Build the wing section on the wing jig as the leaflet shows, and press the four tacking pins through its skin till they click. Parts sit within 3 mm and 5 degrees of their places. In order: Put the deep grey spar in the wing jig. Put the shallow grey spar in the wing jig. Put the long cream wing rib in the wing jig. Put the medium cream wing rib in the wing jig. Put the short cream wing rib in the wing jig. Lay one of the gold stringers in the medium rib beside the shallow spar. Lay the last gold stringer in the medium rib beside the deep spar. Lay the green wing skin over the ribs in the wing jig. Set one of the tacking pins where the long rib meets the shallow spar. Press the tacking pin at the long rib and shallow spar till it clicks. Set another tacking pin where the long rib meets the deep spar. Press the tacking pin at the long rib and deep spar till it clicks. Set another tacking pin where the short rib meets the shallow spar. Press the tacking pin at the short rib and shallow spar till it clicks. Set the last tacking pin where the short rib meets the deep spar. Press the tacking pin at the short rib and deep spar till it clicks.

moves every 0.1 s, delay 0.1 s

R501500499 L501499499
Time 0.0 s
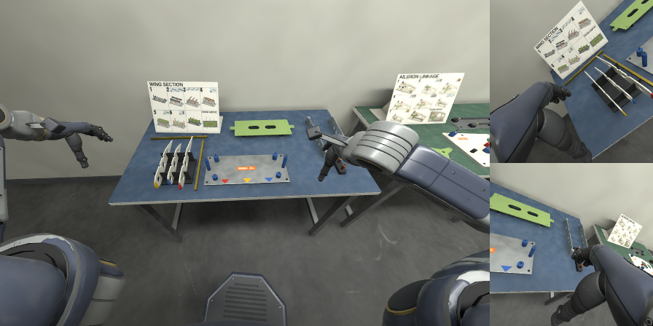C550 R562595326495599512540491591096t515488623i521606624m504606625r487607622l472604602e623569264 L380596339500600500493500400096t515512623i521394624m504394625r487393622l472396602e381589250

R501502499 L501502499
R501509499e500510500 L500509499e500509500
R500517498e500518500 L500517498e500518500
R500520498e500521501 L501520498e500521501
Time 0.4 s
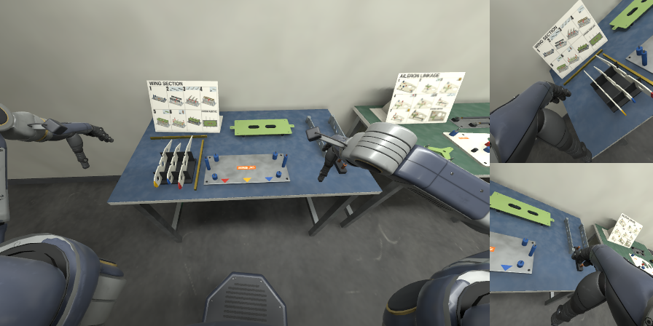C550 R562596326495599512540491591096t515488623i521606624m504606625r487607622l472604602e623568264 L380597339500600500493500400096t515512623i521394624m504394625r487393622l472396602e381588250

R500518499e500519501 L501517499e499519501
R501512499e500513501 L500511499e499512502
hold
hold
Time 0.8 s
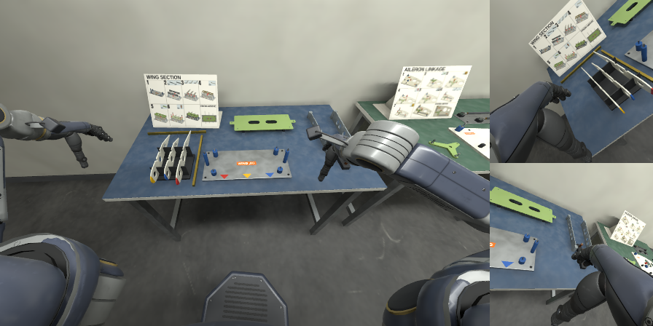C550 R562595326495599512540491591096t515488623i521606624m504606625r487607622l472604602e623569264 L380596339500600500493500400096t515512623i521394624m504394625r487393622l472396602e381588250

hold
hold
hold
B502500501
B508499503
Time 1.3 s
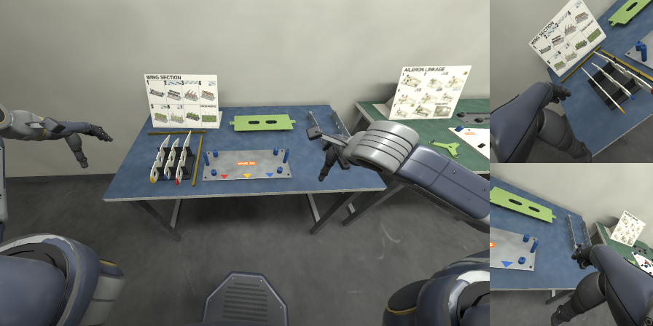C550 R562595326495599512540491591096t515488623i521606624m504606625r487607622l472604602e623569264 L380596339500600500493500400096t515512623i521394624m504394625r487393622l472396602e381588250

B518498505
B528497508
B537496512
B544495515
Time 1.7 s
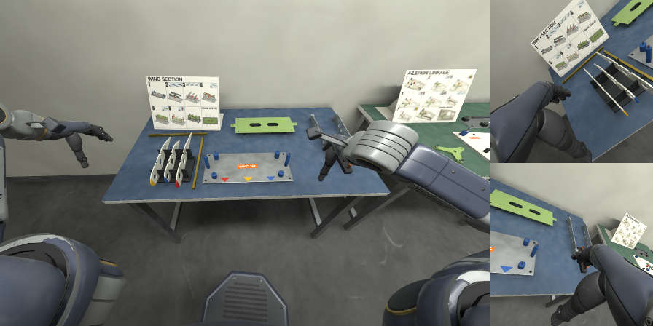C550 R562595327495599512540491591096t515488623i521606624m504606625r487607622l472604602e623569266 L380595340500600500493500400096t515512623i521394624m504394625r487393622l472396602e381589252

B549495516
B552495516
B553495516
B551495517
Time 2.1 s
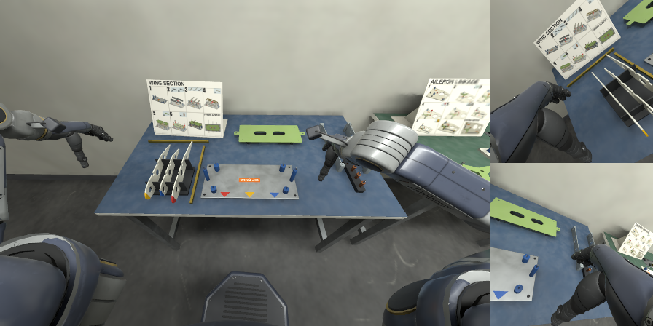C550 R562596327495599512540491591096t515488623i521606624m504606625r487607622l472604602e623569264 L380596339500600500493500400096t515512623i521394624m504394625r487393622l472396602e381588250

R500499498 B548496516
B542496513
B534496511
B525497508
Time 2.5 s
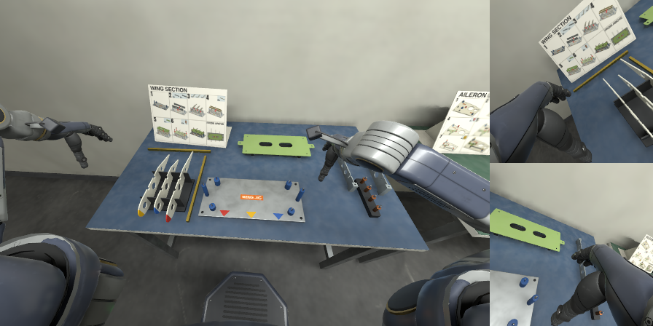C550 R562596326495599511540491591096t515488623i521606624m504606625r487607622l472604602e623569263 L380596338500600500493500400096t515512623i521394624m504394625r487393622l472396602e381588249

B516499505
hold
hold
hold
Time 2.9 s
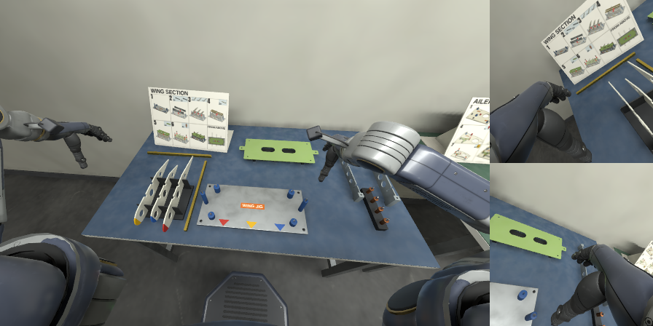C550 R562595325495599511540491591096t515488623i521606624m504606625r487607622l472604602e623569262 L380596338500600500493500400096t515512623i521394624m504394625r487393622l472396602e381588248

hold
L502500502
hold
hold
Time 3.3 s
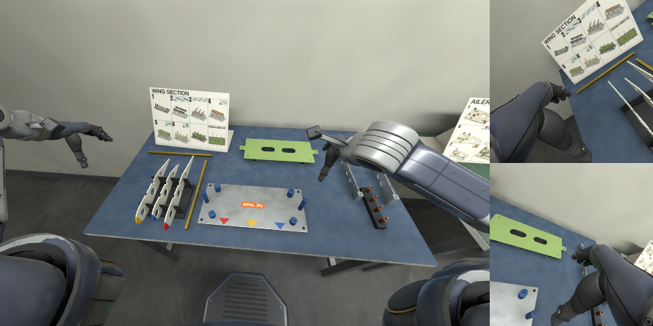C550 R562595326495599512540491591096t515488623i521606624m504606625r487607622l472604602e623569264 L380596339500600500493500400096t515512623i521394624m504394625r487393622l472396602e381588251

hold
hold
hold
hold
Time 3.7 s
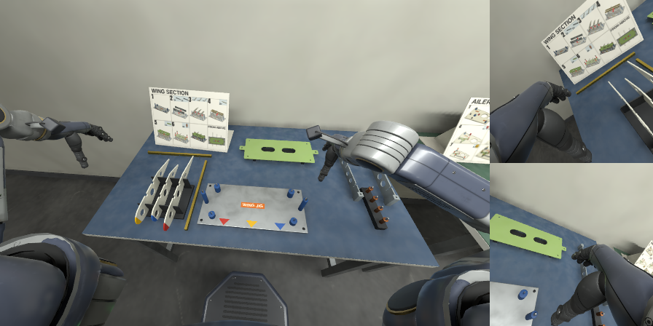C550 R562595326495599512540491591096t515488623i521606624m504606625r487607622l472604602e623569264 L380596339500600500493500400096t515512623i521394624m504394625r487393622l472396602e381588250

Lr500503501
Li501500500m501500500r500525500l501510505
Li502500500m502500500r501555484l504540505
Li502500500r502559458l507562483
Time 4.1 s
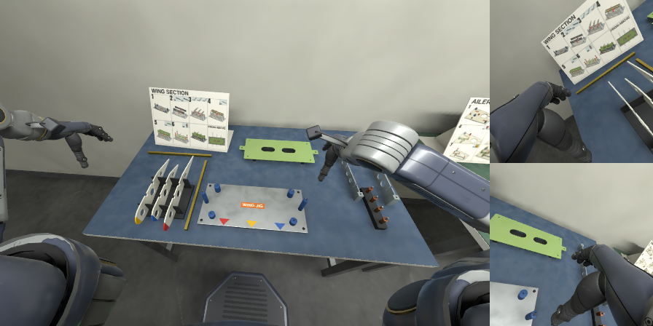C550 R562595326495599512540491591096t515488623i521606624m504606625r487607622l472604602e623569264 L380596339500600500493500400096t515512623i521394624m504394625r487400623l472397603e381588250

Lr502538446l506552457
Lr502513462l503524456
Ll500502475
Lr500500496l500499491
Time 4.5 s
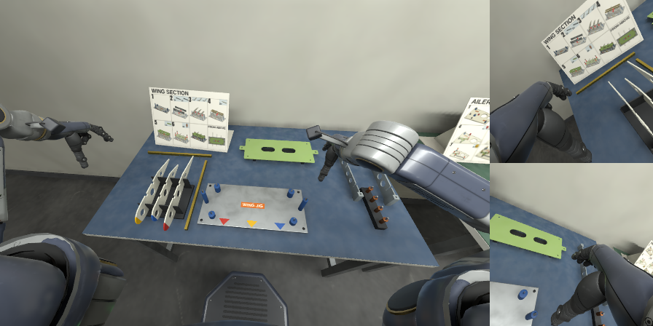C550 R562595326495599512540491591096t515488623i521606624m504606625r487607622l472604602e623569264 L380596339500600500493500400096t515512623i523394624m506394625r490460570l479462570e381588250

Ll500500496
Rr500498500
Ri501500500m501500500r500475500l501490505
Ri502500500m502500500r501445484l504460505
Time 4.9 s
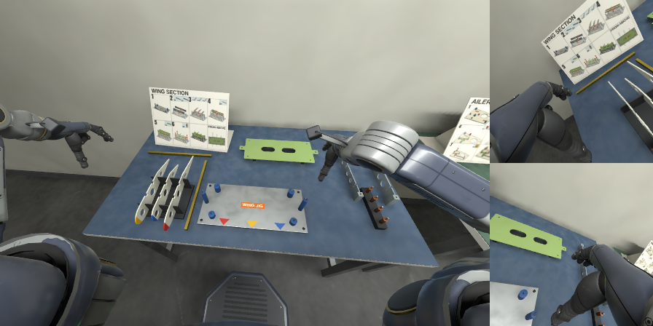C550 R562595326495599512540491591096t515488623i521606624m504606625r487606622l472604602e623569264 L380596339500600500493500400096t515512623i523394624m506394625r490460566l478461560e381588250

Ri502500500r502441459l507438483
Rr502462446l506448457
Rr501487462l503476456
Rr501498484l500497473
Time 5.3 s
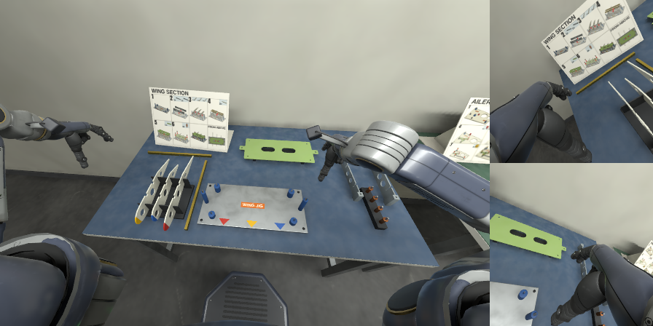C550 R562595326495599512540491591096t515488623i523606624m506606625r489541583l478542587e623569264 L380596339500600500493500400096t515512623i523394624m506394625r490460566l478461560e381588250

Rr501500496l500500493
R502500499t500505501i501492501m500495500l501501496 L502500499500500499500t500495501i501508501m500505500
R508502501501503501500t500512501i501485501m500488500 L508502498500500497500t500488501i501515501m500512500
R516506504502507502500t500512501i500486501m500488500 L516505497500500493500i500514501m500512500
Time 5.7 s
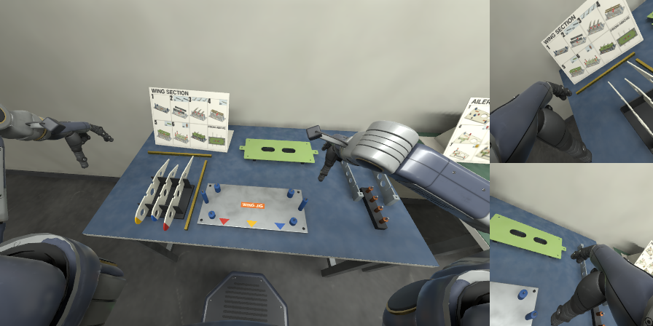C550 R562595326495599512540491591096t515489623i523603625m506605625r490540567l479538562e623569264 L381596339501600500493500400096t515511623i523397625m506395625r490460566l478461560e381589250

R526510507503510503500t500513500i500489500m500488500 L527508496499500488500t500487500i500511500m500512500
R534512509504513503500t500512500i500489500m500488500e506514477 L536510495499500485500t500487500i500511500m500512500
R538512510505515504500t500513500i500489500m500488500e505513476 L541510495499500483500t500486500i500511500m500512500
R540512511506516504500t500513500i500489500m501488500e503515477 L543511495499500482500t500487500i500511500m500512500
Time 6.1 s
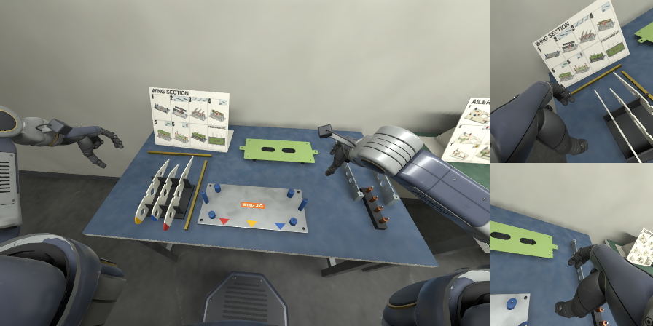C550 R573599330494598517553489584067t515505624i524586626m506589625r491540566l479540560e625574256 L392600338517599499493500400067t515495624i524414626m506411625r490460566l478461560e384595250

R540514512505516504500t500511500i500488500m501488500e500516482 L543513496499501482500t500489500i500512500m500512500
R540515512505516504500t500510500i500489500m500488500e499516484 L543514496498501482500t500490500i500511500m500512500
R540514512505516504500t500509500i500494500m500490500e498514487 L542514494498500482500t500491500i500506500m501510500
R540511511506516504500t500502500i500496500m500495500e497511491 L540514492499500482500t500498500i500504500m501505500
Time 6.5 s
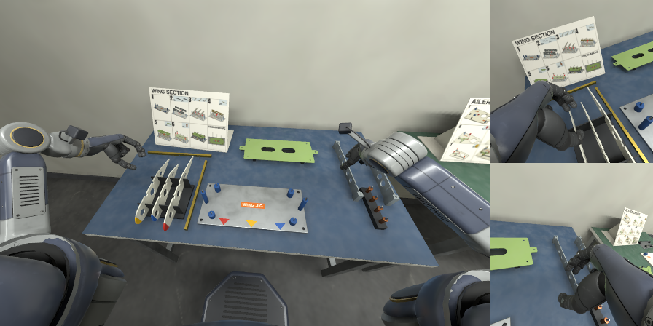C550 R590606336492596526573488567038t515519624i524571626m507574625r491540566l479540560e625581247 L412605336543590496492500400038t515480624i524429626m506426625r490460566l478461560e391605250

R540511510506516503500t500503500m500497500 L538514492499500482500t500497500m500503500
R541512509505516503500i500497499m500498499 L535514492499500484500i500503499m500502499e524523492
R540512511505516504500t501511497i499494498m500494498r500500498l500500498 L526510494499500489500t501489498i499506498m499506498r500500498l501499498
R539512512506516504500t500503500i500499500m500498500r499500500l500499500e495511502 L516506497499500493500t500497500i500501500m500502500r500500499l501500500
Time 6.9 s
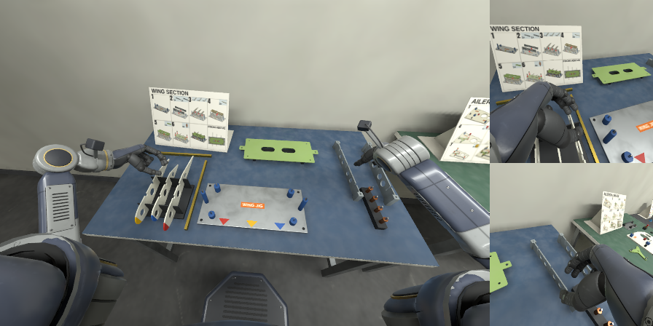C550 R609611342494593535588488546028t515524624i524567625m506568625r491540566l479540560e624586243 L430611333566575495492500400028t515476624i524433625m506432625r490460566l478461560e402617246

R539513512505516504500t500508498i499497499m500496499r500500498l500500499e496508504 L507503499500501496500t500492498i499503499m500504499r500500498l501500498
R539513512505516504500t499496501i500504501m500503501r500500501l500500501e496507507 L502500499t499504501i500496501m500497501r500500501l500500501
R539513512506516503500e495507509 L500499499500500500500
R539514511505516503500i501503501e495506511 Li501497501l500500501
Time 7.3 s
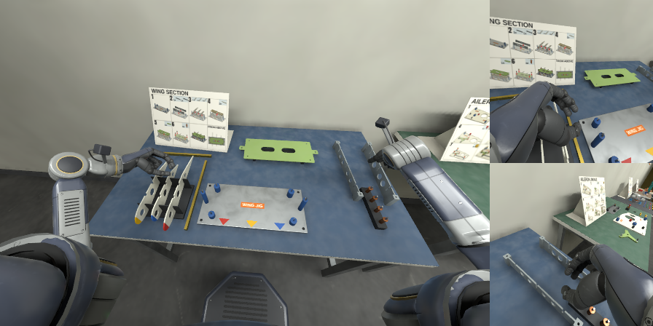C550 R627617348497590543597492523018t515531623i523564624m506564624r490540565l479539559e622590245 L435612332571571494491500400018t515469623i523436624m506436624r490460565l479461559e405620245

R539515510505516504500e495504514
R539517511505516504500e495504515
R537521511505513503500e494504516
R533525511504511502500e493504516
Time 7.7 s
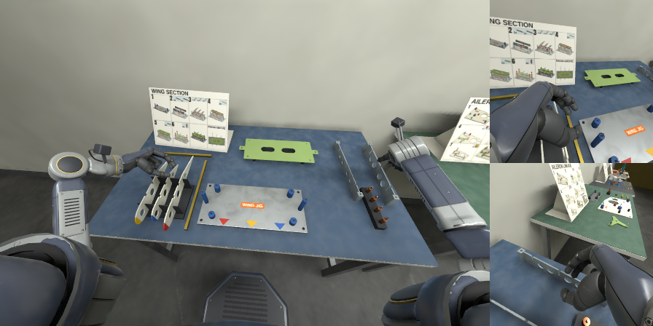C550 R645624354503587550600497498026t515526624i524567625m507567625r490540566l479539560e620592251 L435612332571571494492500400026t515474624i524433625m506433625r490460566l479461560e405620245

R527529509503508501500e492505516
R521529507502504500500e493505513
R514522504501502500500
R507514502
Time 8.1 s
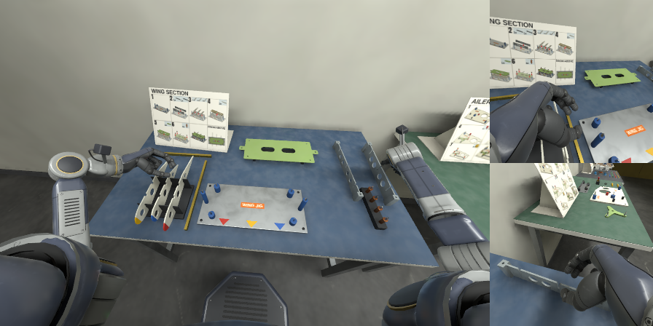C550 R658637358507585552599500486026t515526624i524567625m506567625r490540566l479539560e617595256 L435612332570571494492500400026t515474624i524433625m506433625r490460566l479461560e405620245

R502506501
hold
hold
hold
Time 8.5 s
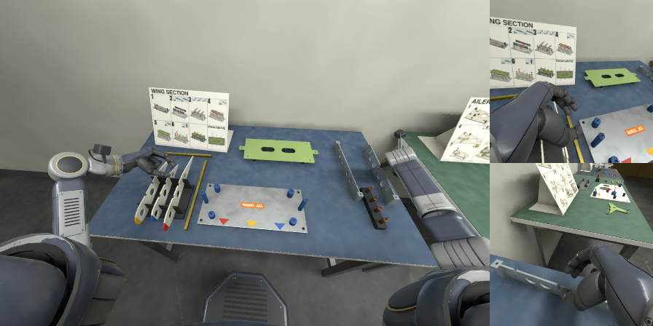C550 R660641359508585553599500485026t515526624i524567625m506567625r490540566l479539560e616595258 L435612332570571494492500400026t515474624i524433625m506433625r490460566l479461560e405620245

hold
R499498499 L499500498
hold
R500498498
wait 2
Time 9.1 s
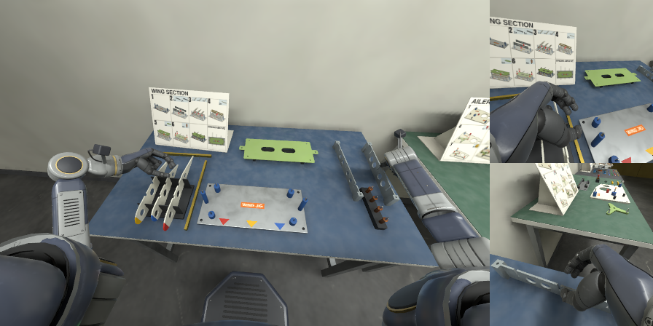C550 R660641359508585553599500485026t515526624i524567625m506567625r490540566l479539560e616595258 L435613332570571494492500400026t515474624i524433625m506433625r490460566l479461560e405620245

R499500500
R498507503
R498514506
R498516507
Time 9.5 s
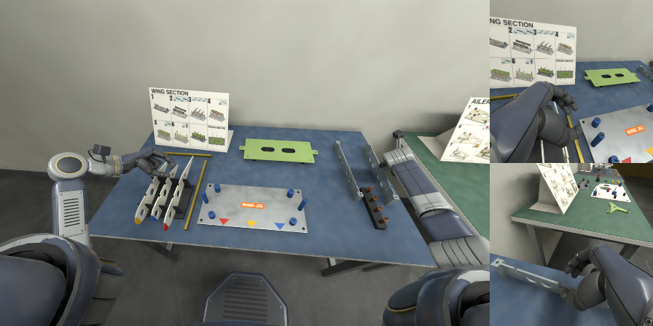C550 R659643360508585553599500485026t515526624i524567625m506567625r490540566l479539560e615596259 L435612332570571494492500400026t515474624i524433625m506433625r490460566l479461560e405620245

R500515506
R501512505
R501509504
hold
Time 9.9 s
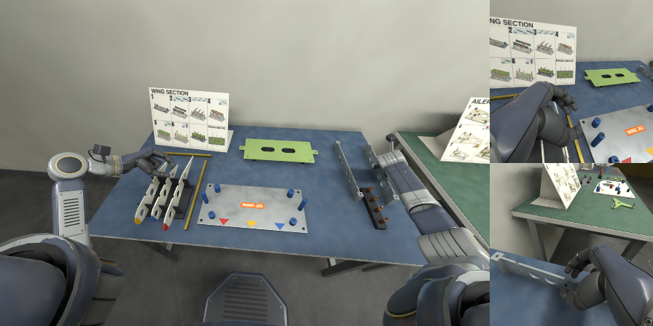C550 R660650363508585553599500485026t515526624i524567625m506567625r490540566l479539560e612597263 L435613332570571494492500400026t515474624i524433625m506433625r490460566l479461560e405620245

R500500500
R500499499
hold
Rt500504500i500496500m500496500
Ri500495500m500495500
Rt500504500i500495500m500495500
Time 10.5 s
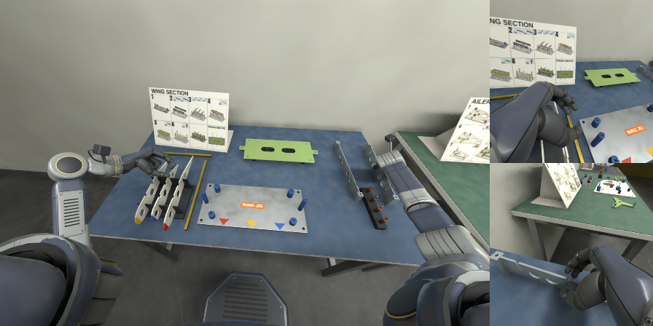C550 R660651363508585553599500485025t515527624i524566625m506567625r490540566l479539560e612597264 L435613332570571494492500400026t515474624i524433625m506433625r490460566l479461560e405620245

Rt500504500i500494500m500495500
Ri500494500m500495500
Rt500503500i500494500m500495500
Rt500503500i500494500m500495500
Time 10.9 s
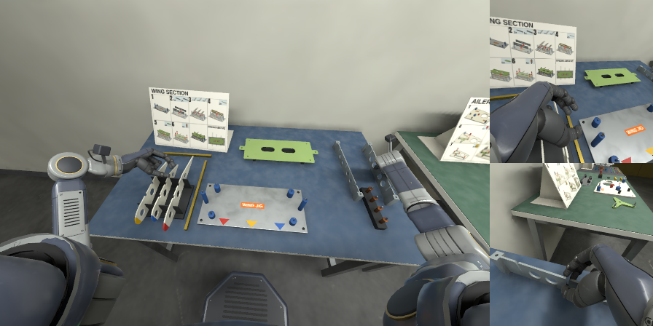C550 R660651363508585553599500485012t515532624i524559626m506560625r490540566l479539560e612597264 L435613332570571494492500400026t515474624i524433625m506433625r490460566l479461560e405620245

Rt500504500i500494500m500495500
Rt500504500i500497499m500495500
Rt500504500i499500499m500495500
hold
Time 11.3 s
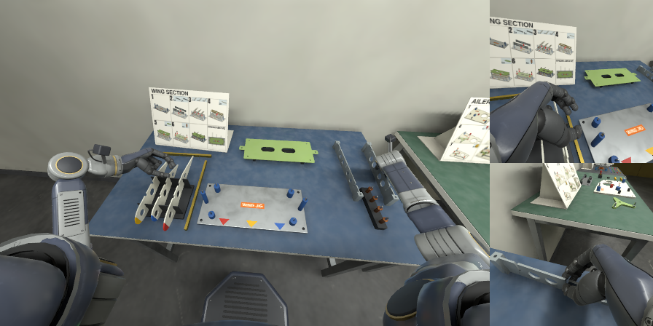C550 R660651363508585553599500485003t515536624i524553626m507554625r490540566l479539560e612597264 L435613332570571494492500400026t515474624i524433625m506433625r490460566l479461560e405620245

Rt501512496i498492498m499494497r500500499l500500499
Rt503525489i497485495m498488492r500500497l500500497
Rt505534481i495480491m498482488
Ri495482491m499483489r500500497
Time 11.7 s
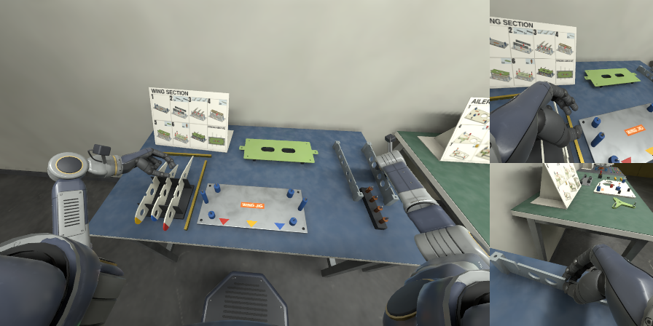C550 R660651363508585553599500485000t515538624i524552625m506552625r490540565l479539558e612597264 L435613332570571494492500400026t515474624i524433625m506433625r490460566l479461560e405620245

Rt505534481i494482491r500495500l501501498
Rt504534482m499483490
hold
Rr500497503
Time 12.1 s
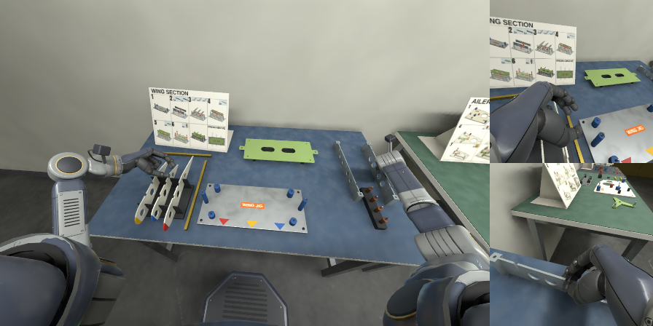C550 R660651363508585553599500485000t516538623i524551625m506551625r491536564l479540556e612597264 L435612332570571494492500400026t515474624i524433625m506433625r490460566l479461560e405620245

hold
hold
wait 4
R499493499
R499486499
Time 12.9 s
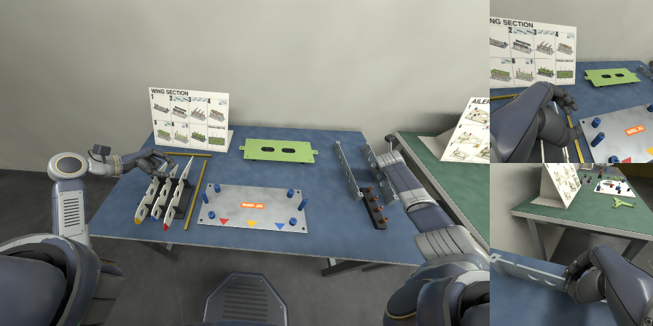C550 R660651363508585553599500485000t516538624i525550625m506551625r491533567l480540555e612597264 L435612332570571494492500400026t515474624i524433625m506433625r490460566l479461560e405620245

R499476499e507491499
R498469499e508488498
R499467498e507489499
R500468498e506489500
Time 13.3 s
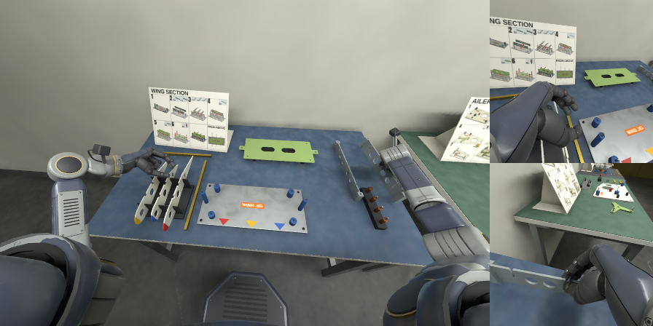C550 R659642363508585553599500485000t515539623i524550625m506552625r491533567l480540555e614594263 L435612332570571494492500400026t515474624i524433625m506433625r490460566l479461560e405620245

R500475499e505491501
R500484498e503494501
R499491498
hold
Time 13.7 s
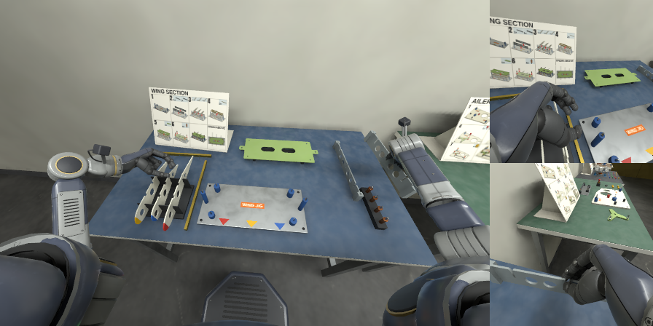C550 R660632363508585553599500485000t515539623i524550625m506552625r491533567l480540555e616590262 L435612332570571494492500400026t515474624i524433625m506433625r490460566l479461560e405620245

hold
R494492496500499500500
R488484493500498500500
R479478490500496500500
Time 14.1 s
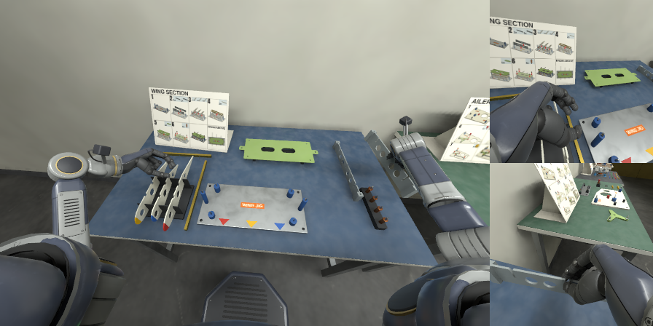C550 R659630363507585552599500486000t515539623i524550625m506552625r491533567l480540555e617590261 L435613332570571494492500400026t515474624i524433625m506433625r490460566l479461560e405620245

R470476486500494500500e507500483
R461482483500490499500e506504478
R455489482500488499500e503508476
R451496483500486500500e500511477
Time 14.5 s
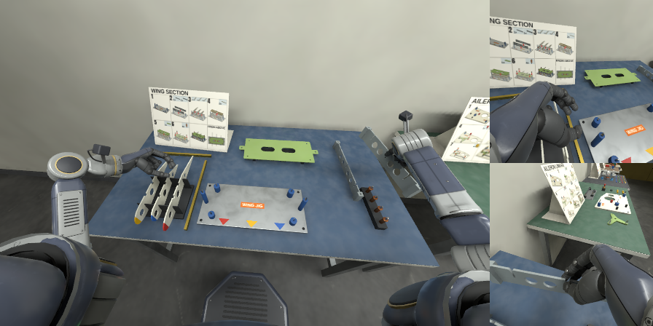C550 R646621357503585553600499495000t515539623i524550625m506552625r491533567l480540555e619591253 L435612332570571494492500400026t515474624i524433625m506433625r490460566l479461560e405620245

R450499484501485500500e498511479
R450500483500485500500e498510481
R451499482500485500500e498509482
R452498481500485500500e497508483
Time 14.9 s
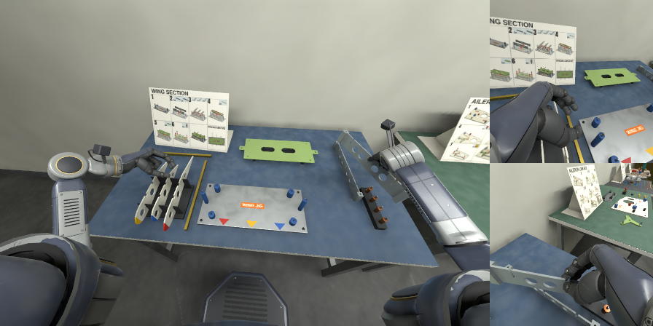C550 R624620350493584553599498517000t515539623i524550625m506552625r491533567l480540555e619596243 L435613332570571494492500400026t515474624i524433625m506433625r490460566l479461560e405620245

R453498481500485500500e497507484
R453499481500485500500e498506486
R453499481500485501500e498505488
R453497481500486501500e498503490
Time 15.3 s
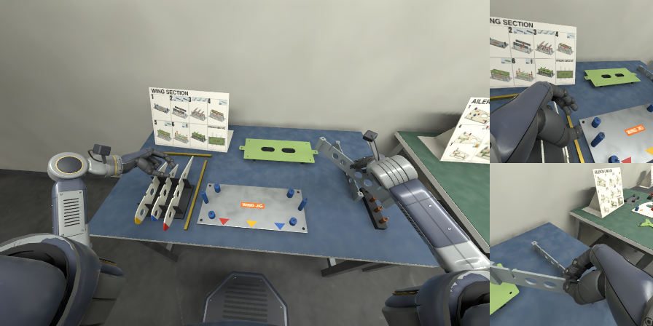C550 R603620342482584550592497538000t515539623i524550625m506552625r491533567l480540555e618599236 L435612332570571494492500400026t515474624i524433625m506433625r490460566l479461560e405620245

R452497480500486500500e498502493
R451498480500485500500e498503495
R451499481501485500500e498504498
R452500482501485500500e498503502
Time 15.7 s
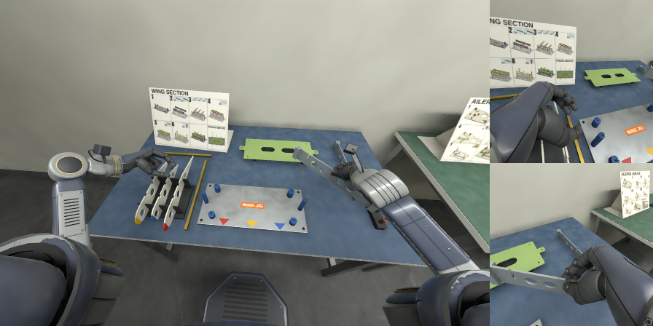C550 R581620334471584545582497557000t515539623i524550625m506552625r491533567l480540555e617601233 L435613332570571494492500400026t515474624i524433625m506433625r490460566l479461560e405620245

R452500482500485500500e498503506
R452500482500486500500e497503511
R452499482500486500500e497504515
R452499482500485500500e495505518
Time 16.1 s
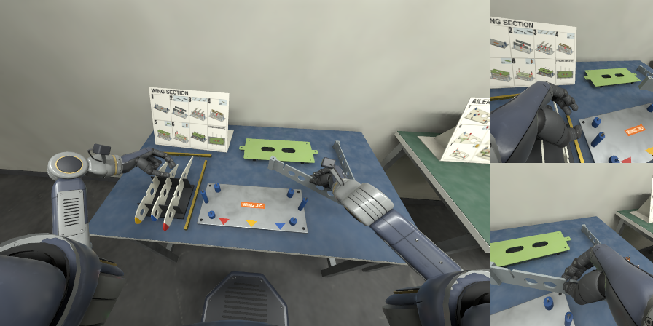C550 R559620326462584539567496574000t515539623i524550625m506552625r491533567l480540555e616603235 L435612332570571494492500400026t515474624i524433625m506433625r490460566l479461560e405620245

R452499481500485499500e494505521
R452498482500486500500e491506526
R453497482500486500500e489508529
R454497482501485500500e485508530
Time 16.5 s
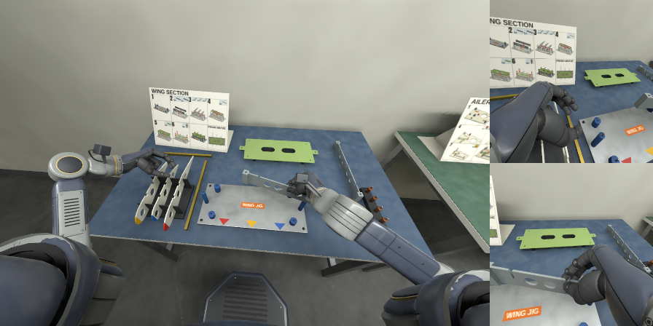C550 R538620318455584529549496587000t515539623i524550625m506552625r491533567l480540555e613606245 L435613332570571494492500400026t515474624i524433625m506433625r490460566l479461560e405620245

R454499482501485500500e483508530
R456505484500487500500e481509528
R460512486500488500500e482509521
R474520490500492500500e492505506
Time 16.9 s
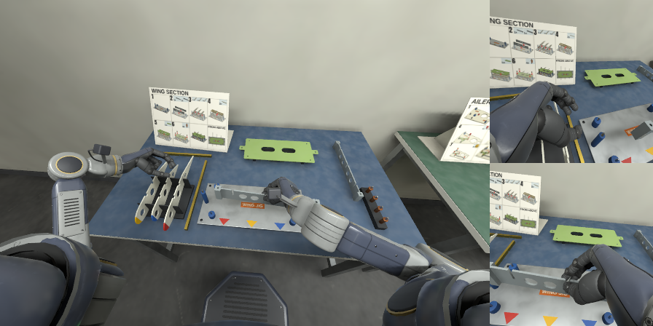C550 R517620310450585519529495596000t515539623i524550625m506552625r491533567l480540555e605609258 L435612332571571494492500400026t515474624i524433625m506433625r490460566l479461560e405620245

R489526494500496500500e501501494
R497524497e505500490
R501518499e505499492
R502509499e504499496
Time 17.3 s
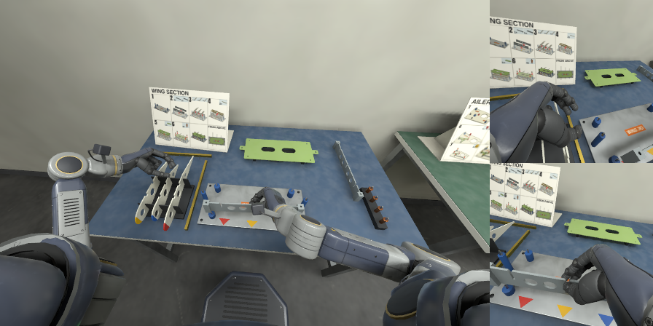C550 R509631307449585515521495598000t515539623i524550625m506552625r491533567l480540555e604611258 L435613332571571494492500400026t515474624i524433625m506433625r490460566l479461560e406620245

Re502499499
hold
hold
hold
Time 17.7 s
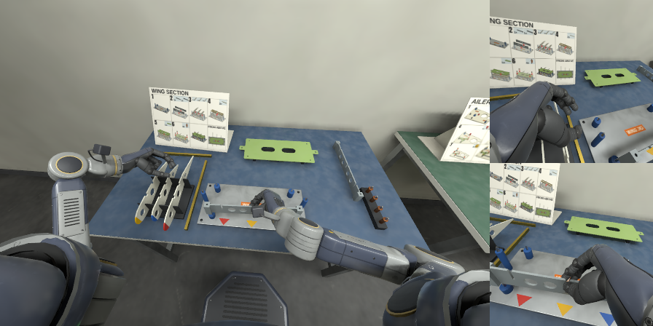C550 R509633307449585515521495598000t515539623i524550625m506552625r491533567l480540555e605611257 L435613332571571494492500400026t515474624i524433625m506433625r490460566l479461560e406620245

hold
R501499499
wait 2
R501502498501501500500
R500505498501503500500
R500505498501503500500
R501504498501502500500
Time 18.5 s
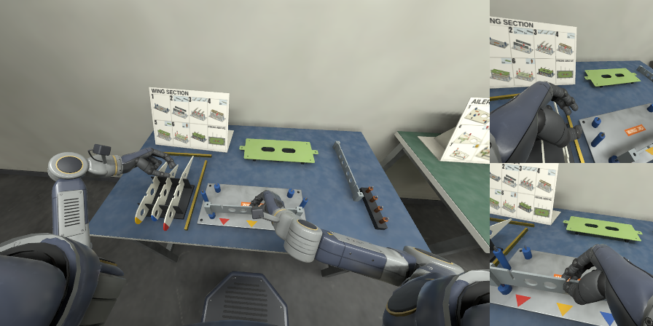C550 R509635307450585517523494597000t515539623i524550625m506552625r491533567l480540555e604612256 L435613332571571494492500400026t515474624i524433625m506433625r490460566l479461560e405620245

hold
hold
hold
R500502499
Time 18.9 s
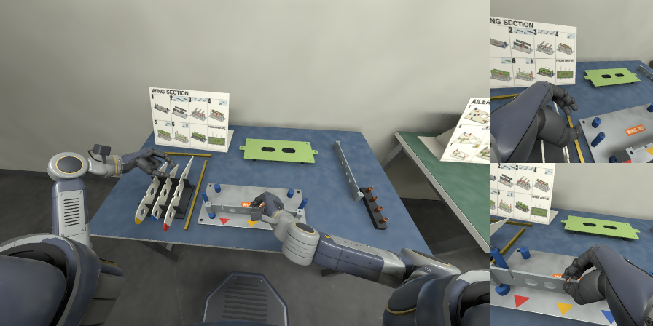C550 R509636307450585519525493597000t515539623i524550625m506552625r491533567l480540555e604612255 L435613332571571494492500400026t515474624i524433625m506433625r490460566l479461560e406620245

R500504499
R500505498
R501505498
R502505499
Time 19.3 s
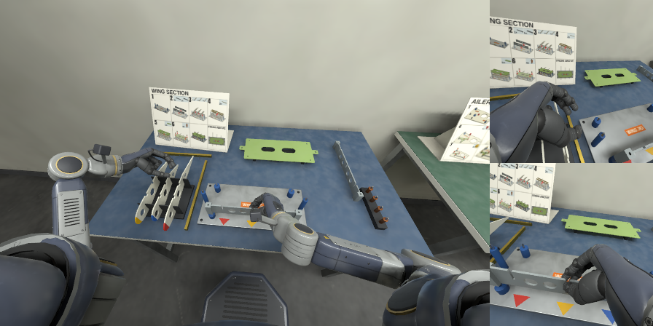C550 R509638307450585519525494597000t515539623i524550625m506552625r491533567l480540555e604612255 L435613332571571494492500400026t515474624i524433625m506433625r490460566l479461560e406620245

R502506499
R501506499
R501505499
R501503498
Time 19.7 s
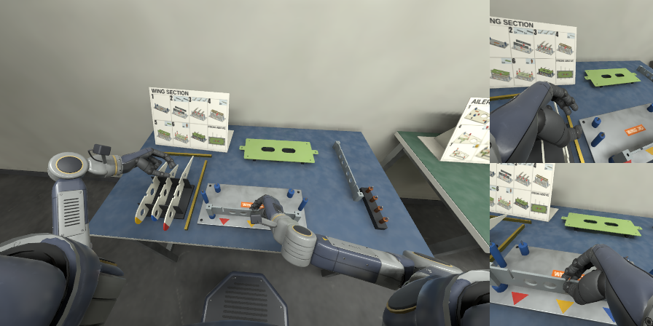C550 R510641307450585519525493597000t515539623i524550625m506552625r491533567l480540555e604612254 L435613332571571494492500400026t515474624i524433625m506433625r490460566l479461560e406620245

hold
hold
R501501499t503526488i495487494m499486492
Rt501509497i498496498m500495498
Rt500499500i501501500m501501500
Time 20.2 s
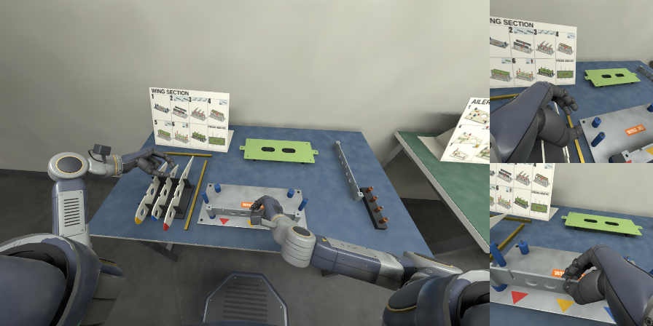C550 R509642307450584519525493597000t515539623i523550625m505552626r491533567l480540555e605612254 L435613332571571494492500400026t515474624i524433625m506433625r490460566l479461560e406620245

Rt501498500i504502500m501502500
Rt500497500i501503500m500503500
Rt500496500i501504500m500504500
Rt500488500i500514500m500513499r500503500l499499502
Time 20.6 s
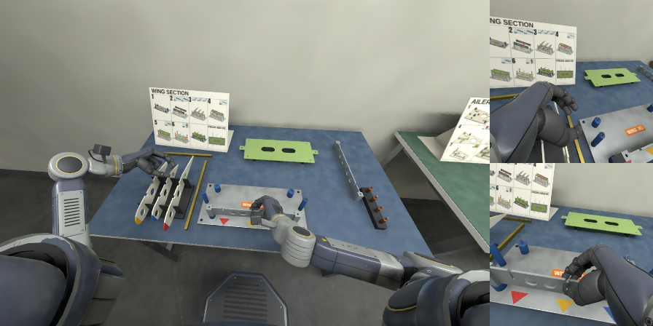C550 R510642307450585519525493597003t515536624i525553625m506555626r491533567l480540555e604612254 L435613332571571494492500400026t515474624i524433625m506433625r490460566l479461560e406620245

Rt500490500m500512499r500504500
Rt500494500i499510500r500504498l499500504
Rr500503499l499499503
Rr500503499l499500504
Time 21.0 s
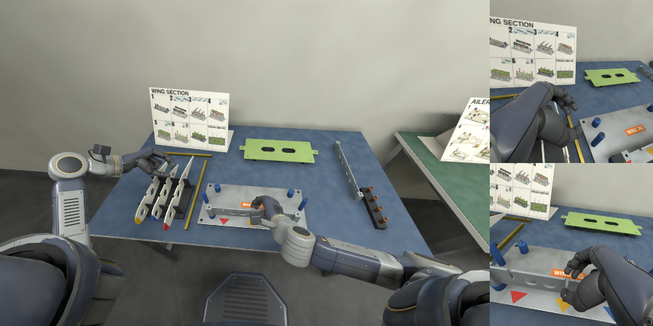C550 R510642307450585519525493597026t515526624i524566625m506567625r491537566l479540557e604612254 L435613332571571494492500400026t515474624i524433625m506433625r490460566l479461560e406620245

Rl500499503
Rr500501501
hold
Rr499501501
R501498499
R501491499
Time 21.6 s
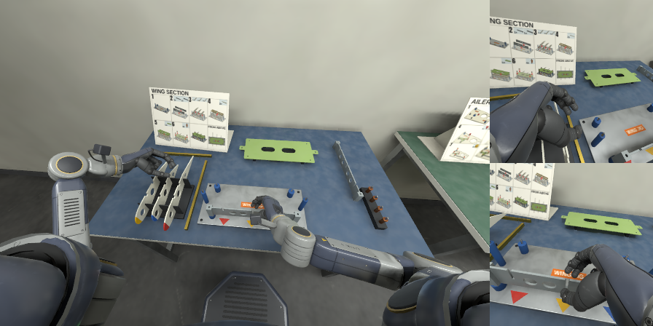C550 R510642307450585519525493597027t515526624i524567625m506568625r490540566l479539561e604612254 L435613332571571494492500400026t515474624i524433625m506433625r490460566l479461560e406620245

R501482500l500500499
R502473499
R507468501500502500500l500500498
R520475507500508500500e503498500
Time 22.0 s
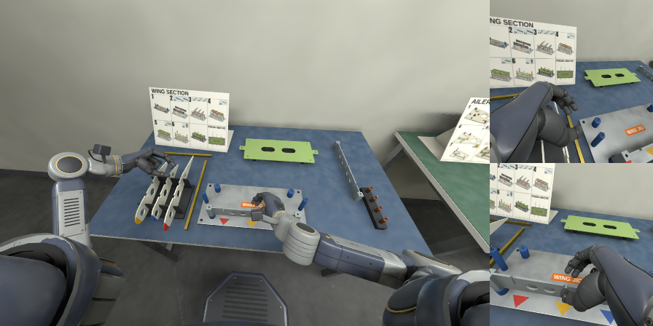C550 R510635307450585519525494597027t515526624i524567625m506568625r490540566l478539561e604612255 L435613332571571494492500400026t515474624i524433625m506433625r490460566l479461560e405620245

R533486514500512501500
R541493518500515501500
R545496519500517501500
R546498521500517500500
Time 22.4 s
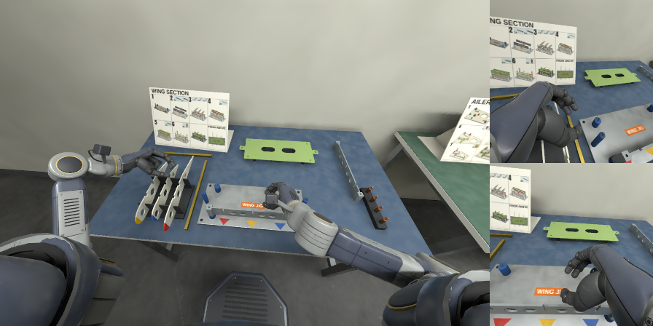C550 R523627313453584526541494591027t515526624i524567625m506568625r490540566l478539560e607610251 L435613332571571494492500400026t515474624i524433625m506433625r490460566l479461560e406620245

R547499523500517500500e509494486
R547500522499517501500e507495488
R546499521499517501500e504498490
R545499520500517500500e501500494
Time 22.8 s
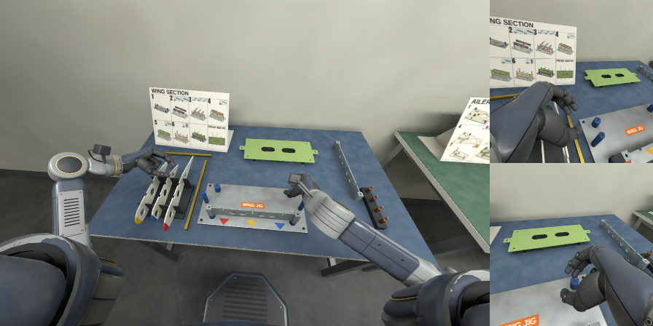C550 R544627324460584537563496577027t515526624i524567625m506568625r490540566l478539560e611608244 L435612332571571494492500400026t515474624i524433625m506433625r490460566l479461560e405620245

R544499521500517500500e499501498
R544500520500517501500e499501501
R544500520500517501500e499501504
R545500521500517500500e499500508
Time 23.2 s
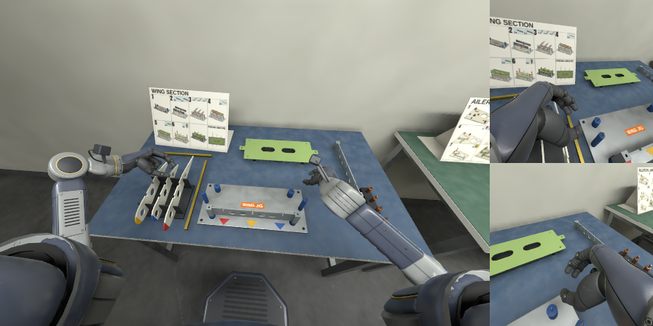C550 R564627334470584545581497559027t515526624i524567625m506568625r490540566l478539560e611608242 L435613332571571494492500400026t515474624i524433625m506433625r490460566l479461560e405620245

R544501522499517500500e499498512
R544501522500517500500e500497514
R544500521500517500500e501495515
R544499520500517500500e500494517
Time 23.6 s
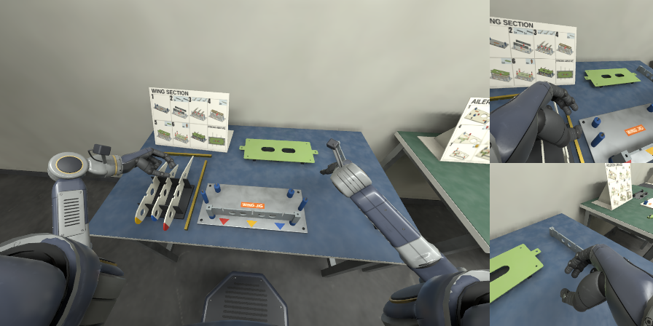C550 R585627344482584551593498536027t515526624i524567625m506568625r490540566l478539560e611607246 L435612332570571494492500400026t515474624i524433625m506433625r490460566l479461560e405620245

R544499521500517501500e500493519
R545501522500517501500e500492521
R544505522500516500500e500491522
R540512518500513500500e498494517
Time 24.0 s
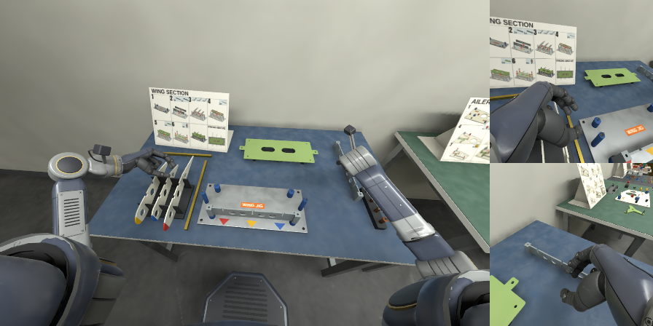C550 R605628354494584553599500510027t515526624i524567625m506568625r490540566l478539560e611604254 L435613332570571494492500400026t515474624i524433625m506433625r490460566l479461560e405620245

R536520514500510500500e496498512
R528528512500507500500e495502509
R520531510e494504506
R513526506e495504503
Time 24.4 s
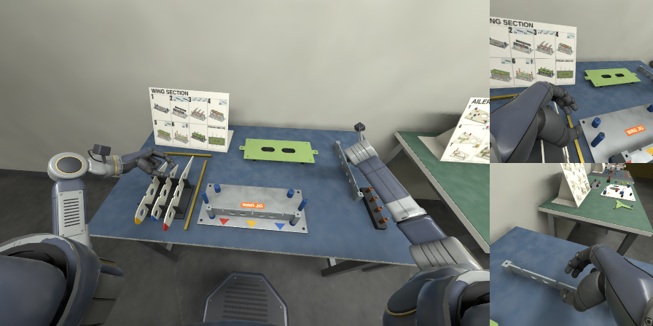C550 R621636362502585553600501494027t515526624i524567625m506568625r490540566l478539560e610603260 L435612332570571494492500400026t515474624i524433625m506433625r490460566l479461560e405620245

R508519502
R503510499
hold
hold
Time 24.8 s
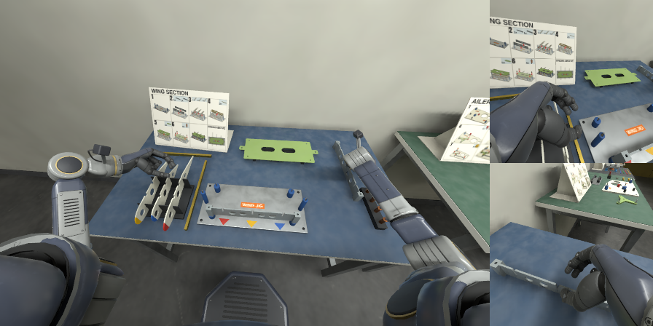C550 R626645364503585553600501494027t515526624i524567625m506568625r490540566l478539560e608604260 L435612332570571494492500400026t515474624i524433625m506433625r490460566l479461560e405620245

hold
R500500499
hold
R500503502500501500500
R500511507500501499500
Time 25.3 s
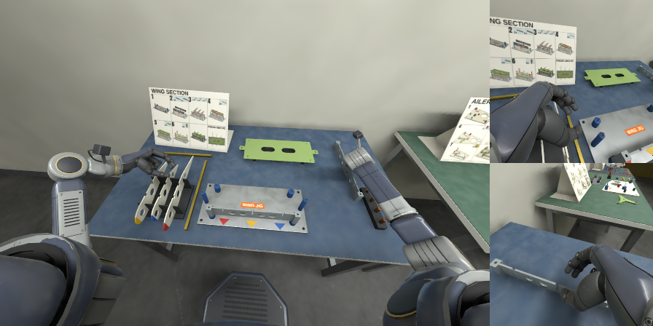C550 R626645364503585553600501493027t515526624i524567625m506568625r490540566l478539560e608605260 L435612332571571494492500400026t515474624i524433625m506433625r490460566l479461560e405620245

R499515510
R499515510
R499513508
R499511506
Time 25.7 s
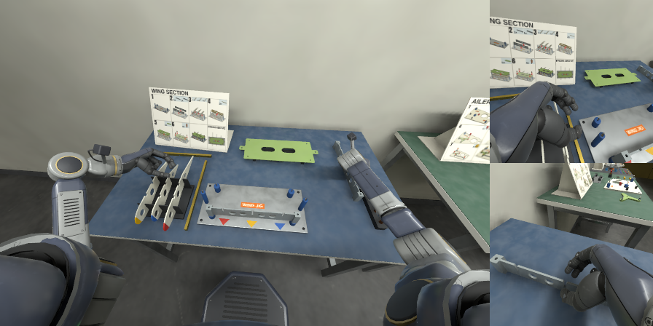C550 R626652368504585553600500493027t515526624i524567625m506568625r490540566l478539560e605605265 L435613332570571494492500400026t515474624i524433625m506433625r490460566l479461560e405620245

R500507503
hold
hold
hold
Rt500503500i500495500m500496500
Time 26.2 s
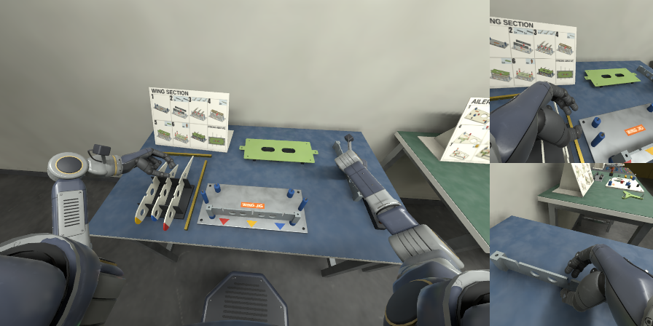C550 R626655370504585553600500493027t515526624i524567625m506568625r490540566l478539559e604605267 L435612332571571494492500400026t515474624i524433625m506433625r490460566l479461560e405620245

hold
Ri500495500m500496500
Rt500503501i500495500m500496500
Ri500495500m500496500
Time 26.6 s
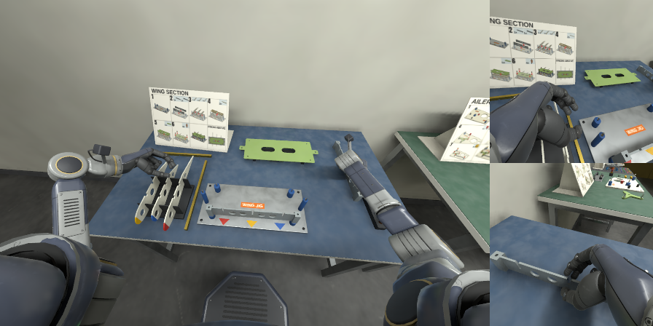C550 R626655370504585553600500493019t515529624i524562625m506564625r490540566l478539559e604605267 L435613332571571494492500400026t515474624i524433625m506433625r490460566l479461560e405620245

Rt500503500i500495500m500496500
Rt500505500i500495500m500495500
Rt500505500i500495500m500495500
Rt500505500i500495500m500495500
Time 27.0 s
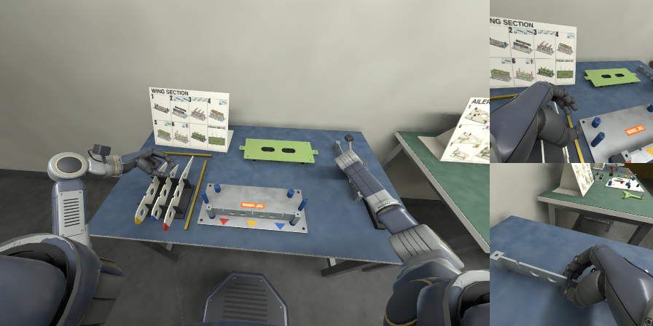C550 R626655370504585553600500493009t515533624i524556626m506558625r490540566l478539559e604605267 L435612332571571494492500400026t515474624i524433625m506433625r490460566l479461560e405620245

Rt500505500i500495500m500495500
Rt500505500i499499500m500495500
Rt500505500i499500499
Rt501513495i498491497m500495497r500500499l501501499
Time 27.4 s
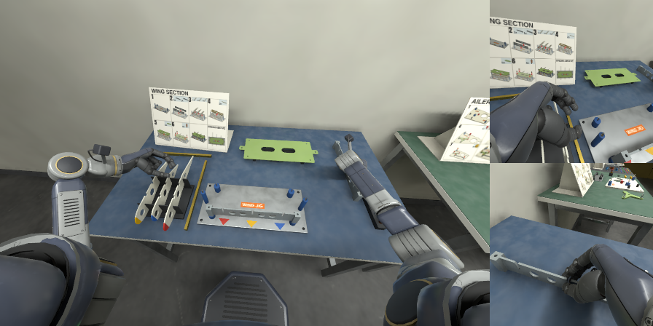C550 R626655370504585553600500493001t515537625i524553626m506553626r490540566l478539559e604605267 L435612332570571494492500400026t515474624i524433625m506433625r490460566l479461560e405620245

Rt503526488i496484494m499489493r500500497l501501497
Rt504531484i495481492m499485491
Rt503525488i496485493m499489493r500500497l501500497
Rr500500497l501500498
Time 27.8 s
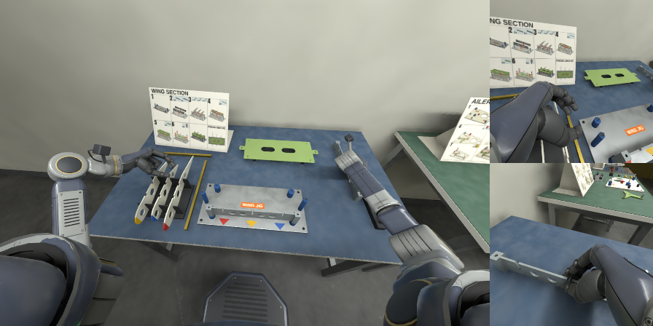C550 R626655370504585553600500493000t514539624i524552626m504552625r490541563l479540557e604605267 L435612332571571494492500400026t515474624i524433625m506433625r490460566l479461560e405620245

Rr501496500
hold
Rr500496502
Rr500497503
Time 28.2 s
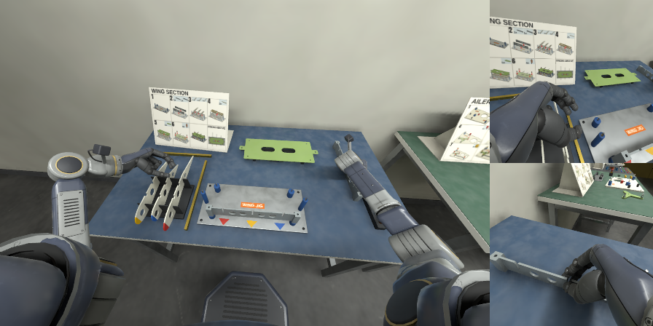C550 R625655370504585553600500493000t515539624i525551626m506552624r490536564l480540555e604605267 L435612332570571494492500400026t515474624i524433625m506433625r490460566l479461560e405620245

Rt504525489r500497503
Rr500497503
hold
Rr500498504
Rr500499505
Rr500499506
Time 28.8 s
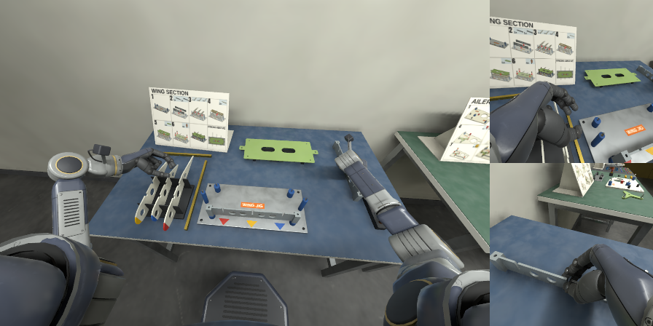C550 R626655370504585552600500493000t515538624i525551626m506552624r491532566l480540555e604605267 L435612332571571494492500400026t515474624i524433625m506433625r490460566l479461560e405620245

Rr500501505
Rr500502504
Rr500504503
R500497500
R500492500e503496501
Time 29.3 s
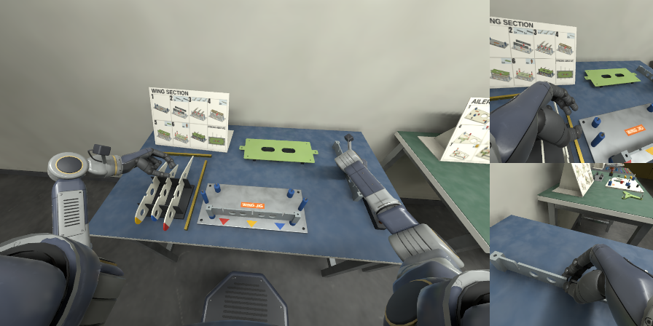C550 R626655370504585552600500493000t515539624i525551626m506552624r491532568l480540555e604605267 L435613332571571494492500400026t515474624i524433625m506433625r490460566l479461560e405620245

R500484500e505494500
R500475498r500497497e506494499
R499468497r499496495e507492500
R498464497r499496494e508489502
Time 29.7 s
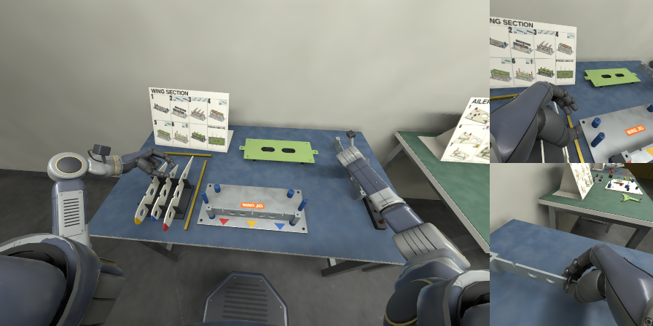C550 R625648370504585553600500493000t514539624i525551625m506552625r491534570l480540555e606603267 L435613332570571494492500400026t515474624i524433625m506433625r490460566l479461560e405620245

R498468498r499498495
R500477499r500500499
R501487499r501502502
hold
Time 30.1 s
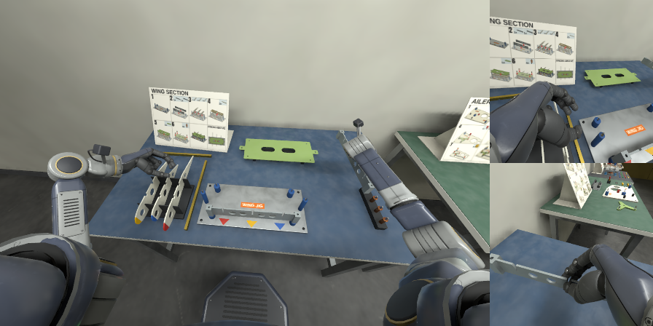C550 R625636370504585553600500493000t514539624i525551625m506552624r490530563l480540555e609599267 L435612332571571494492500400026t515474624i524433625m506433625r490460566l479461560e405620245

hold
hold
hold
hold
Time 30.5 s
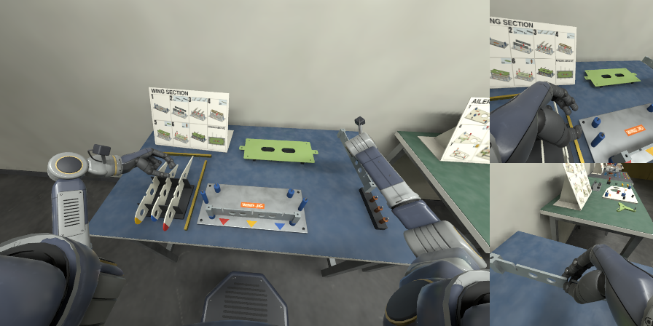C550 R625635370504585553600500493000t514539624i525551625m506552624r491532566l480540555e609599267 L435612332570571494492500400026t515474624i524433625m506433625r490460566l479461560e405620245

R499499499
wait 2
R499498498
hold
R499497498
R494492498
R487486497500498500500
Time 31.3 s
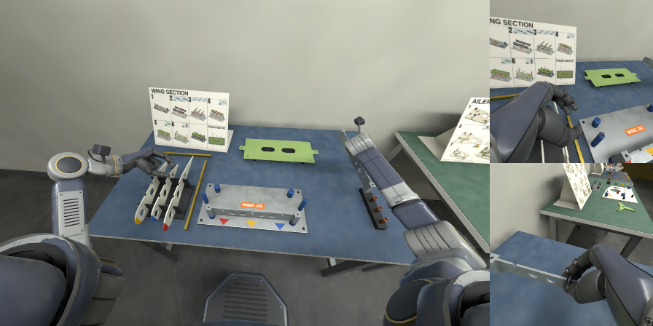C550 R624634369504585553600500493000t514539624i525551625m506552624r491532566l480540555e609599267 L435612332570571494492500400026t515474624i524433625m506433625r490460566l479461560e405620245

R476479493500494500500
R467474490500491500500e505496496
R461480488500488500500e505498494
R458489488500484500500e503503491
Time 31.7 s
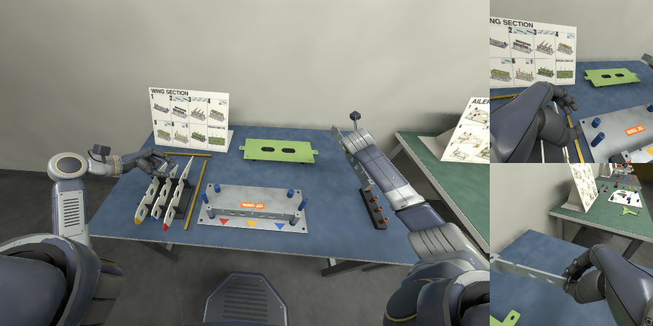C550 R612625367499585553600499503000t514539624i525551625m506552624r491532566l480540555e610598266 L435612332570571494492500400026t515474624i524433625m506433625r490460566l479461560e405620245

R457496488499482501500e501506490
R458498488499482501500e501506490
R457499486500482501500e501506490
R457500485500482501500e500506490
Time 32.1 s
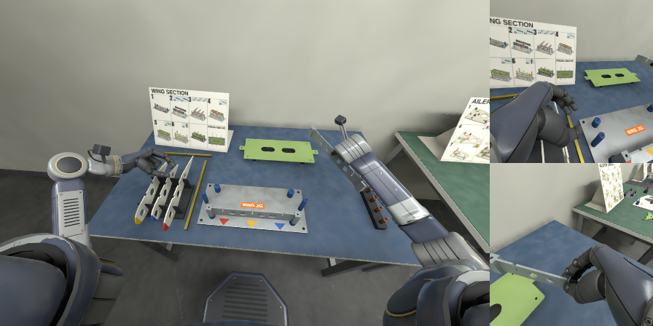C550 R593624361484585550596500529000t514539624i525551625m506552624r491532566l480540555e611600261 L435612332570571494492500400026t515474624i524433625m506433625r490460566l479461560e405620245

R456498485500482500500e500504493
R456496485500482500500e500502496
R456497485500482501500e500501498
R457499486500482501500e500501499
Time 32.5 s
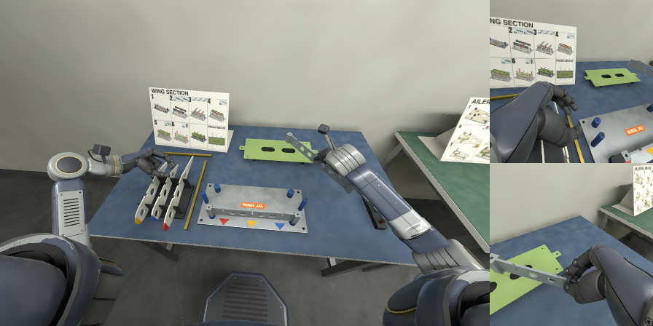C550 R573623355471585544584500554000t514539624i525551625m506552624r491532566l480540555e611603258 L435612332570571494492500400026t515474624i524433625m506433625r490460566l479461560e405620245

R457500487500482501500e499501502
R457501489499482501500e497500506
R456500490499482500500e496498511
R454498489500482500500e496497513
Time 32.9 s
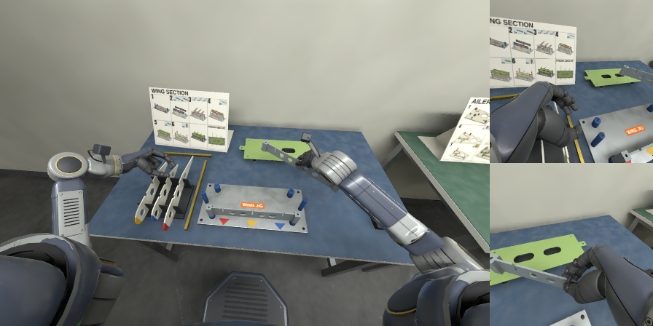C550 R553624350459585533566502575000t514539624i525551625m506552624r491532566l480540555e610603259 L435612332570571494492500400026t515474624i524433625m506433625r490460566l479461560e405620245

R455498488500482501500e496497513
R456499488500482501500e495497513
R456500487500482501500e493497515
R456500487500482501500e492497517
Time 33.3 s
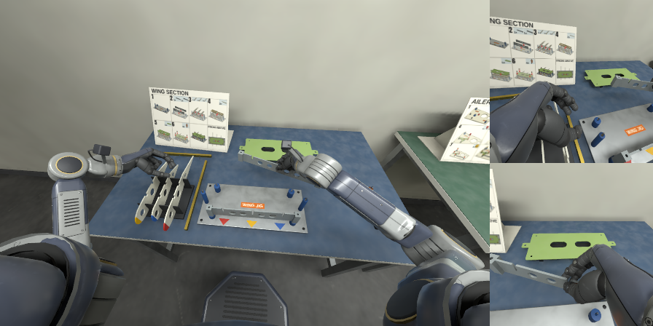C550 R532624344452585521542502591000t514539624i525551625m506552624r491532566l480540555e608602265 L435613332571571494492500400026t515474624i524433625m506433625r490460566l479461560e406620245

R457502488500482501500e491497518
R460505488500484500500e490498516
R470514490500488500500e490504508
R481523493500492501500e493509500
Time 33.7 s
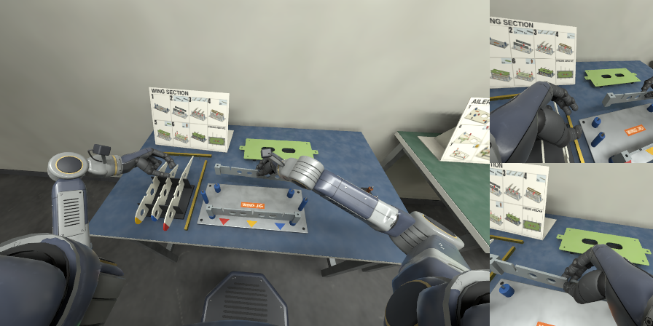C550 R513626339448585507518502598000t514539624i525551625m506552624r491532566l480540555e604601272 L435613332571571494492500400026t515474624i524433625m506433625r490460566l479461560e406620245

R491523496e495510495
R498518498e497508494
R501510499500500500500e498504497
hold
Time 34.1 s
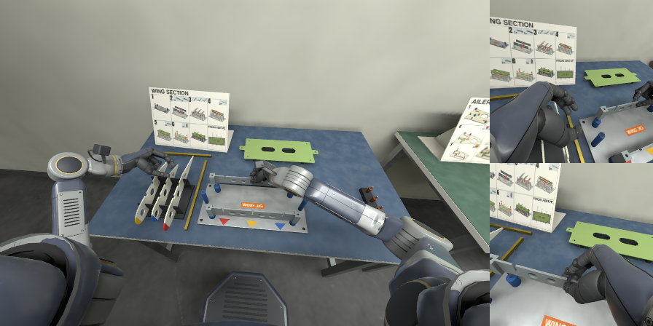C550 R509636338447585505513503599000t514539624i525551625m506552624r491532566l480540555e602604271 L435613332570571494492500400026t515474624i524433625m506433625r490460566l479461560e406620245

hold
hold
hold
hold
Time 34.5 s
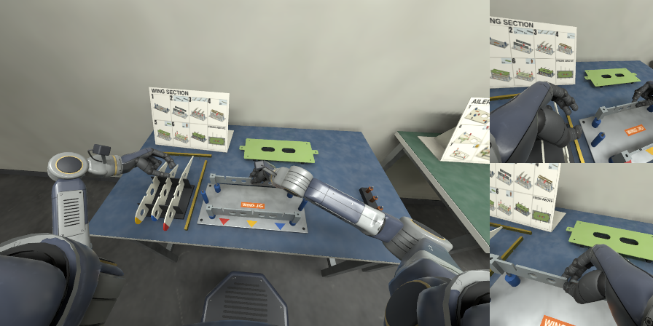C550 R509636338447585504513503599000t514539624i525551625m506552624r491532566l480540555e602605271 L435612332571571494492500400026t515474624i524433625m506433625r490460566l479461560e406620245

R501498499
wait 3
R505501497501501499500
R508503496501502497500
R506502497
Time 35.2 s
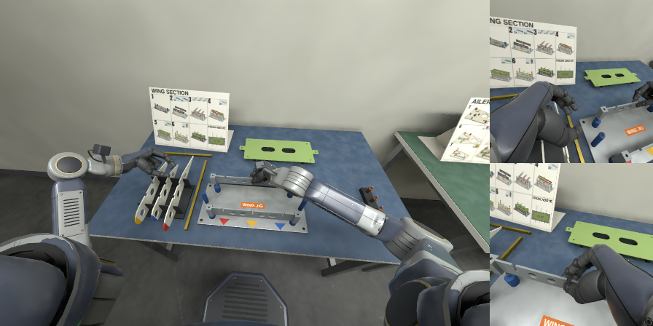C550 R510636338448585505513502599000t514539624i525551625m506552624r491532566l480540555e602605270 L435613332571571494492500400026t515474624i524433625m506433625r490460566l479461560e406620245

hold
hold
hold
hold
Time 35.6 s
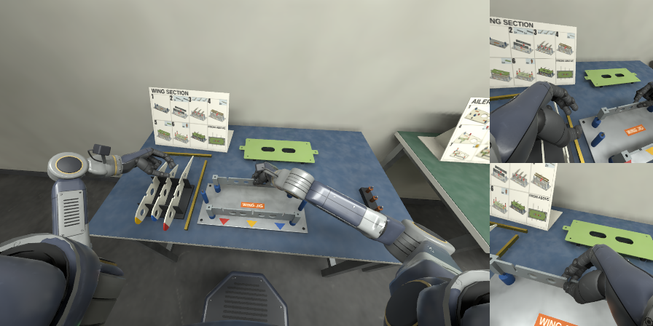C550 R512637337449586506515502599000t514539624i525551625m506552624r491532566l480540555e602605269 L435612332571571494492500400026t515474624i524433625m506433625r490460566l479461560e406620245

R500499498
hold
R499499498
hold
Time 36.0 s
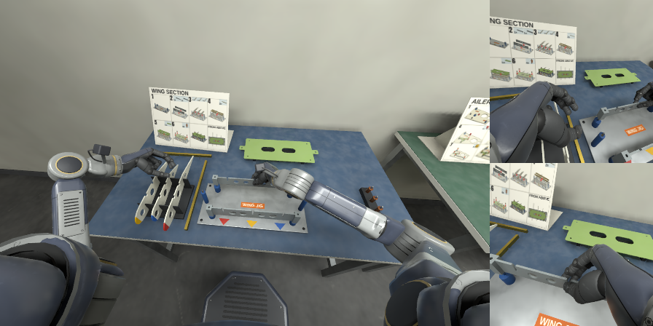C550 R511637337449586506515502599000t514539624i525551625m506552624r491532566l480540555e602605269 L435612332571571494492500400026t515474624i524433625m506433625r490460566l479461560e406620245

hold
R501499499
R501500499
R501502499
R501504500500501500500
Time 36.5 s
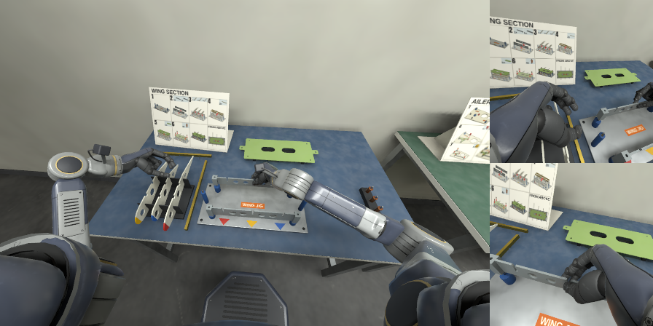C550 R511637337449586506515502599000t514539624i525551625m506552624r491532566l480540555e602606269 L435612332571571494492500400026t515474624i524433625m506433625r490460566l479461560e406620245

R501505500
R500505499
R501505499
R501505500
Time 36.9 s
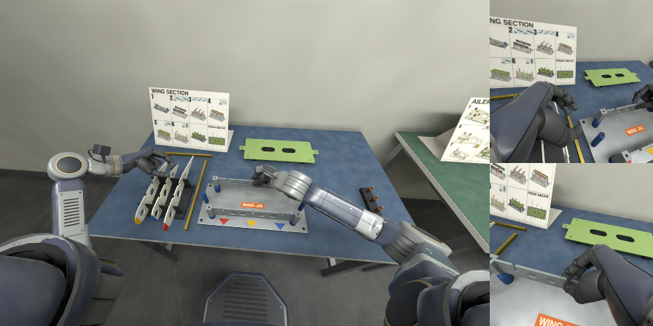C550 R511640337449586506515502599000t514539624i525551625m506552624r491532566l480540555e601607269 L435612332571571494492500400026t515474624i524433625m506433625r490460566l479461560e406620245

R501506499
R501506499
hold
hold
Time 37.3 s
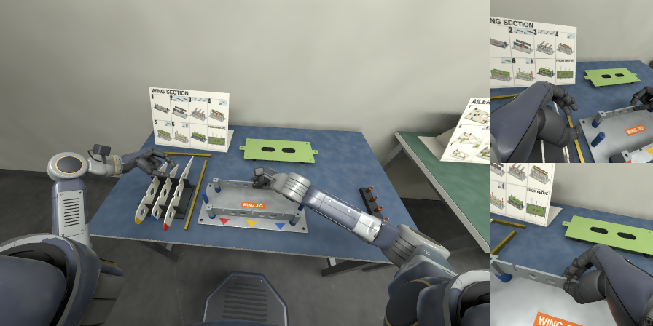C550 R511642337449586506515502599000t514539624i525551625m506552624r491532566l480540555e601608267 L435612332571571494492500400026t515474624i524433625m506433625r490460566l479461560e406620245

R500501499r500501503
Rr500501504
Rt503519493i497490496m499492496r500500502
Rt501507498i499496499m500497499r499500500
Rt500499500i500501500m500501500r500500499
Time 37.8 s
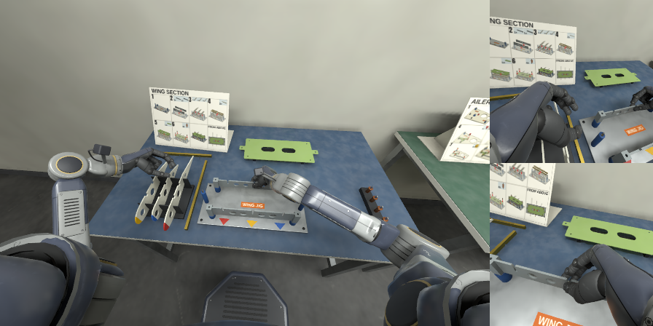C550 R511642338450586507515502599000t514538624i525551625m505552624r491533567l480540555e601608268 L435613332571571494492500400026t515474624i524433625m506433625r490460566l479461560e406620245

Rt500498500i500502500m501502500
Rt500497500i501506501m500503500
Rt500497499i501505500m500504500
Rt501489500i499513500m500512501r500503499l500500502
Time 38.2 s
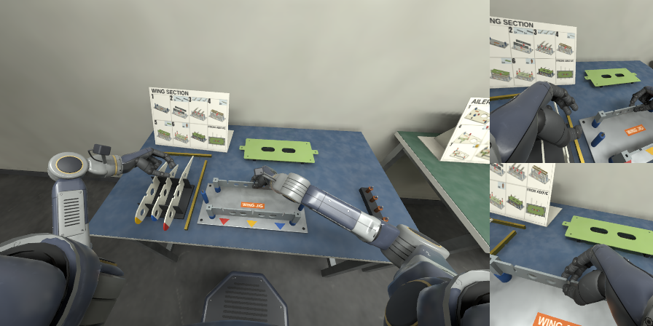C550 R511643338450586506515502599005t514535624i526555626m506555625r491533566l480540555e601608267 L435613332571571494492500400026t515474624i524433625m506433625r490460566l479461560e406620245

Rt501490500i499512499r499505499l499499503
Rt501494500m500508500r499505499l499499503
Ri499504500m500503500r499505500
Rr500505501l500500502
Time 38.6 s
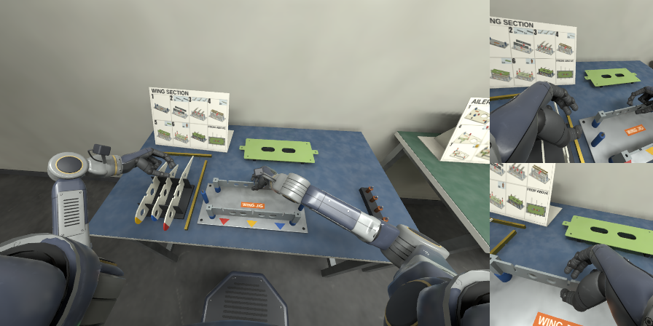C550 R511643337450586506515502599026t515526624i525567625m506566625r490538564l479539558e601608267 L435612332571571494492500400026t515474624i524433625m506433625r490460566l479461560e406620245

Rm500501500r500504502
Rr500503503
Rr499502502
hold
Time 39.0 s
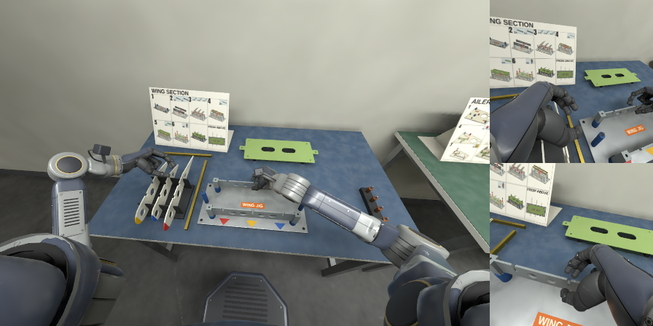C550 R511643337450586506515502599027t515526624i524568626m506567625r490543566l479539560e601608267 L435612332571571494492500400026t515474624i524433625m506433625r490460566l479461560e406620245

hold
R501492500e503494504 L501500498502502502500t501496500i500502500m500501500
R501482500500500501500e505490508 L501501498505504504500t501492498i499504499m500503499r500500498l500500498
R502473499r500499500 L501503497507507506500t500497500i500502500m500501500r501500500l501500500
R504468497 L501504495509509508500t500502500i500499500r500500501
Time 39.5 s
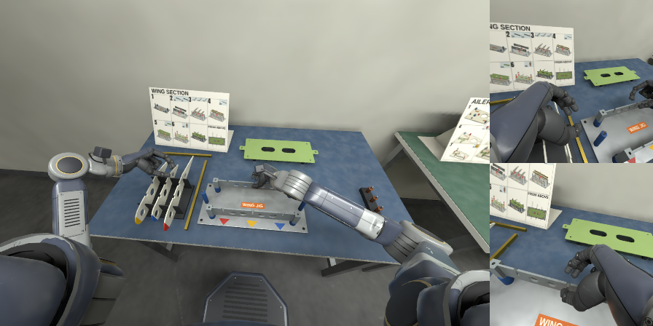C550 R511637337449586506516502599027t515526624i524568626m506567625r489543567l479539560e602606269 L435613332567574495487505401019t515469624i523436625m506435625r490460565l478461559e406620245

R514469495500499501500r500498500 L502505495510510509500r500500501l500500501
R526474493501499503500e522486484 L502505495511511509500i500499500
R536482491501499504500r501498500e527488470 L502504495511511509500
R540489490500499504500e526490463 L502504495511511509500
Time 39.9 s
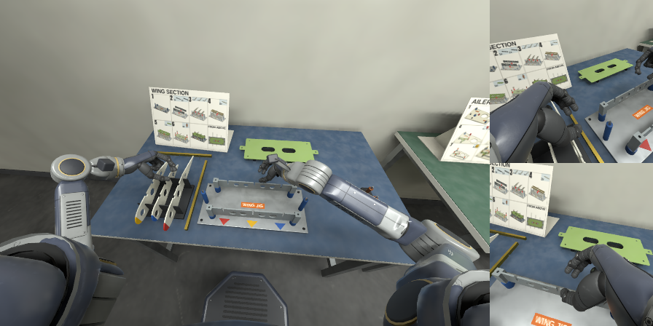C550 R520625335447584507515501599027t515526624i524568626m506567625r489541567l479539560e608601267 L435616330556583497470517406023t515472624i524434625m506434625r490460566l478461560e407621244

R541493489501499504500e524489459 L501505495511511509500
R541493489501498504500 L501505495511511509500
R541493490501498504500 L500505495511511509500
R541493491501499504500 L500506495510511509500
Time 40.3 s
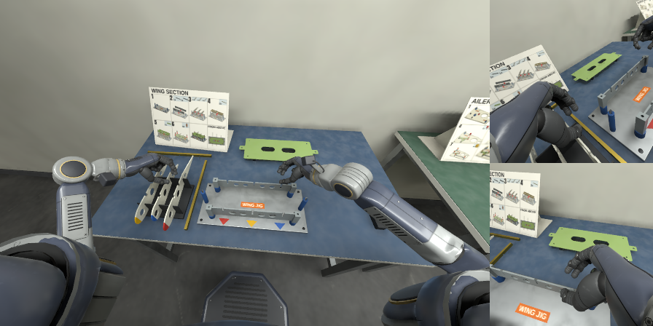C550 R537621331441581506513501599027t515526624i524568626m506567625r490540567l479539560e618596249 L434618329544590504452527417023t515472624i524434625m506434625r490460566l478461560e407621243

R541493490500499503500 L500506495510511509500
R541493489500499503500 L500506495511511509500
R542494489501499504500e502489465 L501506495511511510500
R542494488501499504500 L501506495511511510500
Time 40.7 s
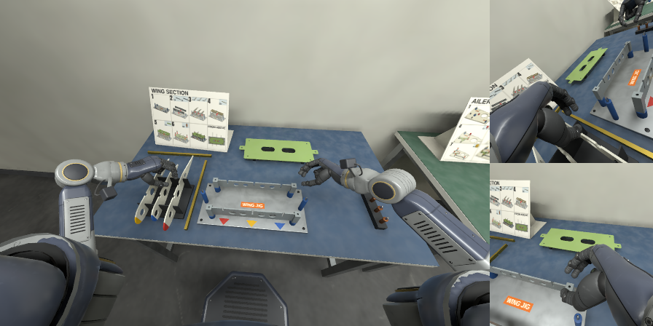C550 R556618327437578507511501599027t515526624i524568626m506567625r490540567l479539560e623589231 L434622327532594512434531431023t515472624i524434625m506434625r490460566l478461560e409622242

R541494488501498504500 L500507495511511509500
R540493489501498504500 L499506494511511509500
R538492491500499504500 L500506494511511509500e503501494
R536492492500499504500 L501506495511511509500
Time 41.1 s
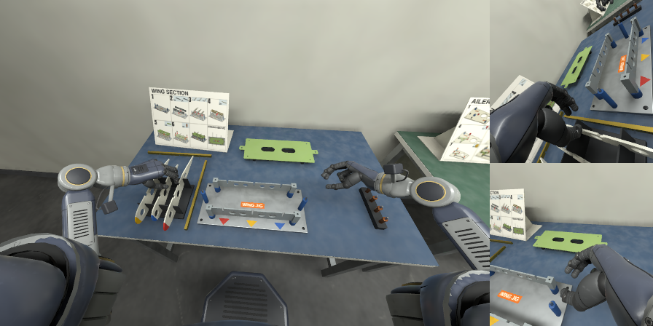C550 R574616323432573507510500600027t515526624i524568626m506567625r490540567l479539560e621590218 L434625326521595524419531449023t515472624i524434625m506434625r490460566l478461560e411624240

R529494493501499503500 L500506495510511509500
R520496495e499500497 L500506495510511509500
R510497497500499501500e502496499 L499507495511511509500
Re501498501 L499507495511511509500e517508499
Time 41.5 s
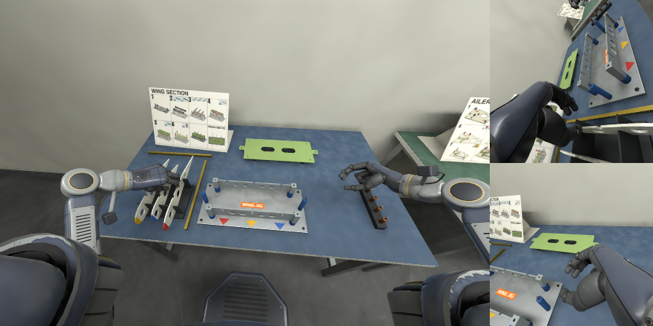C550 R585613320429571507509499600027t515526624i524568626m506567625r490540567l479539560e619591214 L434627325513592537408525469023t515472624i524434625m506434625r490460566l478461560e413625238

L499506494511511509500e519509500
L500506494511511509500e518508500
L500506494510510509500e518508500
L500507495510510509500e516506499
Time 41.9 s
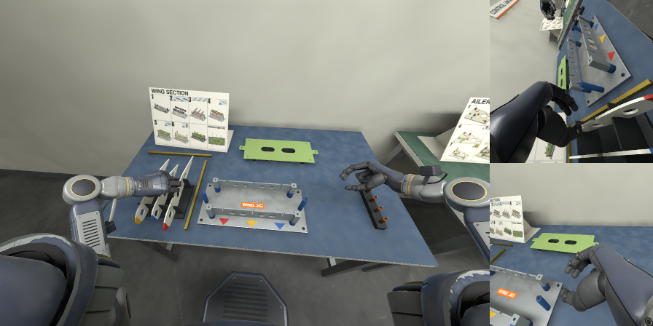C550 R585613320429570506508500600027t515526624i524568626m506567625r490540567l479539560e619591214 L433630323508586551402515489023t515472624i524434625m506434625r490460566l478461560e421629237

L499507495510511509500e516505500
L499506495509510508500e518506502
L499504496507507506500e515505502
L499502497505505504500e510503501
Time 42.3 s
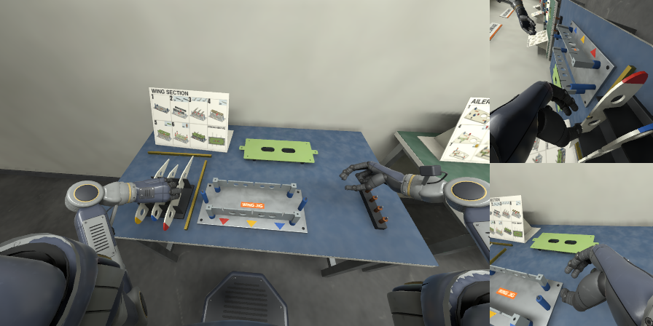C550 R585613320429570506508500600027t515526624i524568626m506567625r490540567l479539560e619591214 L433633322506578562400503505023t515472624i524434625m506434625r490460566l478461560e429631237

hold
hold
L499500499500500501500
hold
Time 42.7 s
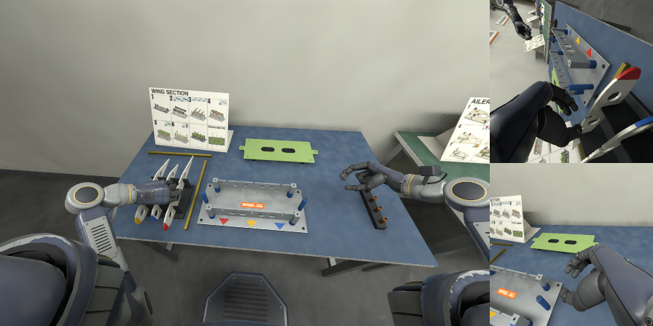C550 R585613320429570506508500600027t515526624i524568626m506567625r490540567l479539560e619591214 L433633321505576564400500508023t515472624i524434625m506434625r490460566l478461560e432632237

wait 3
R499500499
R498500499
hold
hold
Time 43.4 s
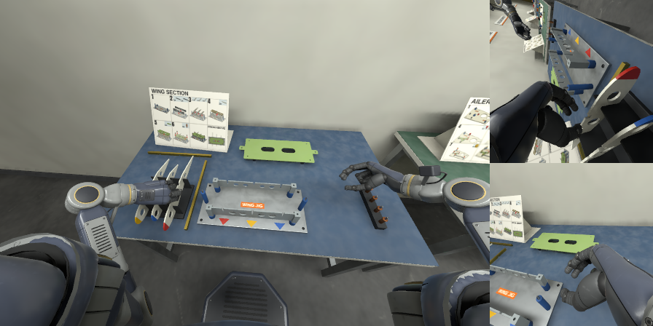C550 R585613320429570506508500600027t515526624i524568626m506567625r490540567l479539560e619591214 L433633321505576564400499508023t515472624i524434625m506434625r490460566l478461560e432632237

hold
L499507505
L498514511500500499500
L498516513
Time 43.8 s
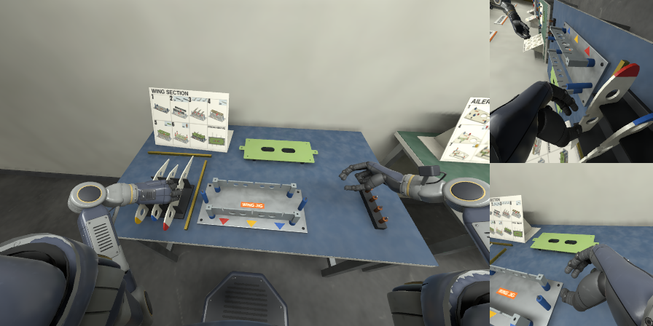C550 R585613320429570506508500600027t515526624i524568626m506567625r490540567l479539560e619591214 L433636323505576564400500508023t515472624i524434625m506434625r490460566l478461560e432632238

L499514512
L500511509
L500508506
L501505502
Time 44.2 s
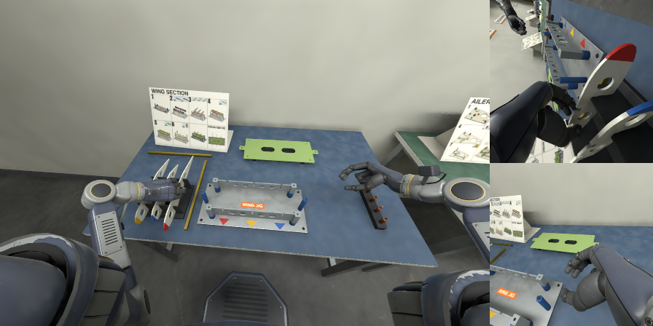C550 R585613320429570506508500600027t515526624i524568626m506567625r490540567l479539560e619591214 L433642328506577564400500508023t515472624i524434625m506434625r490460566l478461560e430632238

hold
hold
hold
Lt500495500i500505500m500504500
hold
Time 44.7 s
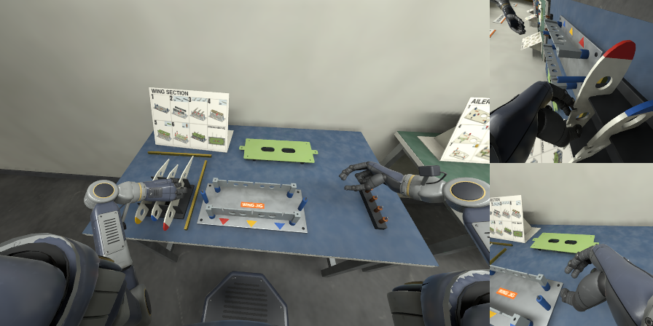C550 R585613320429570506508500600027t515526624i524568626m506567625r490540567l479539560e619591214 L433642329506576564400500508023t515472624i524434625m506434625r490460566l478461560e431632239

Li500505500m500505500
Lt500496500i500505500m500505500
Li500505500m500505500
Lt500497500i500505500m500505500
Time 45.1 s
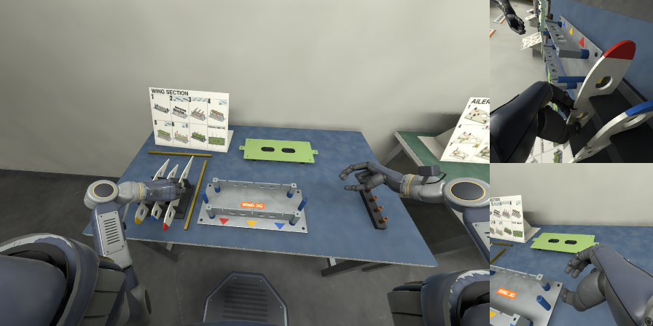C550 R585613320429570506508500600027t515526624i524568626m506567625r490540567l479539560e619591214 L433642329506576564400500508011t515466624i524441625m506440625r490460566l478461560e431632239

Lt500496500i500505500m500505500
Lt500496500i500505500m500505500
Lt500496500i500505500m500505500
Lt500496500m501500500
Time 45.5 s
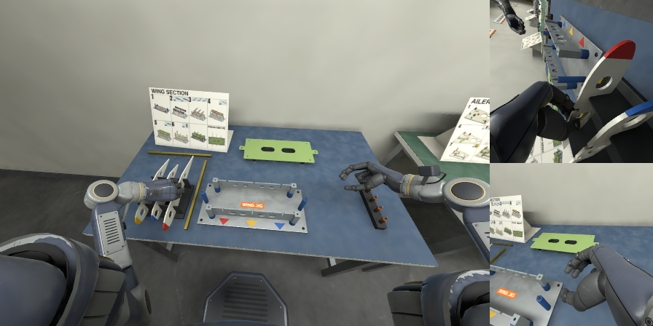C550 R585613320429570506508500600027t515526624i524568626m506567625r490540567l479539560e619591214 L433642329506576564400500508001t515463624i524447626m506446626r490460566l478461560e431632239

Lt500493498i499504498m500504498
Lt502479491i497510495m499510494r500500497l501500498
Lt504468482i495516491m498516490
Lt505466481i495517492m498517490r500500497l501499497
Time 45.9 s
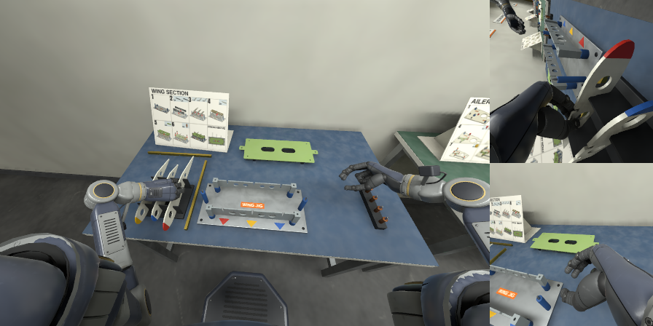C550 R585613320429570506508500600027t515526624i524568626m506567625r490540567l479539560e619591214 L433642329505576564400500508000t515460624i524449625m506447625r490460565l479461559e431632239

Lm498517490r500500497
Lr500504501l501500498
Lr500504501
Lr500504502
Lr500503503
Lr500503503
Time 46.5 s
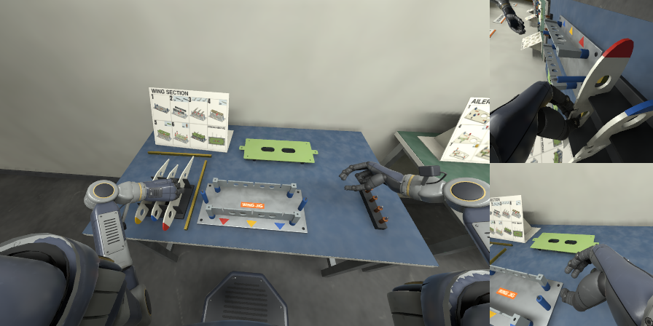C550 R585613320429570506508500600027t515526624i524568626m506567625r490540567l479539560e619591214 L433642329505576564400500508000t516460623i524450625m507447624r490465565l480461555e431632239

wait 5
L499493498
L499487498
L499483498
L499482498
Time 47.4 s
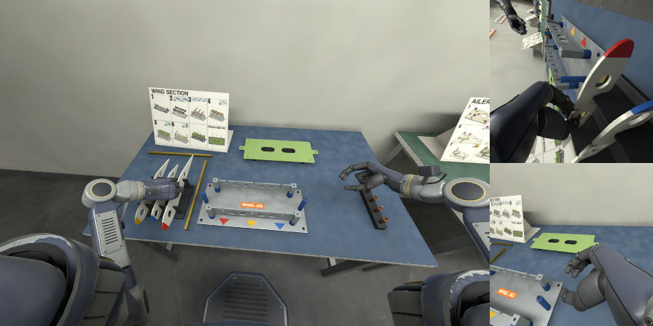C550 R585613320429570506508500600027t515526624i524568626m506567625r490540567l479539560e619591214 L433640329506576564400500508000t516460623i524450625m507447624r490467567l480461555e429632239

L500482498
L499481498
L498475499
L499471500e474490507
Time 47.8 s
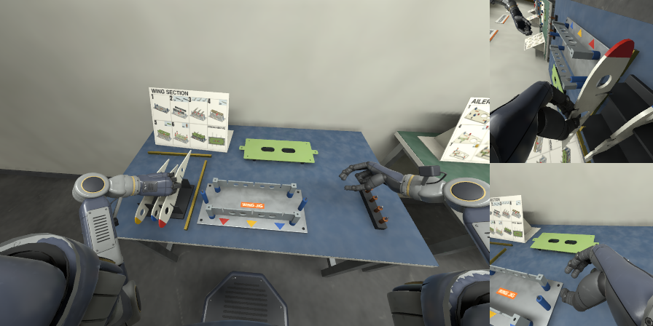C550 R585613320429570506508500600027t515526624i524568626m506567625r490540567l479539560e619591214 L433632329505576564400500508000t516460623i524450625m507447624r490467567l480461555e424630240

L500475500
L500483499
L500491499
hold
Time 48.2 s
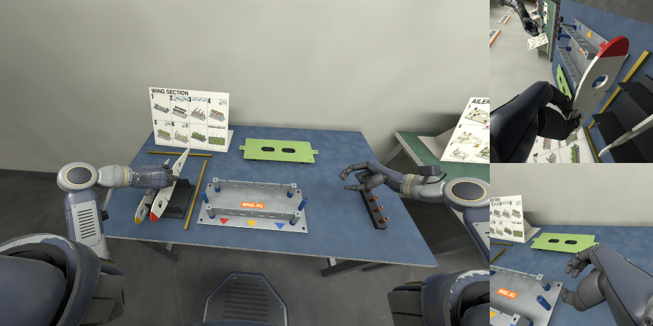C550 R585613320429570506508500600027t515526624i524568626m506567625r490540567l479539560e620591214 L433621329505577564400500508000t516460623i524450625m507447625r490467567l480461555e415626243

hold
hold
L509500498501500501500
L520500497501500502500
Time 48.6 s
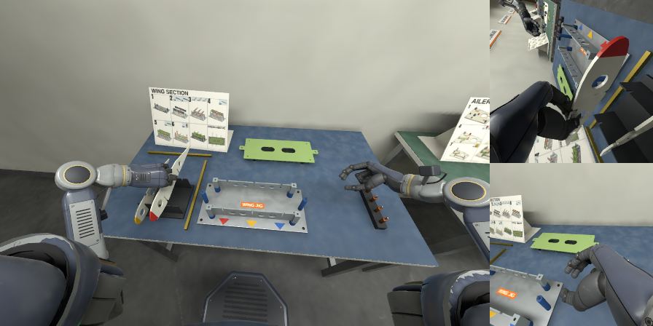C550 R585613320429570506508500600027t515526624i524568626m506567625r490540567l479539560e619591214 L433621329505576564400500508000t516460623i524450625m507447625r490467567l480461555e415626243

L534499495501500503500
L544499494502500503500
L549500494503500504500
L550501495503500504500
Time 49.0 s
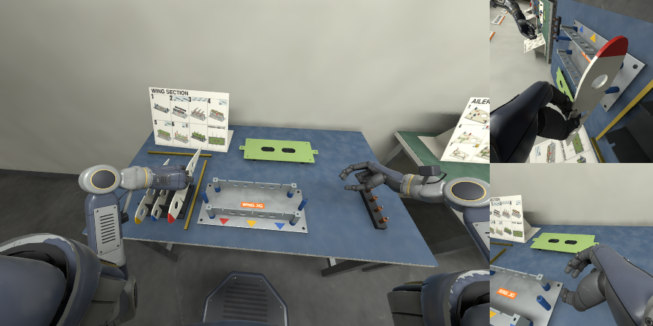C550 R585613320429570506508500600027t515526624i524568626m506567625r490540567l479539560e619591214 L450621327502575566400495508000t516460623i524450625m507447625r490467567l480461555e422629243

L549502494503499504500
L548503494503499504500e519504499
L546503495502500503500e512502501
L541505495502500503500e511502502
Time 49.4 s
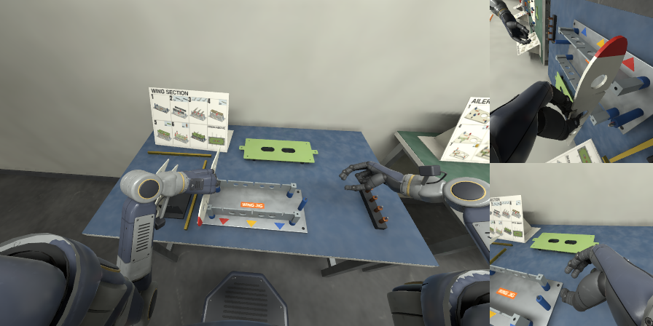C550 R585613320429570506508500600027t515526624i524568626m506567625r490540567l479539560e619591214 L472622326496572569401488507000t516460623i524450625m507447625r490467567l480461555e432633243

L526510497502500502500e520504492
L511513499e531504484
L503508499e525502488
L500502499e509500496
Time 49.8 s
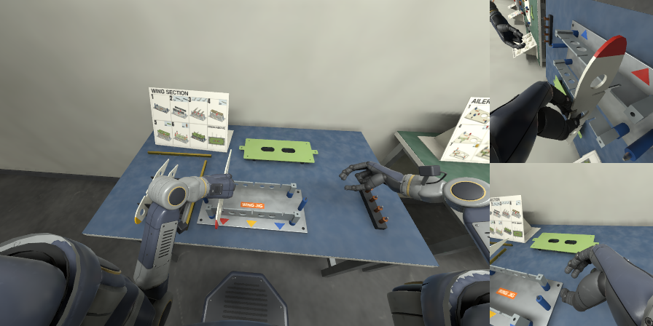C550 R585613320429570506508500600027t515526624i524568626m506567625r490540567l479539560e619591214 L482627325494571570401485506000t516460623i524450625m507447625r490467567l480461555e442634240

hold
hold
hold
hold
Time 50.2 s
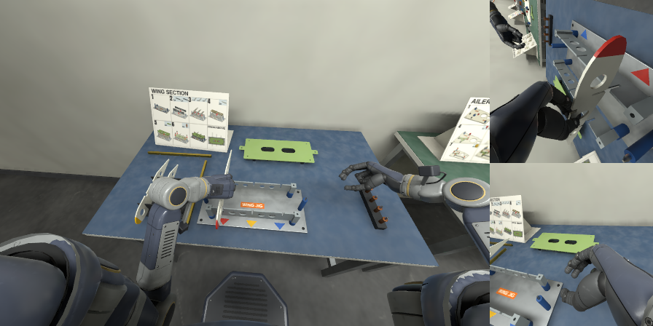C550 R585613320429570506508500600027t515526624i524568626m506567625r490540567l479539560e619591214 L482627325494571570401485506000t516460623i524450625m507447625r490467567l480461555e444634239

L499498498502501500500
L499497498503501501500
L499497498
hold
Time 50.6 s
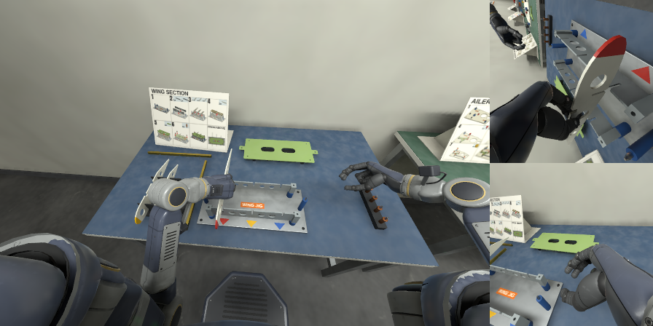C550 R585613320429570506508500600027t515526624i524568626m506567625r490540567l479539560e619591214 L482626325494569572401484507000t516460623i524450625m507447625r490467567l480461555e449634237

hold
hold
hold
hold
L499504499e520499493
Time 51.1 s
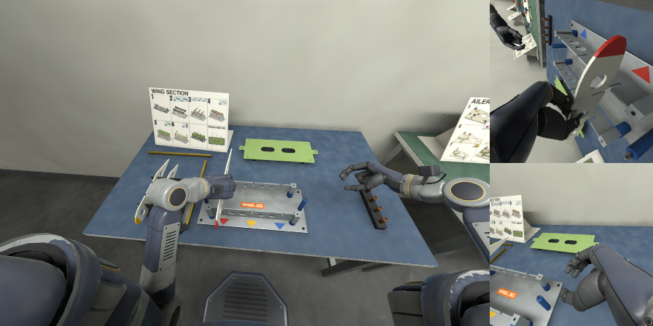C550 R585613320429570506508500600027t515526624i524568626m506567625r490540567l479539560e619591214 L482626325494569572401484507000t516460623i524450625m507447625r490467567l480461555e448634237

L500509499e538497486
L501512498500499500500e540495484
L500513498e532494486
L500512499e522494489
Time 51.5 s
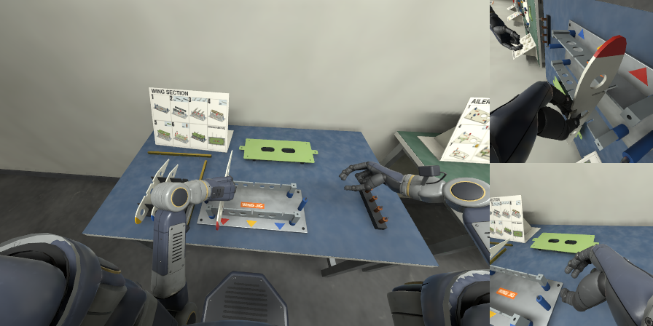C550 R585613320429570506508500600027t515526624i524568626m506567625r490540567l479539560e619591214 L482629325494569572401484506000t516460623i524450625m507447625r490467567l480461555e461633232

L499511499e514495492
L498507499e507497496
L499502499e502499499
Le500500501
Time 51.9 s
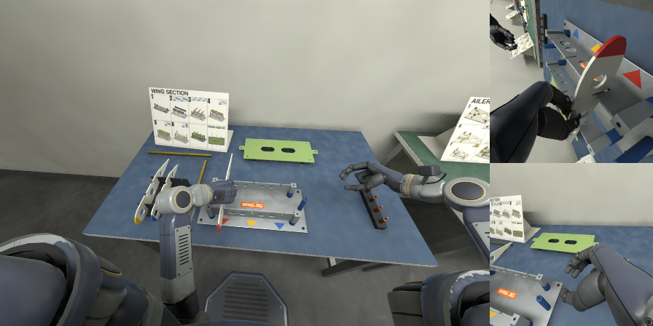C550 R585613320429570506508500600027t515526624i524568626m506567625r490540567l479539560e619591214 L482634325494569572401484506000t516460623i524450625m507447625r490467567l480461555e468631228

hold
hold
L498499499
L497500500500501499500
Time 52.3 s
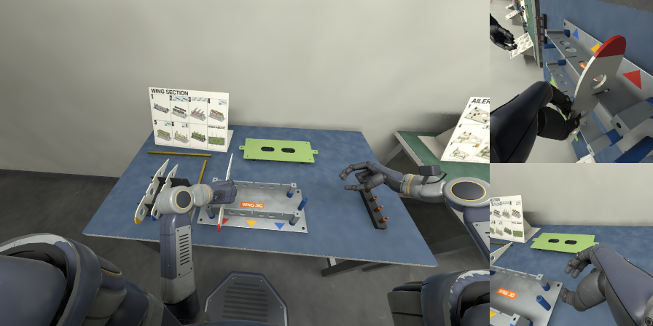C550 R585613320429570506508500600027t515526624i524568626m506567625r490540567l479539560e619591214 L482634325493569572401484506000t516460623i524450625m507447625r490467567l480461555e468631228

hold
L498500499500500500500
hold
hold
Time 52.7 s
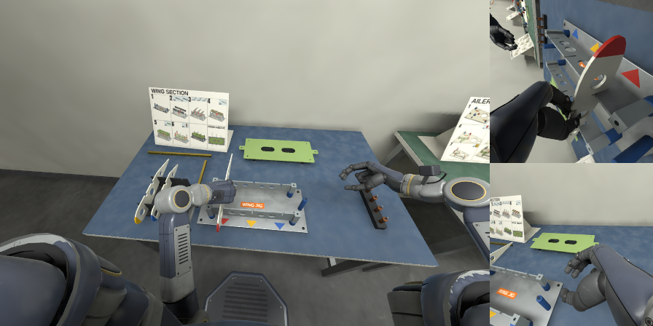C550 R585613320429570506508500600027t515526624i524568626m506567625r490540567l479539560e619591214 L482634325494569572401485507000t516460623i524450625m507447625r490467567l480461555e468631229

L500502499
L500505498501500500500
L499507498
L499507498
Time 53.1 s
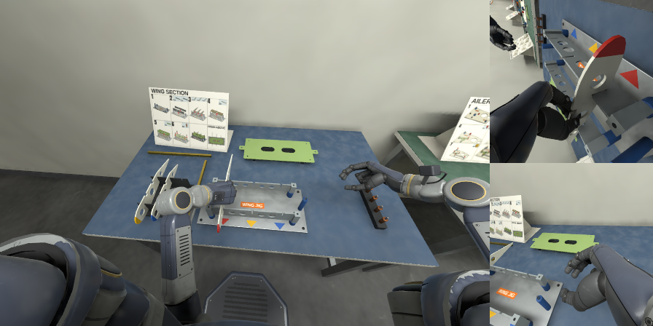C550 R585613320429570506508500600027t515526624i524568626m506567625r490540567l479539560e619591214 L482636325494568573401484507000t516460623i524450625m507447625r490467567l480461555e469630227

L498506498
L498507499
L499508499
L500508498
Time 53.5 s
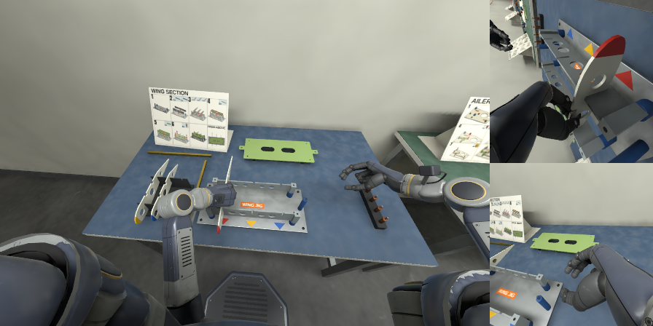C550 R585613320429570506508500600027t515526624i524568626m506567625r490540567l479539560e619591214 L482639325494568573401484507000t516460623i524450625m507447625r490467567l480461555e472629225

L500508498e508495495
L499508499e507496496
L499505499
hold
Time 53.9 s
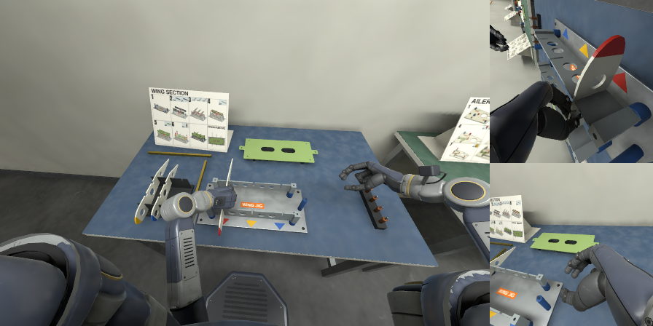C550 R585613320429570506508500600027t515526624i524568626m506567625r490540567l479539560e619591214 L482643325494568573401484507000t516460623i524450625m507447625r490467567l480461555e475627223

hold
Lt503474488i496511495m498513493
Lt501491497i499504499m499505498
Lt500501500i501499500m500499500
Lt500502500i501498500m501498500
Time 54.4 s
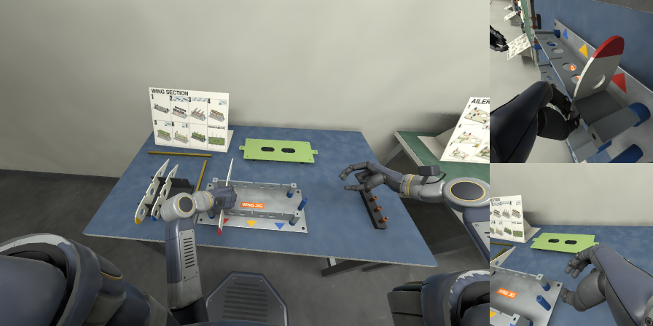C550 R585613320429570506508500600027t515526624i524568626m506567625r490540567l479539560e619591214 L482643325494568573401484507000t515461624i523449625m506447625r490467567l480461555e475627223

Lt500502500i501496500m501496500
Lt501503500i500496500m500496500
Lt500511500i501487500m500489500r500497500l500500502
Lt500509500i500489500r500496500l499500503
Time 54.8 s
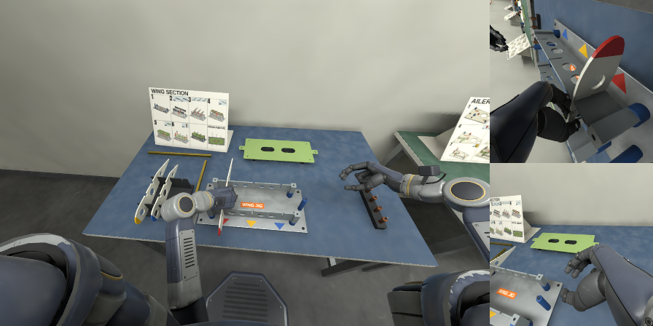C550 R585613320429570506508500600027t515526624i524568626m506567625r490540567l479539560e619591214 L482643325494568573401484507005t516464624i524446625m507443625r490467567l480461555e475627223

Li500491500r500497500l500500502
Lm499498500r500498500l500500502
Lr500497499l500500502
hold
hold
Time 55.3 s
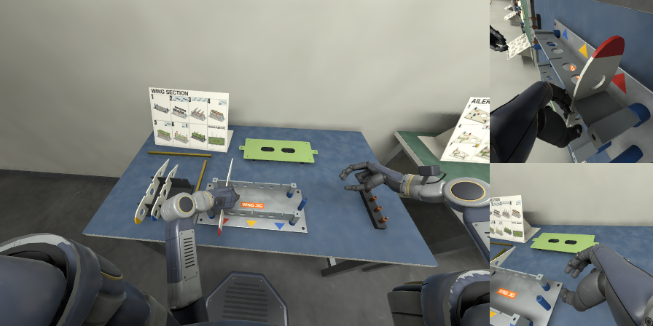C550 R585613320429570506508500600027t515526624i524568626m506567625r490540567l479539560e619591214 L482643325494568573401484507023t515472624i524435625m506434625r490462566l479461559e475627223

Lr500499500
hold
L499498499
L499491499
L498481500
L497473501
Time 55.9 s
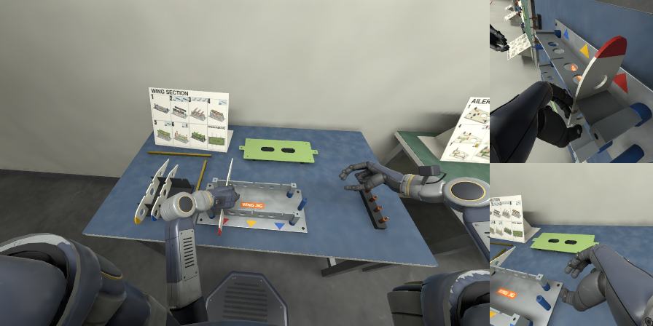C550 R585613320429570506508500600027t515526624i524568626m506567625r490540567l479539560e619591214 L482641325494568573401484507023t515473624i524435625m506434625r491460566l479461560e474628224

L493469501e468513523
L480474500499500499500e463512525
L467481498498500498500
L456489497498500497500
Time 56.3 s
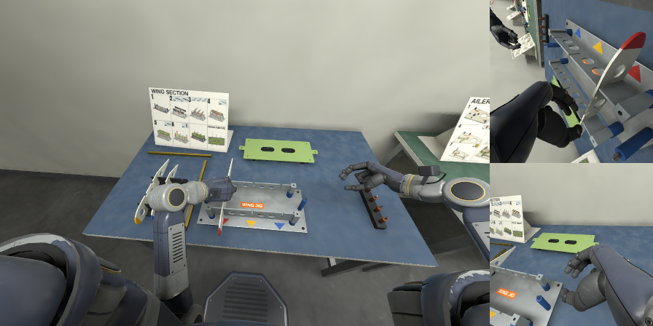C550 R585613320429570506508500600027t515526624i524568626m506567625r490540567l479539560e619591214 L478629325494569572401485506023t515473624i524435625m506434625r491460566l479461560e461633233

L449495498498500497500
L448498499498500497500
L449499499498500497500
L450500500498500497500
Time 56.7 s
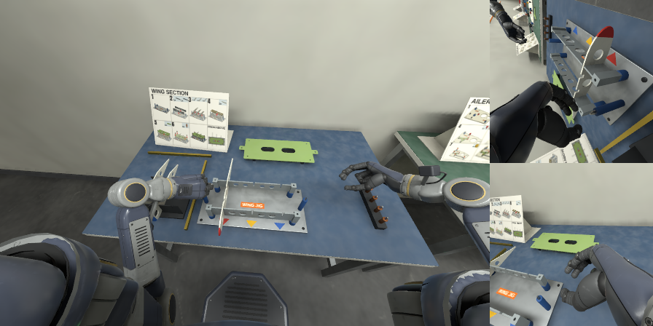C550 R585613320429570506508500600027t515526624i524568626m506567625r490540567l479539560e619591214 L457626324497572570401489507023t515473624i524435625m506434625r491460566l479461560e444634238

L451500501498500497500
L450500500498500497500e462491501
L449500499498500497500e463489499
L449501498498500497500
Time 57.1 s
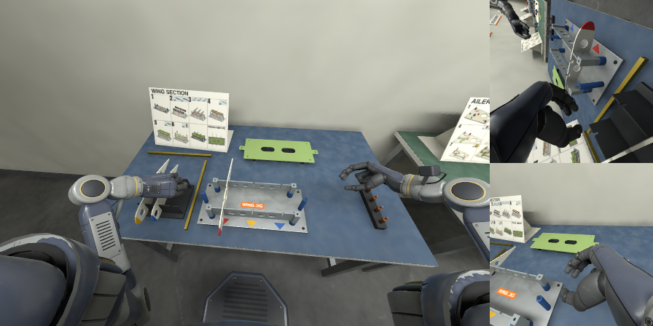C550 R585613320429570506508500600027t515526624i524568626m506567625r490540567l479539560e619591214 L435626325501574567400494508023t515473624i524435625m506434625r491460566l479461560e428631240

L450503499498500498500
L454508499498500498500
L460512500
L472514499499500499500
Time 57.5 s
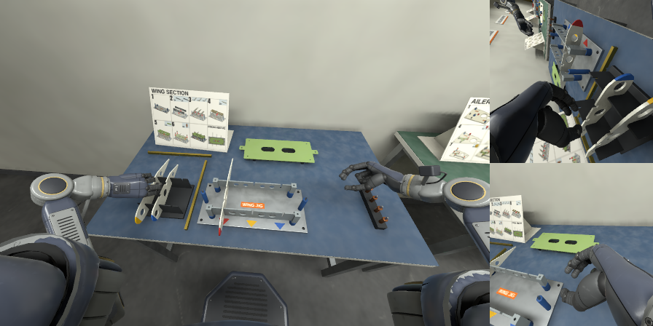C550 R585613320429570506508500600027t515526624i524568626m506567625r490540567l479539560e619591214 L414628324505576565400499508023t515473624i524435625m506434625r491460566l479461560e415626240

L484514499
L493508499
hold
hold
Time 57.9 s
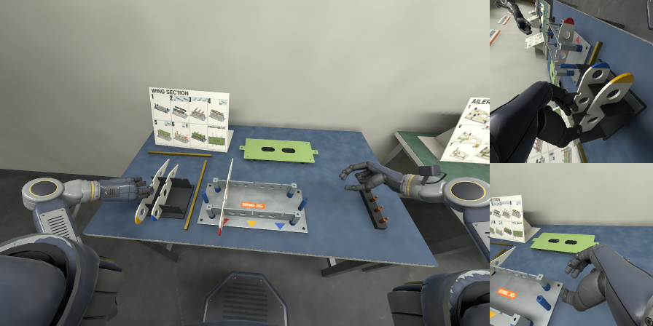C550 R585613320429570506508500600027t515526624i524568626m506567625r490540567l479539560e620591214 L405634324506576564400501509023t515473624i524435625m506434625r491460566l479461560e413625240

hold
L500500499
L500504502
L499510507500500501500
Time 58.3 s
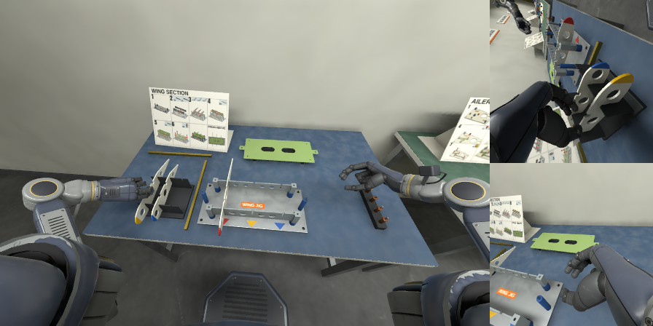C550 R585613320429570506508500600027t515526624i524568626m506567625r490540567l479539560e619591214 L405634325505576564400500508023t515473624i524435625m506434625r491460566l479461560e413625240

L500513510
L500512511
L501510509e498498502
L501509506e498499500
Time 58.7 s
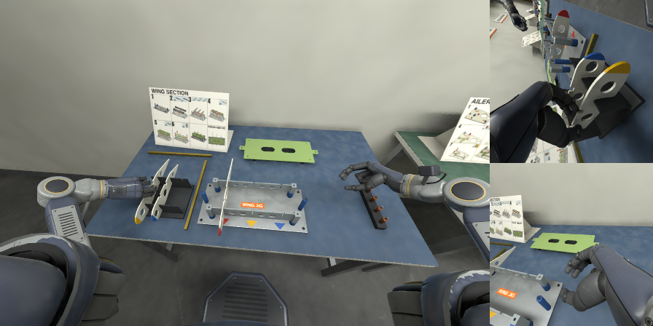C550 R585613320429570506508500600027t515526624i524568626m506567625r490540567l479539560e619591214 L405639329505577564400499508023t515473624i524435625m506434625r491460566l479461560e413625242

L500506503500499500500
hold
hold
hold
Lt500496500i500504500m500504500
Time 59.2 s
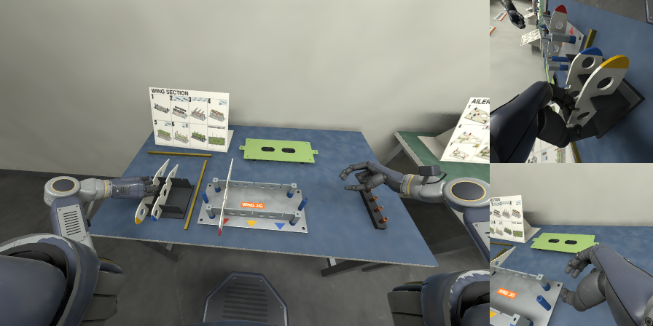C550 R585613320429570506508500600027t515526624i524568626m506567625r490540567l479539560e619591214 L406642331504577564400499508023t515473624i524435625m506434625r491460566l479461560e412625242

hold
Li500504500
Lt500497500i500504500m500504500
Lt500497500i500504500
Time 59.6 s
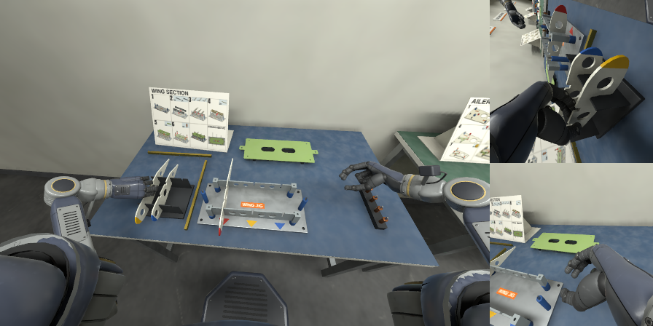C550 R585613320429570506508500600027t515526624i524568626m506567625r490540567l479539560e619591214 L406641331504577564400499508015t515469624i524439625m506438625r491460566l479461560e412625242

Li500504500m500504500
Lt499497500i500504500m500504500
Lt499497500i500504500m500504500
Lt500497500i500505500m500504500
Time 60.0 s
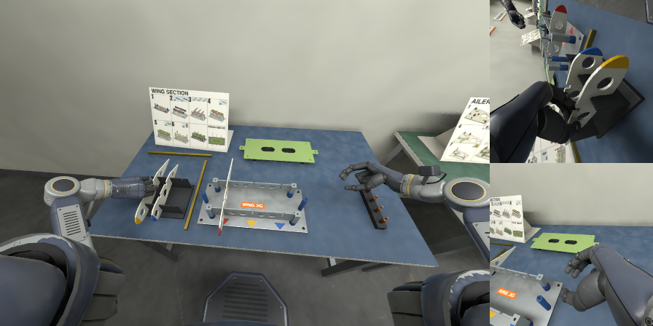C550 R585613320429570506508500600027t515526624i524568626m506567625r490540567l479539560e619591214 L406641331504577564400499508007t515465624i524444625m506443625r491460566l479461560e412625242

Lt500497500i500502500m500504500
Lt500497500i499500499m500499500
Lt500496500
Lt501495499i499504499m500503499
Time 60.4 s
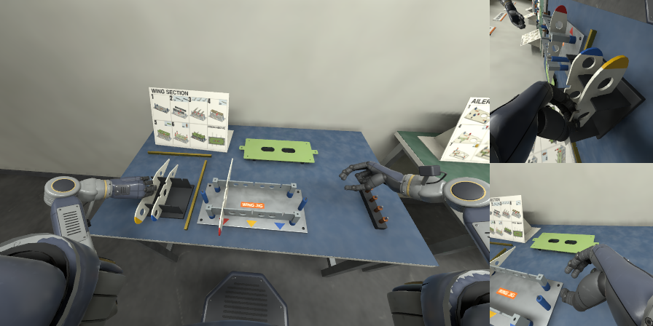C550 R585613320429570506508500600027t515526624i524568626m506567625r490540567l479539560e619591214 L406641331504577564400499508003t515463624i524445625m506445625r491460566l479461560e412625242

Lt502483493i498512496m499511495r500499498l500500498
Lt504471485i496519492m499517491r500500497
Lt504468482i495520491m499517490l500500497
Lt504468482r500500497
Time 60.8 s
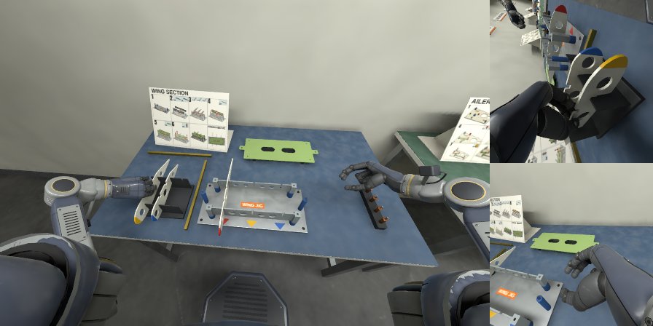C550 R585613320429570506508500600027t515526624i524568626m506567625r490540567l479539560e619591214 L406642331504577564400499508000t515460623i525447625m504447624r491460564l479461558e412625242

Lt505468482m501516491r500504501l501500498
Lr500504501
Lr500504502
Lr500503502
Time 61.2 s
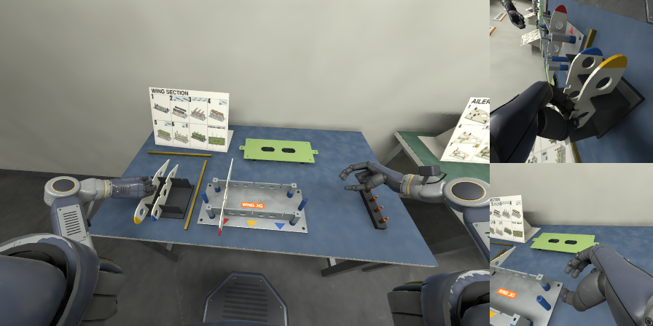C550 R585613320429570506508500600027t515526624i524568626m506567625r490540567l479539560e619591214 L406642331504577564400499508000t515459623i524447625m506447624r491464564l480461556e412625242

Lr500503503
Lt505469483
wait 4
L500493499
L500486499
L499483499
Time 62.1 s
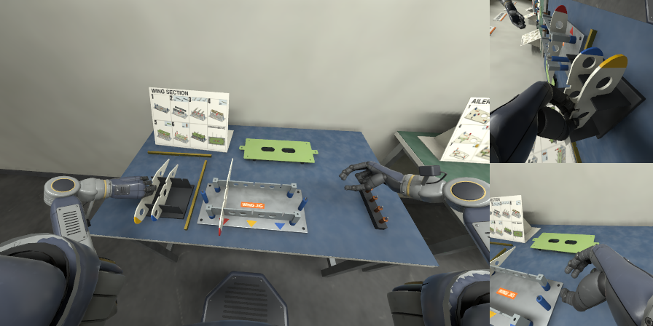C550 R585613320429570506508500600027t515526624i524568626m506567625r490540567l479539560e619591214 L406640331504577564400499508000t515459623i524447625m506447624r491467567l480461556e412624242

L498482498
L499482498
L500482498
L500477498
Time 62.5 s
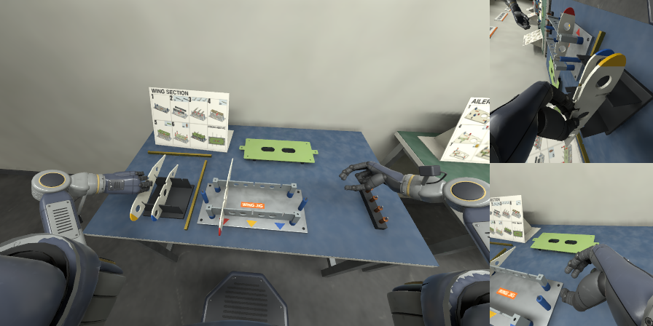C550 R585613320429570506508500600027t515526624i524568626m506567625r490540567l479539560e620591214 L405633331504577564400499508000t515459623i524447625m506447624r491467567l480461556e409623243

L501472498
L501476499
L501482499
L501490499
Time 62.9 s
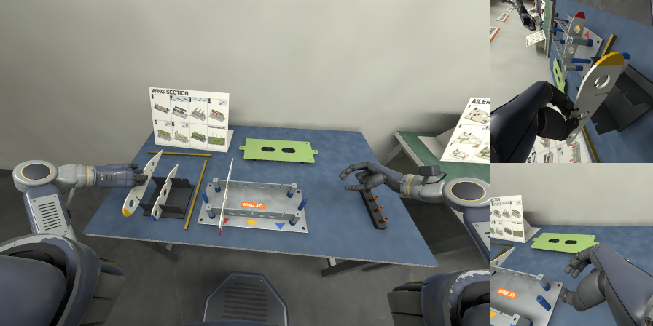C550 R585613320429570506508500600027t515526624i524568626m506567625r490540567l479539560e619591214 L406623330504577564400499508000t515459623i524447625m506447624r491467567l480461556e405620245

hold
hold
L508500498
L518500498e506504497
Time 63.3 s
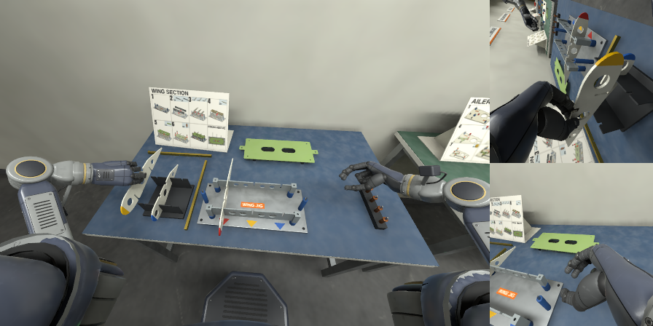C550 R585613320429570506508500600027t515526624i524568626m506567625r490540567l479539560e620591214 L406620330504577564400499508000t515459623i524447625m506447624r491467567l480461556e404619246

L530501497501501501500
L540501495
L548501495
L550500495
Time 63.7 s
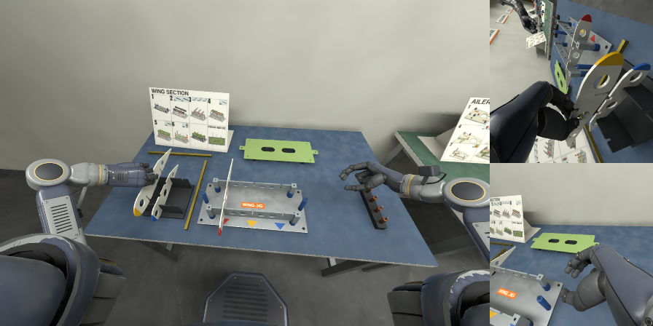C550 R585613320429570506508500600027t515526624i524568626m506567625r490540567l479539560e620591214 L419621329504576565400498508000t515459623i524447625m506447624r491467567l480461556e410623244

L549501494501501501500
L547501494e521510497
L547498495
L549496496501500500500
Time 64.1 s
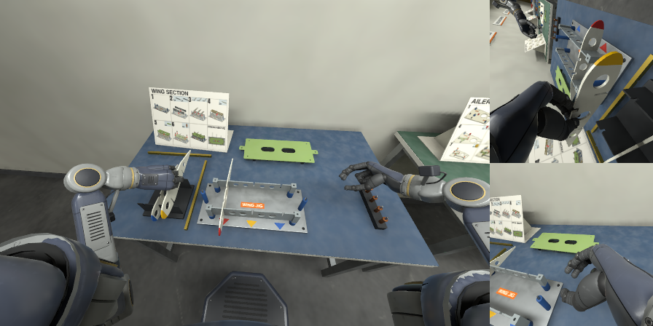C550 R585613320429570506508500600027t515526624i524568626m506567625r490540567l479539560e619591214 L440621327503576565400497509000t515459623i524447625m506447624r491467567l480461556e421629243

L551496496501501501500
L551497494
L550500493501501500500
L548501493
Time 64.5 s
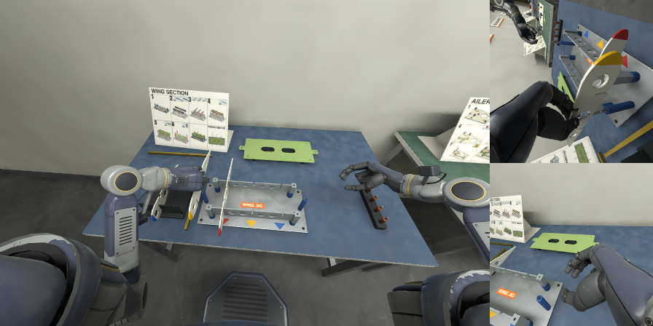C550 R585613320429570506508500600027t515526624i524568626m506567625r490540567l479539560e619591214 L463620326503575566401495510000t515459623i524447625m506447624r491467567l480461556e428631245

L547501494501500500500e505501506
L547501496501500501500
L548501496501501501500
L548501495501501500500
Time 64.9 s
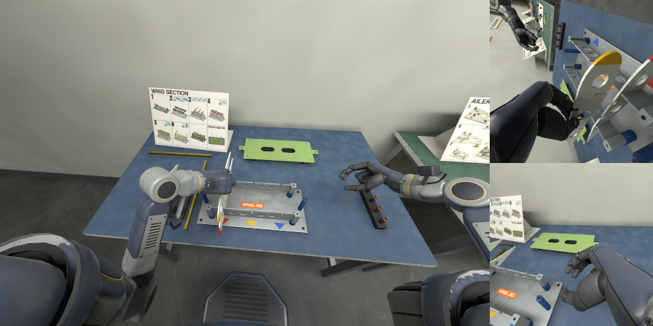C550 R585613320429570506508500600027t515526624i524568626m506567625r490540567l479539560e619591214 L485621324502575566401494509000t515459623i524447625m506447624r491467567l480461556e430632249

L545501495501501500500
L540502496501501500500
L526507497
L511511498
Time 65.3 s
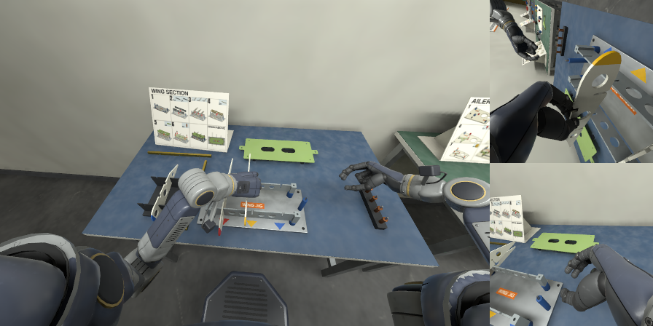C550 R585613320429570506508500600027t515526624i524568626m506567625r490540567l479539560e619591214 L506622322502574567401493511000t515459623i524447625m506447624r491467567l480461556e430629262

L503508499
hold
hold
hold
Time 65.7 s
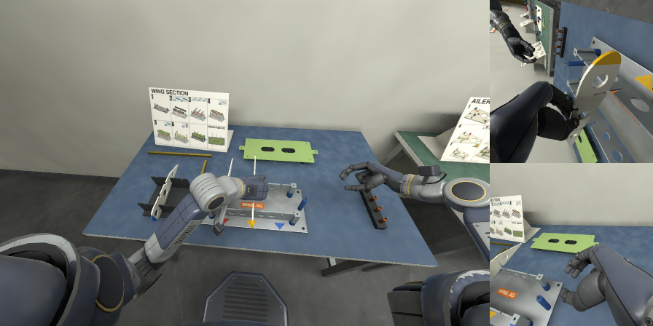C550 R585613320429570506508500600027t515526624i524568626m506567625r490540567l479539560e619591214 L509625322502574567401493511000t515459623i524447625m506447624r491467567l480461556e432630260

hold
hold
L498499499
L497499499
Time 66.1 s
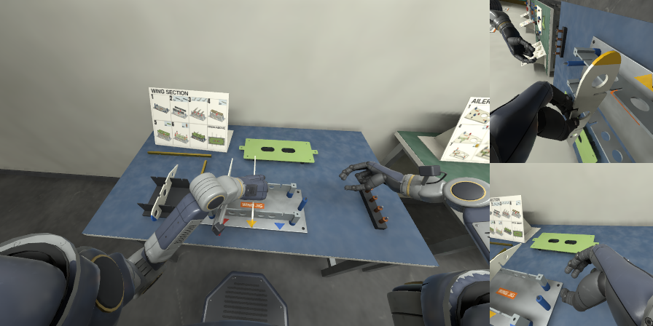C550 R585613320429570506508500600027t515526624i524568626m506567625r490540567l479539560e619591214 L509625322502574567401493511000t515459623i524447625m506447624r491467567l480461556e432630260

hold
hold
hold
L500500499502501500500
L500500499503501500500
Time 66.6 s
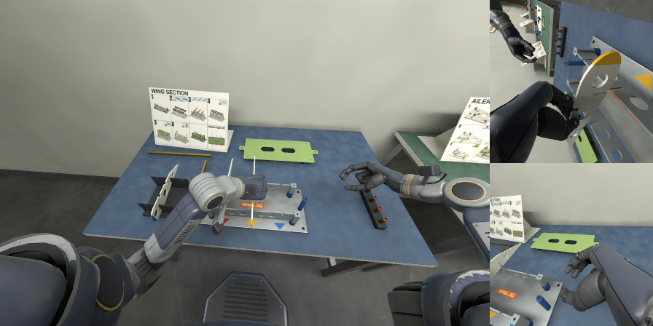C550 R585613320429570506508500600027t515526624i524568626m506567625r490540567l479539560e619591214 L509625322502574568401493511000t515459623i524447625m506447624r491467567l480461556e432630260

hold
L499499499501500500500
hold
hold
L499504499
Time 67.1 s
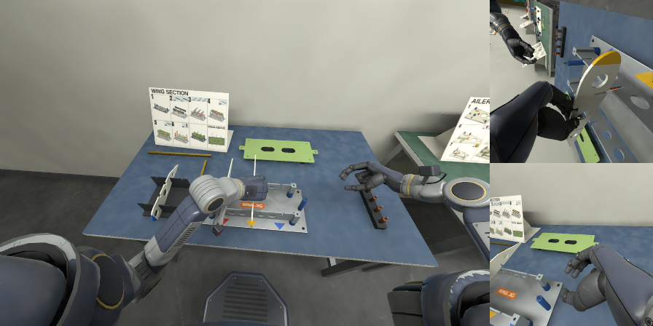C550 R585613320429570506508500600027t515526624i524568626m506567625r490540567l479539560e619591214 L509625322503572569401493512000t515459623i524447625m506447624r491467567l480461556e432631258

L499508499
L499512498
L499514498
L498513499
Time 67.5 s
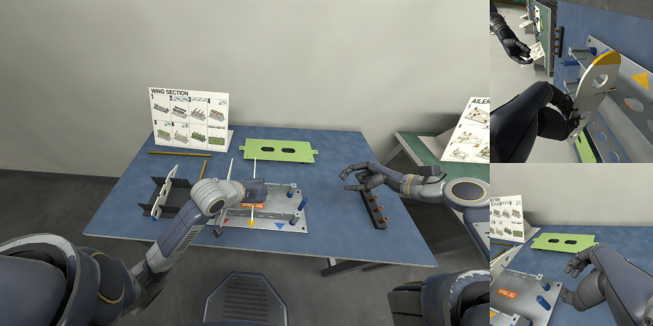C550 R585613320429570506508500600027t515526624i524568626m506567625r490540567l479539560e619591214 L509629322503572569401493512000t515459623i524447625m506447624r491467567l480461556e434632252

L498511500
L499506501
L499502500e498499500
L498500499e497499501
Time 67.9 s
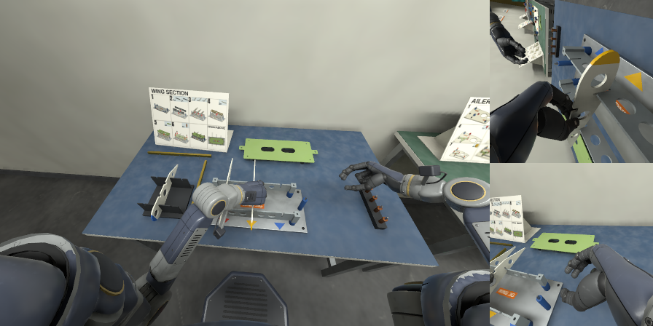C550 R585613320429570506508500600027t515526624i524568626m506567625r490540567l479539560e619591214 L509633323503572569401493512000t515459623i524447625m506447624r491467567l480461556e439634245

hold
hold
L499502498501501501500e503501494
L499504498502501501500e505501489
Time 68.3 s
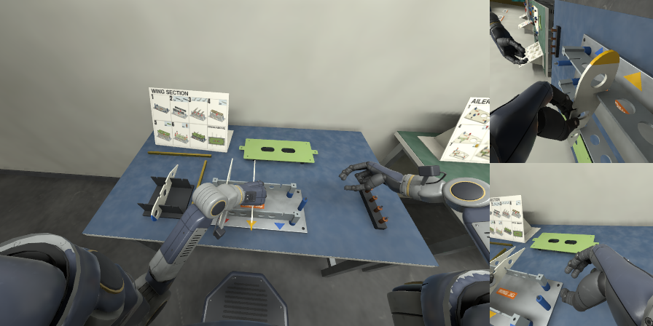C550 R585613320429570506508500600027t515526624i524568626m506567625r490540567l479539560e619591214 L509634322503572570401492512000t515459623i524447625m506447624r491467567l480461556e438634245

L499506499502500500500e499500494
L499507500
L499507500
L499507499
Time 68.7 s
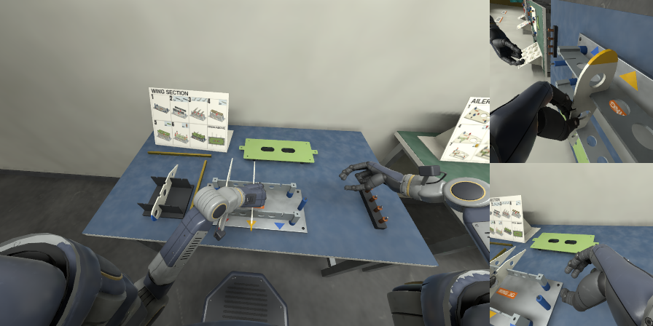C550 R585613320429570506508500600027t515526624i524568626m506567625r490540567l479539560e619591214 L509636323503570571401492512000t515459623i524447625m506447625r491467567l480461556e437634243

L499508499
L499509498
L500509497
L500508497
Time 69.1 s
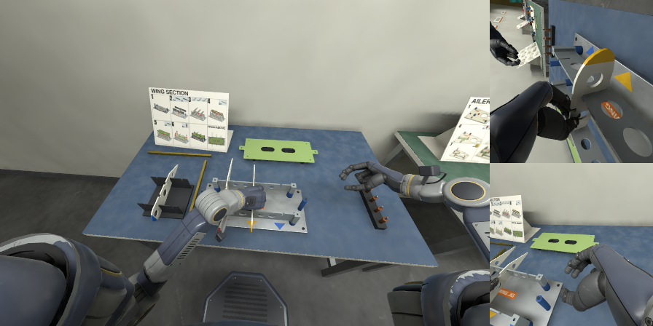C550 R585613320429570506508500600027t515526624i524568626m506567625r490540567l479539560e619591214 L509640322503570571401492512000t515458623i523448625m506448624r491467567l480461556e432632244

L500506497
hold
hold
Lt503476489i497513494m499512494
L499500499t501491497i499505498m500504498
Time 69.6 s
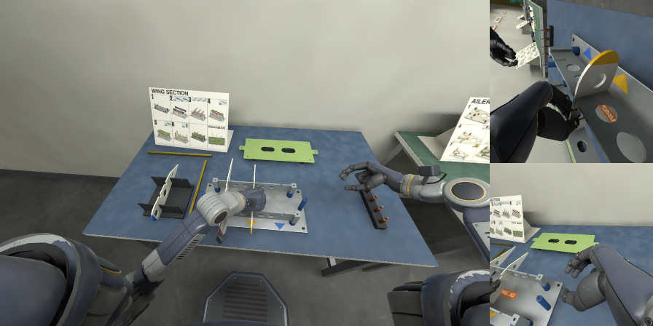C550 R585613320429570506508500600027t515526624i524568626m506567625r490540567l479539560e619591214 L509642322503570571401492512000t515460623i523448625m506448624r491467567l480461556e429632245

Lt500501500i500499500m500499500
Lt500501500i500498500m500498500
Lt500502500i500497500m500497500
Lt500503500i500496500m500496500
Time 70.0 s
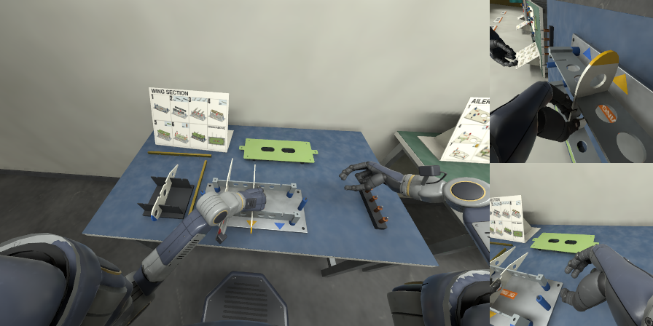C550 R585613320429570506508500600027t515526624i524568626m506567625r490540567l479539560e619591214 L509642322503570571401492512001t515462623i524446625m506446624r491467567l480461556e429632245

Lt500511500i500489500m500489500r500497500l500500502
Lr500496500l499500503
Lt500506501m500493501r500495501
Lr499496500l499500502
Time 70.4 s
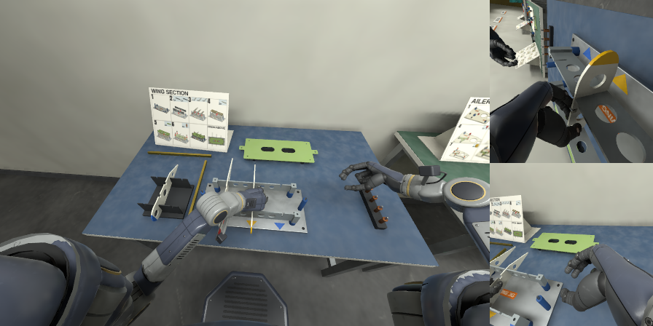C550 R585613320429570506508500600027t515526624i524568626m506567625r490540567l479539560e619591214 L509642322503570571401492512021t515472624i524436625m506435624r491464567l479461558e429632245

Lr499497499
hold
hold
L499490501e516504495
L499481502e530507491
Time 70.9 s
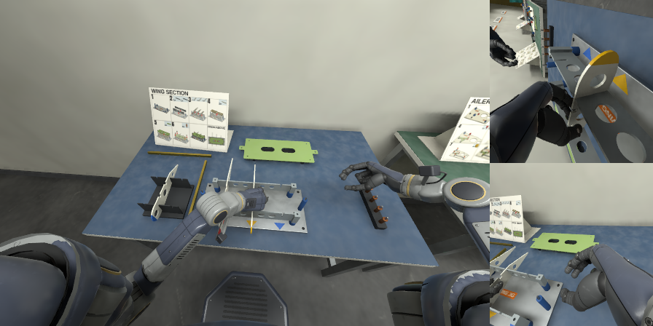C550 R585613320429570506508500600027t515526624i524568626m506567625r490540567l479539560e619591214 L509642322503570571401492512022t515472625i524435625m506434625r490460566l478461559e429632245

L497476499e525505497
L495474497e505500514
L484476498499500500500e498499511
L467481500499499499500e506501492
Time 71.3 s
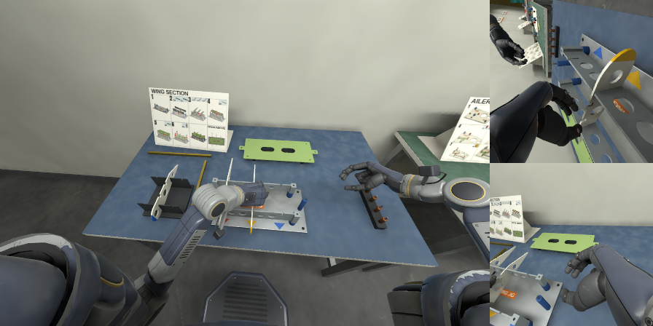C550 R585613320429570506508500600027t515526624i524568626m506567625r490540567l479539560e619591214 L508632322503571571401492512022t515472625i524435625m506434625r490460566l478461559e437633246

L456489500499499499500e530504471
L454495499499499499500e549502468
L454499498499499499500e544499479
L450502496498499499500e525498492
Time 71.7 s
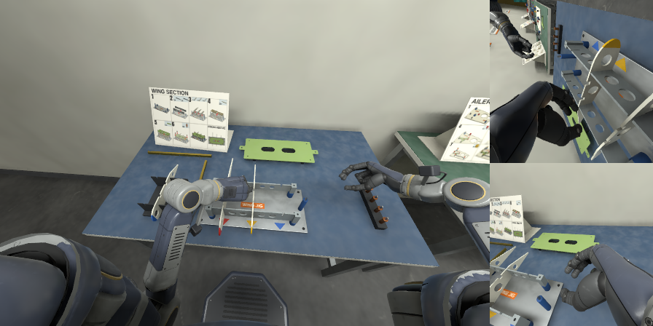C550 R585613320429570506508500600027t515526624i524568626m506567625r490540567l479539560e619591214 L492627323504572570401494511022t515472625i524435625m506434625r490460566l478461559e450634237

L446502497498499499500e506500503
L446502499498499499500
L447502501
L450501502498499500500
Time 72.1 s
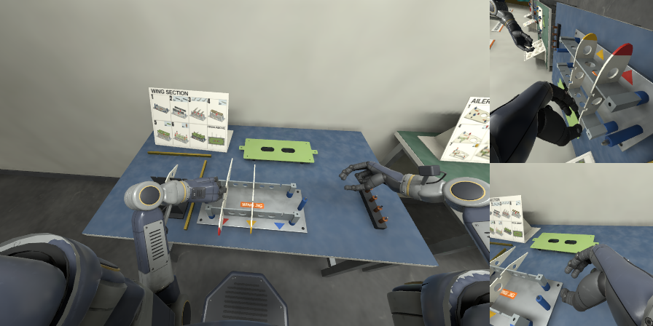C550 R585613320429570506508500600027t515526624i524568626m506567625r490540567l479539560e619591214 L469627322504573568401496511022t515472625i524435625m506434625r490460566l478461559e454634236

L451501501498499499500
L450500501498499499500
L449500501499499499500
L449501500499499499500
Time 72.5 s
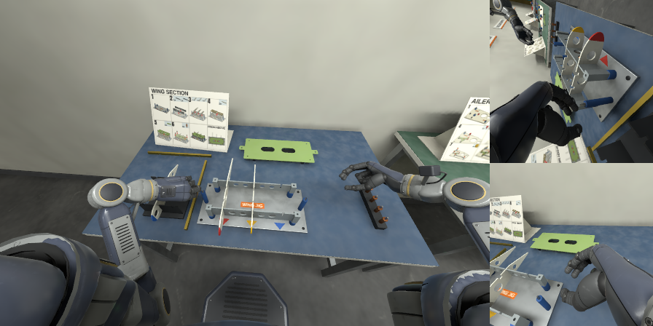C550 R585613320429570506508500600027t515526624i524568626m506567625r490540567l479539560e619591214 L448628322505575566401498510022t515472625i524434625m506434625r490460566l478461559e439634240

L450503500498499499500e467492501
L453507500e471491499
L460511500499499500500
L475512500
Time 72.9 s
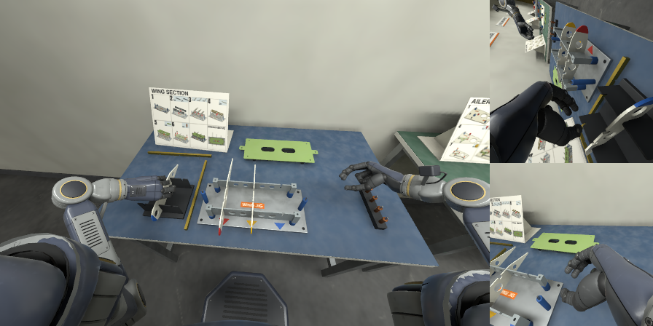C550 R585613320429570506508500600027t515526624i524568626m506567625r490540567l479539560e619591214 L426629323506576565400500509022t515472625i524435625m506434625r490460566l478461559e426631241

L487511499
L495506499
hold
hold
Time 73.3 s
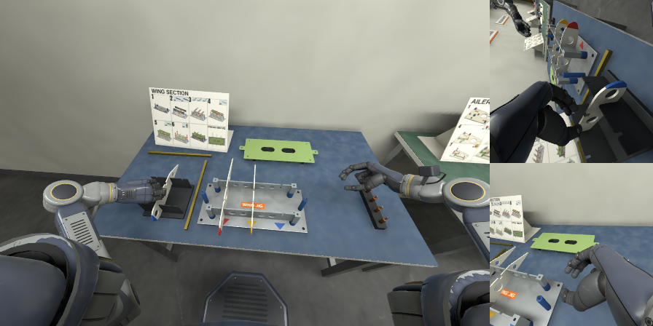C550 R585613320429570506508500600027t515526624i524568626m506567625r490540567l479539560e619591214 L418634323505576564400500508022t515472625i524435625m506434625r490460566l478461559e424630241

hold
hold
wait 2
L501500499
hold
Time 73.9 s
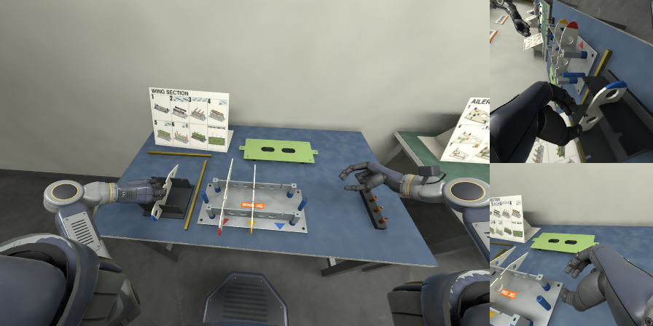C550 R585613320429570506508500600027t515526624i524568626m506567625r490540567l479539560e619591214 L419634323505576564400499508022t515472625i524435625m506434625r490460566l478461559e424630241

hold
L500505504500500499500
L500512510
L500513512
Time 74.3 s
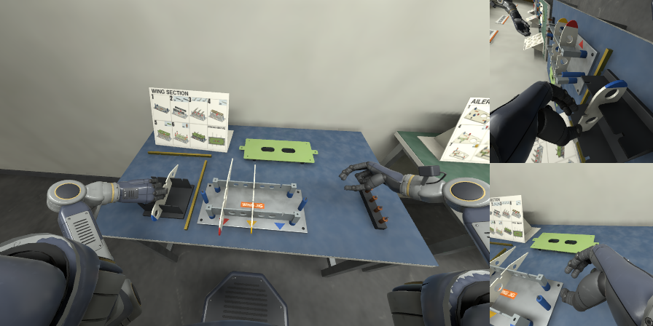C550 R585613320429570506508500600027t515526624i524568626m506567625r490540567l479539560e619591214 L419636324505577564400500508022t515472625i524435625m506434625r490460566l478461559e424630241

L500512510
L500509508
L501506505
L500503502
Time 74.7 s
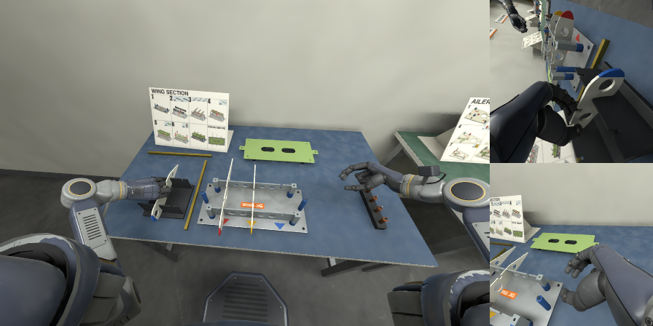C550 R585613320429570506508500600027t515526624i524568626m506567625r490540567l479539560e619591214 L419641329506577564400500508022t515472625i524435625m506434625r490460566l478461559e424630242

L500501500
hold
hold
Lt500495500i500505500m500505500
hold
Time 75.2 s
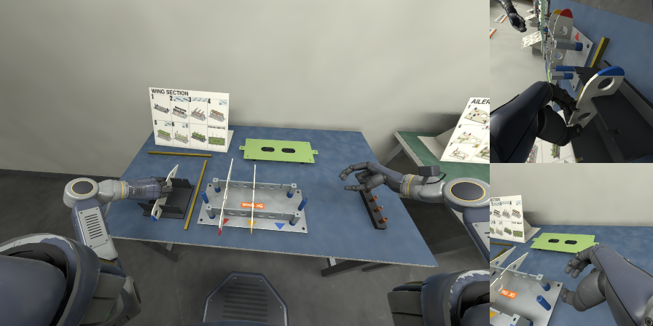C550 R585613320429570506508500600027t515526624i524568626m506567625r490540567l479539560e619591214 L420641330505577564400500508022t515472625i524435625m506434625r490460566l478461559e424630242

Lt500495500i500505500m500505500
Lt500495500i500505500m500505500
Lt500495500i500505500m500505500
Lt500495500i500506500m500505500
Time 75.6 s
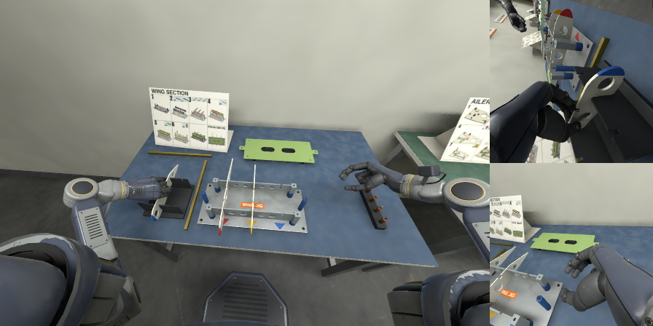C550 R585613320429570506508500600027t515526624i524568626m506567625r490540567l479539560e619591214 L419641330505576564400500508009t515465625i524441626m506441626r490460566l478461559e424630242

Lt500495500i500506500m500506500
Lt499495500i500506500m500505500
Lt500493497i499504498m500503498
Lt502479491i497510495m499508494r500499498l501500498
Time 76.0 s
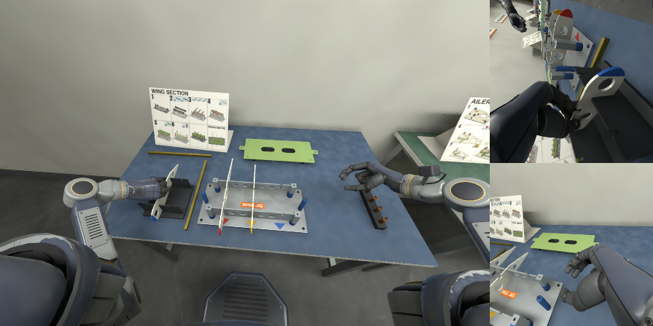C550 R585613320429570506508500600027t515526624i524568626m506567625r490540567l479539560e619591214 L420641330506576564400500508001t515462625i525446627m507446626r490460566l478461559e424630242

Lt504467482i495515491m498514490r500500497
Lt505465480i495518491m498516490l501500497
Lt505466481m498517491r500500497
Lr500504500
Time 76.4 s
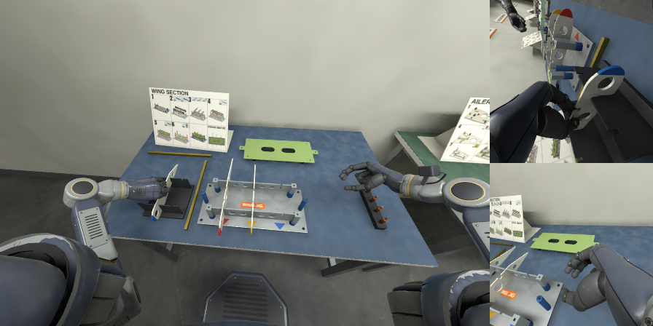C550 R585613320429570506508500600027t515526624i524568626m506567625r490540567l479539560e619591214 L420641330506577564400500508000t515459624i523446625m508446624r490460564l479460557e424630242

hold
Li494518491
Lr501503503
Lm500517490
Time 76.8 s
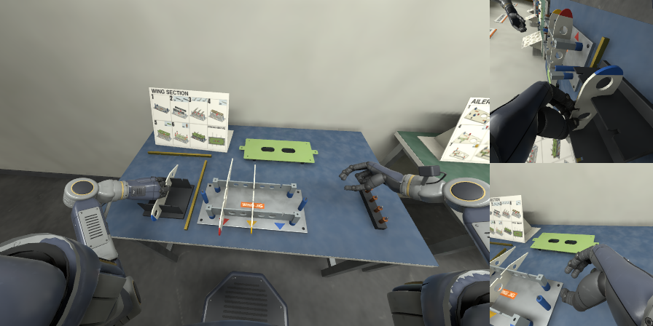C550 R585613320429570506508500600027t515526624i524568626m506567625r490540567l479539560e619591214 L419641330505576564400500508000t515459624i525447625m505446625r490464564l479461556e424630242

Lr500502503
hold
hold
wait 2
L499493499
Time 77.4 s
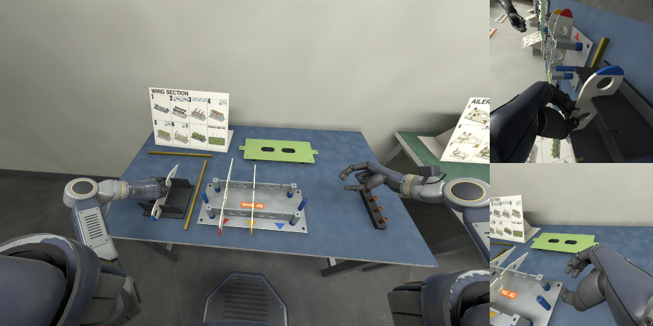C550 R585613320429570506508500600027t515526624i524568626m506567625r490540567l479539560e619591214 L420641330506576564400500508000t515459624i524447625m507446625r490467567l479461556e424630242

L499487499
L500484499
L500482499
L500481499
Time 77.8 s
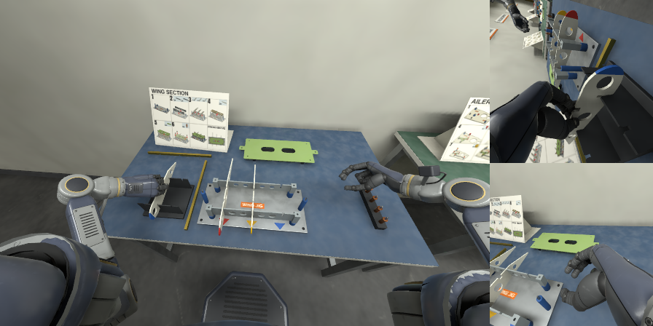C550 R585613320429570506508500600027t515526624i524568626m506567625r490540567l479539560e619591214 L419636330505577564400500508000t515459624i524446625m507446625r490467567l479461556e422629243

L500480499
L500477499
L501474498e484492504
L500477498
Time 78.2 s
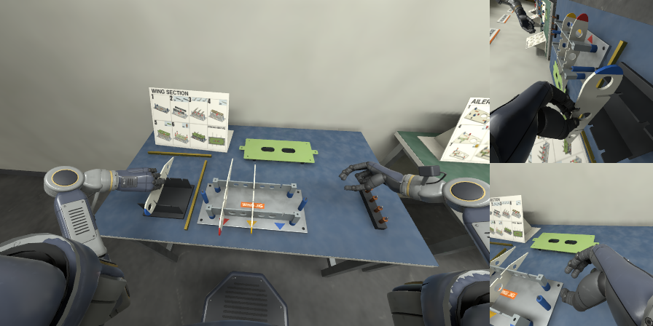C550 R585613320429570506508500600027t515526624i524568626m506567625r490540567l479539560e619591214 L420626329505577564400500508000t515459624i524446625m507446625r490467567l479461556e417627245

L499483498
L500490499
hold
hold
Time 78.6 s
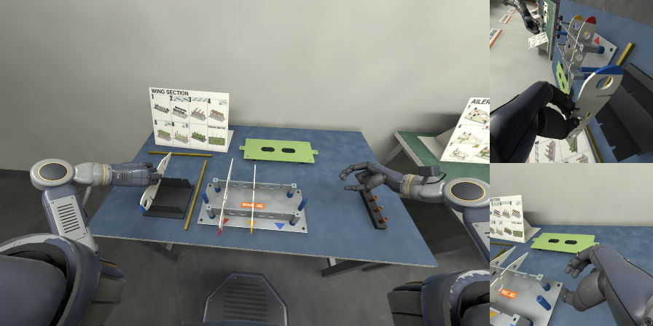C550 R585613320429570506508500600027t515526624i524568626m506567625r490540567l479539560e619591214 L420620329505577564400500508000t515459624i524446625m507446625r490467567l479461556e412624247

hold
L507500498
L518500498
L532499497
L543499496
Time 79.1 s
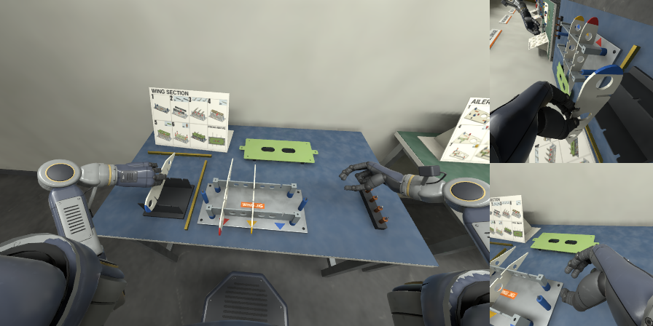C550 R585613320429570506508500600027t515526624i524568626m506567625r490540567l479539560e620591214 L425620329505577564400500508000t515459624i524446625m507446625r490467567l479461556e414625246

L550500495500500499500
L551502493
L550501493e523509495
L548500495501501499500
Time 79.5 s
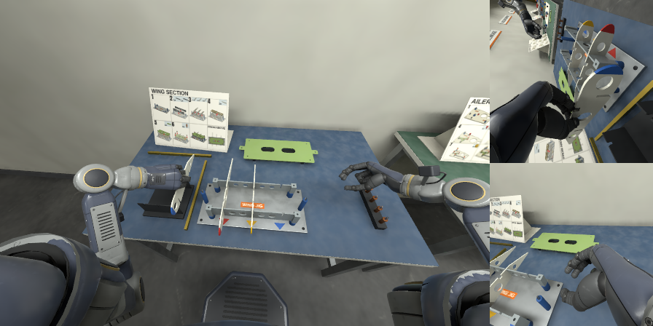C550 R585613320429570506508500600027t515526624i524568626m506567625r490540567l479539560e619591214 L447621327506577564400501508000t515459624i524446625m507446625r490467567l479461556e425630245

L548499495
L549499495
L548499496
L548499496500500499500
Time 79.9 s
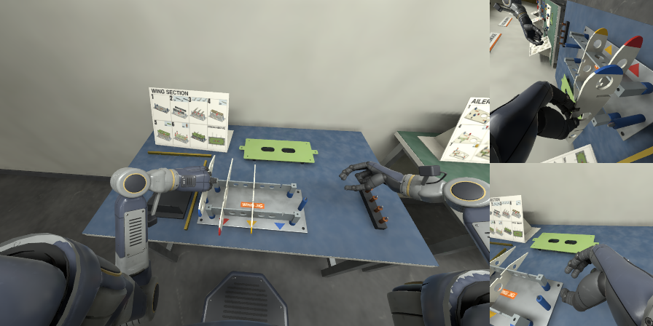C550 R585613320429570506508500600027t515526624i524568626m506567625r490540567l479539560e619591214 L470621325507576564400501509000t515459624i524446625m507446625r490467567l479461556e434633245

L550499495
L551500495501501498500
L549500495e492497518
L548499495e489494527
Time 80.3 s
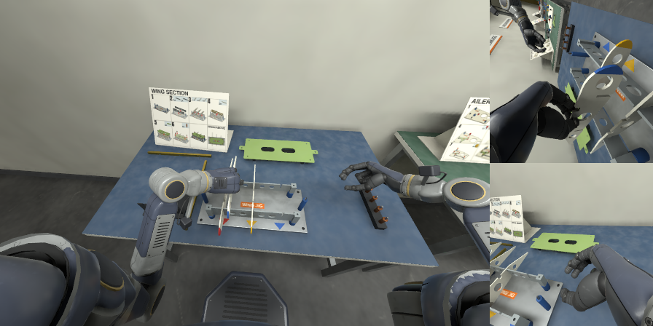C550 R585613320429570506508500600027t515526624i524568626m506567625r490540567l479539560e619591214 L492621324508576564400503509000t515459624i524446625m507446625r490467567l479461556e435633248

L548499495e494493533
L549500495
L549500495
L548499496500501498500
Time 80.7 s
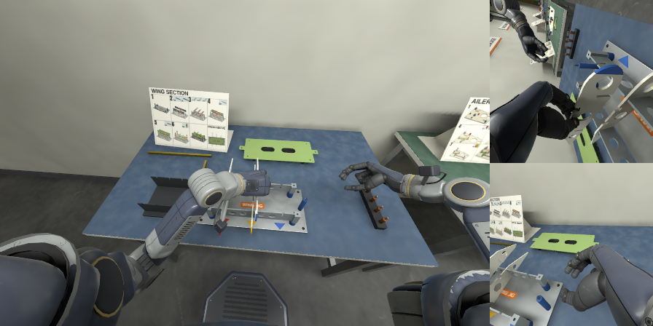C550 R585613320429570506508500600027t515526624i524568626m506567625r490540567l479539560e619591214 L515621322508576565400503509000t515459624i524446625m507446625r490467567l479461556e433630262

L546501496
L541504496501500499500
L526509498
L511513499
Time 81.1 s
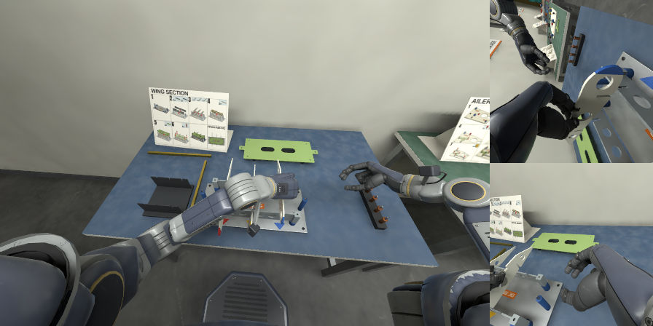C550 R585613320429570506508500600027t515526624i524568626m506567625r490540567l479539560e619591214 L534622320509576565401504510000t515459624i524446625m507446625r490467567l479461556e440625277

L502509499
hold
L498500500
hold
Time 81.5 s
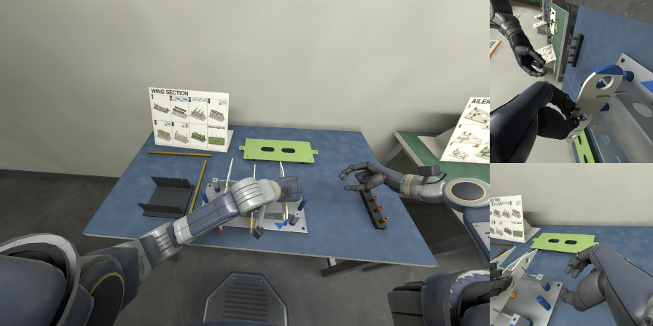C550 R585613320429570506508500600027t515526624i524568626m506567625r490540567l479539560e619591214 L536625320510575565401504510000t515459624i524447625m507446625r490467567l479461556e441626276

hold
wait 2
L498499500
hold
L498499499
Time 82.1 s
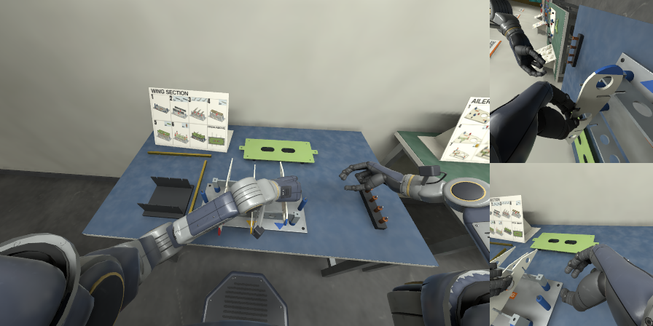C550 R585613320429570506508500600027t515526624i524568626m506567625r490540567l479539560e619591214 L536625320510575565401504510000t515459624i524447625m507446625r490467567l479461556e441626276

hold
hold
L499498498500501499500
L500496497499501498500
L500497498499501498500
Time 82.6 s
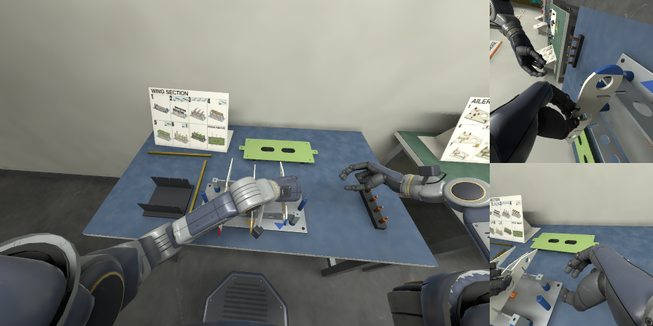C550 R585613320429570506508500600027t515526624i524568626m506567625r490540567l479539560e619591214 L536625320511576565401505511000t515459624i524447625m507446625r490467567l479461556e441626276

hold
hold
hold
L499504499501500500500
L499508499
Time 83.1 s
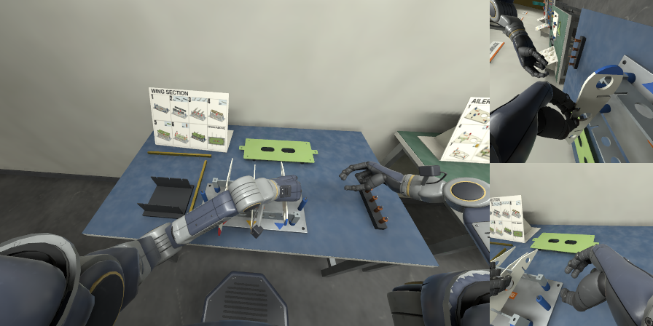C550 R585613320429570506508500600027t515526624i524568626m506567625r490540567l479539560e619591214 L536625320512576564401507511000t515459624i524447625m507446625r490467567l479461556e441626275

L499512499
L499514498
L499513499
L499511499
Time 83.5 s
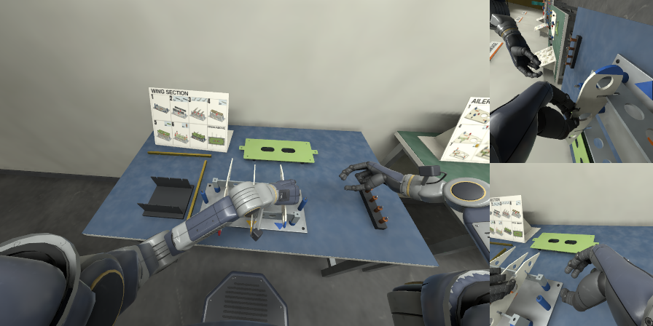C550 R585613320429570506508500600027t515526624i524568626m506567625r490540567l479539560e619591214 L536631320512575565401506511000t515459624i524447625m507446625r490467567l479461556e440628271

L499506499
hold
hold
L499502500500499501500
L499504500
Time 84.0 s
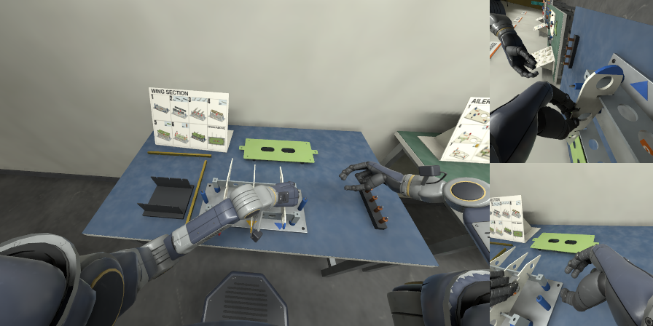C550 R585613320429570506508500600027t515526624i524568626m506567625r490540567l479539560e619591214 L536633320512575565401506511000t515459624i524447625m507446625r490467567l479461556e440629268

L499506499
L499506498
L499506499
L498507499
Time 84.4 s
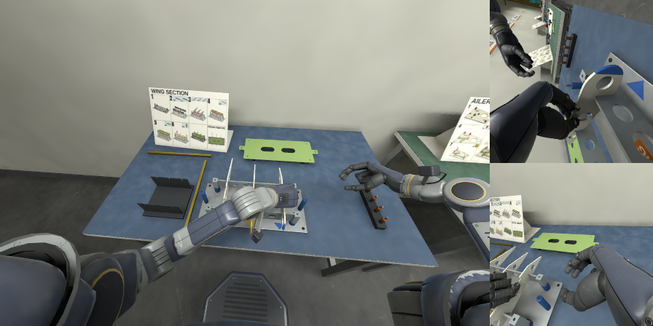C550 R585613320429570506508500600027t515526624i524568626m506567625r490540567l479539560e619591214 L536636320511576565401505510000t515459624i524447625m507446625r490467567l479461556e440630267

L499508500
L500508500
L499508500
L498507499
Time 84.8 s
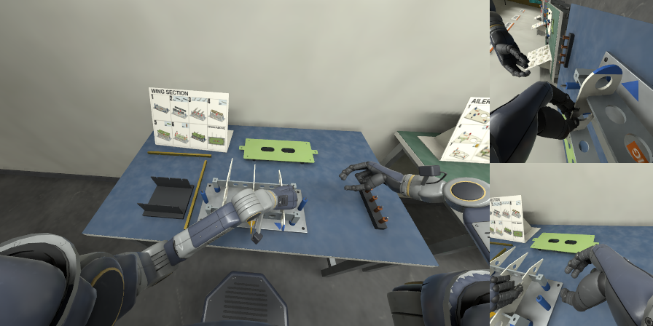C550 R585613320429570506508500600027t515526624i524568626m506567625r490540567l479539560e619591214 L536639320511576565401505510000t515459624i524447625m507446625r490467567l479461556e440630264

L498504499
hold
hold
hold
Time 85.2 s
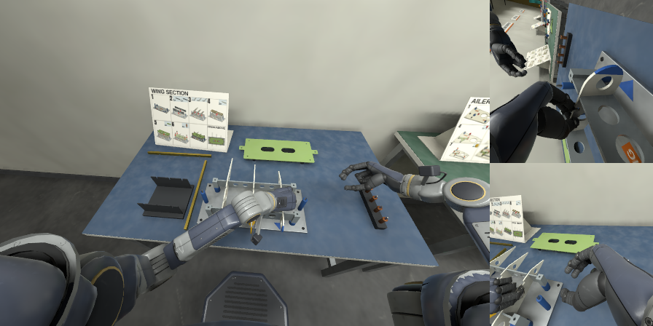C550 R585613320429570506508500600027t515526624i524568626m506567625r490540567l479539560e619591214 L536641320511576565401505510000t515459624i524446625m507446625r490467567l479461556e440631262

hold
Lt502482492i498509496m499509495
Lt500501500i500501500m500501500
Lt500501500i500498500m500499500
Lt500502500i500497500m500497500
Lt500503500i500496500m500496500
Lt500508500i500492500m500492500r500498500l500500501
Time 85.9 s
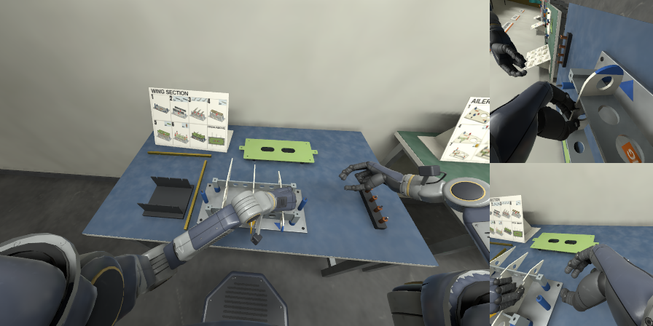C550 R585613320429570506508500600027t515526624i524568626m506567625r490540567l479539560e619591214 L536641320511576565401505510003t515462624i525444625m507443625r490467567l479461556e440631262

Lt500510500i499491500m500491500r500496500l500500502
Lm500494500r500496500l500500503
Lr500497499
Lr500497499
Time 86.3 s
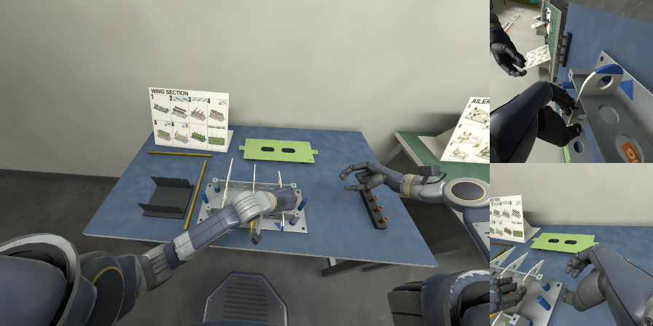C550 R585613320429570506508500600027t515526624i524568626m506567625r490540567l479539560e619591214 L536642320511576565401505510021t515471624i524435625m507435625r490463567l479461558e440631262

Lt500501501
hold
Lr500499500
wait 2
L500492499
L500483499e499494518
L499475499
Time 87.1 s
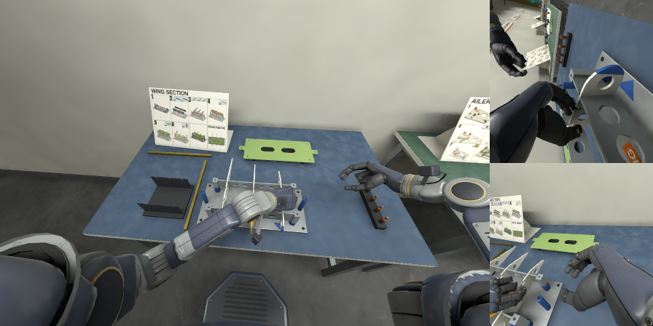C550 R585613320429570506508500600027t515526624i524568626m506567625r490540567l479539560e619591214 L536640320511576565401505510023t515472625i524434625m507435625r490460566l479460559e440631263

L498471499
L498473499
L498479499
L499489499
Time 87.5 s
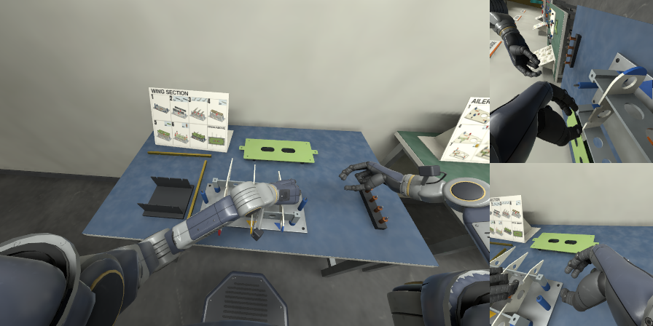C550 R585613320429570506508500600027t515526624i524568626m506567625r490540567l479539560e619591214 L536629320511576565401505510023t515472625i524434625m507435625r490460566l479460559e440627273

L499496499
hold
hold
B501500500
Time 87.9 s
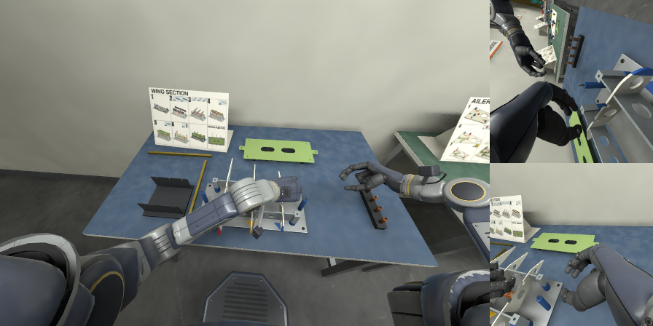C550 R585613320429570506508500600027t515526624i524568626m506567625r490540567l479539560e619591214 L536626320511576565401505510023t515472625i524434625m507435625r490460566l479460559e441626275

B508500499
B518499496
B522498495
B517499497
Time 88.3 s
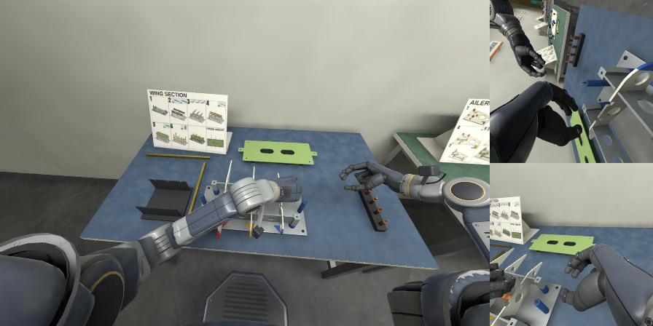C550 R585613321429570506508499600027t515526624i524568626m506567625r490540567l479539560e619591215 L536626321511575565401506510023t515472625i524434625m507435625r490460566l479460559e441626275

hold
hold
hold
hold
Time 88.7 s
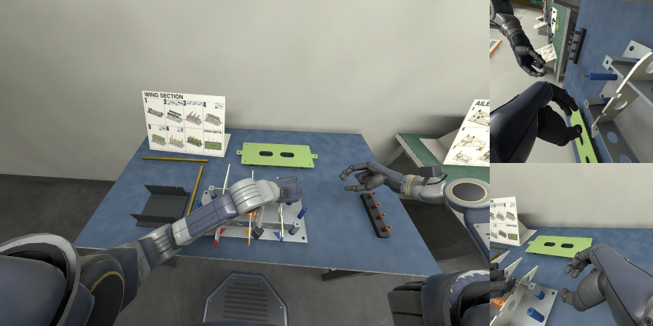C550 R585613319429570506508500600027t515526624i524568626m506567625r490540567l479539560e619591213 L536626319511576565401506510023t515472625i524434625m507435625r490460566l479460559e440626274

hold
hold
hold
hold
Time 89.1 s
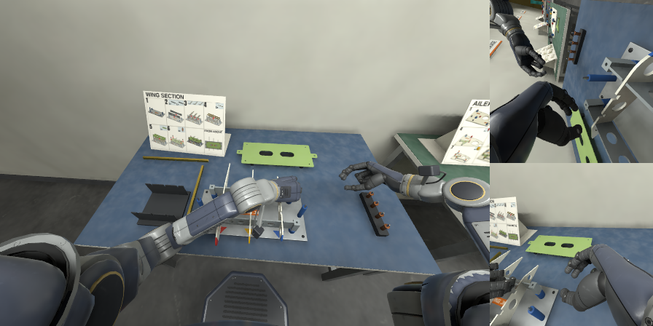C550 R585614320429570506508500600027t515526624i524568626m506567625r490540567l479539560e619591214 L536626320511576564401505510023t515472625i524434625m507435625r490460566l479460559e440626275

hold
hold
L491500504499497499500t500501500i500499500m500498500
L482501510497494498500
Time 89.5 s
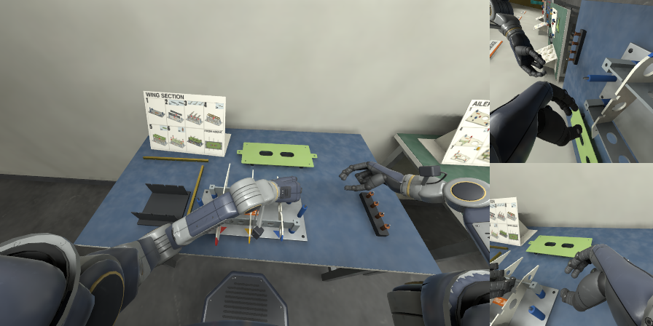C550 R585613320429570506508500600027t515526624i524568626m506567625r490540567l479539560e619591214 L535626320511576565401506510023t515472625i524434625m507435625r490460566l479460559e441626275

L471501516495491496500i500499500
L461499520493488495500
L456498522492486494500
L455499522492485494500
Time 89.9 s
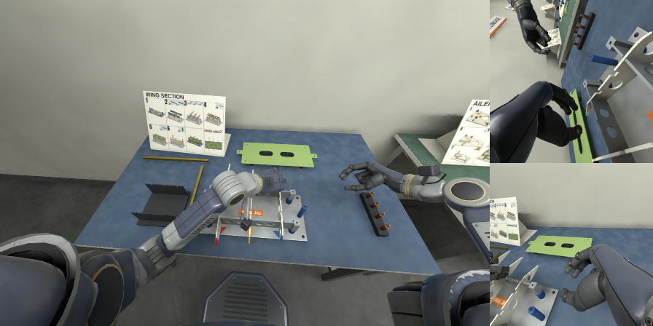C550 R585613320429570506508500600027t515526624i524568626m506567625r490540567l479539560e619591214 L521626328506581559401512493025t515473625i524433625m507433625r490460566l479460559e437629267

L454499522492485494500
L453499522492485494500
L454499522492485495500
L455500521492485495500
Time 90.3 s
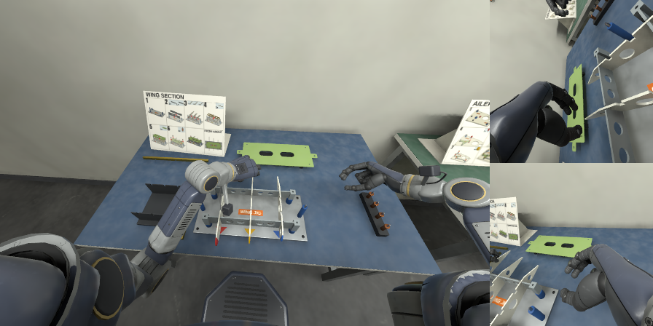C550 R585613320429570506508500600027t515526624i524568626m506567625r490540567l479539560e619591214 L501626338502587549407519469025t515473625i524433625m507433625r490460566l479460559e435631260

L455500522493485494500
L454500523493485494500e489496505
L454499522492485494500
L455499521492485494500
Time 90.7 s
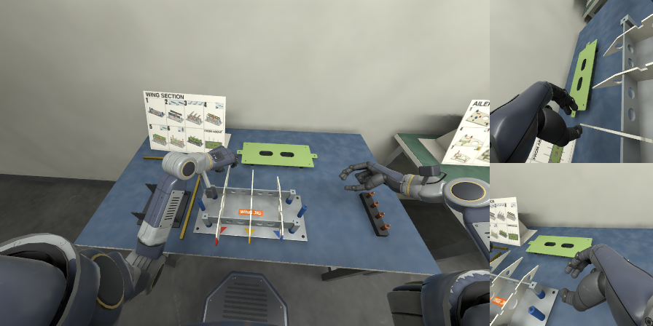C550 R585613320429570506508500600027t515526624i524568626m506567625r490540567l479539560e619591214 L481627348500592539419522446025t515473625i524433625m507433625r490460566l479460559e432630260

L454500522492485495500
L452499523492485495500
L453498524492485494500
L454498524492485494500
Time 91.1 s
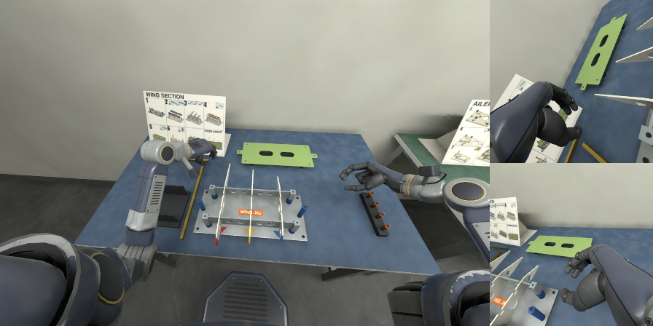C550 R585613320429570506508500600027t515526624i524568626m506567625r490540567l479539560e619591214 L460627358501597526436520426025t515473625i524433625m507433625r490460566l479460559e427627265

L455498523493485494500
L455498521493485494500
L455499520492485495500e484484516
L455499521492485495500e483483517
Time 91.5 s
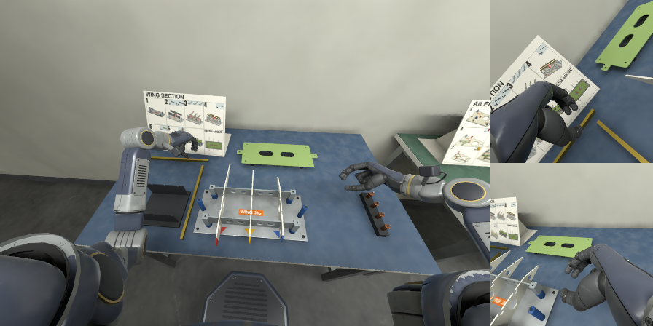C550 R585613320429570506508500600027t515526624i524568626m506567625r490540567l479539560e619591214 L441626368506599515456516411025t515473625i524433625m507433625r490460566l479460559e421622272

L454499522493485494500e486482518
L454501522493485494500e487480518
L455505522493485495500
L458512522494487496500
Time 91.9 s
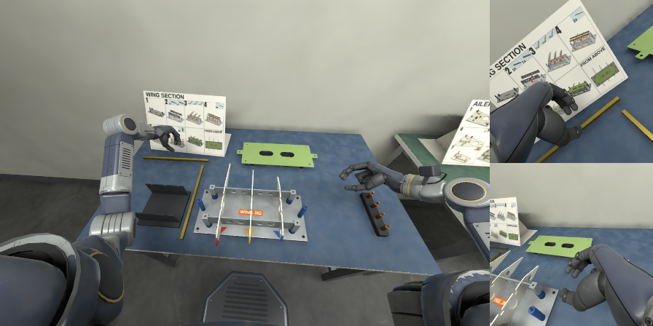C550 R585613320429570506508500600027t515526624i524568626m506567625r490540567l479539560e619591214 L421627377513599504479507402025t515473625i524433625m507433625r490460566l479460559e414613280

L463522519495490497500
L468531515497493498500
L476537511499496499500
L484539507
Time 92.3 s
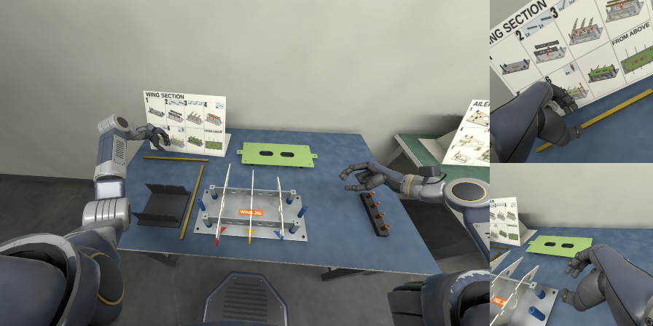C550 R585613320429570506508500600027t515526624i524568626m506567625r490540567l479539560e619591213 L405638385518598499493500400025t515473625i524433625m507433625r490460566l479460559e411606287

L490531504
L493520501
L496509500
L499502499
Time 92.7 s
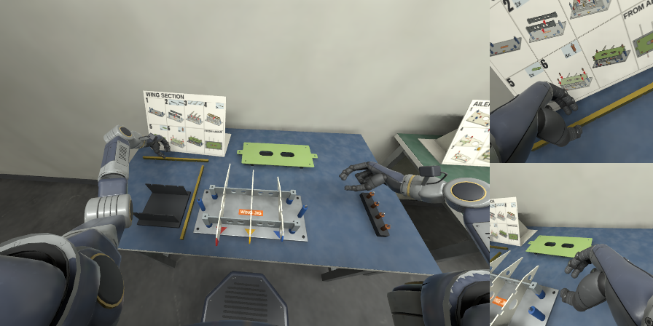C550 R585613320429570506508500600027t515526624i524568626m506567625r490540567l479539560e619591213 L401650387518598499493500400025t515473625i524433625m507433625r490460566l479460559e412604289

hold
hold
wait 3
L501500499
hold
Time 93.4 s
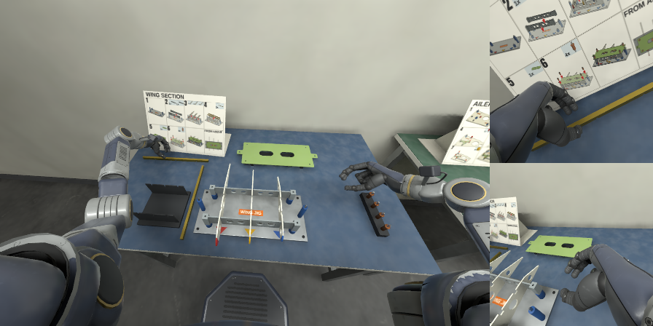C550 R585613320429570506508500600027t515526624i524568626m506567625r490540567l479539560e619591213 L401650387517598500494501400025t515473625i524433625m507433625r490460566l479460559e412605289

hold
hold
L502506499499500500500
L504514500
L505517500
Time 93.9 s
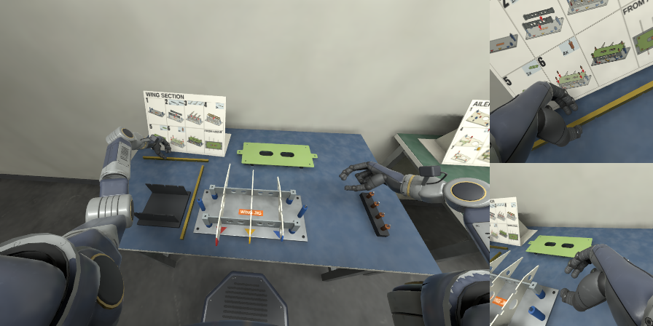C550 R585613320429570506508500600027t515526624i524568626m506567625r490540567l479539560e619591214 L401652388517598499494500400025t515473625i524433625m507433625r490460566l479460559e413605289

L504515500
L503512499
L502509499
L501505498
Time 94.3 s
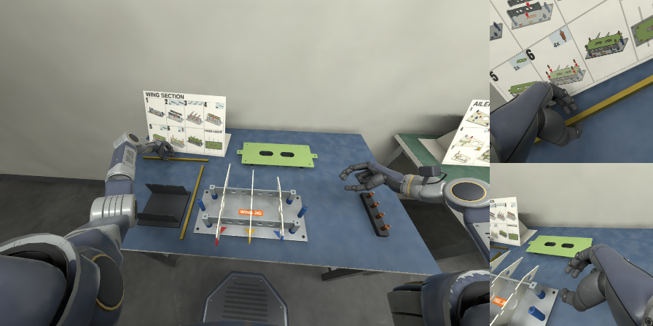C550 R585613320429570506508500600027t515526624i524568626m506567625r490540567l479539560e619591213 L403659388518598498494500400025t515473625i524433625m507433625r490460566l479460559e415606290

L500501499
hold
hold
Lt500494500i500504500m500504500
Lt500493500i500505500m500505500
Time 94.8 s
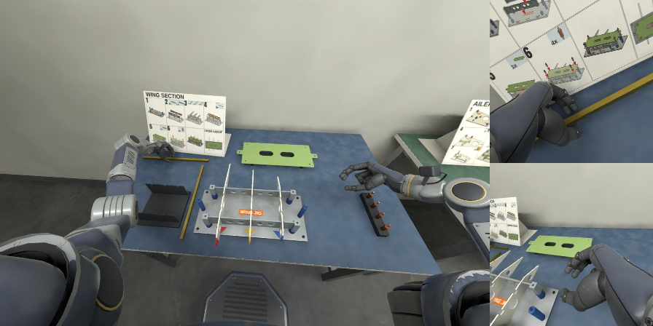C550 R585613320429570506508500600027t515526624i524568626m506567625r490540567l479539560e619591213 L403660388517598499493500400025t515473625i524433625m507433625r490460566l479460559e415606290

Li500505500
Lt500494500i500505500m500505500
Lt500495500i500505500m500505500
Lt500494500i500505500m500505500
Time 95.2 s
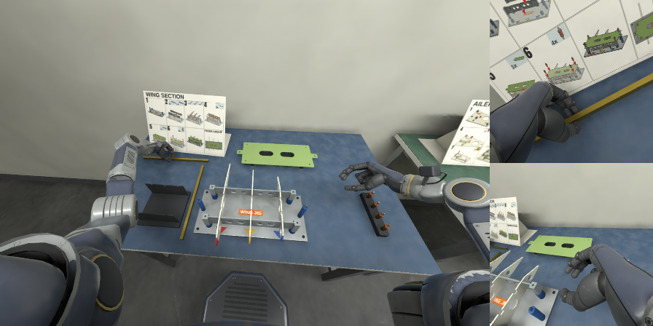C550 R585613320429570506508500600027t515526624i524568626m506567625r490540567l479539560e619591213 L403660388517598499494500400013t515466625i524439625m507438625r490460566l479460559e415606290

Lt500498499i500506500m500505500
Lt501492498i499504499m499503499r500500499
Lt503478491i498510496m499509495r500500497l500500498
Lt505465483i497515493m499514492
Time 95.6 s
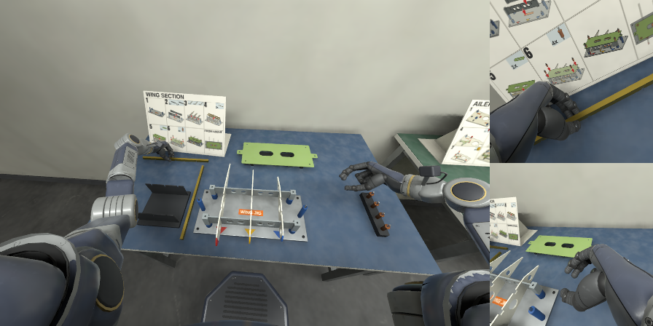C550 R585613320429570506508500600027t515526624i524568626m506567625r490540567l479539560e619591213 L403660388517598499494500400007t515465625i524443626m507442626r490460566l479460559e415606290

Lt505462480i497517492m499516491r500500497l500500497
Li496518491m498517491r500500497
Lr500500497l500500498
Li495517492r500500497l500500498
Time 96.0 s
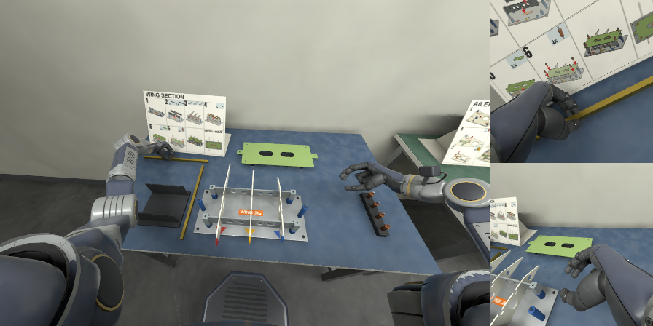C550 R585613320429570506508500600027t515526624i524568626m506567625r490540567l479539560e619591213 L403660388517598499494500400004t515462624i525444625m509443625r491460563l479460556e415606290

Lt505463480r500500497l500499498
Lr500503502
Ll501500499
hold
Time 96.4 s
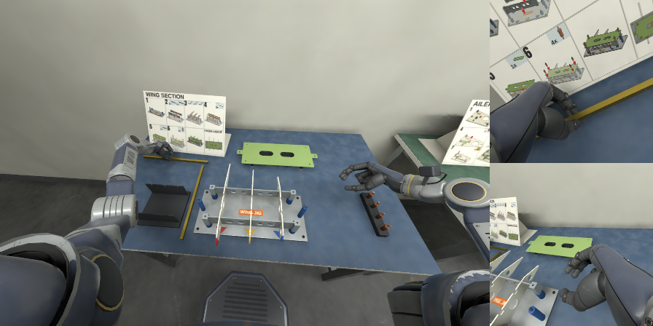C550 R585613320429570506508500600027t515526624i524568626m506567625r490540567l479539560e619591213 L403660388517598499494500400004t515462624i523444625m510443625r491461560l479460554e415606290

Lr500503503
Lr500503503
Lr500503503
hold
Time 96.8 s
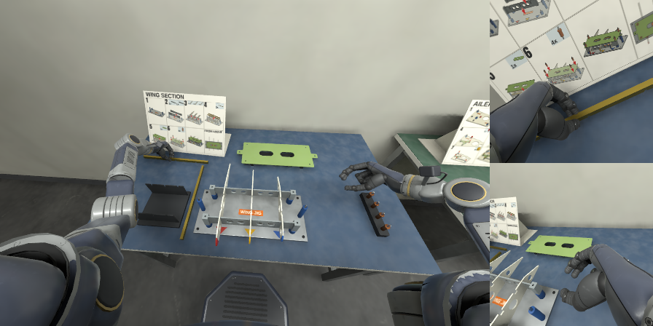C550 R585613320429570506508500600027t515526624i524568626m506567625r490540567l479539560e619591213 L403660388517598499494500400004t515462624i523444625m510443625r491466565l480460553e415606290

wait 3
L501492499
L501483499
L500473499
L500466500
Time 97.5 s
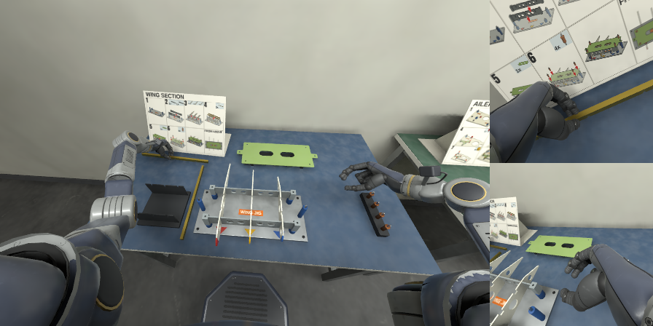C550 R585613320429570506508500600027t515526624i524568626m506567625r490540567l479539560e619591213 L403655388517598499494500400004t515462624i523443625m510443625r491467566l480460553e415606289

L500462500
L500464499e491490502
L499471498
L499479499
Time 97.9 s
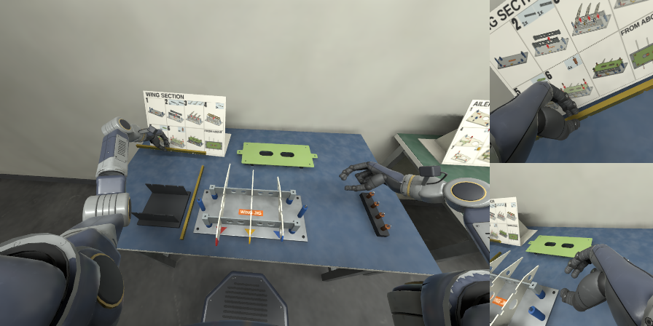C550 R585613320429570506508500600027t515526624i524568626m506567625r490540567l479539560e619591213 L403640388517599499494500400004t515462624i523443625m510443625r491467566l480460553e412603289

L499489499
hold
hold
L506492495
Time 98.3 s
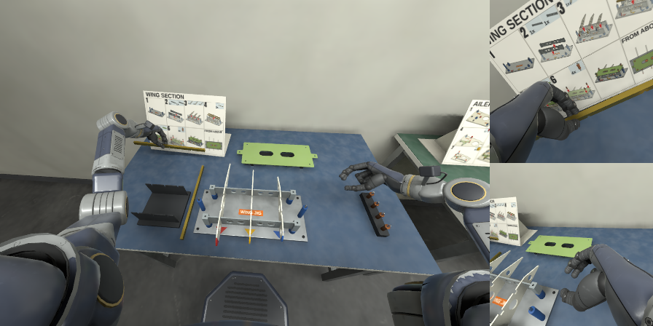C550 R585613320429570506508500600027t515526624i524568626m506567625r490540567l479539560e619591213 L403636388517598499494500400004t515462624i523443625m510443625r491467566l480460553e410602290

L514486490
L523482483
L530481476
L537486472
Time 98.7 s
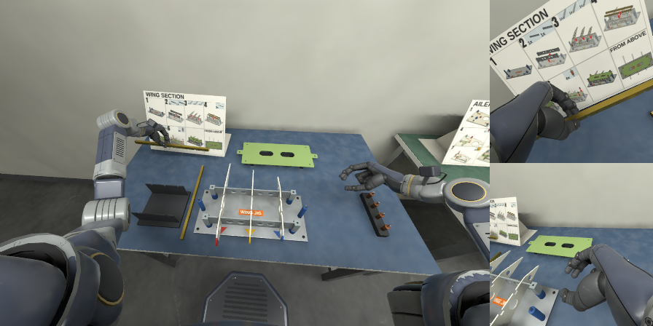C550 R585613320429570506508500600027t515526624i524568626m506567625r490540567l479539560e619591213 L411630383517599499494500400004t515462624i523443625m510443625r491467566l480460553e411605287

L542493470499499499500
L544497470
L544499470499500499500
L544500470
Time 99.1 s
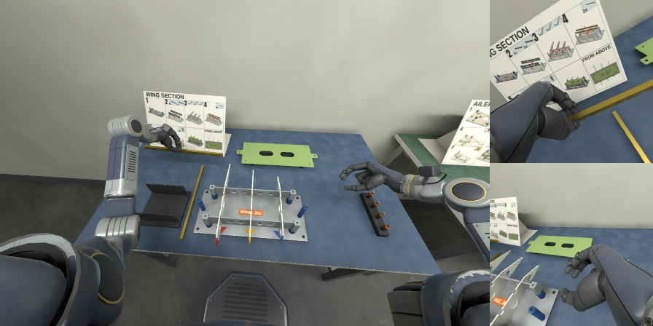C550 R585613320429570506508500600027t515526624i524568626m506567625r490540567l479539560e619591213 L429627370518598499495500400004t515462624i523443625m510443625r491467566l480460553e416615279

L544500470498500499500e513514486
L544499469e513512487
L544498469499500499500e515512488
L544499470e515511489
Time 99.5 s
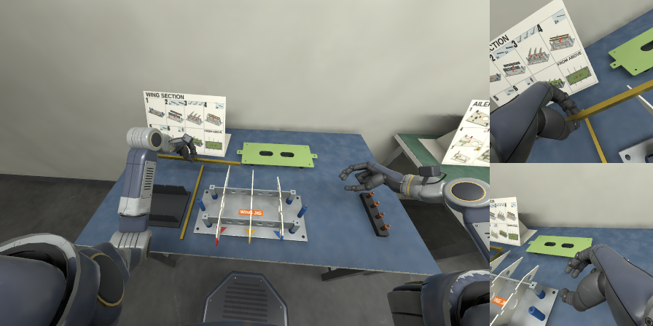C550 R585613320429570506508500600027t515526624i524568626m506567625r490540567l479539560e619591214 L449627357518598498495499400004t515462624i523443625m510443625r491467566l480460553e423623272

L542499471499500499500
L541499472
L542499472499500499500
L543499470
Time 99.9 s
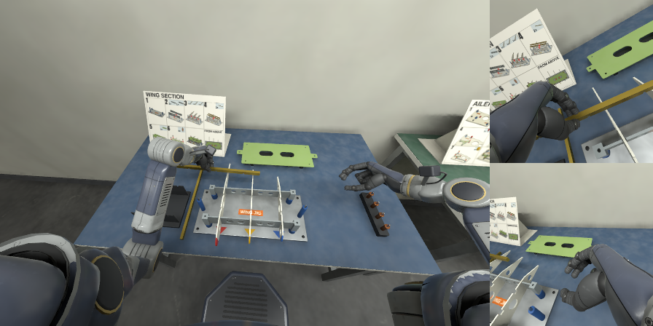C550 R585613320429570506508500600027t515526624i524568626m506567625r490540567l479539560e619591214 L468627344519598497496498400004t515462624i523443625m510443625r491467566l480460553e430627267

L542499469499499499500
L542499469
L541500470
L540502471499500499500e509501503
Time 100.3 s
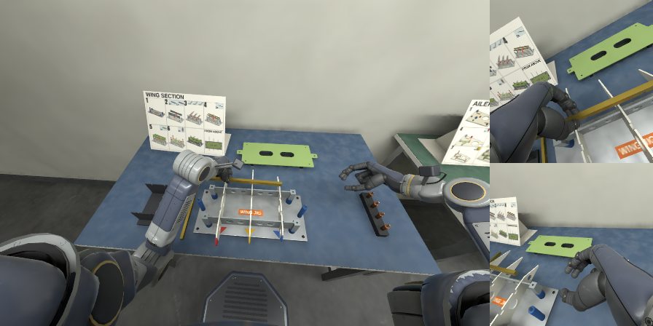C550 R585613320429570506508500600027t515526624i524568626m506567625r490540567l479539560e619591214 L487627331520598497497497400004t515462624i523443625m510443625r491467566l480460553e436630265

L536504474e508500503
L523509483e506503495
L510513491e503505487
L502509496e501503490
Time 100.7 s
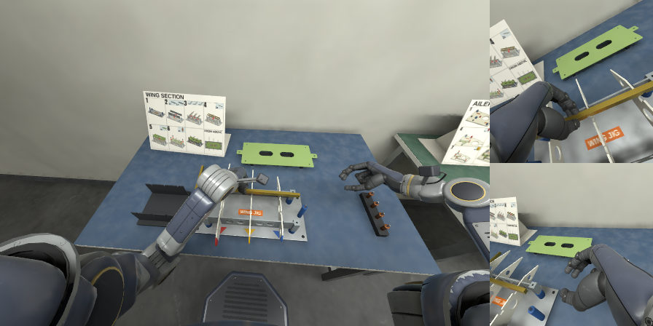C550 R585613320429570506508500600027t515526624i524568626m506567625r490540567l479539560e619591214 L501630322521598496497496400004t515462624i523443625m510443625r491467566l480460553e440630264

Le500501497
hold
hold
L499500499
hold
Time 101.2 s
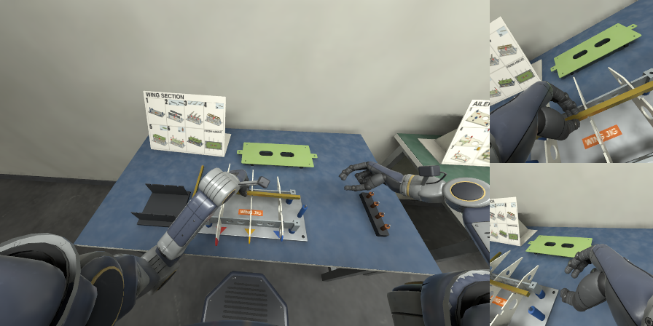C550 R585613320429570506508500600027t515526624i524568626m506567625r490540567l479539560e619591214 L501632322521598496497496400004t515462624i523443625m510443625r491467566l480460553e441631262

L498501499
L497503498500499499500
L497505498
L498505498501499498500
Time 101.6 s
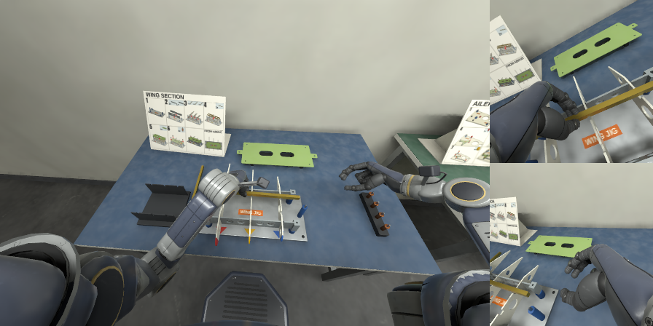C550 R585613320429570506508500600027t515526624i524568626m506567625r490540567l479539560e619591214 L501633321521598496497496400004t515462624i523443625m510443625r491467566l480460553e441632260

L499504498
L499501498
hold
hold
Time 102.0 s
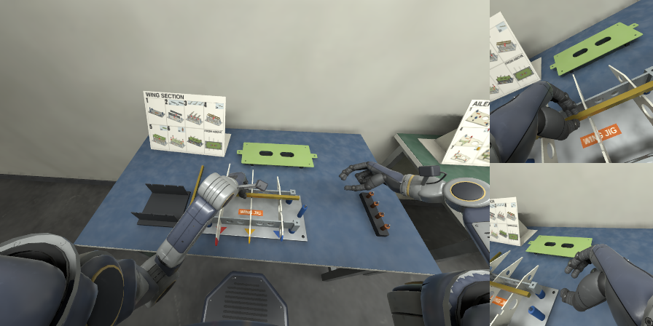C550 R585613320429570506508500600027t515526624i524568626m506567625r490540567l479539560e619591214 L501635321523597497498497400004t515462624i523443625m510443625r491467566l480460553e441633256

hold
hold
L498499499
hold
hold
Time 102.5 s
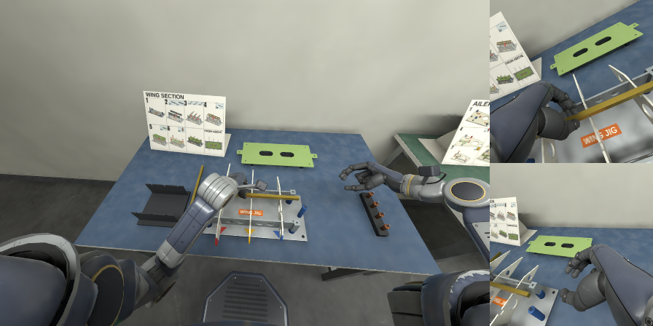C550 R585613320429570506508500600027t515526624i524568626m506567625r490540567l479539560e619591214 L500635321523597497498497400004t515462624i523443625m510443625r491467566l480460553e441633256

hold
L499502500500499501500
L500505500
L500506499
L499507499
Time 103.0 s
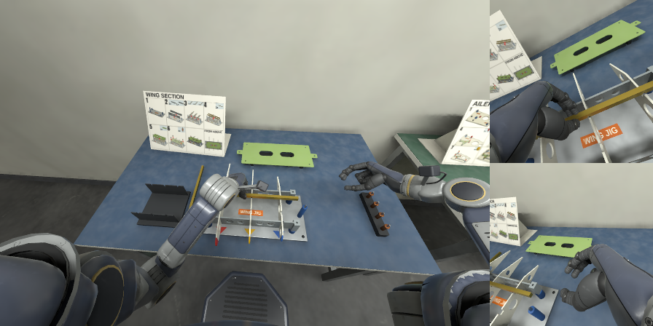C550 R585613320429570506508500600027t515526624i524568626m506567625r490540567l479539560e619591214 L501637321522598497499497400004t515462624i523443625m510443625r491467566l480460553e441633255

L499508499
L499508499
L499505499
hold
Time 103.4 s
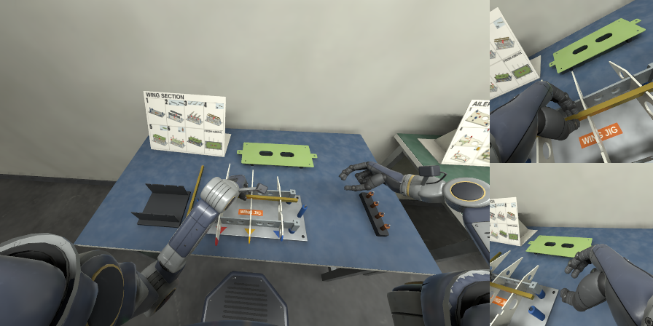C550 R585613320429570506508500600027t515526624i524568626m506567625r490540567l479539560e619591214 L501639322522598497499498400003t515462624i523443625m510443625r491467566l480460553e442634252

hold
L499499500
L499494500
L499489499500501499500
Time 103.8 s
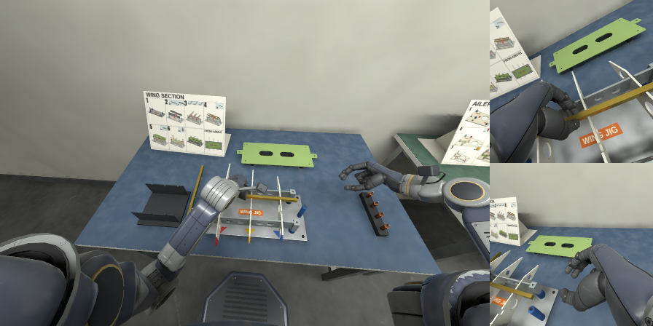C550 R585613320429570506508500600027t515526624i524568626m506567625r490540567l479539560e619591214 L500639322522598497499497400004t515462624i523443625m510443625r491467566l480460553e442633253

L499486498
L499491498
hold
hold
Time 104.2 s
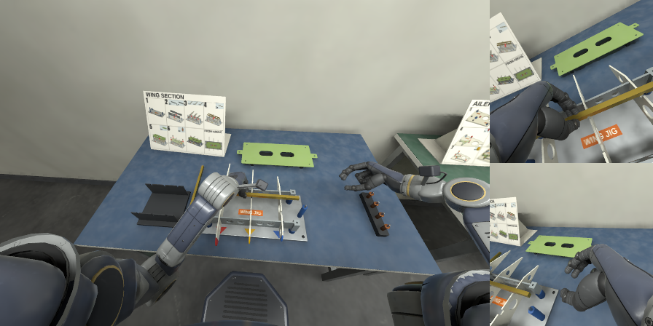C550 R585613320429570506508500600027t515526624i524568626m506567625r490540567l479539560e619591214 L501635321522597497498497400004t515462624i523443625m510443625r491467566l480460553e441633256

hold
L498501499499500498500
L497503499499500497500
L497502500500500497500
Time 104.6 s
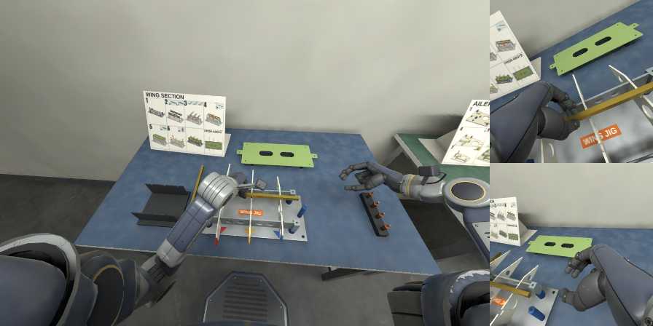C550 R585613320429570506508500600027t515526624i524568626m506567625r490540567l479539560e619591214 L500635321524597496498496400004t515462624i523443625m510443625r491467566l480460553e441633256

hold
L499499499
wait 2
L499502499500500501500
L500505498
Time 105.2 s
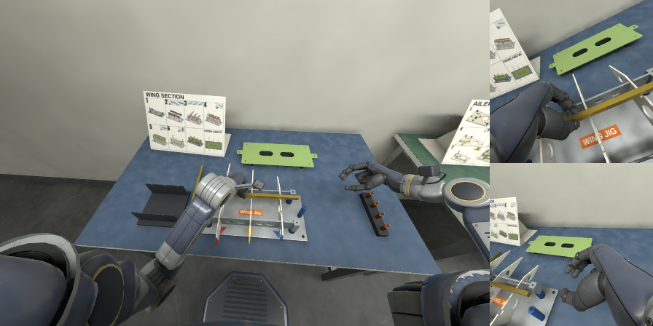C550 R585613320429570506508500600027t515526624i524568626m506567625r490540567l479539560e619591214 L500636322526597496498496400004t515462624i523443625m510443625r491467566l480460553e442633253

L500507498
L499507498
L499507498
L499507499
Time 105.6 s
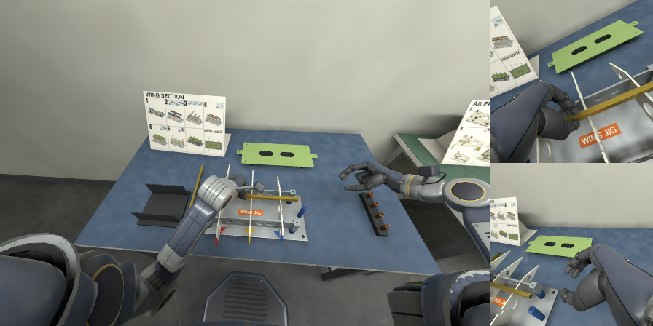C550 R585613320429570506508500600027t515526624i524568626m506567625r490540567l479539560e619591214 L500639321525597496498496400004t515462624i523443625m510443625r491467566l480460553e442634251

L498504499
L498503499r500500501
hold
hold
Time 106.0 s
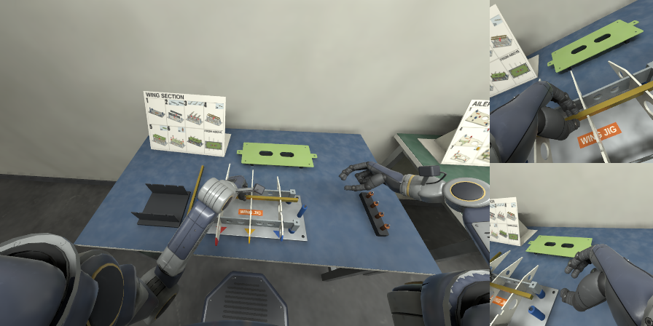C550 R585613320429570506508500600027t515526624i524568626m506567625r490540567l479539560e619591214 L500640322525597497498497400003t515462624i523443625m510443625r491467566l480460553e443634249

hold
hold
Lt505465482i497516493m495516492
Lt502482493i499508497m498508496
Lt501500500i501500500m501500500
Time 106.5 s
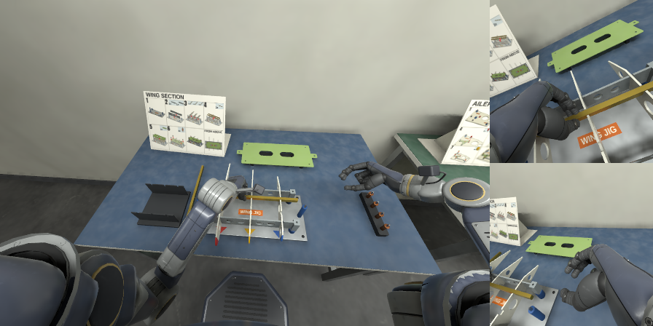C550 R585613320429570506508500600027t515526624i524568626m506567625r490540567l479539560e619591214 L500640322525597497498497400003t514462624i523443625m508443625r491467567l480460553e443634248

Lt501502500i501499500m503499500
Lt500503500i500497500m501497500
Lt500503500i499497500m501496500
Lt500508500i500492500m500491500r500498500l500501502
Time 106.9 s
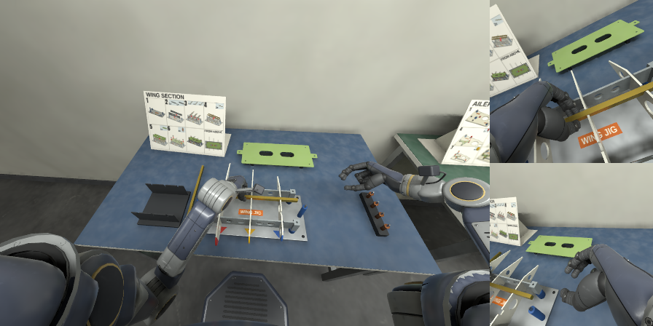C550 R585613320429570506508500600027t515526624i524568626m506567625r490540567l479539560e619591214 L500640322525597497498497400008t515464625i524441625m509442625r491467567l480460553e443634248

Lt500506500i500494500m499490500r500497502
Li500497500m499490501r499495499
Lm497490502r500497500l500501502
Lm497490502r500498500
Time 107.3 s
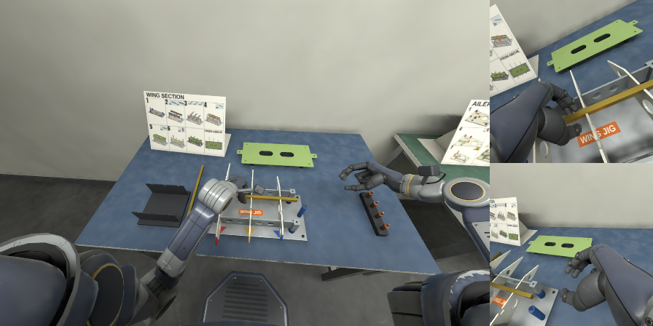C550 R585613321429570506508500600027t515526624i524568626m506567625r490540567l479539560e619591215 L501640321525597497498497400019t515471625i523435625m508439624r491464568l479461555e443634249

Lm497490502r500498500
Lm497490502l500500502
Lm497489502
Lm498489503r500499499
Lt500501500i501499500m498488503l500500501
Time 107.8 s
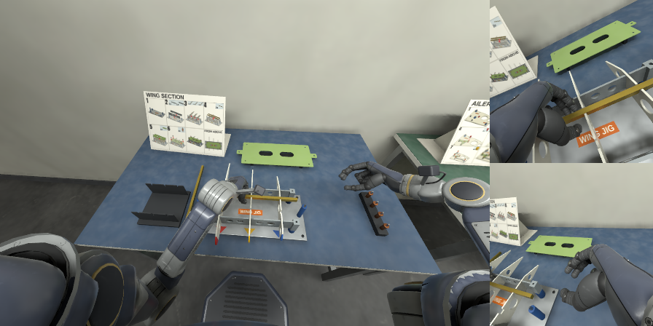C550 R585613321429570506508500600027t515526624i524568626m506567625r490540567l479539560e619591215 L501640321525597497497498400020t515471625i523436625m505437624r490461567l479462558e443634249

L495498503t500503500i501497500m498485503
L495489504m498485502
L493479506499501500500i500498500m499485502l500499501
L491473505499506500500m500493501e488493532
L487475504500512500500m502505500e487493525
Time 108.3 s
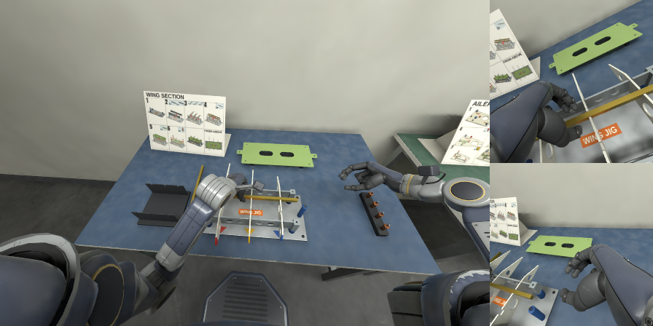C550 R585613320429570506508500600027t515526624i524568626m506567625r490540567l479539560e619591214 L499635322525597496497497400031t515474625i524433625m504423626r490460566l479462559e442633254

R499499498 L483483504501516500500m502510499e489496513
L481491505501517500500m502510499
L480496507501518500500
L480499508501518500500
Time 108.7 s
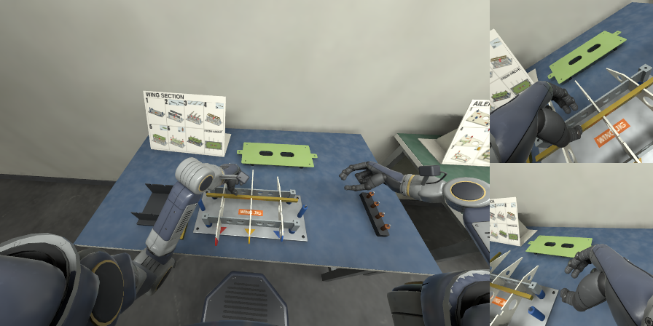C550 R585613320429570506508500600027t515526624i524568626m506567625r490540567l479539560e619591214 L493627324523597492475497403028t515474625i524433625m506430626r490460566l479461559e437631261

L480499508501518500500
L481499507501518500500
L482500508502518500500
L482500508502518501500
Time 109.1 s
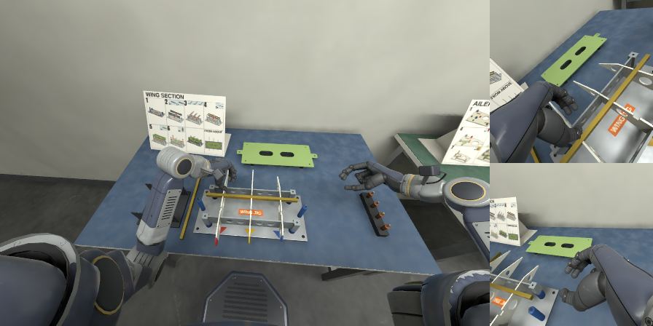C550 R585613320429570506508500600027t515526624i524568626m506567625r490540567l479539560e619591214 L485627328520597487449499414027t515474625i524433625m506433626r490460566l479461559e432629263

L481500508501518501500
L480500508501518500500
L480500507501518500500
L480500507501518500500
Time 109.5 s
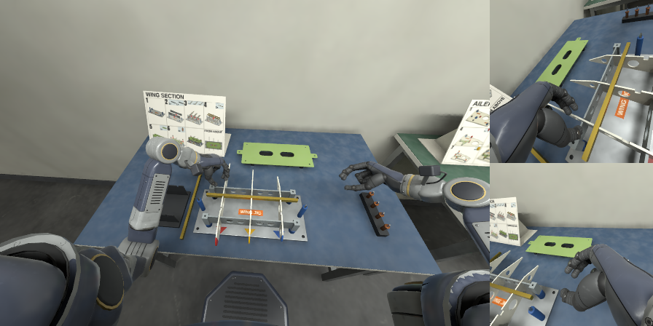C550 R585613320429570506508500600027t515526624i524568626m506567625r490540567l479539560e619591214 L476627332515598484427500431027t515474625i524433625m506433626r490460566l479461559e426626268

L480499508501518500500
L481499507501518500500
L482500507501518501500
L482501507501518501500
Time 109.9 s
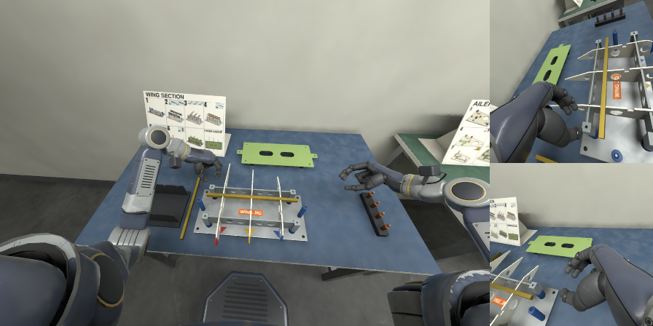C550 R585613320429570506508500600027t515526624i524568626m506567625r490540567l479539560e619591214 L468627335510598482411501455027t515474625i524433625m506433626r490460566l479461559e421621275

L481502507501518500500e488484514
L480504506501518500500e484482512
L479508506501518500500e481480511
L479515507501517500500e481480510
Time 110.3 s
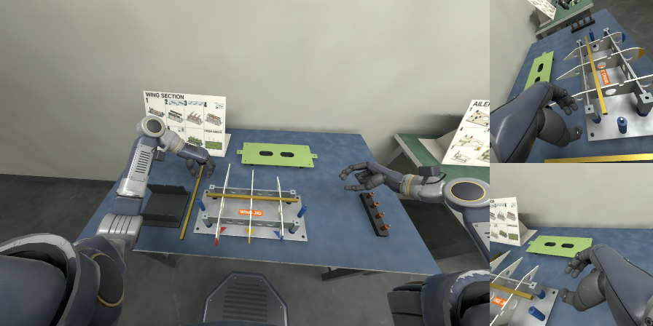C550 R585613320429570506508500600027t515526624i524568626m506567625r490540567l479539560e619591214 L459628338504598482402501481027t515474625i524433625m506433626r490460566l479461559e415614281

L477523509501515501500e487484509
L479530509501511501500e496492506
L483536507501506500500e502499502
L487533505501503500500
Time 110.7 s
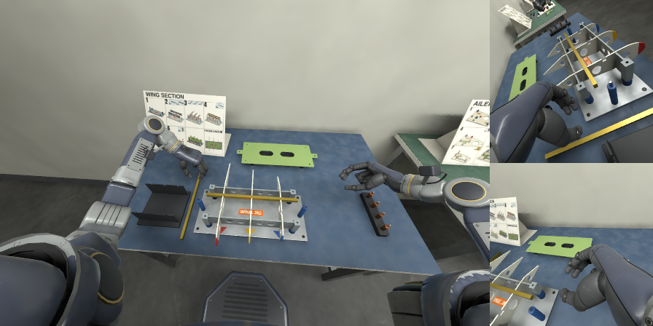C550 R585613320429570506508500600027t515526624i524568626m506567625r490540567l479539560e619591214 L450638343499598482400500504027t515474625i524433625m506433626r490460566l479461559e410607284

L491525503
L495514502
L498505500
hold
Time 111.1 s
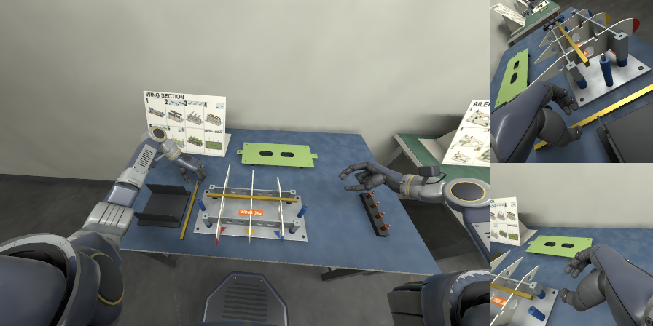C550 R585613320429570506508500600027t515526624i524568626m506567625r490540567l479539560e619591214 L446650345499598483400500507027t515474625i524433625m506433626r490460566l479461559e411608284

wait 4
L500499499
hold
hold
L499508499
L498516498
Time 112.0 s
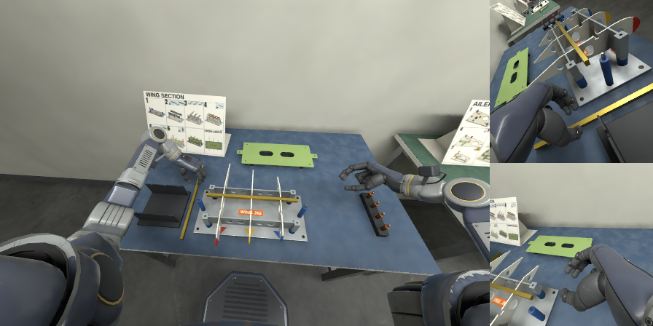C550 R585613320429570506508500600027t515526624i524568626m506567625r490540567l479539560e619591214 L446650345499599483400500506027t515474625i524433625m506433626r490460566l479461559e411608284

L499517497
L499516497
L499514497
L499510498500500500500
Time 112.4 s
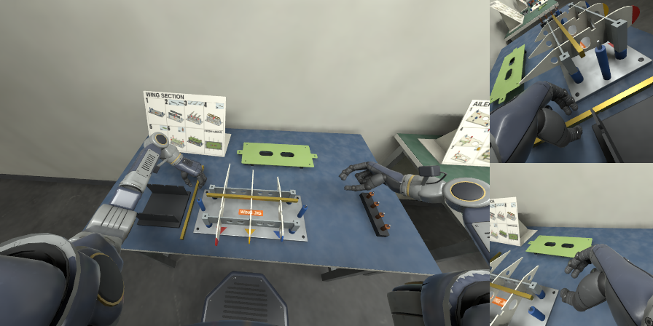C550 R585613320429570506508500600027t515526624i524568626m506567625r490540567l479539560e619591214 L445657344499599483400500506027t515474625i524433625m506433626r490460566l479461559e413610283

L500505499
L500502499
Lm500499500
hold
Lt500496500i500504500m500504500
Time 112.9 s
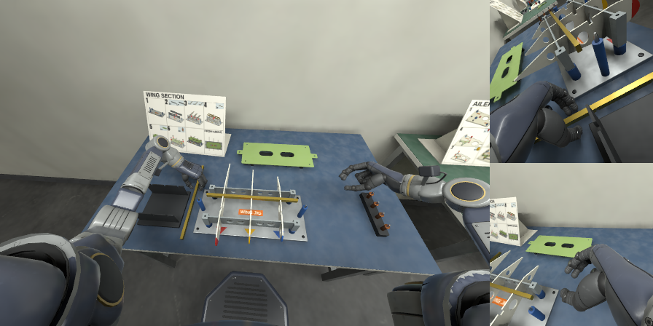C550 R585613320429570506508500600027t515526624i524568626m506567625r490540567l479539560e619591214 L445660344499599483400500506026t515474625i524433625m506433625r490460566l479461559e413611283

Lt500494500i500505500
Li500505500m500505500
Lt500495500i500505500m500505500
L499500499t500495500i500505500m500505500
Lt500495500i500505500m500504500
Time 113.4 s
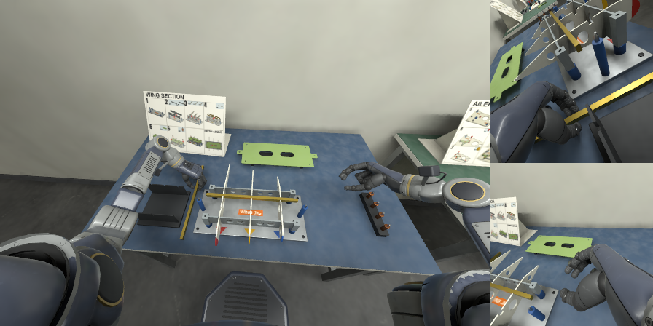C550 R585613320429570506508500600027t515526624i524568626m506567625r490540567l479539560e619591214 L445660344499599483400500506015t515468625i524438625m507438625r490460566l479461559e413611283

Lt500495500i500505500m500504500
Lt500495500m500504500
Lt501492498i499504499m500503499
Lt503478491i497510496m499508496r500500498l500500498
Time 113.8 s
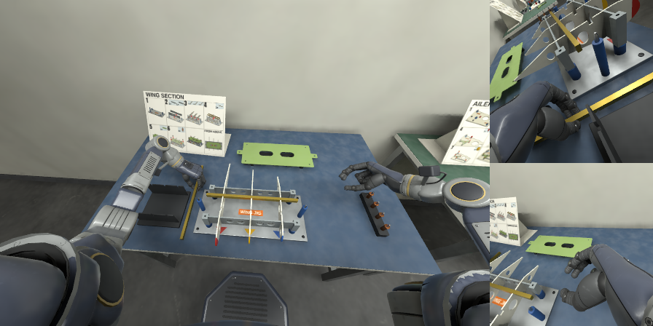C550 R585613320429570506508500600027t515526624i524568626m506567625r490540567l479539560e619591214 L445660344499599483400500506007t515465625i524442626m507442625r490460566l479461559e413611283

Lt505466482i496516492m498514491r500500497
Lt505465480i496518491m498516490l501500497
Lt505465481i497520491m499518491r500500497
Lr500500497l501500498
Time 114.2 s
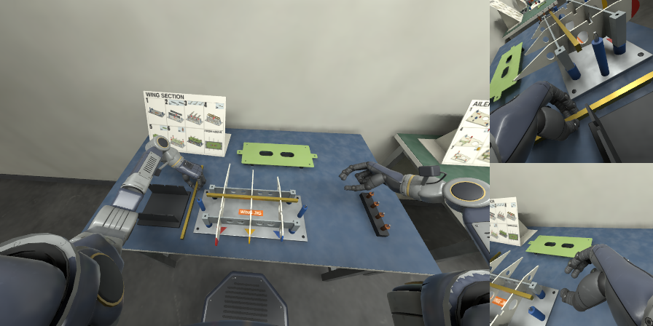C550 R585613320429570506508500600027t515526624i524568626m506567625r490540567l479539560e619591214 L445660344499598483400500506004t514462624i522443625m503443624r491460564l479461557e413611283

Lm503516492l500500498
Li491516493r500500497l500500498
hold
Lr500503503l500500498
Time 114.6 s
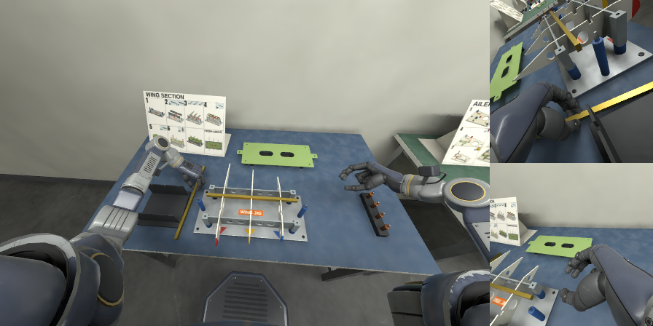C550 R585613320429570506508500600027t515526624i524568626m506567625r490540567l479539560e619591214 L445660344499599483400500506003t516463624i528445625m510444624r491460561l479461555e413611282

Lr500503503
Lr500503503
Li499518492r500503503
Lr500503503
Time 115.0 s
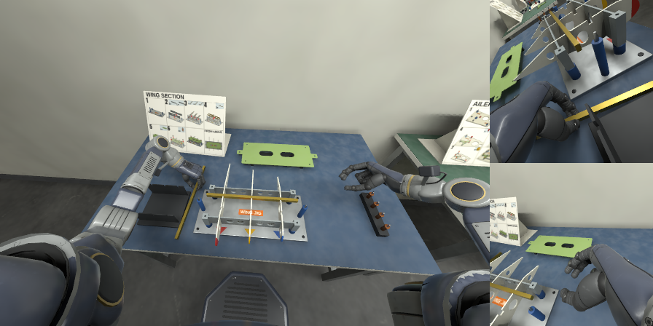C550 R585613320429570506508500600027t515526624i524568626m506567625r490540567l479539560e619591214 L445660344499598483400500506004t515463624i521444625m509444624r491463563l479461553e413611283

Lt504464481i497517492r500503503
hold
hold
hold
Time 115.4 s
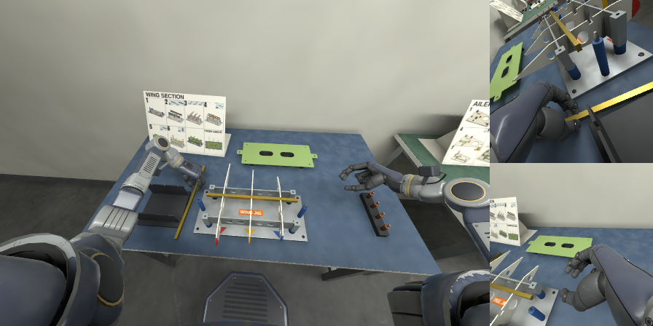C550 R585613320429570506508500600027t515526624i524568626m506567625r490540567l479539560e619591214 L445660344499599483400500506004t515463624i525445625m510444624r491467566l479461553e413611283

hold
L500493498
L500484498
L499474498
L499467499e492491504
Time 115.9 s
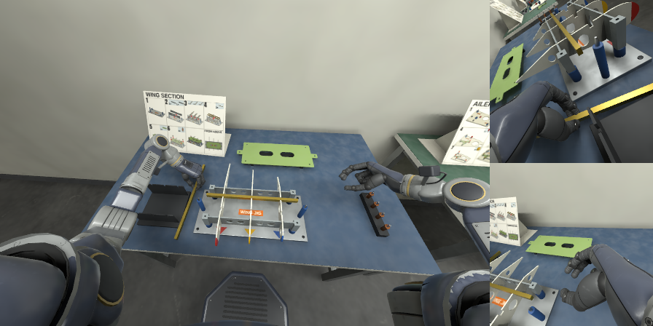C550 R585613320429570506508500600027t515526624i524568626m506567625r490540567l479539560e619591213 L445657343499599483400500506004t515463624i524445625m510444624r491467567l479461553e413611282

L499464500
L500465500
L501471499
L501480499
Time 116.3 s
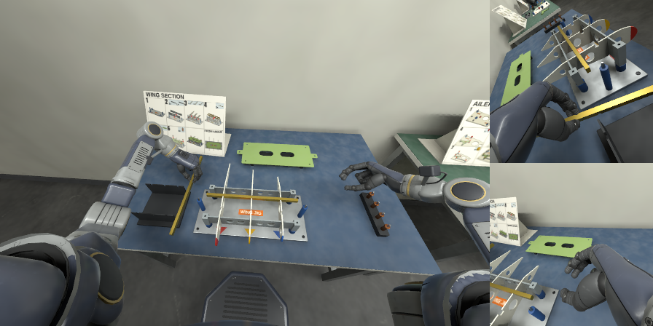C550 R585613320429570506508500600027t515526624i524568626m506567625r490540567l479539560e619591214 L445642344499599483400500506004t515463624i524445625m510444624r491467567l479461553e410607284

L500489499
hold
hold
hold
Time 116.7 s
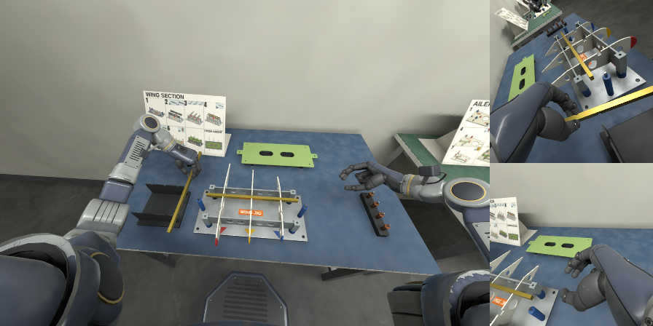C550 R585613320429570506508500600027t515526624i524568626m506567625r490540567l479539560e619591214 L445637344499599483400500506004t515463624i524445625m510444624r491467567l479461553e409605285

hold
L505492496499498500500
L511485493499494500500e494498496
L517481489499490500500e491500491
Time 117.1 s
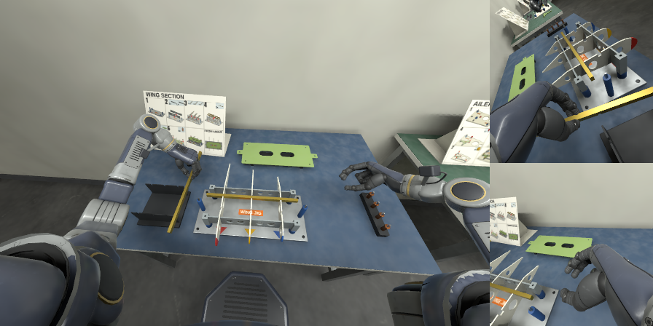C550 R585613320429570506508500600027t515526624i524568626m506567625r490540567l479539560e619591213 L446636343499598482400500505004t515463624i523445625m510444624r491467567l479461553e409606285

L521480485499486499500e495507488
L521485485499484499500e501512486
L519491487499483499500e504514485
L517495487499483499500e504515484
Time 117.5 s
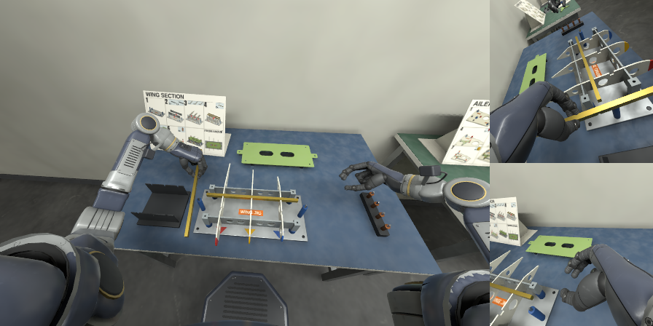C550 R585613320429570506508500600027t515526624i524568626m506567625r490540567l479539560e619591214 L455628338503598482401500485004t515463624i523445625m510444624r491467567l479461553e407608280

L516497487498483499500
L515498486498483499500
L515499486499483499500
L516499486499483499500
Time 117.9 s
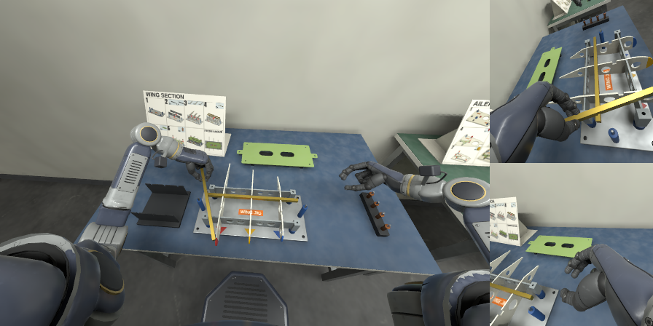C550 R585613320429570506508500600027t515526624i524568626m506567625r490540567l479539560e619591214 L463627332509598481408501460004t515463624i523445625m510444624r491467567l479461553e410615272

L516499486498483500500
L515500486498483500500
L514500485499483499500
L514500485499483499500
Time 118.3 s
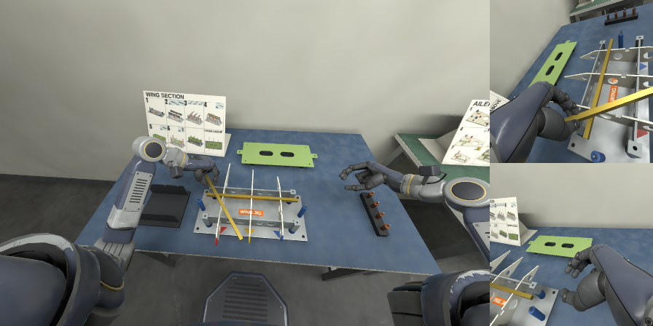C550 R585613320429570506508500600027t515526624i524568626m506567625r490540567l479539560e619591214 L470627327514597483422500437004t515463624i523445625m510444624r491467567l479461553e415622265

L515499486499483500500
L514499486499483500500
L513500486499483499500
L514500486499483499500
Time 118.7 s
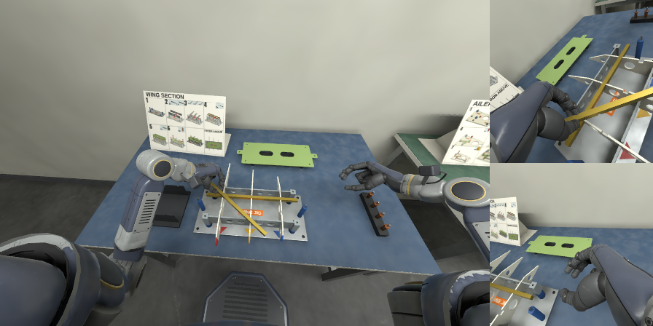C550 R585613320429570506508500600027t515526624i524568626m506567625r490540567l479539560e619591214 L477627321519597486442500419004t515463624i523445625m510444624r491467567l479461553e423628257

L515499486498483499500e517507487
L514498486498483500500e516506489
L514498485499483500500e519506488
L515499485499483499500e522506486
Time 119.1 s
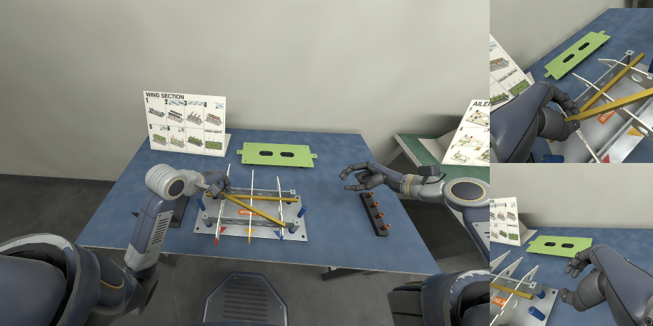C550 R585613320429570506508500600027t515526624i524568626m506567625r490540567l479539560e619591214 L484627315523597490466499406004t515463624i523445625m510444624r491467567l479461553e432632250

L515501486499483499500e520505487
L515504487499484500500
L513507488499485500500
L508510492499490499500
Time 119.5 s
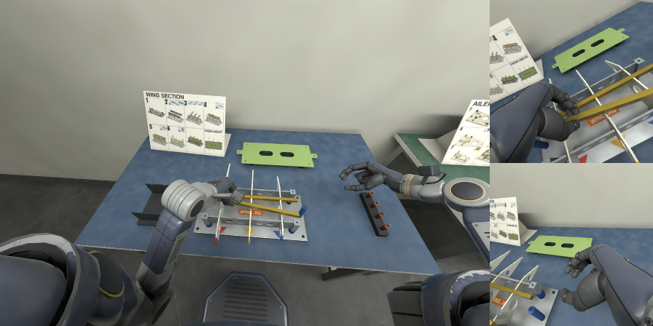C550 R585613320429570506508500600027t515526624i524568626m506567625r490540567l479539560e619591214 L491627310526596495491497400004t515463624i523445625m510443624r491467567l479461553e440634244

L504512495500495499500
L501508497500498500500
hold
hold
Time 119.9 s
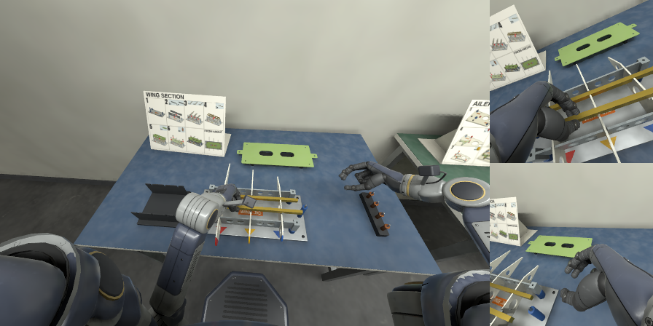C550 R585613320429570506508500600027t515526624i524568626m506567625r490540567l479539560e619591214 L494632307527596497502496400004t515463624i523445625m510444624r491467567l479461553e453633231

hold
hold
hold
L499503500501499499500
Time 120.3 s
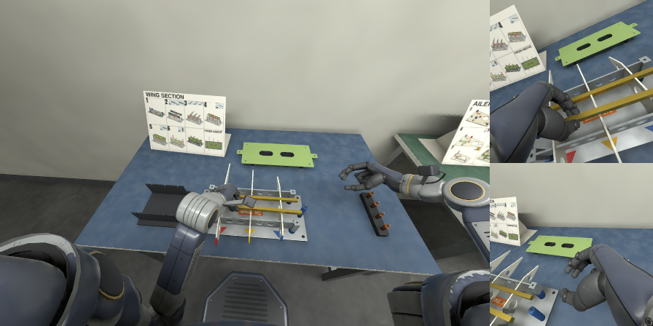C550 R585613320429570506508500600027t515526624i524568626m506567625r490540567l479539560e619591214 L494632308527596497502496400004t515463624i523445625m510443624r491467567l479461553e453634231

L499507501501499498500
L499508500500500498500
L499508501500500498500
L499505501
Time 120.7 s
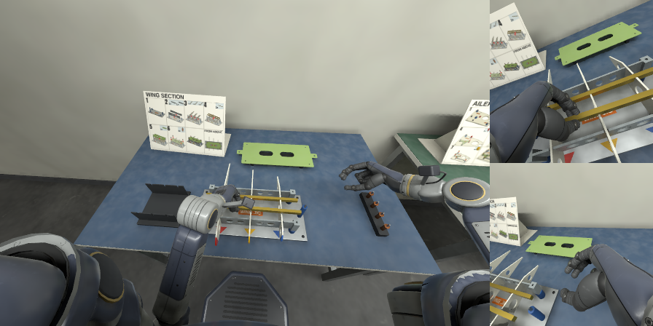C550 R585613320429570506508500600027t515526624i524568626m506567625r490540567l479539560e619591214 L494634308529596498502497400004t514463624i523445625m510443624r491467567l479461553e458632225

hold
hold
L499498498500499499500
L498498497500499498500
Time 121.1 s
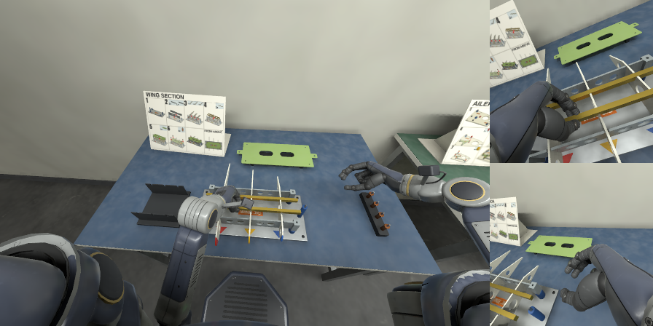C550 R585613320429570506508500600027t515526624i524568626m506567625r490540567l479539560e619591214 L494636309529596498502497400004t514463624i523445625m510443624r491467567l479461553e459631223

hold
L499499498
hold
hold
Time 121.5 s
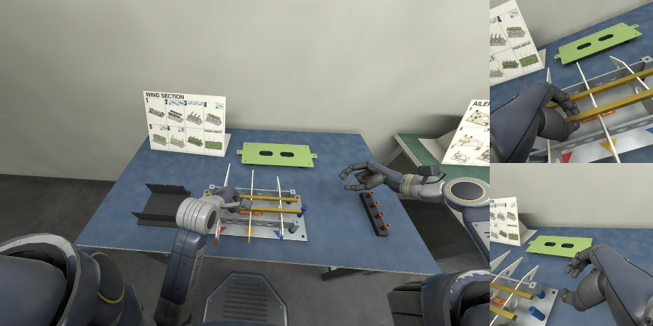C550 R585613320429570506508500600027t515526624i524568626m506567625r490540567l479539560e619591214 L494636308531595498503497400004t514463624i523445625m510443624r491467567l479461553e460631221

L499502499
L499505499499500500500
L499506499
L498507500500500500500
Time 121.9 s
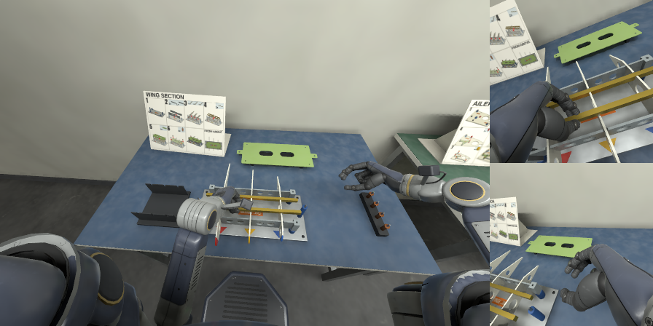C550 R585613320429570506508500600027t515526624i524568626m506567625r490540567l479539560e619591214 L494637308531595497503496400004t514463624i523445625m510443624r491467567l479461553e461630221

L499508499
L499508498
L499505498
hold
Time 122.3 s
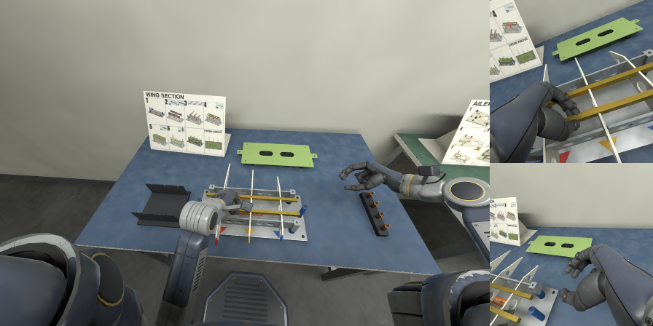C550 R585613320429570506508500600027t515526624i524568626m506567625r490540567l479539560e619591214 L494640308530595497503496400003t514463624i523445625m510443624r491467567l479461553e463629217

hold
Lt503472487i497513494m497512494
Lt501490497i499504498m499504498
Lt500501500i500499500m500499500
Lt500502500i500498500m500498500
Lt500503500i500497500m500497500
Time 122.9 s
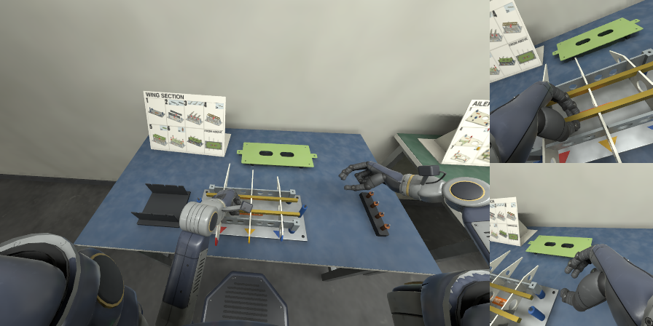C550 R585613320429570506508500600027t515526624i524568626m506567625r490540567l479539560e619591214 L494640308531595497503496400007t514464624i523443625m510442625r491467567l479461553e463629217

Lt500504500i500496500m500497500
Lt500507500i500492500m500493500r500497500l500500503
Lt500505500i500494500m498496500r499495500l500501504
Lr500496499l499499504
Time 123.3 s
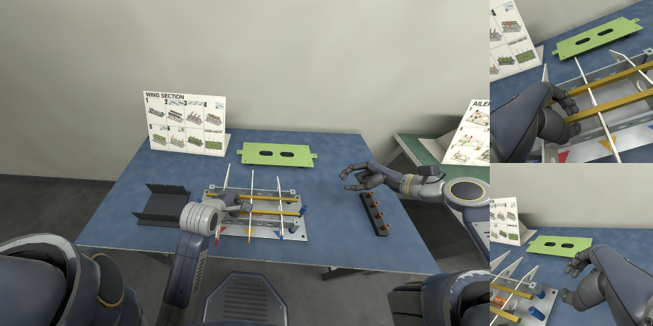C550 R585613320429570506508500600027t515526624i524568626m506567625r490540567l479539560e619591214 L494641308531595497503496400018t514470624i523437625m510436625r491466566l479461554e463629216

Lt501501500m497500501r500498500l500500503
Lr500498500l500500503
Lr499497500
hold
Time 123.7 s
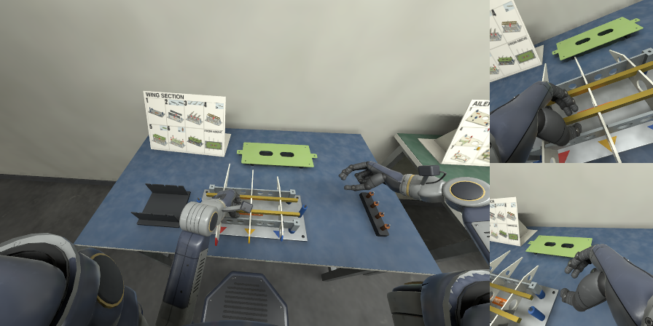C550 R585613320429570506508500600027t515526624i524568626m506567625r490540567l479539560e619591214 L494641308531595497503496400020t515470624i523435625m507435625r490461566l479461559e463629216

L499500499t500502500
hold
Lt500502501
Lt500502501
hold
L498500498
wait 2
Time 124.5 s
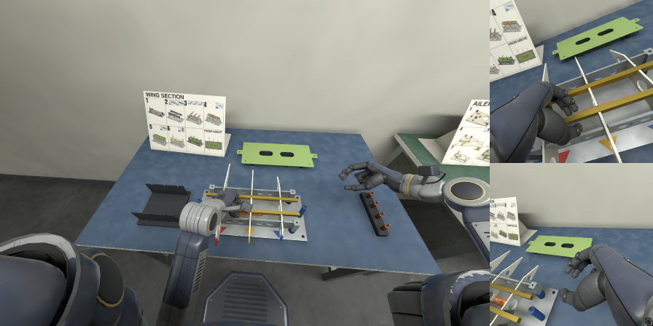C550 R585613320429570506508500600027t515526624i524568626m506567625r490540567l479539560e619591214 L494641308531595497503496400021t516471625i523435625m507435626r490460566l479461559e463628216

hold
R496500502501497498500 L499491500t499502500
R492501507503494497500 L498481500e492508519
R489501513504491495500 L492473500501500499500t499501500
R486501518506488493500 L485469499500501498500t500499500
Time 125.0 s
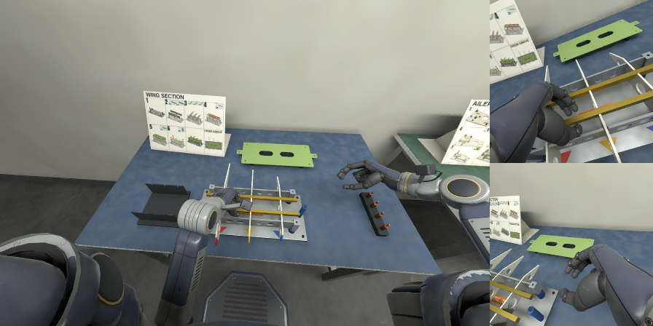C550 R584614322430572504504497600027t515526624i524568626m506567625r490540567l479539560e620591217 L494637308531595497503496400022t515472625i523435625m507435626r490460566l479461559e461630221

R484501519507486492500 L473474498500502495500
R482502519507485492500 L462481498500502492500
R483502518507485492500 L459486497500502491500
R483503518507486493500e502496532 L457490497501502491500
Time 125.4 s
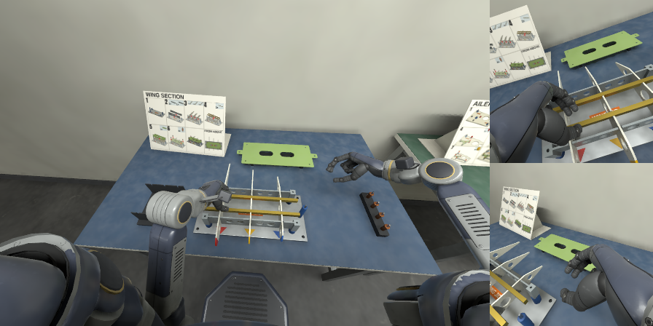C550 R578615330439579498482489598027t515526624i524568626m506567625r490540567l479539560e622591230 L483626308537593497501496400021t515471625i523435625m507435626r490460566l479461559e458633229

R482504519507486493500 L456493499501502491500
R482505520507486492500 L456494500500502490500
R481504519507486492500 L455493499500502490500
R481504517507485492500 L455492498501502490500
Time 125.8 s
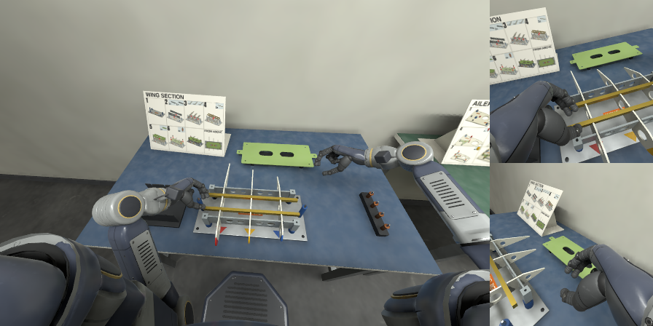C550 R570617339449586493459483589027t515526624i524568626m506567625r490540567l479539560e622590245 L464622308550587497498497400021t515471625i523435625m507435626r490460566l479461559e456634235

R482503516507485492500 L455490498501502491500
R483502517507486492500 L455489499500502491500
R484502518507486492500e492489533 L455490501500501490500e458495507
R483502520507486492500 L457492502501501491500
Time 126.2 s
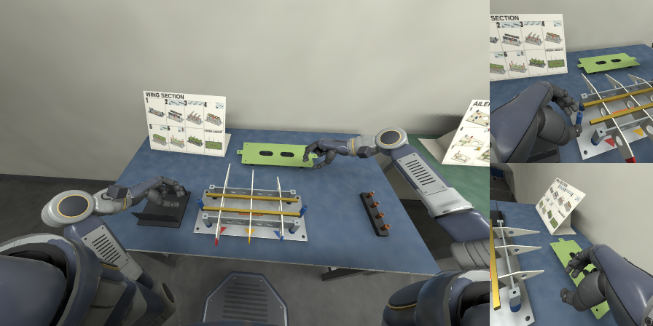C550 R563619347462592492437480575027t515526624i524568626m506567625r490540567l479539560e619588259 L445617307562579496495499400021t515471625i523435625m507435626r490460566l479461559e441634242

R482502520507485492500 L467494501501501493500
R482503519507485492500 L479495499500501495500
R485503519507486492500 L490497498
R487502519507486492500
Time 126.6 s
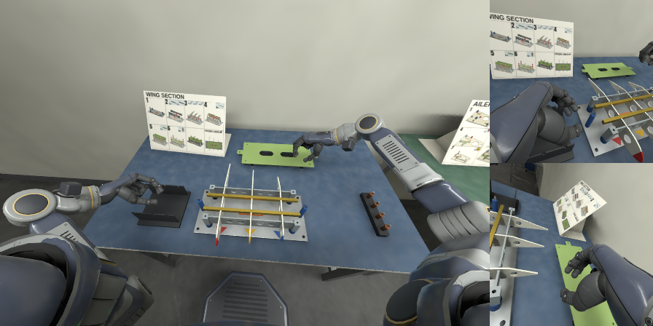C550 R556621356475597495419483557027t515526624i524568626m506567625r490540567l479539560e614584273 L431614308570571495493500400021t515471625i523435625m507435626r490460566l479461559e429631243

R486503518507485492500
R485503517507485492500
R484503517507486492500
R483503517507486492500e476488525
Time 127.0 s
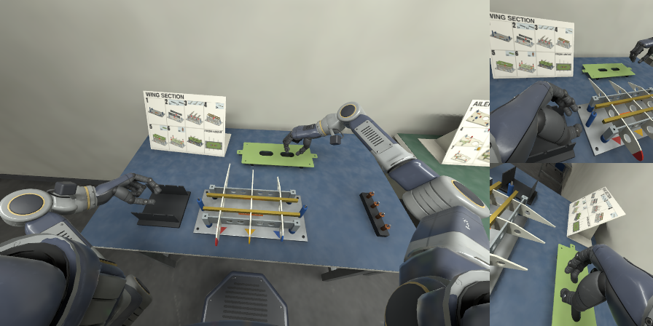C550 R550623365488599501407488535027t515526624i524568626m506567625r490540567l479539560e605580286 L430614307570571495493500400021t515471625i523435625m507435626r490460566l479461559e428631243

R483504517507486493500e474489524
R485503516506487493500e473491521
R489503511505490495500e479493516
R493501506504494497500e487496510
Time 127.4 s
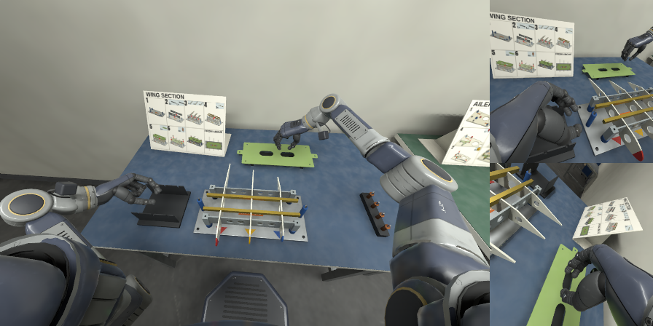C550 R544625374498600509401497513027t515526624i524568626m506567625r490540567l479539560e594576296 L430614307570571495493500400021t515471625i523435625m507435626r490460566l479461559e428631243

R497500502502497498500 L501499499
hold
hold
hold
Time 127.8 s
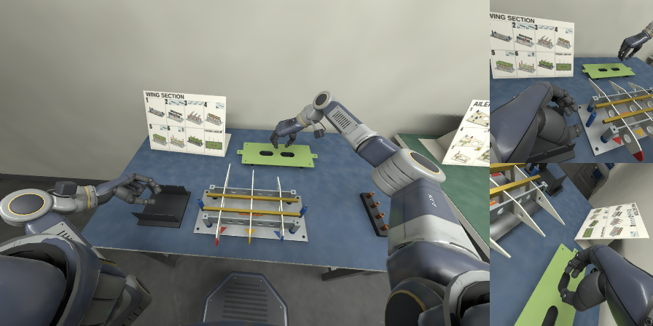C550 R542625376501599512400500507027t515526624i524568626m506567625r490540567l479539560e590574298 L430614307570571495493500400021t515471625i523435625m507435626r490460566l479461559e428631243

hold
hold
hold
R501500498 L501499499
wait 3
B504500500
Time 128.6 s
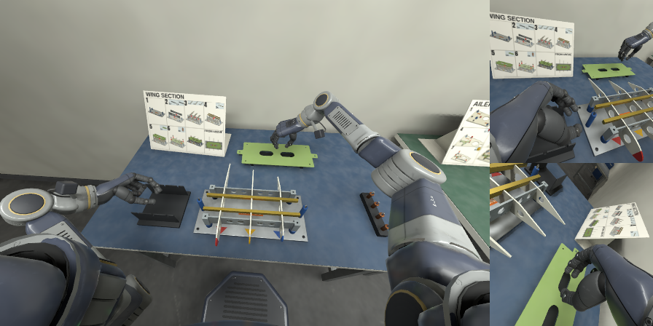C550 R542625376501599512400500507027t515526624i524568626m506567625r490540567l479539560e591574298 L430614308570571495493500400021t515471625i523435625m507435626r490460566l479461559e428631243

B514500500
B526499501
B534499501
B535499500
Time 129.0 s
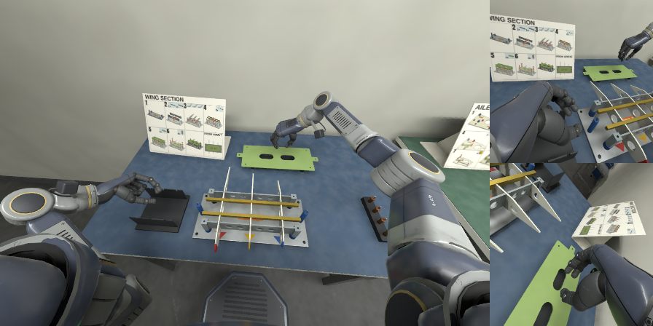C550 R542625377501599513400500507027t515526624i524568626m506567625r490540567l479539560e590575298 L430613309570571496493500400021t515471625i523435625m507435626r490460566l479461559e428631243

B528500500
B515500501
hold
hold
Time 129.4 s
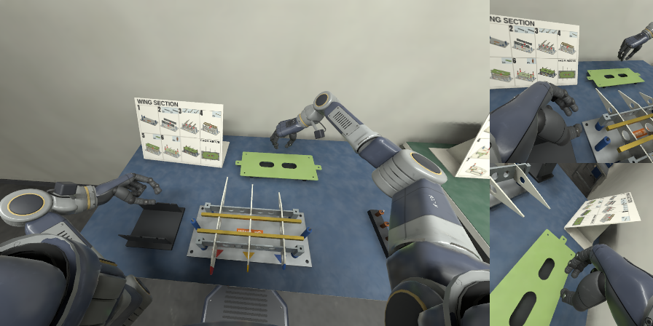C550 R542626374501599512400500507027t515526624i524568626m506567625r490540567l479539560e591574295 L430614306570571495493499400021t515471625i523435625m507435626r490460566l479461559e428631240

hold
hold
hold
hold
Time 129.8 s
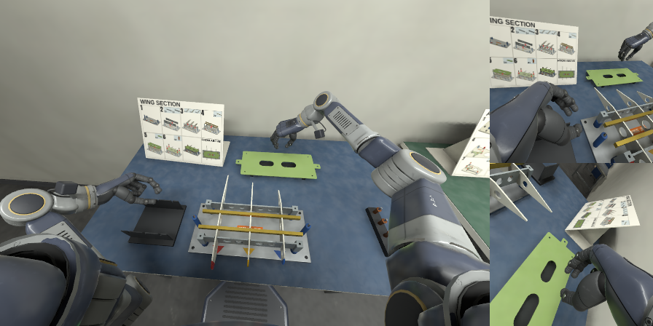C550 R542625376501599513400500507027t515526624i524568626m506567625r490540567l479539560e591575299 L430614308570571495493500400021t515471625i523435625m507435626r490460566l479461559e428631244

hold
hold
hold
R500506498t500498500i500502500m500503500
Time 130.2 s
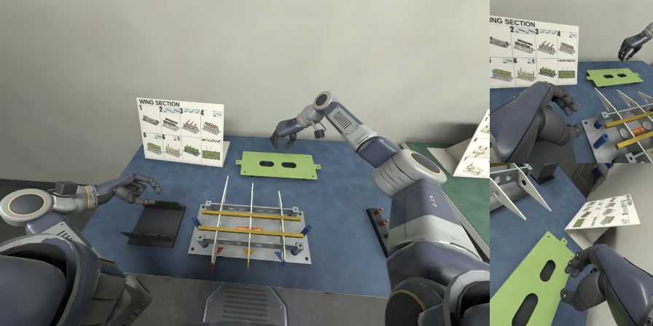C550 R542625376501599512400500507027t515526624i524568626m506567625r490540567l479539560e591574298 L430614307570571495493500400021t515471625i523435625m507435626r490460566l479461559e428631243

R500515498t500489500i500511500m500511500
R500526497t500481500i500519500m500519500
R501533495t500482500i500517500m500517500
R501534494
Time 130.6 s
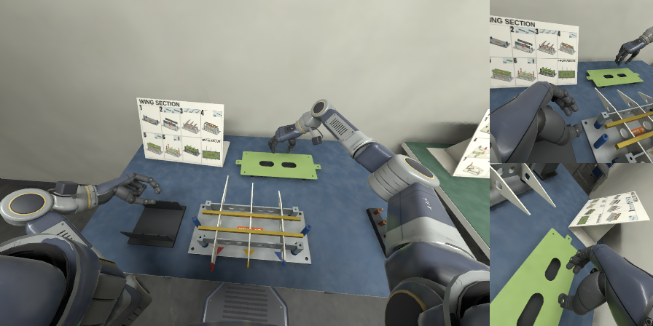C550 R542634375501599512400500507054t515513624i524582626m506581625r490540567l479539560e590578297 L430614308570571495493500400021t515471625i523435625m507435626r490460566l479461559e428631243

R501531495
R500525496e495509499
R500517497
R500507498
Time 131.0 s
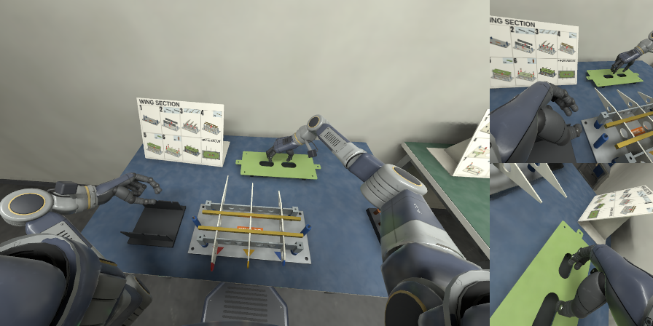C550 R542647373501599512400500507068t515505624i524588626m506588625r490540567l479539560e588585296 L430614308570571495493500400021t515471625i523435625m507435626r490460566l479461559e428631243

R500501499500501500500
hold
hold
R500507500
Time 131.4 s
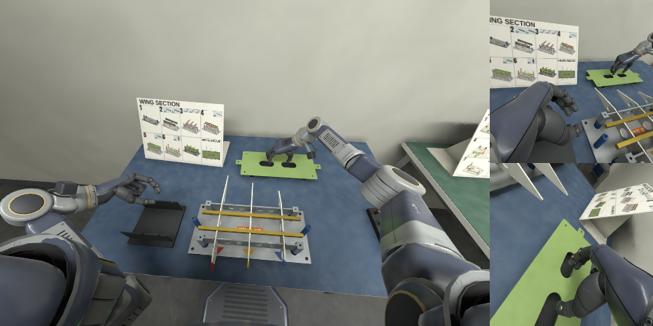C550 R542648373501599512400500508068t515505624i524588626m506588625r490540567l479539560e588586296 L430614308570571495493500400021t515471625i523435625m507435626r490460566l479461559e428631243

R500515501500499500500
R500517501
R501515501
R501513500
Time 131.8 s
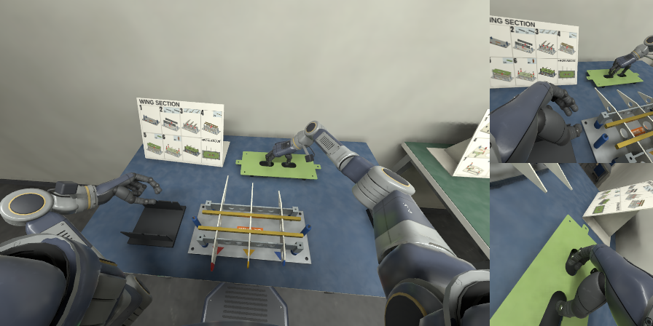C550 R542654374501599512400500507068t515505624i524588626m506588625r490540567l479539560e585587297 L430614308570571495493500400021t515471625i523435625m507435626r490460566l479461559e428631243

R501510500
R501505499
hold
hold
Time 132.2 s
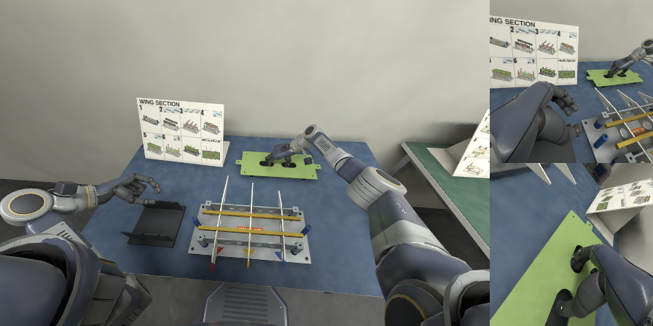C550 R542658375501599512400500507068t515505624i524588626m506588625r490540567l479539560e582589297 L430614308570571495493500400021t515471625i523435625m507435626r490460566l479461559e428631243

hold
hold
R500499499
R500499500i500501499
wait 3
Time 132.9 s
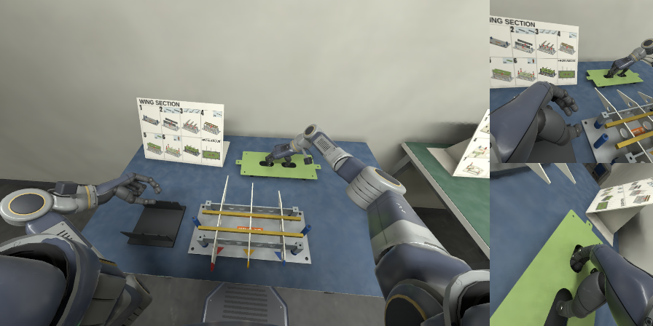C550 R542658375501599512400500507068t515505624i524588625m506588625r490540567l479539560e581589297 L430614308570571495493500400021t515471625i523435625m507435626r490460566l479461559e428631243

Rt500510500i500489500m500492500
Rt500514500i500486500m500488500
Rt500513500i500486500m500488500
Rt500511500i500489500m500488500
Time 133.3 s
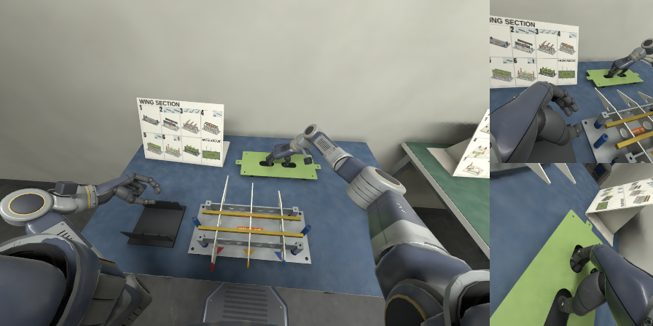C550 R542658375501599512400500507048t515515624i524577625m506579625r490540567l479539560e581589297 L430614308570571495493500400021t515471625i523435625m507435626r490460566l479461559e428631243

Rt500509500i500489500m500488500
Rt500509500i500497500m500495500
Rt500502500i500504500m500495500
Rt501505499i499498500m500497499r500500499
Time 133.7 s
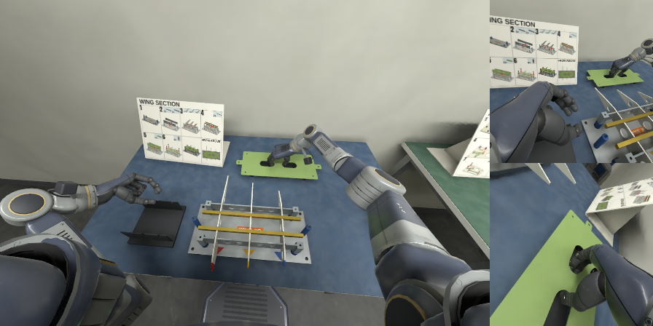C550 R542658375501599512400500507030t515524624i524569625m506569626r490540567l479539560e581589297 L430614308570571495493500400021t515471625i523435625m507435626r490460566l479461559e428631243

Rt502518495i498488498m500490496r500500497l500500498
Rt502524492i498485497m499488495l501500497
Rt502519494i499491497m499490496r500500497
Rt501517494i500492497m499492497r500500497l501501497
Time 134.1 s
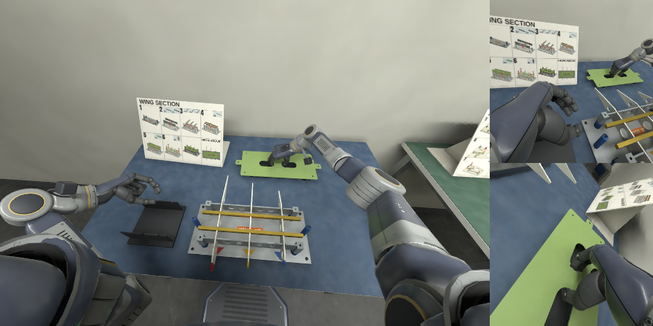C550 R542658375501599512400500507018t516531622i522564624m506563623r490540564l479539558e581589297 L430614308570571495493500400021t515471625i523435625m507435626r490460566l479461559e428631243

Rm500495498
Rt500514496i500491498m500492498r500500497l500500498
Rt500512497m499493499r500500497l500500498
Rt498492505i500507499m500508499r500500501l501500500
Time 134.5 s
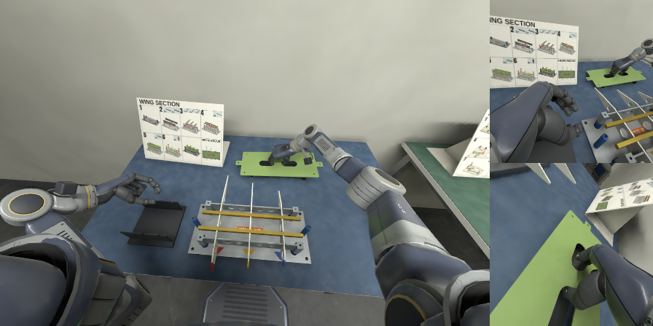C550 R542658375501599512400500507010t516535621i522562623m507559622r491540561l479539555e581589297 L430614308570571495493500400021t515471625i523435625m507435626r490460566l479461559e428631243

Rt499494505m500507499
Ri499507499m500507499r500500502
Rt500497502i500506499m500507499
Rt500499500i500502500
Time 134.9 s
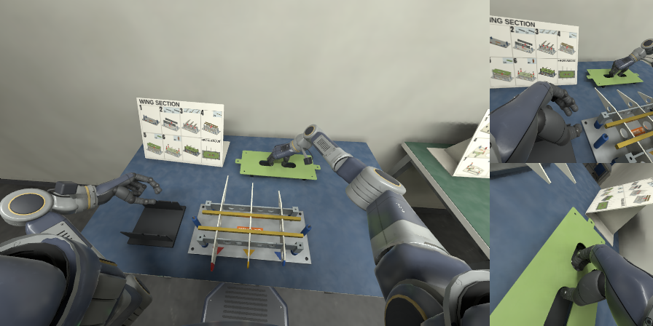C550 R542658375501599512400500507025t515528626i522569622m507567622r491540562l480540555e581589297 L430614308570571495493500400021t515471625i523435625m507435626r490460566l479461559e428631243

Rt500502498i501498500m500501498
Ri501493501m500494499
Rt501503497i501493501m500491499
Rt501505497i501493501m500492500
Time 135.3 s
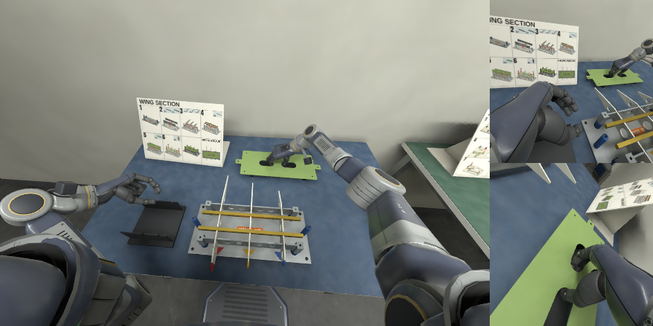C550 R542658375501599512400500507026t515527625i523568623m507569621r491540562l480540555e581589297 L430614308570571495493500400021t515471625i523435625m507435626r490460566l479461559e428631243

Rt501509496i500492500
Rt501511496i499493499
R500498498t501512497i498495497
Rt501512498i498500498
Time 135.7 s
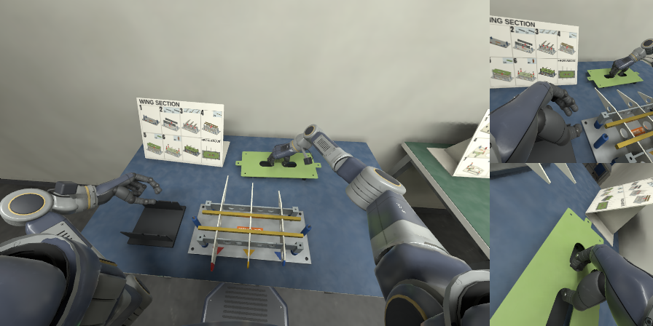C550 R542658375501599512400500507019t516530623i523563624m507564621r491540562l480540555e581589297 L430614307570571495493500400021t515471625i523435625m507435626r490460566l479461559e428631243

Ri498505499
hold
hold
hold
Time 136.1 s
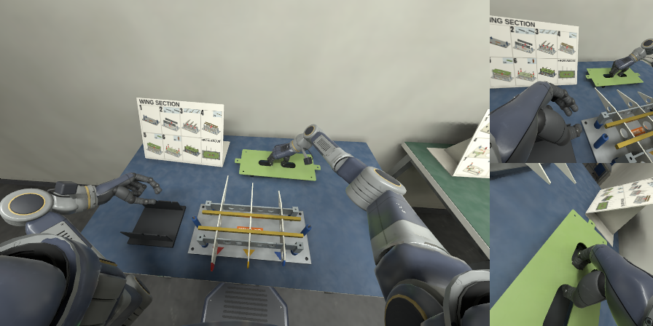C550 R542658375501599512400500507017t516535623i521569622m507565622r491540562l480540555e581589297 L430614307570571495493500400021t515471625i523435625m507435626r490460566l479461559e428631243

R500497498
hold
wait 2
R500493498
R500486498
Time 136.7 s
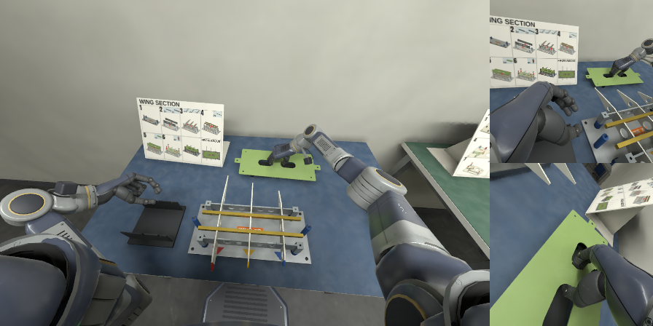C550 R542658375501599512400500507017t516536623i520570622m507565622r491540562l480540555e582589297 L430614308570571495493500400021t515471625i523435625m507435626r490460566l479461559e428631243

R501481498
R502478497
R501473497e510487500
R500469498e510485501
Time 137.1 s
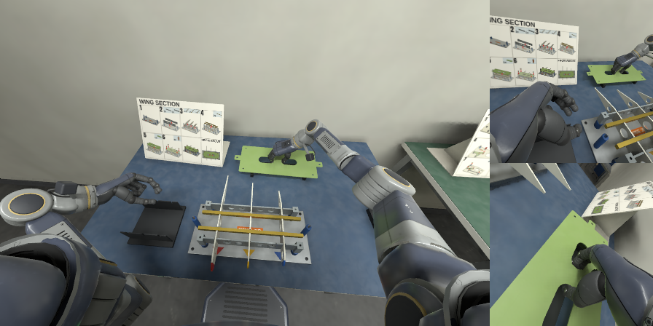C550 R542651374501599512400500507017t516536623i520570622m507565622r491540562l480540555e585587296 L430614307570571495493500400021t515471625i523435625m507435626r490460566l479461559e428631243

R500474498e506489501
R500483499e502492501
R499491499
R500496499
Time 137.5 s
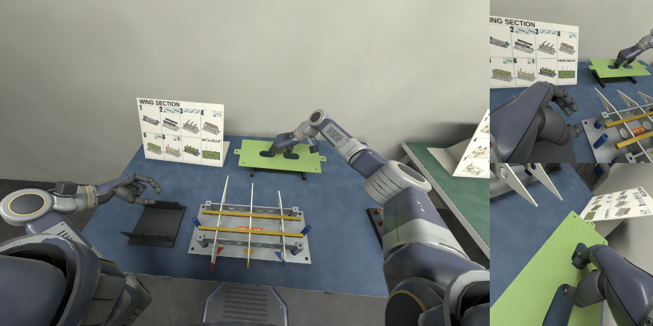C550 R542641374501599512400500507017t516536623i520570622m507565622r491540562l480540555e589582297 L430614308570571495493500400021t515471625i523435625m507435626r490460566l479461559e428631243

hold
hold
hold
hold
R500499498
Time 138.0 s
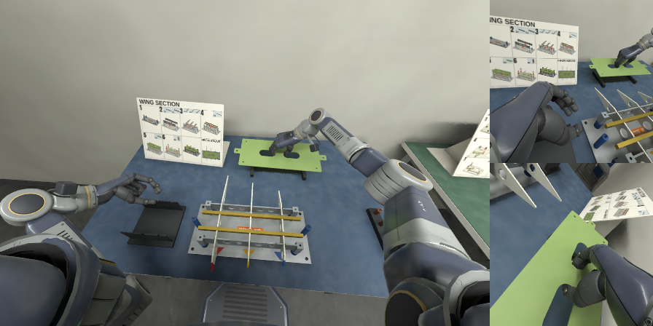C550 R542640374501599512400500507017t516536623i520570622m507565622r491540562l480540555e589581297 L430614307570571495493500400021t515471625i523435625m507435626r490460566l479461559e428631243

hold
R500499499
R500499499
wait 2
R497491492
R494484484
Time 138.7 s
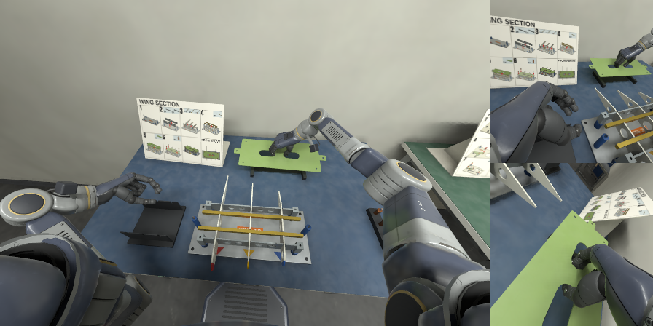C550 R542640374501599512400500507017t516536623i520570622m507565622r491540562l480540555e589582297 L430614307570571495493500400021t515471625i523435625m507435626r490460566l479461559e428631243

R489479473
R484477462499500501500
R481483455497499501500e522498484
R480492453e518500485
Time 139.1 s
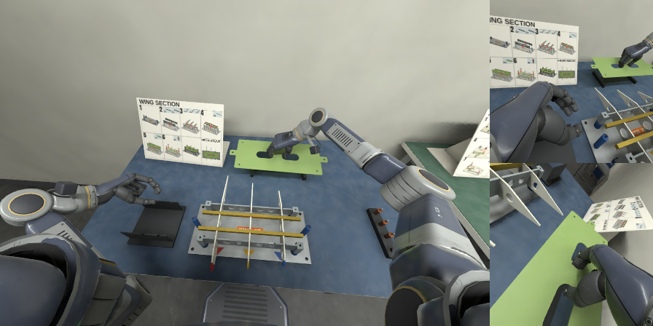C550 R537632363501599512400500507016t516536623i520570622m507565622r491540562l480540555e598582290 L430614307570571495493500400021t515471625i523435625m507435626r490460566l479461559e428631243

R478496452497499500500e515503485
R477498451497499501500e513503486
R478498451497499501500
R479498452497499501500
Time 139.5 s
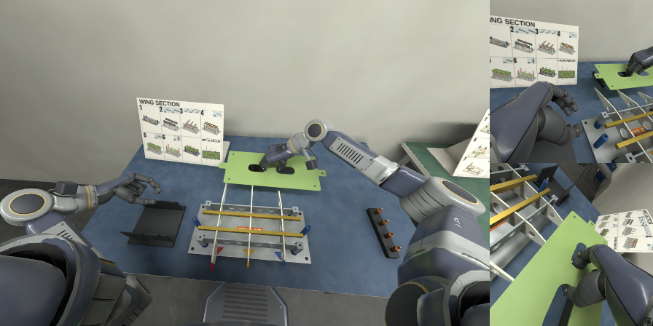C550 R528631342500600508400500506016t516536623i520570622m507565622r491540562l480540555e606582284 L430614308570571495493500400021t515471625i523435625m507435626r490460566l479461559e428631243

R480499451497499501500e507502491
R479499450497499501500
R479498450497499500500
R479498452497499500500e502501498
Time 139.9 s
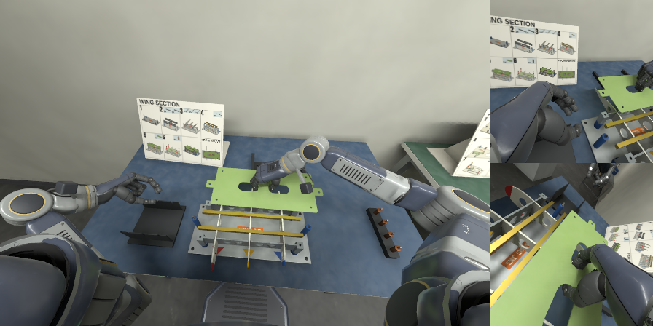C550 R518630321499600504400499505016t516536623i520570622m507565622r491540562l480540555e610583279 L430614308570571495493500400021t515471625i523435625m507435626r490460566l479461559e428631243

R480499454497500500500e500501500
R482501458498500501500e498503501
R488506470498499501500
R494510483
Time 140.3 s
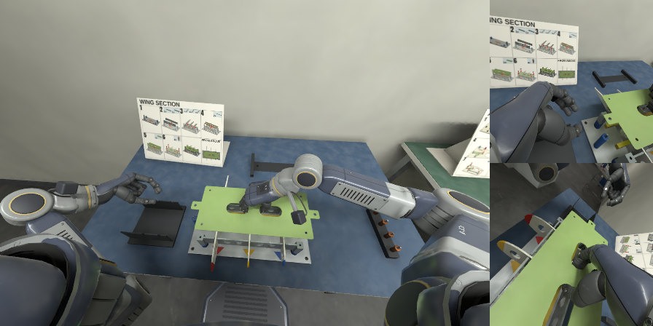C550 R509631301499600500400499504016t516536623i520570622m507565622r491540562l480540555e610584279 L430614308570571495493500400021t515471625i523435625m507435626r490460566l479461559e428631243

R498507492
hold
hold
hold
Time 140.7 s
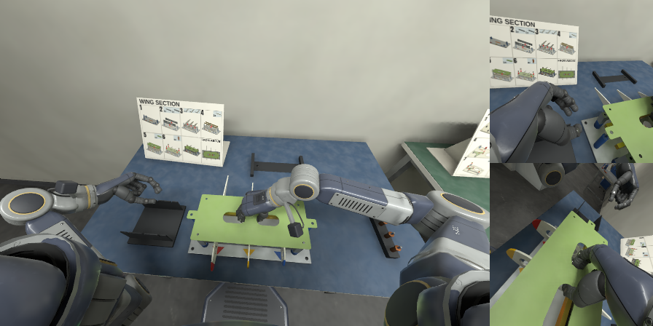C550 R508634296499600499400499503016t516536623i520570622m507565622r491540562l480540555e609586278 L430613308570571495493500400021t515471625i523435625m507435626r490460566l479461559e428631243

hold
hold
R500499500
hold
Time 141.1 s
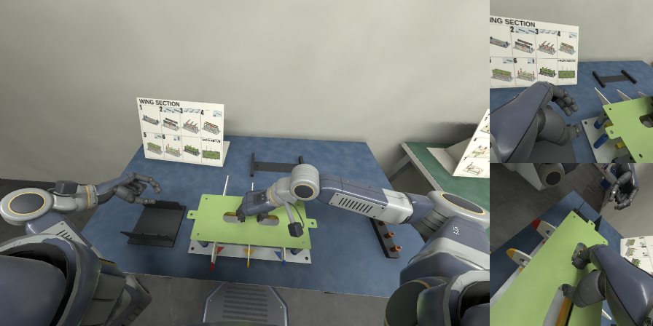C550 R508634296499600499400499503016t516536623i520570622m507565622r491540562l480540555e609586278 L430613308570571495493500400021t515471625i523435625m507435626r490460566l479461559e428631243

hold
hold
R500503499
R500507500
R500508500
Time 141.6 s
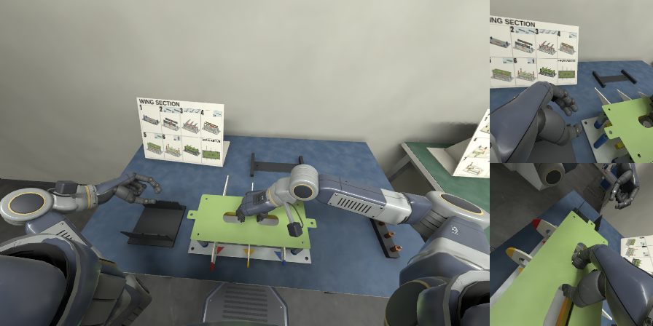C550 R508635297499600499400499503016t516536623i520570622m507565622r491540562l480540555e609586278 L430613308570571495493500400021t515471625i523435625m507435626r490460566l479461559e428631243

R500506500
R500503500500501500500
hold
R500499498500500500500
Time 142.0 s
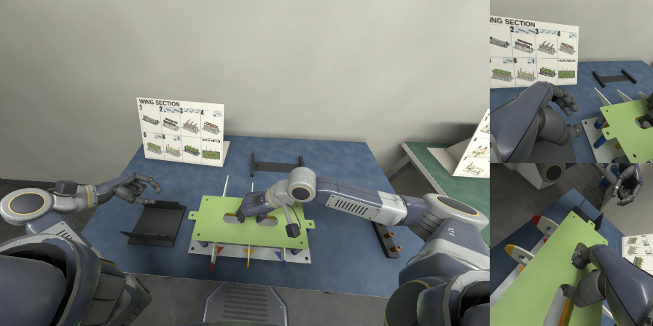C550 R507638297499600499400499504016t516536623i520570622m507565622r491540562l480540555e608588278 L430613308570571495493500400021t515471625i523435625m507435626r490460566l479461559e428631243

hold
hold
hold
R500501499
R500504499499500500500
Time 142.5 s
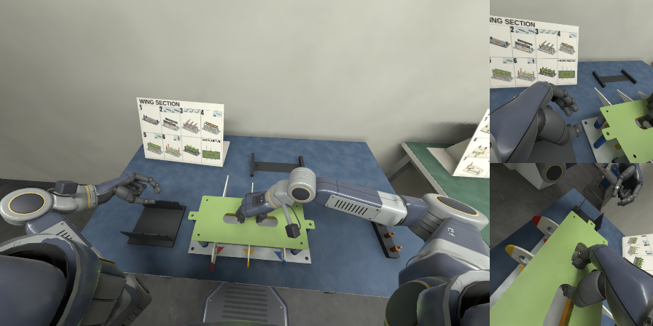C550 R507638297499600499400499504016t516536623i520570622m507565622r491540562l480540555e608588278 L430613308570571495493500400021t515471625i523435625m507435626r490460566l479461559e428631243

R500506499
R500506499
R500507500
R500508499i502496500
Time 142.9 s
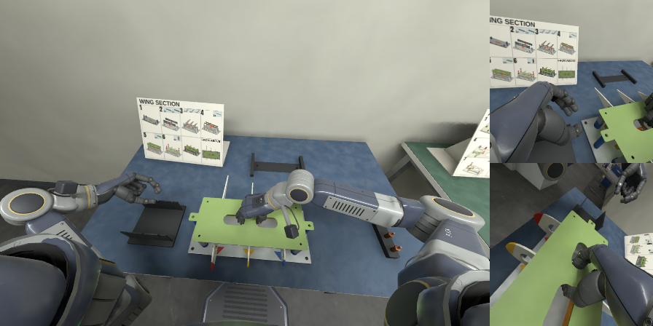C550 R507641297499600498400499504016t516536623i520569622m507564621r491540562l480540555e608590277 L430613308570571495493500400021t515471625i523435625m507435626r490460566l479461559e428631243

Ri503493500
Ri503492500
R500500499t500505498i501496500
R500499498t500506499i499499501
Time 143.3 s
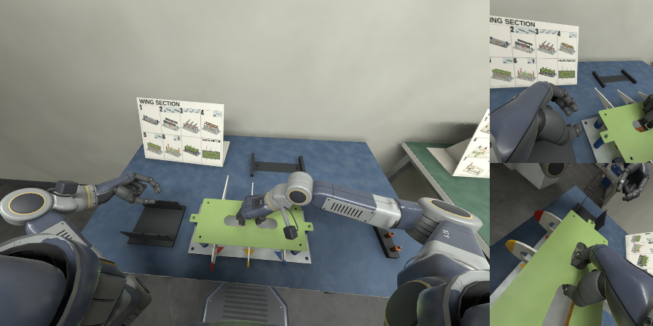C550 R507643297499600498400499504011t517538622i523565623m507563621r491540562l480540555e608591277 L430613308570571495493500400021t515471625i523435625m507435626r490460566l479461559e428631243

R500500498t500508498i498499501
Rt500506499
Rt500497500i501500500m500501501r500500501l500500501
Rt500493501i501501499m500502501
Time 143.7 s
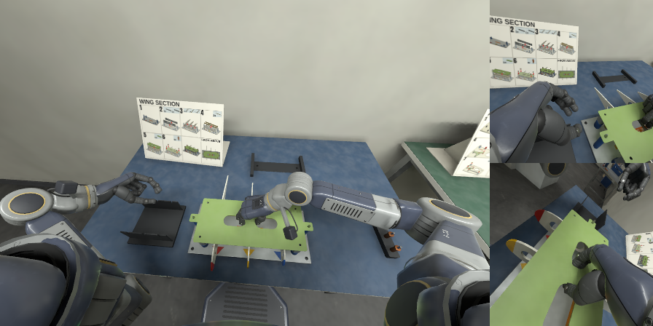C550 R507643297499600498400499504010t517540622i521566625m507564621r491540562l480540555e607591277 L430613308570571495493500400021t515471625i523435625m507435626r490460566l479461559e428631243

Rt499489501i502505499m500505501
Rt500490501i501506500m500506501
Rt499484501i501514501m500513502r500500501l500500502
Rt499478502i500524501m500521503r499500502
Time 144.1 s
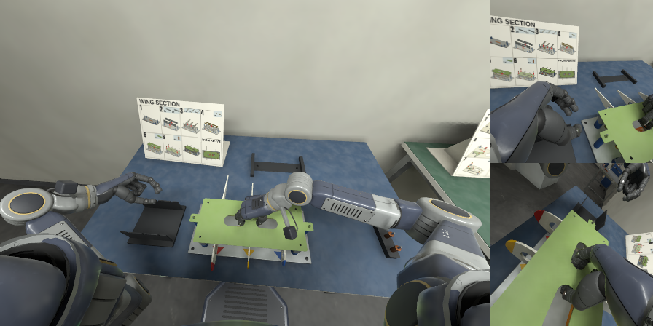C550 R507643297499600498400499504026t517529623i523571624m507569623r491540563l480540556e608591277 L430613308570571495493500400021t515471625i523435625m507435626r490460566l479461559e428631243

Rt499480501m499517502
Rt499487500i500508500r499500502l500500502
Ri500498500
Rt500497500r500500501
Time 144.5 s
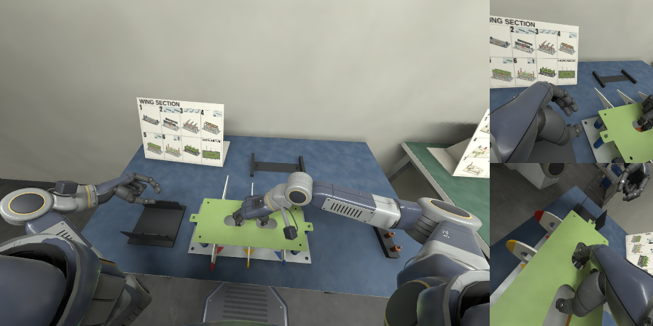C550 R507643297499600498400499504067t515508624i523591625m506588625r490540565l479540559e608591277 L430613308570571495493500400021t515471625i523435625m507435626r490460566l479461559e428631243

hold
Rt500499500i500499500
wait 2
R501491498
R500482498e501489505
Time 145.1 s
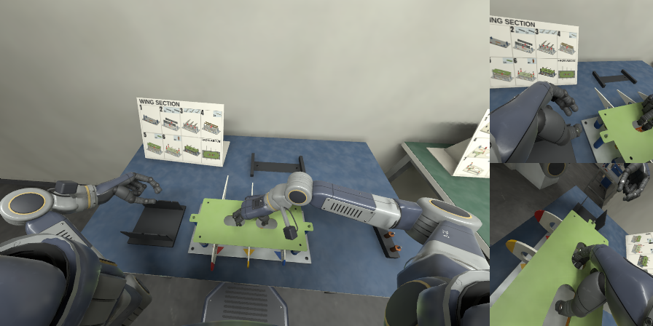C550 R507642297499600498400499504068t515505624i523588625m506588625r490540566l479540559e608591277 L430613308570571495493500400021t515471625i523435625m507435626r490460566l479461559e428631243

R499477498e501486508
R499474499
R500473499
R500474499
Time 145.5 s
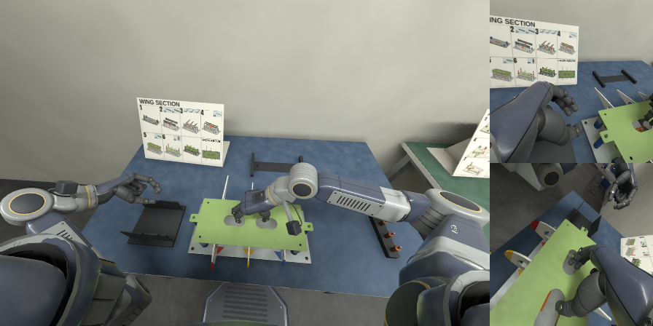C550 R507632297499600498400499504068t515505624i523588625m506588625r490540566l479540559e608586279 L430613308570571495493500400021t515471625i523435625m507435626r490460566l479461559e428631243

R501478498
R501484498
R501492498
hold
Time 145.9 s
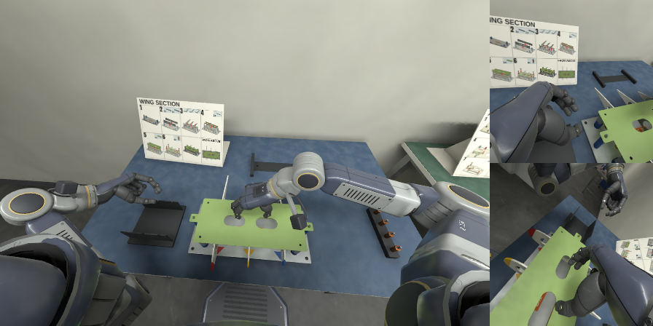C550 R507623297499600498400499504068t515505624i523588625m506588625r490540566l479540559e608582281 L430613308570571495493500400021t515471625i523435625m507435626r490460566l479461559e428631243

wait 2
R500499499 B496500500
B484501500
B468501499
B456502499
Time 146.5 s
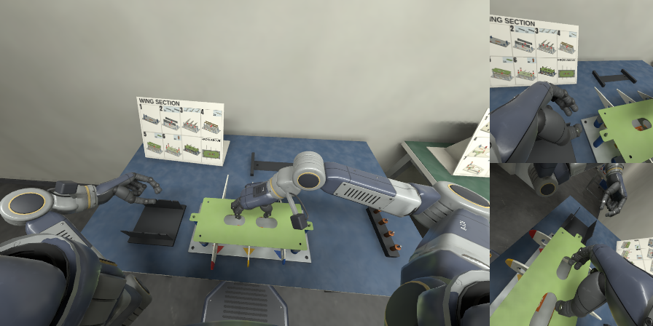C550 R507623295499600497400499504068t515505624i523588625m506588625r490540566l479540559e608581279 L430614307570571495493499400021t515471625i523435625m507435626r490460566l479461559e428631241

B452502499
B455502499
B467501499
B484500500
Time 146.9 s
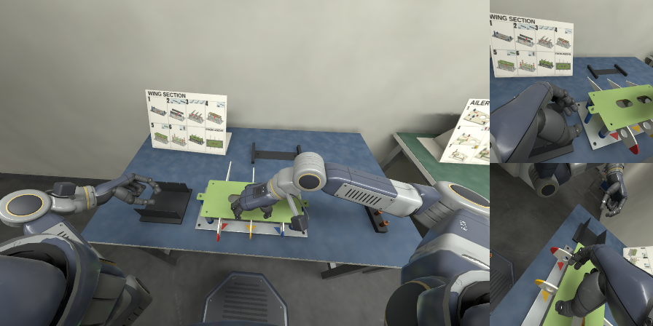C550 R507623297499600499400499504068t515505624i523588625m506588625r490540566l479540559e609582284 L430613308570571496493501400021t515471625i523435625m507435626r490460566l479461559e428631245

hold
hold
hold
R500499496
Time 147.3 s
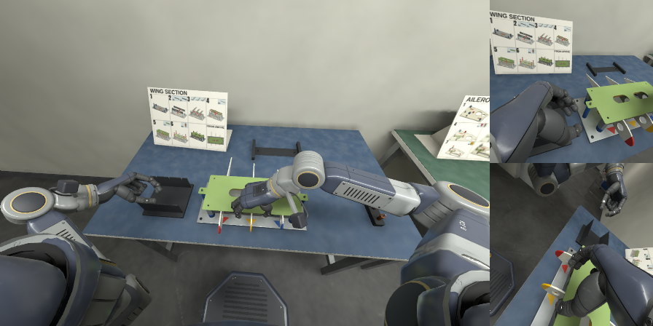C550 R507623297499600498400499504068t515505624i523588625m506588625r490540566l479540559e608582281 L430614308570571495493500400021t515471625i523435625m507435626r490460566l479461559e428631243

hold
hold
hold
hold
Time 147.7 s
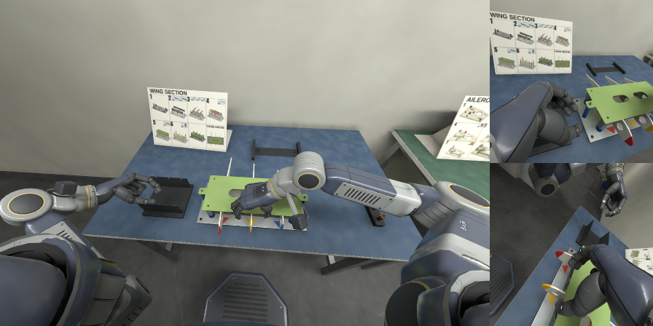C550 R507623296499600498400499504068t515505624i523588625m506588625r490540566l479540559e609582282 L430613308570571496493500400021t515471625i523435625m507435626r490460566l479461559e428631244

hold
R501490499t500502500i500498500m500498500 L500501499500500498500
R504480499t500511500i500489500m500490500 L499502498500500495500
R515476500500501500500t500513500i500487500m500488500 L498505498500500491500
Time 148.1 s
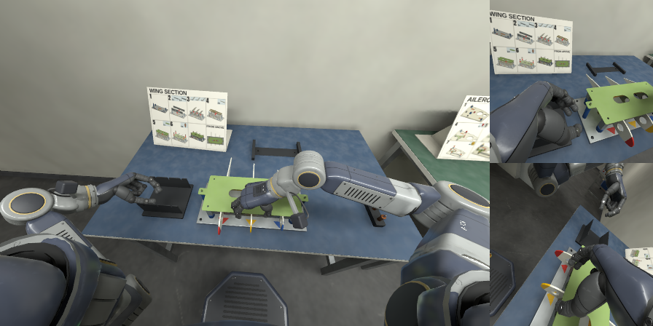C550 R507622296499600498400499504067t515506624i523588625m506588625r490540566l479540559e608581281 L430614308571570495493500400021t515471625i523435625m507435626r490460566l479461559e428631243

R529477501500503500500t500512500i500488500m500488500 L498508499499500488500
R541486502500504500500t500510500e528495464 L499509500499500486500
R549497503500504500500t500502500i500495500m500495500e527501454 L499509500499500485500
R553502505500505500500t500502500i500496500m500496500e523506449 L499510500499500485500
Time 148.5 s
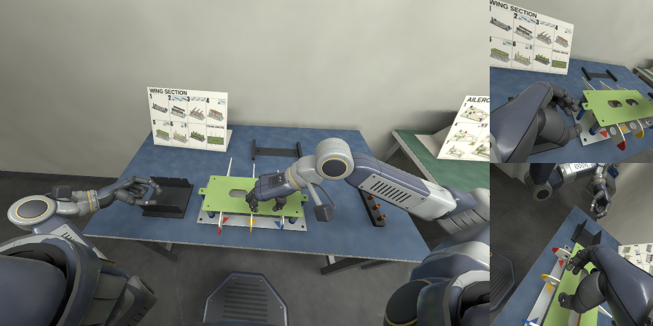C550 R519613298499600498400499508039t515520624i523574625m506574625r490540566l479540559e617577272 L430617308582556494493500400021t515471625i523435625m507435626r490460566l479461559e432632243

R554503506500505499500t500499500i501500500m500499500e518505451 L499511499499500485500
R553504506500505499500t500510498i500496499m500496499r500500499l500500499e512505455 L498511499499500486500
R551504506500505499500t500503500i500499500m500499500r500501500l500499500e508504459 L497509499499500488500
R550504505500504499500t500508499i499496500m500496499r500500499e505503463 L499507499499500491500
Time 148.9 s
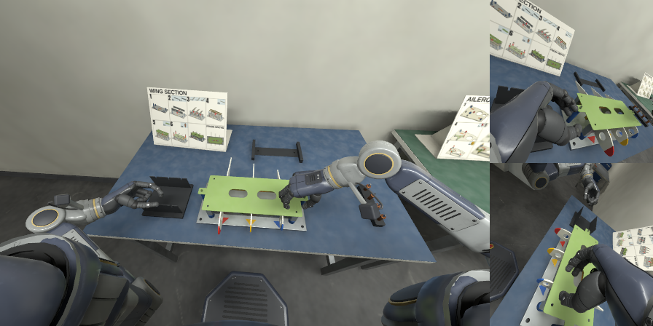C550 R543614301499600499401499515033t515522624i524571625m506571625r490540566l479540559e625580250 L429620308593536494493500400021t515471625i523435625m507435626r490460566l479461559e435633242

R550504503500504499500t500497501i500502501m500501501r500500501l500500501e502502468 L500505499500500494500
R552503502500505499500i500501500e501501470 L500502499500500497500
R553502502500505499500e500500475
R552503503500505499500e500499480
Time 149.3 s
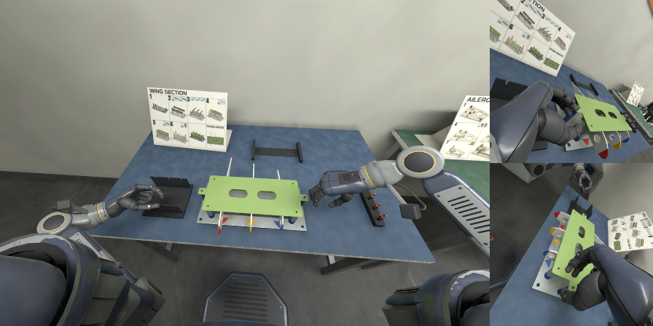C550 R565616303499600499403499523030t515525624i523570625m506569625r490540566l479539560e626582234 L429623308596526493493500400021t515471625i523435625m507435626r490460566l479461559e436633242

R550504503500505499500e500497484
R550504502500505499500e500496487
R551503502500505499500e500497492
R551502501500504499500e500498495
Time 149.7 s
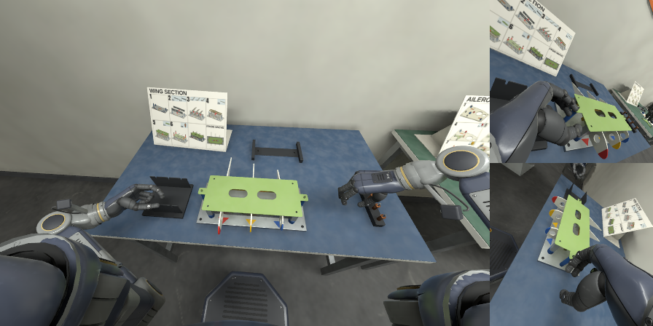C550 R589618304499600500405500530031t515524624i523570625m506570626r490540566l479539560e626581226 L429622308596526493493500400021t515471625i523435625m507435626r490460566l479461559e436633242

R552502500500504499500e501495498
R551506501500505499500e502495502
R549511503500505499500e502496506
R544520503e501500510
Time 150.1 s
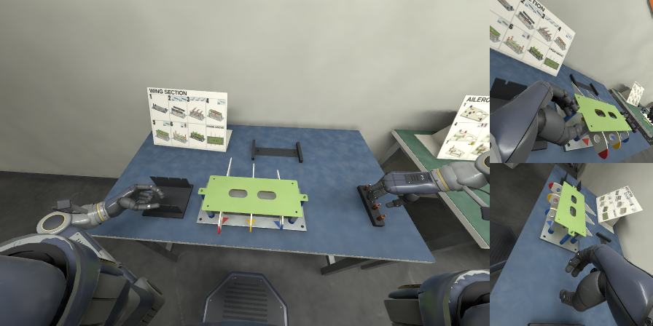C550 R612620305500600500407500537031t515524624i523570625m506570626r490540566l479539560e626580225 L429622308596526493493500400021t515471625i523435625m507435626r490460566l479461559e436633242

R538528502500502499500e499506511
R528534501e498509510
R520535500
R512529499
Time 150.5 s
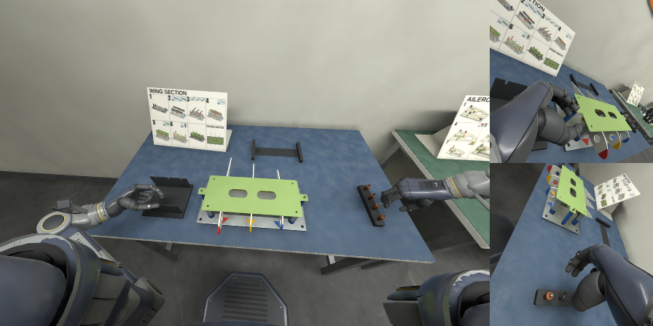C550 R629631306500600500409500540031t515524624i523570625m506570626r490540566l479539560e626582229 L429622308596526493493500400021t515471625i523435625m507435626r490460566l479461559e436633242

R506520499
R502510499
hold
hold
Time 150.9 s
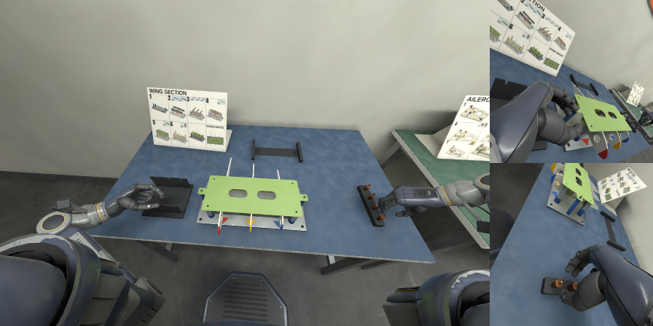C550 R633641306500600500409500540031t515524624i523570625m506570626r490540566l479539560e624585232 L429622308596526493493500400021t515471625i523435625m507435626r490460566l479461559e436633242

R499499499
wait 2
L499500499
R498499499 L498500499
hold
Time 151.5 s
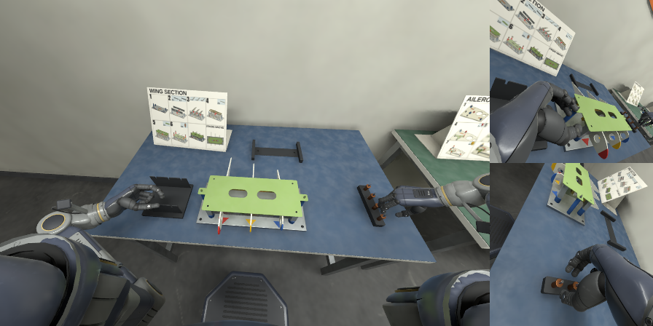C550 R633641306500600500409500540031t515524624i523570625m506570626r490540566l479539560e625585232 L429622308596526493493500400021t515471625i523435625m507435626r490460566l479461559e436633242

hold
hold
R499506498
R498513498501501501500
R498516498
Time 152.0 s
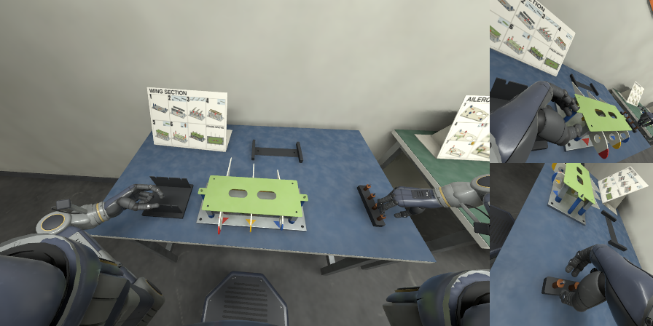C550 R633643306500600500409500540031t515524624i523570625m506570626r490540566l479539560e624586232 L429622308596526493493500400021t515471625i523435625m507435626r490460566l479461559e436633242

R498517499
R498515500e499502502
R499511500e499501502
R499508499
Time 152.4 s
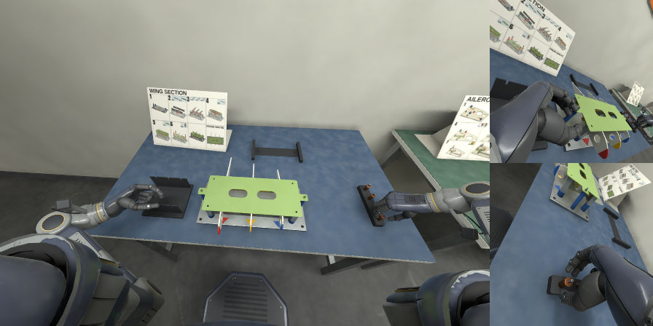C550 R632651306499600500409499541031t515524624i523570625m506570626r490540566l479539560e623589232 L429622308596526493493500400021t515471625i523435625m507435626r490460566l479461559e435633242

R499507499
R499504499
R499501499
hold
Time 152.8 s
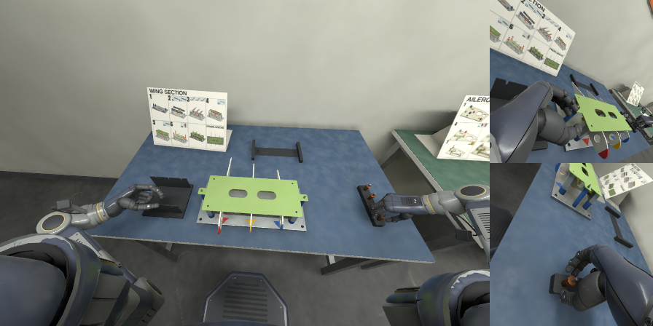C550 R632653306499600500409499541031t515524624i523570625m506570626r490540566l479539560e622591233 L429623308596526493493500400021t515471625i523435625m507435626r490460566l479461559e436633242

hold
Rt500505500i500497500m500495500
Ri500496500m500494500
Rt500505500m500494500
Rt500505500i500496500m500494500
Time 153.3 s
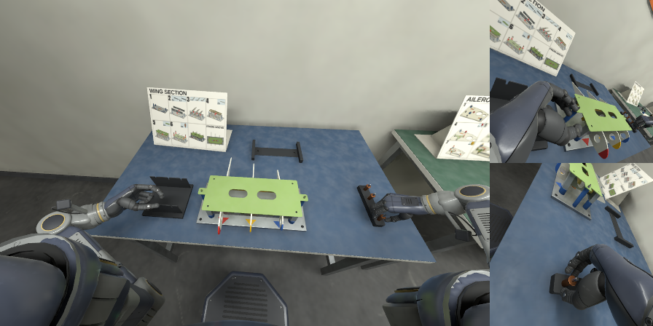C550 R632653306499600500409499541024t515528624i523567625m506565626r490540566l479539560e622591233 L429623308596526493493500400021t515471625i523435625m507435626r490460566l479461559e436633242

Rt500504500i500496500m500494500
Rt500504500m500494500
Rt500504500i500496500m500494499
Rt500504500i500496500m500494499
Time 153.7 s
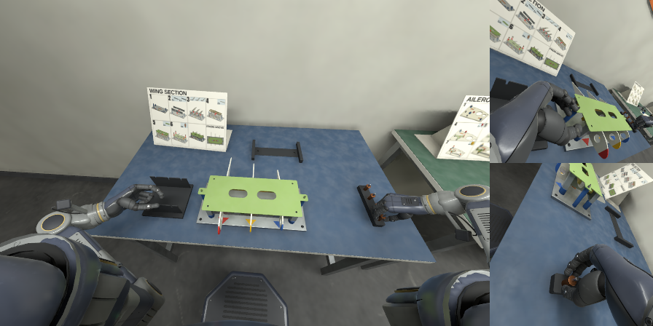C550 R632653306499600500409499541013t515532624i523563625m506558626r490540566l479539560e622591233 L429623308596526493493500400021t515471625i523435625m507435626r490460566l479461559e436633242

Ri500496500m500497500
Rt499500500i500496501m500500499
Ri500496500m500500499
Ri500495500
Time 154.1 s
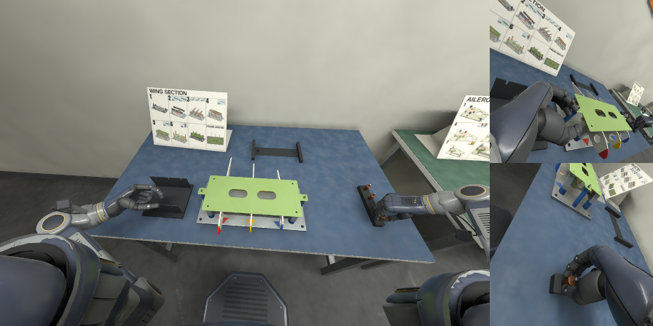C550 R632653306500600500409499541010t515533625i524558626m506557626r490540566l479539560e622591233 L429623308596526493493500400021t515471625i523435625m507435626r490460566l479461559e436633242

Ri500493499
hold
Rt501508498i499498499m500498499r500500499l500500499
R500498499t502513496i499498498m500496498r500500497l500500497
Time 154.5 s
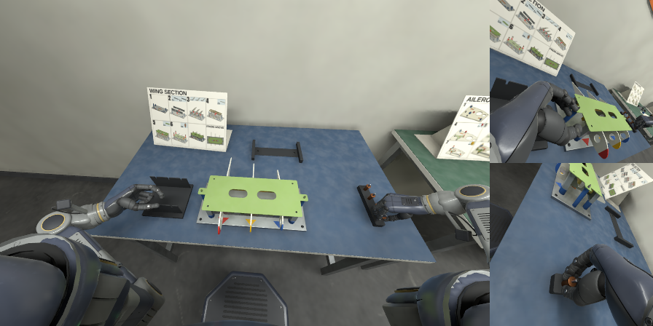C550 R632653306499600500409499541008t514532625i524553626m506557625r490540566l479539560e622591233 L429623308596526493493500400021t515471625i523435625m507435626r490460566l479461559e436633242

R500492499t502516495i499497498m500495498l501500497
R500485499t501511497r500500497
R500478499r500500497l501501498
R499473499l501500498
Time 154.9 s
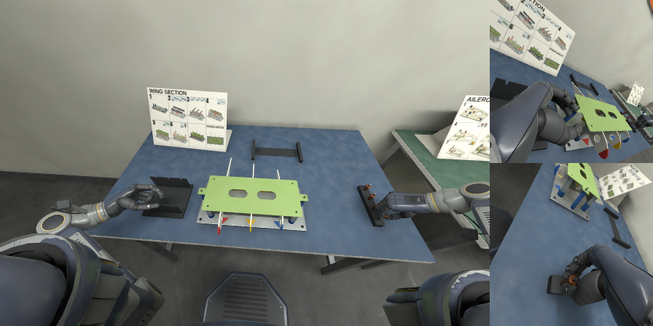C550 R632649306500600500409499541006t515535624i524555625m507557625r490540563l479539557e623590232 L429623308596526493493500400021t515471625i523435625m507435626r490460566l479461559e435633242

R499475499r500500497l500500498e504488495
R499482498r500500497l500500498
R499490498
Rr500501497l500501498
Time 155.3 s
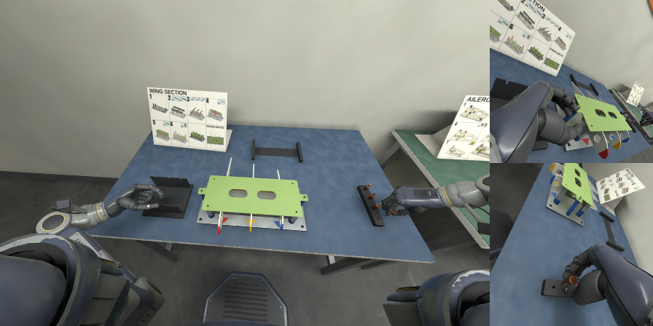C550 R632640306500600501409500541006t515535624i524555625m507557625r490540560l479540554e625585230 L429622308596526493493500400021t515471625i523435625m507435626r490460566l479461559e436633242

hold
hold
R494493501m499494497r500501499l500501498
R488484502
R482474503
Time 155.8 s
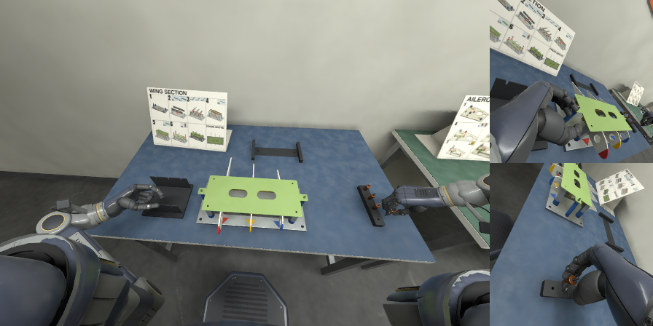C550 R631638306499600500409499541006t515535624i524555625m507557625r490541557l478541552e625585230 L429622308596526493493500400021t515471625i523435625m507435626r490460566l479461559e435633242

R475468504500499500500r499501499e503489496
R466471505500498500500e503490497
R458478506500497500500e501496499
R452488509500497500500e500502504
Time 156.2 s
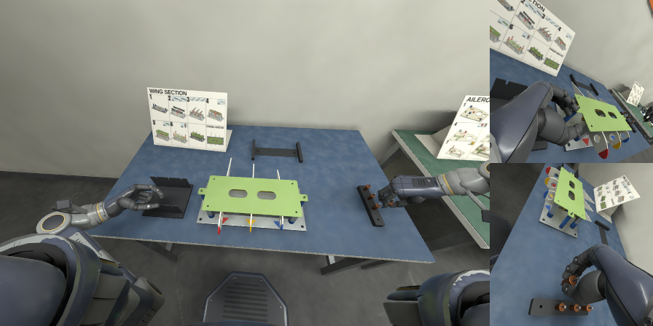C550 R621627308500600500408500540005t515535624i524554625m506557625r490542556l478542551e626581228 L429623308596526493493500400021t515471625i523435625m507435626r490460566l479461559e436633242

R449496512500497500500e499505509
R448500511500497500500e499505512
R449500509501497500500e499504513
R450499508501497500500e499504516
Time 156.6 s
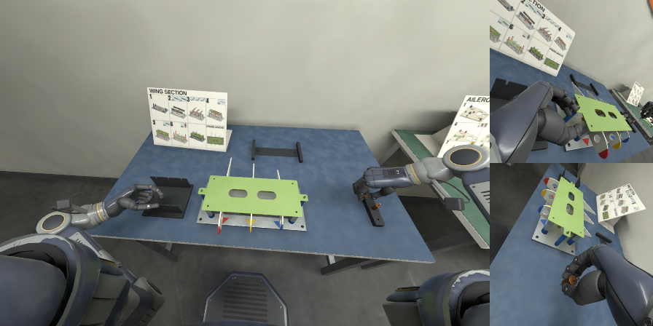C550 R599624313501600500406500535005t515535624i524554625m506557625r490542556l478542551e626582232 L429623308596526493493500400021t515471625i523435625m507435626r490460566l479461559e436633242

R451497508500497500500t501511497i498495498m500493497r500501500e499502520
R452497509500497500500t501509497m500494497e498501525
R452497510501497500500e497500528
R451498511501497500500e495499533
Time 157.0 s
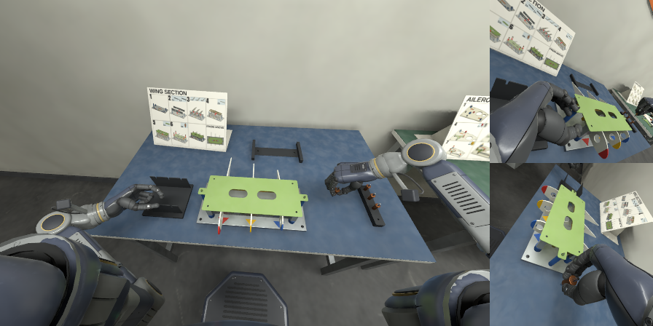C550 R577623317501600500405501531005t515535624i523554625m506557625r490543556l478542551e625583241 L429623308596526493493500400021t515471625i523435625m507435626r490460566l479461559e436633242

R450499512500497500500e494498535
R449499511500497500500e491498538
R448498510501496500500t501512496m499494497e488498539
R448498508501496500500t501513496i499494498m499493497e485497539
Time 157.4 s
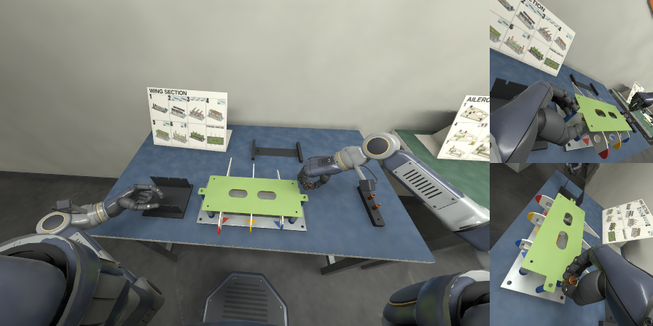C550 R554623323502600500403502526006t515535624i523554625m506557625r490543556l478542551e622582256 L429622308596526493493500400021t515471625i523435625m507435626r490460566l479461559e436633242

R449498507501497500500t501514496e482496539
R450499508501497500500e478497539
R450499508500497500500m500492497e475497539
R451499509500497500500e472495538
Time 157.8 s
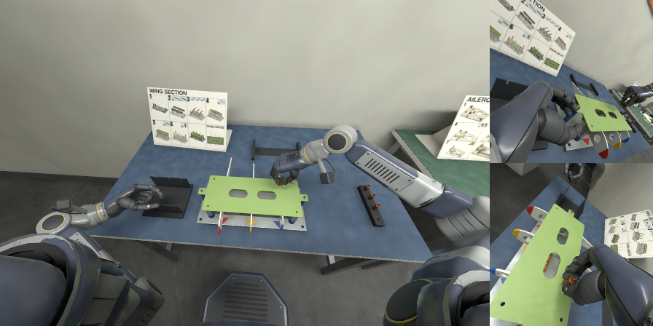C550 R532622327502600501402502521005t515536624i524554625m506557625r490543556l478542551e614580274 L429623308596526493493500400021t515471625i523435625m507435626r490460566l479461559e436633242

R452499510501497500500e469496535
R450500511501497501500e464497534
R448501512501497500500e460496533
R448499511501497500500e457495530
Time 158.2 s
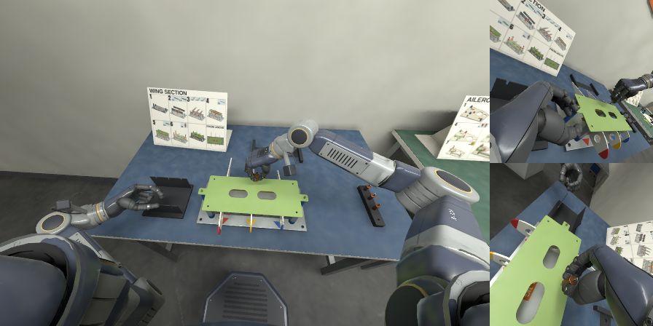C550 R509622332503600501401502516005t515536624i524554625m506557625r490543556l478542551e600578291 L429623308596526493493500400021t515471625i523435625m507435626r490460566l479461559e436633242

R449497509501497500500e456494526
R450498508501497500500e455495522
R451500508500497501500e453497518
R457504507500497501500e456499513
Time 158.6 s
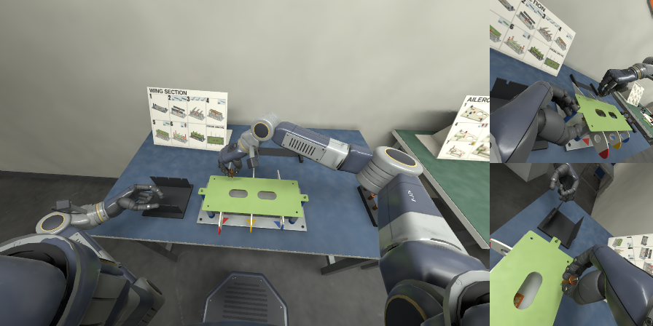C550 R486622337504600501401503511005t515536624i524554625m506557625r490543556l478542551e580575303 L429622308596526493493500400021t515471625i523435625m507435626r490460566l479461559e436633242

R465510506501497500500
R479516505t500513496m500492496
R493517502
R500511500t499511496i499495498m500493496
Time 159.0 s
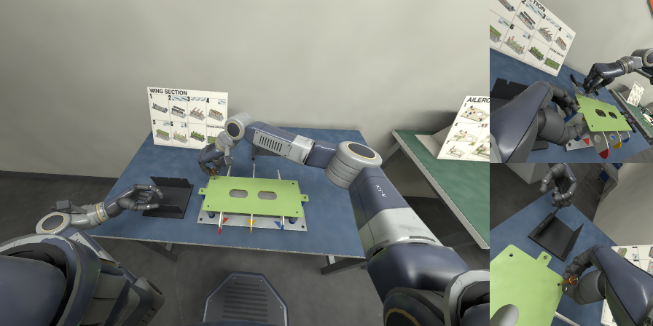C550 R470627340504600501400504507005t515536624i524554625m506557625r490543556l478542551e564576306 L429623308596526493493500400021t515471625i523435625m507435626r490460566l479461559e437633242

Rt499509497i499497499m500494497
hold
hold
hold
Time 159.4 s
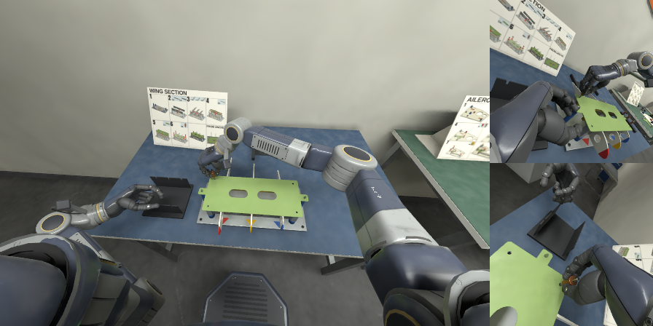C550 R470630340503600501400503507005t515535624i523554625m507557625r490543556l478542551e563578306 L429623308596526493493500400021t515471625i523435625m507435626r490460566l479461559e436633242

hold
R503499499
hold
hold
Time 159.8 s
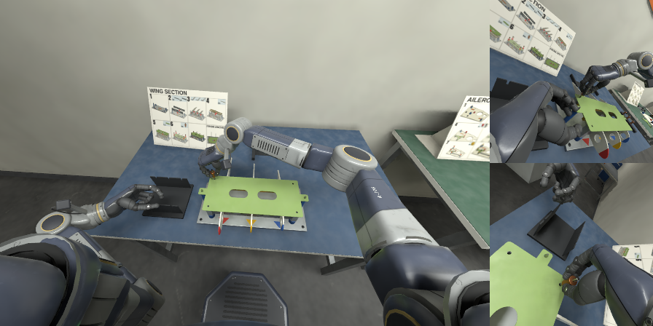C550 R470630340503600502400503507005t515535624i523554625m507557625r490543556l478542551e564578306 L429623308596526493493500400021t515471625i523435625m507435626r490460566l479461559e436633242

hold
R501499498501500502500
R501498498501500505500
R501498499501500505500
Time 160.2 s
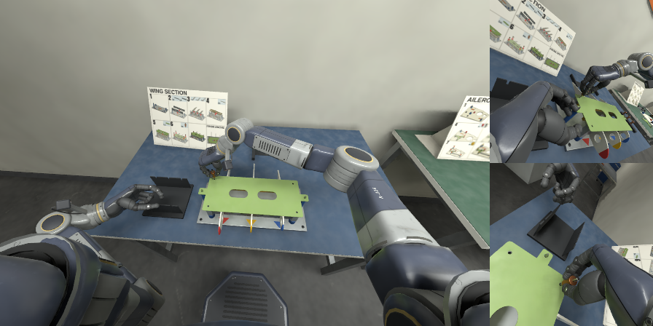C550 R470630340501600502400501507005t515535624i523554625m507557625r490543556l478542551e565579306 L429623308596526493493500400021t515471625i523435625m507435626r490460566l479461559e436633242

R500498499501500504500
R500498499500500503500
hold
hold
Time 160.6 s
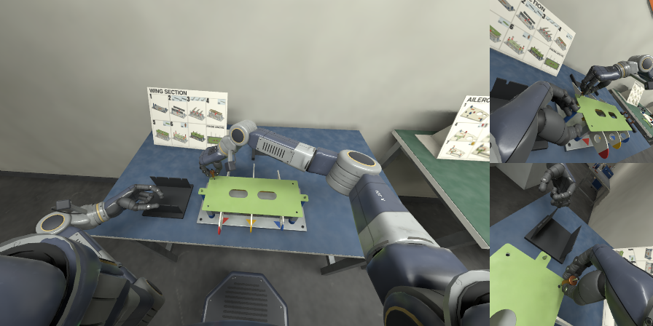C550 R470629340496600503400495507005t515535624i523554625m507557625r490543556l478542551e567581305 L429623308596526493493500400021t515471625i523435625m507435626r490460566l479461559e436633242

R501500498502500501500
R501501497504500501500
R501503497
R501504498
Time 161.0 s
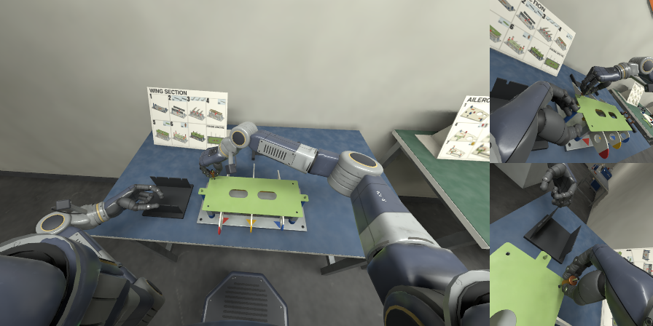C550 R470630340495600506400494507005t515535624i523554625m507557625r490543556l478542551e568582304 L429623308596526493493500400021t515471625i523435625m507435626r490460566l479461559e436633242

R501505499
R501505499e500500500
R501506499t500507498i499497499m499494497
R501505499
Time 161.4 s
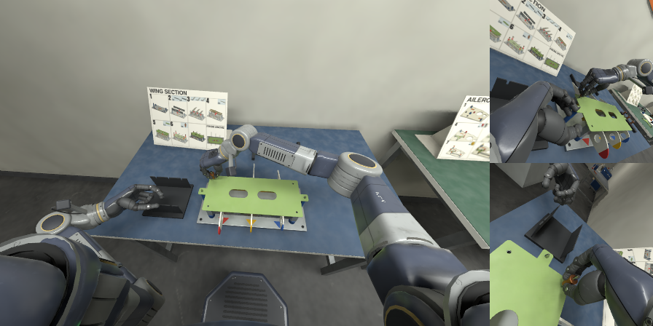C550 R470632340495600506400494507004t514536624i523553625m507556625r490543556l478542551e568582304 L429623308596526493493500400021t515471625i523435625m507435626r490460566l479461559e436633242

R501504498t501509497i499496498m499493496
Rt501511496i499495498m500492496
Rt501513496
hold
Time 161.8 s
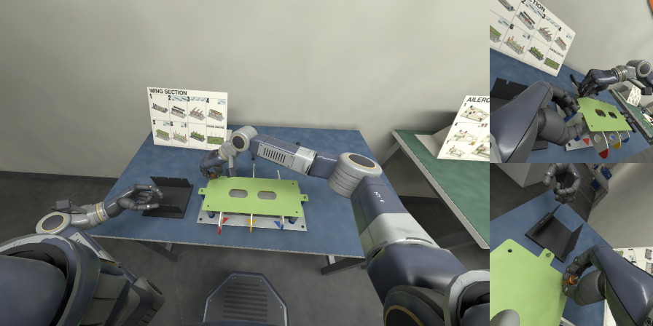C550 R470633340495600506400494507005t515535624i523553625m506556624r490543556l478542551e568583304 L429623308596526493493500400021t515471625i523435625m507435626r490460566l479461559e436633242

Rt500510497i499496498m499494497
Rt500503499i500499499m499498499
Rt500499500i500501500m500501500
Rt500498500i500502500m500502500
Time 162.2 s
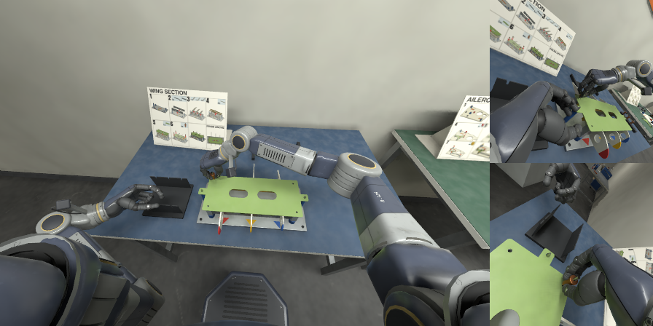C550 R470633340495600506400494507006t514534624i523554625m506557625r490543556l478542551e568583304 L429623308596526493493500400021t515471625i523435625m507435626r490460566l479461559e436633242

Rt500497500i500504500m501503500
Rt500496500i500505500m500504500
Rt500492500i500512501m500509500r500498503l500499503
Rt501495500i500510501m500507500r500499503
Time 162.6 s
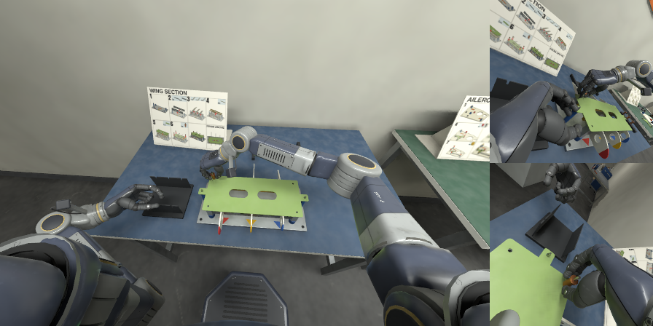C550 R470633340495600506400495507014t514530624i523558625m506561625r490543556l478542551e568583304 L429623308596526493493500400021t515471625i523435625m507435626r490460566l479461559e436633242

R501499499r500498507l500498506
Rr500500504l500499503
R501498499m500501501r500500504
R501493499r500500502l501500502
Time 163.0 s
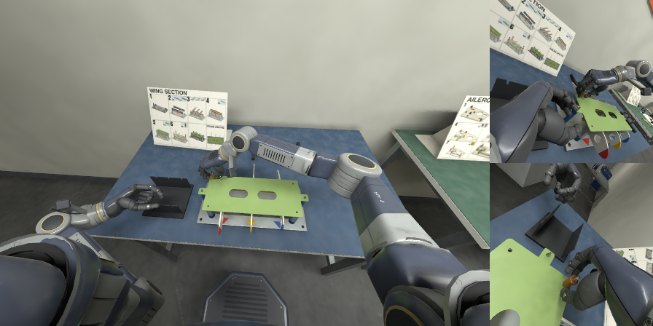C550 R470633340495600506400494507026t515526624i523567626m506567625r490541562l478539556e568583304 L429623308596526493493500400021t515471625i523435625m507435626r490460566l479461559e436633242

R501488499r500500502
R502486500499500499500r500500502
R503486501497500497500l500500502
R503489501496500497500r500499501
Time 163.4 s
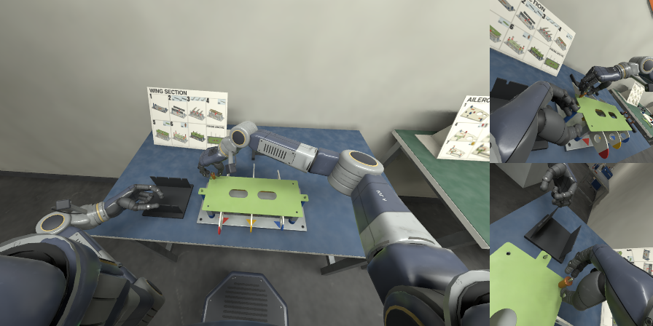C550 R470628340496600505400496507026t515526624i523567626m506568626r490541565l479539558e568581305 L429623308596526493493500400021t515471625i523435625m507435626r490460566l479461559e436633242

R503493500496500497500
hold
hold
R501499499
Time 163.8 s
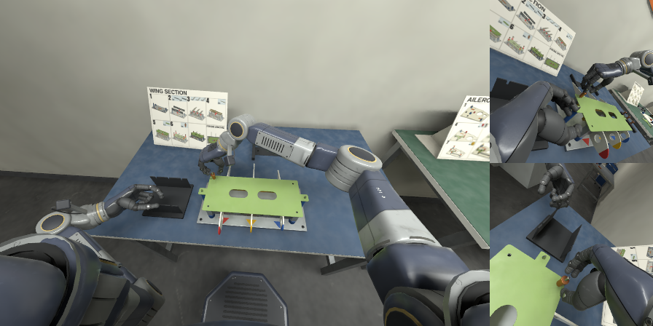C550 R471626340500600500400500507026t515526624i523567626m506568626r490540566l478539559e566578306 L429623308596526493493500400021t515471625i523435625m507435626r490460566l479461559e436633242

hold
Rt500504500i500495500m500495500
Rt500510500m500489500
Rt500510500i500494500m500494500
Rt500504500i500494500m500494499
Rt500499500i500498500m500498499
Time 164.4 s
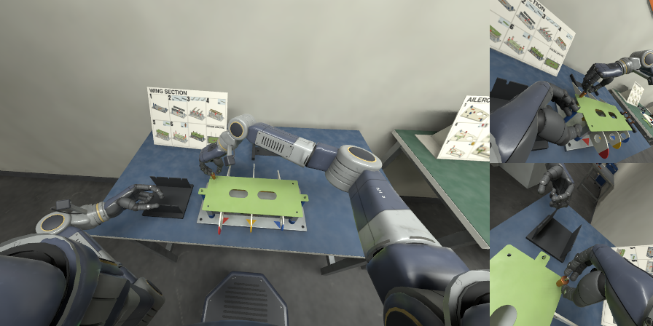C550 R471626340500600500400500507012t515534624i523562626m506560626r490540566l478539559e566578306 L429623308596526493493500400021t515471625i523435625m507435626r490460566l479461559e436633242

Rt500507498i500496499m500494498r500500499l501500499
Rt500502500i500498500m500499500r500500501l501500500
Rt501507498i500495499m500497499r500500499
Rt500498501i500499500m500502501r500500501
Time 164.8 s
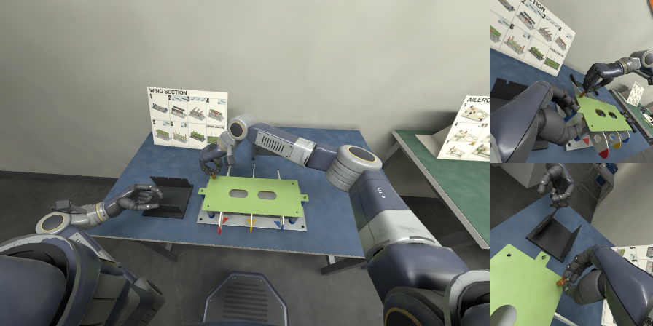C550 R471626340500600500400500507003t515538623i523558625m506555624r490540565l479539559e566578306 L429623308596526493493500400021t515471625i523435625m507435626r490460566l479461559e436633242

Rm500501501
R501500499
R500503498
R499506497
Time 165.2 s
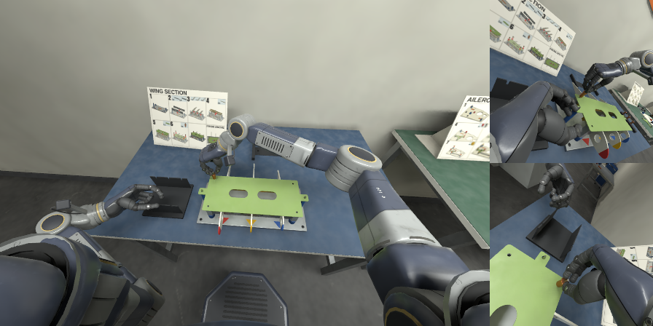C550 R471626340500600500400500507005t515537624i523557625m507557625r490540566l479539559e566578306 L429623308596526493493500400021t515471625i523435625m507435626r490460566l479461559e436633242

R500509498
R501512498m500502501
R501515498e498504499
R501517498499500499500m500505503
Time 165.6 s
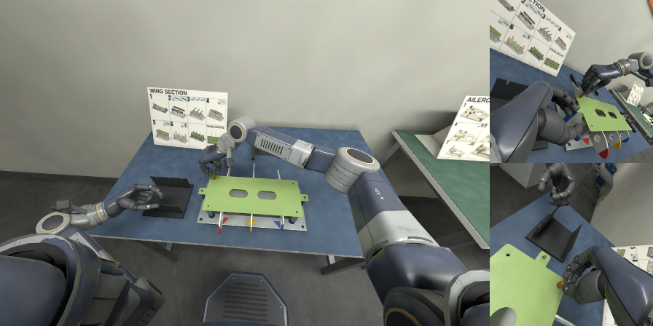C550 R470628341499600501400499507004t515536624i523557625m506554623r490540566l479539559e565580306 L429623308596526493493500400021t515471625i523435625m507435626r490460566l479461559e436633242

R501515498t500501500
R502515498t500501500
R503514498m501506505
R502511499
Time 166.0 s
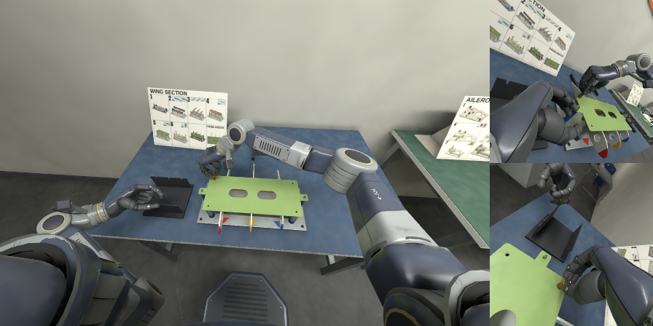C550 R469630341499600501400499508004t515537624i523557625m506557625r490540566l479539559e564580306 L429623309596526493493500400021t515471625i523435625m507435626r490460566l479461559e436633243

R502505499
R502500498t500498501
R501499498m500499499
Rt500497501m500498498
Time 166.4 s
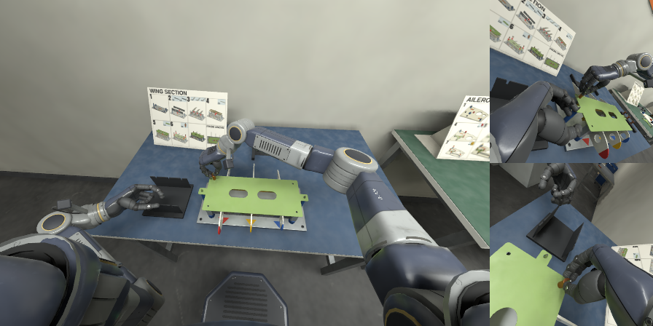C550 R470630341500600500400500507006t515538624i524558626m507560627r490540566l479539559e565580306 L429623308596526493493500400021t515471625i523435625m507435626r490460566l479461559e436633242

Ri500498500
Ri500499500m499498499
R502499498t501493501i500504500m499502499
R502492498t501483501i500513500m499512499
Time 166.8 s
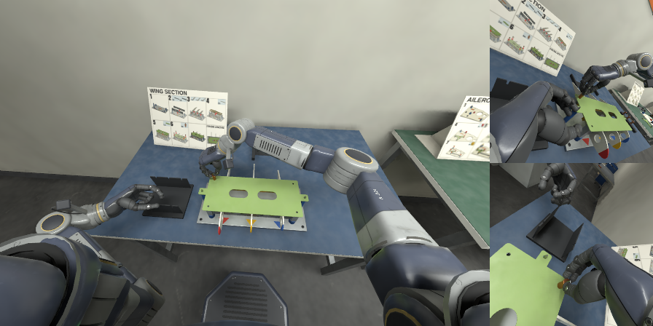C550 R470630340500600500400500507005t515537624i524557626m507559626r490540566l479539559e565580306 L429623308596526493493500400021t515471625i523435625m507435626r490460566l479461559e436633242

R504483498t501481500m500514499
R512475496500501500500t500489499m500509500e513487501
R522474493500502500500t500499499m501502500e522487499
R535483492500502500500t500503500e533495493
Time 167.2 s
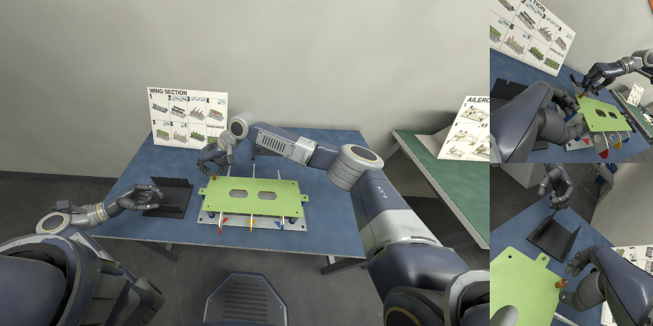C550 R472623339500600500400500508035t515520625i524569626m506571625r490540566l479539559e568576306 L429623308596526493493500400021t515471625i523435625m507435626r490460566l479461559e436633242

R546494492500503500500e541502487
R551499492500503500500e544505482
R552499491499503500500e543505479
R552500491499503500500e541505476
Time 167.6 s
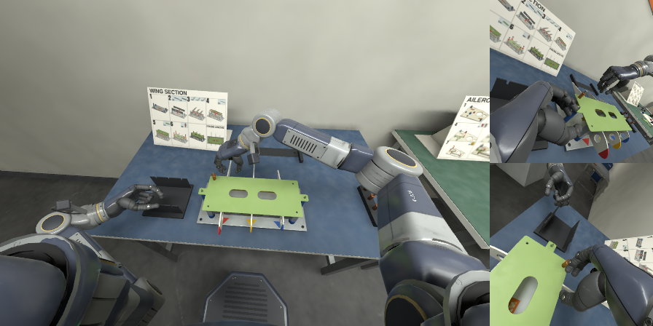C550 R490619337500600501401499512032t516523625i524570626m507570625r490540566l479539559e585576300 L429623308596526493493500400021t515471625i523435625m507435626r490460566l479461559e436633242

R551501492500503500500e538506473
R550501494500503499500e533507472
R550502495499503499500e530506471
R551501494499503500500e530504468
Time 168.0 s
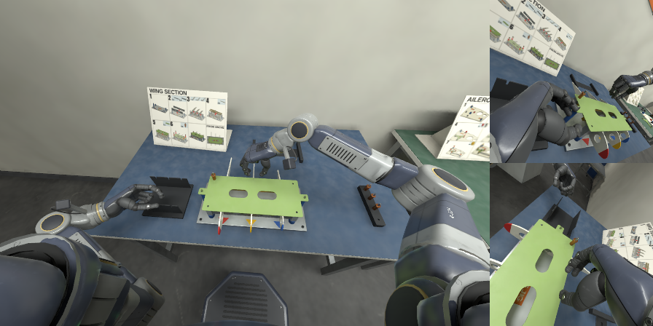C550 R513619334500600501402500517032t516523625i524570626m507570625r490540566l479539559e603579288 L429622308596526493493500400021t515471625i523435625m507435626r490460566l479461559e436633242

R553501492500503500500e528505465
R552500491500503499500e524503466
R549499491500503499500e520502467
R548500491499503500500e517503467
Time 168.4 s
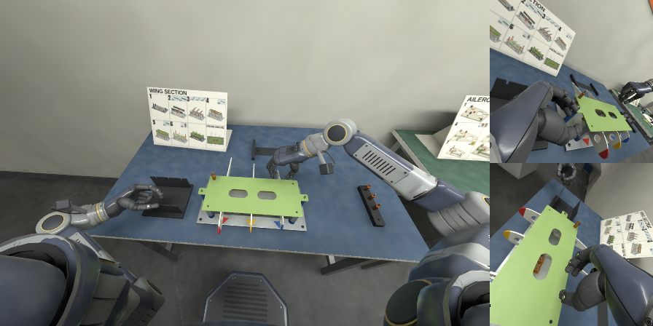C550 R536619331500600501402500522032t516523625i524570626m507570625r490540566l479539559e615581273 L429622308596526493493500400021t515471625i523435625m507435626r490460566l479461559e436633242

R548500490499503500500e515503467
R549499491500503499500e512501470
R550499493500503499500e510500472
R550500493500503500500e508500473
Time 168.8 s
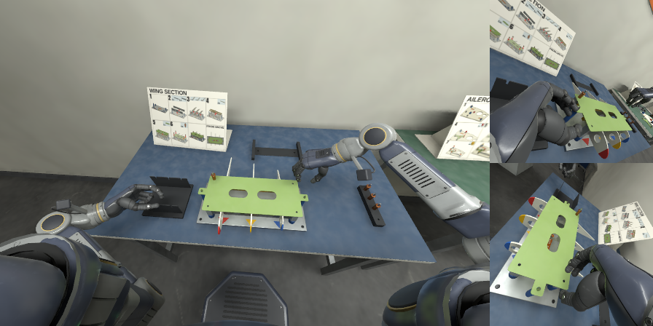C550 R558619327500600500404500527032t516523625i524570626m507570625r490540566l479539559e622582258 L429622308596526493493500400021t515471625i523435625m507435626r490460566l479461559e436633242

R549502493499503500500e506500476
R549502493499503499500e504499480
R549500494500503499500e504497482
R549499494500503499500e504495485
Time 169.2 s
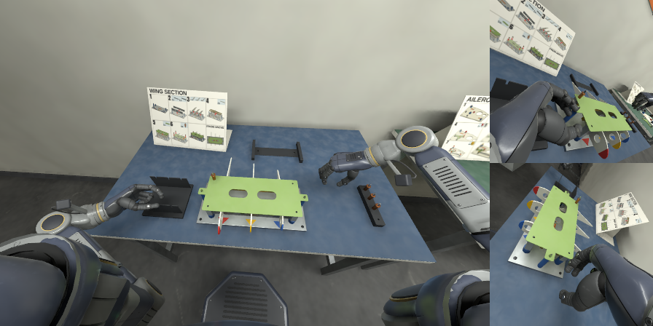C550 R580620324500600500405500531032t516523625i524570626m507570625r490540566l479539559e625582246 L429623308596526493493500400021t515471625i523435625m507435626r490460566l479461559e436633242

R550499493500503500500e503496488
R550500491500503500500e502497489
R549502490500503499500e502496491
R547505490500503499500e502495495
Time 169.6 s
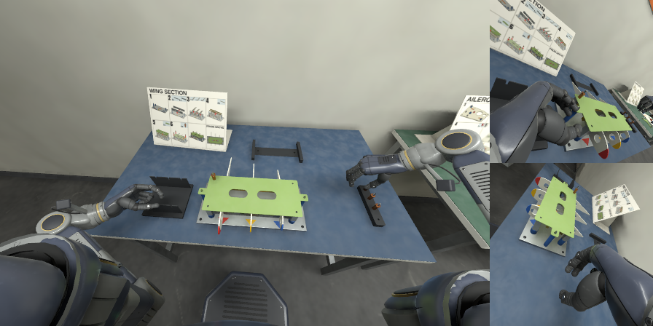C550 R603620321499600500407499536032t516523625i524570626m507570625r490540566l479539559e626581240 L429622308596526493493500400021t515471625i523435625m507435626r490460566l479461559e436633242

R545509492499503500500e501496500
R541517494499503499500
R534526496500502499500
R524534497
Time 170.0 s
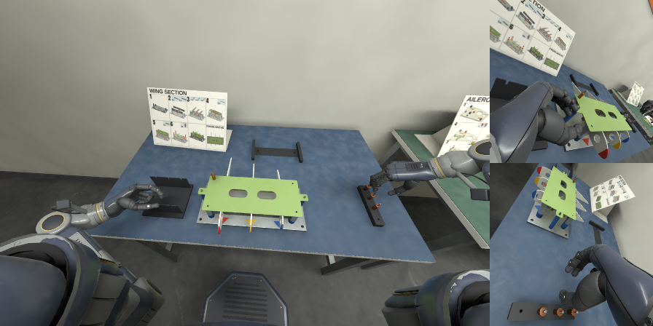C550 R623625318500600500409500540032t516523625i524570626m507570625r490540566l479539559e626580239 L429622308596526493493500400021t515471625i523435625m507435626r490460566l479461559e436633242

R517536498
R512529499e496508508
R508519499e498503506
R503509499e499501503
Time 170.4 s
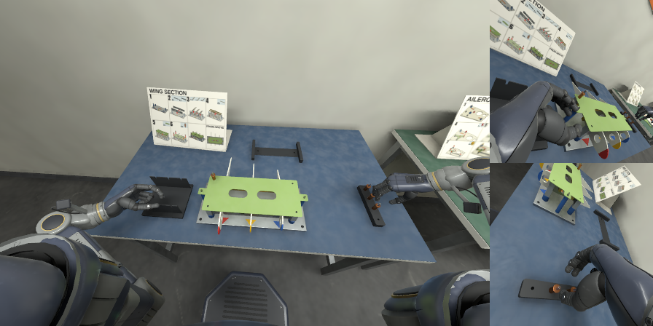C550 R632640317499600500409500541032t516523625i524570626m507570625r490540566l479539559e624585243 L429622308596526493493500400021t515471625i523435625m507435626r490460566l479461559e435633242

R500502499
hold
hold
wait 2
R498499499
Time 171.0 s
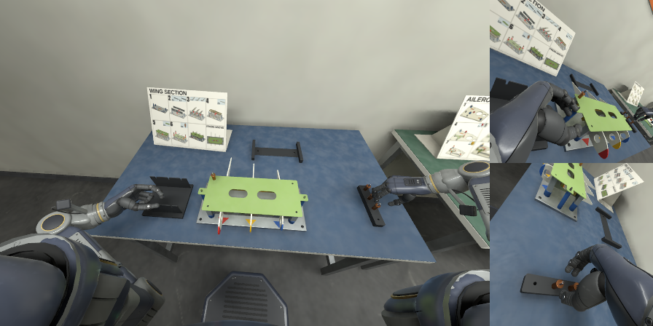C550 R633642317500600500409500541032t516523625i524570626m507570625r490540566l479539559e624585243 L429623308596526493493500400021t515471625i523435625m507435626r490460566l479461559e436633242

hold
R498499499
hold
hold
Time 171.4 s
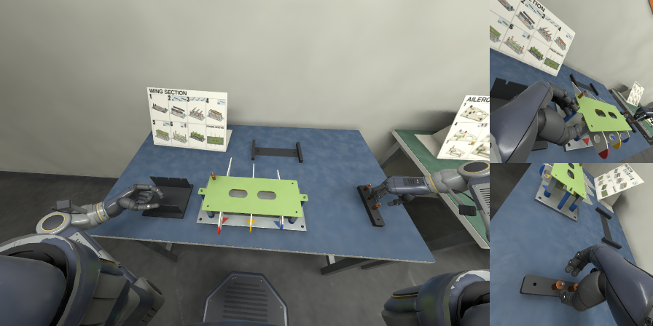C550 R633642317500600500409500541032t516523625i524570626m507570625r490540566l479539559e624585243 L429623308596526493493500400021t515471625i523435625m507435626r490460566l479461559e436633242

hold
R500508498
R501517498
R500519498
R500517498
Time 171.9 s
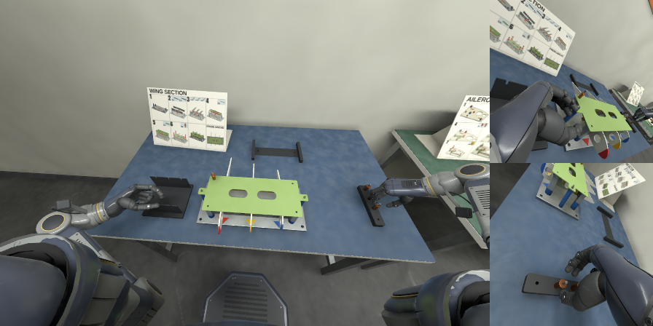C550 R633646317500600500409500541032t516523625i524570626m507570625r490540566l479539559e623587244 L429622308596526493493500400021t515471625i523435625m507435626r490460566l479461559e436633242

R499514498
R499511499
R499506499
hold
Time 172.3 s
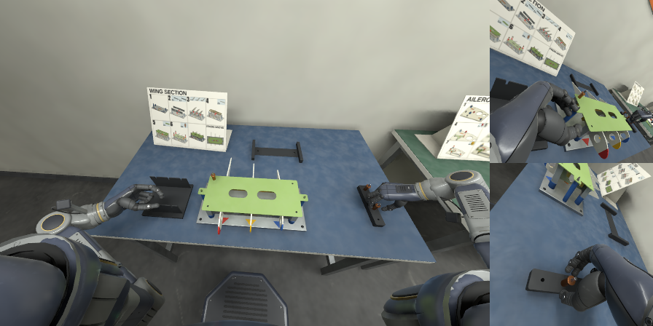C550 R633653317500600500409500541032t516523625i524570626m507570625r490540566l479539559e622590245 L429622308596526493493500400021t515471625i523435625m507435626r490460566l479461559e436633242

hold
Rt499505500i500495500m500497501
Rt499506500i500494500m500496501
Ri500494500m500495500
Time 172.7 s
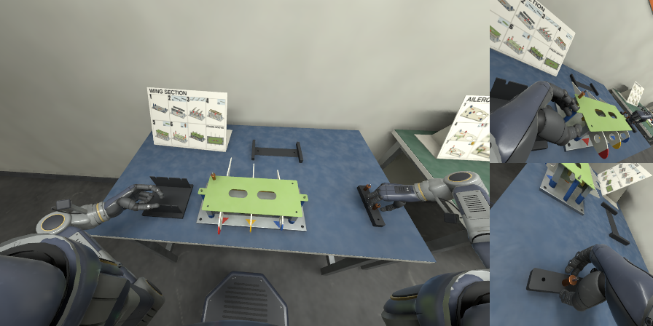C550 R633653317500600500409500541028t515525625i524567626m507569625r490540566l479539559e622590245 L429622308596526493493500400021t515471625i523435625m507435626r490460566l479461559e436633242

Rt500505500i500494500m500494500
Rt500505500i500494500m500494500
Rt500505500i500494500m500495500
Rt500505500i500494500m500494500
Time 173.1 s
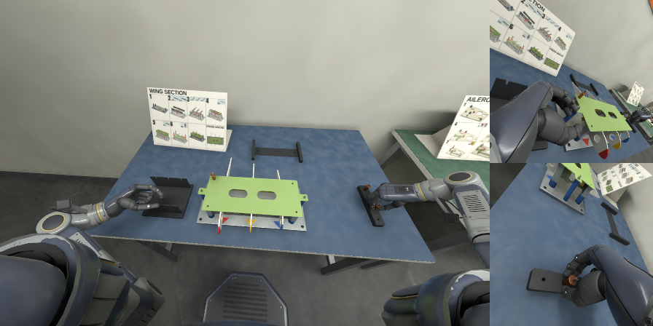C550 R633653317500600500409500541014t515532625i524560626m507562626r490540566l479539559e622590245 L429623308596526493493500400021t515471625i523435625m507435626r490460566l479461559e436633242

Rt500505500i500494500m500494500
Rt500506500i500493500m500494500
Rt500505498i499497498m499498498r500500499
Rt501511496i498496497m499496497r500500497l500500498
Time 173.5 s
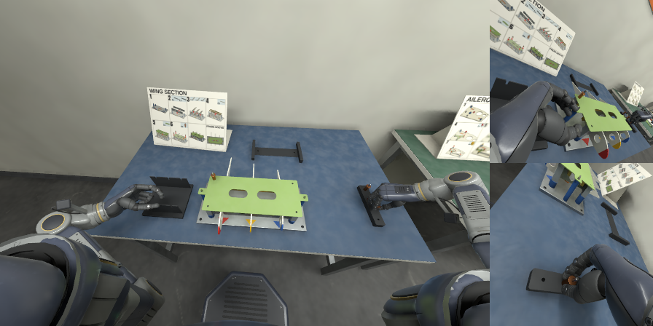C550 R633653317500600500409500541007t515534626i525554627m507558627r490540566l479539559e622590245 L429623308596526493493500400021t515471625i523435625m507435626r490460566l479461559e436633242

Rt502516494i498495497m499494496
Rt502513495i499495498m500494497r500500497l500500497
Rt501509497i499496499m500495498r500500497
Ri499495498r500500497l501501498
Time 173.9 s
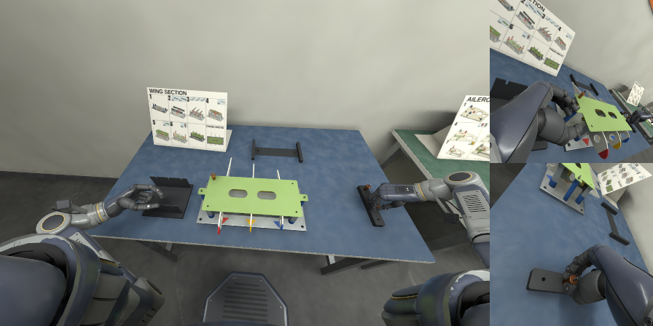C550 R633653317500600500409500541005t515537624i524555626m506558625r490540563l479539557e622590245 L429622308596526493493500400021t515471625i523435625m507435626r490460566l479461559e435633242

Rr500500497l501501498
Rr500500497l500501498
R500498499
R500492499r500501497l500500498
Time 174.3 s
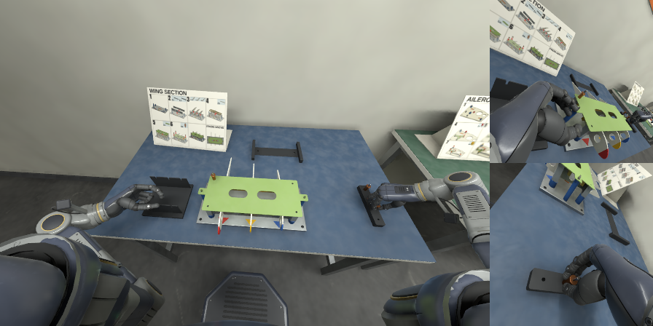C550 R633653317500600500409500541005t515536624i524555625m506558626r490540560l479541554e622590245 L429622308596526493493500400021t515471625i523435625m507435626r490460566l479461559e436633242

R500484500e504492498
R500477500l500501498e505488496
R499472499e505488496
R498474498r500501499l500501499e504490496
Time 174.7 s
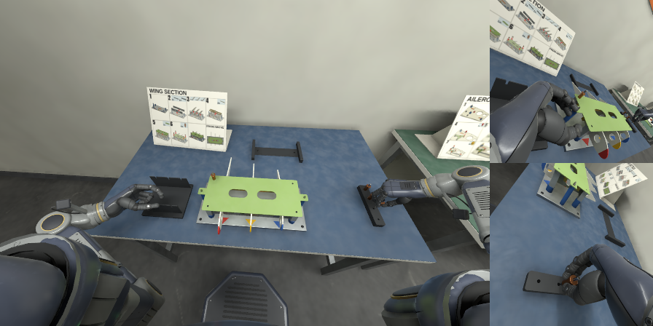C550 R634646317500600500409500541005t515536624i524554625m506558626r490541557l478541552e623587244 L429622308596526493493500400021t515471625i523435625m507435626r490460566l479461559e435633242

R499479498
R500488498
Rm500494497r499501499
hold
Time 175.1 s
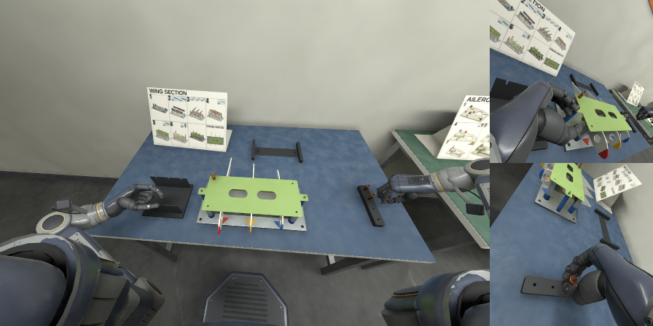C550 R634639317500600500409500541005t515536624i524554625m506558626r490542556l478542551e625584242 L429623308596526493493500400021t515471625i523435625m507435626r490460566l479461559e436633242

hold
hold
R494492499
R488483498
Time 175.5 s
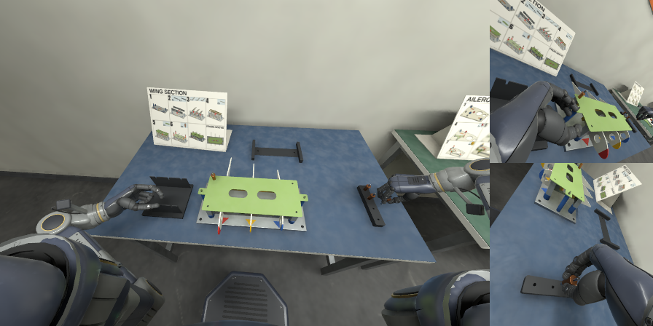C550 R633638317500600500409500541005t515536624i524554625m507558625r490542556l478542551e625584242 L429622308596526493493500400021t515471625i523435625m507435626r490460566l479461559e436633242

R482474497
R475469497500499500500e504491490
R465471497501498500500e503494489
R456479497501498501500e500501489
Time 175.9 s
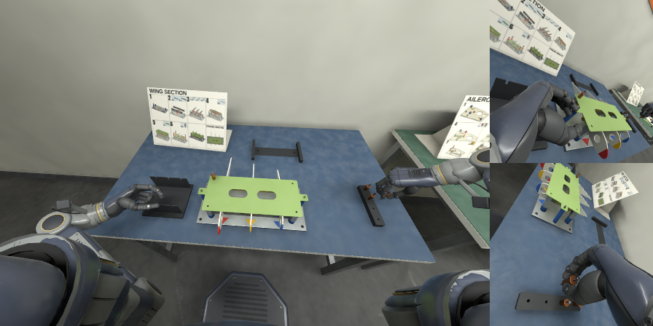C550 R624627316501600500408500540005t515536624i524554625m507558625r490542556l478542551e626581238 L429622308596526493493500400021t515471625i523435625m507435626r490460566l479461559e435633242

R452489496500497501500t501511496m499493497r500501500e498505492
R451496496500497500500t501512496i499495498e498506494
R450499498501497500500t501513496i498494498e498507498
R449499499501497501500e497508503
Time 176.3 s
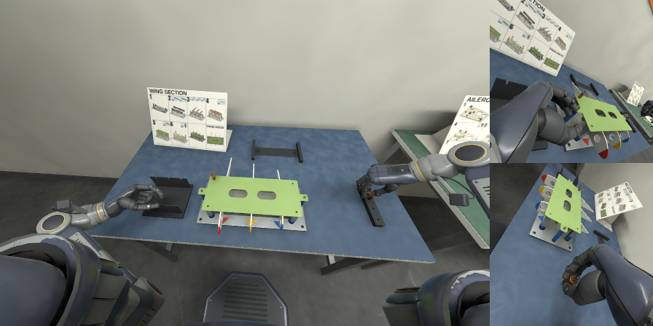C550 R603623315501600501407500536005t515536624i524554625m506558625r490543556l478542551e626583233 L429623308596526493493500400021t515471625i523435625m507435626r490460566l479461559e436633242

R449499499500497501500e497508507
R449499498500497501500t501508497i499496498m500494497e498506509
R448499497501496501500e498505511
R448500496501496500500t501509497e497506514
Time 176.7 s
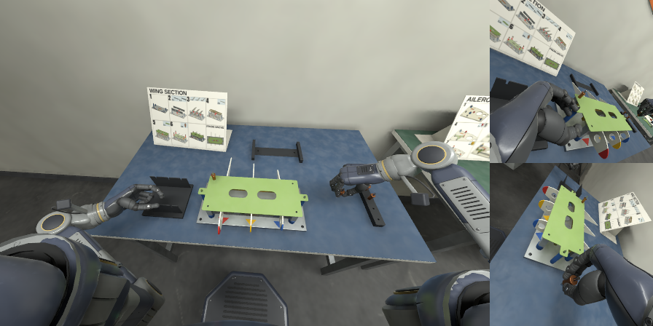C550 R580622315500600501405499531005t515536624i523554625m506558625r490543556l478542551e625586236 L429622308596526493493500400021t515471625i523435625m507435626r490460566l479461559e436633242

R447500497501497500500i500497499e497504518
R447500497501497501500e497503521
R448500497501497501500e495503526
R449499497501497501500t501511497i499496499e493502530
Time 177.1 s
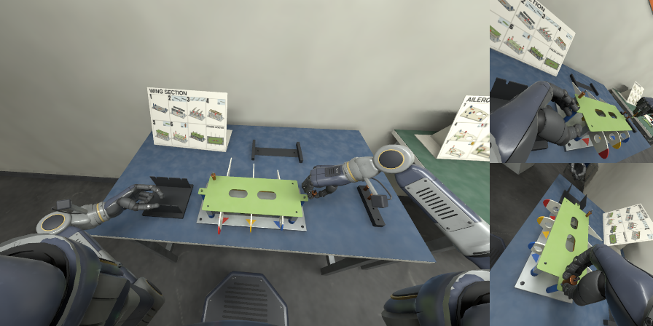C550 R556623314500600502403499526005t515536624i524554625m507558625r490543556l478542551e623587244 L429623308596526493493500400021t515471625i523435625m507435626r490460566l479461559e436633242

R450499497501497501500e491500533
R451500498501497500500t501513496i498495498m499493497
R450500498501497500500m499492497
R449499498501497501500
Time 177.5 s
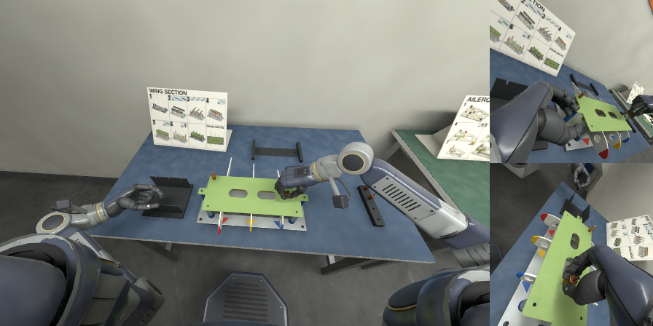C550 R534623313500600503402499521005t515536624i524554625m506558625r490543556l478542551e620587259 L429622308596526493493500400021t515471625i523435625m507435626r490460566l479461559e436633242

R448499498501497501500e477497542
R449499498501497501500e473495542
R450499498501497500500e470496540
R450498499501497500500e465496539
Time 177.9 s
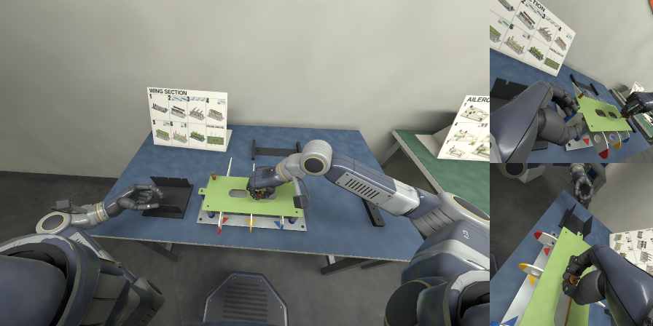C550 R511623312499600504401499517005t515536624i523554625m506558625r490543556l478542551e609586278 L429622308596526493493500400021t515471625i523435625m507435626r490460566l479461559e436633242

R449498498501497501500e462497535
R449498496501497501500e460498531
R449498497501497501500e456495529
R449500498501497501500
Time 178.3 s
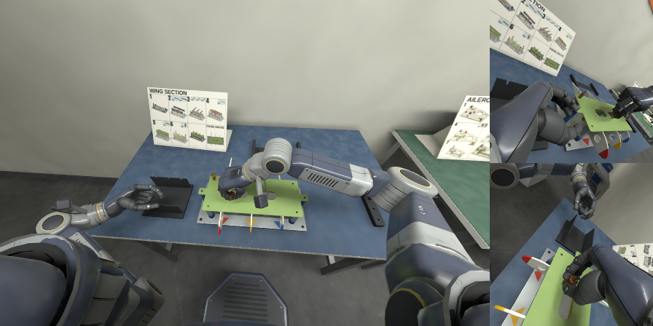C550 R488622312499600504401498512005t515536624i523554625m506558625r490543556l478542551e592584294 L429623308596526493493500400021t515471625i523435625m507435626r490460566l479461559e436633242

R453505498501497500500
R460510497501497500500t500512496m500492496
R476514496
R492516497
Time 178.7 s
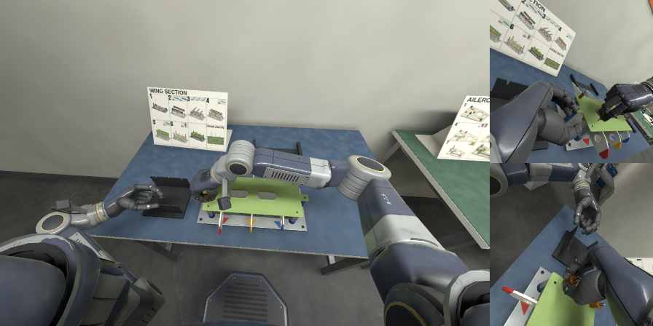C550 R468625311499600505400499507005t515536624i523554625m506558625r490543556l478542551e573584303 L429623308596526493493500400021t515471625i523435625m507435626r490460566l479461559e436633242

R501510499501500501500
hold
R502500499
hold
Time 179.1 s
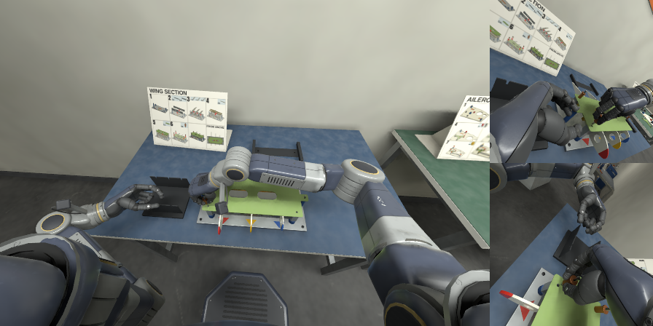C550 R467629311498600506400498507005t515536624i523554625m506558625r490543556l478542551e571586302 L429622308596526493493500400021t515471625i523435625m507435626r490460566l479461559e436633242

hold
hold
R502499498
Re502497501
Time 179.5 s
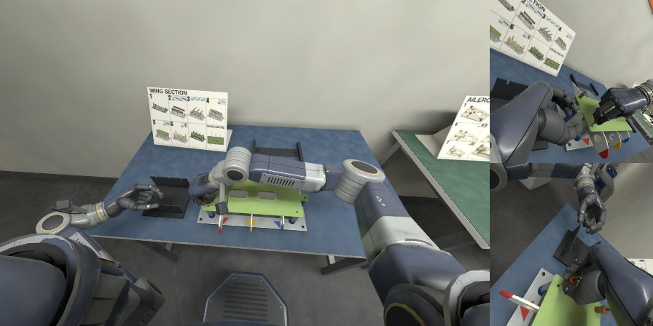C550 R467629311498600506400498507005t515536624i523554625m506558625r490543556l478542551e571587302 L429623308596526493493500400021t515471625i523435625m507435626r490460566l479461559e436633242

R502500499
hold
Rt499512496
hold
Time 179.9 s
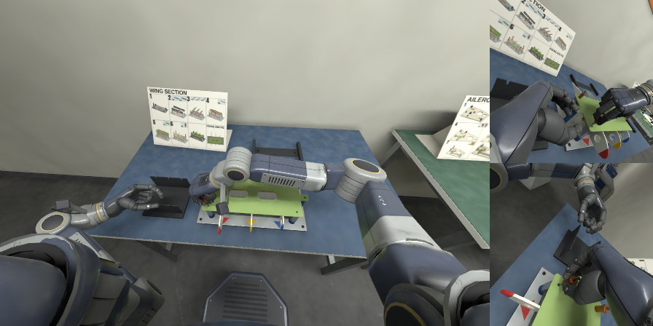C550 R468629311498600506400498507005t515536624i523554625m506558625r490543556l478542551e572586302 L429622308596526493493500400021t515471625i523435625m507435626r490460566l479461559e436633242

R501499498500500501500
R502499497501500502500
R502498497501500502500
R502498497501500502500
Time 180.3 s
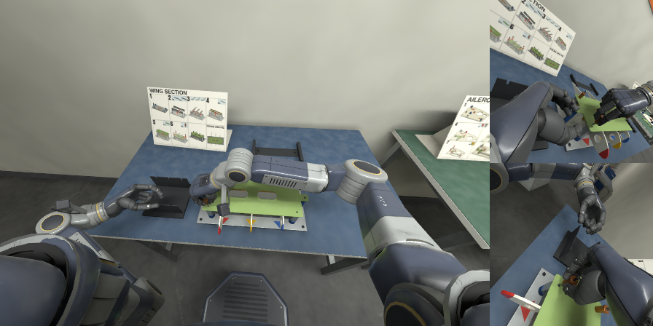C550 R468629310497600506400496507005t514536624i523554625m506558625r490543556l478542551e573586302 L429622308596526493493500400021t515471625i523435625m507435626r490460566l479461559e436633242

R502499497501500502500
hold
hold
hold
R501500499501500502500
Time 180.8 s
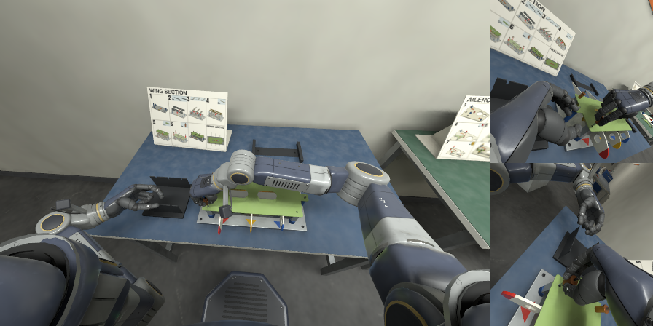C550 R468629310495600507400494507005t514536624i523554625m506558625r490543556l478542551e574587301 L429622308596526493493500400021t515471625i523435625m507435626r490460566l479461559e436633242

R501501499502500503500
R501503499
R502504499
R501505499500500501500
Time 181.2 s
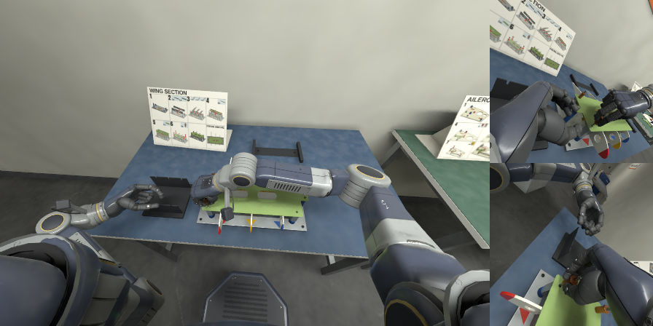C550 R468630310492599509401492507005t514536624i523554625m506558625r490543556l478542551e575589300 L429622308596526493493500400021t515471625i523435625m507435626r490460566l479461559e436633242

R500505499
R501505499
R501505499i500496499m500491496
hold
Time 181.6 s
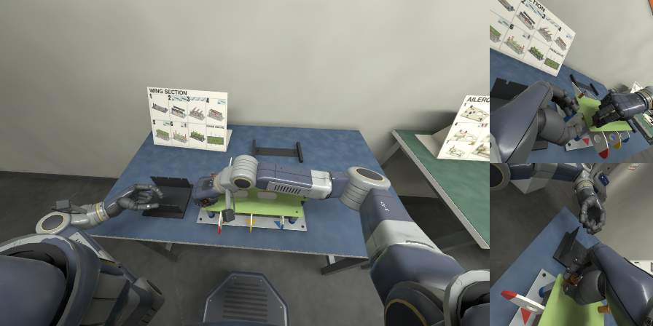C550 R468632310491599509401490507004t514537624i523554625m506558625r490543556l478542551e575590299 L429622308596526493493500400021t515471625i523435625m507435626r490460566l479461559e436633242

R500502499
hold
hold
Rt501509497i499498499m499493496
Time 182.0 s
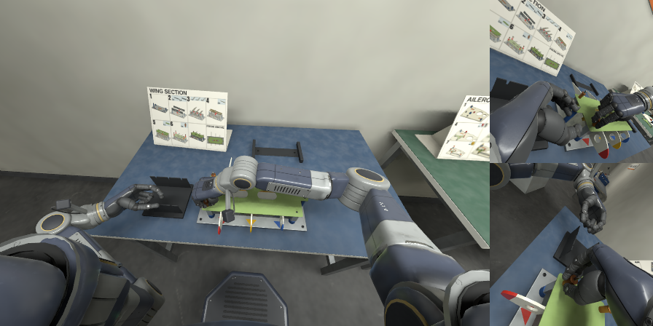C550 R468633310491599509401491507004t514537624i524553625m507559625r490543556l478542551e576591299 L429622308596526493493500400021t515471625i523435625m507435626r490460566l479461559e436633242

Rt500503499i500499500m500497499
Rt500499500i500501500m500501500
Rt500498500i500502500m500502500
Rt500497500i500504500m500503500
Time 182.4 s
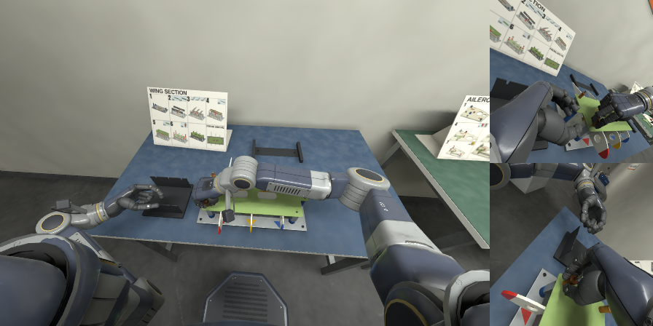C550 R468633310491599509401491507007t514535624i524554625m507560626r490543556l478542551e576591299 L429622308596526493493500400021t515471625i523435625m507435626r490460566l479461559e436633242

Rt500496500i500505500m500504500
Rt501491500i500512500m500508500r500498503l501498502
Rt501494500m500505500r500497504l500499503
Rr500498506l501498506
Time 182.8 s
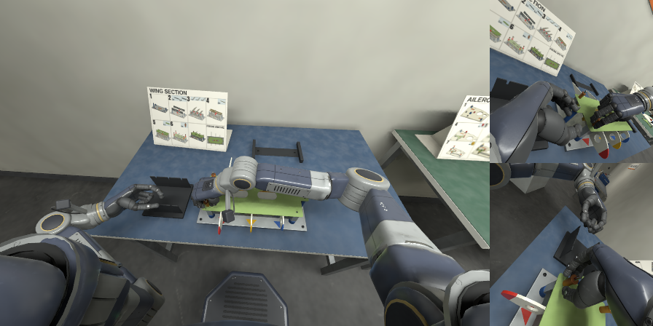C550 R468633310491599509401491507021t514529624i524563625m507566625r490542558l478541552e576591299 L429622308596526493493500400021t515471625i523435625m507435626r490460566l479461559e436633242

hold
Rl500500503
R501493499r500500502l500500502
R501486499500500499500r500500502l500500502
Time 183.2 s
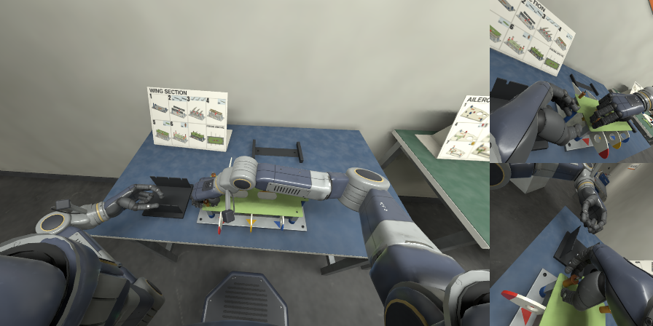C550 R468633310491599509401491507026t514527624i524567625m507567626r490540563l478540557e576591299 L429622308596526493493500400021t515471625i523435625m507435626r490460566l479461559e436633242

R501485499497500497500r500500502
R500488500494500495500r500500502
R500492501494500494500
R501494500496500495500
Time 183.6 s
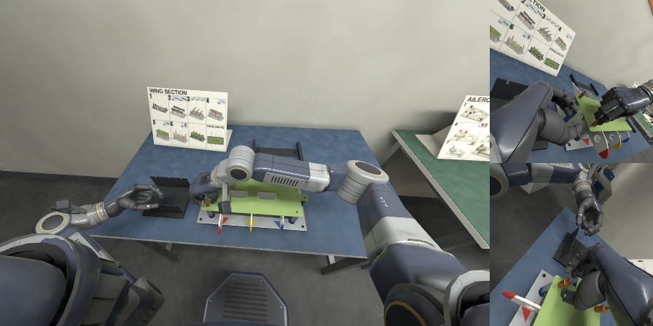C550 R468627310497600503400497507026t514527624i524567625m507567626r490540565l478539559e573587302 L429622308596526493493500400021t515471625i523435625m507435626r490460566l479461559e436633242

R501496500498500498500
hold
hold
Rt501503501i500497501m500495500
Rt501510501i500490501
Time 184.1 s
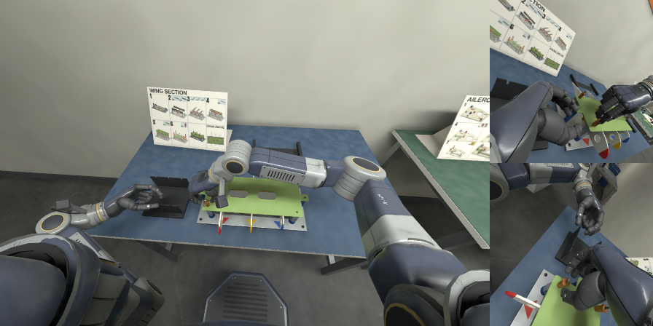C550 R468626310500600500400500507026t514527624i524567625m507567626r490540566l478539559e571585303 L429622308596526493493500400021t515471625i523435625m507435626r490460566l479461559e436633242

Ri500490500m500494500
Rt500506499m500494499
Rt500502499m499498499
Rt500506498i499497499m499497499r500500499
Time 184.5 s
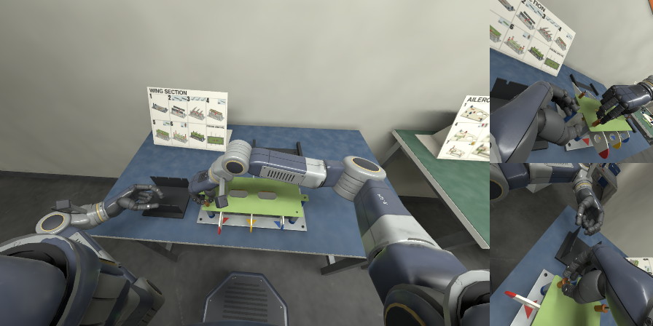C550 R468626310500600500400500507008t515536625i524558626m507560625r490540566l478539559e571585303 L429622308596526493493500400021t515471625i523435625m507435626r490460566l479461559e436633242

Rt500501500i499500500m500498500r500500501
Rt500505498i499497499m500497499r500500499
R501500499t501511496i499494498m500494498r500500497l501500498e500496501
R502503499t500498501i501501501m500500501r500500501l501500500
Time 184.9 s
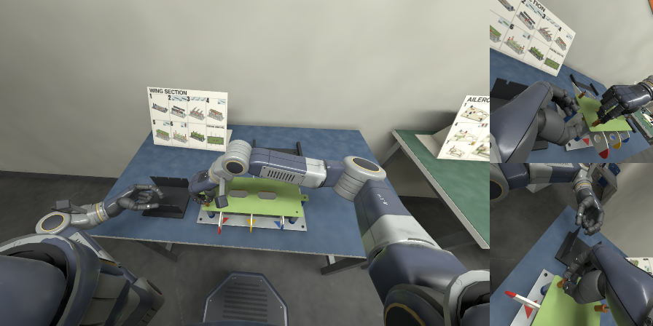C550 R468626310500600500400500507003t515539624i523556625m506557625r490540566l478539559e571585303 L429622308596526493493500400021t515471625i523435625m507435626r490460566l479461559e436633242

R502506500i501502501m500502501r500500501
R501510499t500499500i500501500m500501500r500500501
R501513499t500497501i500503501m500501501r500500501l500500501
R501515499
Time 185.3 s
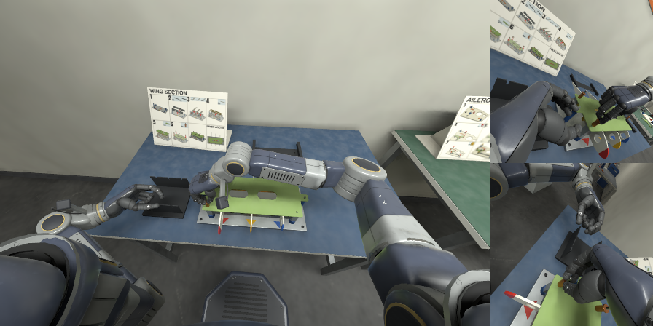C550 R468628310499600500400499507001t515539624i523553624m506556624r490540566l479539559e571585303 L429623308596526493493500400021t515471625i523435625m507435626r490460566l479461559e436633242

R502518500i501506502m500503503
R502517500i501508503m501504503
R504518500t500499500i502510503
R503516500i502511504m501507504
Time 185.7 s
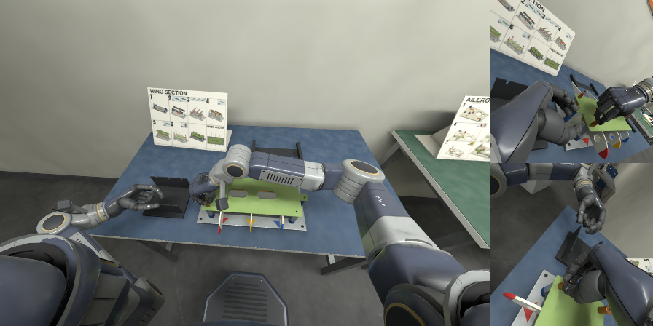C550 R467629311498600501400498507000t515536625i522551623m506553623r490540566l479539560e571587303 L429623309596526493493500400021t515471625i523435625m507435626r490460566l479461559e436633243

R503513500i502513504m501508504
R503508499i503514504m501509504
R503503499t499500500i503515504m501509505
R502503498i503514504m501508504
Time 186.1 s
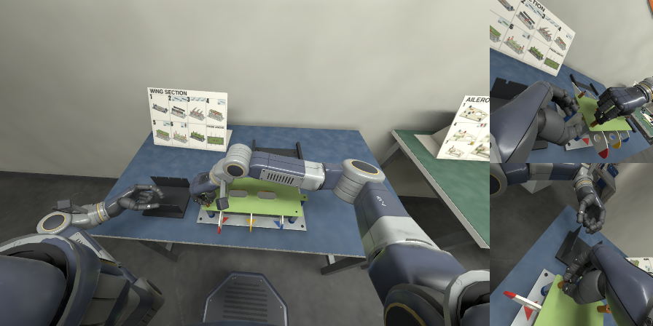C550 R468629311499600501400499507002t515536624i523553624m506555624r490540566l479539560e571586303 L429623309596526493493500400021t515471625i523435625m507435626r490460566l479461559e436633243

Ri502512504m500507504
Ri500498500
Rt501500500i498492498
R501502498t501496500i498495498m500513504
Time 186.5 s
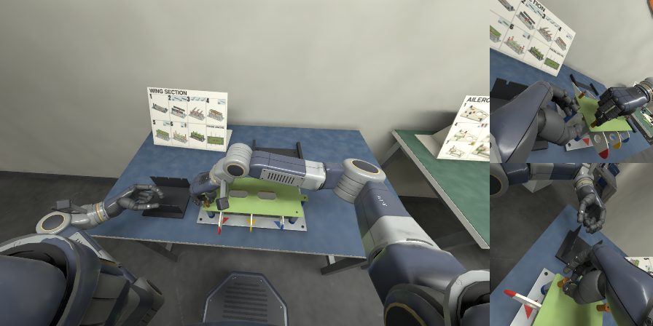C550 R468629311499600501400499507010t514536624i525566628m506556624r490540566l479539560e571586302 L429623308596526493493500400021t515471625i523435625m507435626r490460566l479461559e436633242

R501494499t500488500i499508498m500523503
R503485499t500488500m500526502e500489504
R511477499500501500500i500508500m500512499
R523475500500502500500m500496498
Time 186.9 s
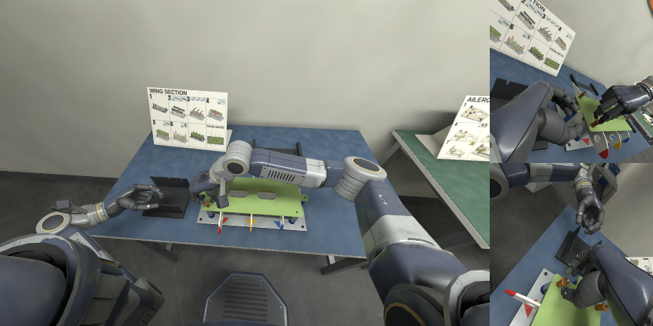C550 R469626310500600500400500507029t515527624i524567625m506576628r490540566l479539560e572584303 L429623308596526493493500400021t515471625i523435625m507435626r490460566l479461559e436633242

R537484501500502500500m500491498
R547495502500503500500m500492499e540502483
R550500504500503500500e543504478
R550500505500503500500e540505475
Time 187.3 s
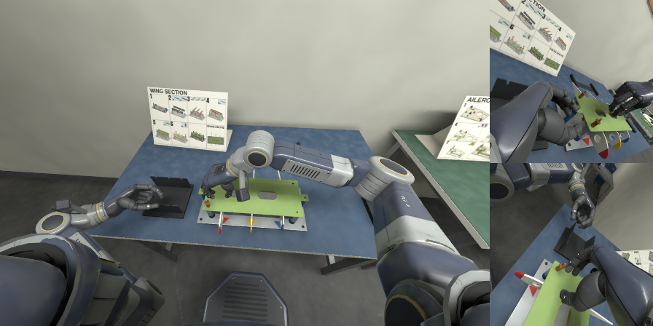C550 R484619312500600501401500511032t515524624i524570626m506571625r490540566l479539560e585582299 L429622308596526493493500400021t515471625i523435625m507435626r490460566l479461559e436633242

R550500506499503500500e538505472
R551500506499503499500e537504469
R552501506500503499500e533504467
R552501505500503499500e530504465
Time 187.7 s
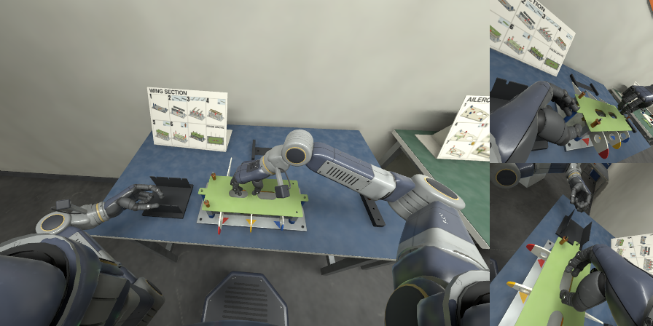C550 R506619314500600500401500516031t515524624i524570626m506570625r490540566l479539560e603584286 L429622308596526493493500400021t515471625i523435625m507435626r490460566l479461559e436633242

R552501504500503500500e527504463
R552501504500503500500e522504464
R551500504500503499500e519502466
R551499505500503499500e516500468
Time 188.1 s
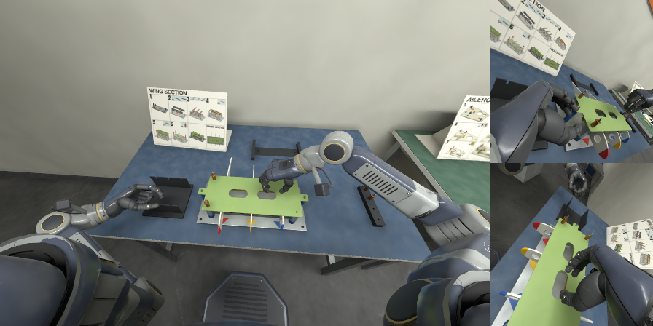C550 R529620317500600501402499520031t515524624i524570626m506570625r490540566l479539560e615587269 L429622308596526493493500400021t515471625i523435625m507435626r490460566l479461559e436633242

R550499504499503500500e513499471
R549498503499503500500
R550500504500503499500
R551502505500503499500e506498479
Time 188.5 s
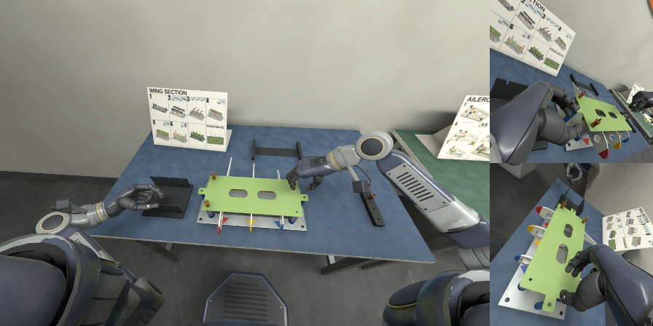C550 R552619319499600500403499525031t515524624i524570626m506570625r490540566l479539560e621587255 L429622308596526493493500400021t515471625i523435625m507435626r490460566l479461559e436633242

R551500505500504499500e506495482
R551497504500504500500e505495485
R550498504500503500500e504495489
R550499505500503499500e503493494
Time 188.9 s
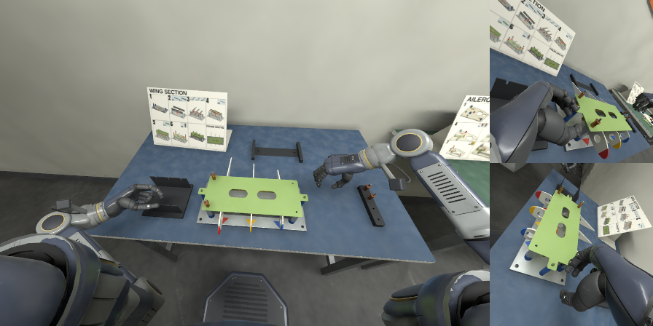C550 R575619322499600500405499531031t515524624i524570626m506570625r490540566l479539560e624586246 L429622308596526493493500400021t515471625i523435625m507435626r490460566l479461559e436633242

R550498505499503499500e503492497
R551498504499503499500e503491499
R550500504500503500500e503492501
R550503504500503500500e502492504
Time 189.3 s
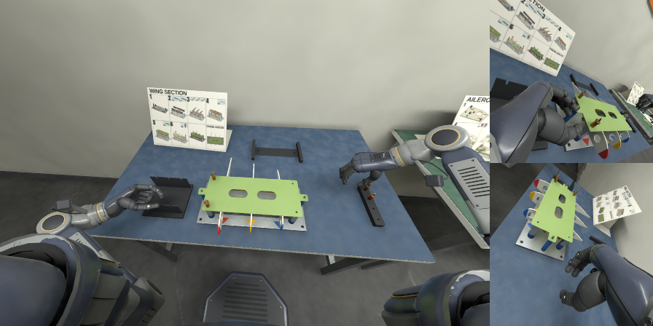C550 R598619324500600500406500535031t515524624i524570626m506570625r490540566l479539560e625583244 L429623308596526493493500400021t515471625i523435625m507435626r490460566l479461559e436633242

R550507505500503499500e501492509
R549511505500503499500e499495513
R543519504e498497515
R535527503500502499500
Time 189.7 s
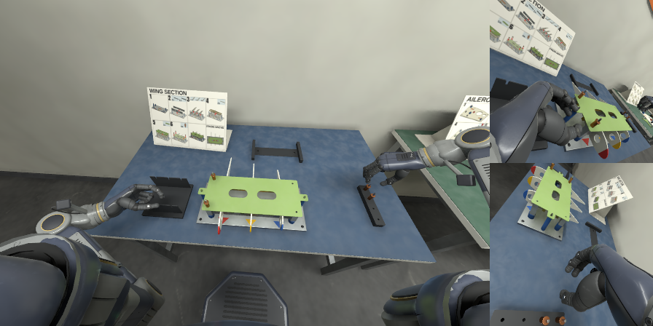C550 R620622326499600500408499539031t515524624i524570626m506570625r490540566l479539560e625580247 L429622308596526493493500400021t515471625i523435625m507435626r490460566l479461559e436633242

R526533502
R518535502
R511530501
R506521499
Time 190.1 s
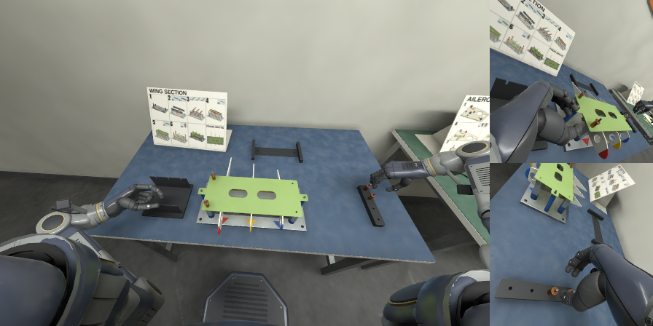C550 R633636328499600500409499541031t515524624i524570626m506570625r490540566l479539560e623582254 L429622308596526493493500400021t515471625i523435625m507435626r490460566l479461559e435633242

R502510498
hold
hold
hold
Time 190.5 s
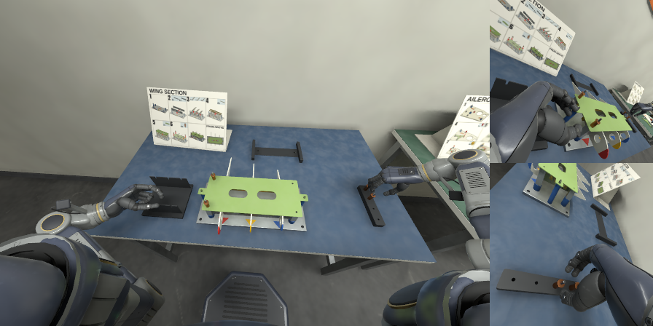C550 R635642328500600500409500541031t515524624i524570626m506570625r490540566l479539560e622584256 L429622308596526493493500400021t515471625i523435625m507435626r490460566l479461559e436633242

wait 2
R498499500
hold
R498499499
hold
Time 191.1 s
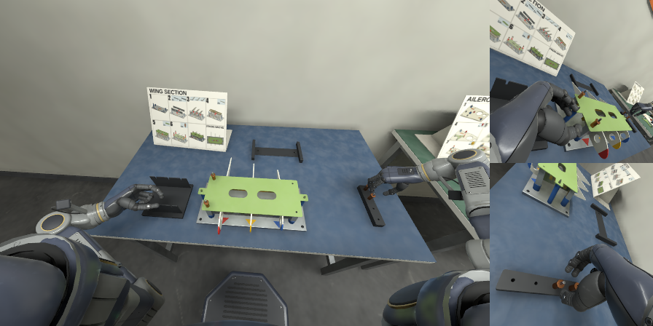C550 R634642328500600500409500541031t515524624i524570626m506570625r490540566l479539560e622584256 L429622308596526493493500400021t515471625i523435625m507435626r490460566l479461559e436633242

hold
R499507500
R499515501
R499518501
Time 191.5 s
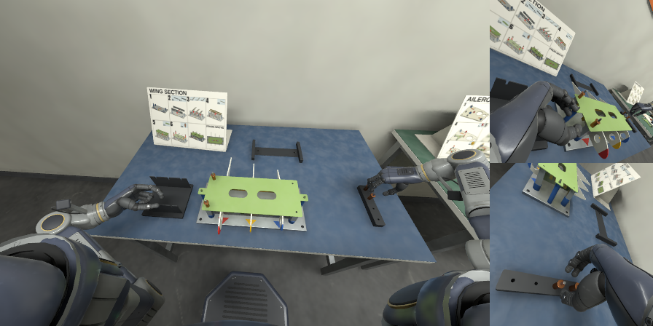C550 R634643328500600500409500541031t515524624i524570626m506570625r490540566l479539560e621585256 L429622308596526493493500400021t515471625i523435625m507435626r490460566l479461559e436633242

R499516500
R498514499e498502504
R498510499
R499505499
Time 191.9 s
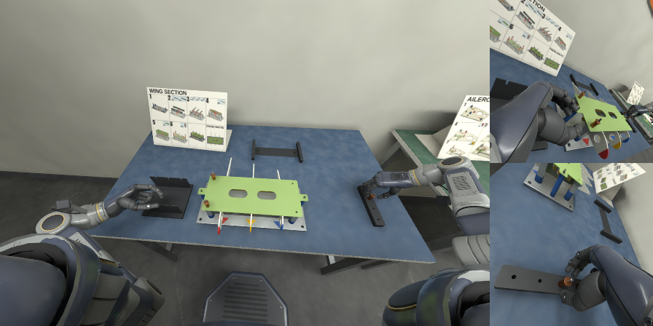C550 R634651328500600500409500541031t515524624i524570626m506570625r490540566l479539560e620587258 L429622308596526493493500400021t515471625i523435625m507435626r490460566l479461559e436633242

hold
hold
hold
Rt500504500i500494500m500495500
hold
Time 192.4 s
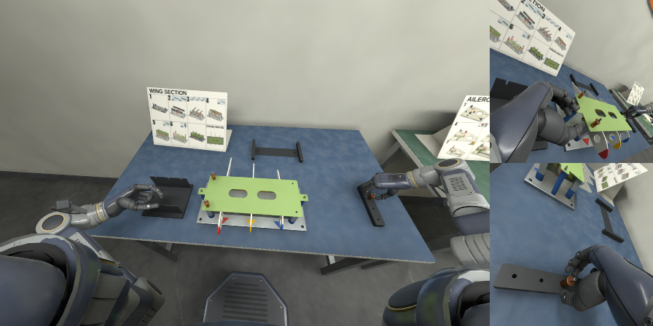C550 R634653329500600500409500541031t515524624i524570626m506570625r490540566l479539560e619587259 L429622308596526493493500400021t515471625i523435625m507435626r490460566l479461559e436633242

Rt500504500i500494500m500495500
Rt500504500i500494500m500495500
Rt500504500i500494500m500495500
Rt500504500i500494500m500495500
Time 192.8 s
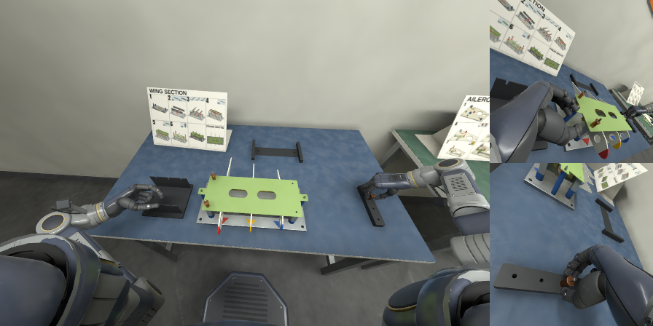C550 R634652329500600500409500541018t515529624i524562626m506563625r490540566l479539560e619587259 L429622308596526493493500400021t515471625i523435625m507435626r490460566l479461559e436633242

Rt500504500i500494500m500495500
Rt500504500i500494500m500495500
Rt500504500i500493500m500495500
Rt500499500i500498499m500495500
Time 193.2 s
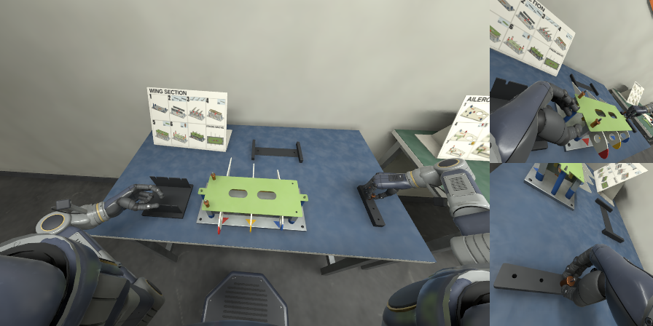C550 R634652329500600500409500541009t515532625i524556626m506556626r490540566l479539560e619587259 L429622308596526493493500400021t515471625i523435625m507435626r490460566l479461559e436633242

Rt500499500i499499499m500494500
Rt501508498i498493497m500498498r500500499l500500499
Rt502516496i499494498m500498498r500500497l500500497
Rt503521493i499493497m500497497
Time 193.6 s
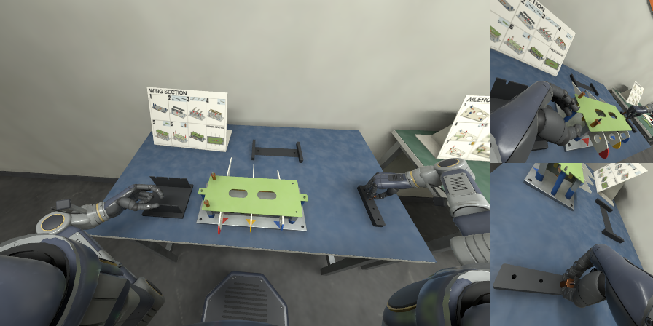C550 R634652329500600500409500541007t514530625i524552626m506553625r490540566l479539559e619587259 L429622308596526493493500400021t515471625i523435625m507435626r490460566l479461559e436633242

Rt503520494r500500497l501500497
Rt504518494m499495497r500500497l501501498
R499498499t504516495l501501498
R500493499t505517495r500500497l500500498
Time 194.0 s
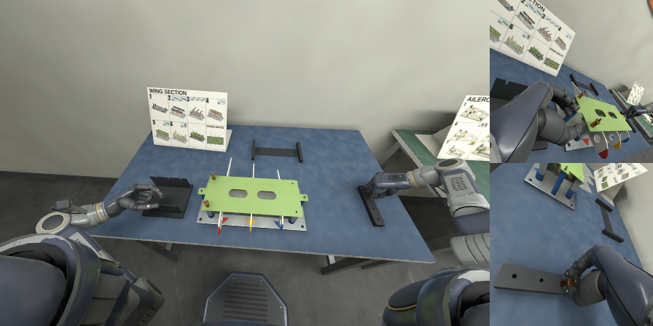C550 R634652329500600500409500541005t513533624i524551626m506554625r490540562l479540556e619587259 L429622308596526493493500400021t515471625i523435625m507435626r490460566l479461559e436633242

R500486499
R499478500r500501497l500500498
R498472500
R499474499i498495498r500501497l500501498
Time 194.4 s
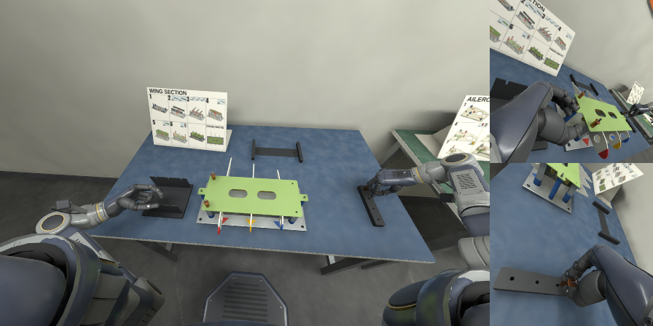C550 R634645329500600500409500541005t513533624i524551626m505554625r490540559l479540554e620585258 L429622308596526493493500400021t515471625i523435625m507435626r490460566l479461559e435633242

R500480499
R499489499
R499496499t506517495r500501499l500501499
hold
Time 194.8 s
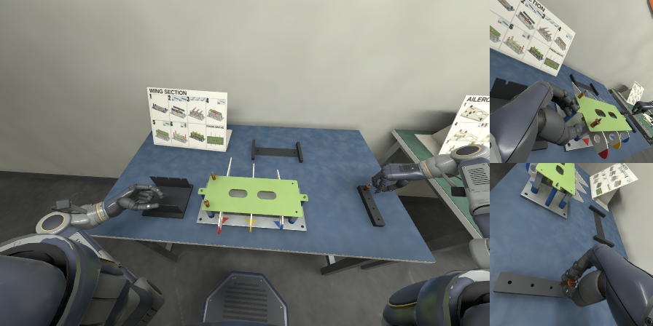C550 R634638329500600500409500541005t513533624i524551626m505554625r490541557l478541552e622583256 L429622308596526493493500400021t515471625i523435625m507435626r490460566l479461559e436633242

hold
R494491500r499502499
R488481501500499500500e503494495
R481471500e505491489
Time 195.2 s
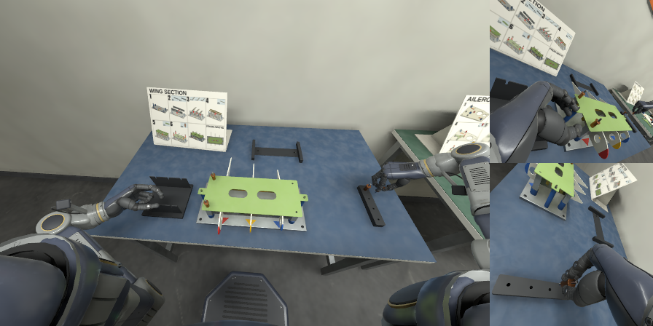C550 R632636329500600500409500541005t514532625i524551626m505554625r490543556l478542551e622583255 L429622308596526493493500400021t515471625i523435625m507435626r490460566l479461559e435633242

R474465498500498500500e505492487
R465469500500497499500e504494491
R457478503500496499500
R452490503500494500500
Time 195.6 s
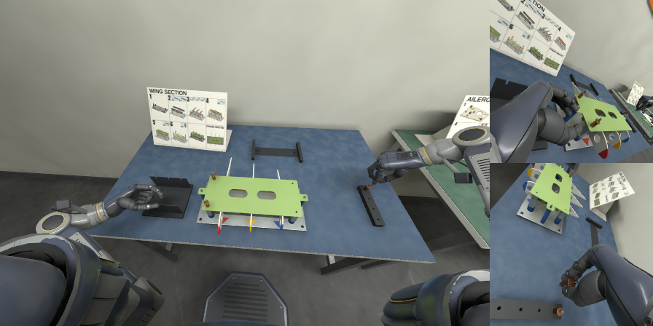C550 R619623330502600500407501537005t514532625i524551626m505554625r490543556l478542551e625579251 L429622308596526493493500400021t515471625i523435625m507435626r490460566l479461559e436633242

R451498504500493500500e497506504
R450500504501494499500e497504506
R449499503501494499500e496505509
R449499502500493499500e495504513
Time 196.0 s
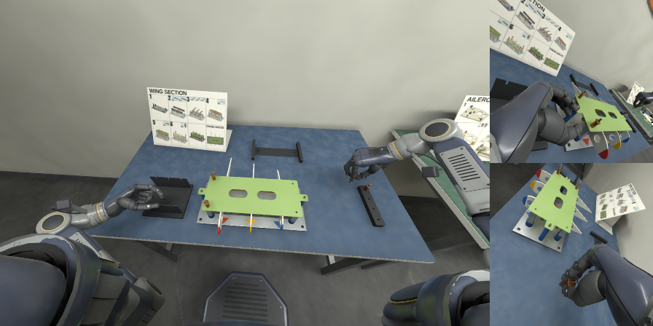C550 R598622332503600501404503528005t514533625i524551626m505554625r490543556l478542551e624581252 L429623308596526493493500400021t515471625i523435625m507435626r490460566l479461559e436633242

R448500503500493499500e494503517
R448502504500494499500e493502519
R448503505500494499500e491503521
R450501503501494499500e490502522
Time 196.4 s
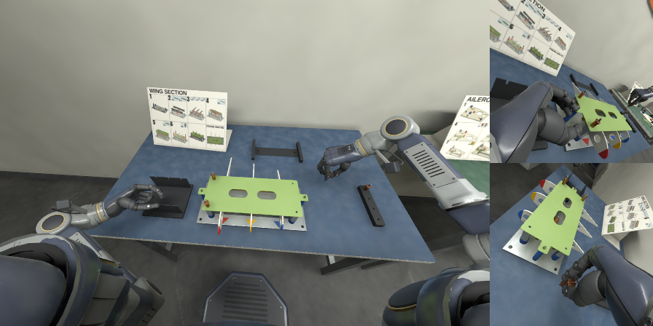C550 R575622334505600501402505518005t514533625i524551626m505554625r490543556l478542551e621582259 L429622308596526493493500400021t515471625i523435625m507435626r490460566l479461559e436633242

R452501501501494499500e489501523
R454504501500494499500e487501524
R460508501500495500500e486503522
R474514500501497500500t506518494m500496498e490506512
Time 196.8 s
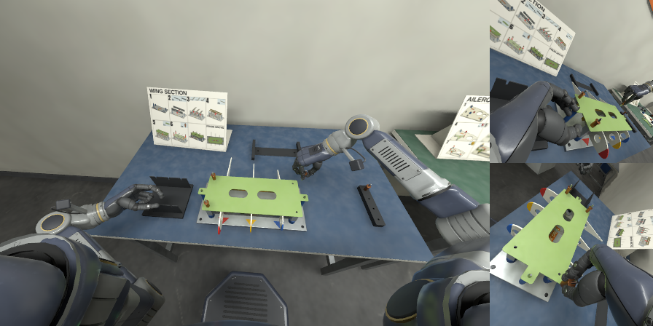C550 R554624335507600501401507509005t514533625i524551626m505554625r490543556l478542551e616583270 L429622308596526493493500400021t515471625i523435625m507435626r490460566l479461559e436633242

R489516499
R498510499
Rt504513496i499497498m501498499
hold
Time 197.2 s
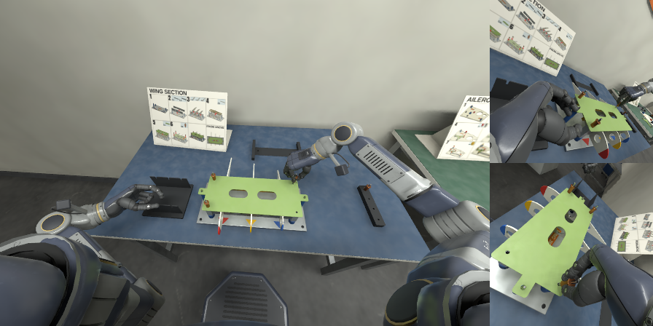C550 R549629335507600502401507507005t515533625i524551626m505554625r490543556l478542551e614585272 L429623308596526493493500400021t515471625i523435625m507435626r490460566l479461559e436633242

hold
R500498498501500502500t504514496
R500497496503500503500
R500497496504500503500
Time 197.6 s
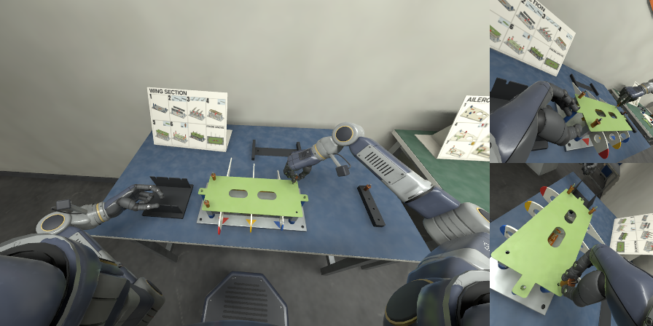C550 R549629335505600503400505507005t515532625i524551626m507554625r490543556l478542551e614586271 L429623308596526493493500400021t515471625i523435625m507435626r490460566l479461559e436633242

R501497497503500503500
R501498498502500502500
R500499499
hold
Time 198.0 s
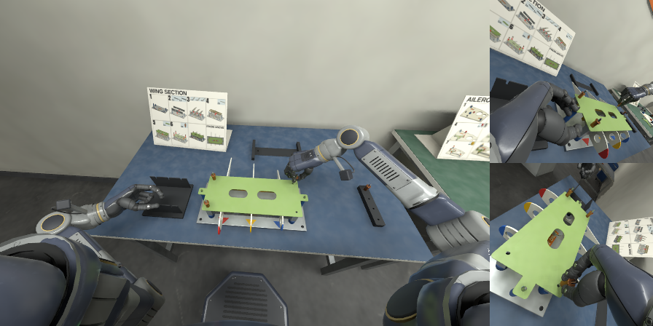C550 R549628334502600508400501508005t515532625i524551626m507554625r490543556l478542551e615588268 L429623308596526493493500400021t515471625i523435625m507435626r490460566l479461559e436633242

hold
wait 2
R501500498
hold
hold
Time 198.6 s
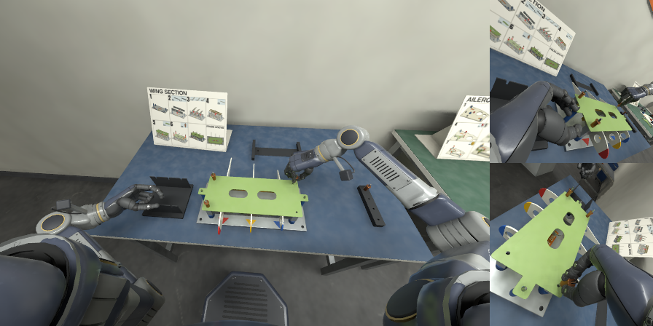C550 R549629334502600507400501508005t515532625i524551626m507554625r490543556l478542551e615588268 L429623308596526493493500400021t515471625i523435625m507435626r490460566l479461559e436633242

hold
R499499499
R498499500501499499500
hold
R499499500500500499500
R500499499
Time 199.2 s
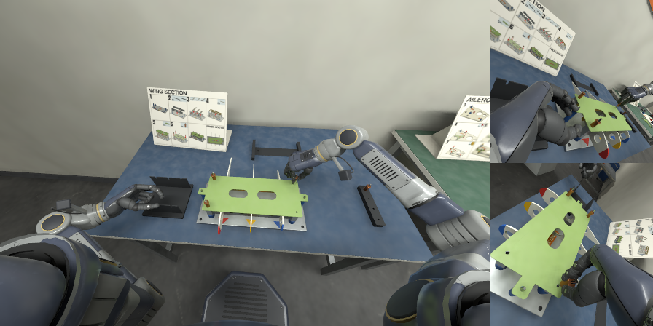C550 R549628334503600508400502507005t515532625i524551626m507554625r490543556l478542551e615588268 L429623308596526493493500400021t515471625i523435625m507435626r490460566l479461559e436633242

hold
hold
R500502499501501499500
R500504499501501498500
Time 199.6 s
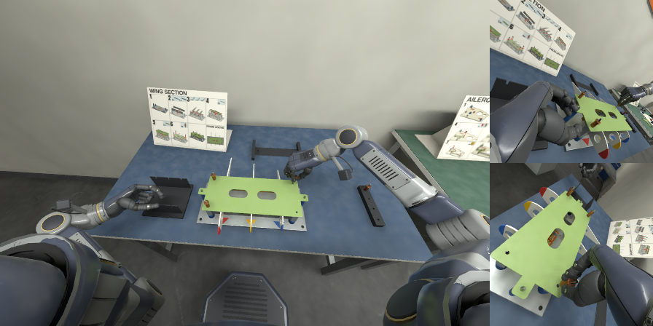C550 R549628335504600508400503507005t515532625i524551626m507554625r490543556l478542551e615588269 L429623308596526493493500400021t515471625i523435625m507435626r490460566l479461559e436633242

R500506498
R500507498
R500506499
R500506499t503515496i499497499
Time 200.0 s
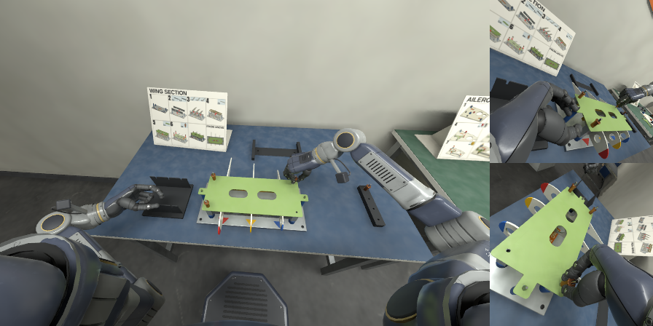C550 R549631334505599509400504508005t515533625i524551626m506554625r490543556l478542551e615589268 L429623308596526493493500400021t515471625i523435625m507435626r490460566l479461559e436633242

Rt503517495m499496499
Rt503518494i499496498
Rt504518494i498495498m499495498
hold
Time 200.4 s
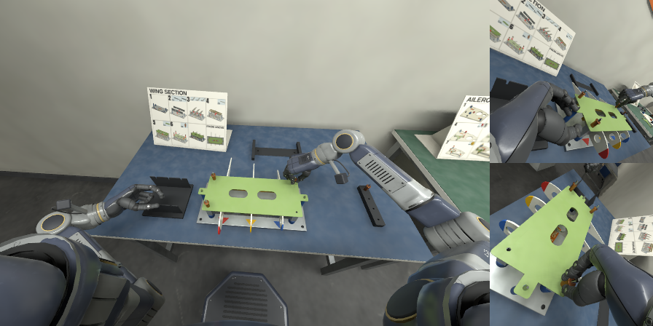C550 R549632335505599509400504508004t515533624i524551626m506554625r490543556l478542551e614589268 L429623308596526493493500400021t515471625i523435625m507435626r490460566l479461559e436633242

Rt503513496i499498499m500496498
Rt501504499i500499500m500499500
Rt500499500i501501500m500501500
Rt500498500i500502501m500503500
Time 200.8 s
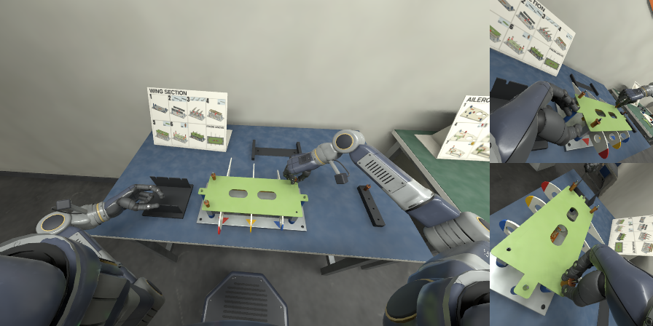C550 R549632335505599509400504508006t515532625i524551626m505554625r490543556l478542551e614589268 L429623308596526493493500400021t515471625i523435625m507435626r490460566l479461559e436633242

Rt500497500i501506501m500504500
R500501499t500497500m500505500
Rt500491499i500516499m500510500r500498504l501498503
Rt500495500i499512499m501509500r500499503l500499503
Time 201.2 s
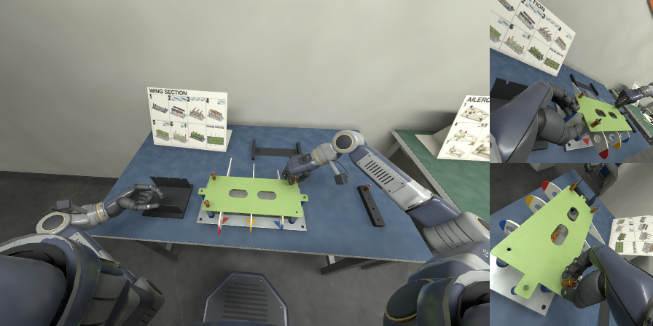C550 R549633334505600509400504508014t515529625i525557627m505559625r490543556l478542551e614590268 L429623308596526493493500400021t515471625i523435625m507435626r490460566l479461559e436633242

Rt500499500i499510499r500498507l501498506
Ri499503499r500500504l500499503
R500498499r500500504l500500503
R500493499r500500502l500500502
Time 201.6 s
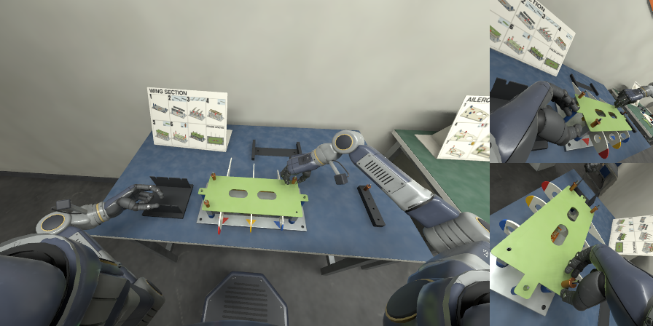C550 R549633334505599509400504508027t515526625i524568625m506567625r490541562l478539557e614590268 L429623308596526493493500400021t515471625i523435625m507435626r490460566l479461559e436633242

R500487499r500500502
R501486500498500501500e501491506
R503488500495500503500r500500501l501500501e500491507
R504492500494499504500r500499501
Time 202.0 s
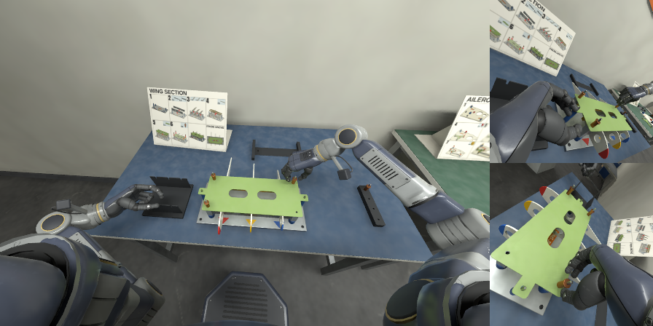C550 R549628335504600506400503508026t515526625i523568625m506567625r490541564l478539558e615587269 L429623308596526493493500400021t515471625i523435625m507435626r490460566l479461559e436633242

R503495499495499503500
Rr500499501
R500499499
hold
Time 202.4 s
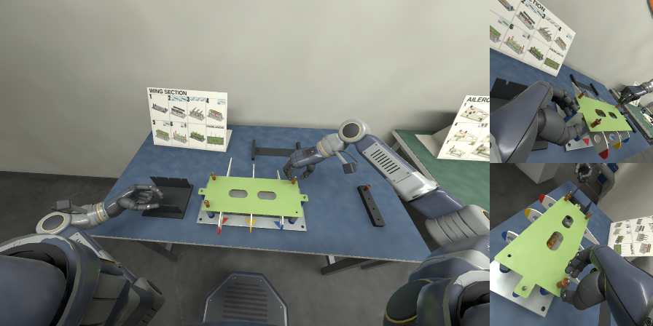C550 R550626334500600501400500507026t515526625i523568625m506567625r490540566l479539559e614586270 L429623308596526493493500400021t515471625i523435625m507435626r490460566l479461559e436633242

hold
Rt500505500i500497500m500496500
Rt500506500i500489500m500490500
Rm500493500
Rt500505500i500496500m500495500
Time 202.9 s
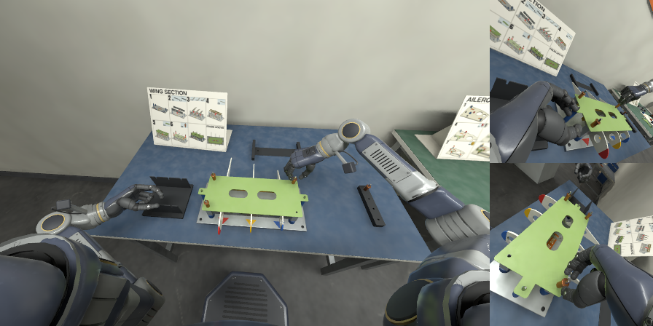C550 R550626334500600501400500507016t515531625i524561625m506561625r490540566l479539559e614586271 L429623308596526493493500400021t515471625i523435625m507435626r490460566l479461559e436633242

Rt500505500i500498500m500497500
Rt501503499i500499500
Rt502513495i499492498m499493497r500500498l500500499
Rt500505499i500498500m500498499r501500500l500499500
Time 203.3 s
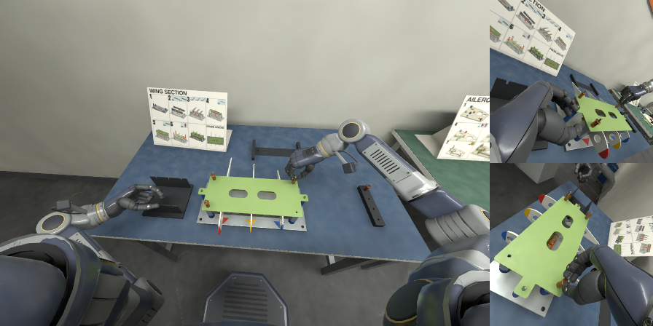C550 R550626334500600501400500507006t515536624i524557625m506557625r490540566l479539559e614586271 L429623308596526493493500400021t515471625i523435625m507435626r490460566l479461559e436633242

Rt501510497i499496499m500496498r500500498l500500498
Rt501513495i499496498m500494497r500500497l501500497
R500500499t501509497i499497498m500496498
R501504500499500501500t500504499i500499499m500497499r500500497l501501498
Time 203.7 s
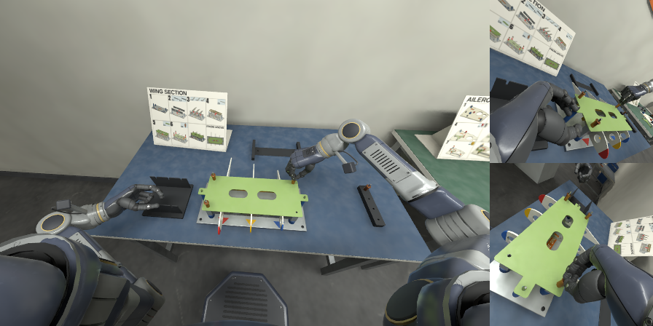C550 R550626334500600501400500507000t516545621i523553624m506553623r490540563l479539557e614586271 L429623308596526493493500400021t515471625i523435625m507435626r490460566l479461559e436633242

R501508501499501501500t499499501i500501501m500501501r500500497l500500498
R500511501t499498501l500500498
R500513501r500501497l500500498
R501517501t500499500l500501499
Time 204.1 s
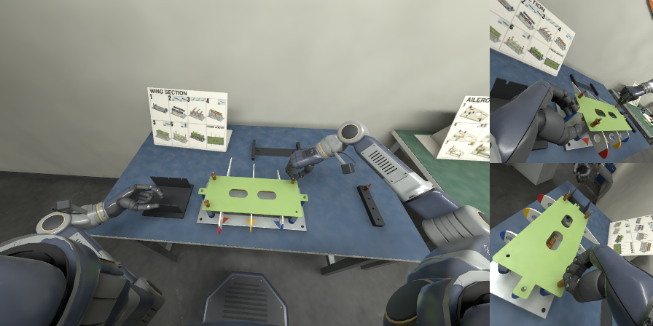C550 R550628336499600500400499508000t515543623i523552623m506552623r490540560l479540554e614588271 L429623308596526493493500400021t515471625i523435625m507435626r490460566l479461559e436633243

R503521501t500499501i501503502r500502499
R503523501t500498501i501504502m500503502r500501501l500500501
R502518500i501505502r500500503l500500502
R503516500t501500500l500499502
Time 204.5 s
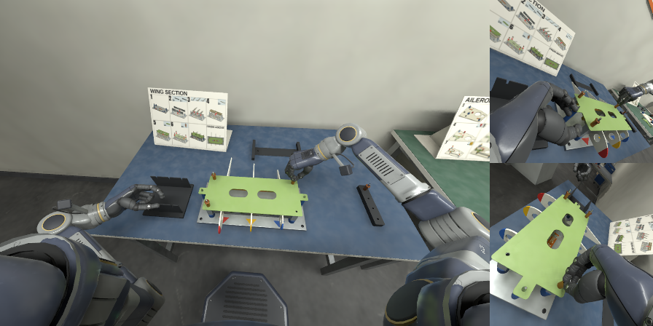C550 R549630336498600500400498508000t514539624i522548622m506550622r490542559l479540554e613589272 L429623309596526493493500400021t515471625i523435625m507435626r490460566l479461559e436633243

R504512500t501500500r500499503l501499502
R503507500t501499500i501505502m501506503l501499502
R503501499m501504504r500500502
R502500499l500500502
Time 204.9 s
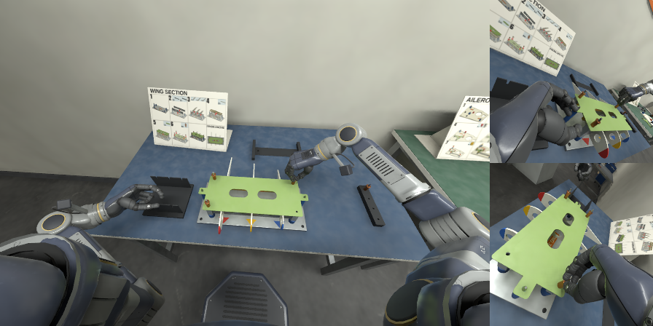C550 R550630336499600500400499508000t515539623i523553624m506551622r490541562l479539557e613589271 L429623309596526493493500400021t515471625i523435625m507435626r490460566l479461559e436633242

Rr500500502e501496501
Ri500502501m500505502
R501502499
R501500499
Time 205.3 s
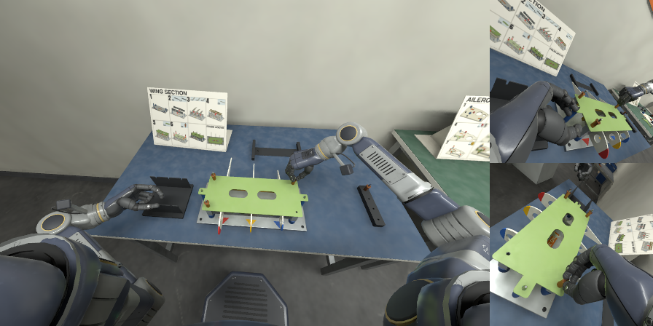C550 R550629335499600500400499508001t515538624i523555625m506553624r490541564l479539558e614588271 L429623308596526493493500400021t515471625i523435625m507435626r490460566l479461559e436633242

R501493499t500496501i500504501m500507502
R503484499t500490501i500509500m500512502r500500501l500500501
R512477499500504500500t500487500i500513499m500513500
R523475500500508500500t500489500i500510500l500500501
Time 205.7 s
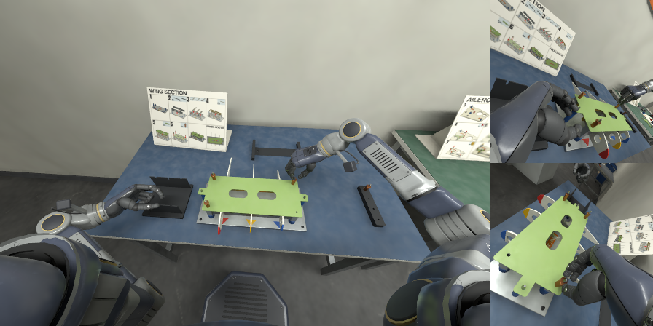C550 R551625335500600500400500508015t515532625i523562626m506563626r491541565l479539559e614586271 L429623308596526493493500400021t515471625i523435625m507435626r490460566l479461559e436633242

R535484500500511500500i500506500e513492483
R546495501500514500500e514496476
R550502500500516500500e512500473
R550502500500517500500e509502474
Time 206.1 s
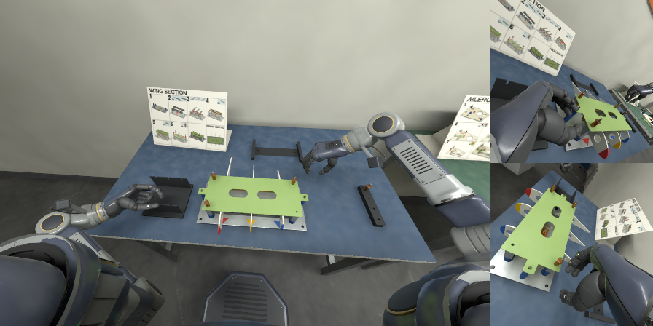C550 R568619336499600500404499527031t515524624i523570625m506570625r490541565l479539559e619583263 L429622308596526493493500400021t515471625i523435625m507435626r490460566l479461559e436633242

R550501501500516499500e507500478
R550499502500516499500e506498483
R551498503500516500500e506496485
R551498502500516500500e505495487
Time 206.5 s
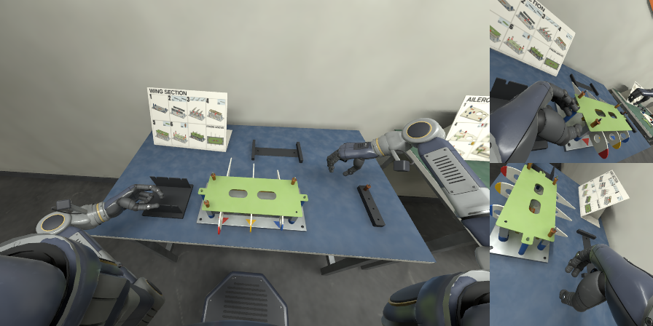C550 R591620337499600500414500551031t515523624i523570625m506570625r490541565l479539559e623583253 L429623308596526493493500400021t515471625i523435625m507435626r490460566l479461559e436633242

R549498502500516499500e504495489
R547499502500516499500e503496491
R545504502500516499500e502498494
R544510502500514499500e500501497
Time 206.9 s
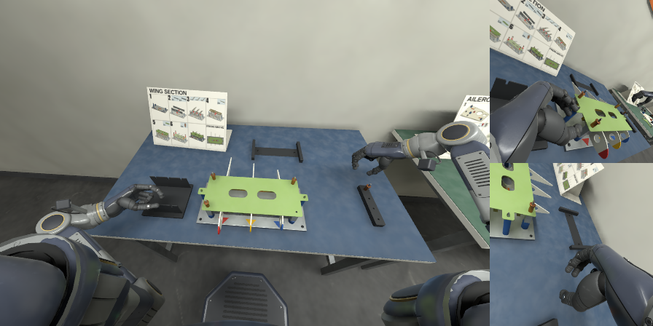C550 R613619338499600500429500571031t515523624i523570625m506570625r490541565l479539559e625581248 L429622308596526493493500400021t515471625i523435625m507435626r490460566l479461559e436633242

R540521502501511499500e498506501
R534530503501508500500e496509505
R526536502500504500500e494511508
R518536501e494511509
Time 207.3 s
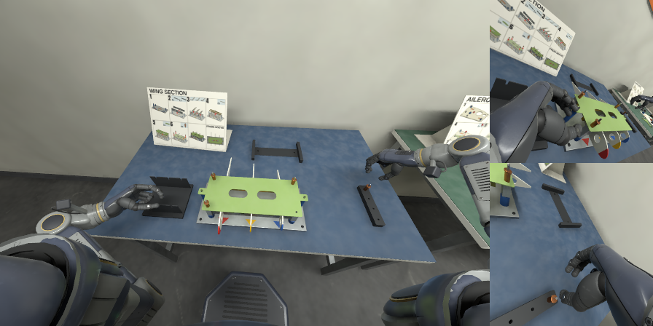C550 R630630340499600500441499581031t515523624i523570625m506570625r490541565l479539559e624584248 L429622308596526493493500400021t515471625i523435625m507435626r490460566l479461559e436633242

R511529500500500499500
R506518499
R502508499
hold
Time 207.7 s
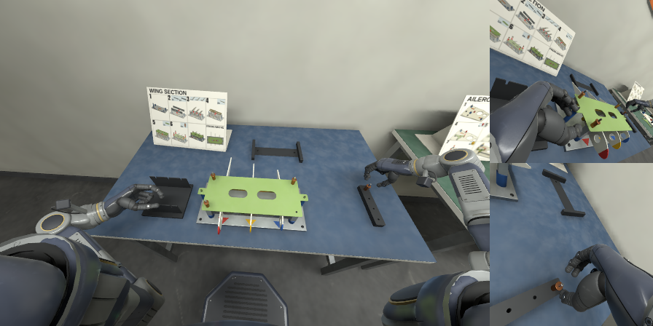C550 R635642340500600500441500581031t515523624i523570625m506570625r490541565l479539559e622587251 L429622308596526493493500400021t515471625i523435625m507435626r490460566l479461559e435633242

hold
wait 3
R499498500
hold
hold
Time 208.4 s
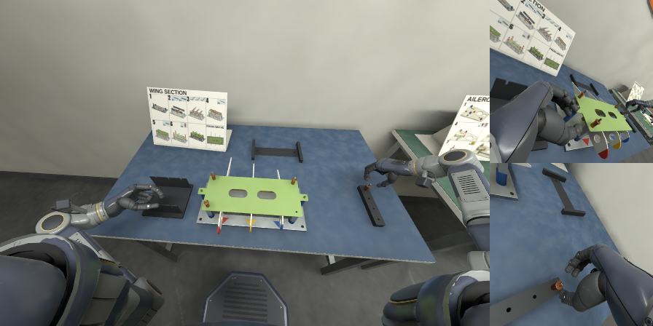C550 R635642340500600500441500581031t515523624i523570625m506570625r490541565l479539559e622588251 L429622308596526493493500400021t515471625i523435625m507435626r490460566l479461559e435633242

hold
R499508498
R500517497
R500520497
R500518498
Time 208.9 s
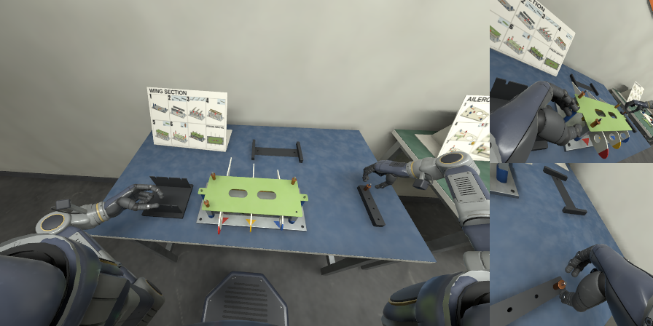C550 R635645340500600500441500581031t515523624i523570625m506570625r490541565l479539559e621589252 L429622308596526493493500400021t515471625i523435625m507435626r490460566l479461559e436633242

R500514498
R499510497
R500505497
R500501498
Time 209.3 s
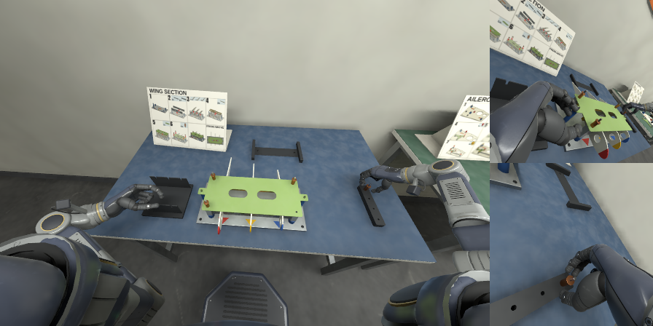C550 R635652339500600500441500581031t515523624i523570625m506570625r490541565l479539559e619592252 L429622308596526493493500400021t515471625i523435625m507435626r490460566l479461559e435633242

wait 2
Rt500506500i500495500m500495500
hold
Ri500495500m500495500
Rt500505500i500495500m500495500
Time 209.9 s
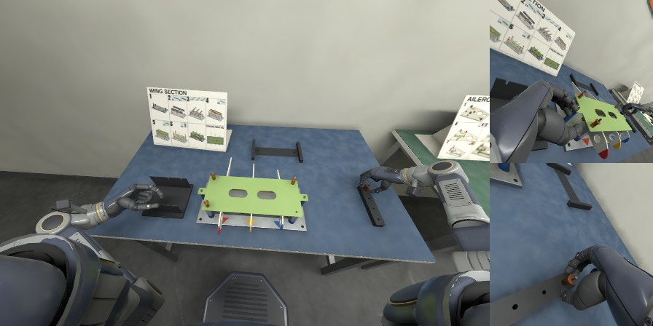C550 R635653339500600500441500581024t515527624i523566625m506566625r490541565l479539559e619593252 L429622308596526493493500400021t515471625i523435625m507435626r490460566l479461559e436633242

Ri500495500m500495500
Rt500504500i500495500m500495500
Rt500504500i500495500m500495500
Rt500505500i500495500m500495500
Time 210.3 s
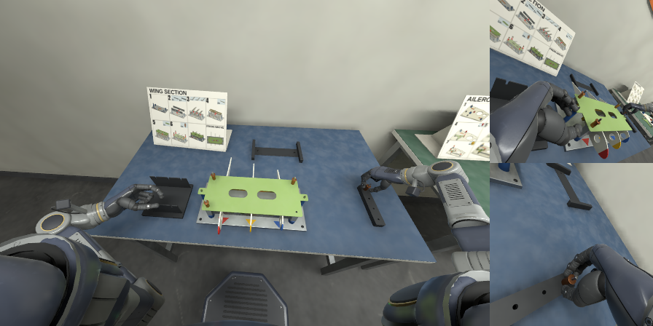C550 R635653339500600500441500581013t515532624i523560626m506560625r490541565l479539559e619593252 L429622308596526493493500400021t515471625i523435625m507435626r490460566l479461559e436633242

Rt499505500i500494500m500495500
Rt500502499i500498499m500499499
Rt500507497i499497498m500497498l500500499
Rt501512496i499495498m500495497r500500497l500500497
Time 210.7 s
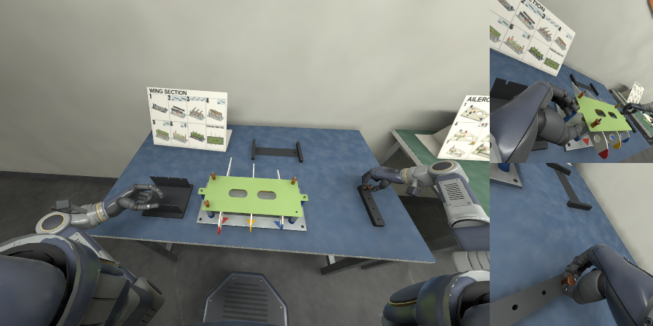C550 R635653339500600500441500581008t515534625i524557626m506557626r490541565l479539559e619592252 L429622308596526493493500400021t515471625i523435625m507435626r490460566l479461559e436633242

Rt502515495i499493498m500493497l501500497
hold
Ri498492497m499492497r499500497l501501498
Rl500501498
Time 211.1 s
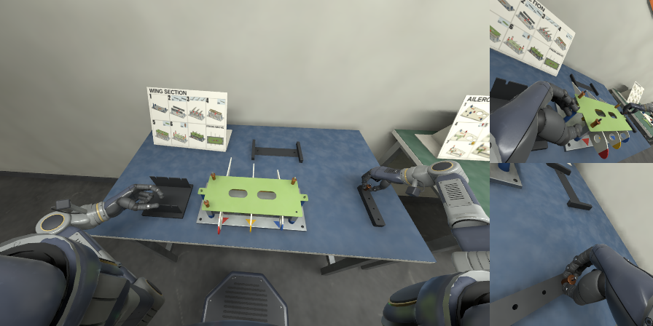C550 R635653339500600500441500581006t515536624i524557626m507557625r491541563l479539556e619593252 L429622308596526493493500400021t515471625i523435625m507435626r490460566l479461559e436633242

Rr500500497l500500498
Rr500501497l500500498
hold
R499495498r500501497l500501498
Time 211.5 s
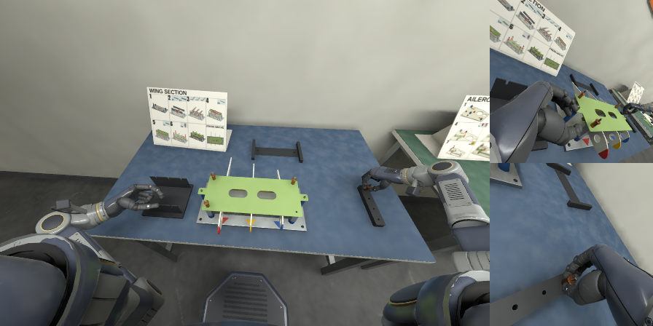C550 R635653339500600500441500581005t515536624i524556625m506557625r490541559l479540554e619593252 L429622308596526493493500400021t515471625i523435625m507435626r490460566l479461559e436633242

R499489498
R499481498e505491495
R498473498r500501499l500501499e506488494
R499472499e505488496
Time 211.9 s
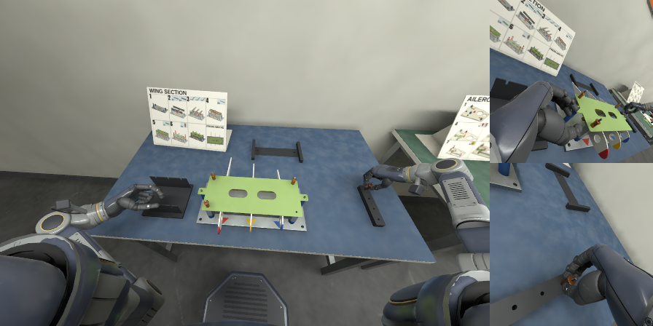C550 R635648339500600500441500581005t515536624i524556625m506557625r490542557l478541552e620591251 L429622308596526493493500400021t515471625i523435625m507435626r490460566l479461559e435633242

R500477499
R500484500
hold
R499498499
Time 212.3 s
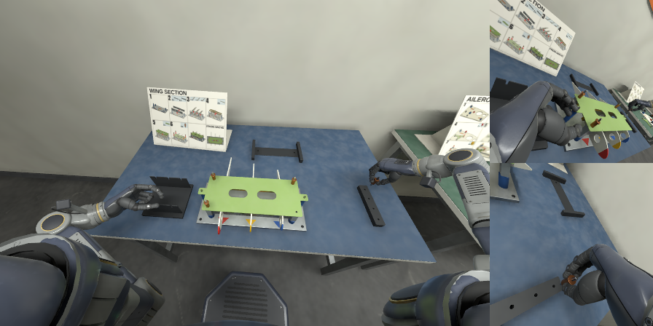C550 R635639339500600500441500581005t515536624i524556625m506556625r490542556l478542551e622587250 L429622308596526493493500400021t515471625i523435625m507435626r490460566l479461559e436633242

hold
hold
R495492497
R490483496500499500500
R485474493501498500500
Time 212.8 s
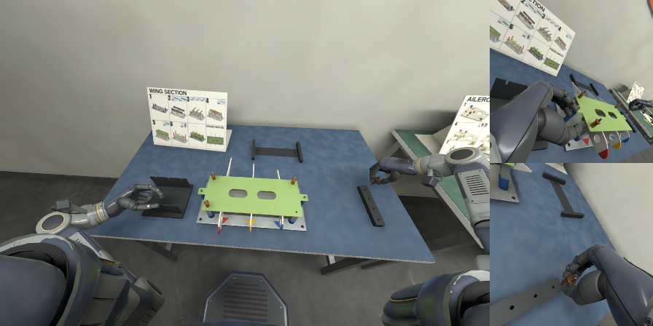C550 R634637338500600500441500581005t515536624i524556625m506556625r490542556l478542551e622587249 L429622308596526493493500400021t515471625i523435625m507435626r490460566l479461559e435633242

R479468491501496500500e506490487
R470470488500494500500
R462478487500491500500
R456488484500488501500
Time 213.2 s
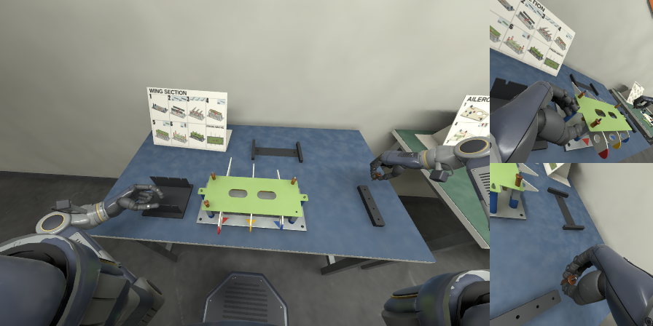C550 R625625335500600501436500577005t515536624i524556625m506556625r490542556l478542551e625583243 L429622308596526493493500400021t515471625i523435625m507435626r490460566l479461559e435633242

R454495481500487501500e499505489
R454499480500486501500e499504490
R454500481500485501500
R454500481500486501500
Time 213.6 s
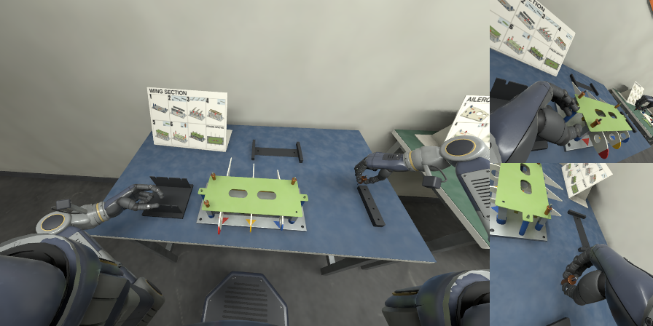C550 R605622327500600501422499563005t515536624i524556625m506556625r490542556l478542551e624586238 L429622308596526493493500400021t515471625i523435625m507435626r490460566l479461559e436633242

R454499480500486501500
R454499479500486501500e498505499
R453501480500486500500e499503501
R453502481500486500500e498504506
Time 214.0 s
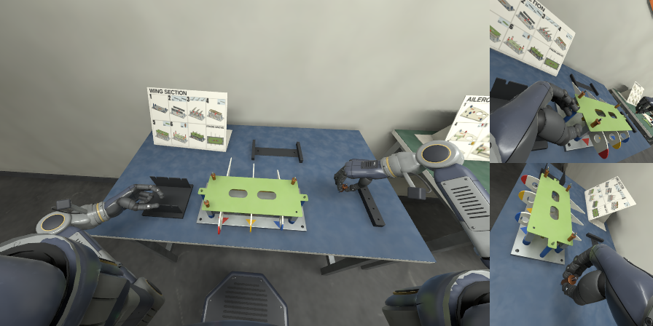C550 R585622319499600501411498545005t515536624i524556625m506556625r490542556l478542551e623589236 L429622308596526493493500400021t515471625i523435625m507435626r490460566l479461559e436633242

R453501482500486501500e497506510
R453499482500486501500e497505513
R454498482501486501500e496504516
R457503484501487501500e495505517
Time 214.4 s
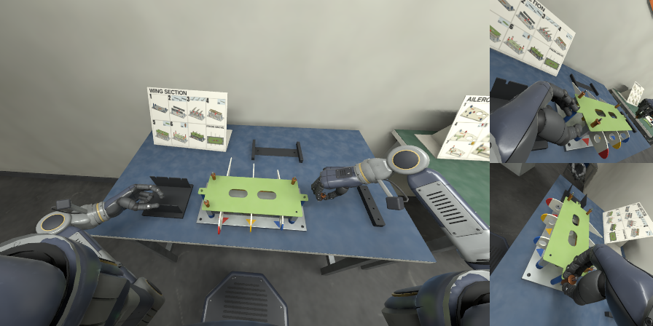C550 R564623311499600501403498524005t516536624i524556625m506556625r490542556l478542551e622591240 L429622308596526493493500400021t515471625i523435625m507435626r490460566l479461559e436633242

R463510487500489501500e494507516
R476515491500493501500
R490515495
R498509497
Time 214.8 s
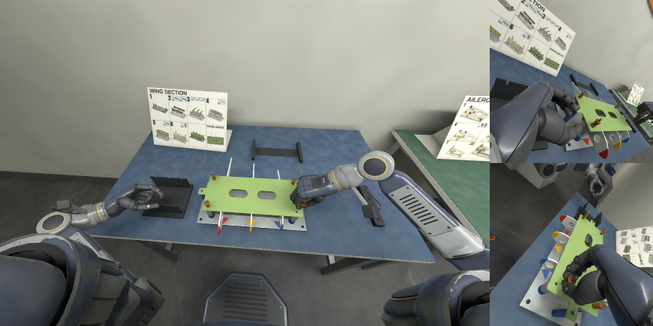C550 R548627305498600502400498508005t516536624i524556625m506556625r490542556l478542551e620594246 L429623308596526493493500400021t515471625i523435625m507435626r490460566l479461559e436633242

R500502498500500500500
hold
hold
R501501500500500501500
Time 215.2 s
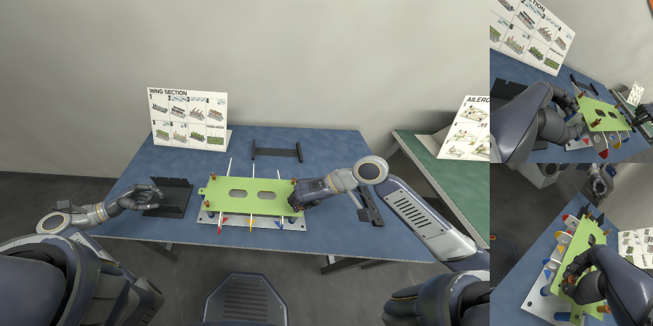C550 R547629305497600501400497507005t516536624i524556625m506556625r490542556l478542551e619595246 L429623308596526493493500400021t515471625i523435625m507435626r490460566l479461559e436633242

R502503500501500502500
R501505500
R500506500
R499506499
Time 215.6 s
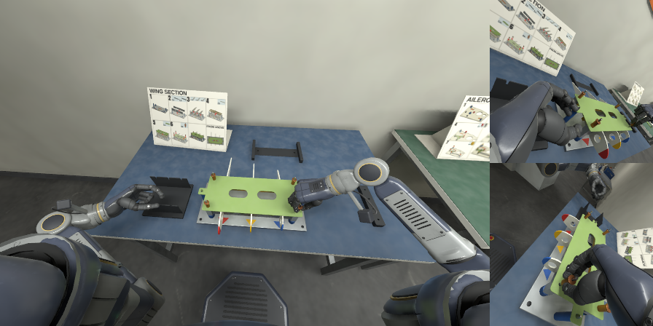C550 R548631305496600502400495507005t516536624i524556625m506556625r490542556l478542551e619597244 L429623308596526493493500400021t515471625i523435625m507435626r490460566l479461559e436633242

R499506499
hold
R500502499
hold
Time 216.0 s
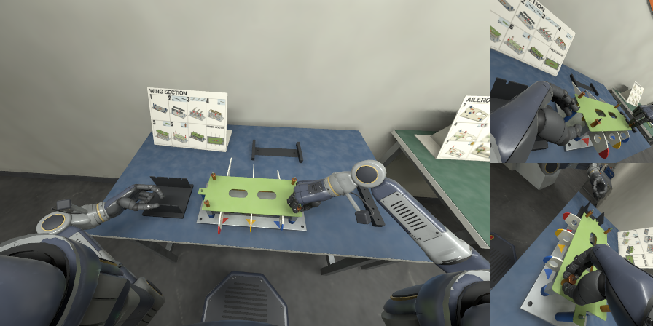C550 R547633306496600502400495507005t516536624i524556625m506556625r490542556l478542551e618598244 L429623308596526493493500400021t515471625i523435625m507435626r490460566l479461559e436633242

hold
Rt501509497i499494498m500494497
Rt500503499i500498499m500498499
Rt500499500i500501500m500501500
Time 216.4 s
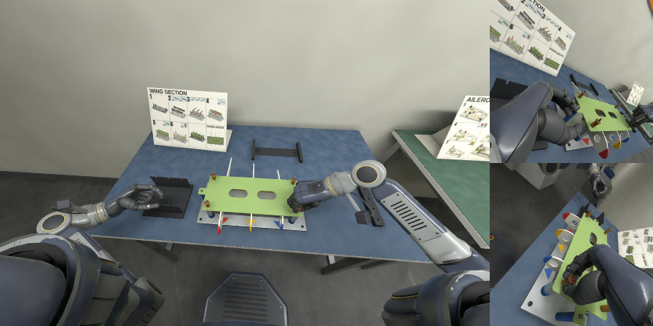C550 R547633305496600502400495507005t516536624i524556625m506556625r490542556l478542551e618598244 L429623308596526493493500400021t515471625i523435625m507435626r490460566l479461559e436633242

Rt500498500i500503500m500503500
Rt500497500i500504500m500504500
Rt500496500i500504500m500505500
Rt500492500i500509500m500509500r500499502l500499501
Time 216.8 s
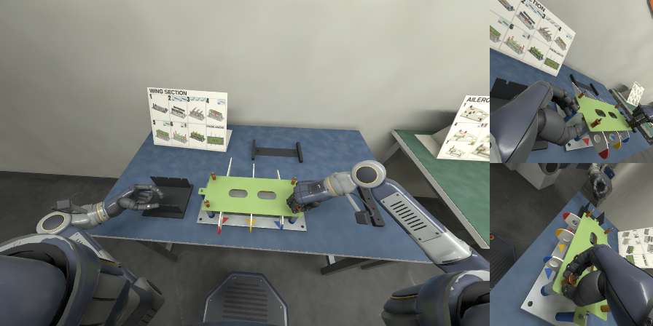C550 R547633305496600502400496507010t516533624i524559625m506559625r490542556l478542551e618598244 L429623308596526493493500400021t515471625i523435625m507435626r490460566l479461559e436633242

Rt500494500m500507500r500498506l501498505
Rr500500505l500499504
Rr500499503l500499503
R500499499r500500502l500500502
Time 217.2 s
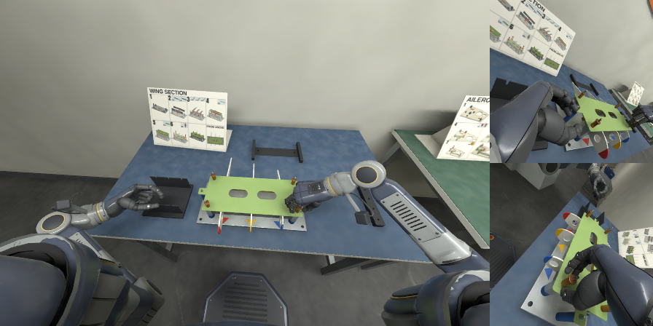C550 R547633305496600502400496507025t515527624i524567625m506567625r490541561l479540555e618598244 L429623308596526493493500400021t515471625i523435625m507435626r490460566l479461559e436633242

R500494499
R500489499r500500502l500500502
R500487499499500499500r500500502
R500486499499500498500l500500502
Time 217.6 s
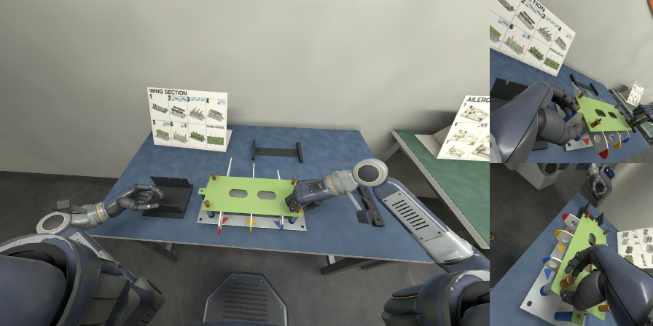C550 R548631305496600502400496507026t515526624i524568625m506567625r490541563l478540557e619597244 L429623308596526493493500400021t515471625i523435625m507435626r490460566l479461559e436633242

R500489499499500497500r500500502
R499493499498500497500l501500501
R499496499499500498500l501499501
R500499499
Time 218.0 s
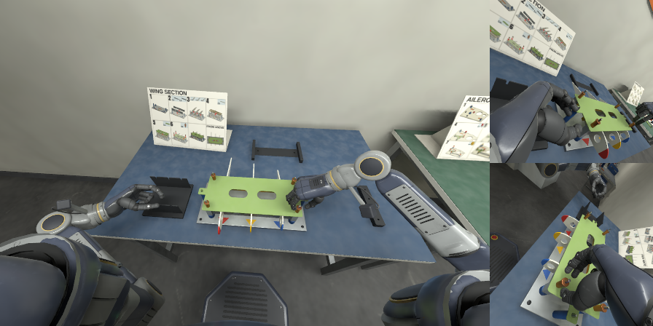C550 R548626305500600500400500507026t515526624i524568625m506567625r490541565l478540559e620593248 L429623308596526493493500400021t515471625i523435625m507435626r490460566l479461559e436633242

hold
hold
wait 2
R501500499
Re501497501
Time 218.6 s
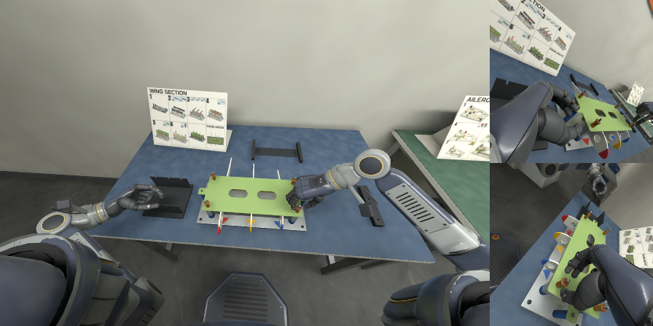C550 R548626305500600500400500507026t515526624i524568625m506567625r490541566l479539560e620593249 L429623308596526493493500400021t515471625i523435625m507435626r490460566l479461559e436633242

hold
R500500499
hold
Rt500503500i500496500m500496500
Rt500510500i500489500m500489500
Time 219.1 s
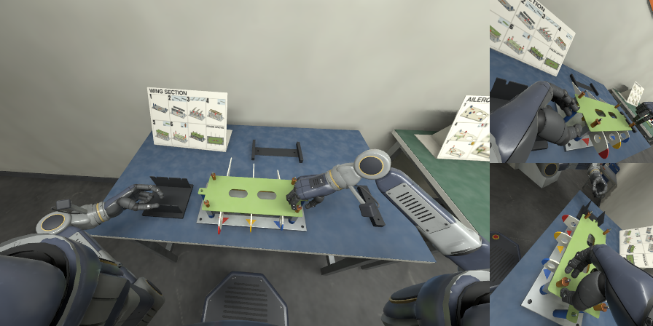C550 R548626305500600500400500507026t515526624i524568625m506567625r490541566l479539560e620592248 L429623308596526493493500400021t515471625i523435625m507435626r490460566l479461559e436633242

Rt500508498i499496499m500496498r500500499l500500499
Rt500501500i499498500m500498500r499500500l500501500
Rt500502500i500497500m500497500
Rt500500501i500497500m500497501r500500501l500500501
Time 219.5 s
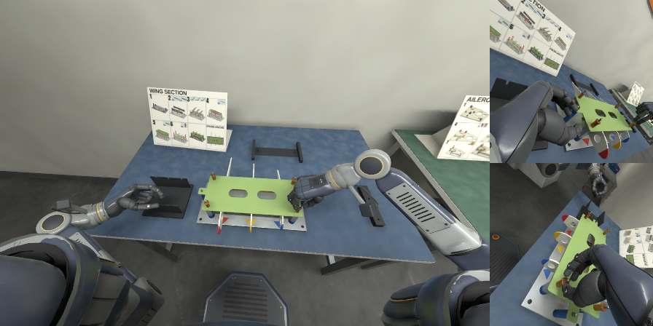C550 R548626305500600500400500507012t515534623i523561625m506561624r490541565l479539559e620592248 L429623308596526493493500400021t515471625i523435625m507435626r490460566l479461559e436633242

Rt500502501i500496500m500496500
Rt500502499i500498499m500498499
Rt501516494i499492497m500492496r500500498l500500498
Rt500502500i500499500m501500500r500499500l500500499
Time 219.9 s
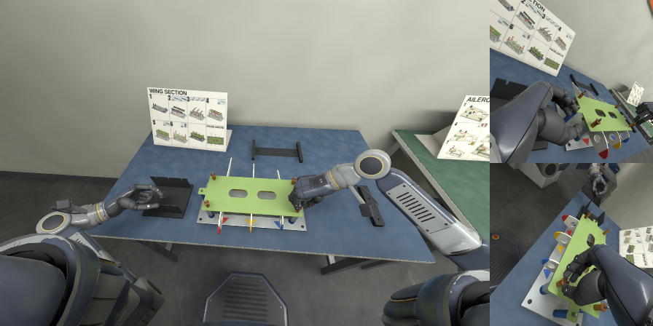C550 R548626305500600500400500507008t515535624i524557625m506557625r490541566l479539560e620592248 L429623308596526493493500400021t515471625i523435625m507435626r490460566l479461559e436633242

Rt500505499i499498500m500498500r500500499
Rt501512496i499495498m499495498r500500497l501501498
Rt502517493i498491497m499492496
Rt501509496i499495498m500496498r500500497l501501497
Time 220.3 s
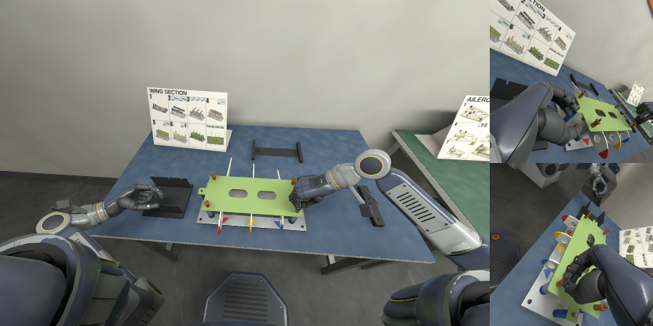C550 R548626305500600500400500507000t516542622i523554624m506554624r490540565l479539559e620592248 L429623308596526493493500400021t515471625i523435625m507435626r490460566l479461559e436633242

R499500499t500500501i500499500m500500501r500500497l500500498
R498504498t500497502i500500501m500502502l500500498
R498509497500499500500t499495502i500501501m500503502r500500497l500500498
R499511498t499495502i500502501r500501498l500501498
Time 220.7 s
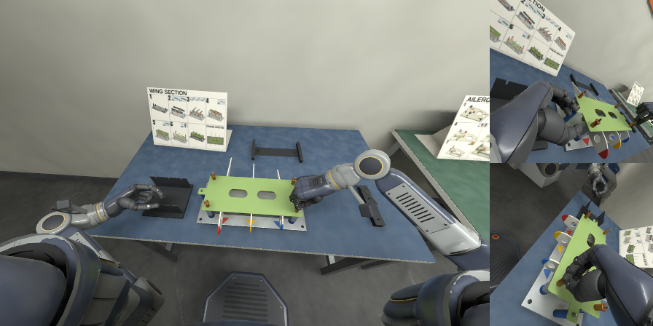C550 R548627305500600500400500507000t516546621i523551624m506550623r490540561l479540555e620593248 L429622308596526493493500400021t515471625i523435625m507435626r490460566l479461559e436633242

R500514499
R502518500r499501500
R502521501t500497501i501504502m501503502r500500502l500499501
R503524502l500499502
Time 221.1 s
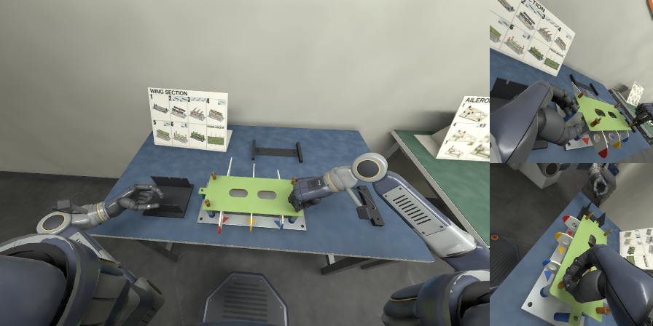C550 R547628306499600501400499507000t516543622i522549623m506550622r490541559l479541553e620595249 L429623309596526493493500400021t515471625i523435625m507435626r490460566l479461559e436633243

R502519502t500498501m501504503r500500503
R502516501i502506503l501500502
R502513501t500499501r500500502l501500502
R503507501t500498501i500504501m500507504r500499502
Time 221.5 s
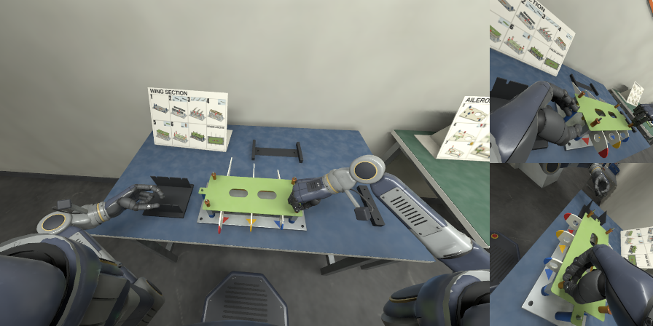C550 R547630306500600501400500507000t515540623i523552625m506549621r490541562l479540556e619595248 L429623309596526493493500400021t515471625i523435625m507435626r490460566l479461559e436633243

R503502501i500501500m500505503l500499502
R503501500m500504503
R502501500r500500501
hold
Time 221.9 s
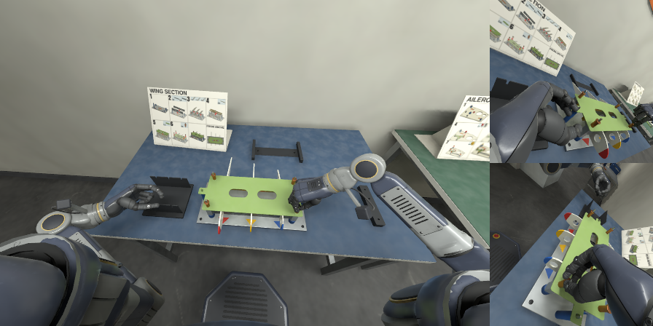C550 R548630305500600500400500507000t516541623i524555625m506551622r490540564l479539558e619595248 L429622308596526493493500400021t515471625i523435625m507435626r490460566l479461559e436633242

hold
R501493499500501500500t499497501e503494501
R502484499500502501500t499493501i500504500m501508502r500500501e504490502
R505479501498506503500t499486501i500513501m501515501l500500501
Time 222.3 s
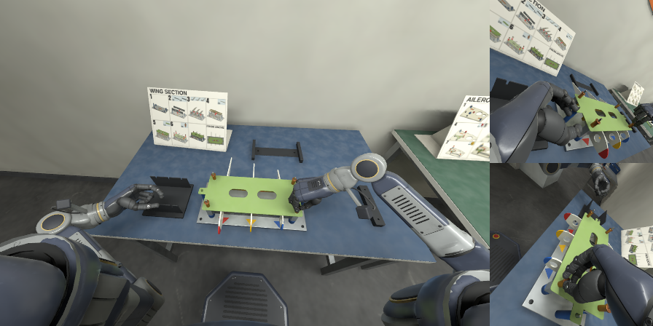C550 R548628305500600500400500507000t516539624i524555625m506553625r490540564l479539558e620594248 L429622308596526493493500400021t515471625i523435625m507435626r490460566l479461559e436633242

R509478504496511505500t500482500i500519500m500519500r500500502
R513483506494514506500t500485500i500515500m500516500r500500501l500500501
R514489507494515507500
R515494507494516507500
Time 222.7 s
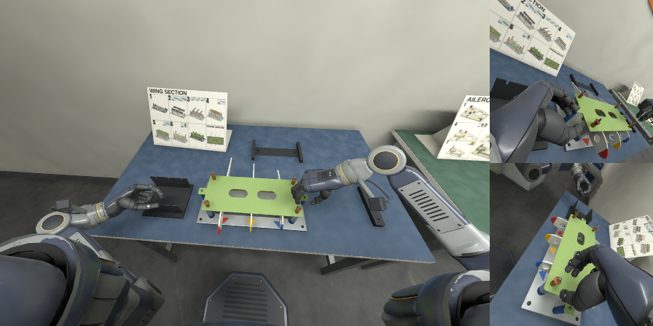C550 R551620307493600495403494522035t515522625i524572626m506572625r490540566l479539559e621592246 L429622308596526493493500400021t515471625i523435625m507435626r490460566l479461559e436633242

R515496506494516507500
R514497505494515507500e500503486
R514497504494515507500
R515498505494516506500
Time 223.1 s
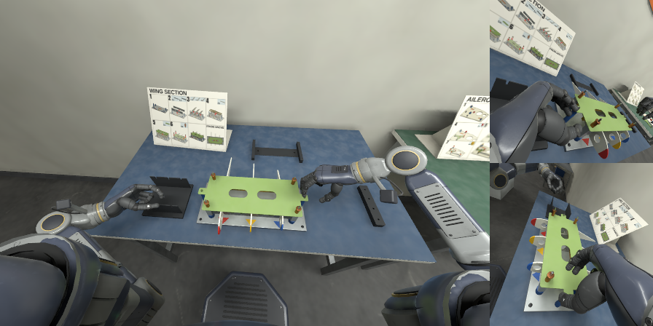C550 R557617310480597489412487546041t515519624i524575626m507575625r490540566l479539559e621594239 L429622308596526493493500400021t515471625i523435625m507435626r490460566l479461559e436633242

R514498505494516506500
R514498506494515507500
R514498507495515507500
R514499506495516507500e498502488
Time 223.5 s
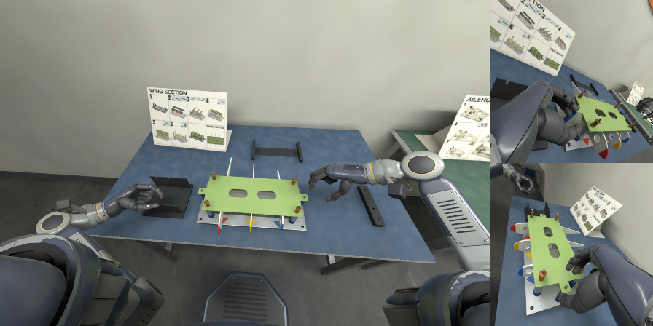C550 R563616313467593486427484567041t515519624i524575626m507575625r490540566l479539559e620596234 L429622308596526493493500400021t515471625i523435625m507435626r490460566l479461559e436633242

R514499505494516506500
R514498504494516506500
R514498504494515507500
R514498505494515507500
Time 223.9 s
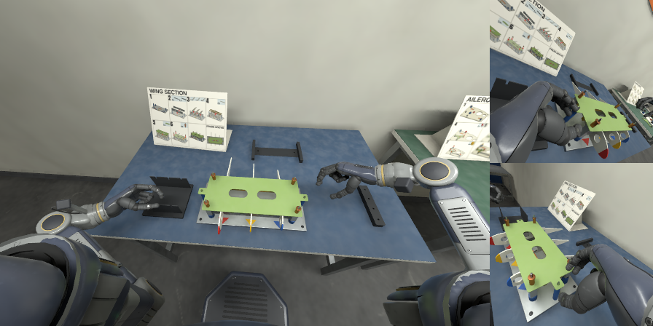C550 R569616316454588488448484584041t515519624i524575626m507575625r490540566l479539559e619598228 L429622308596526493493500400021t515471625i523435625m507435626r490460566l479461559e436633242

R514499506494516507500
R514498506494516506500
R515497505494516506500e499499491
R515498504495515507500e499498490
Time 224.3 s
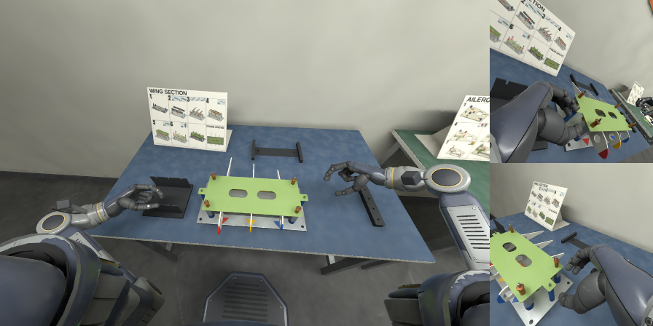C550 R575615319442581492471489595041t515519624i524575626m507575625r490540566l479539559e617599224 L429622308596526493493500400021t515471625i523435625m507435626r490460566l479461559e436633242

R514498503495515507500e499499490
R513498503494515506500
R511498503495514506500
R508498503496510505500
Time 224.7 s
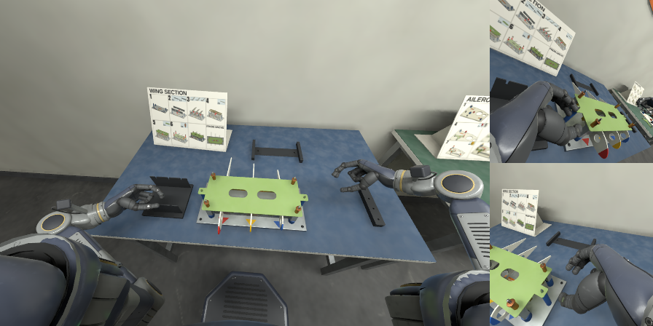C550 R582614321433574500495496600041t515519624i524575626m507575625r490540566l479539559e617598220 L429622308596526493493500400021t515471625i523435625m507435626r490460566l479461559e436633242

R505498502497507503500
hold
hold
hold
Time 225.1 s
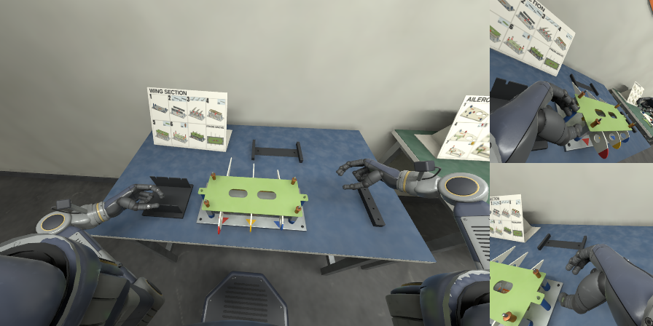C550 R584613323429571505507500600041t515519624i524575626m507575625r490540566l479539559e617598219 L429622308596526493493500400021t515471625i523435625m507435626r490460566l479461559e436633242

hold
hold
hold
hold
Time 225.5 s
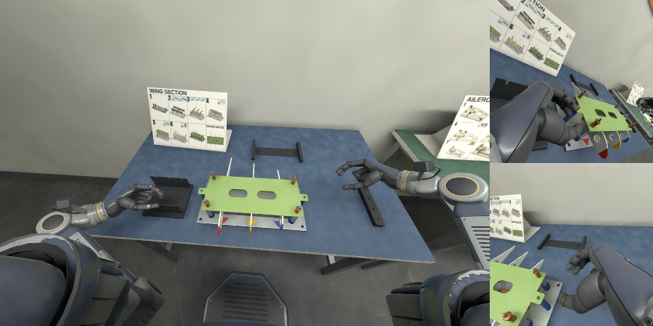C550 R584613323430571505507500600041t515519624i524575626m507575625r490540566l479539559e617598219 L429622308596526493493500400021t515471625i523435625m507435626r490460566l479461559e436633242

hold
hold
hold
hold
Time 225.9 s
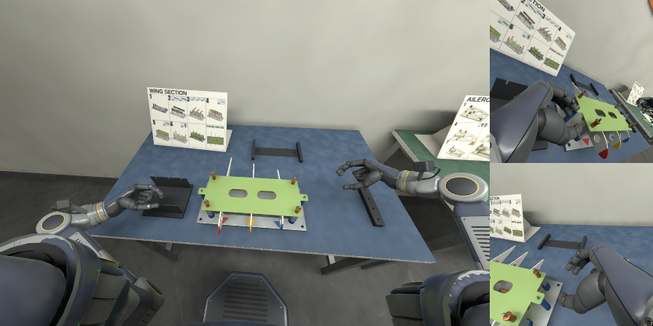C550 R584613323430571505507500600041t515519624i524575626m507575625r490540566l479539559e617598219 L429622308596526493493500400021t515471625i523435625m507435626r490460566l479461559e436633242

done
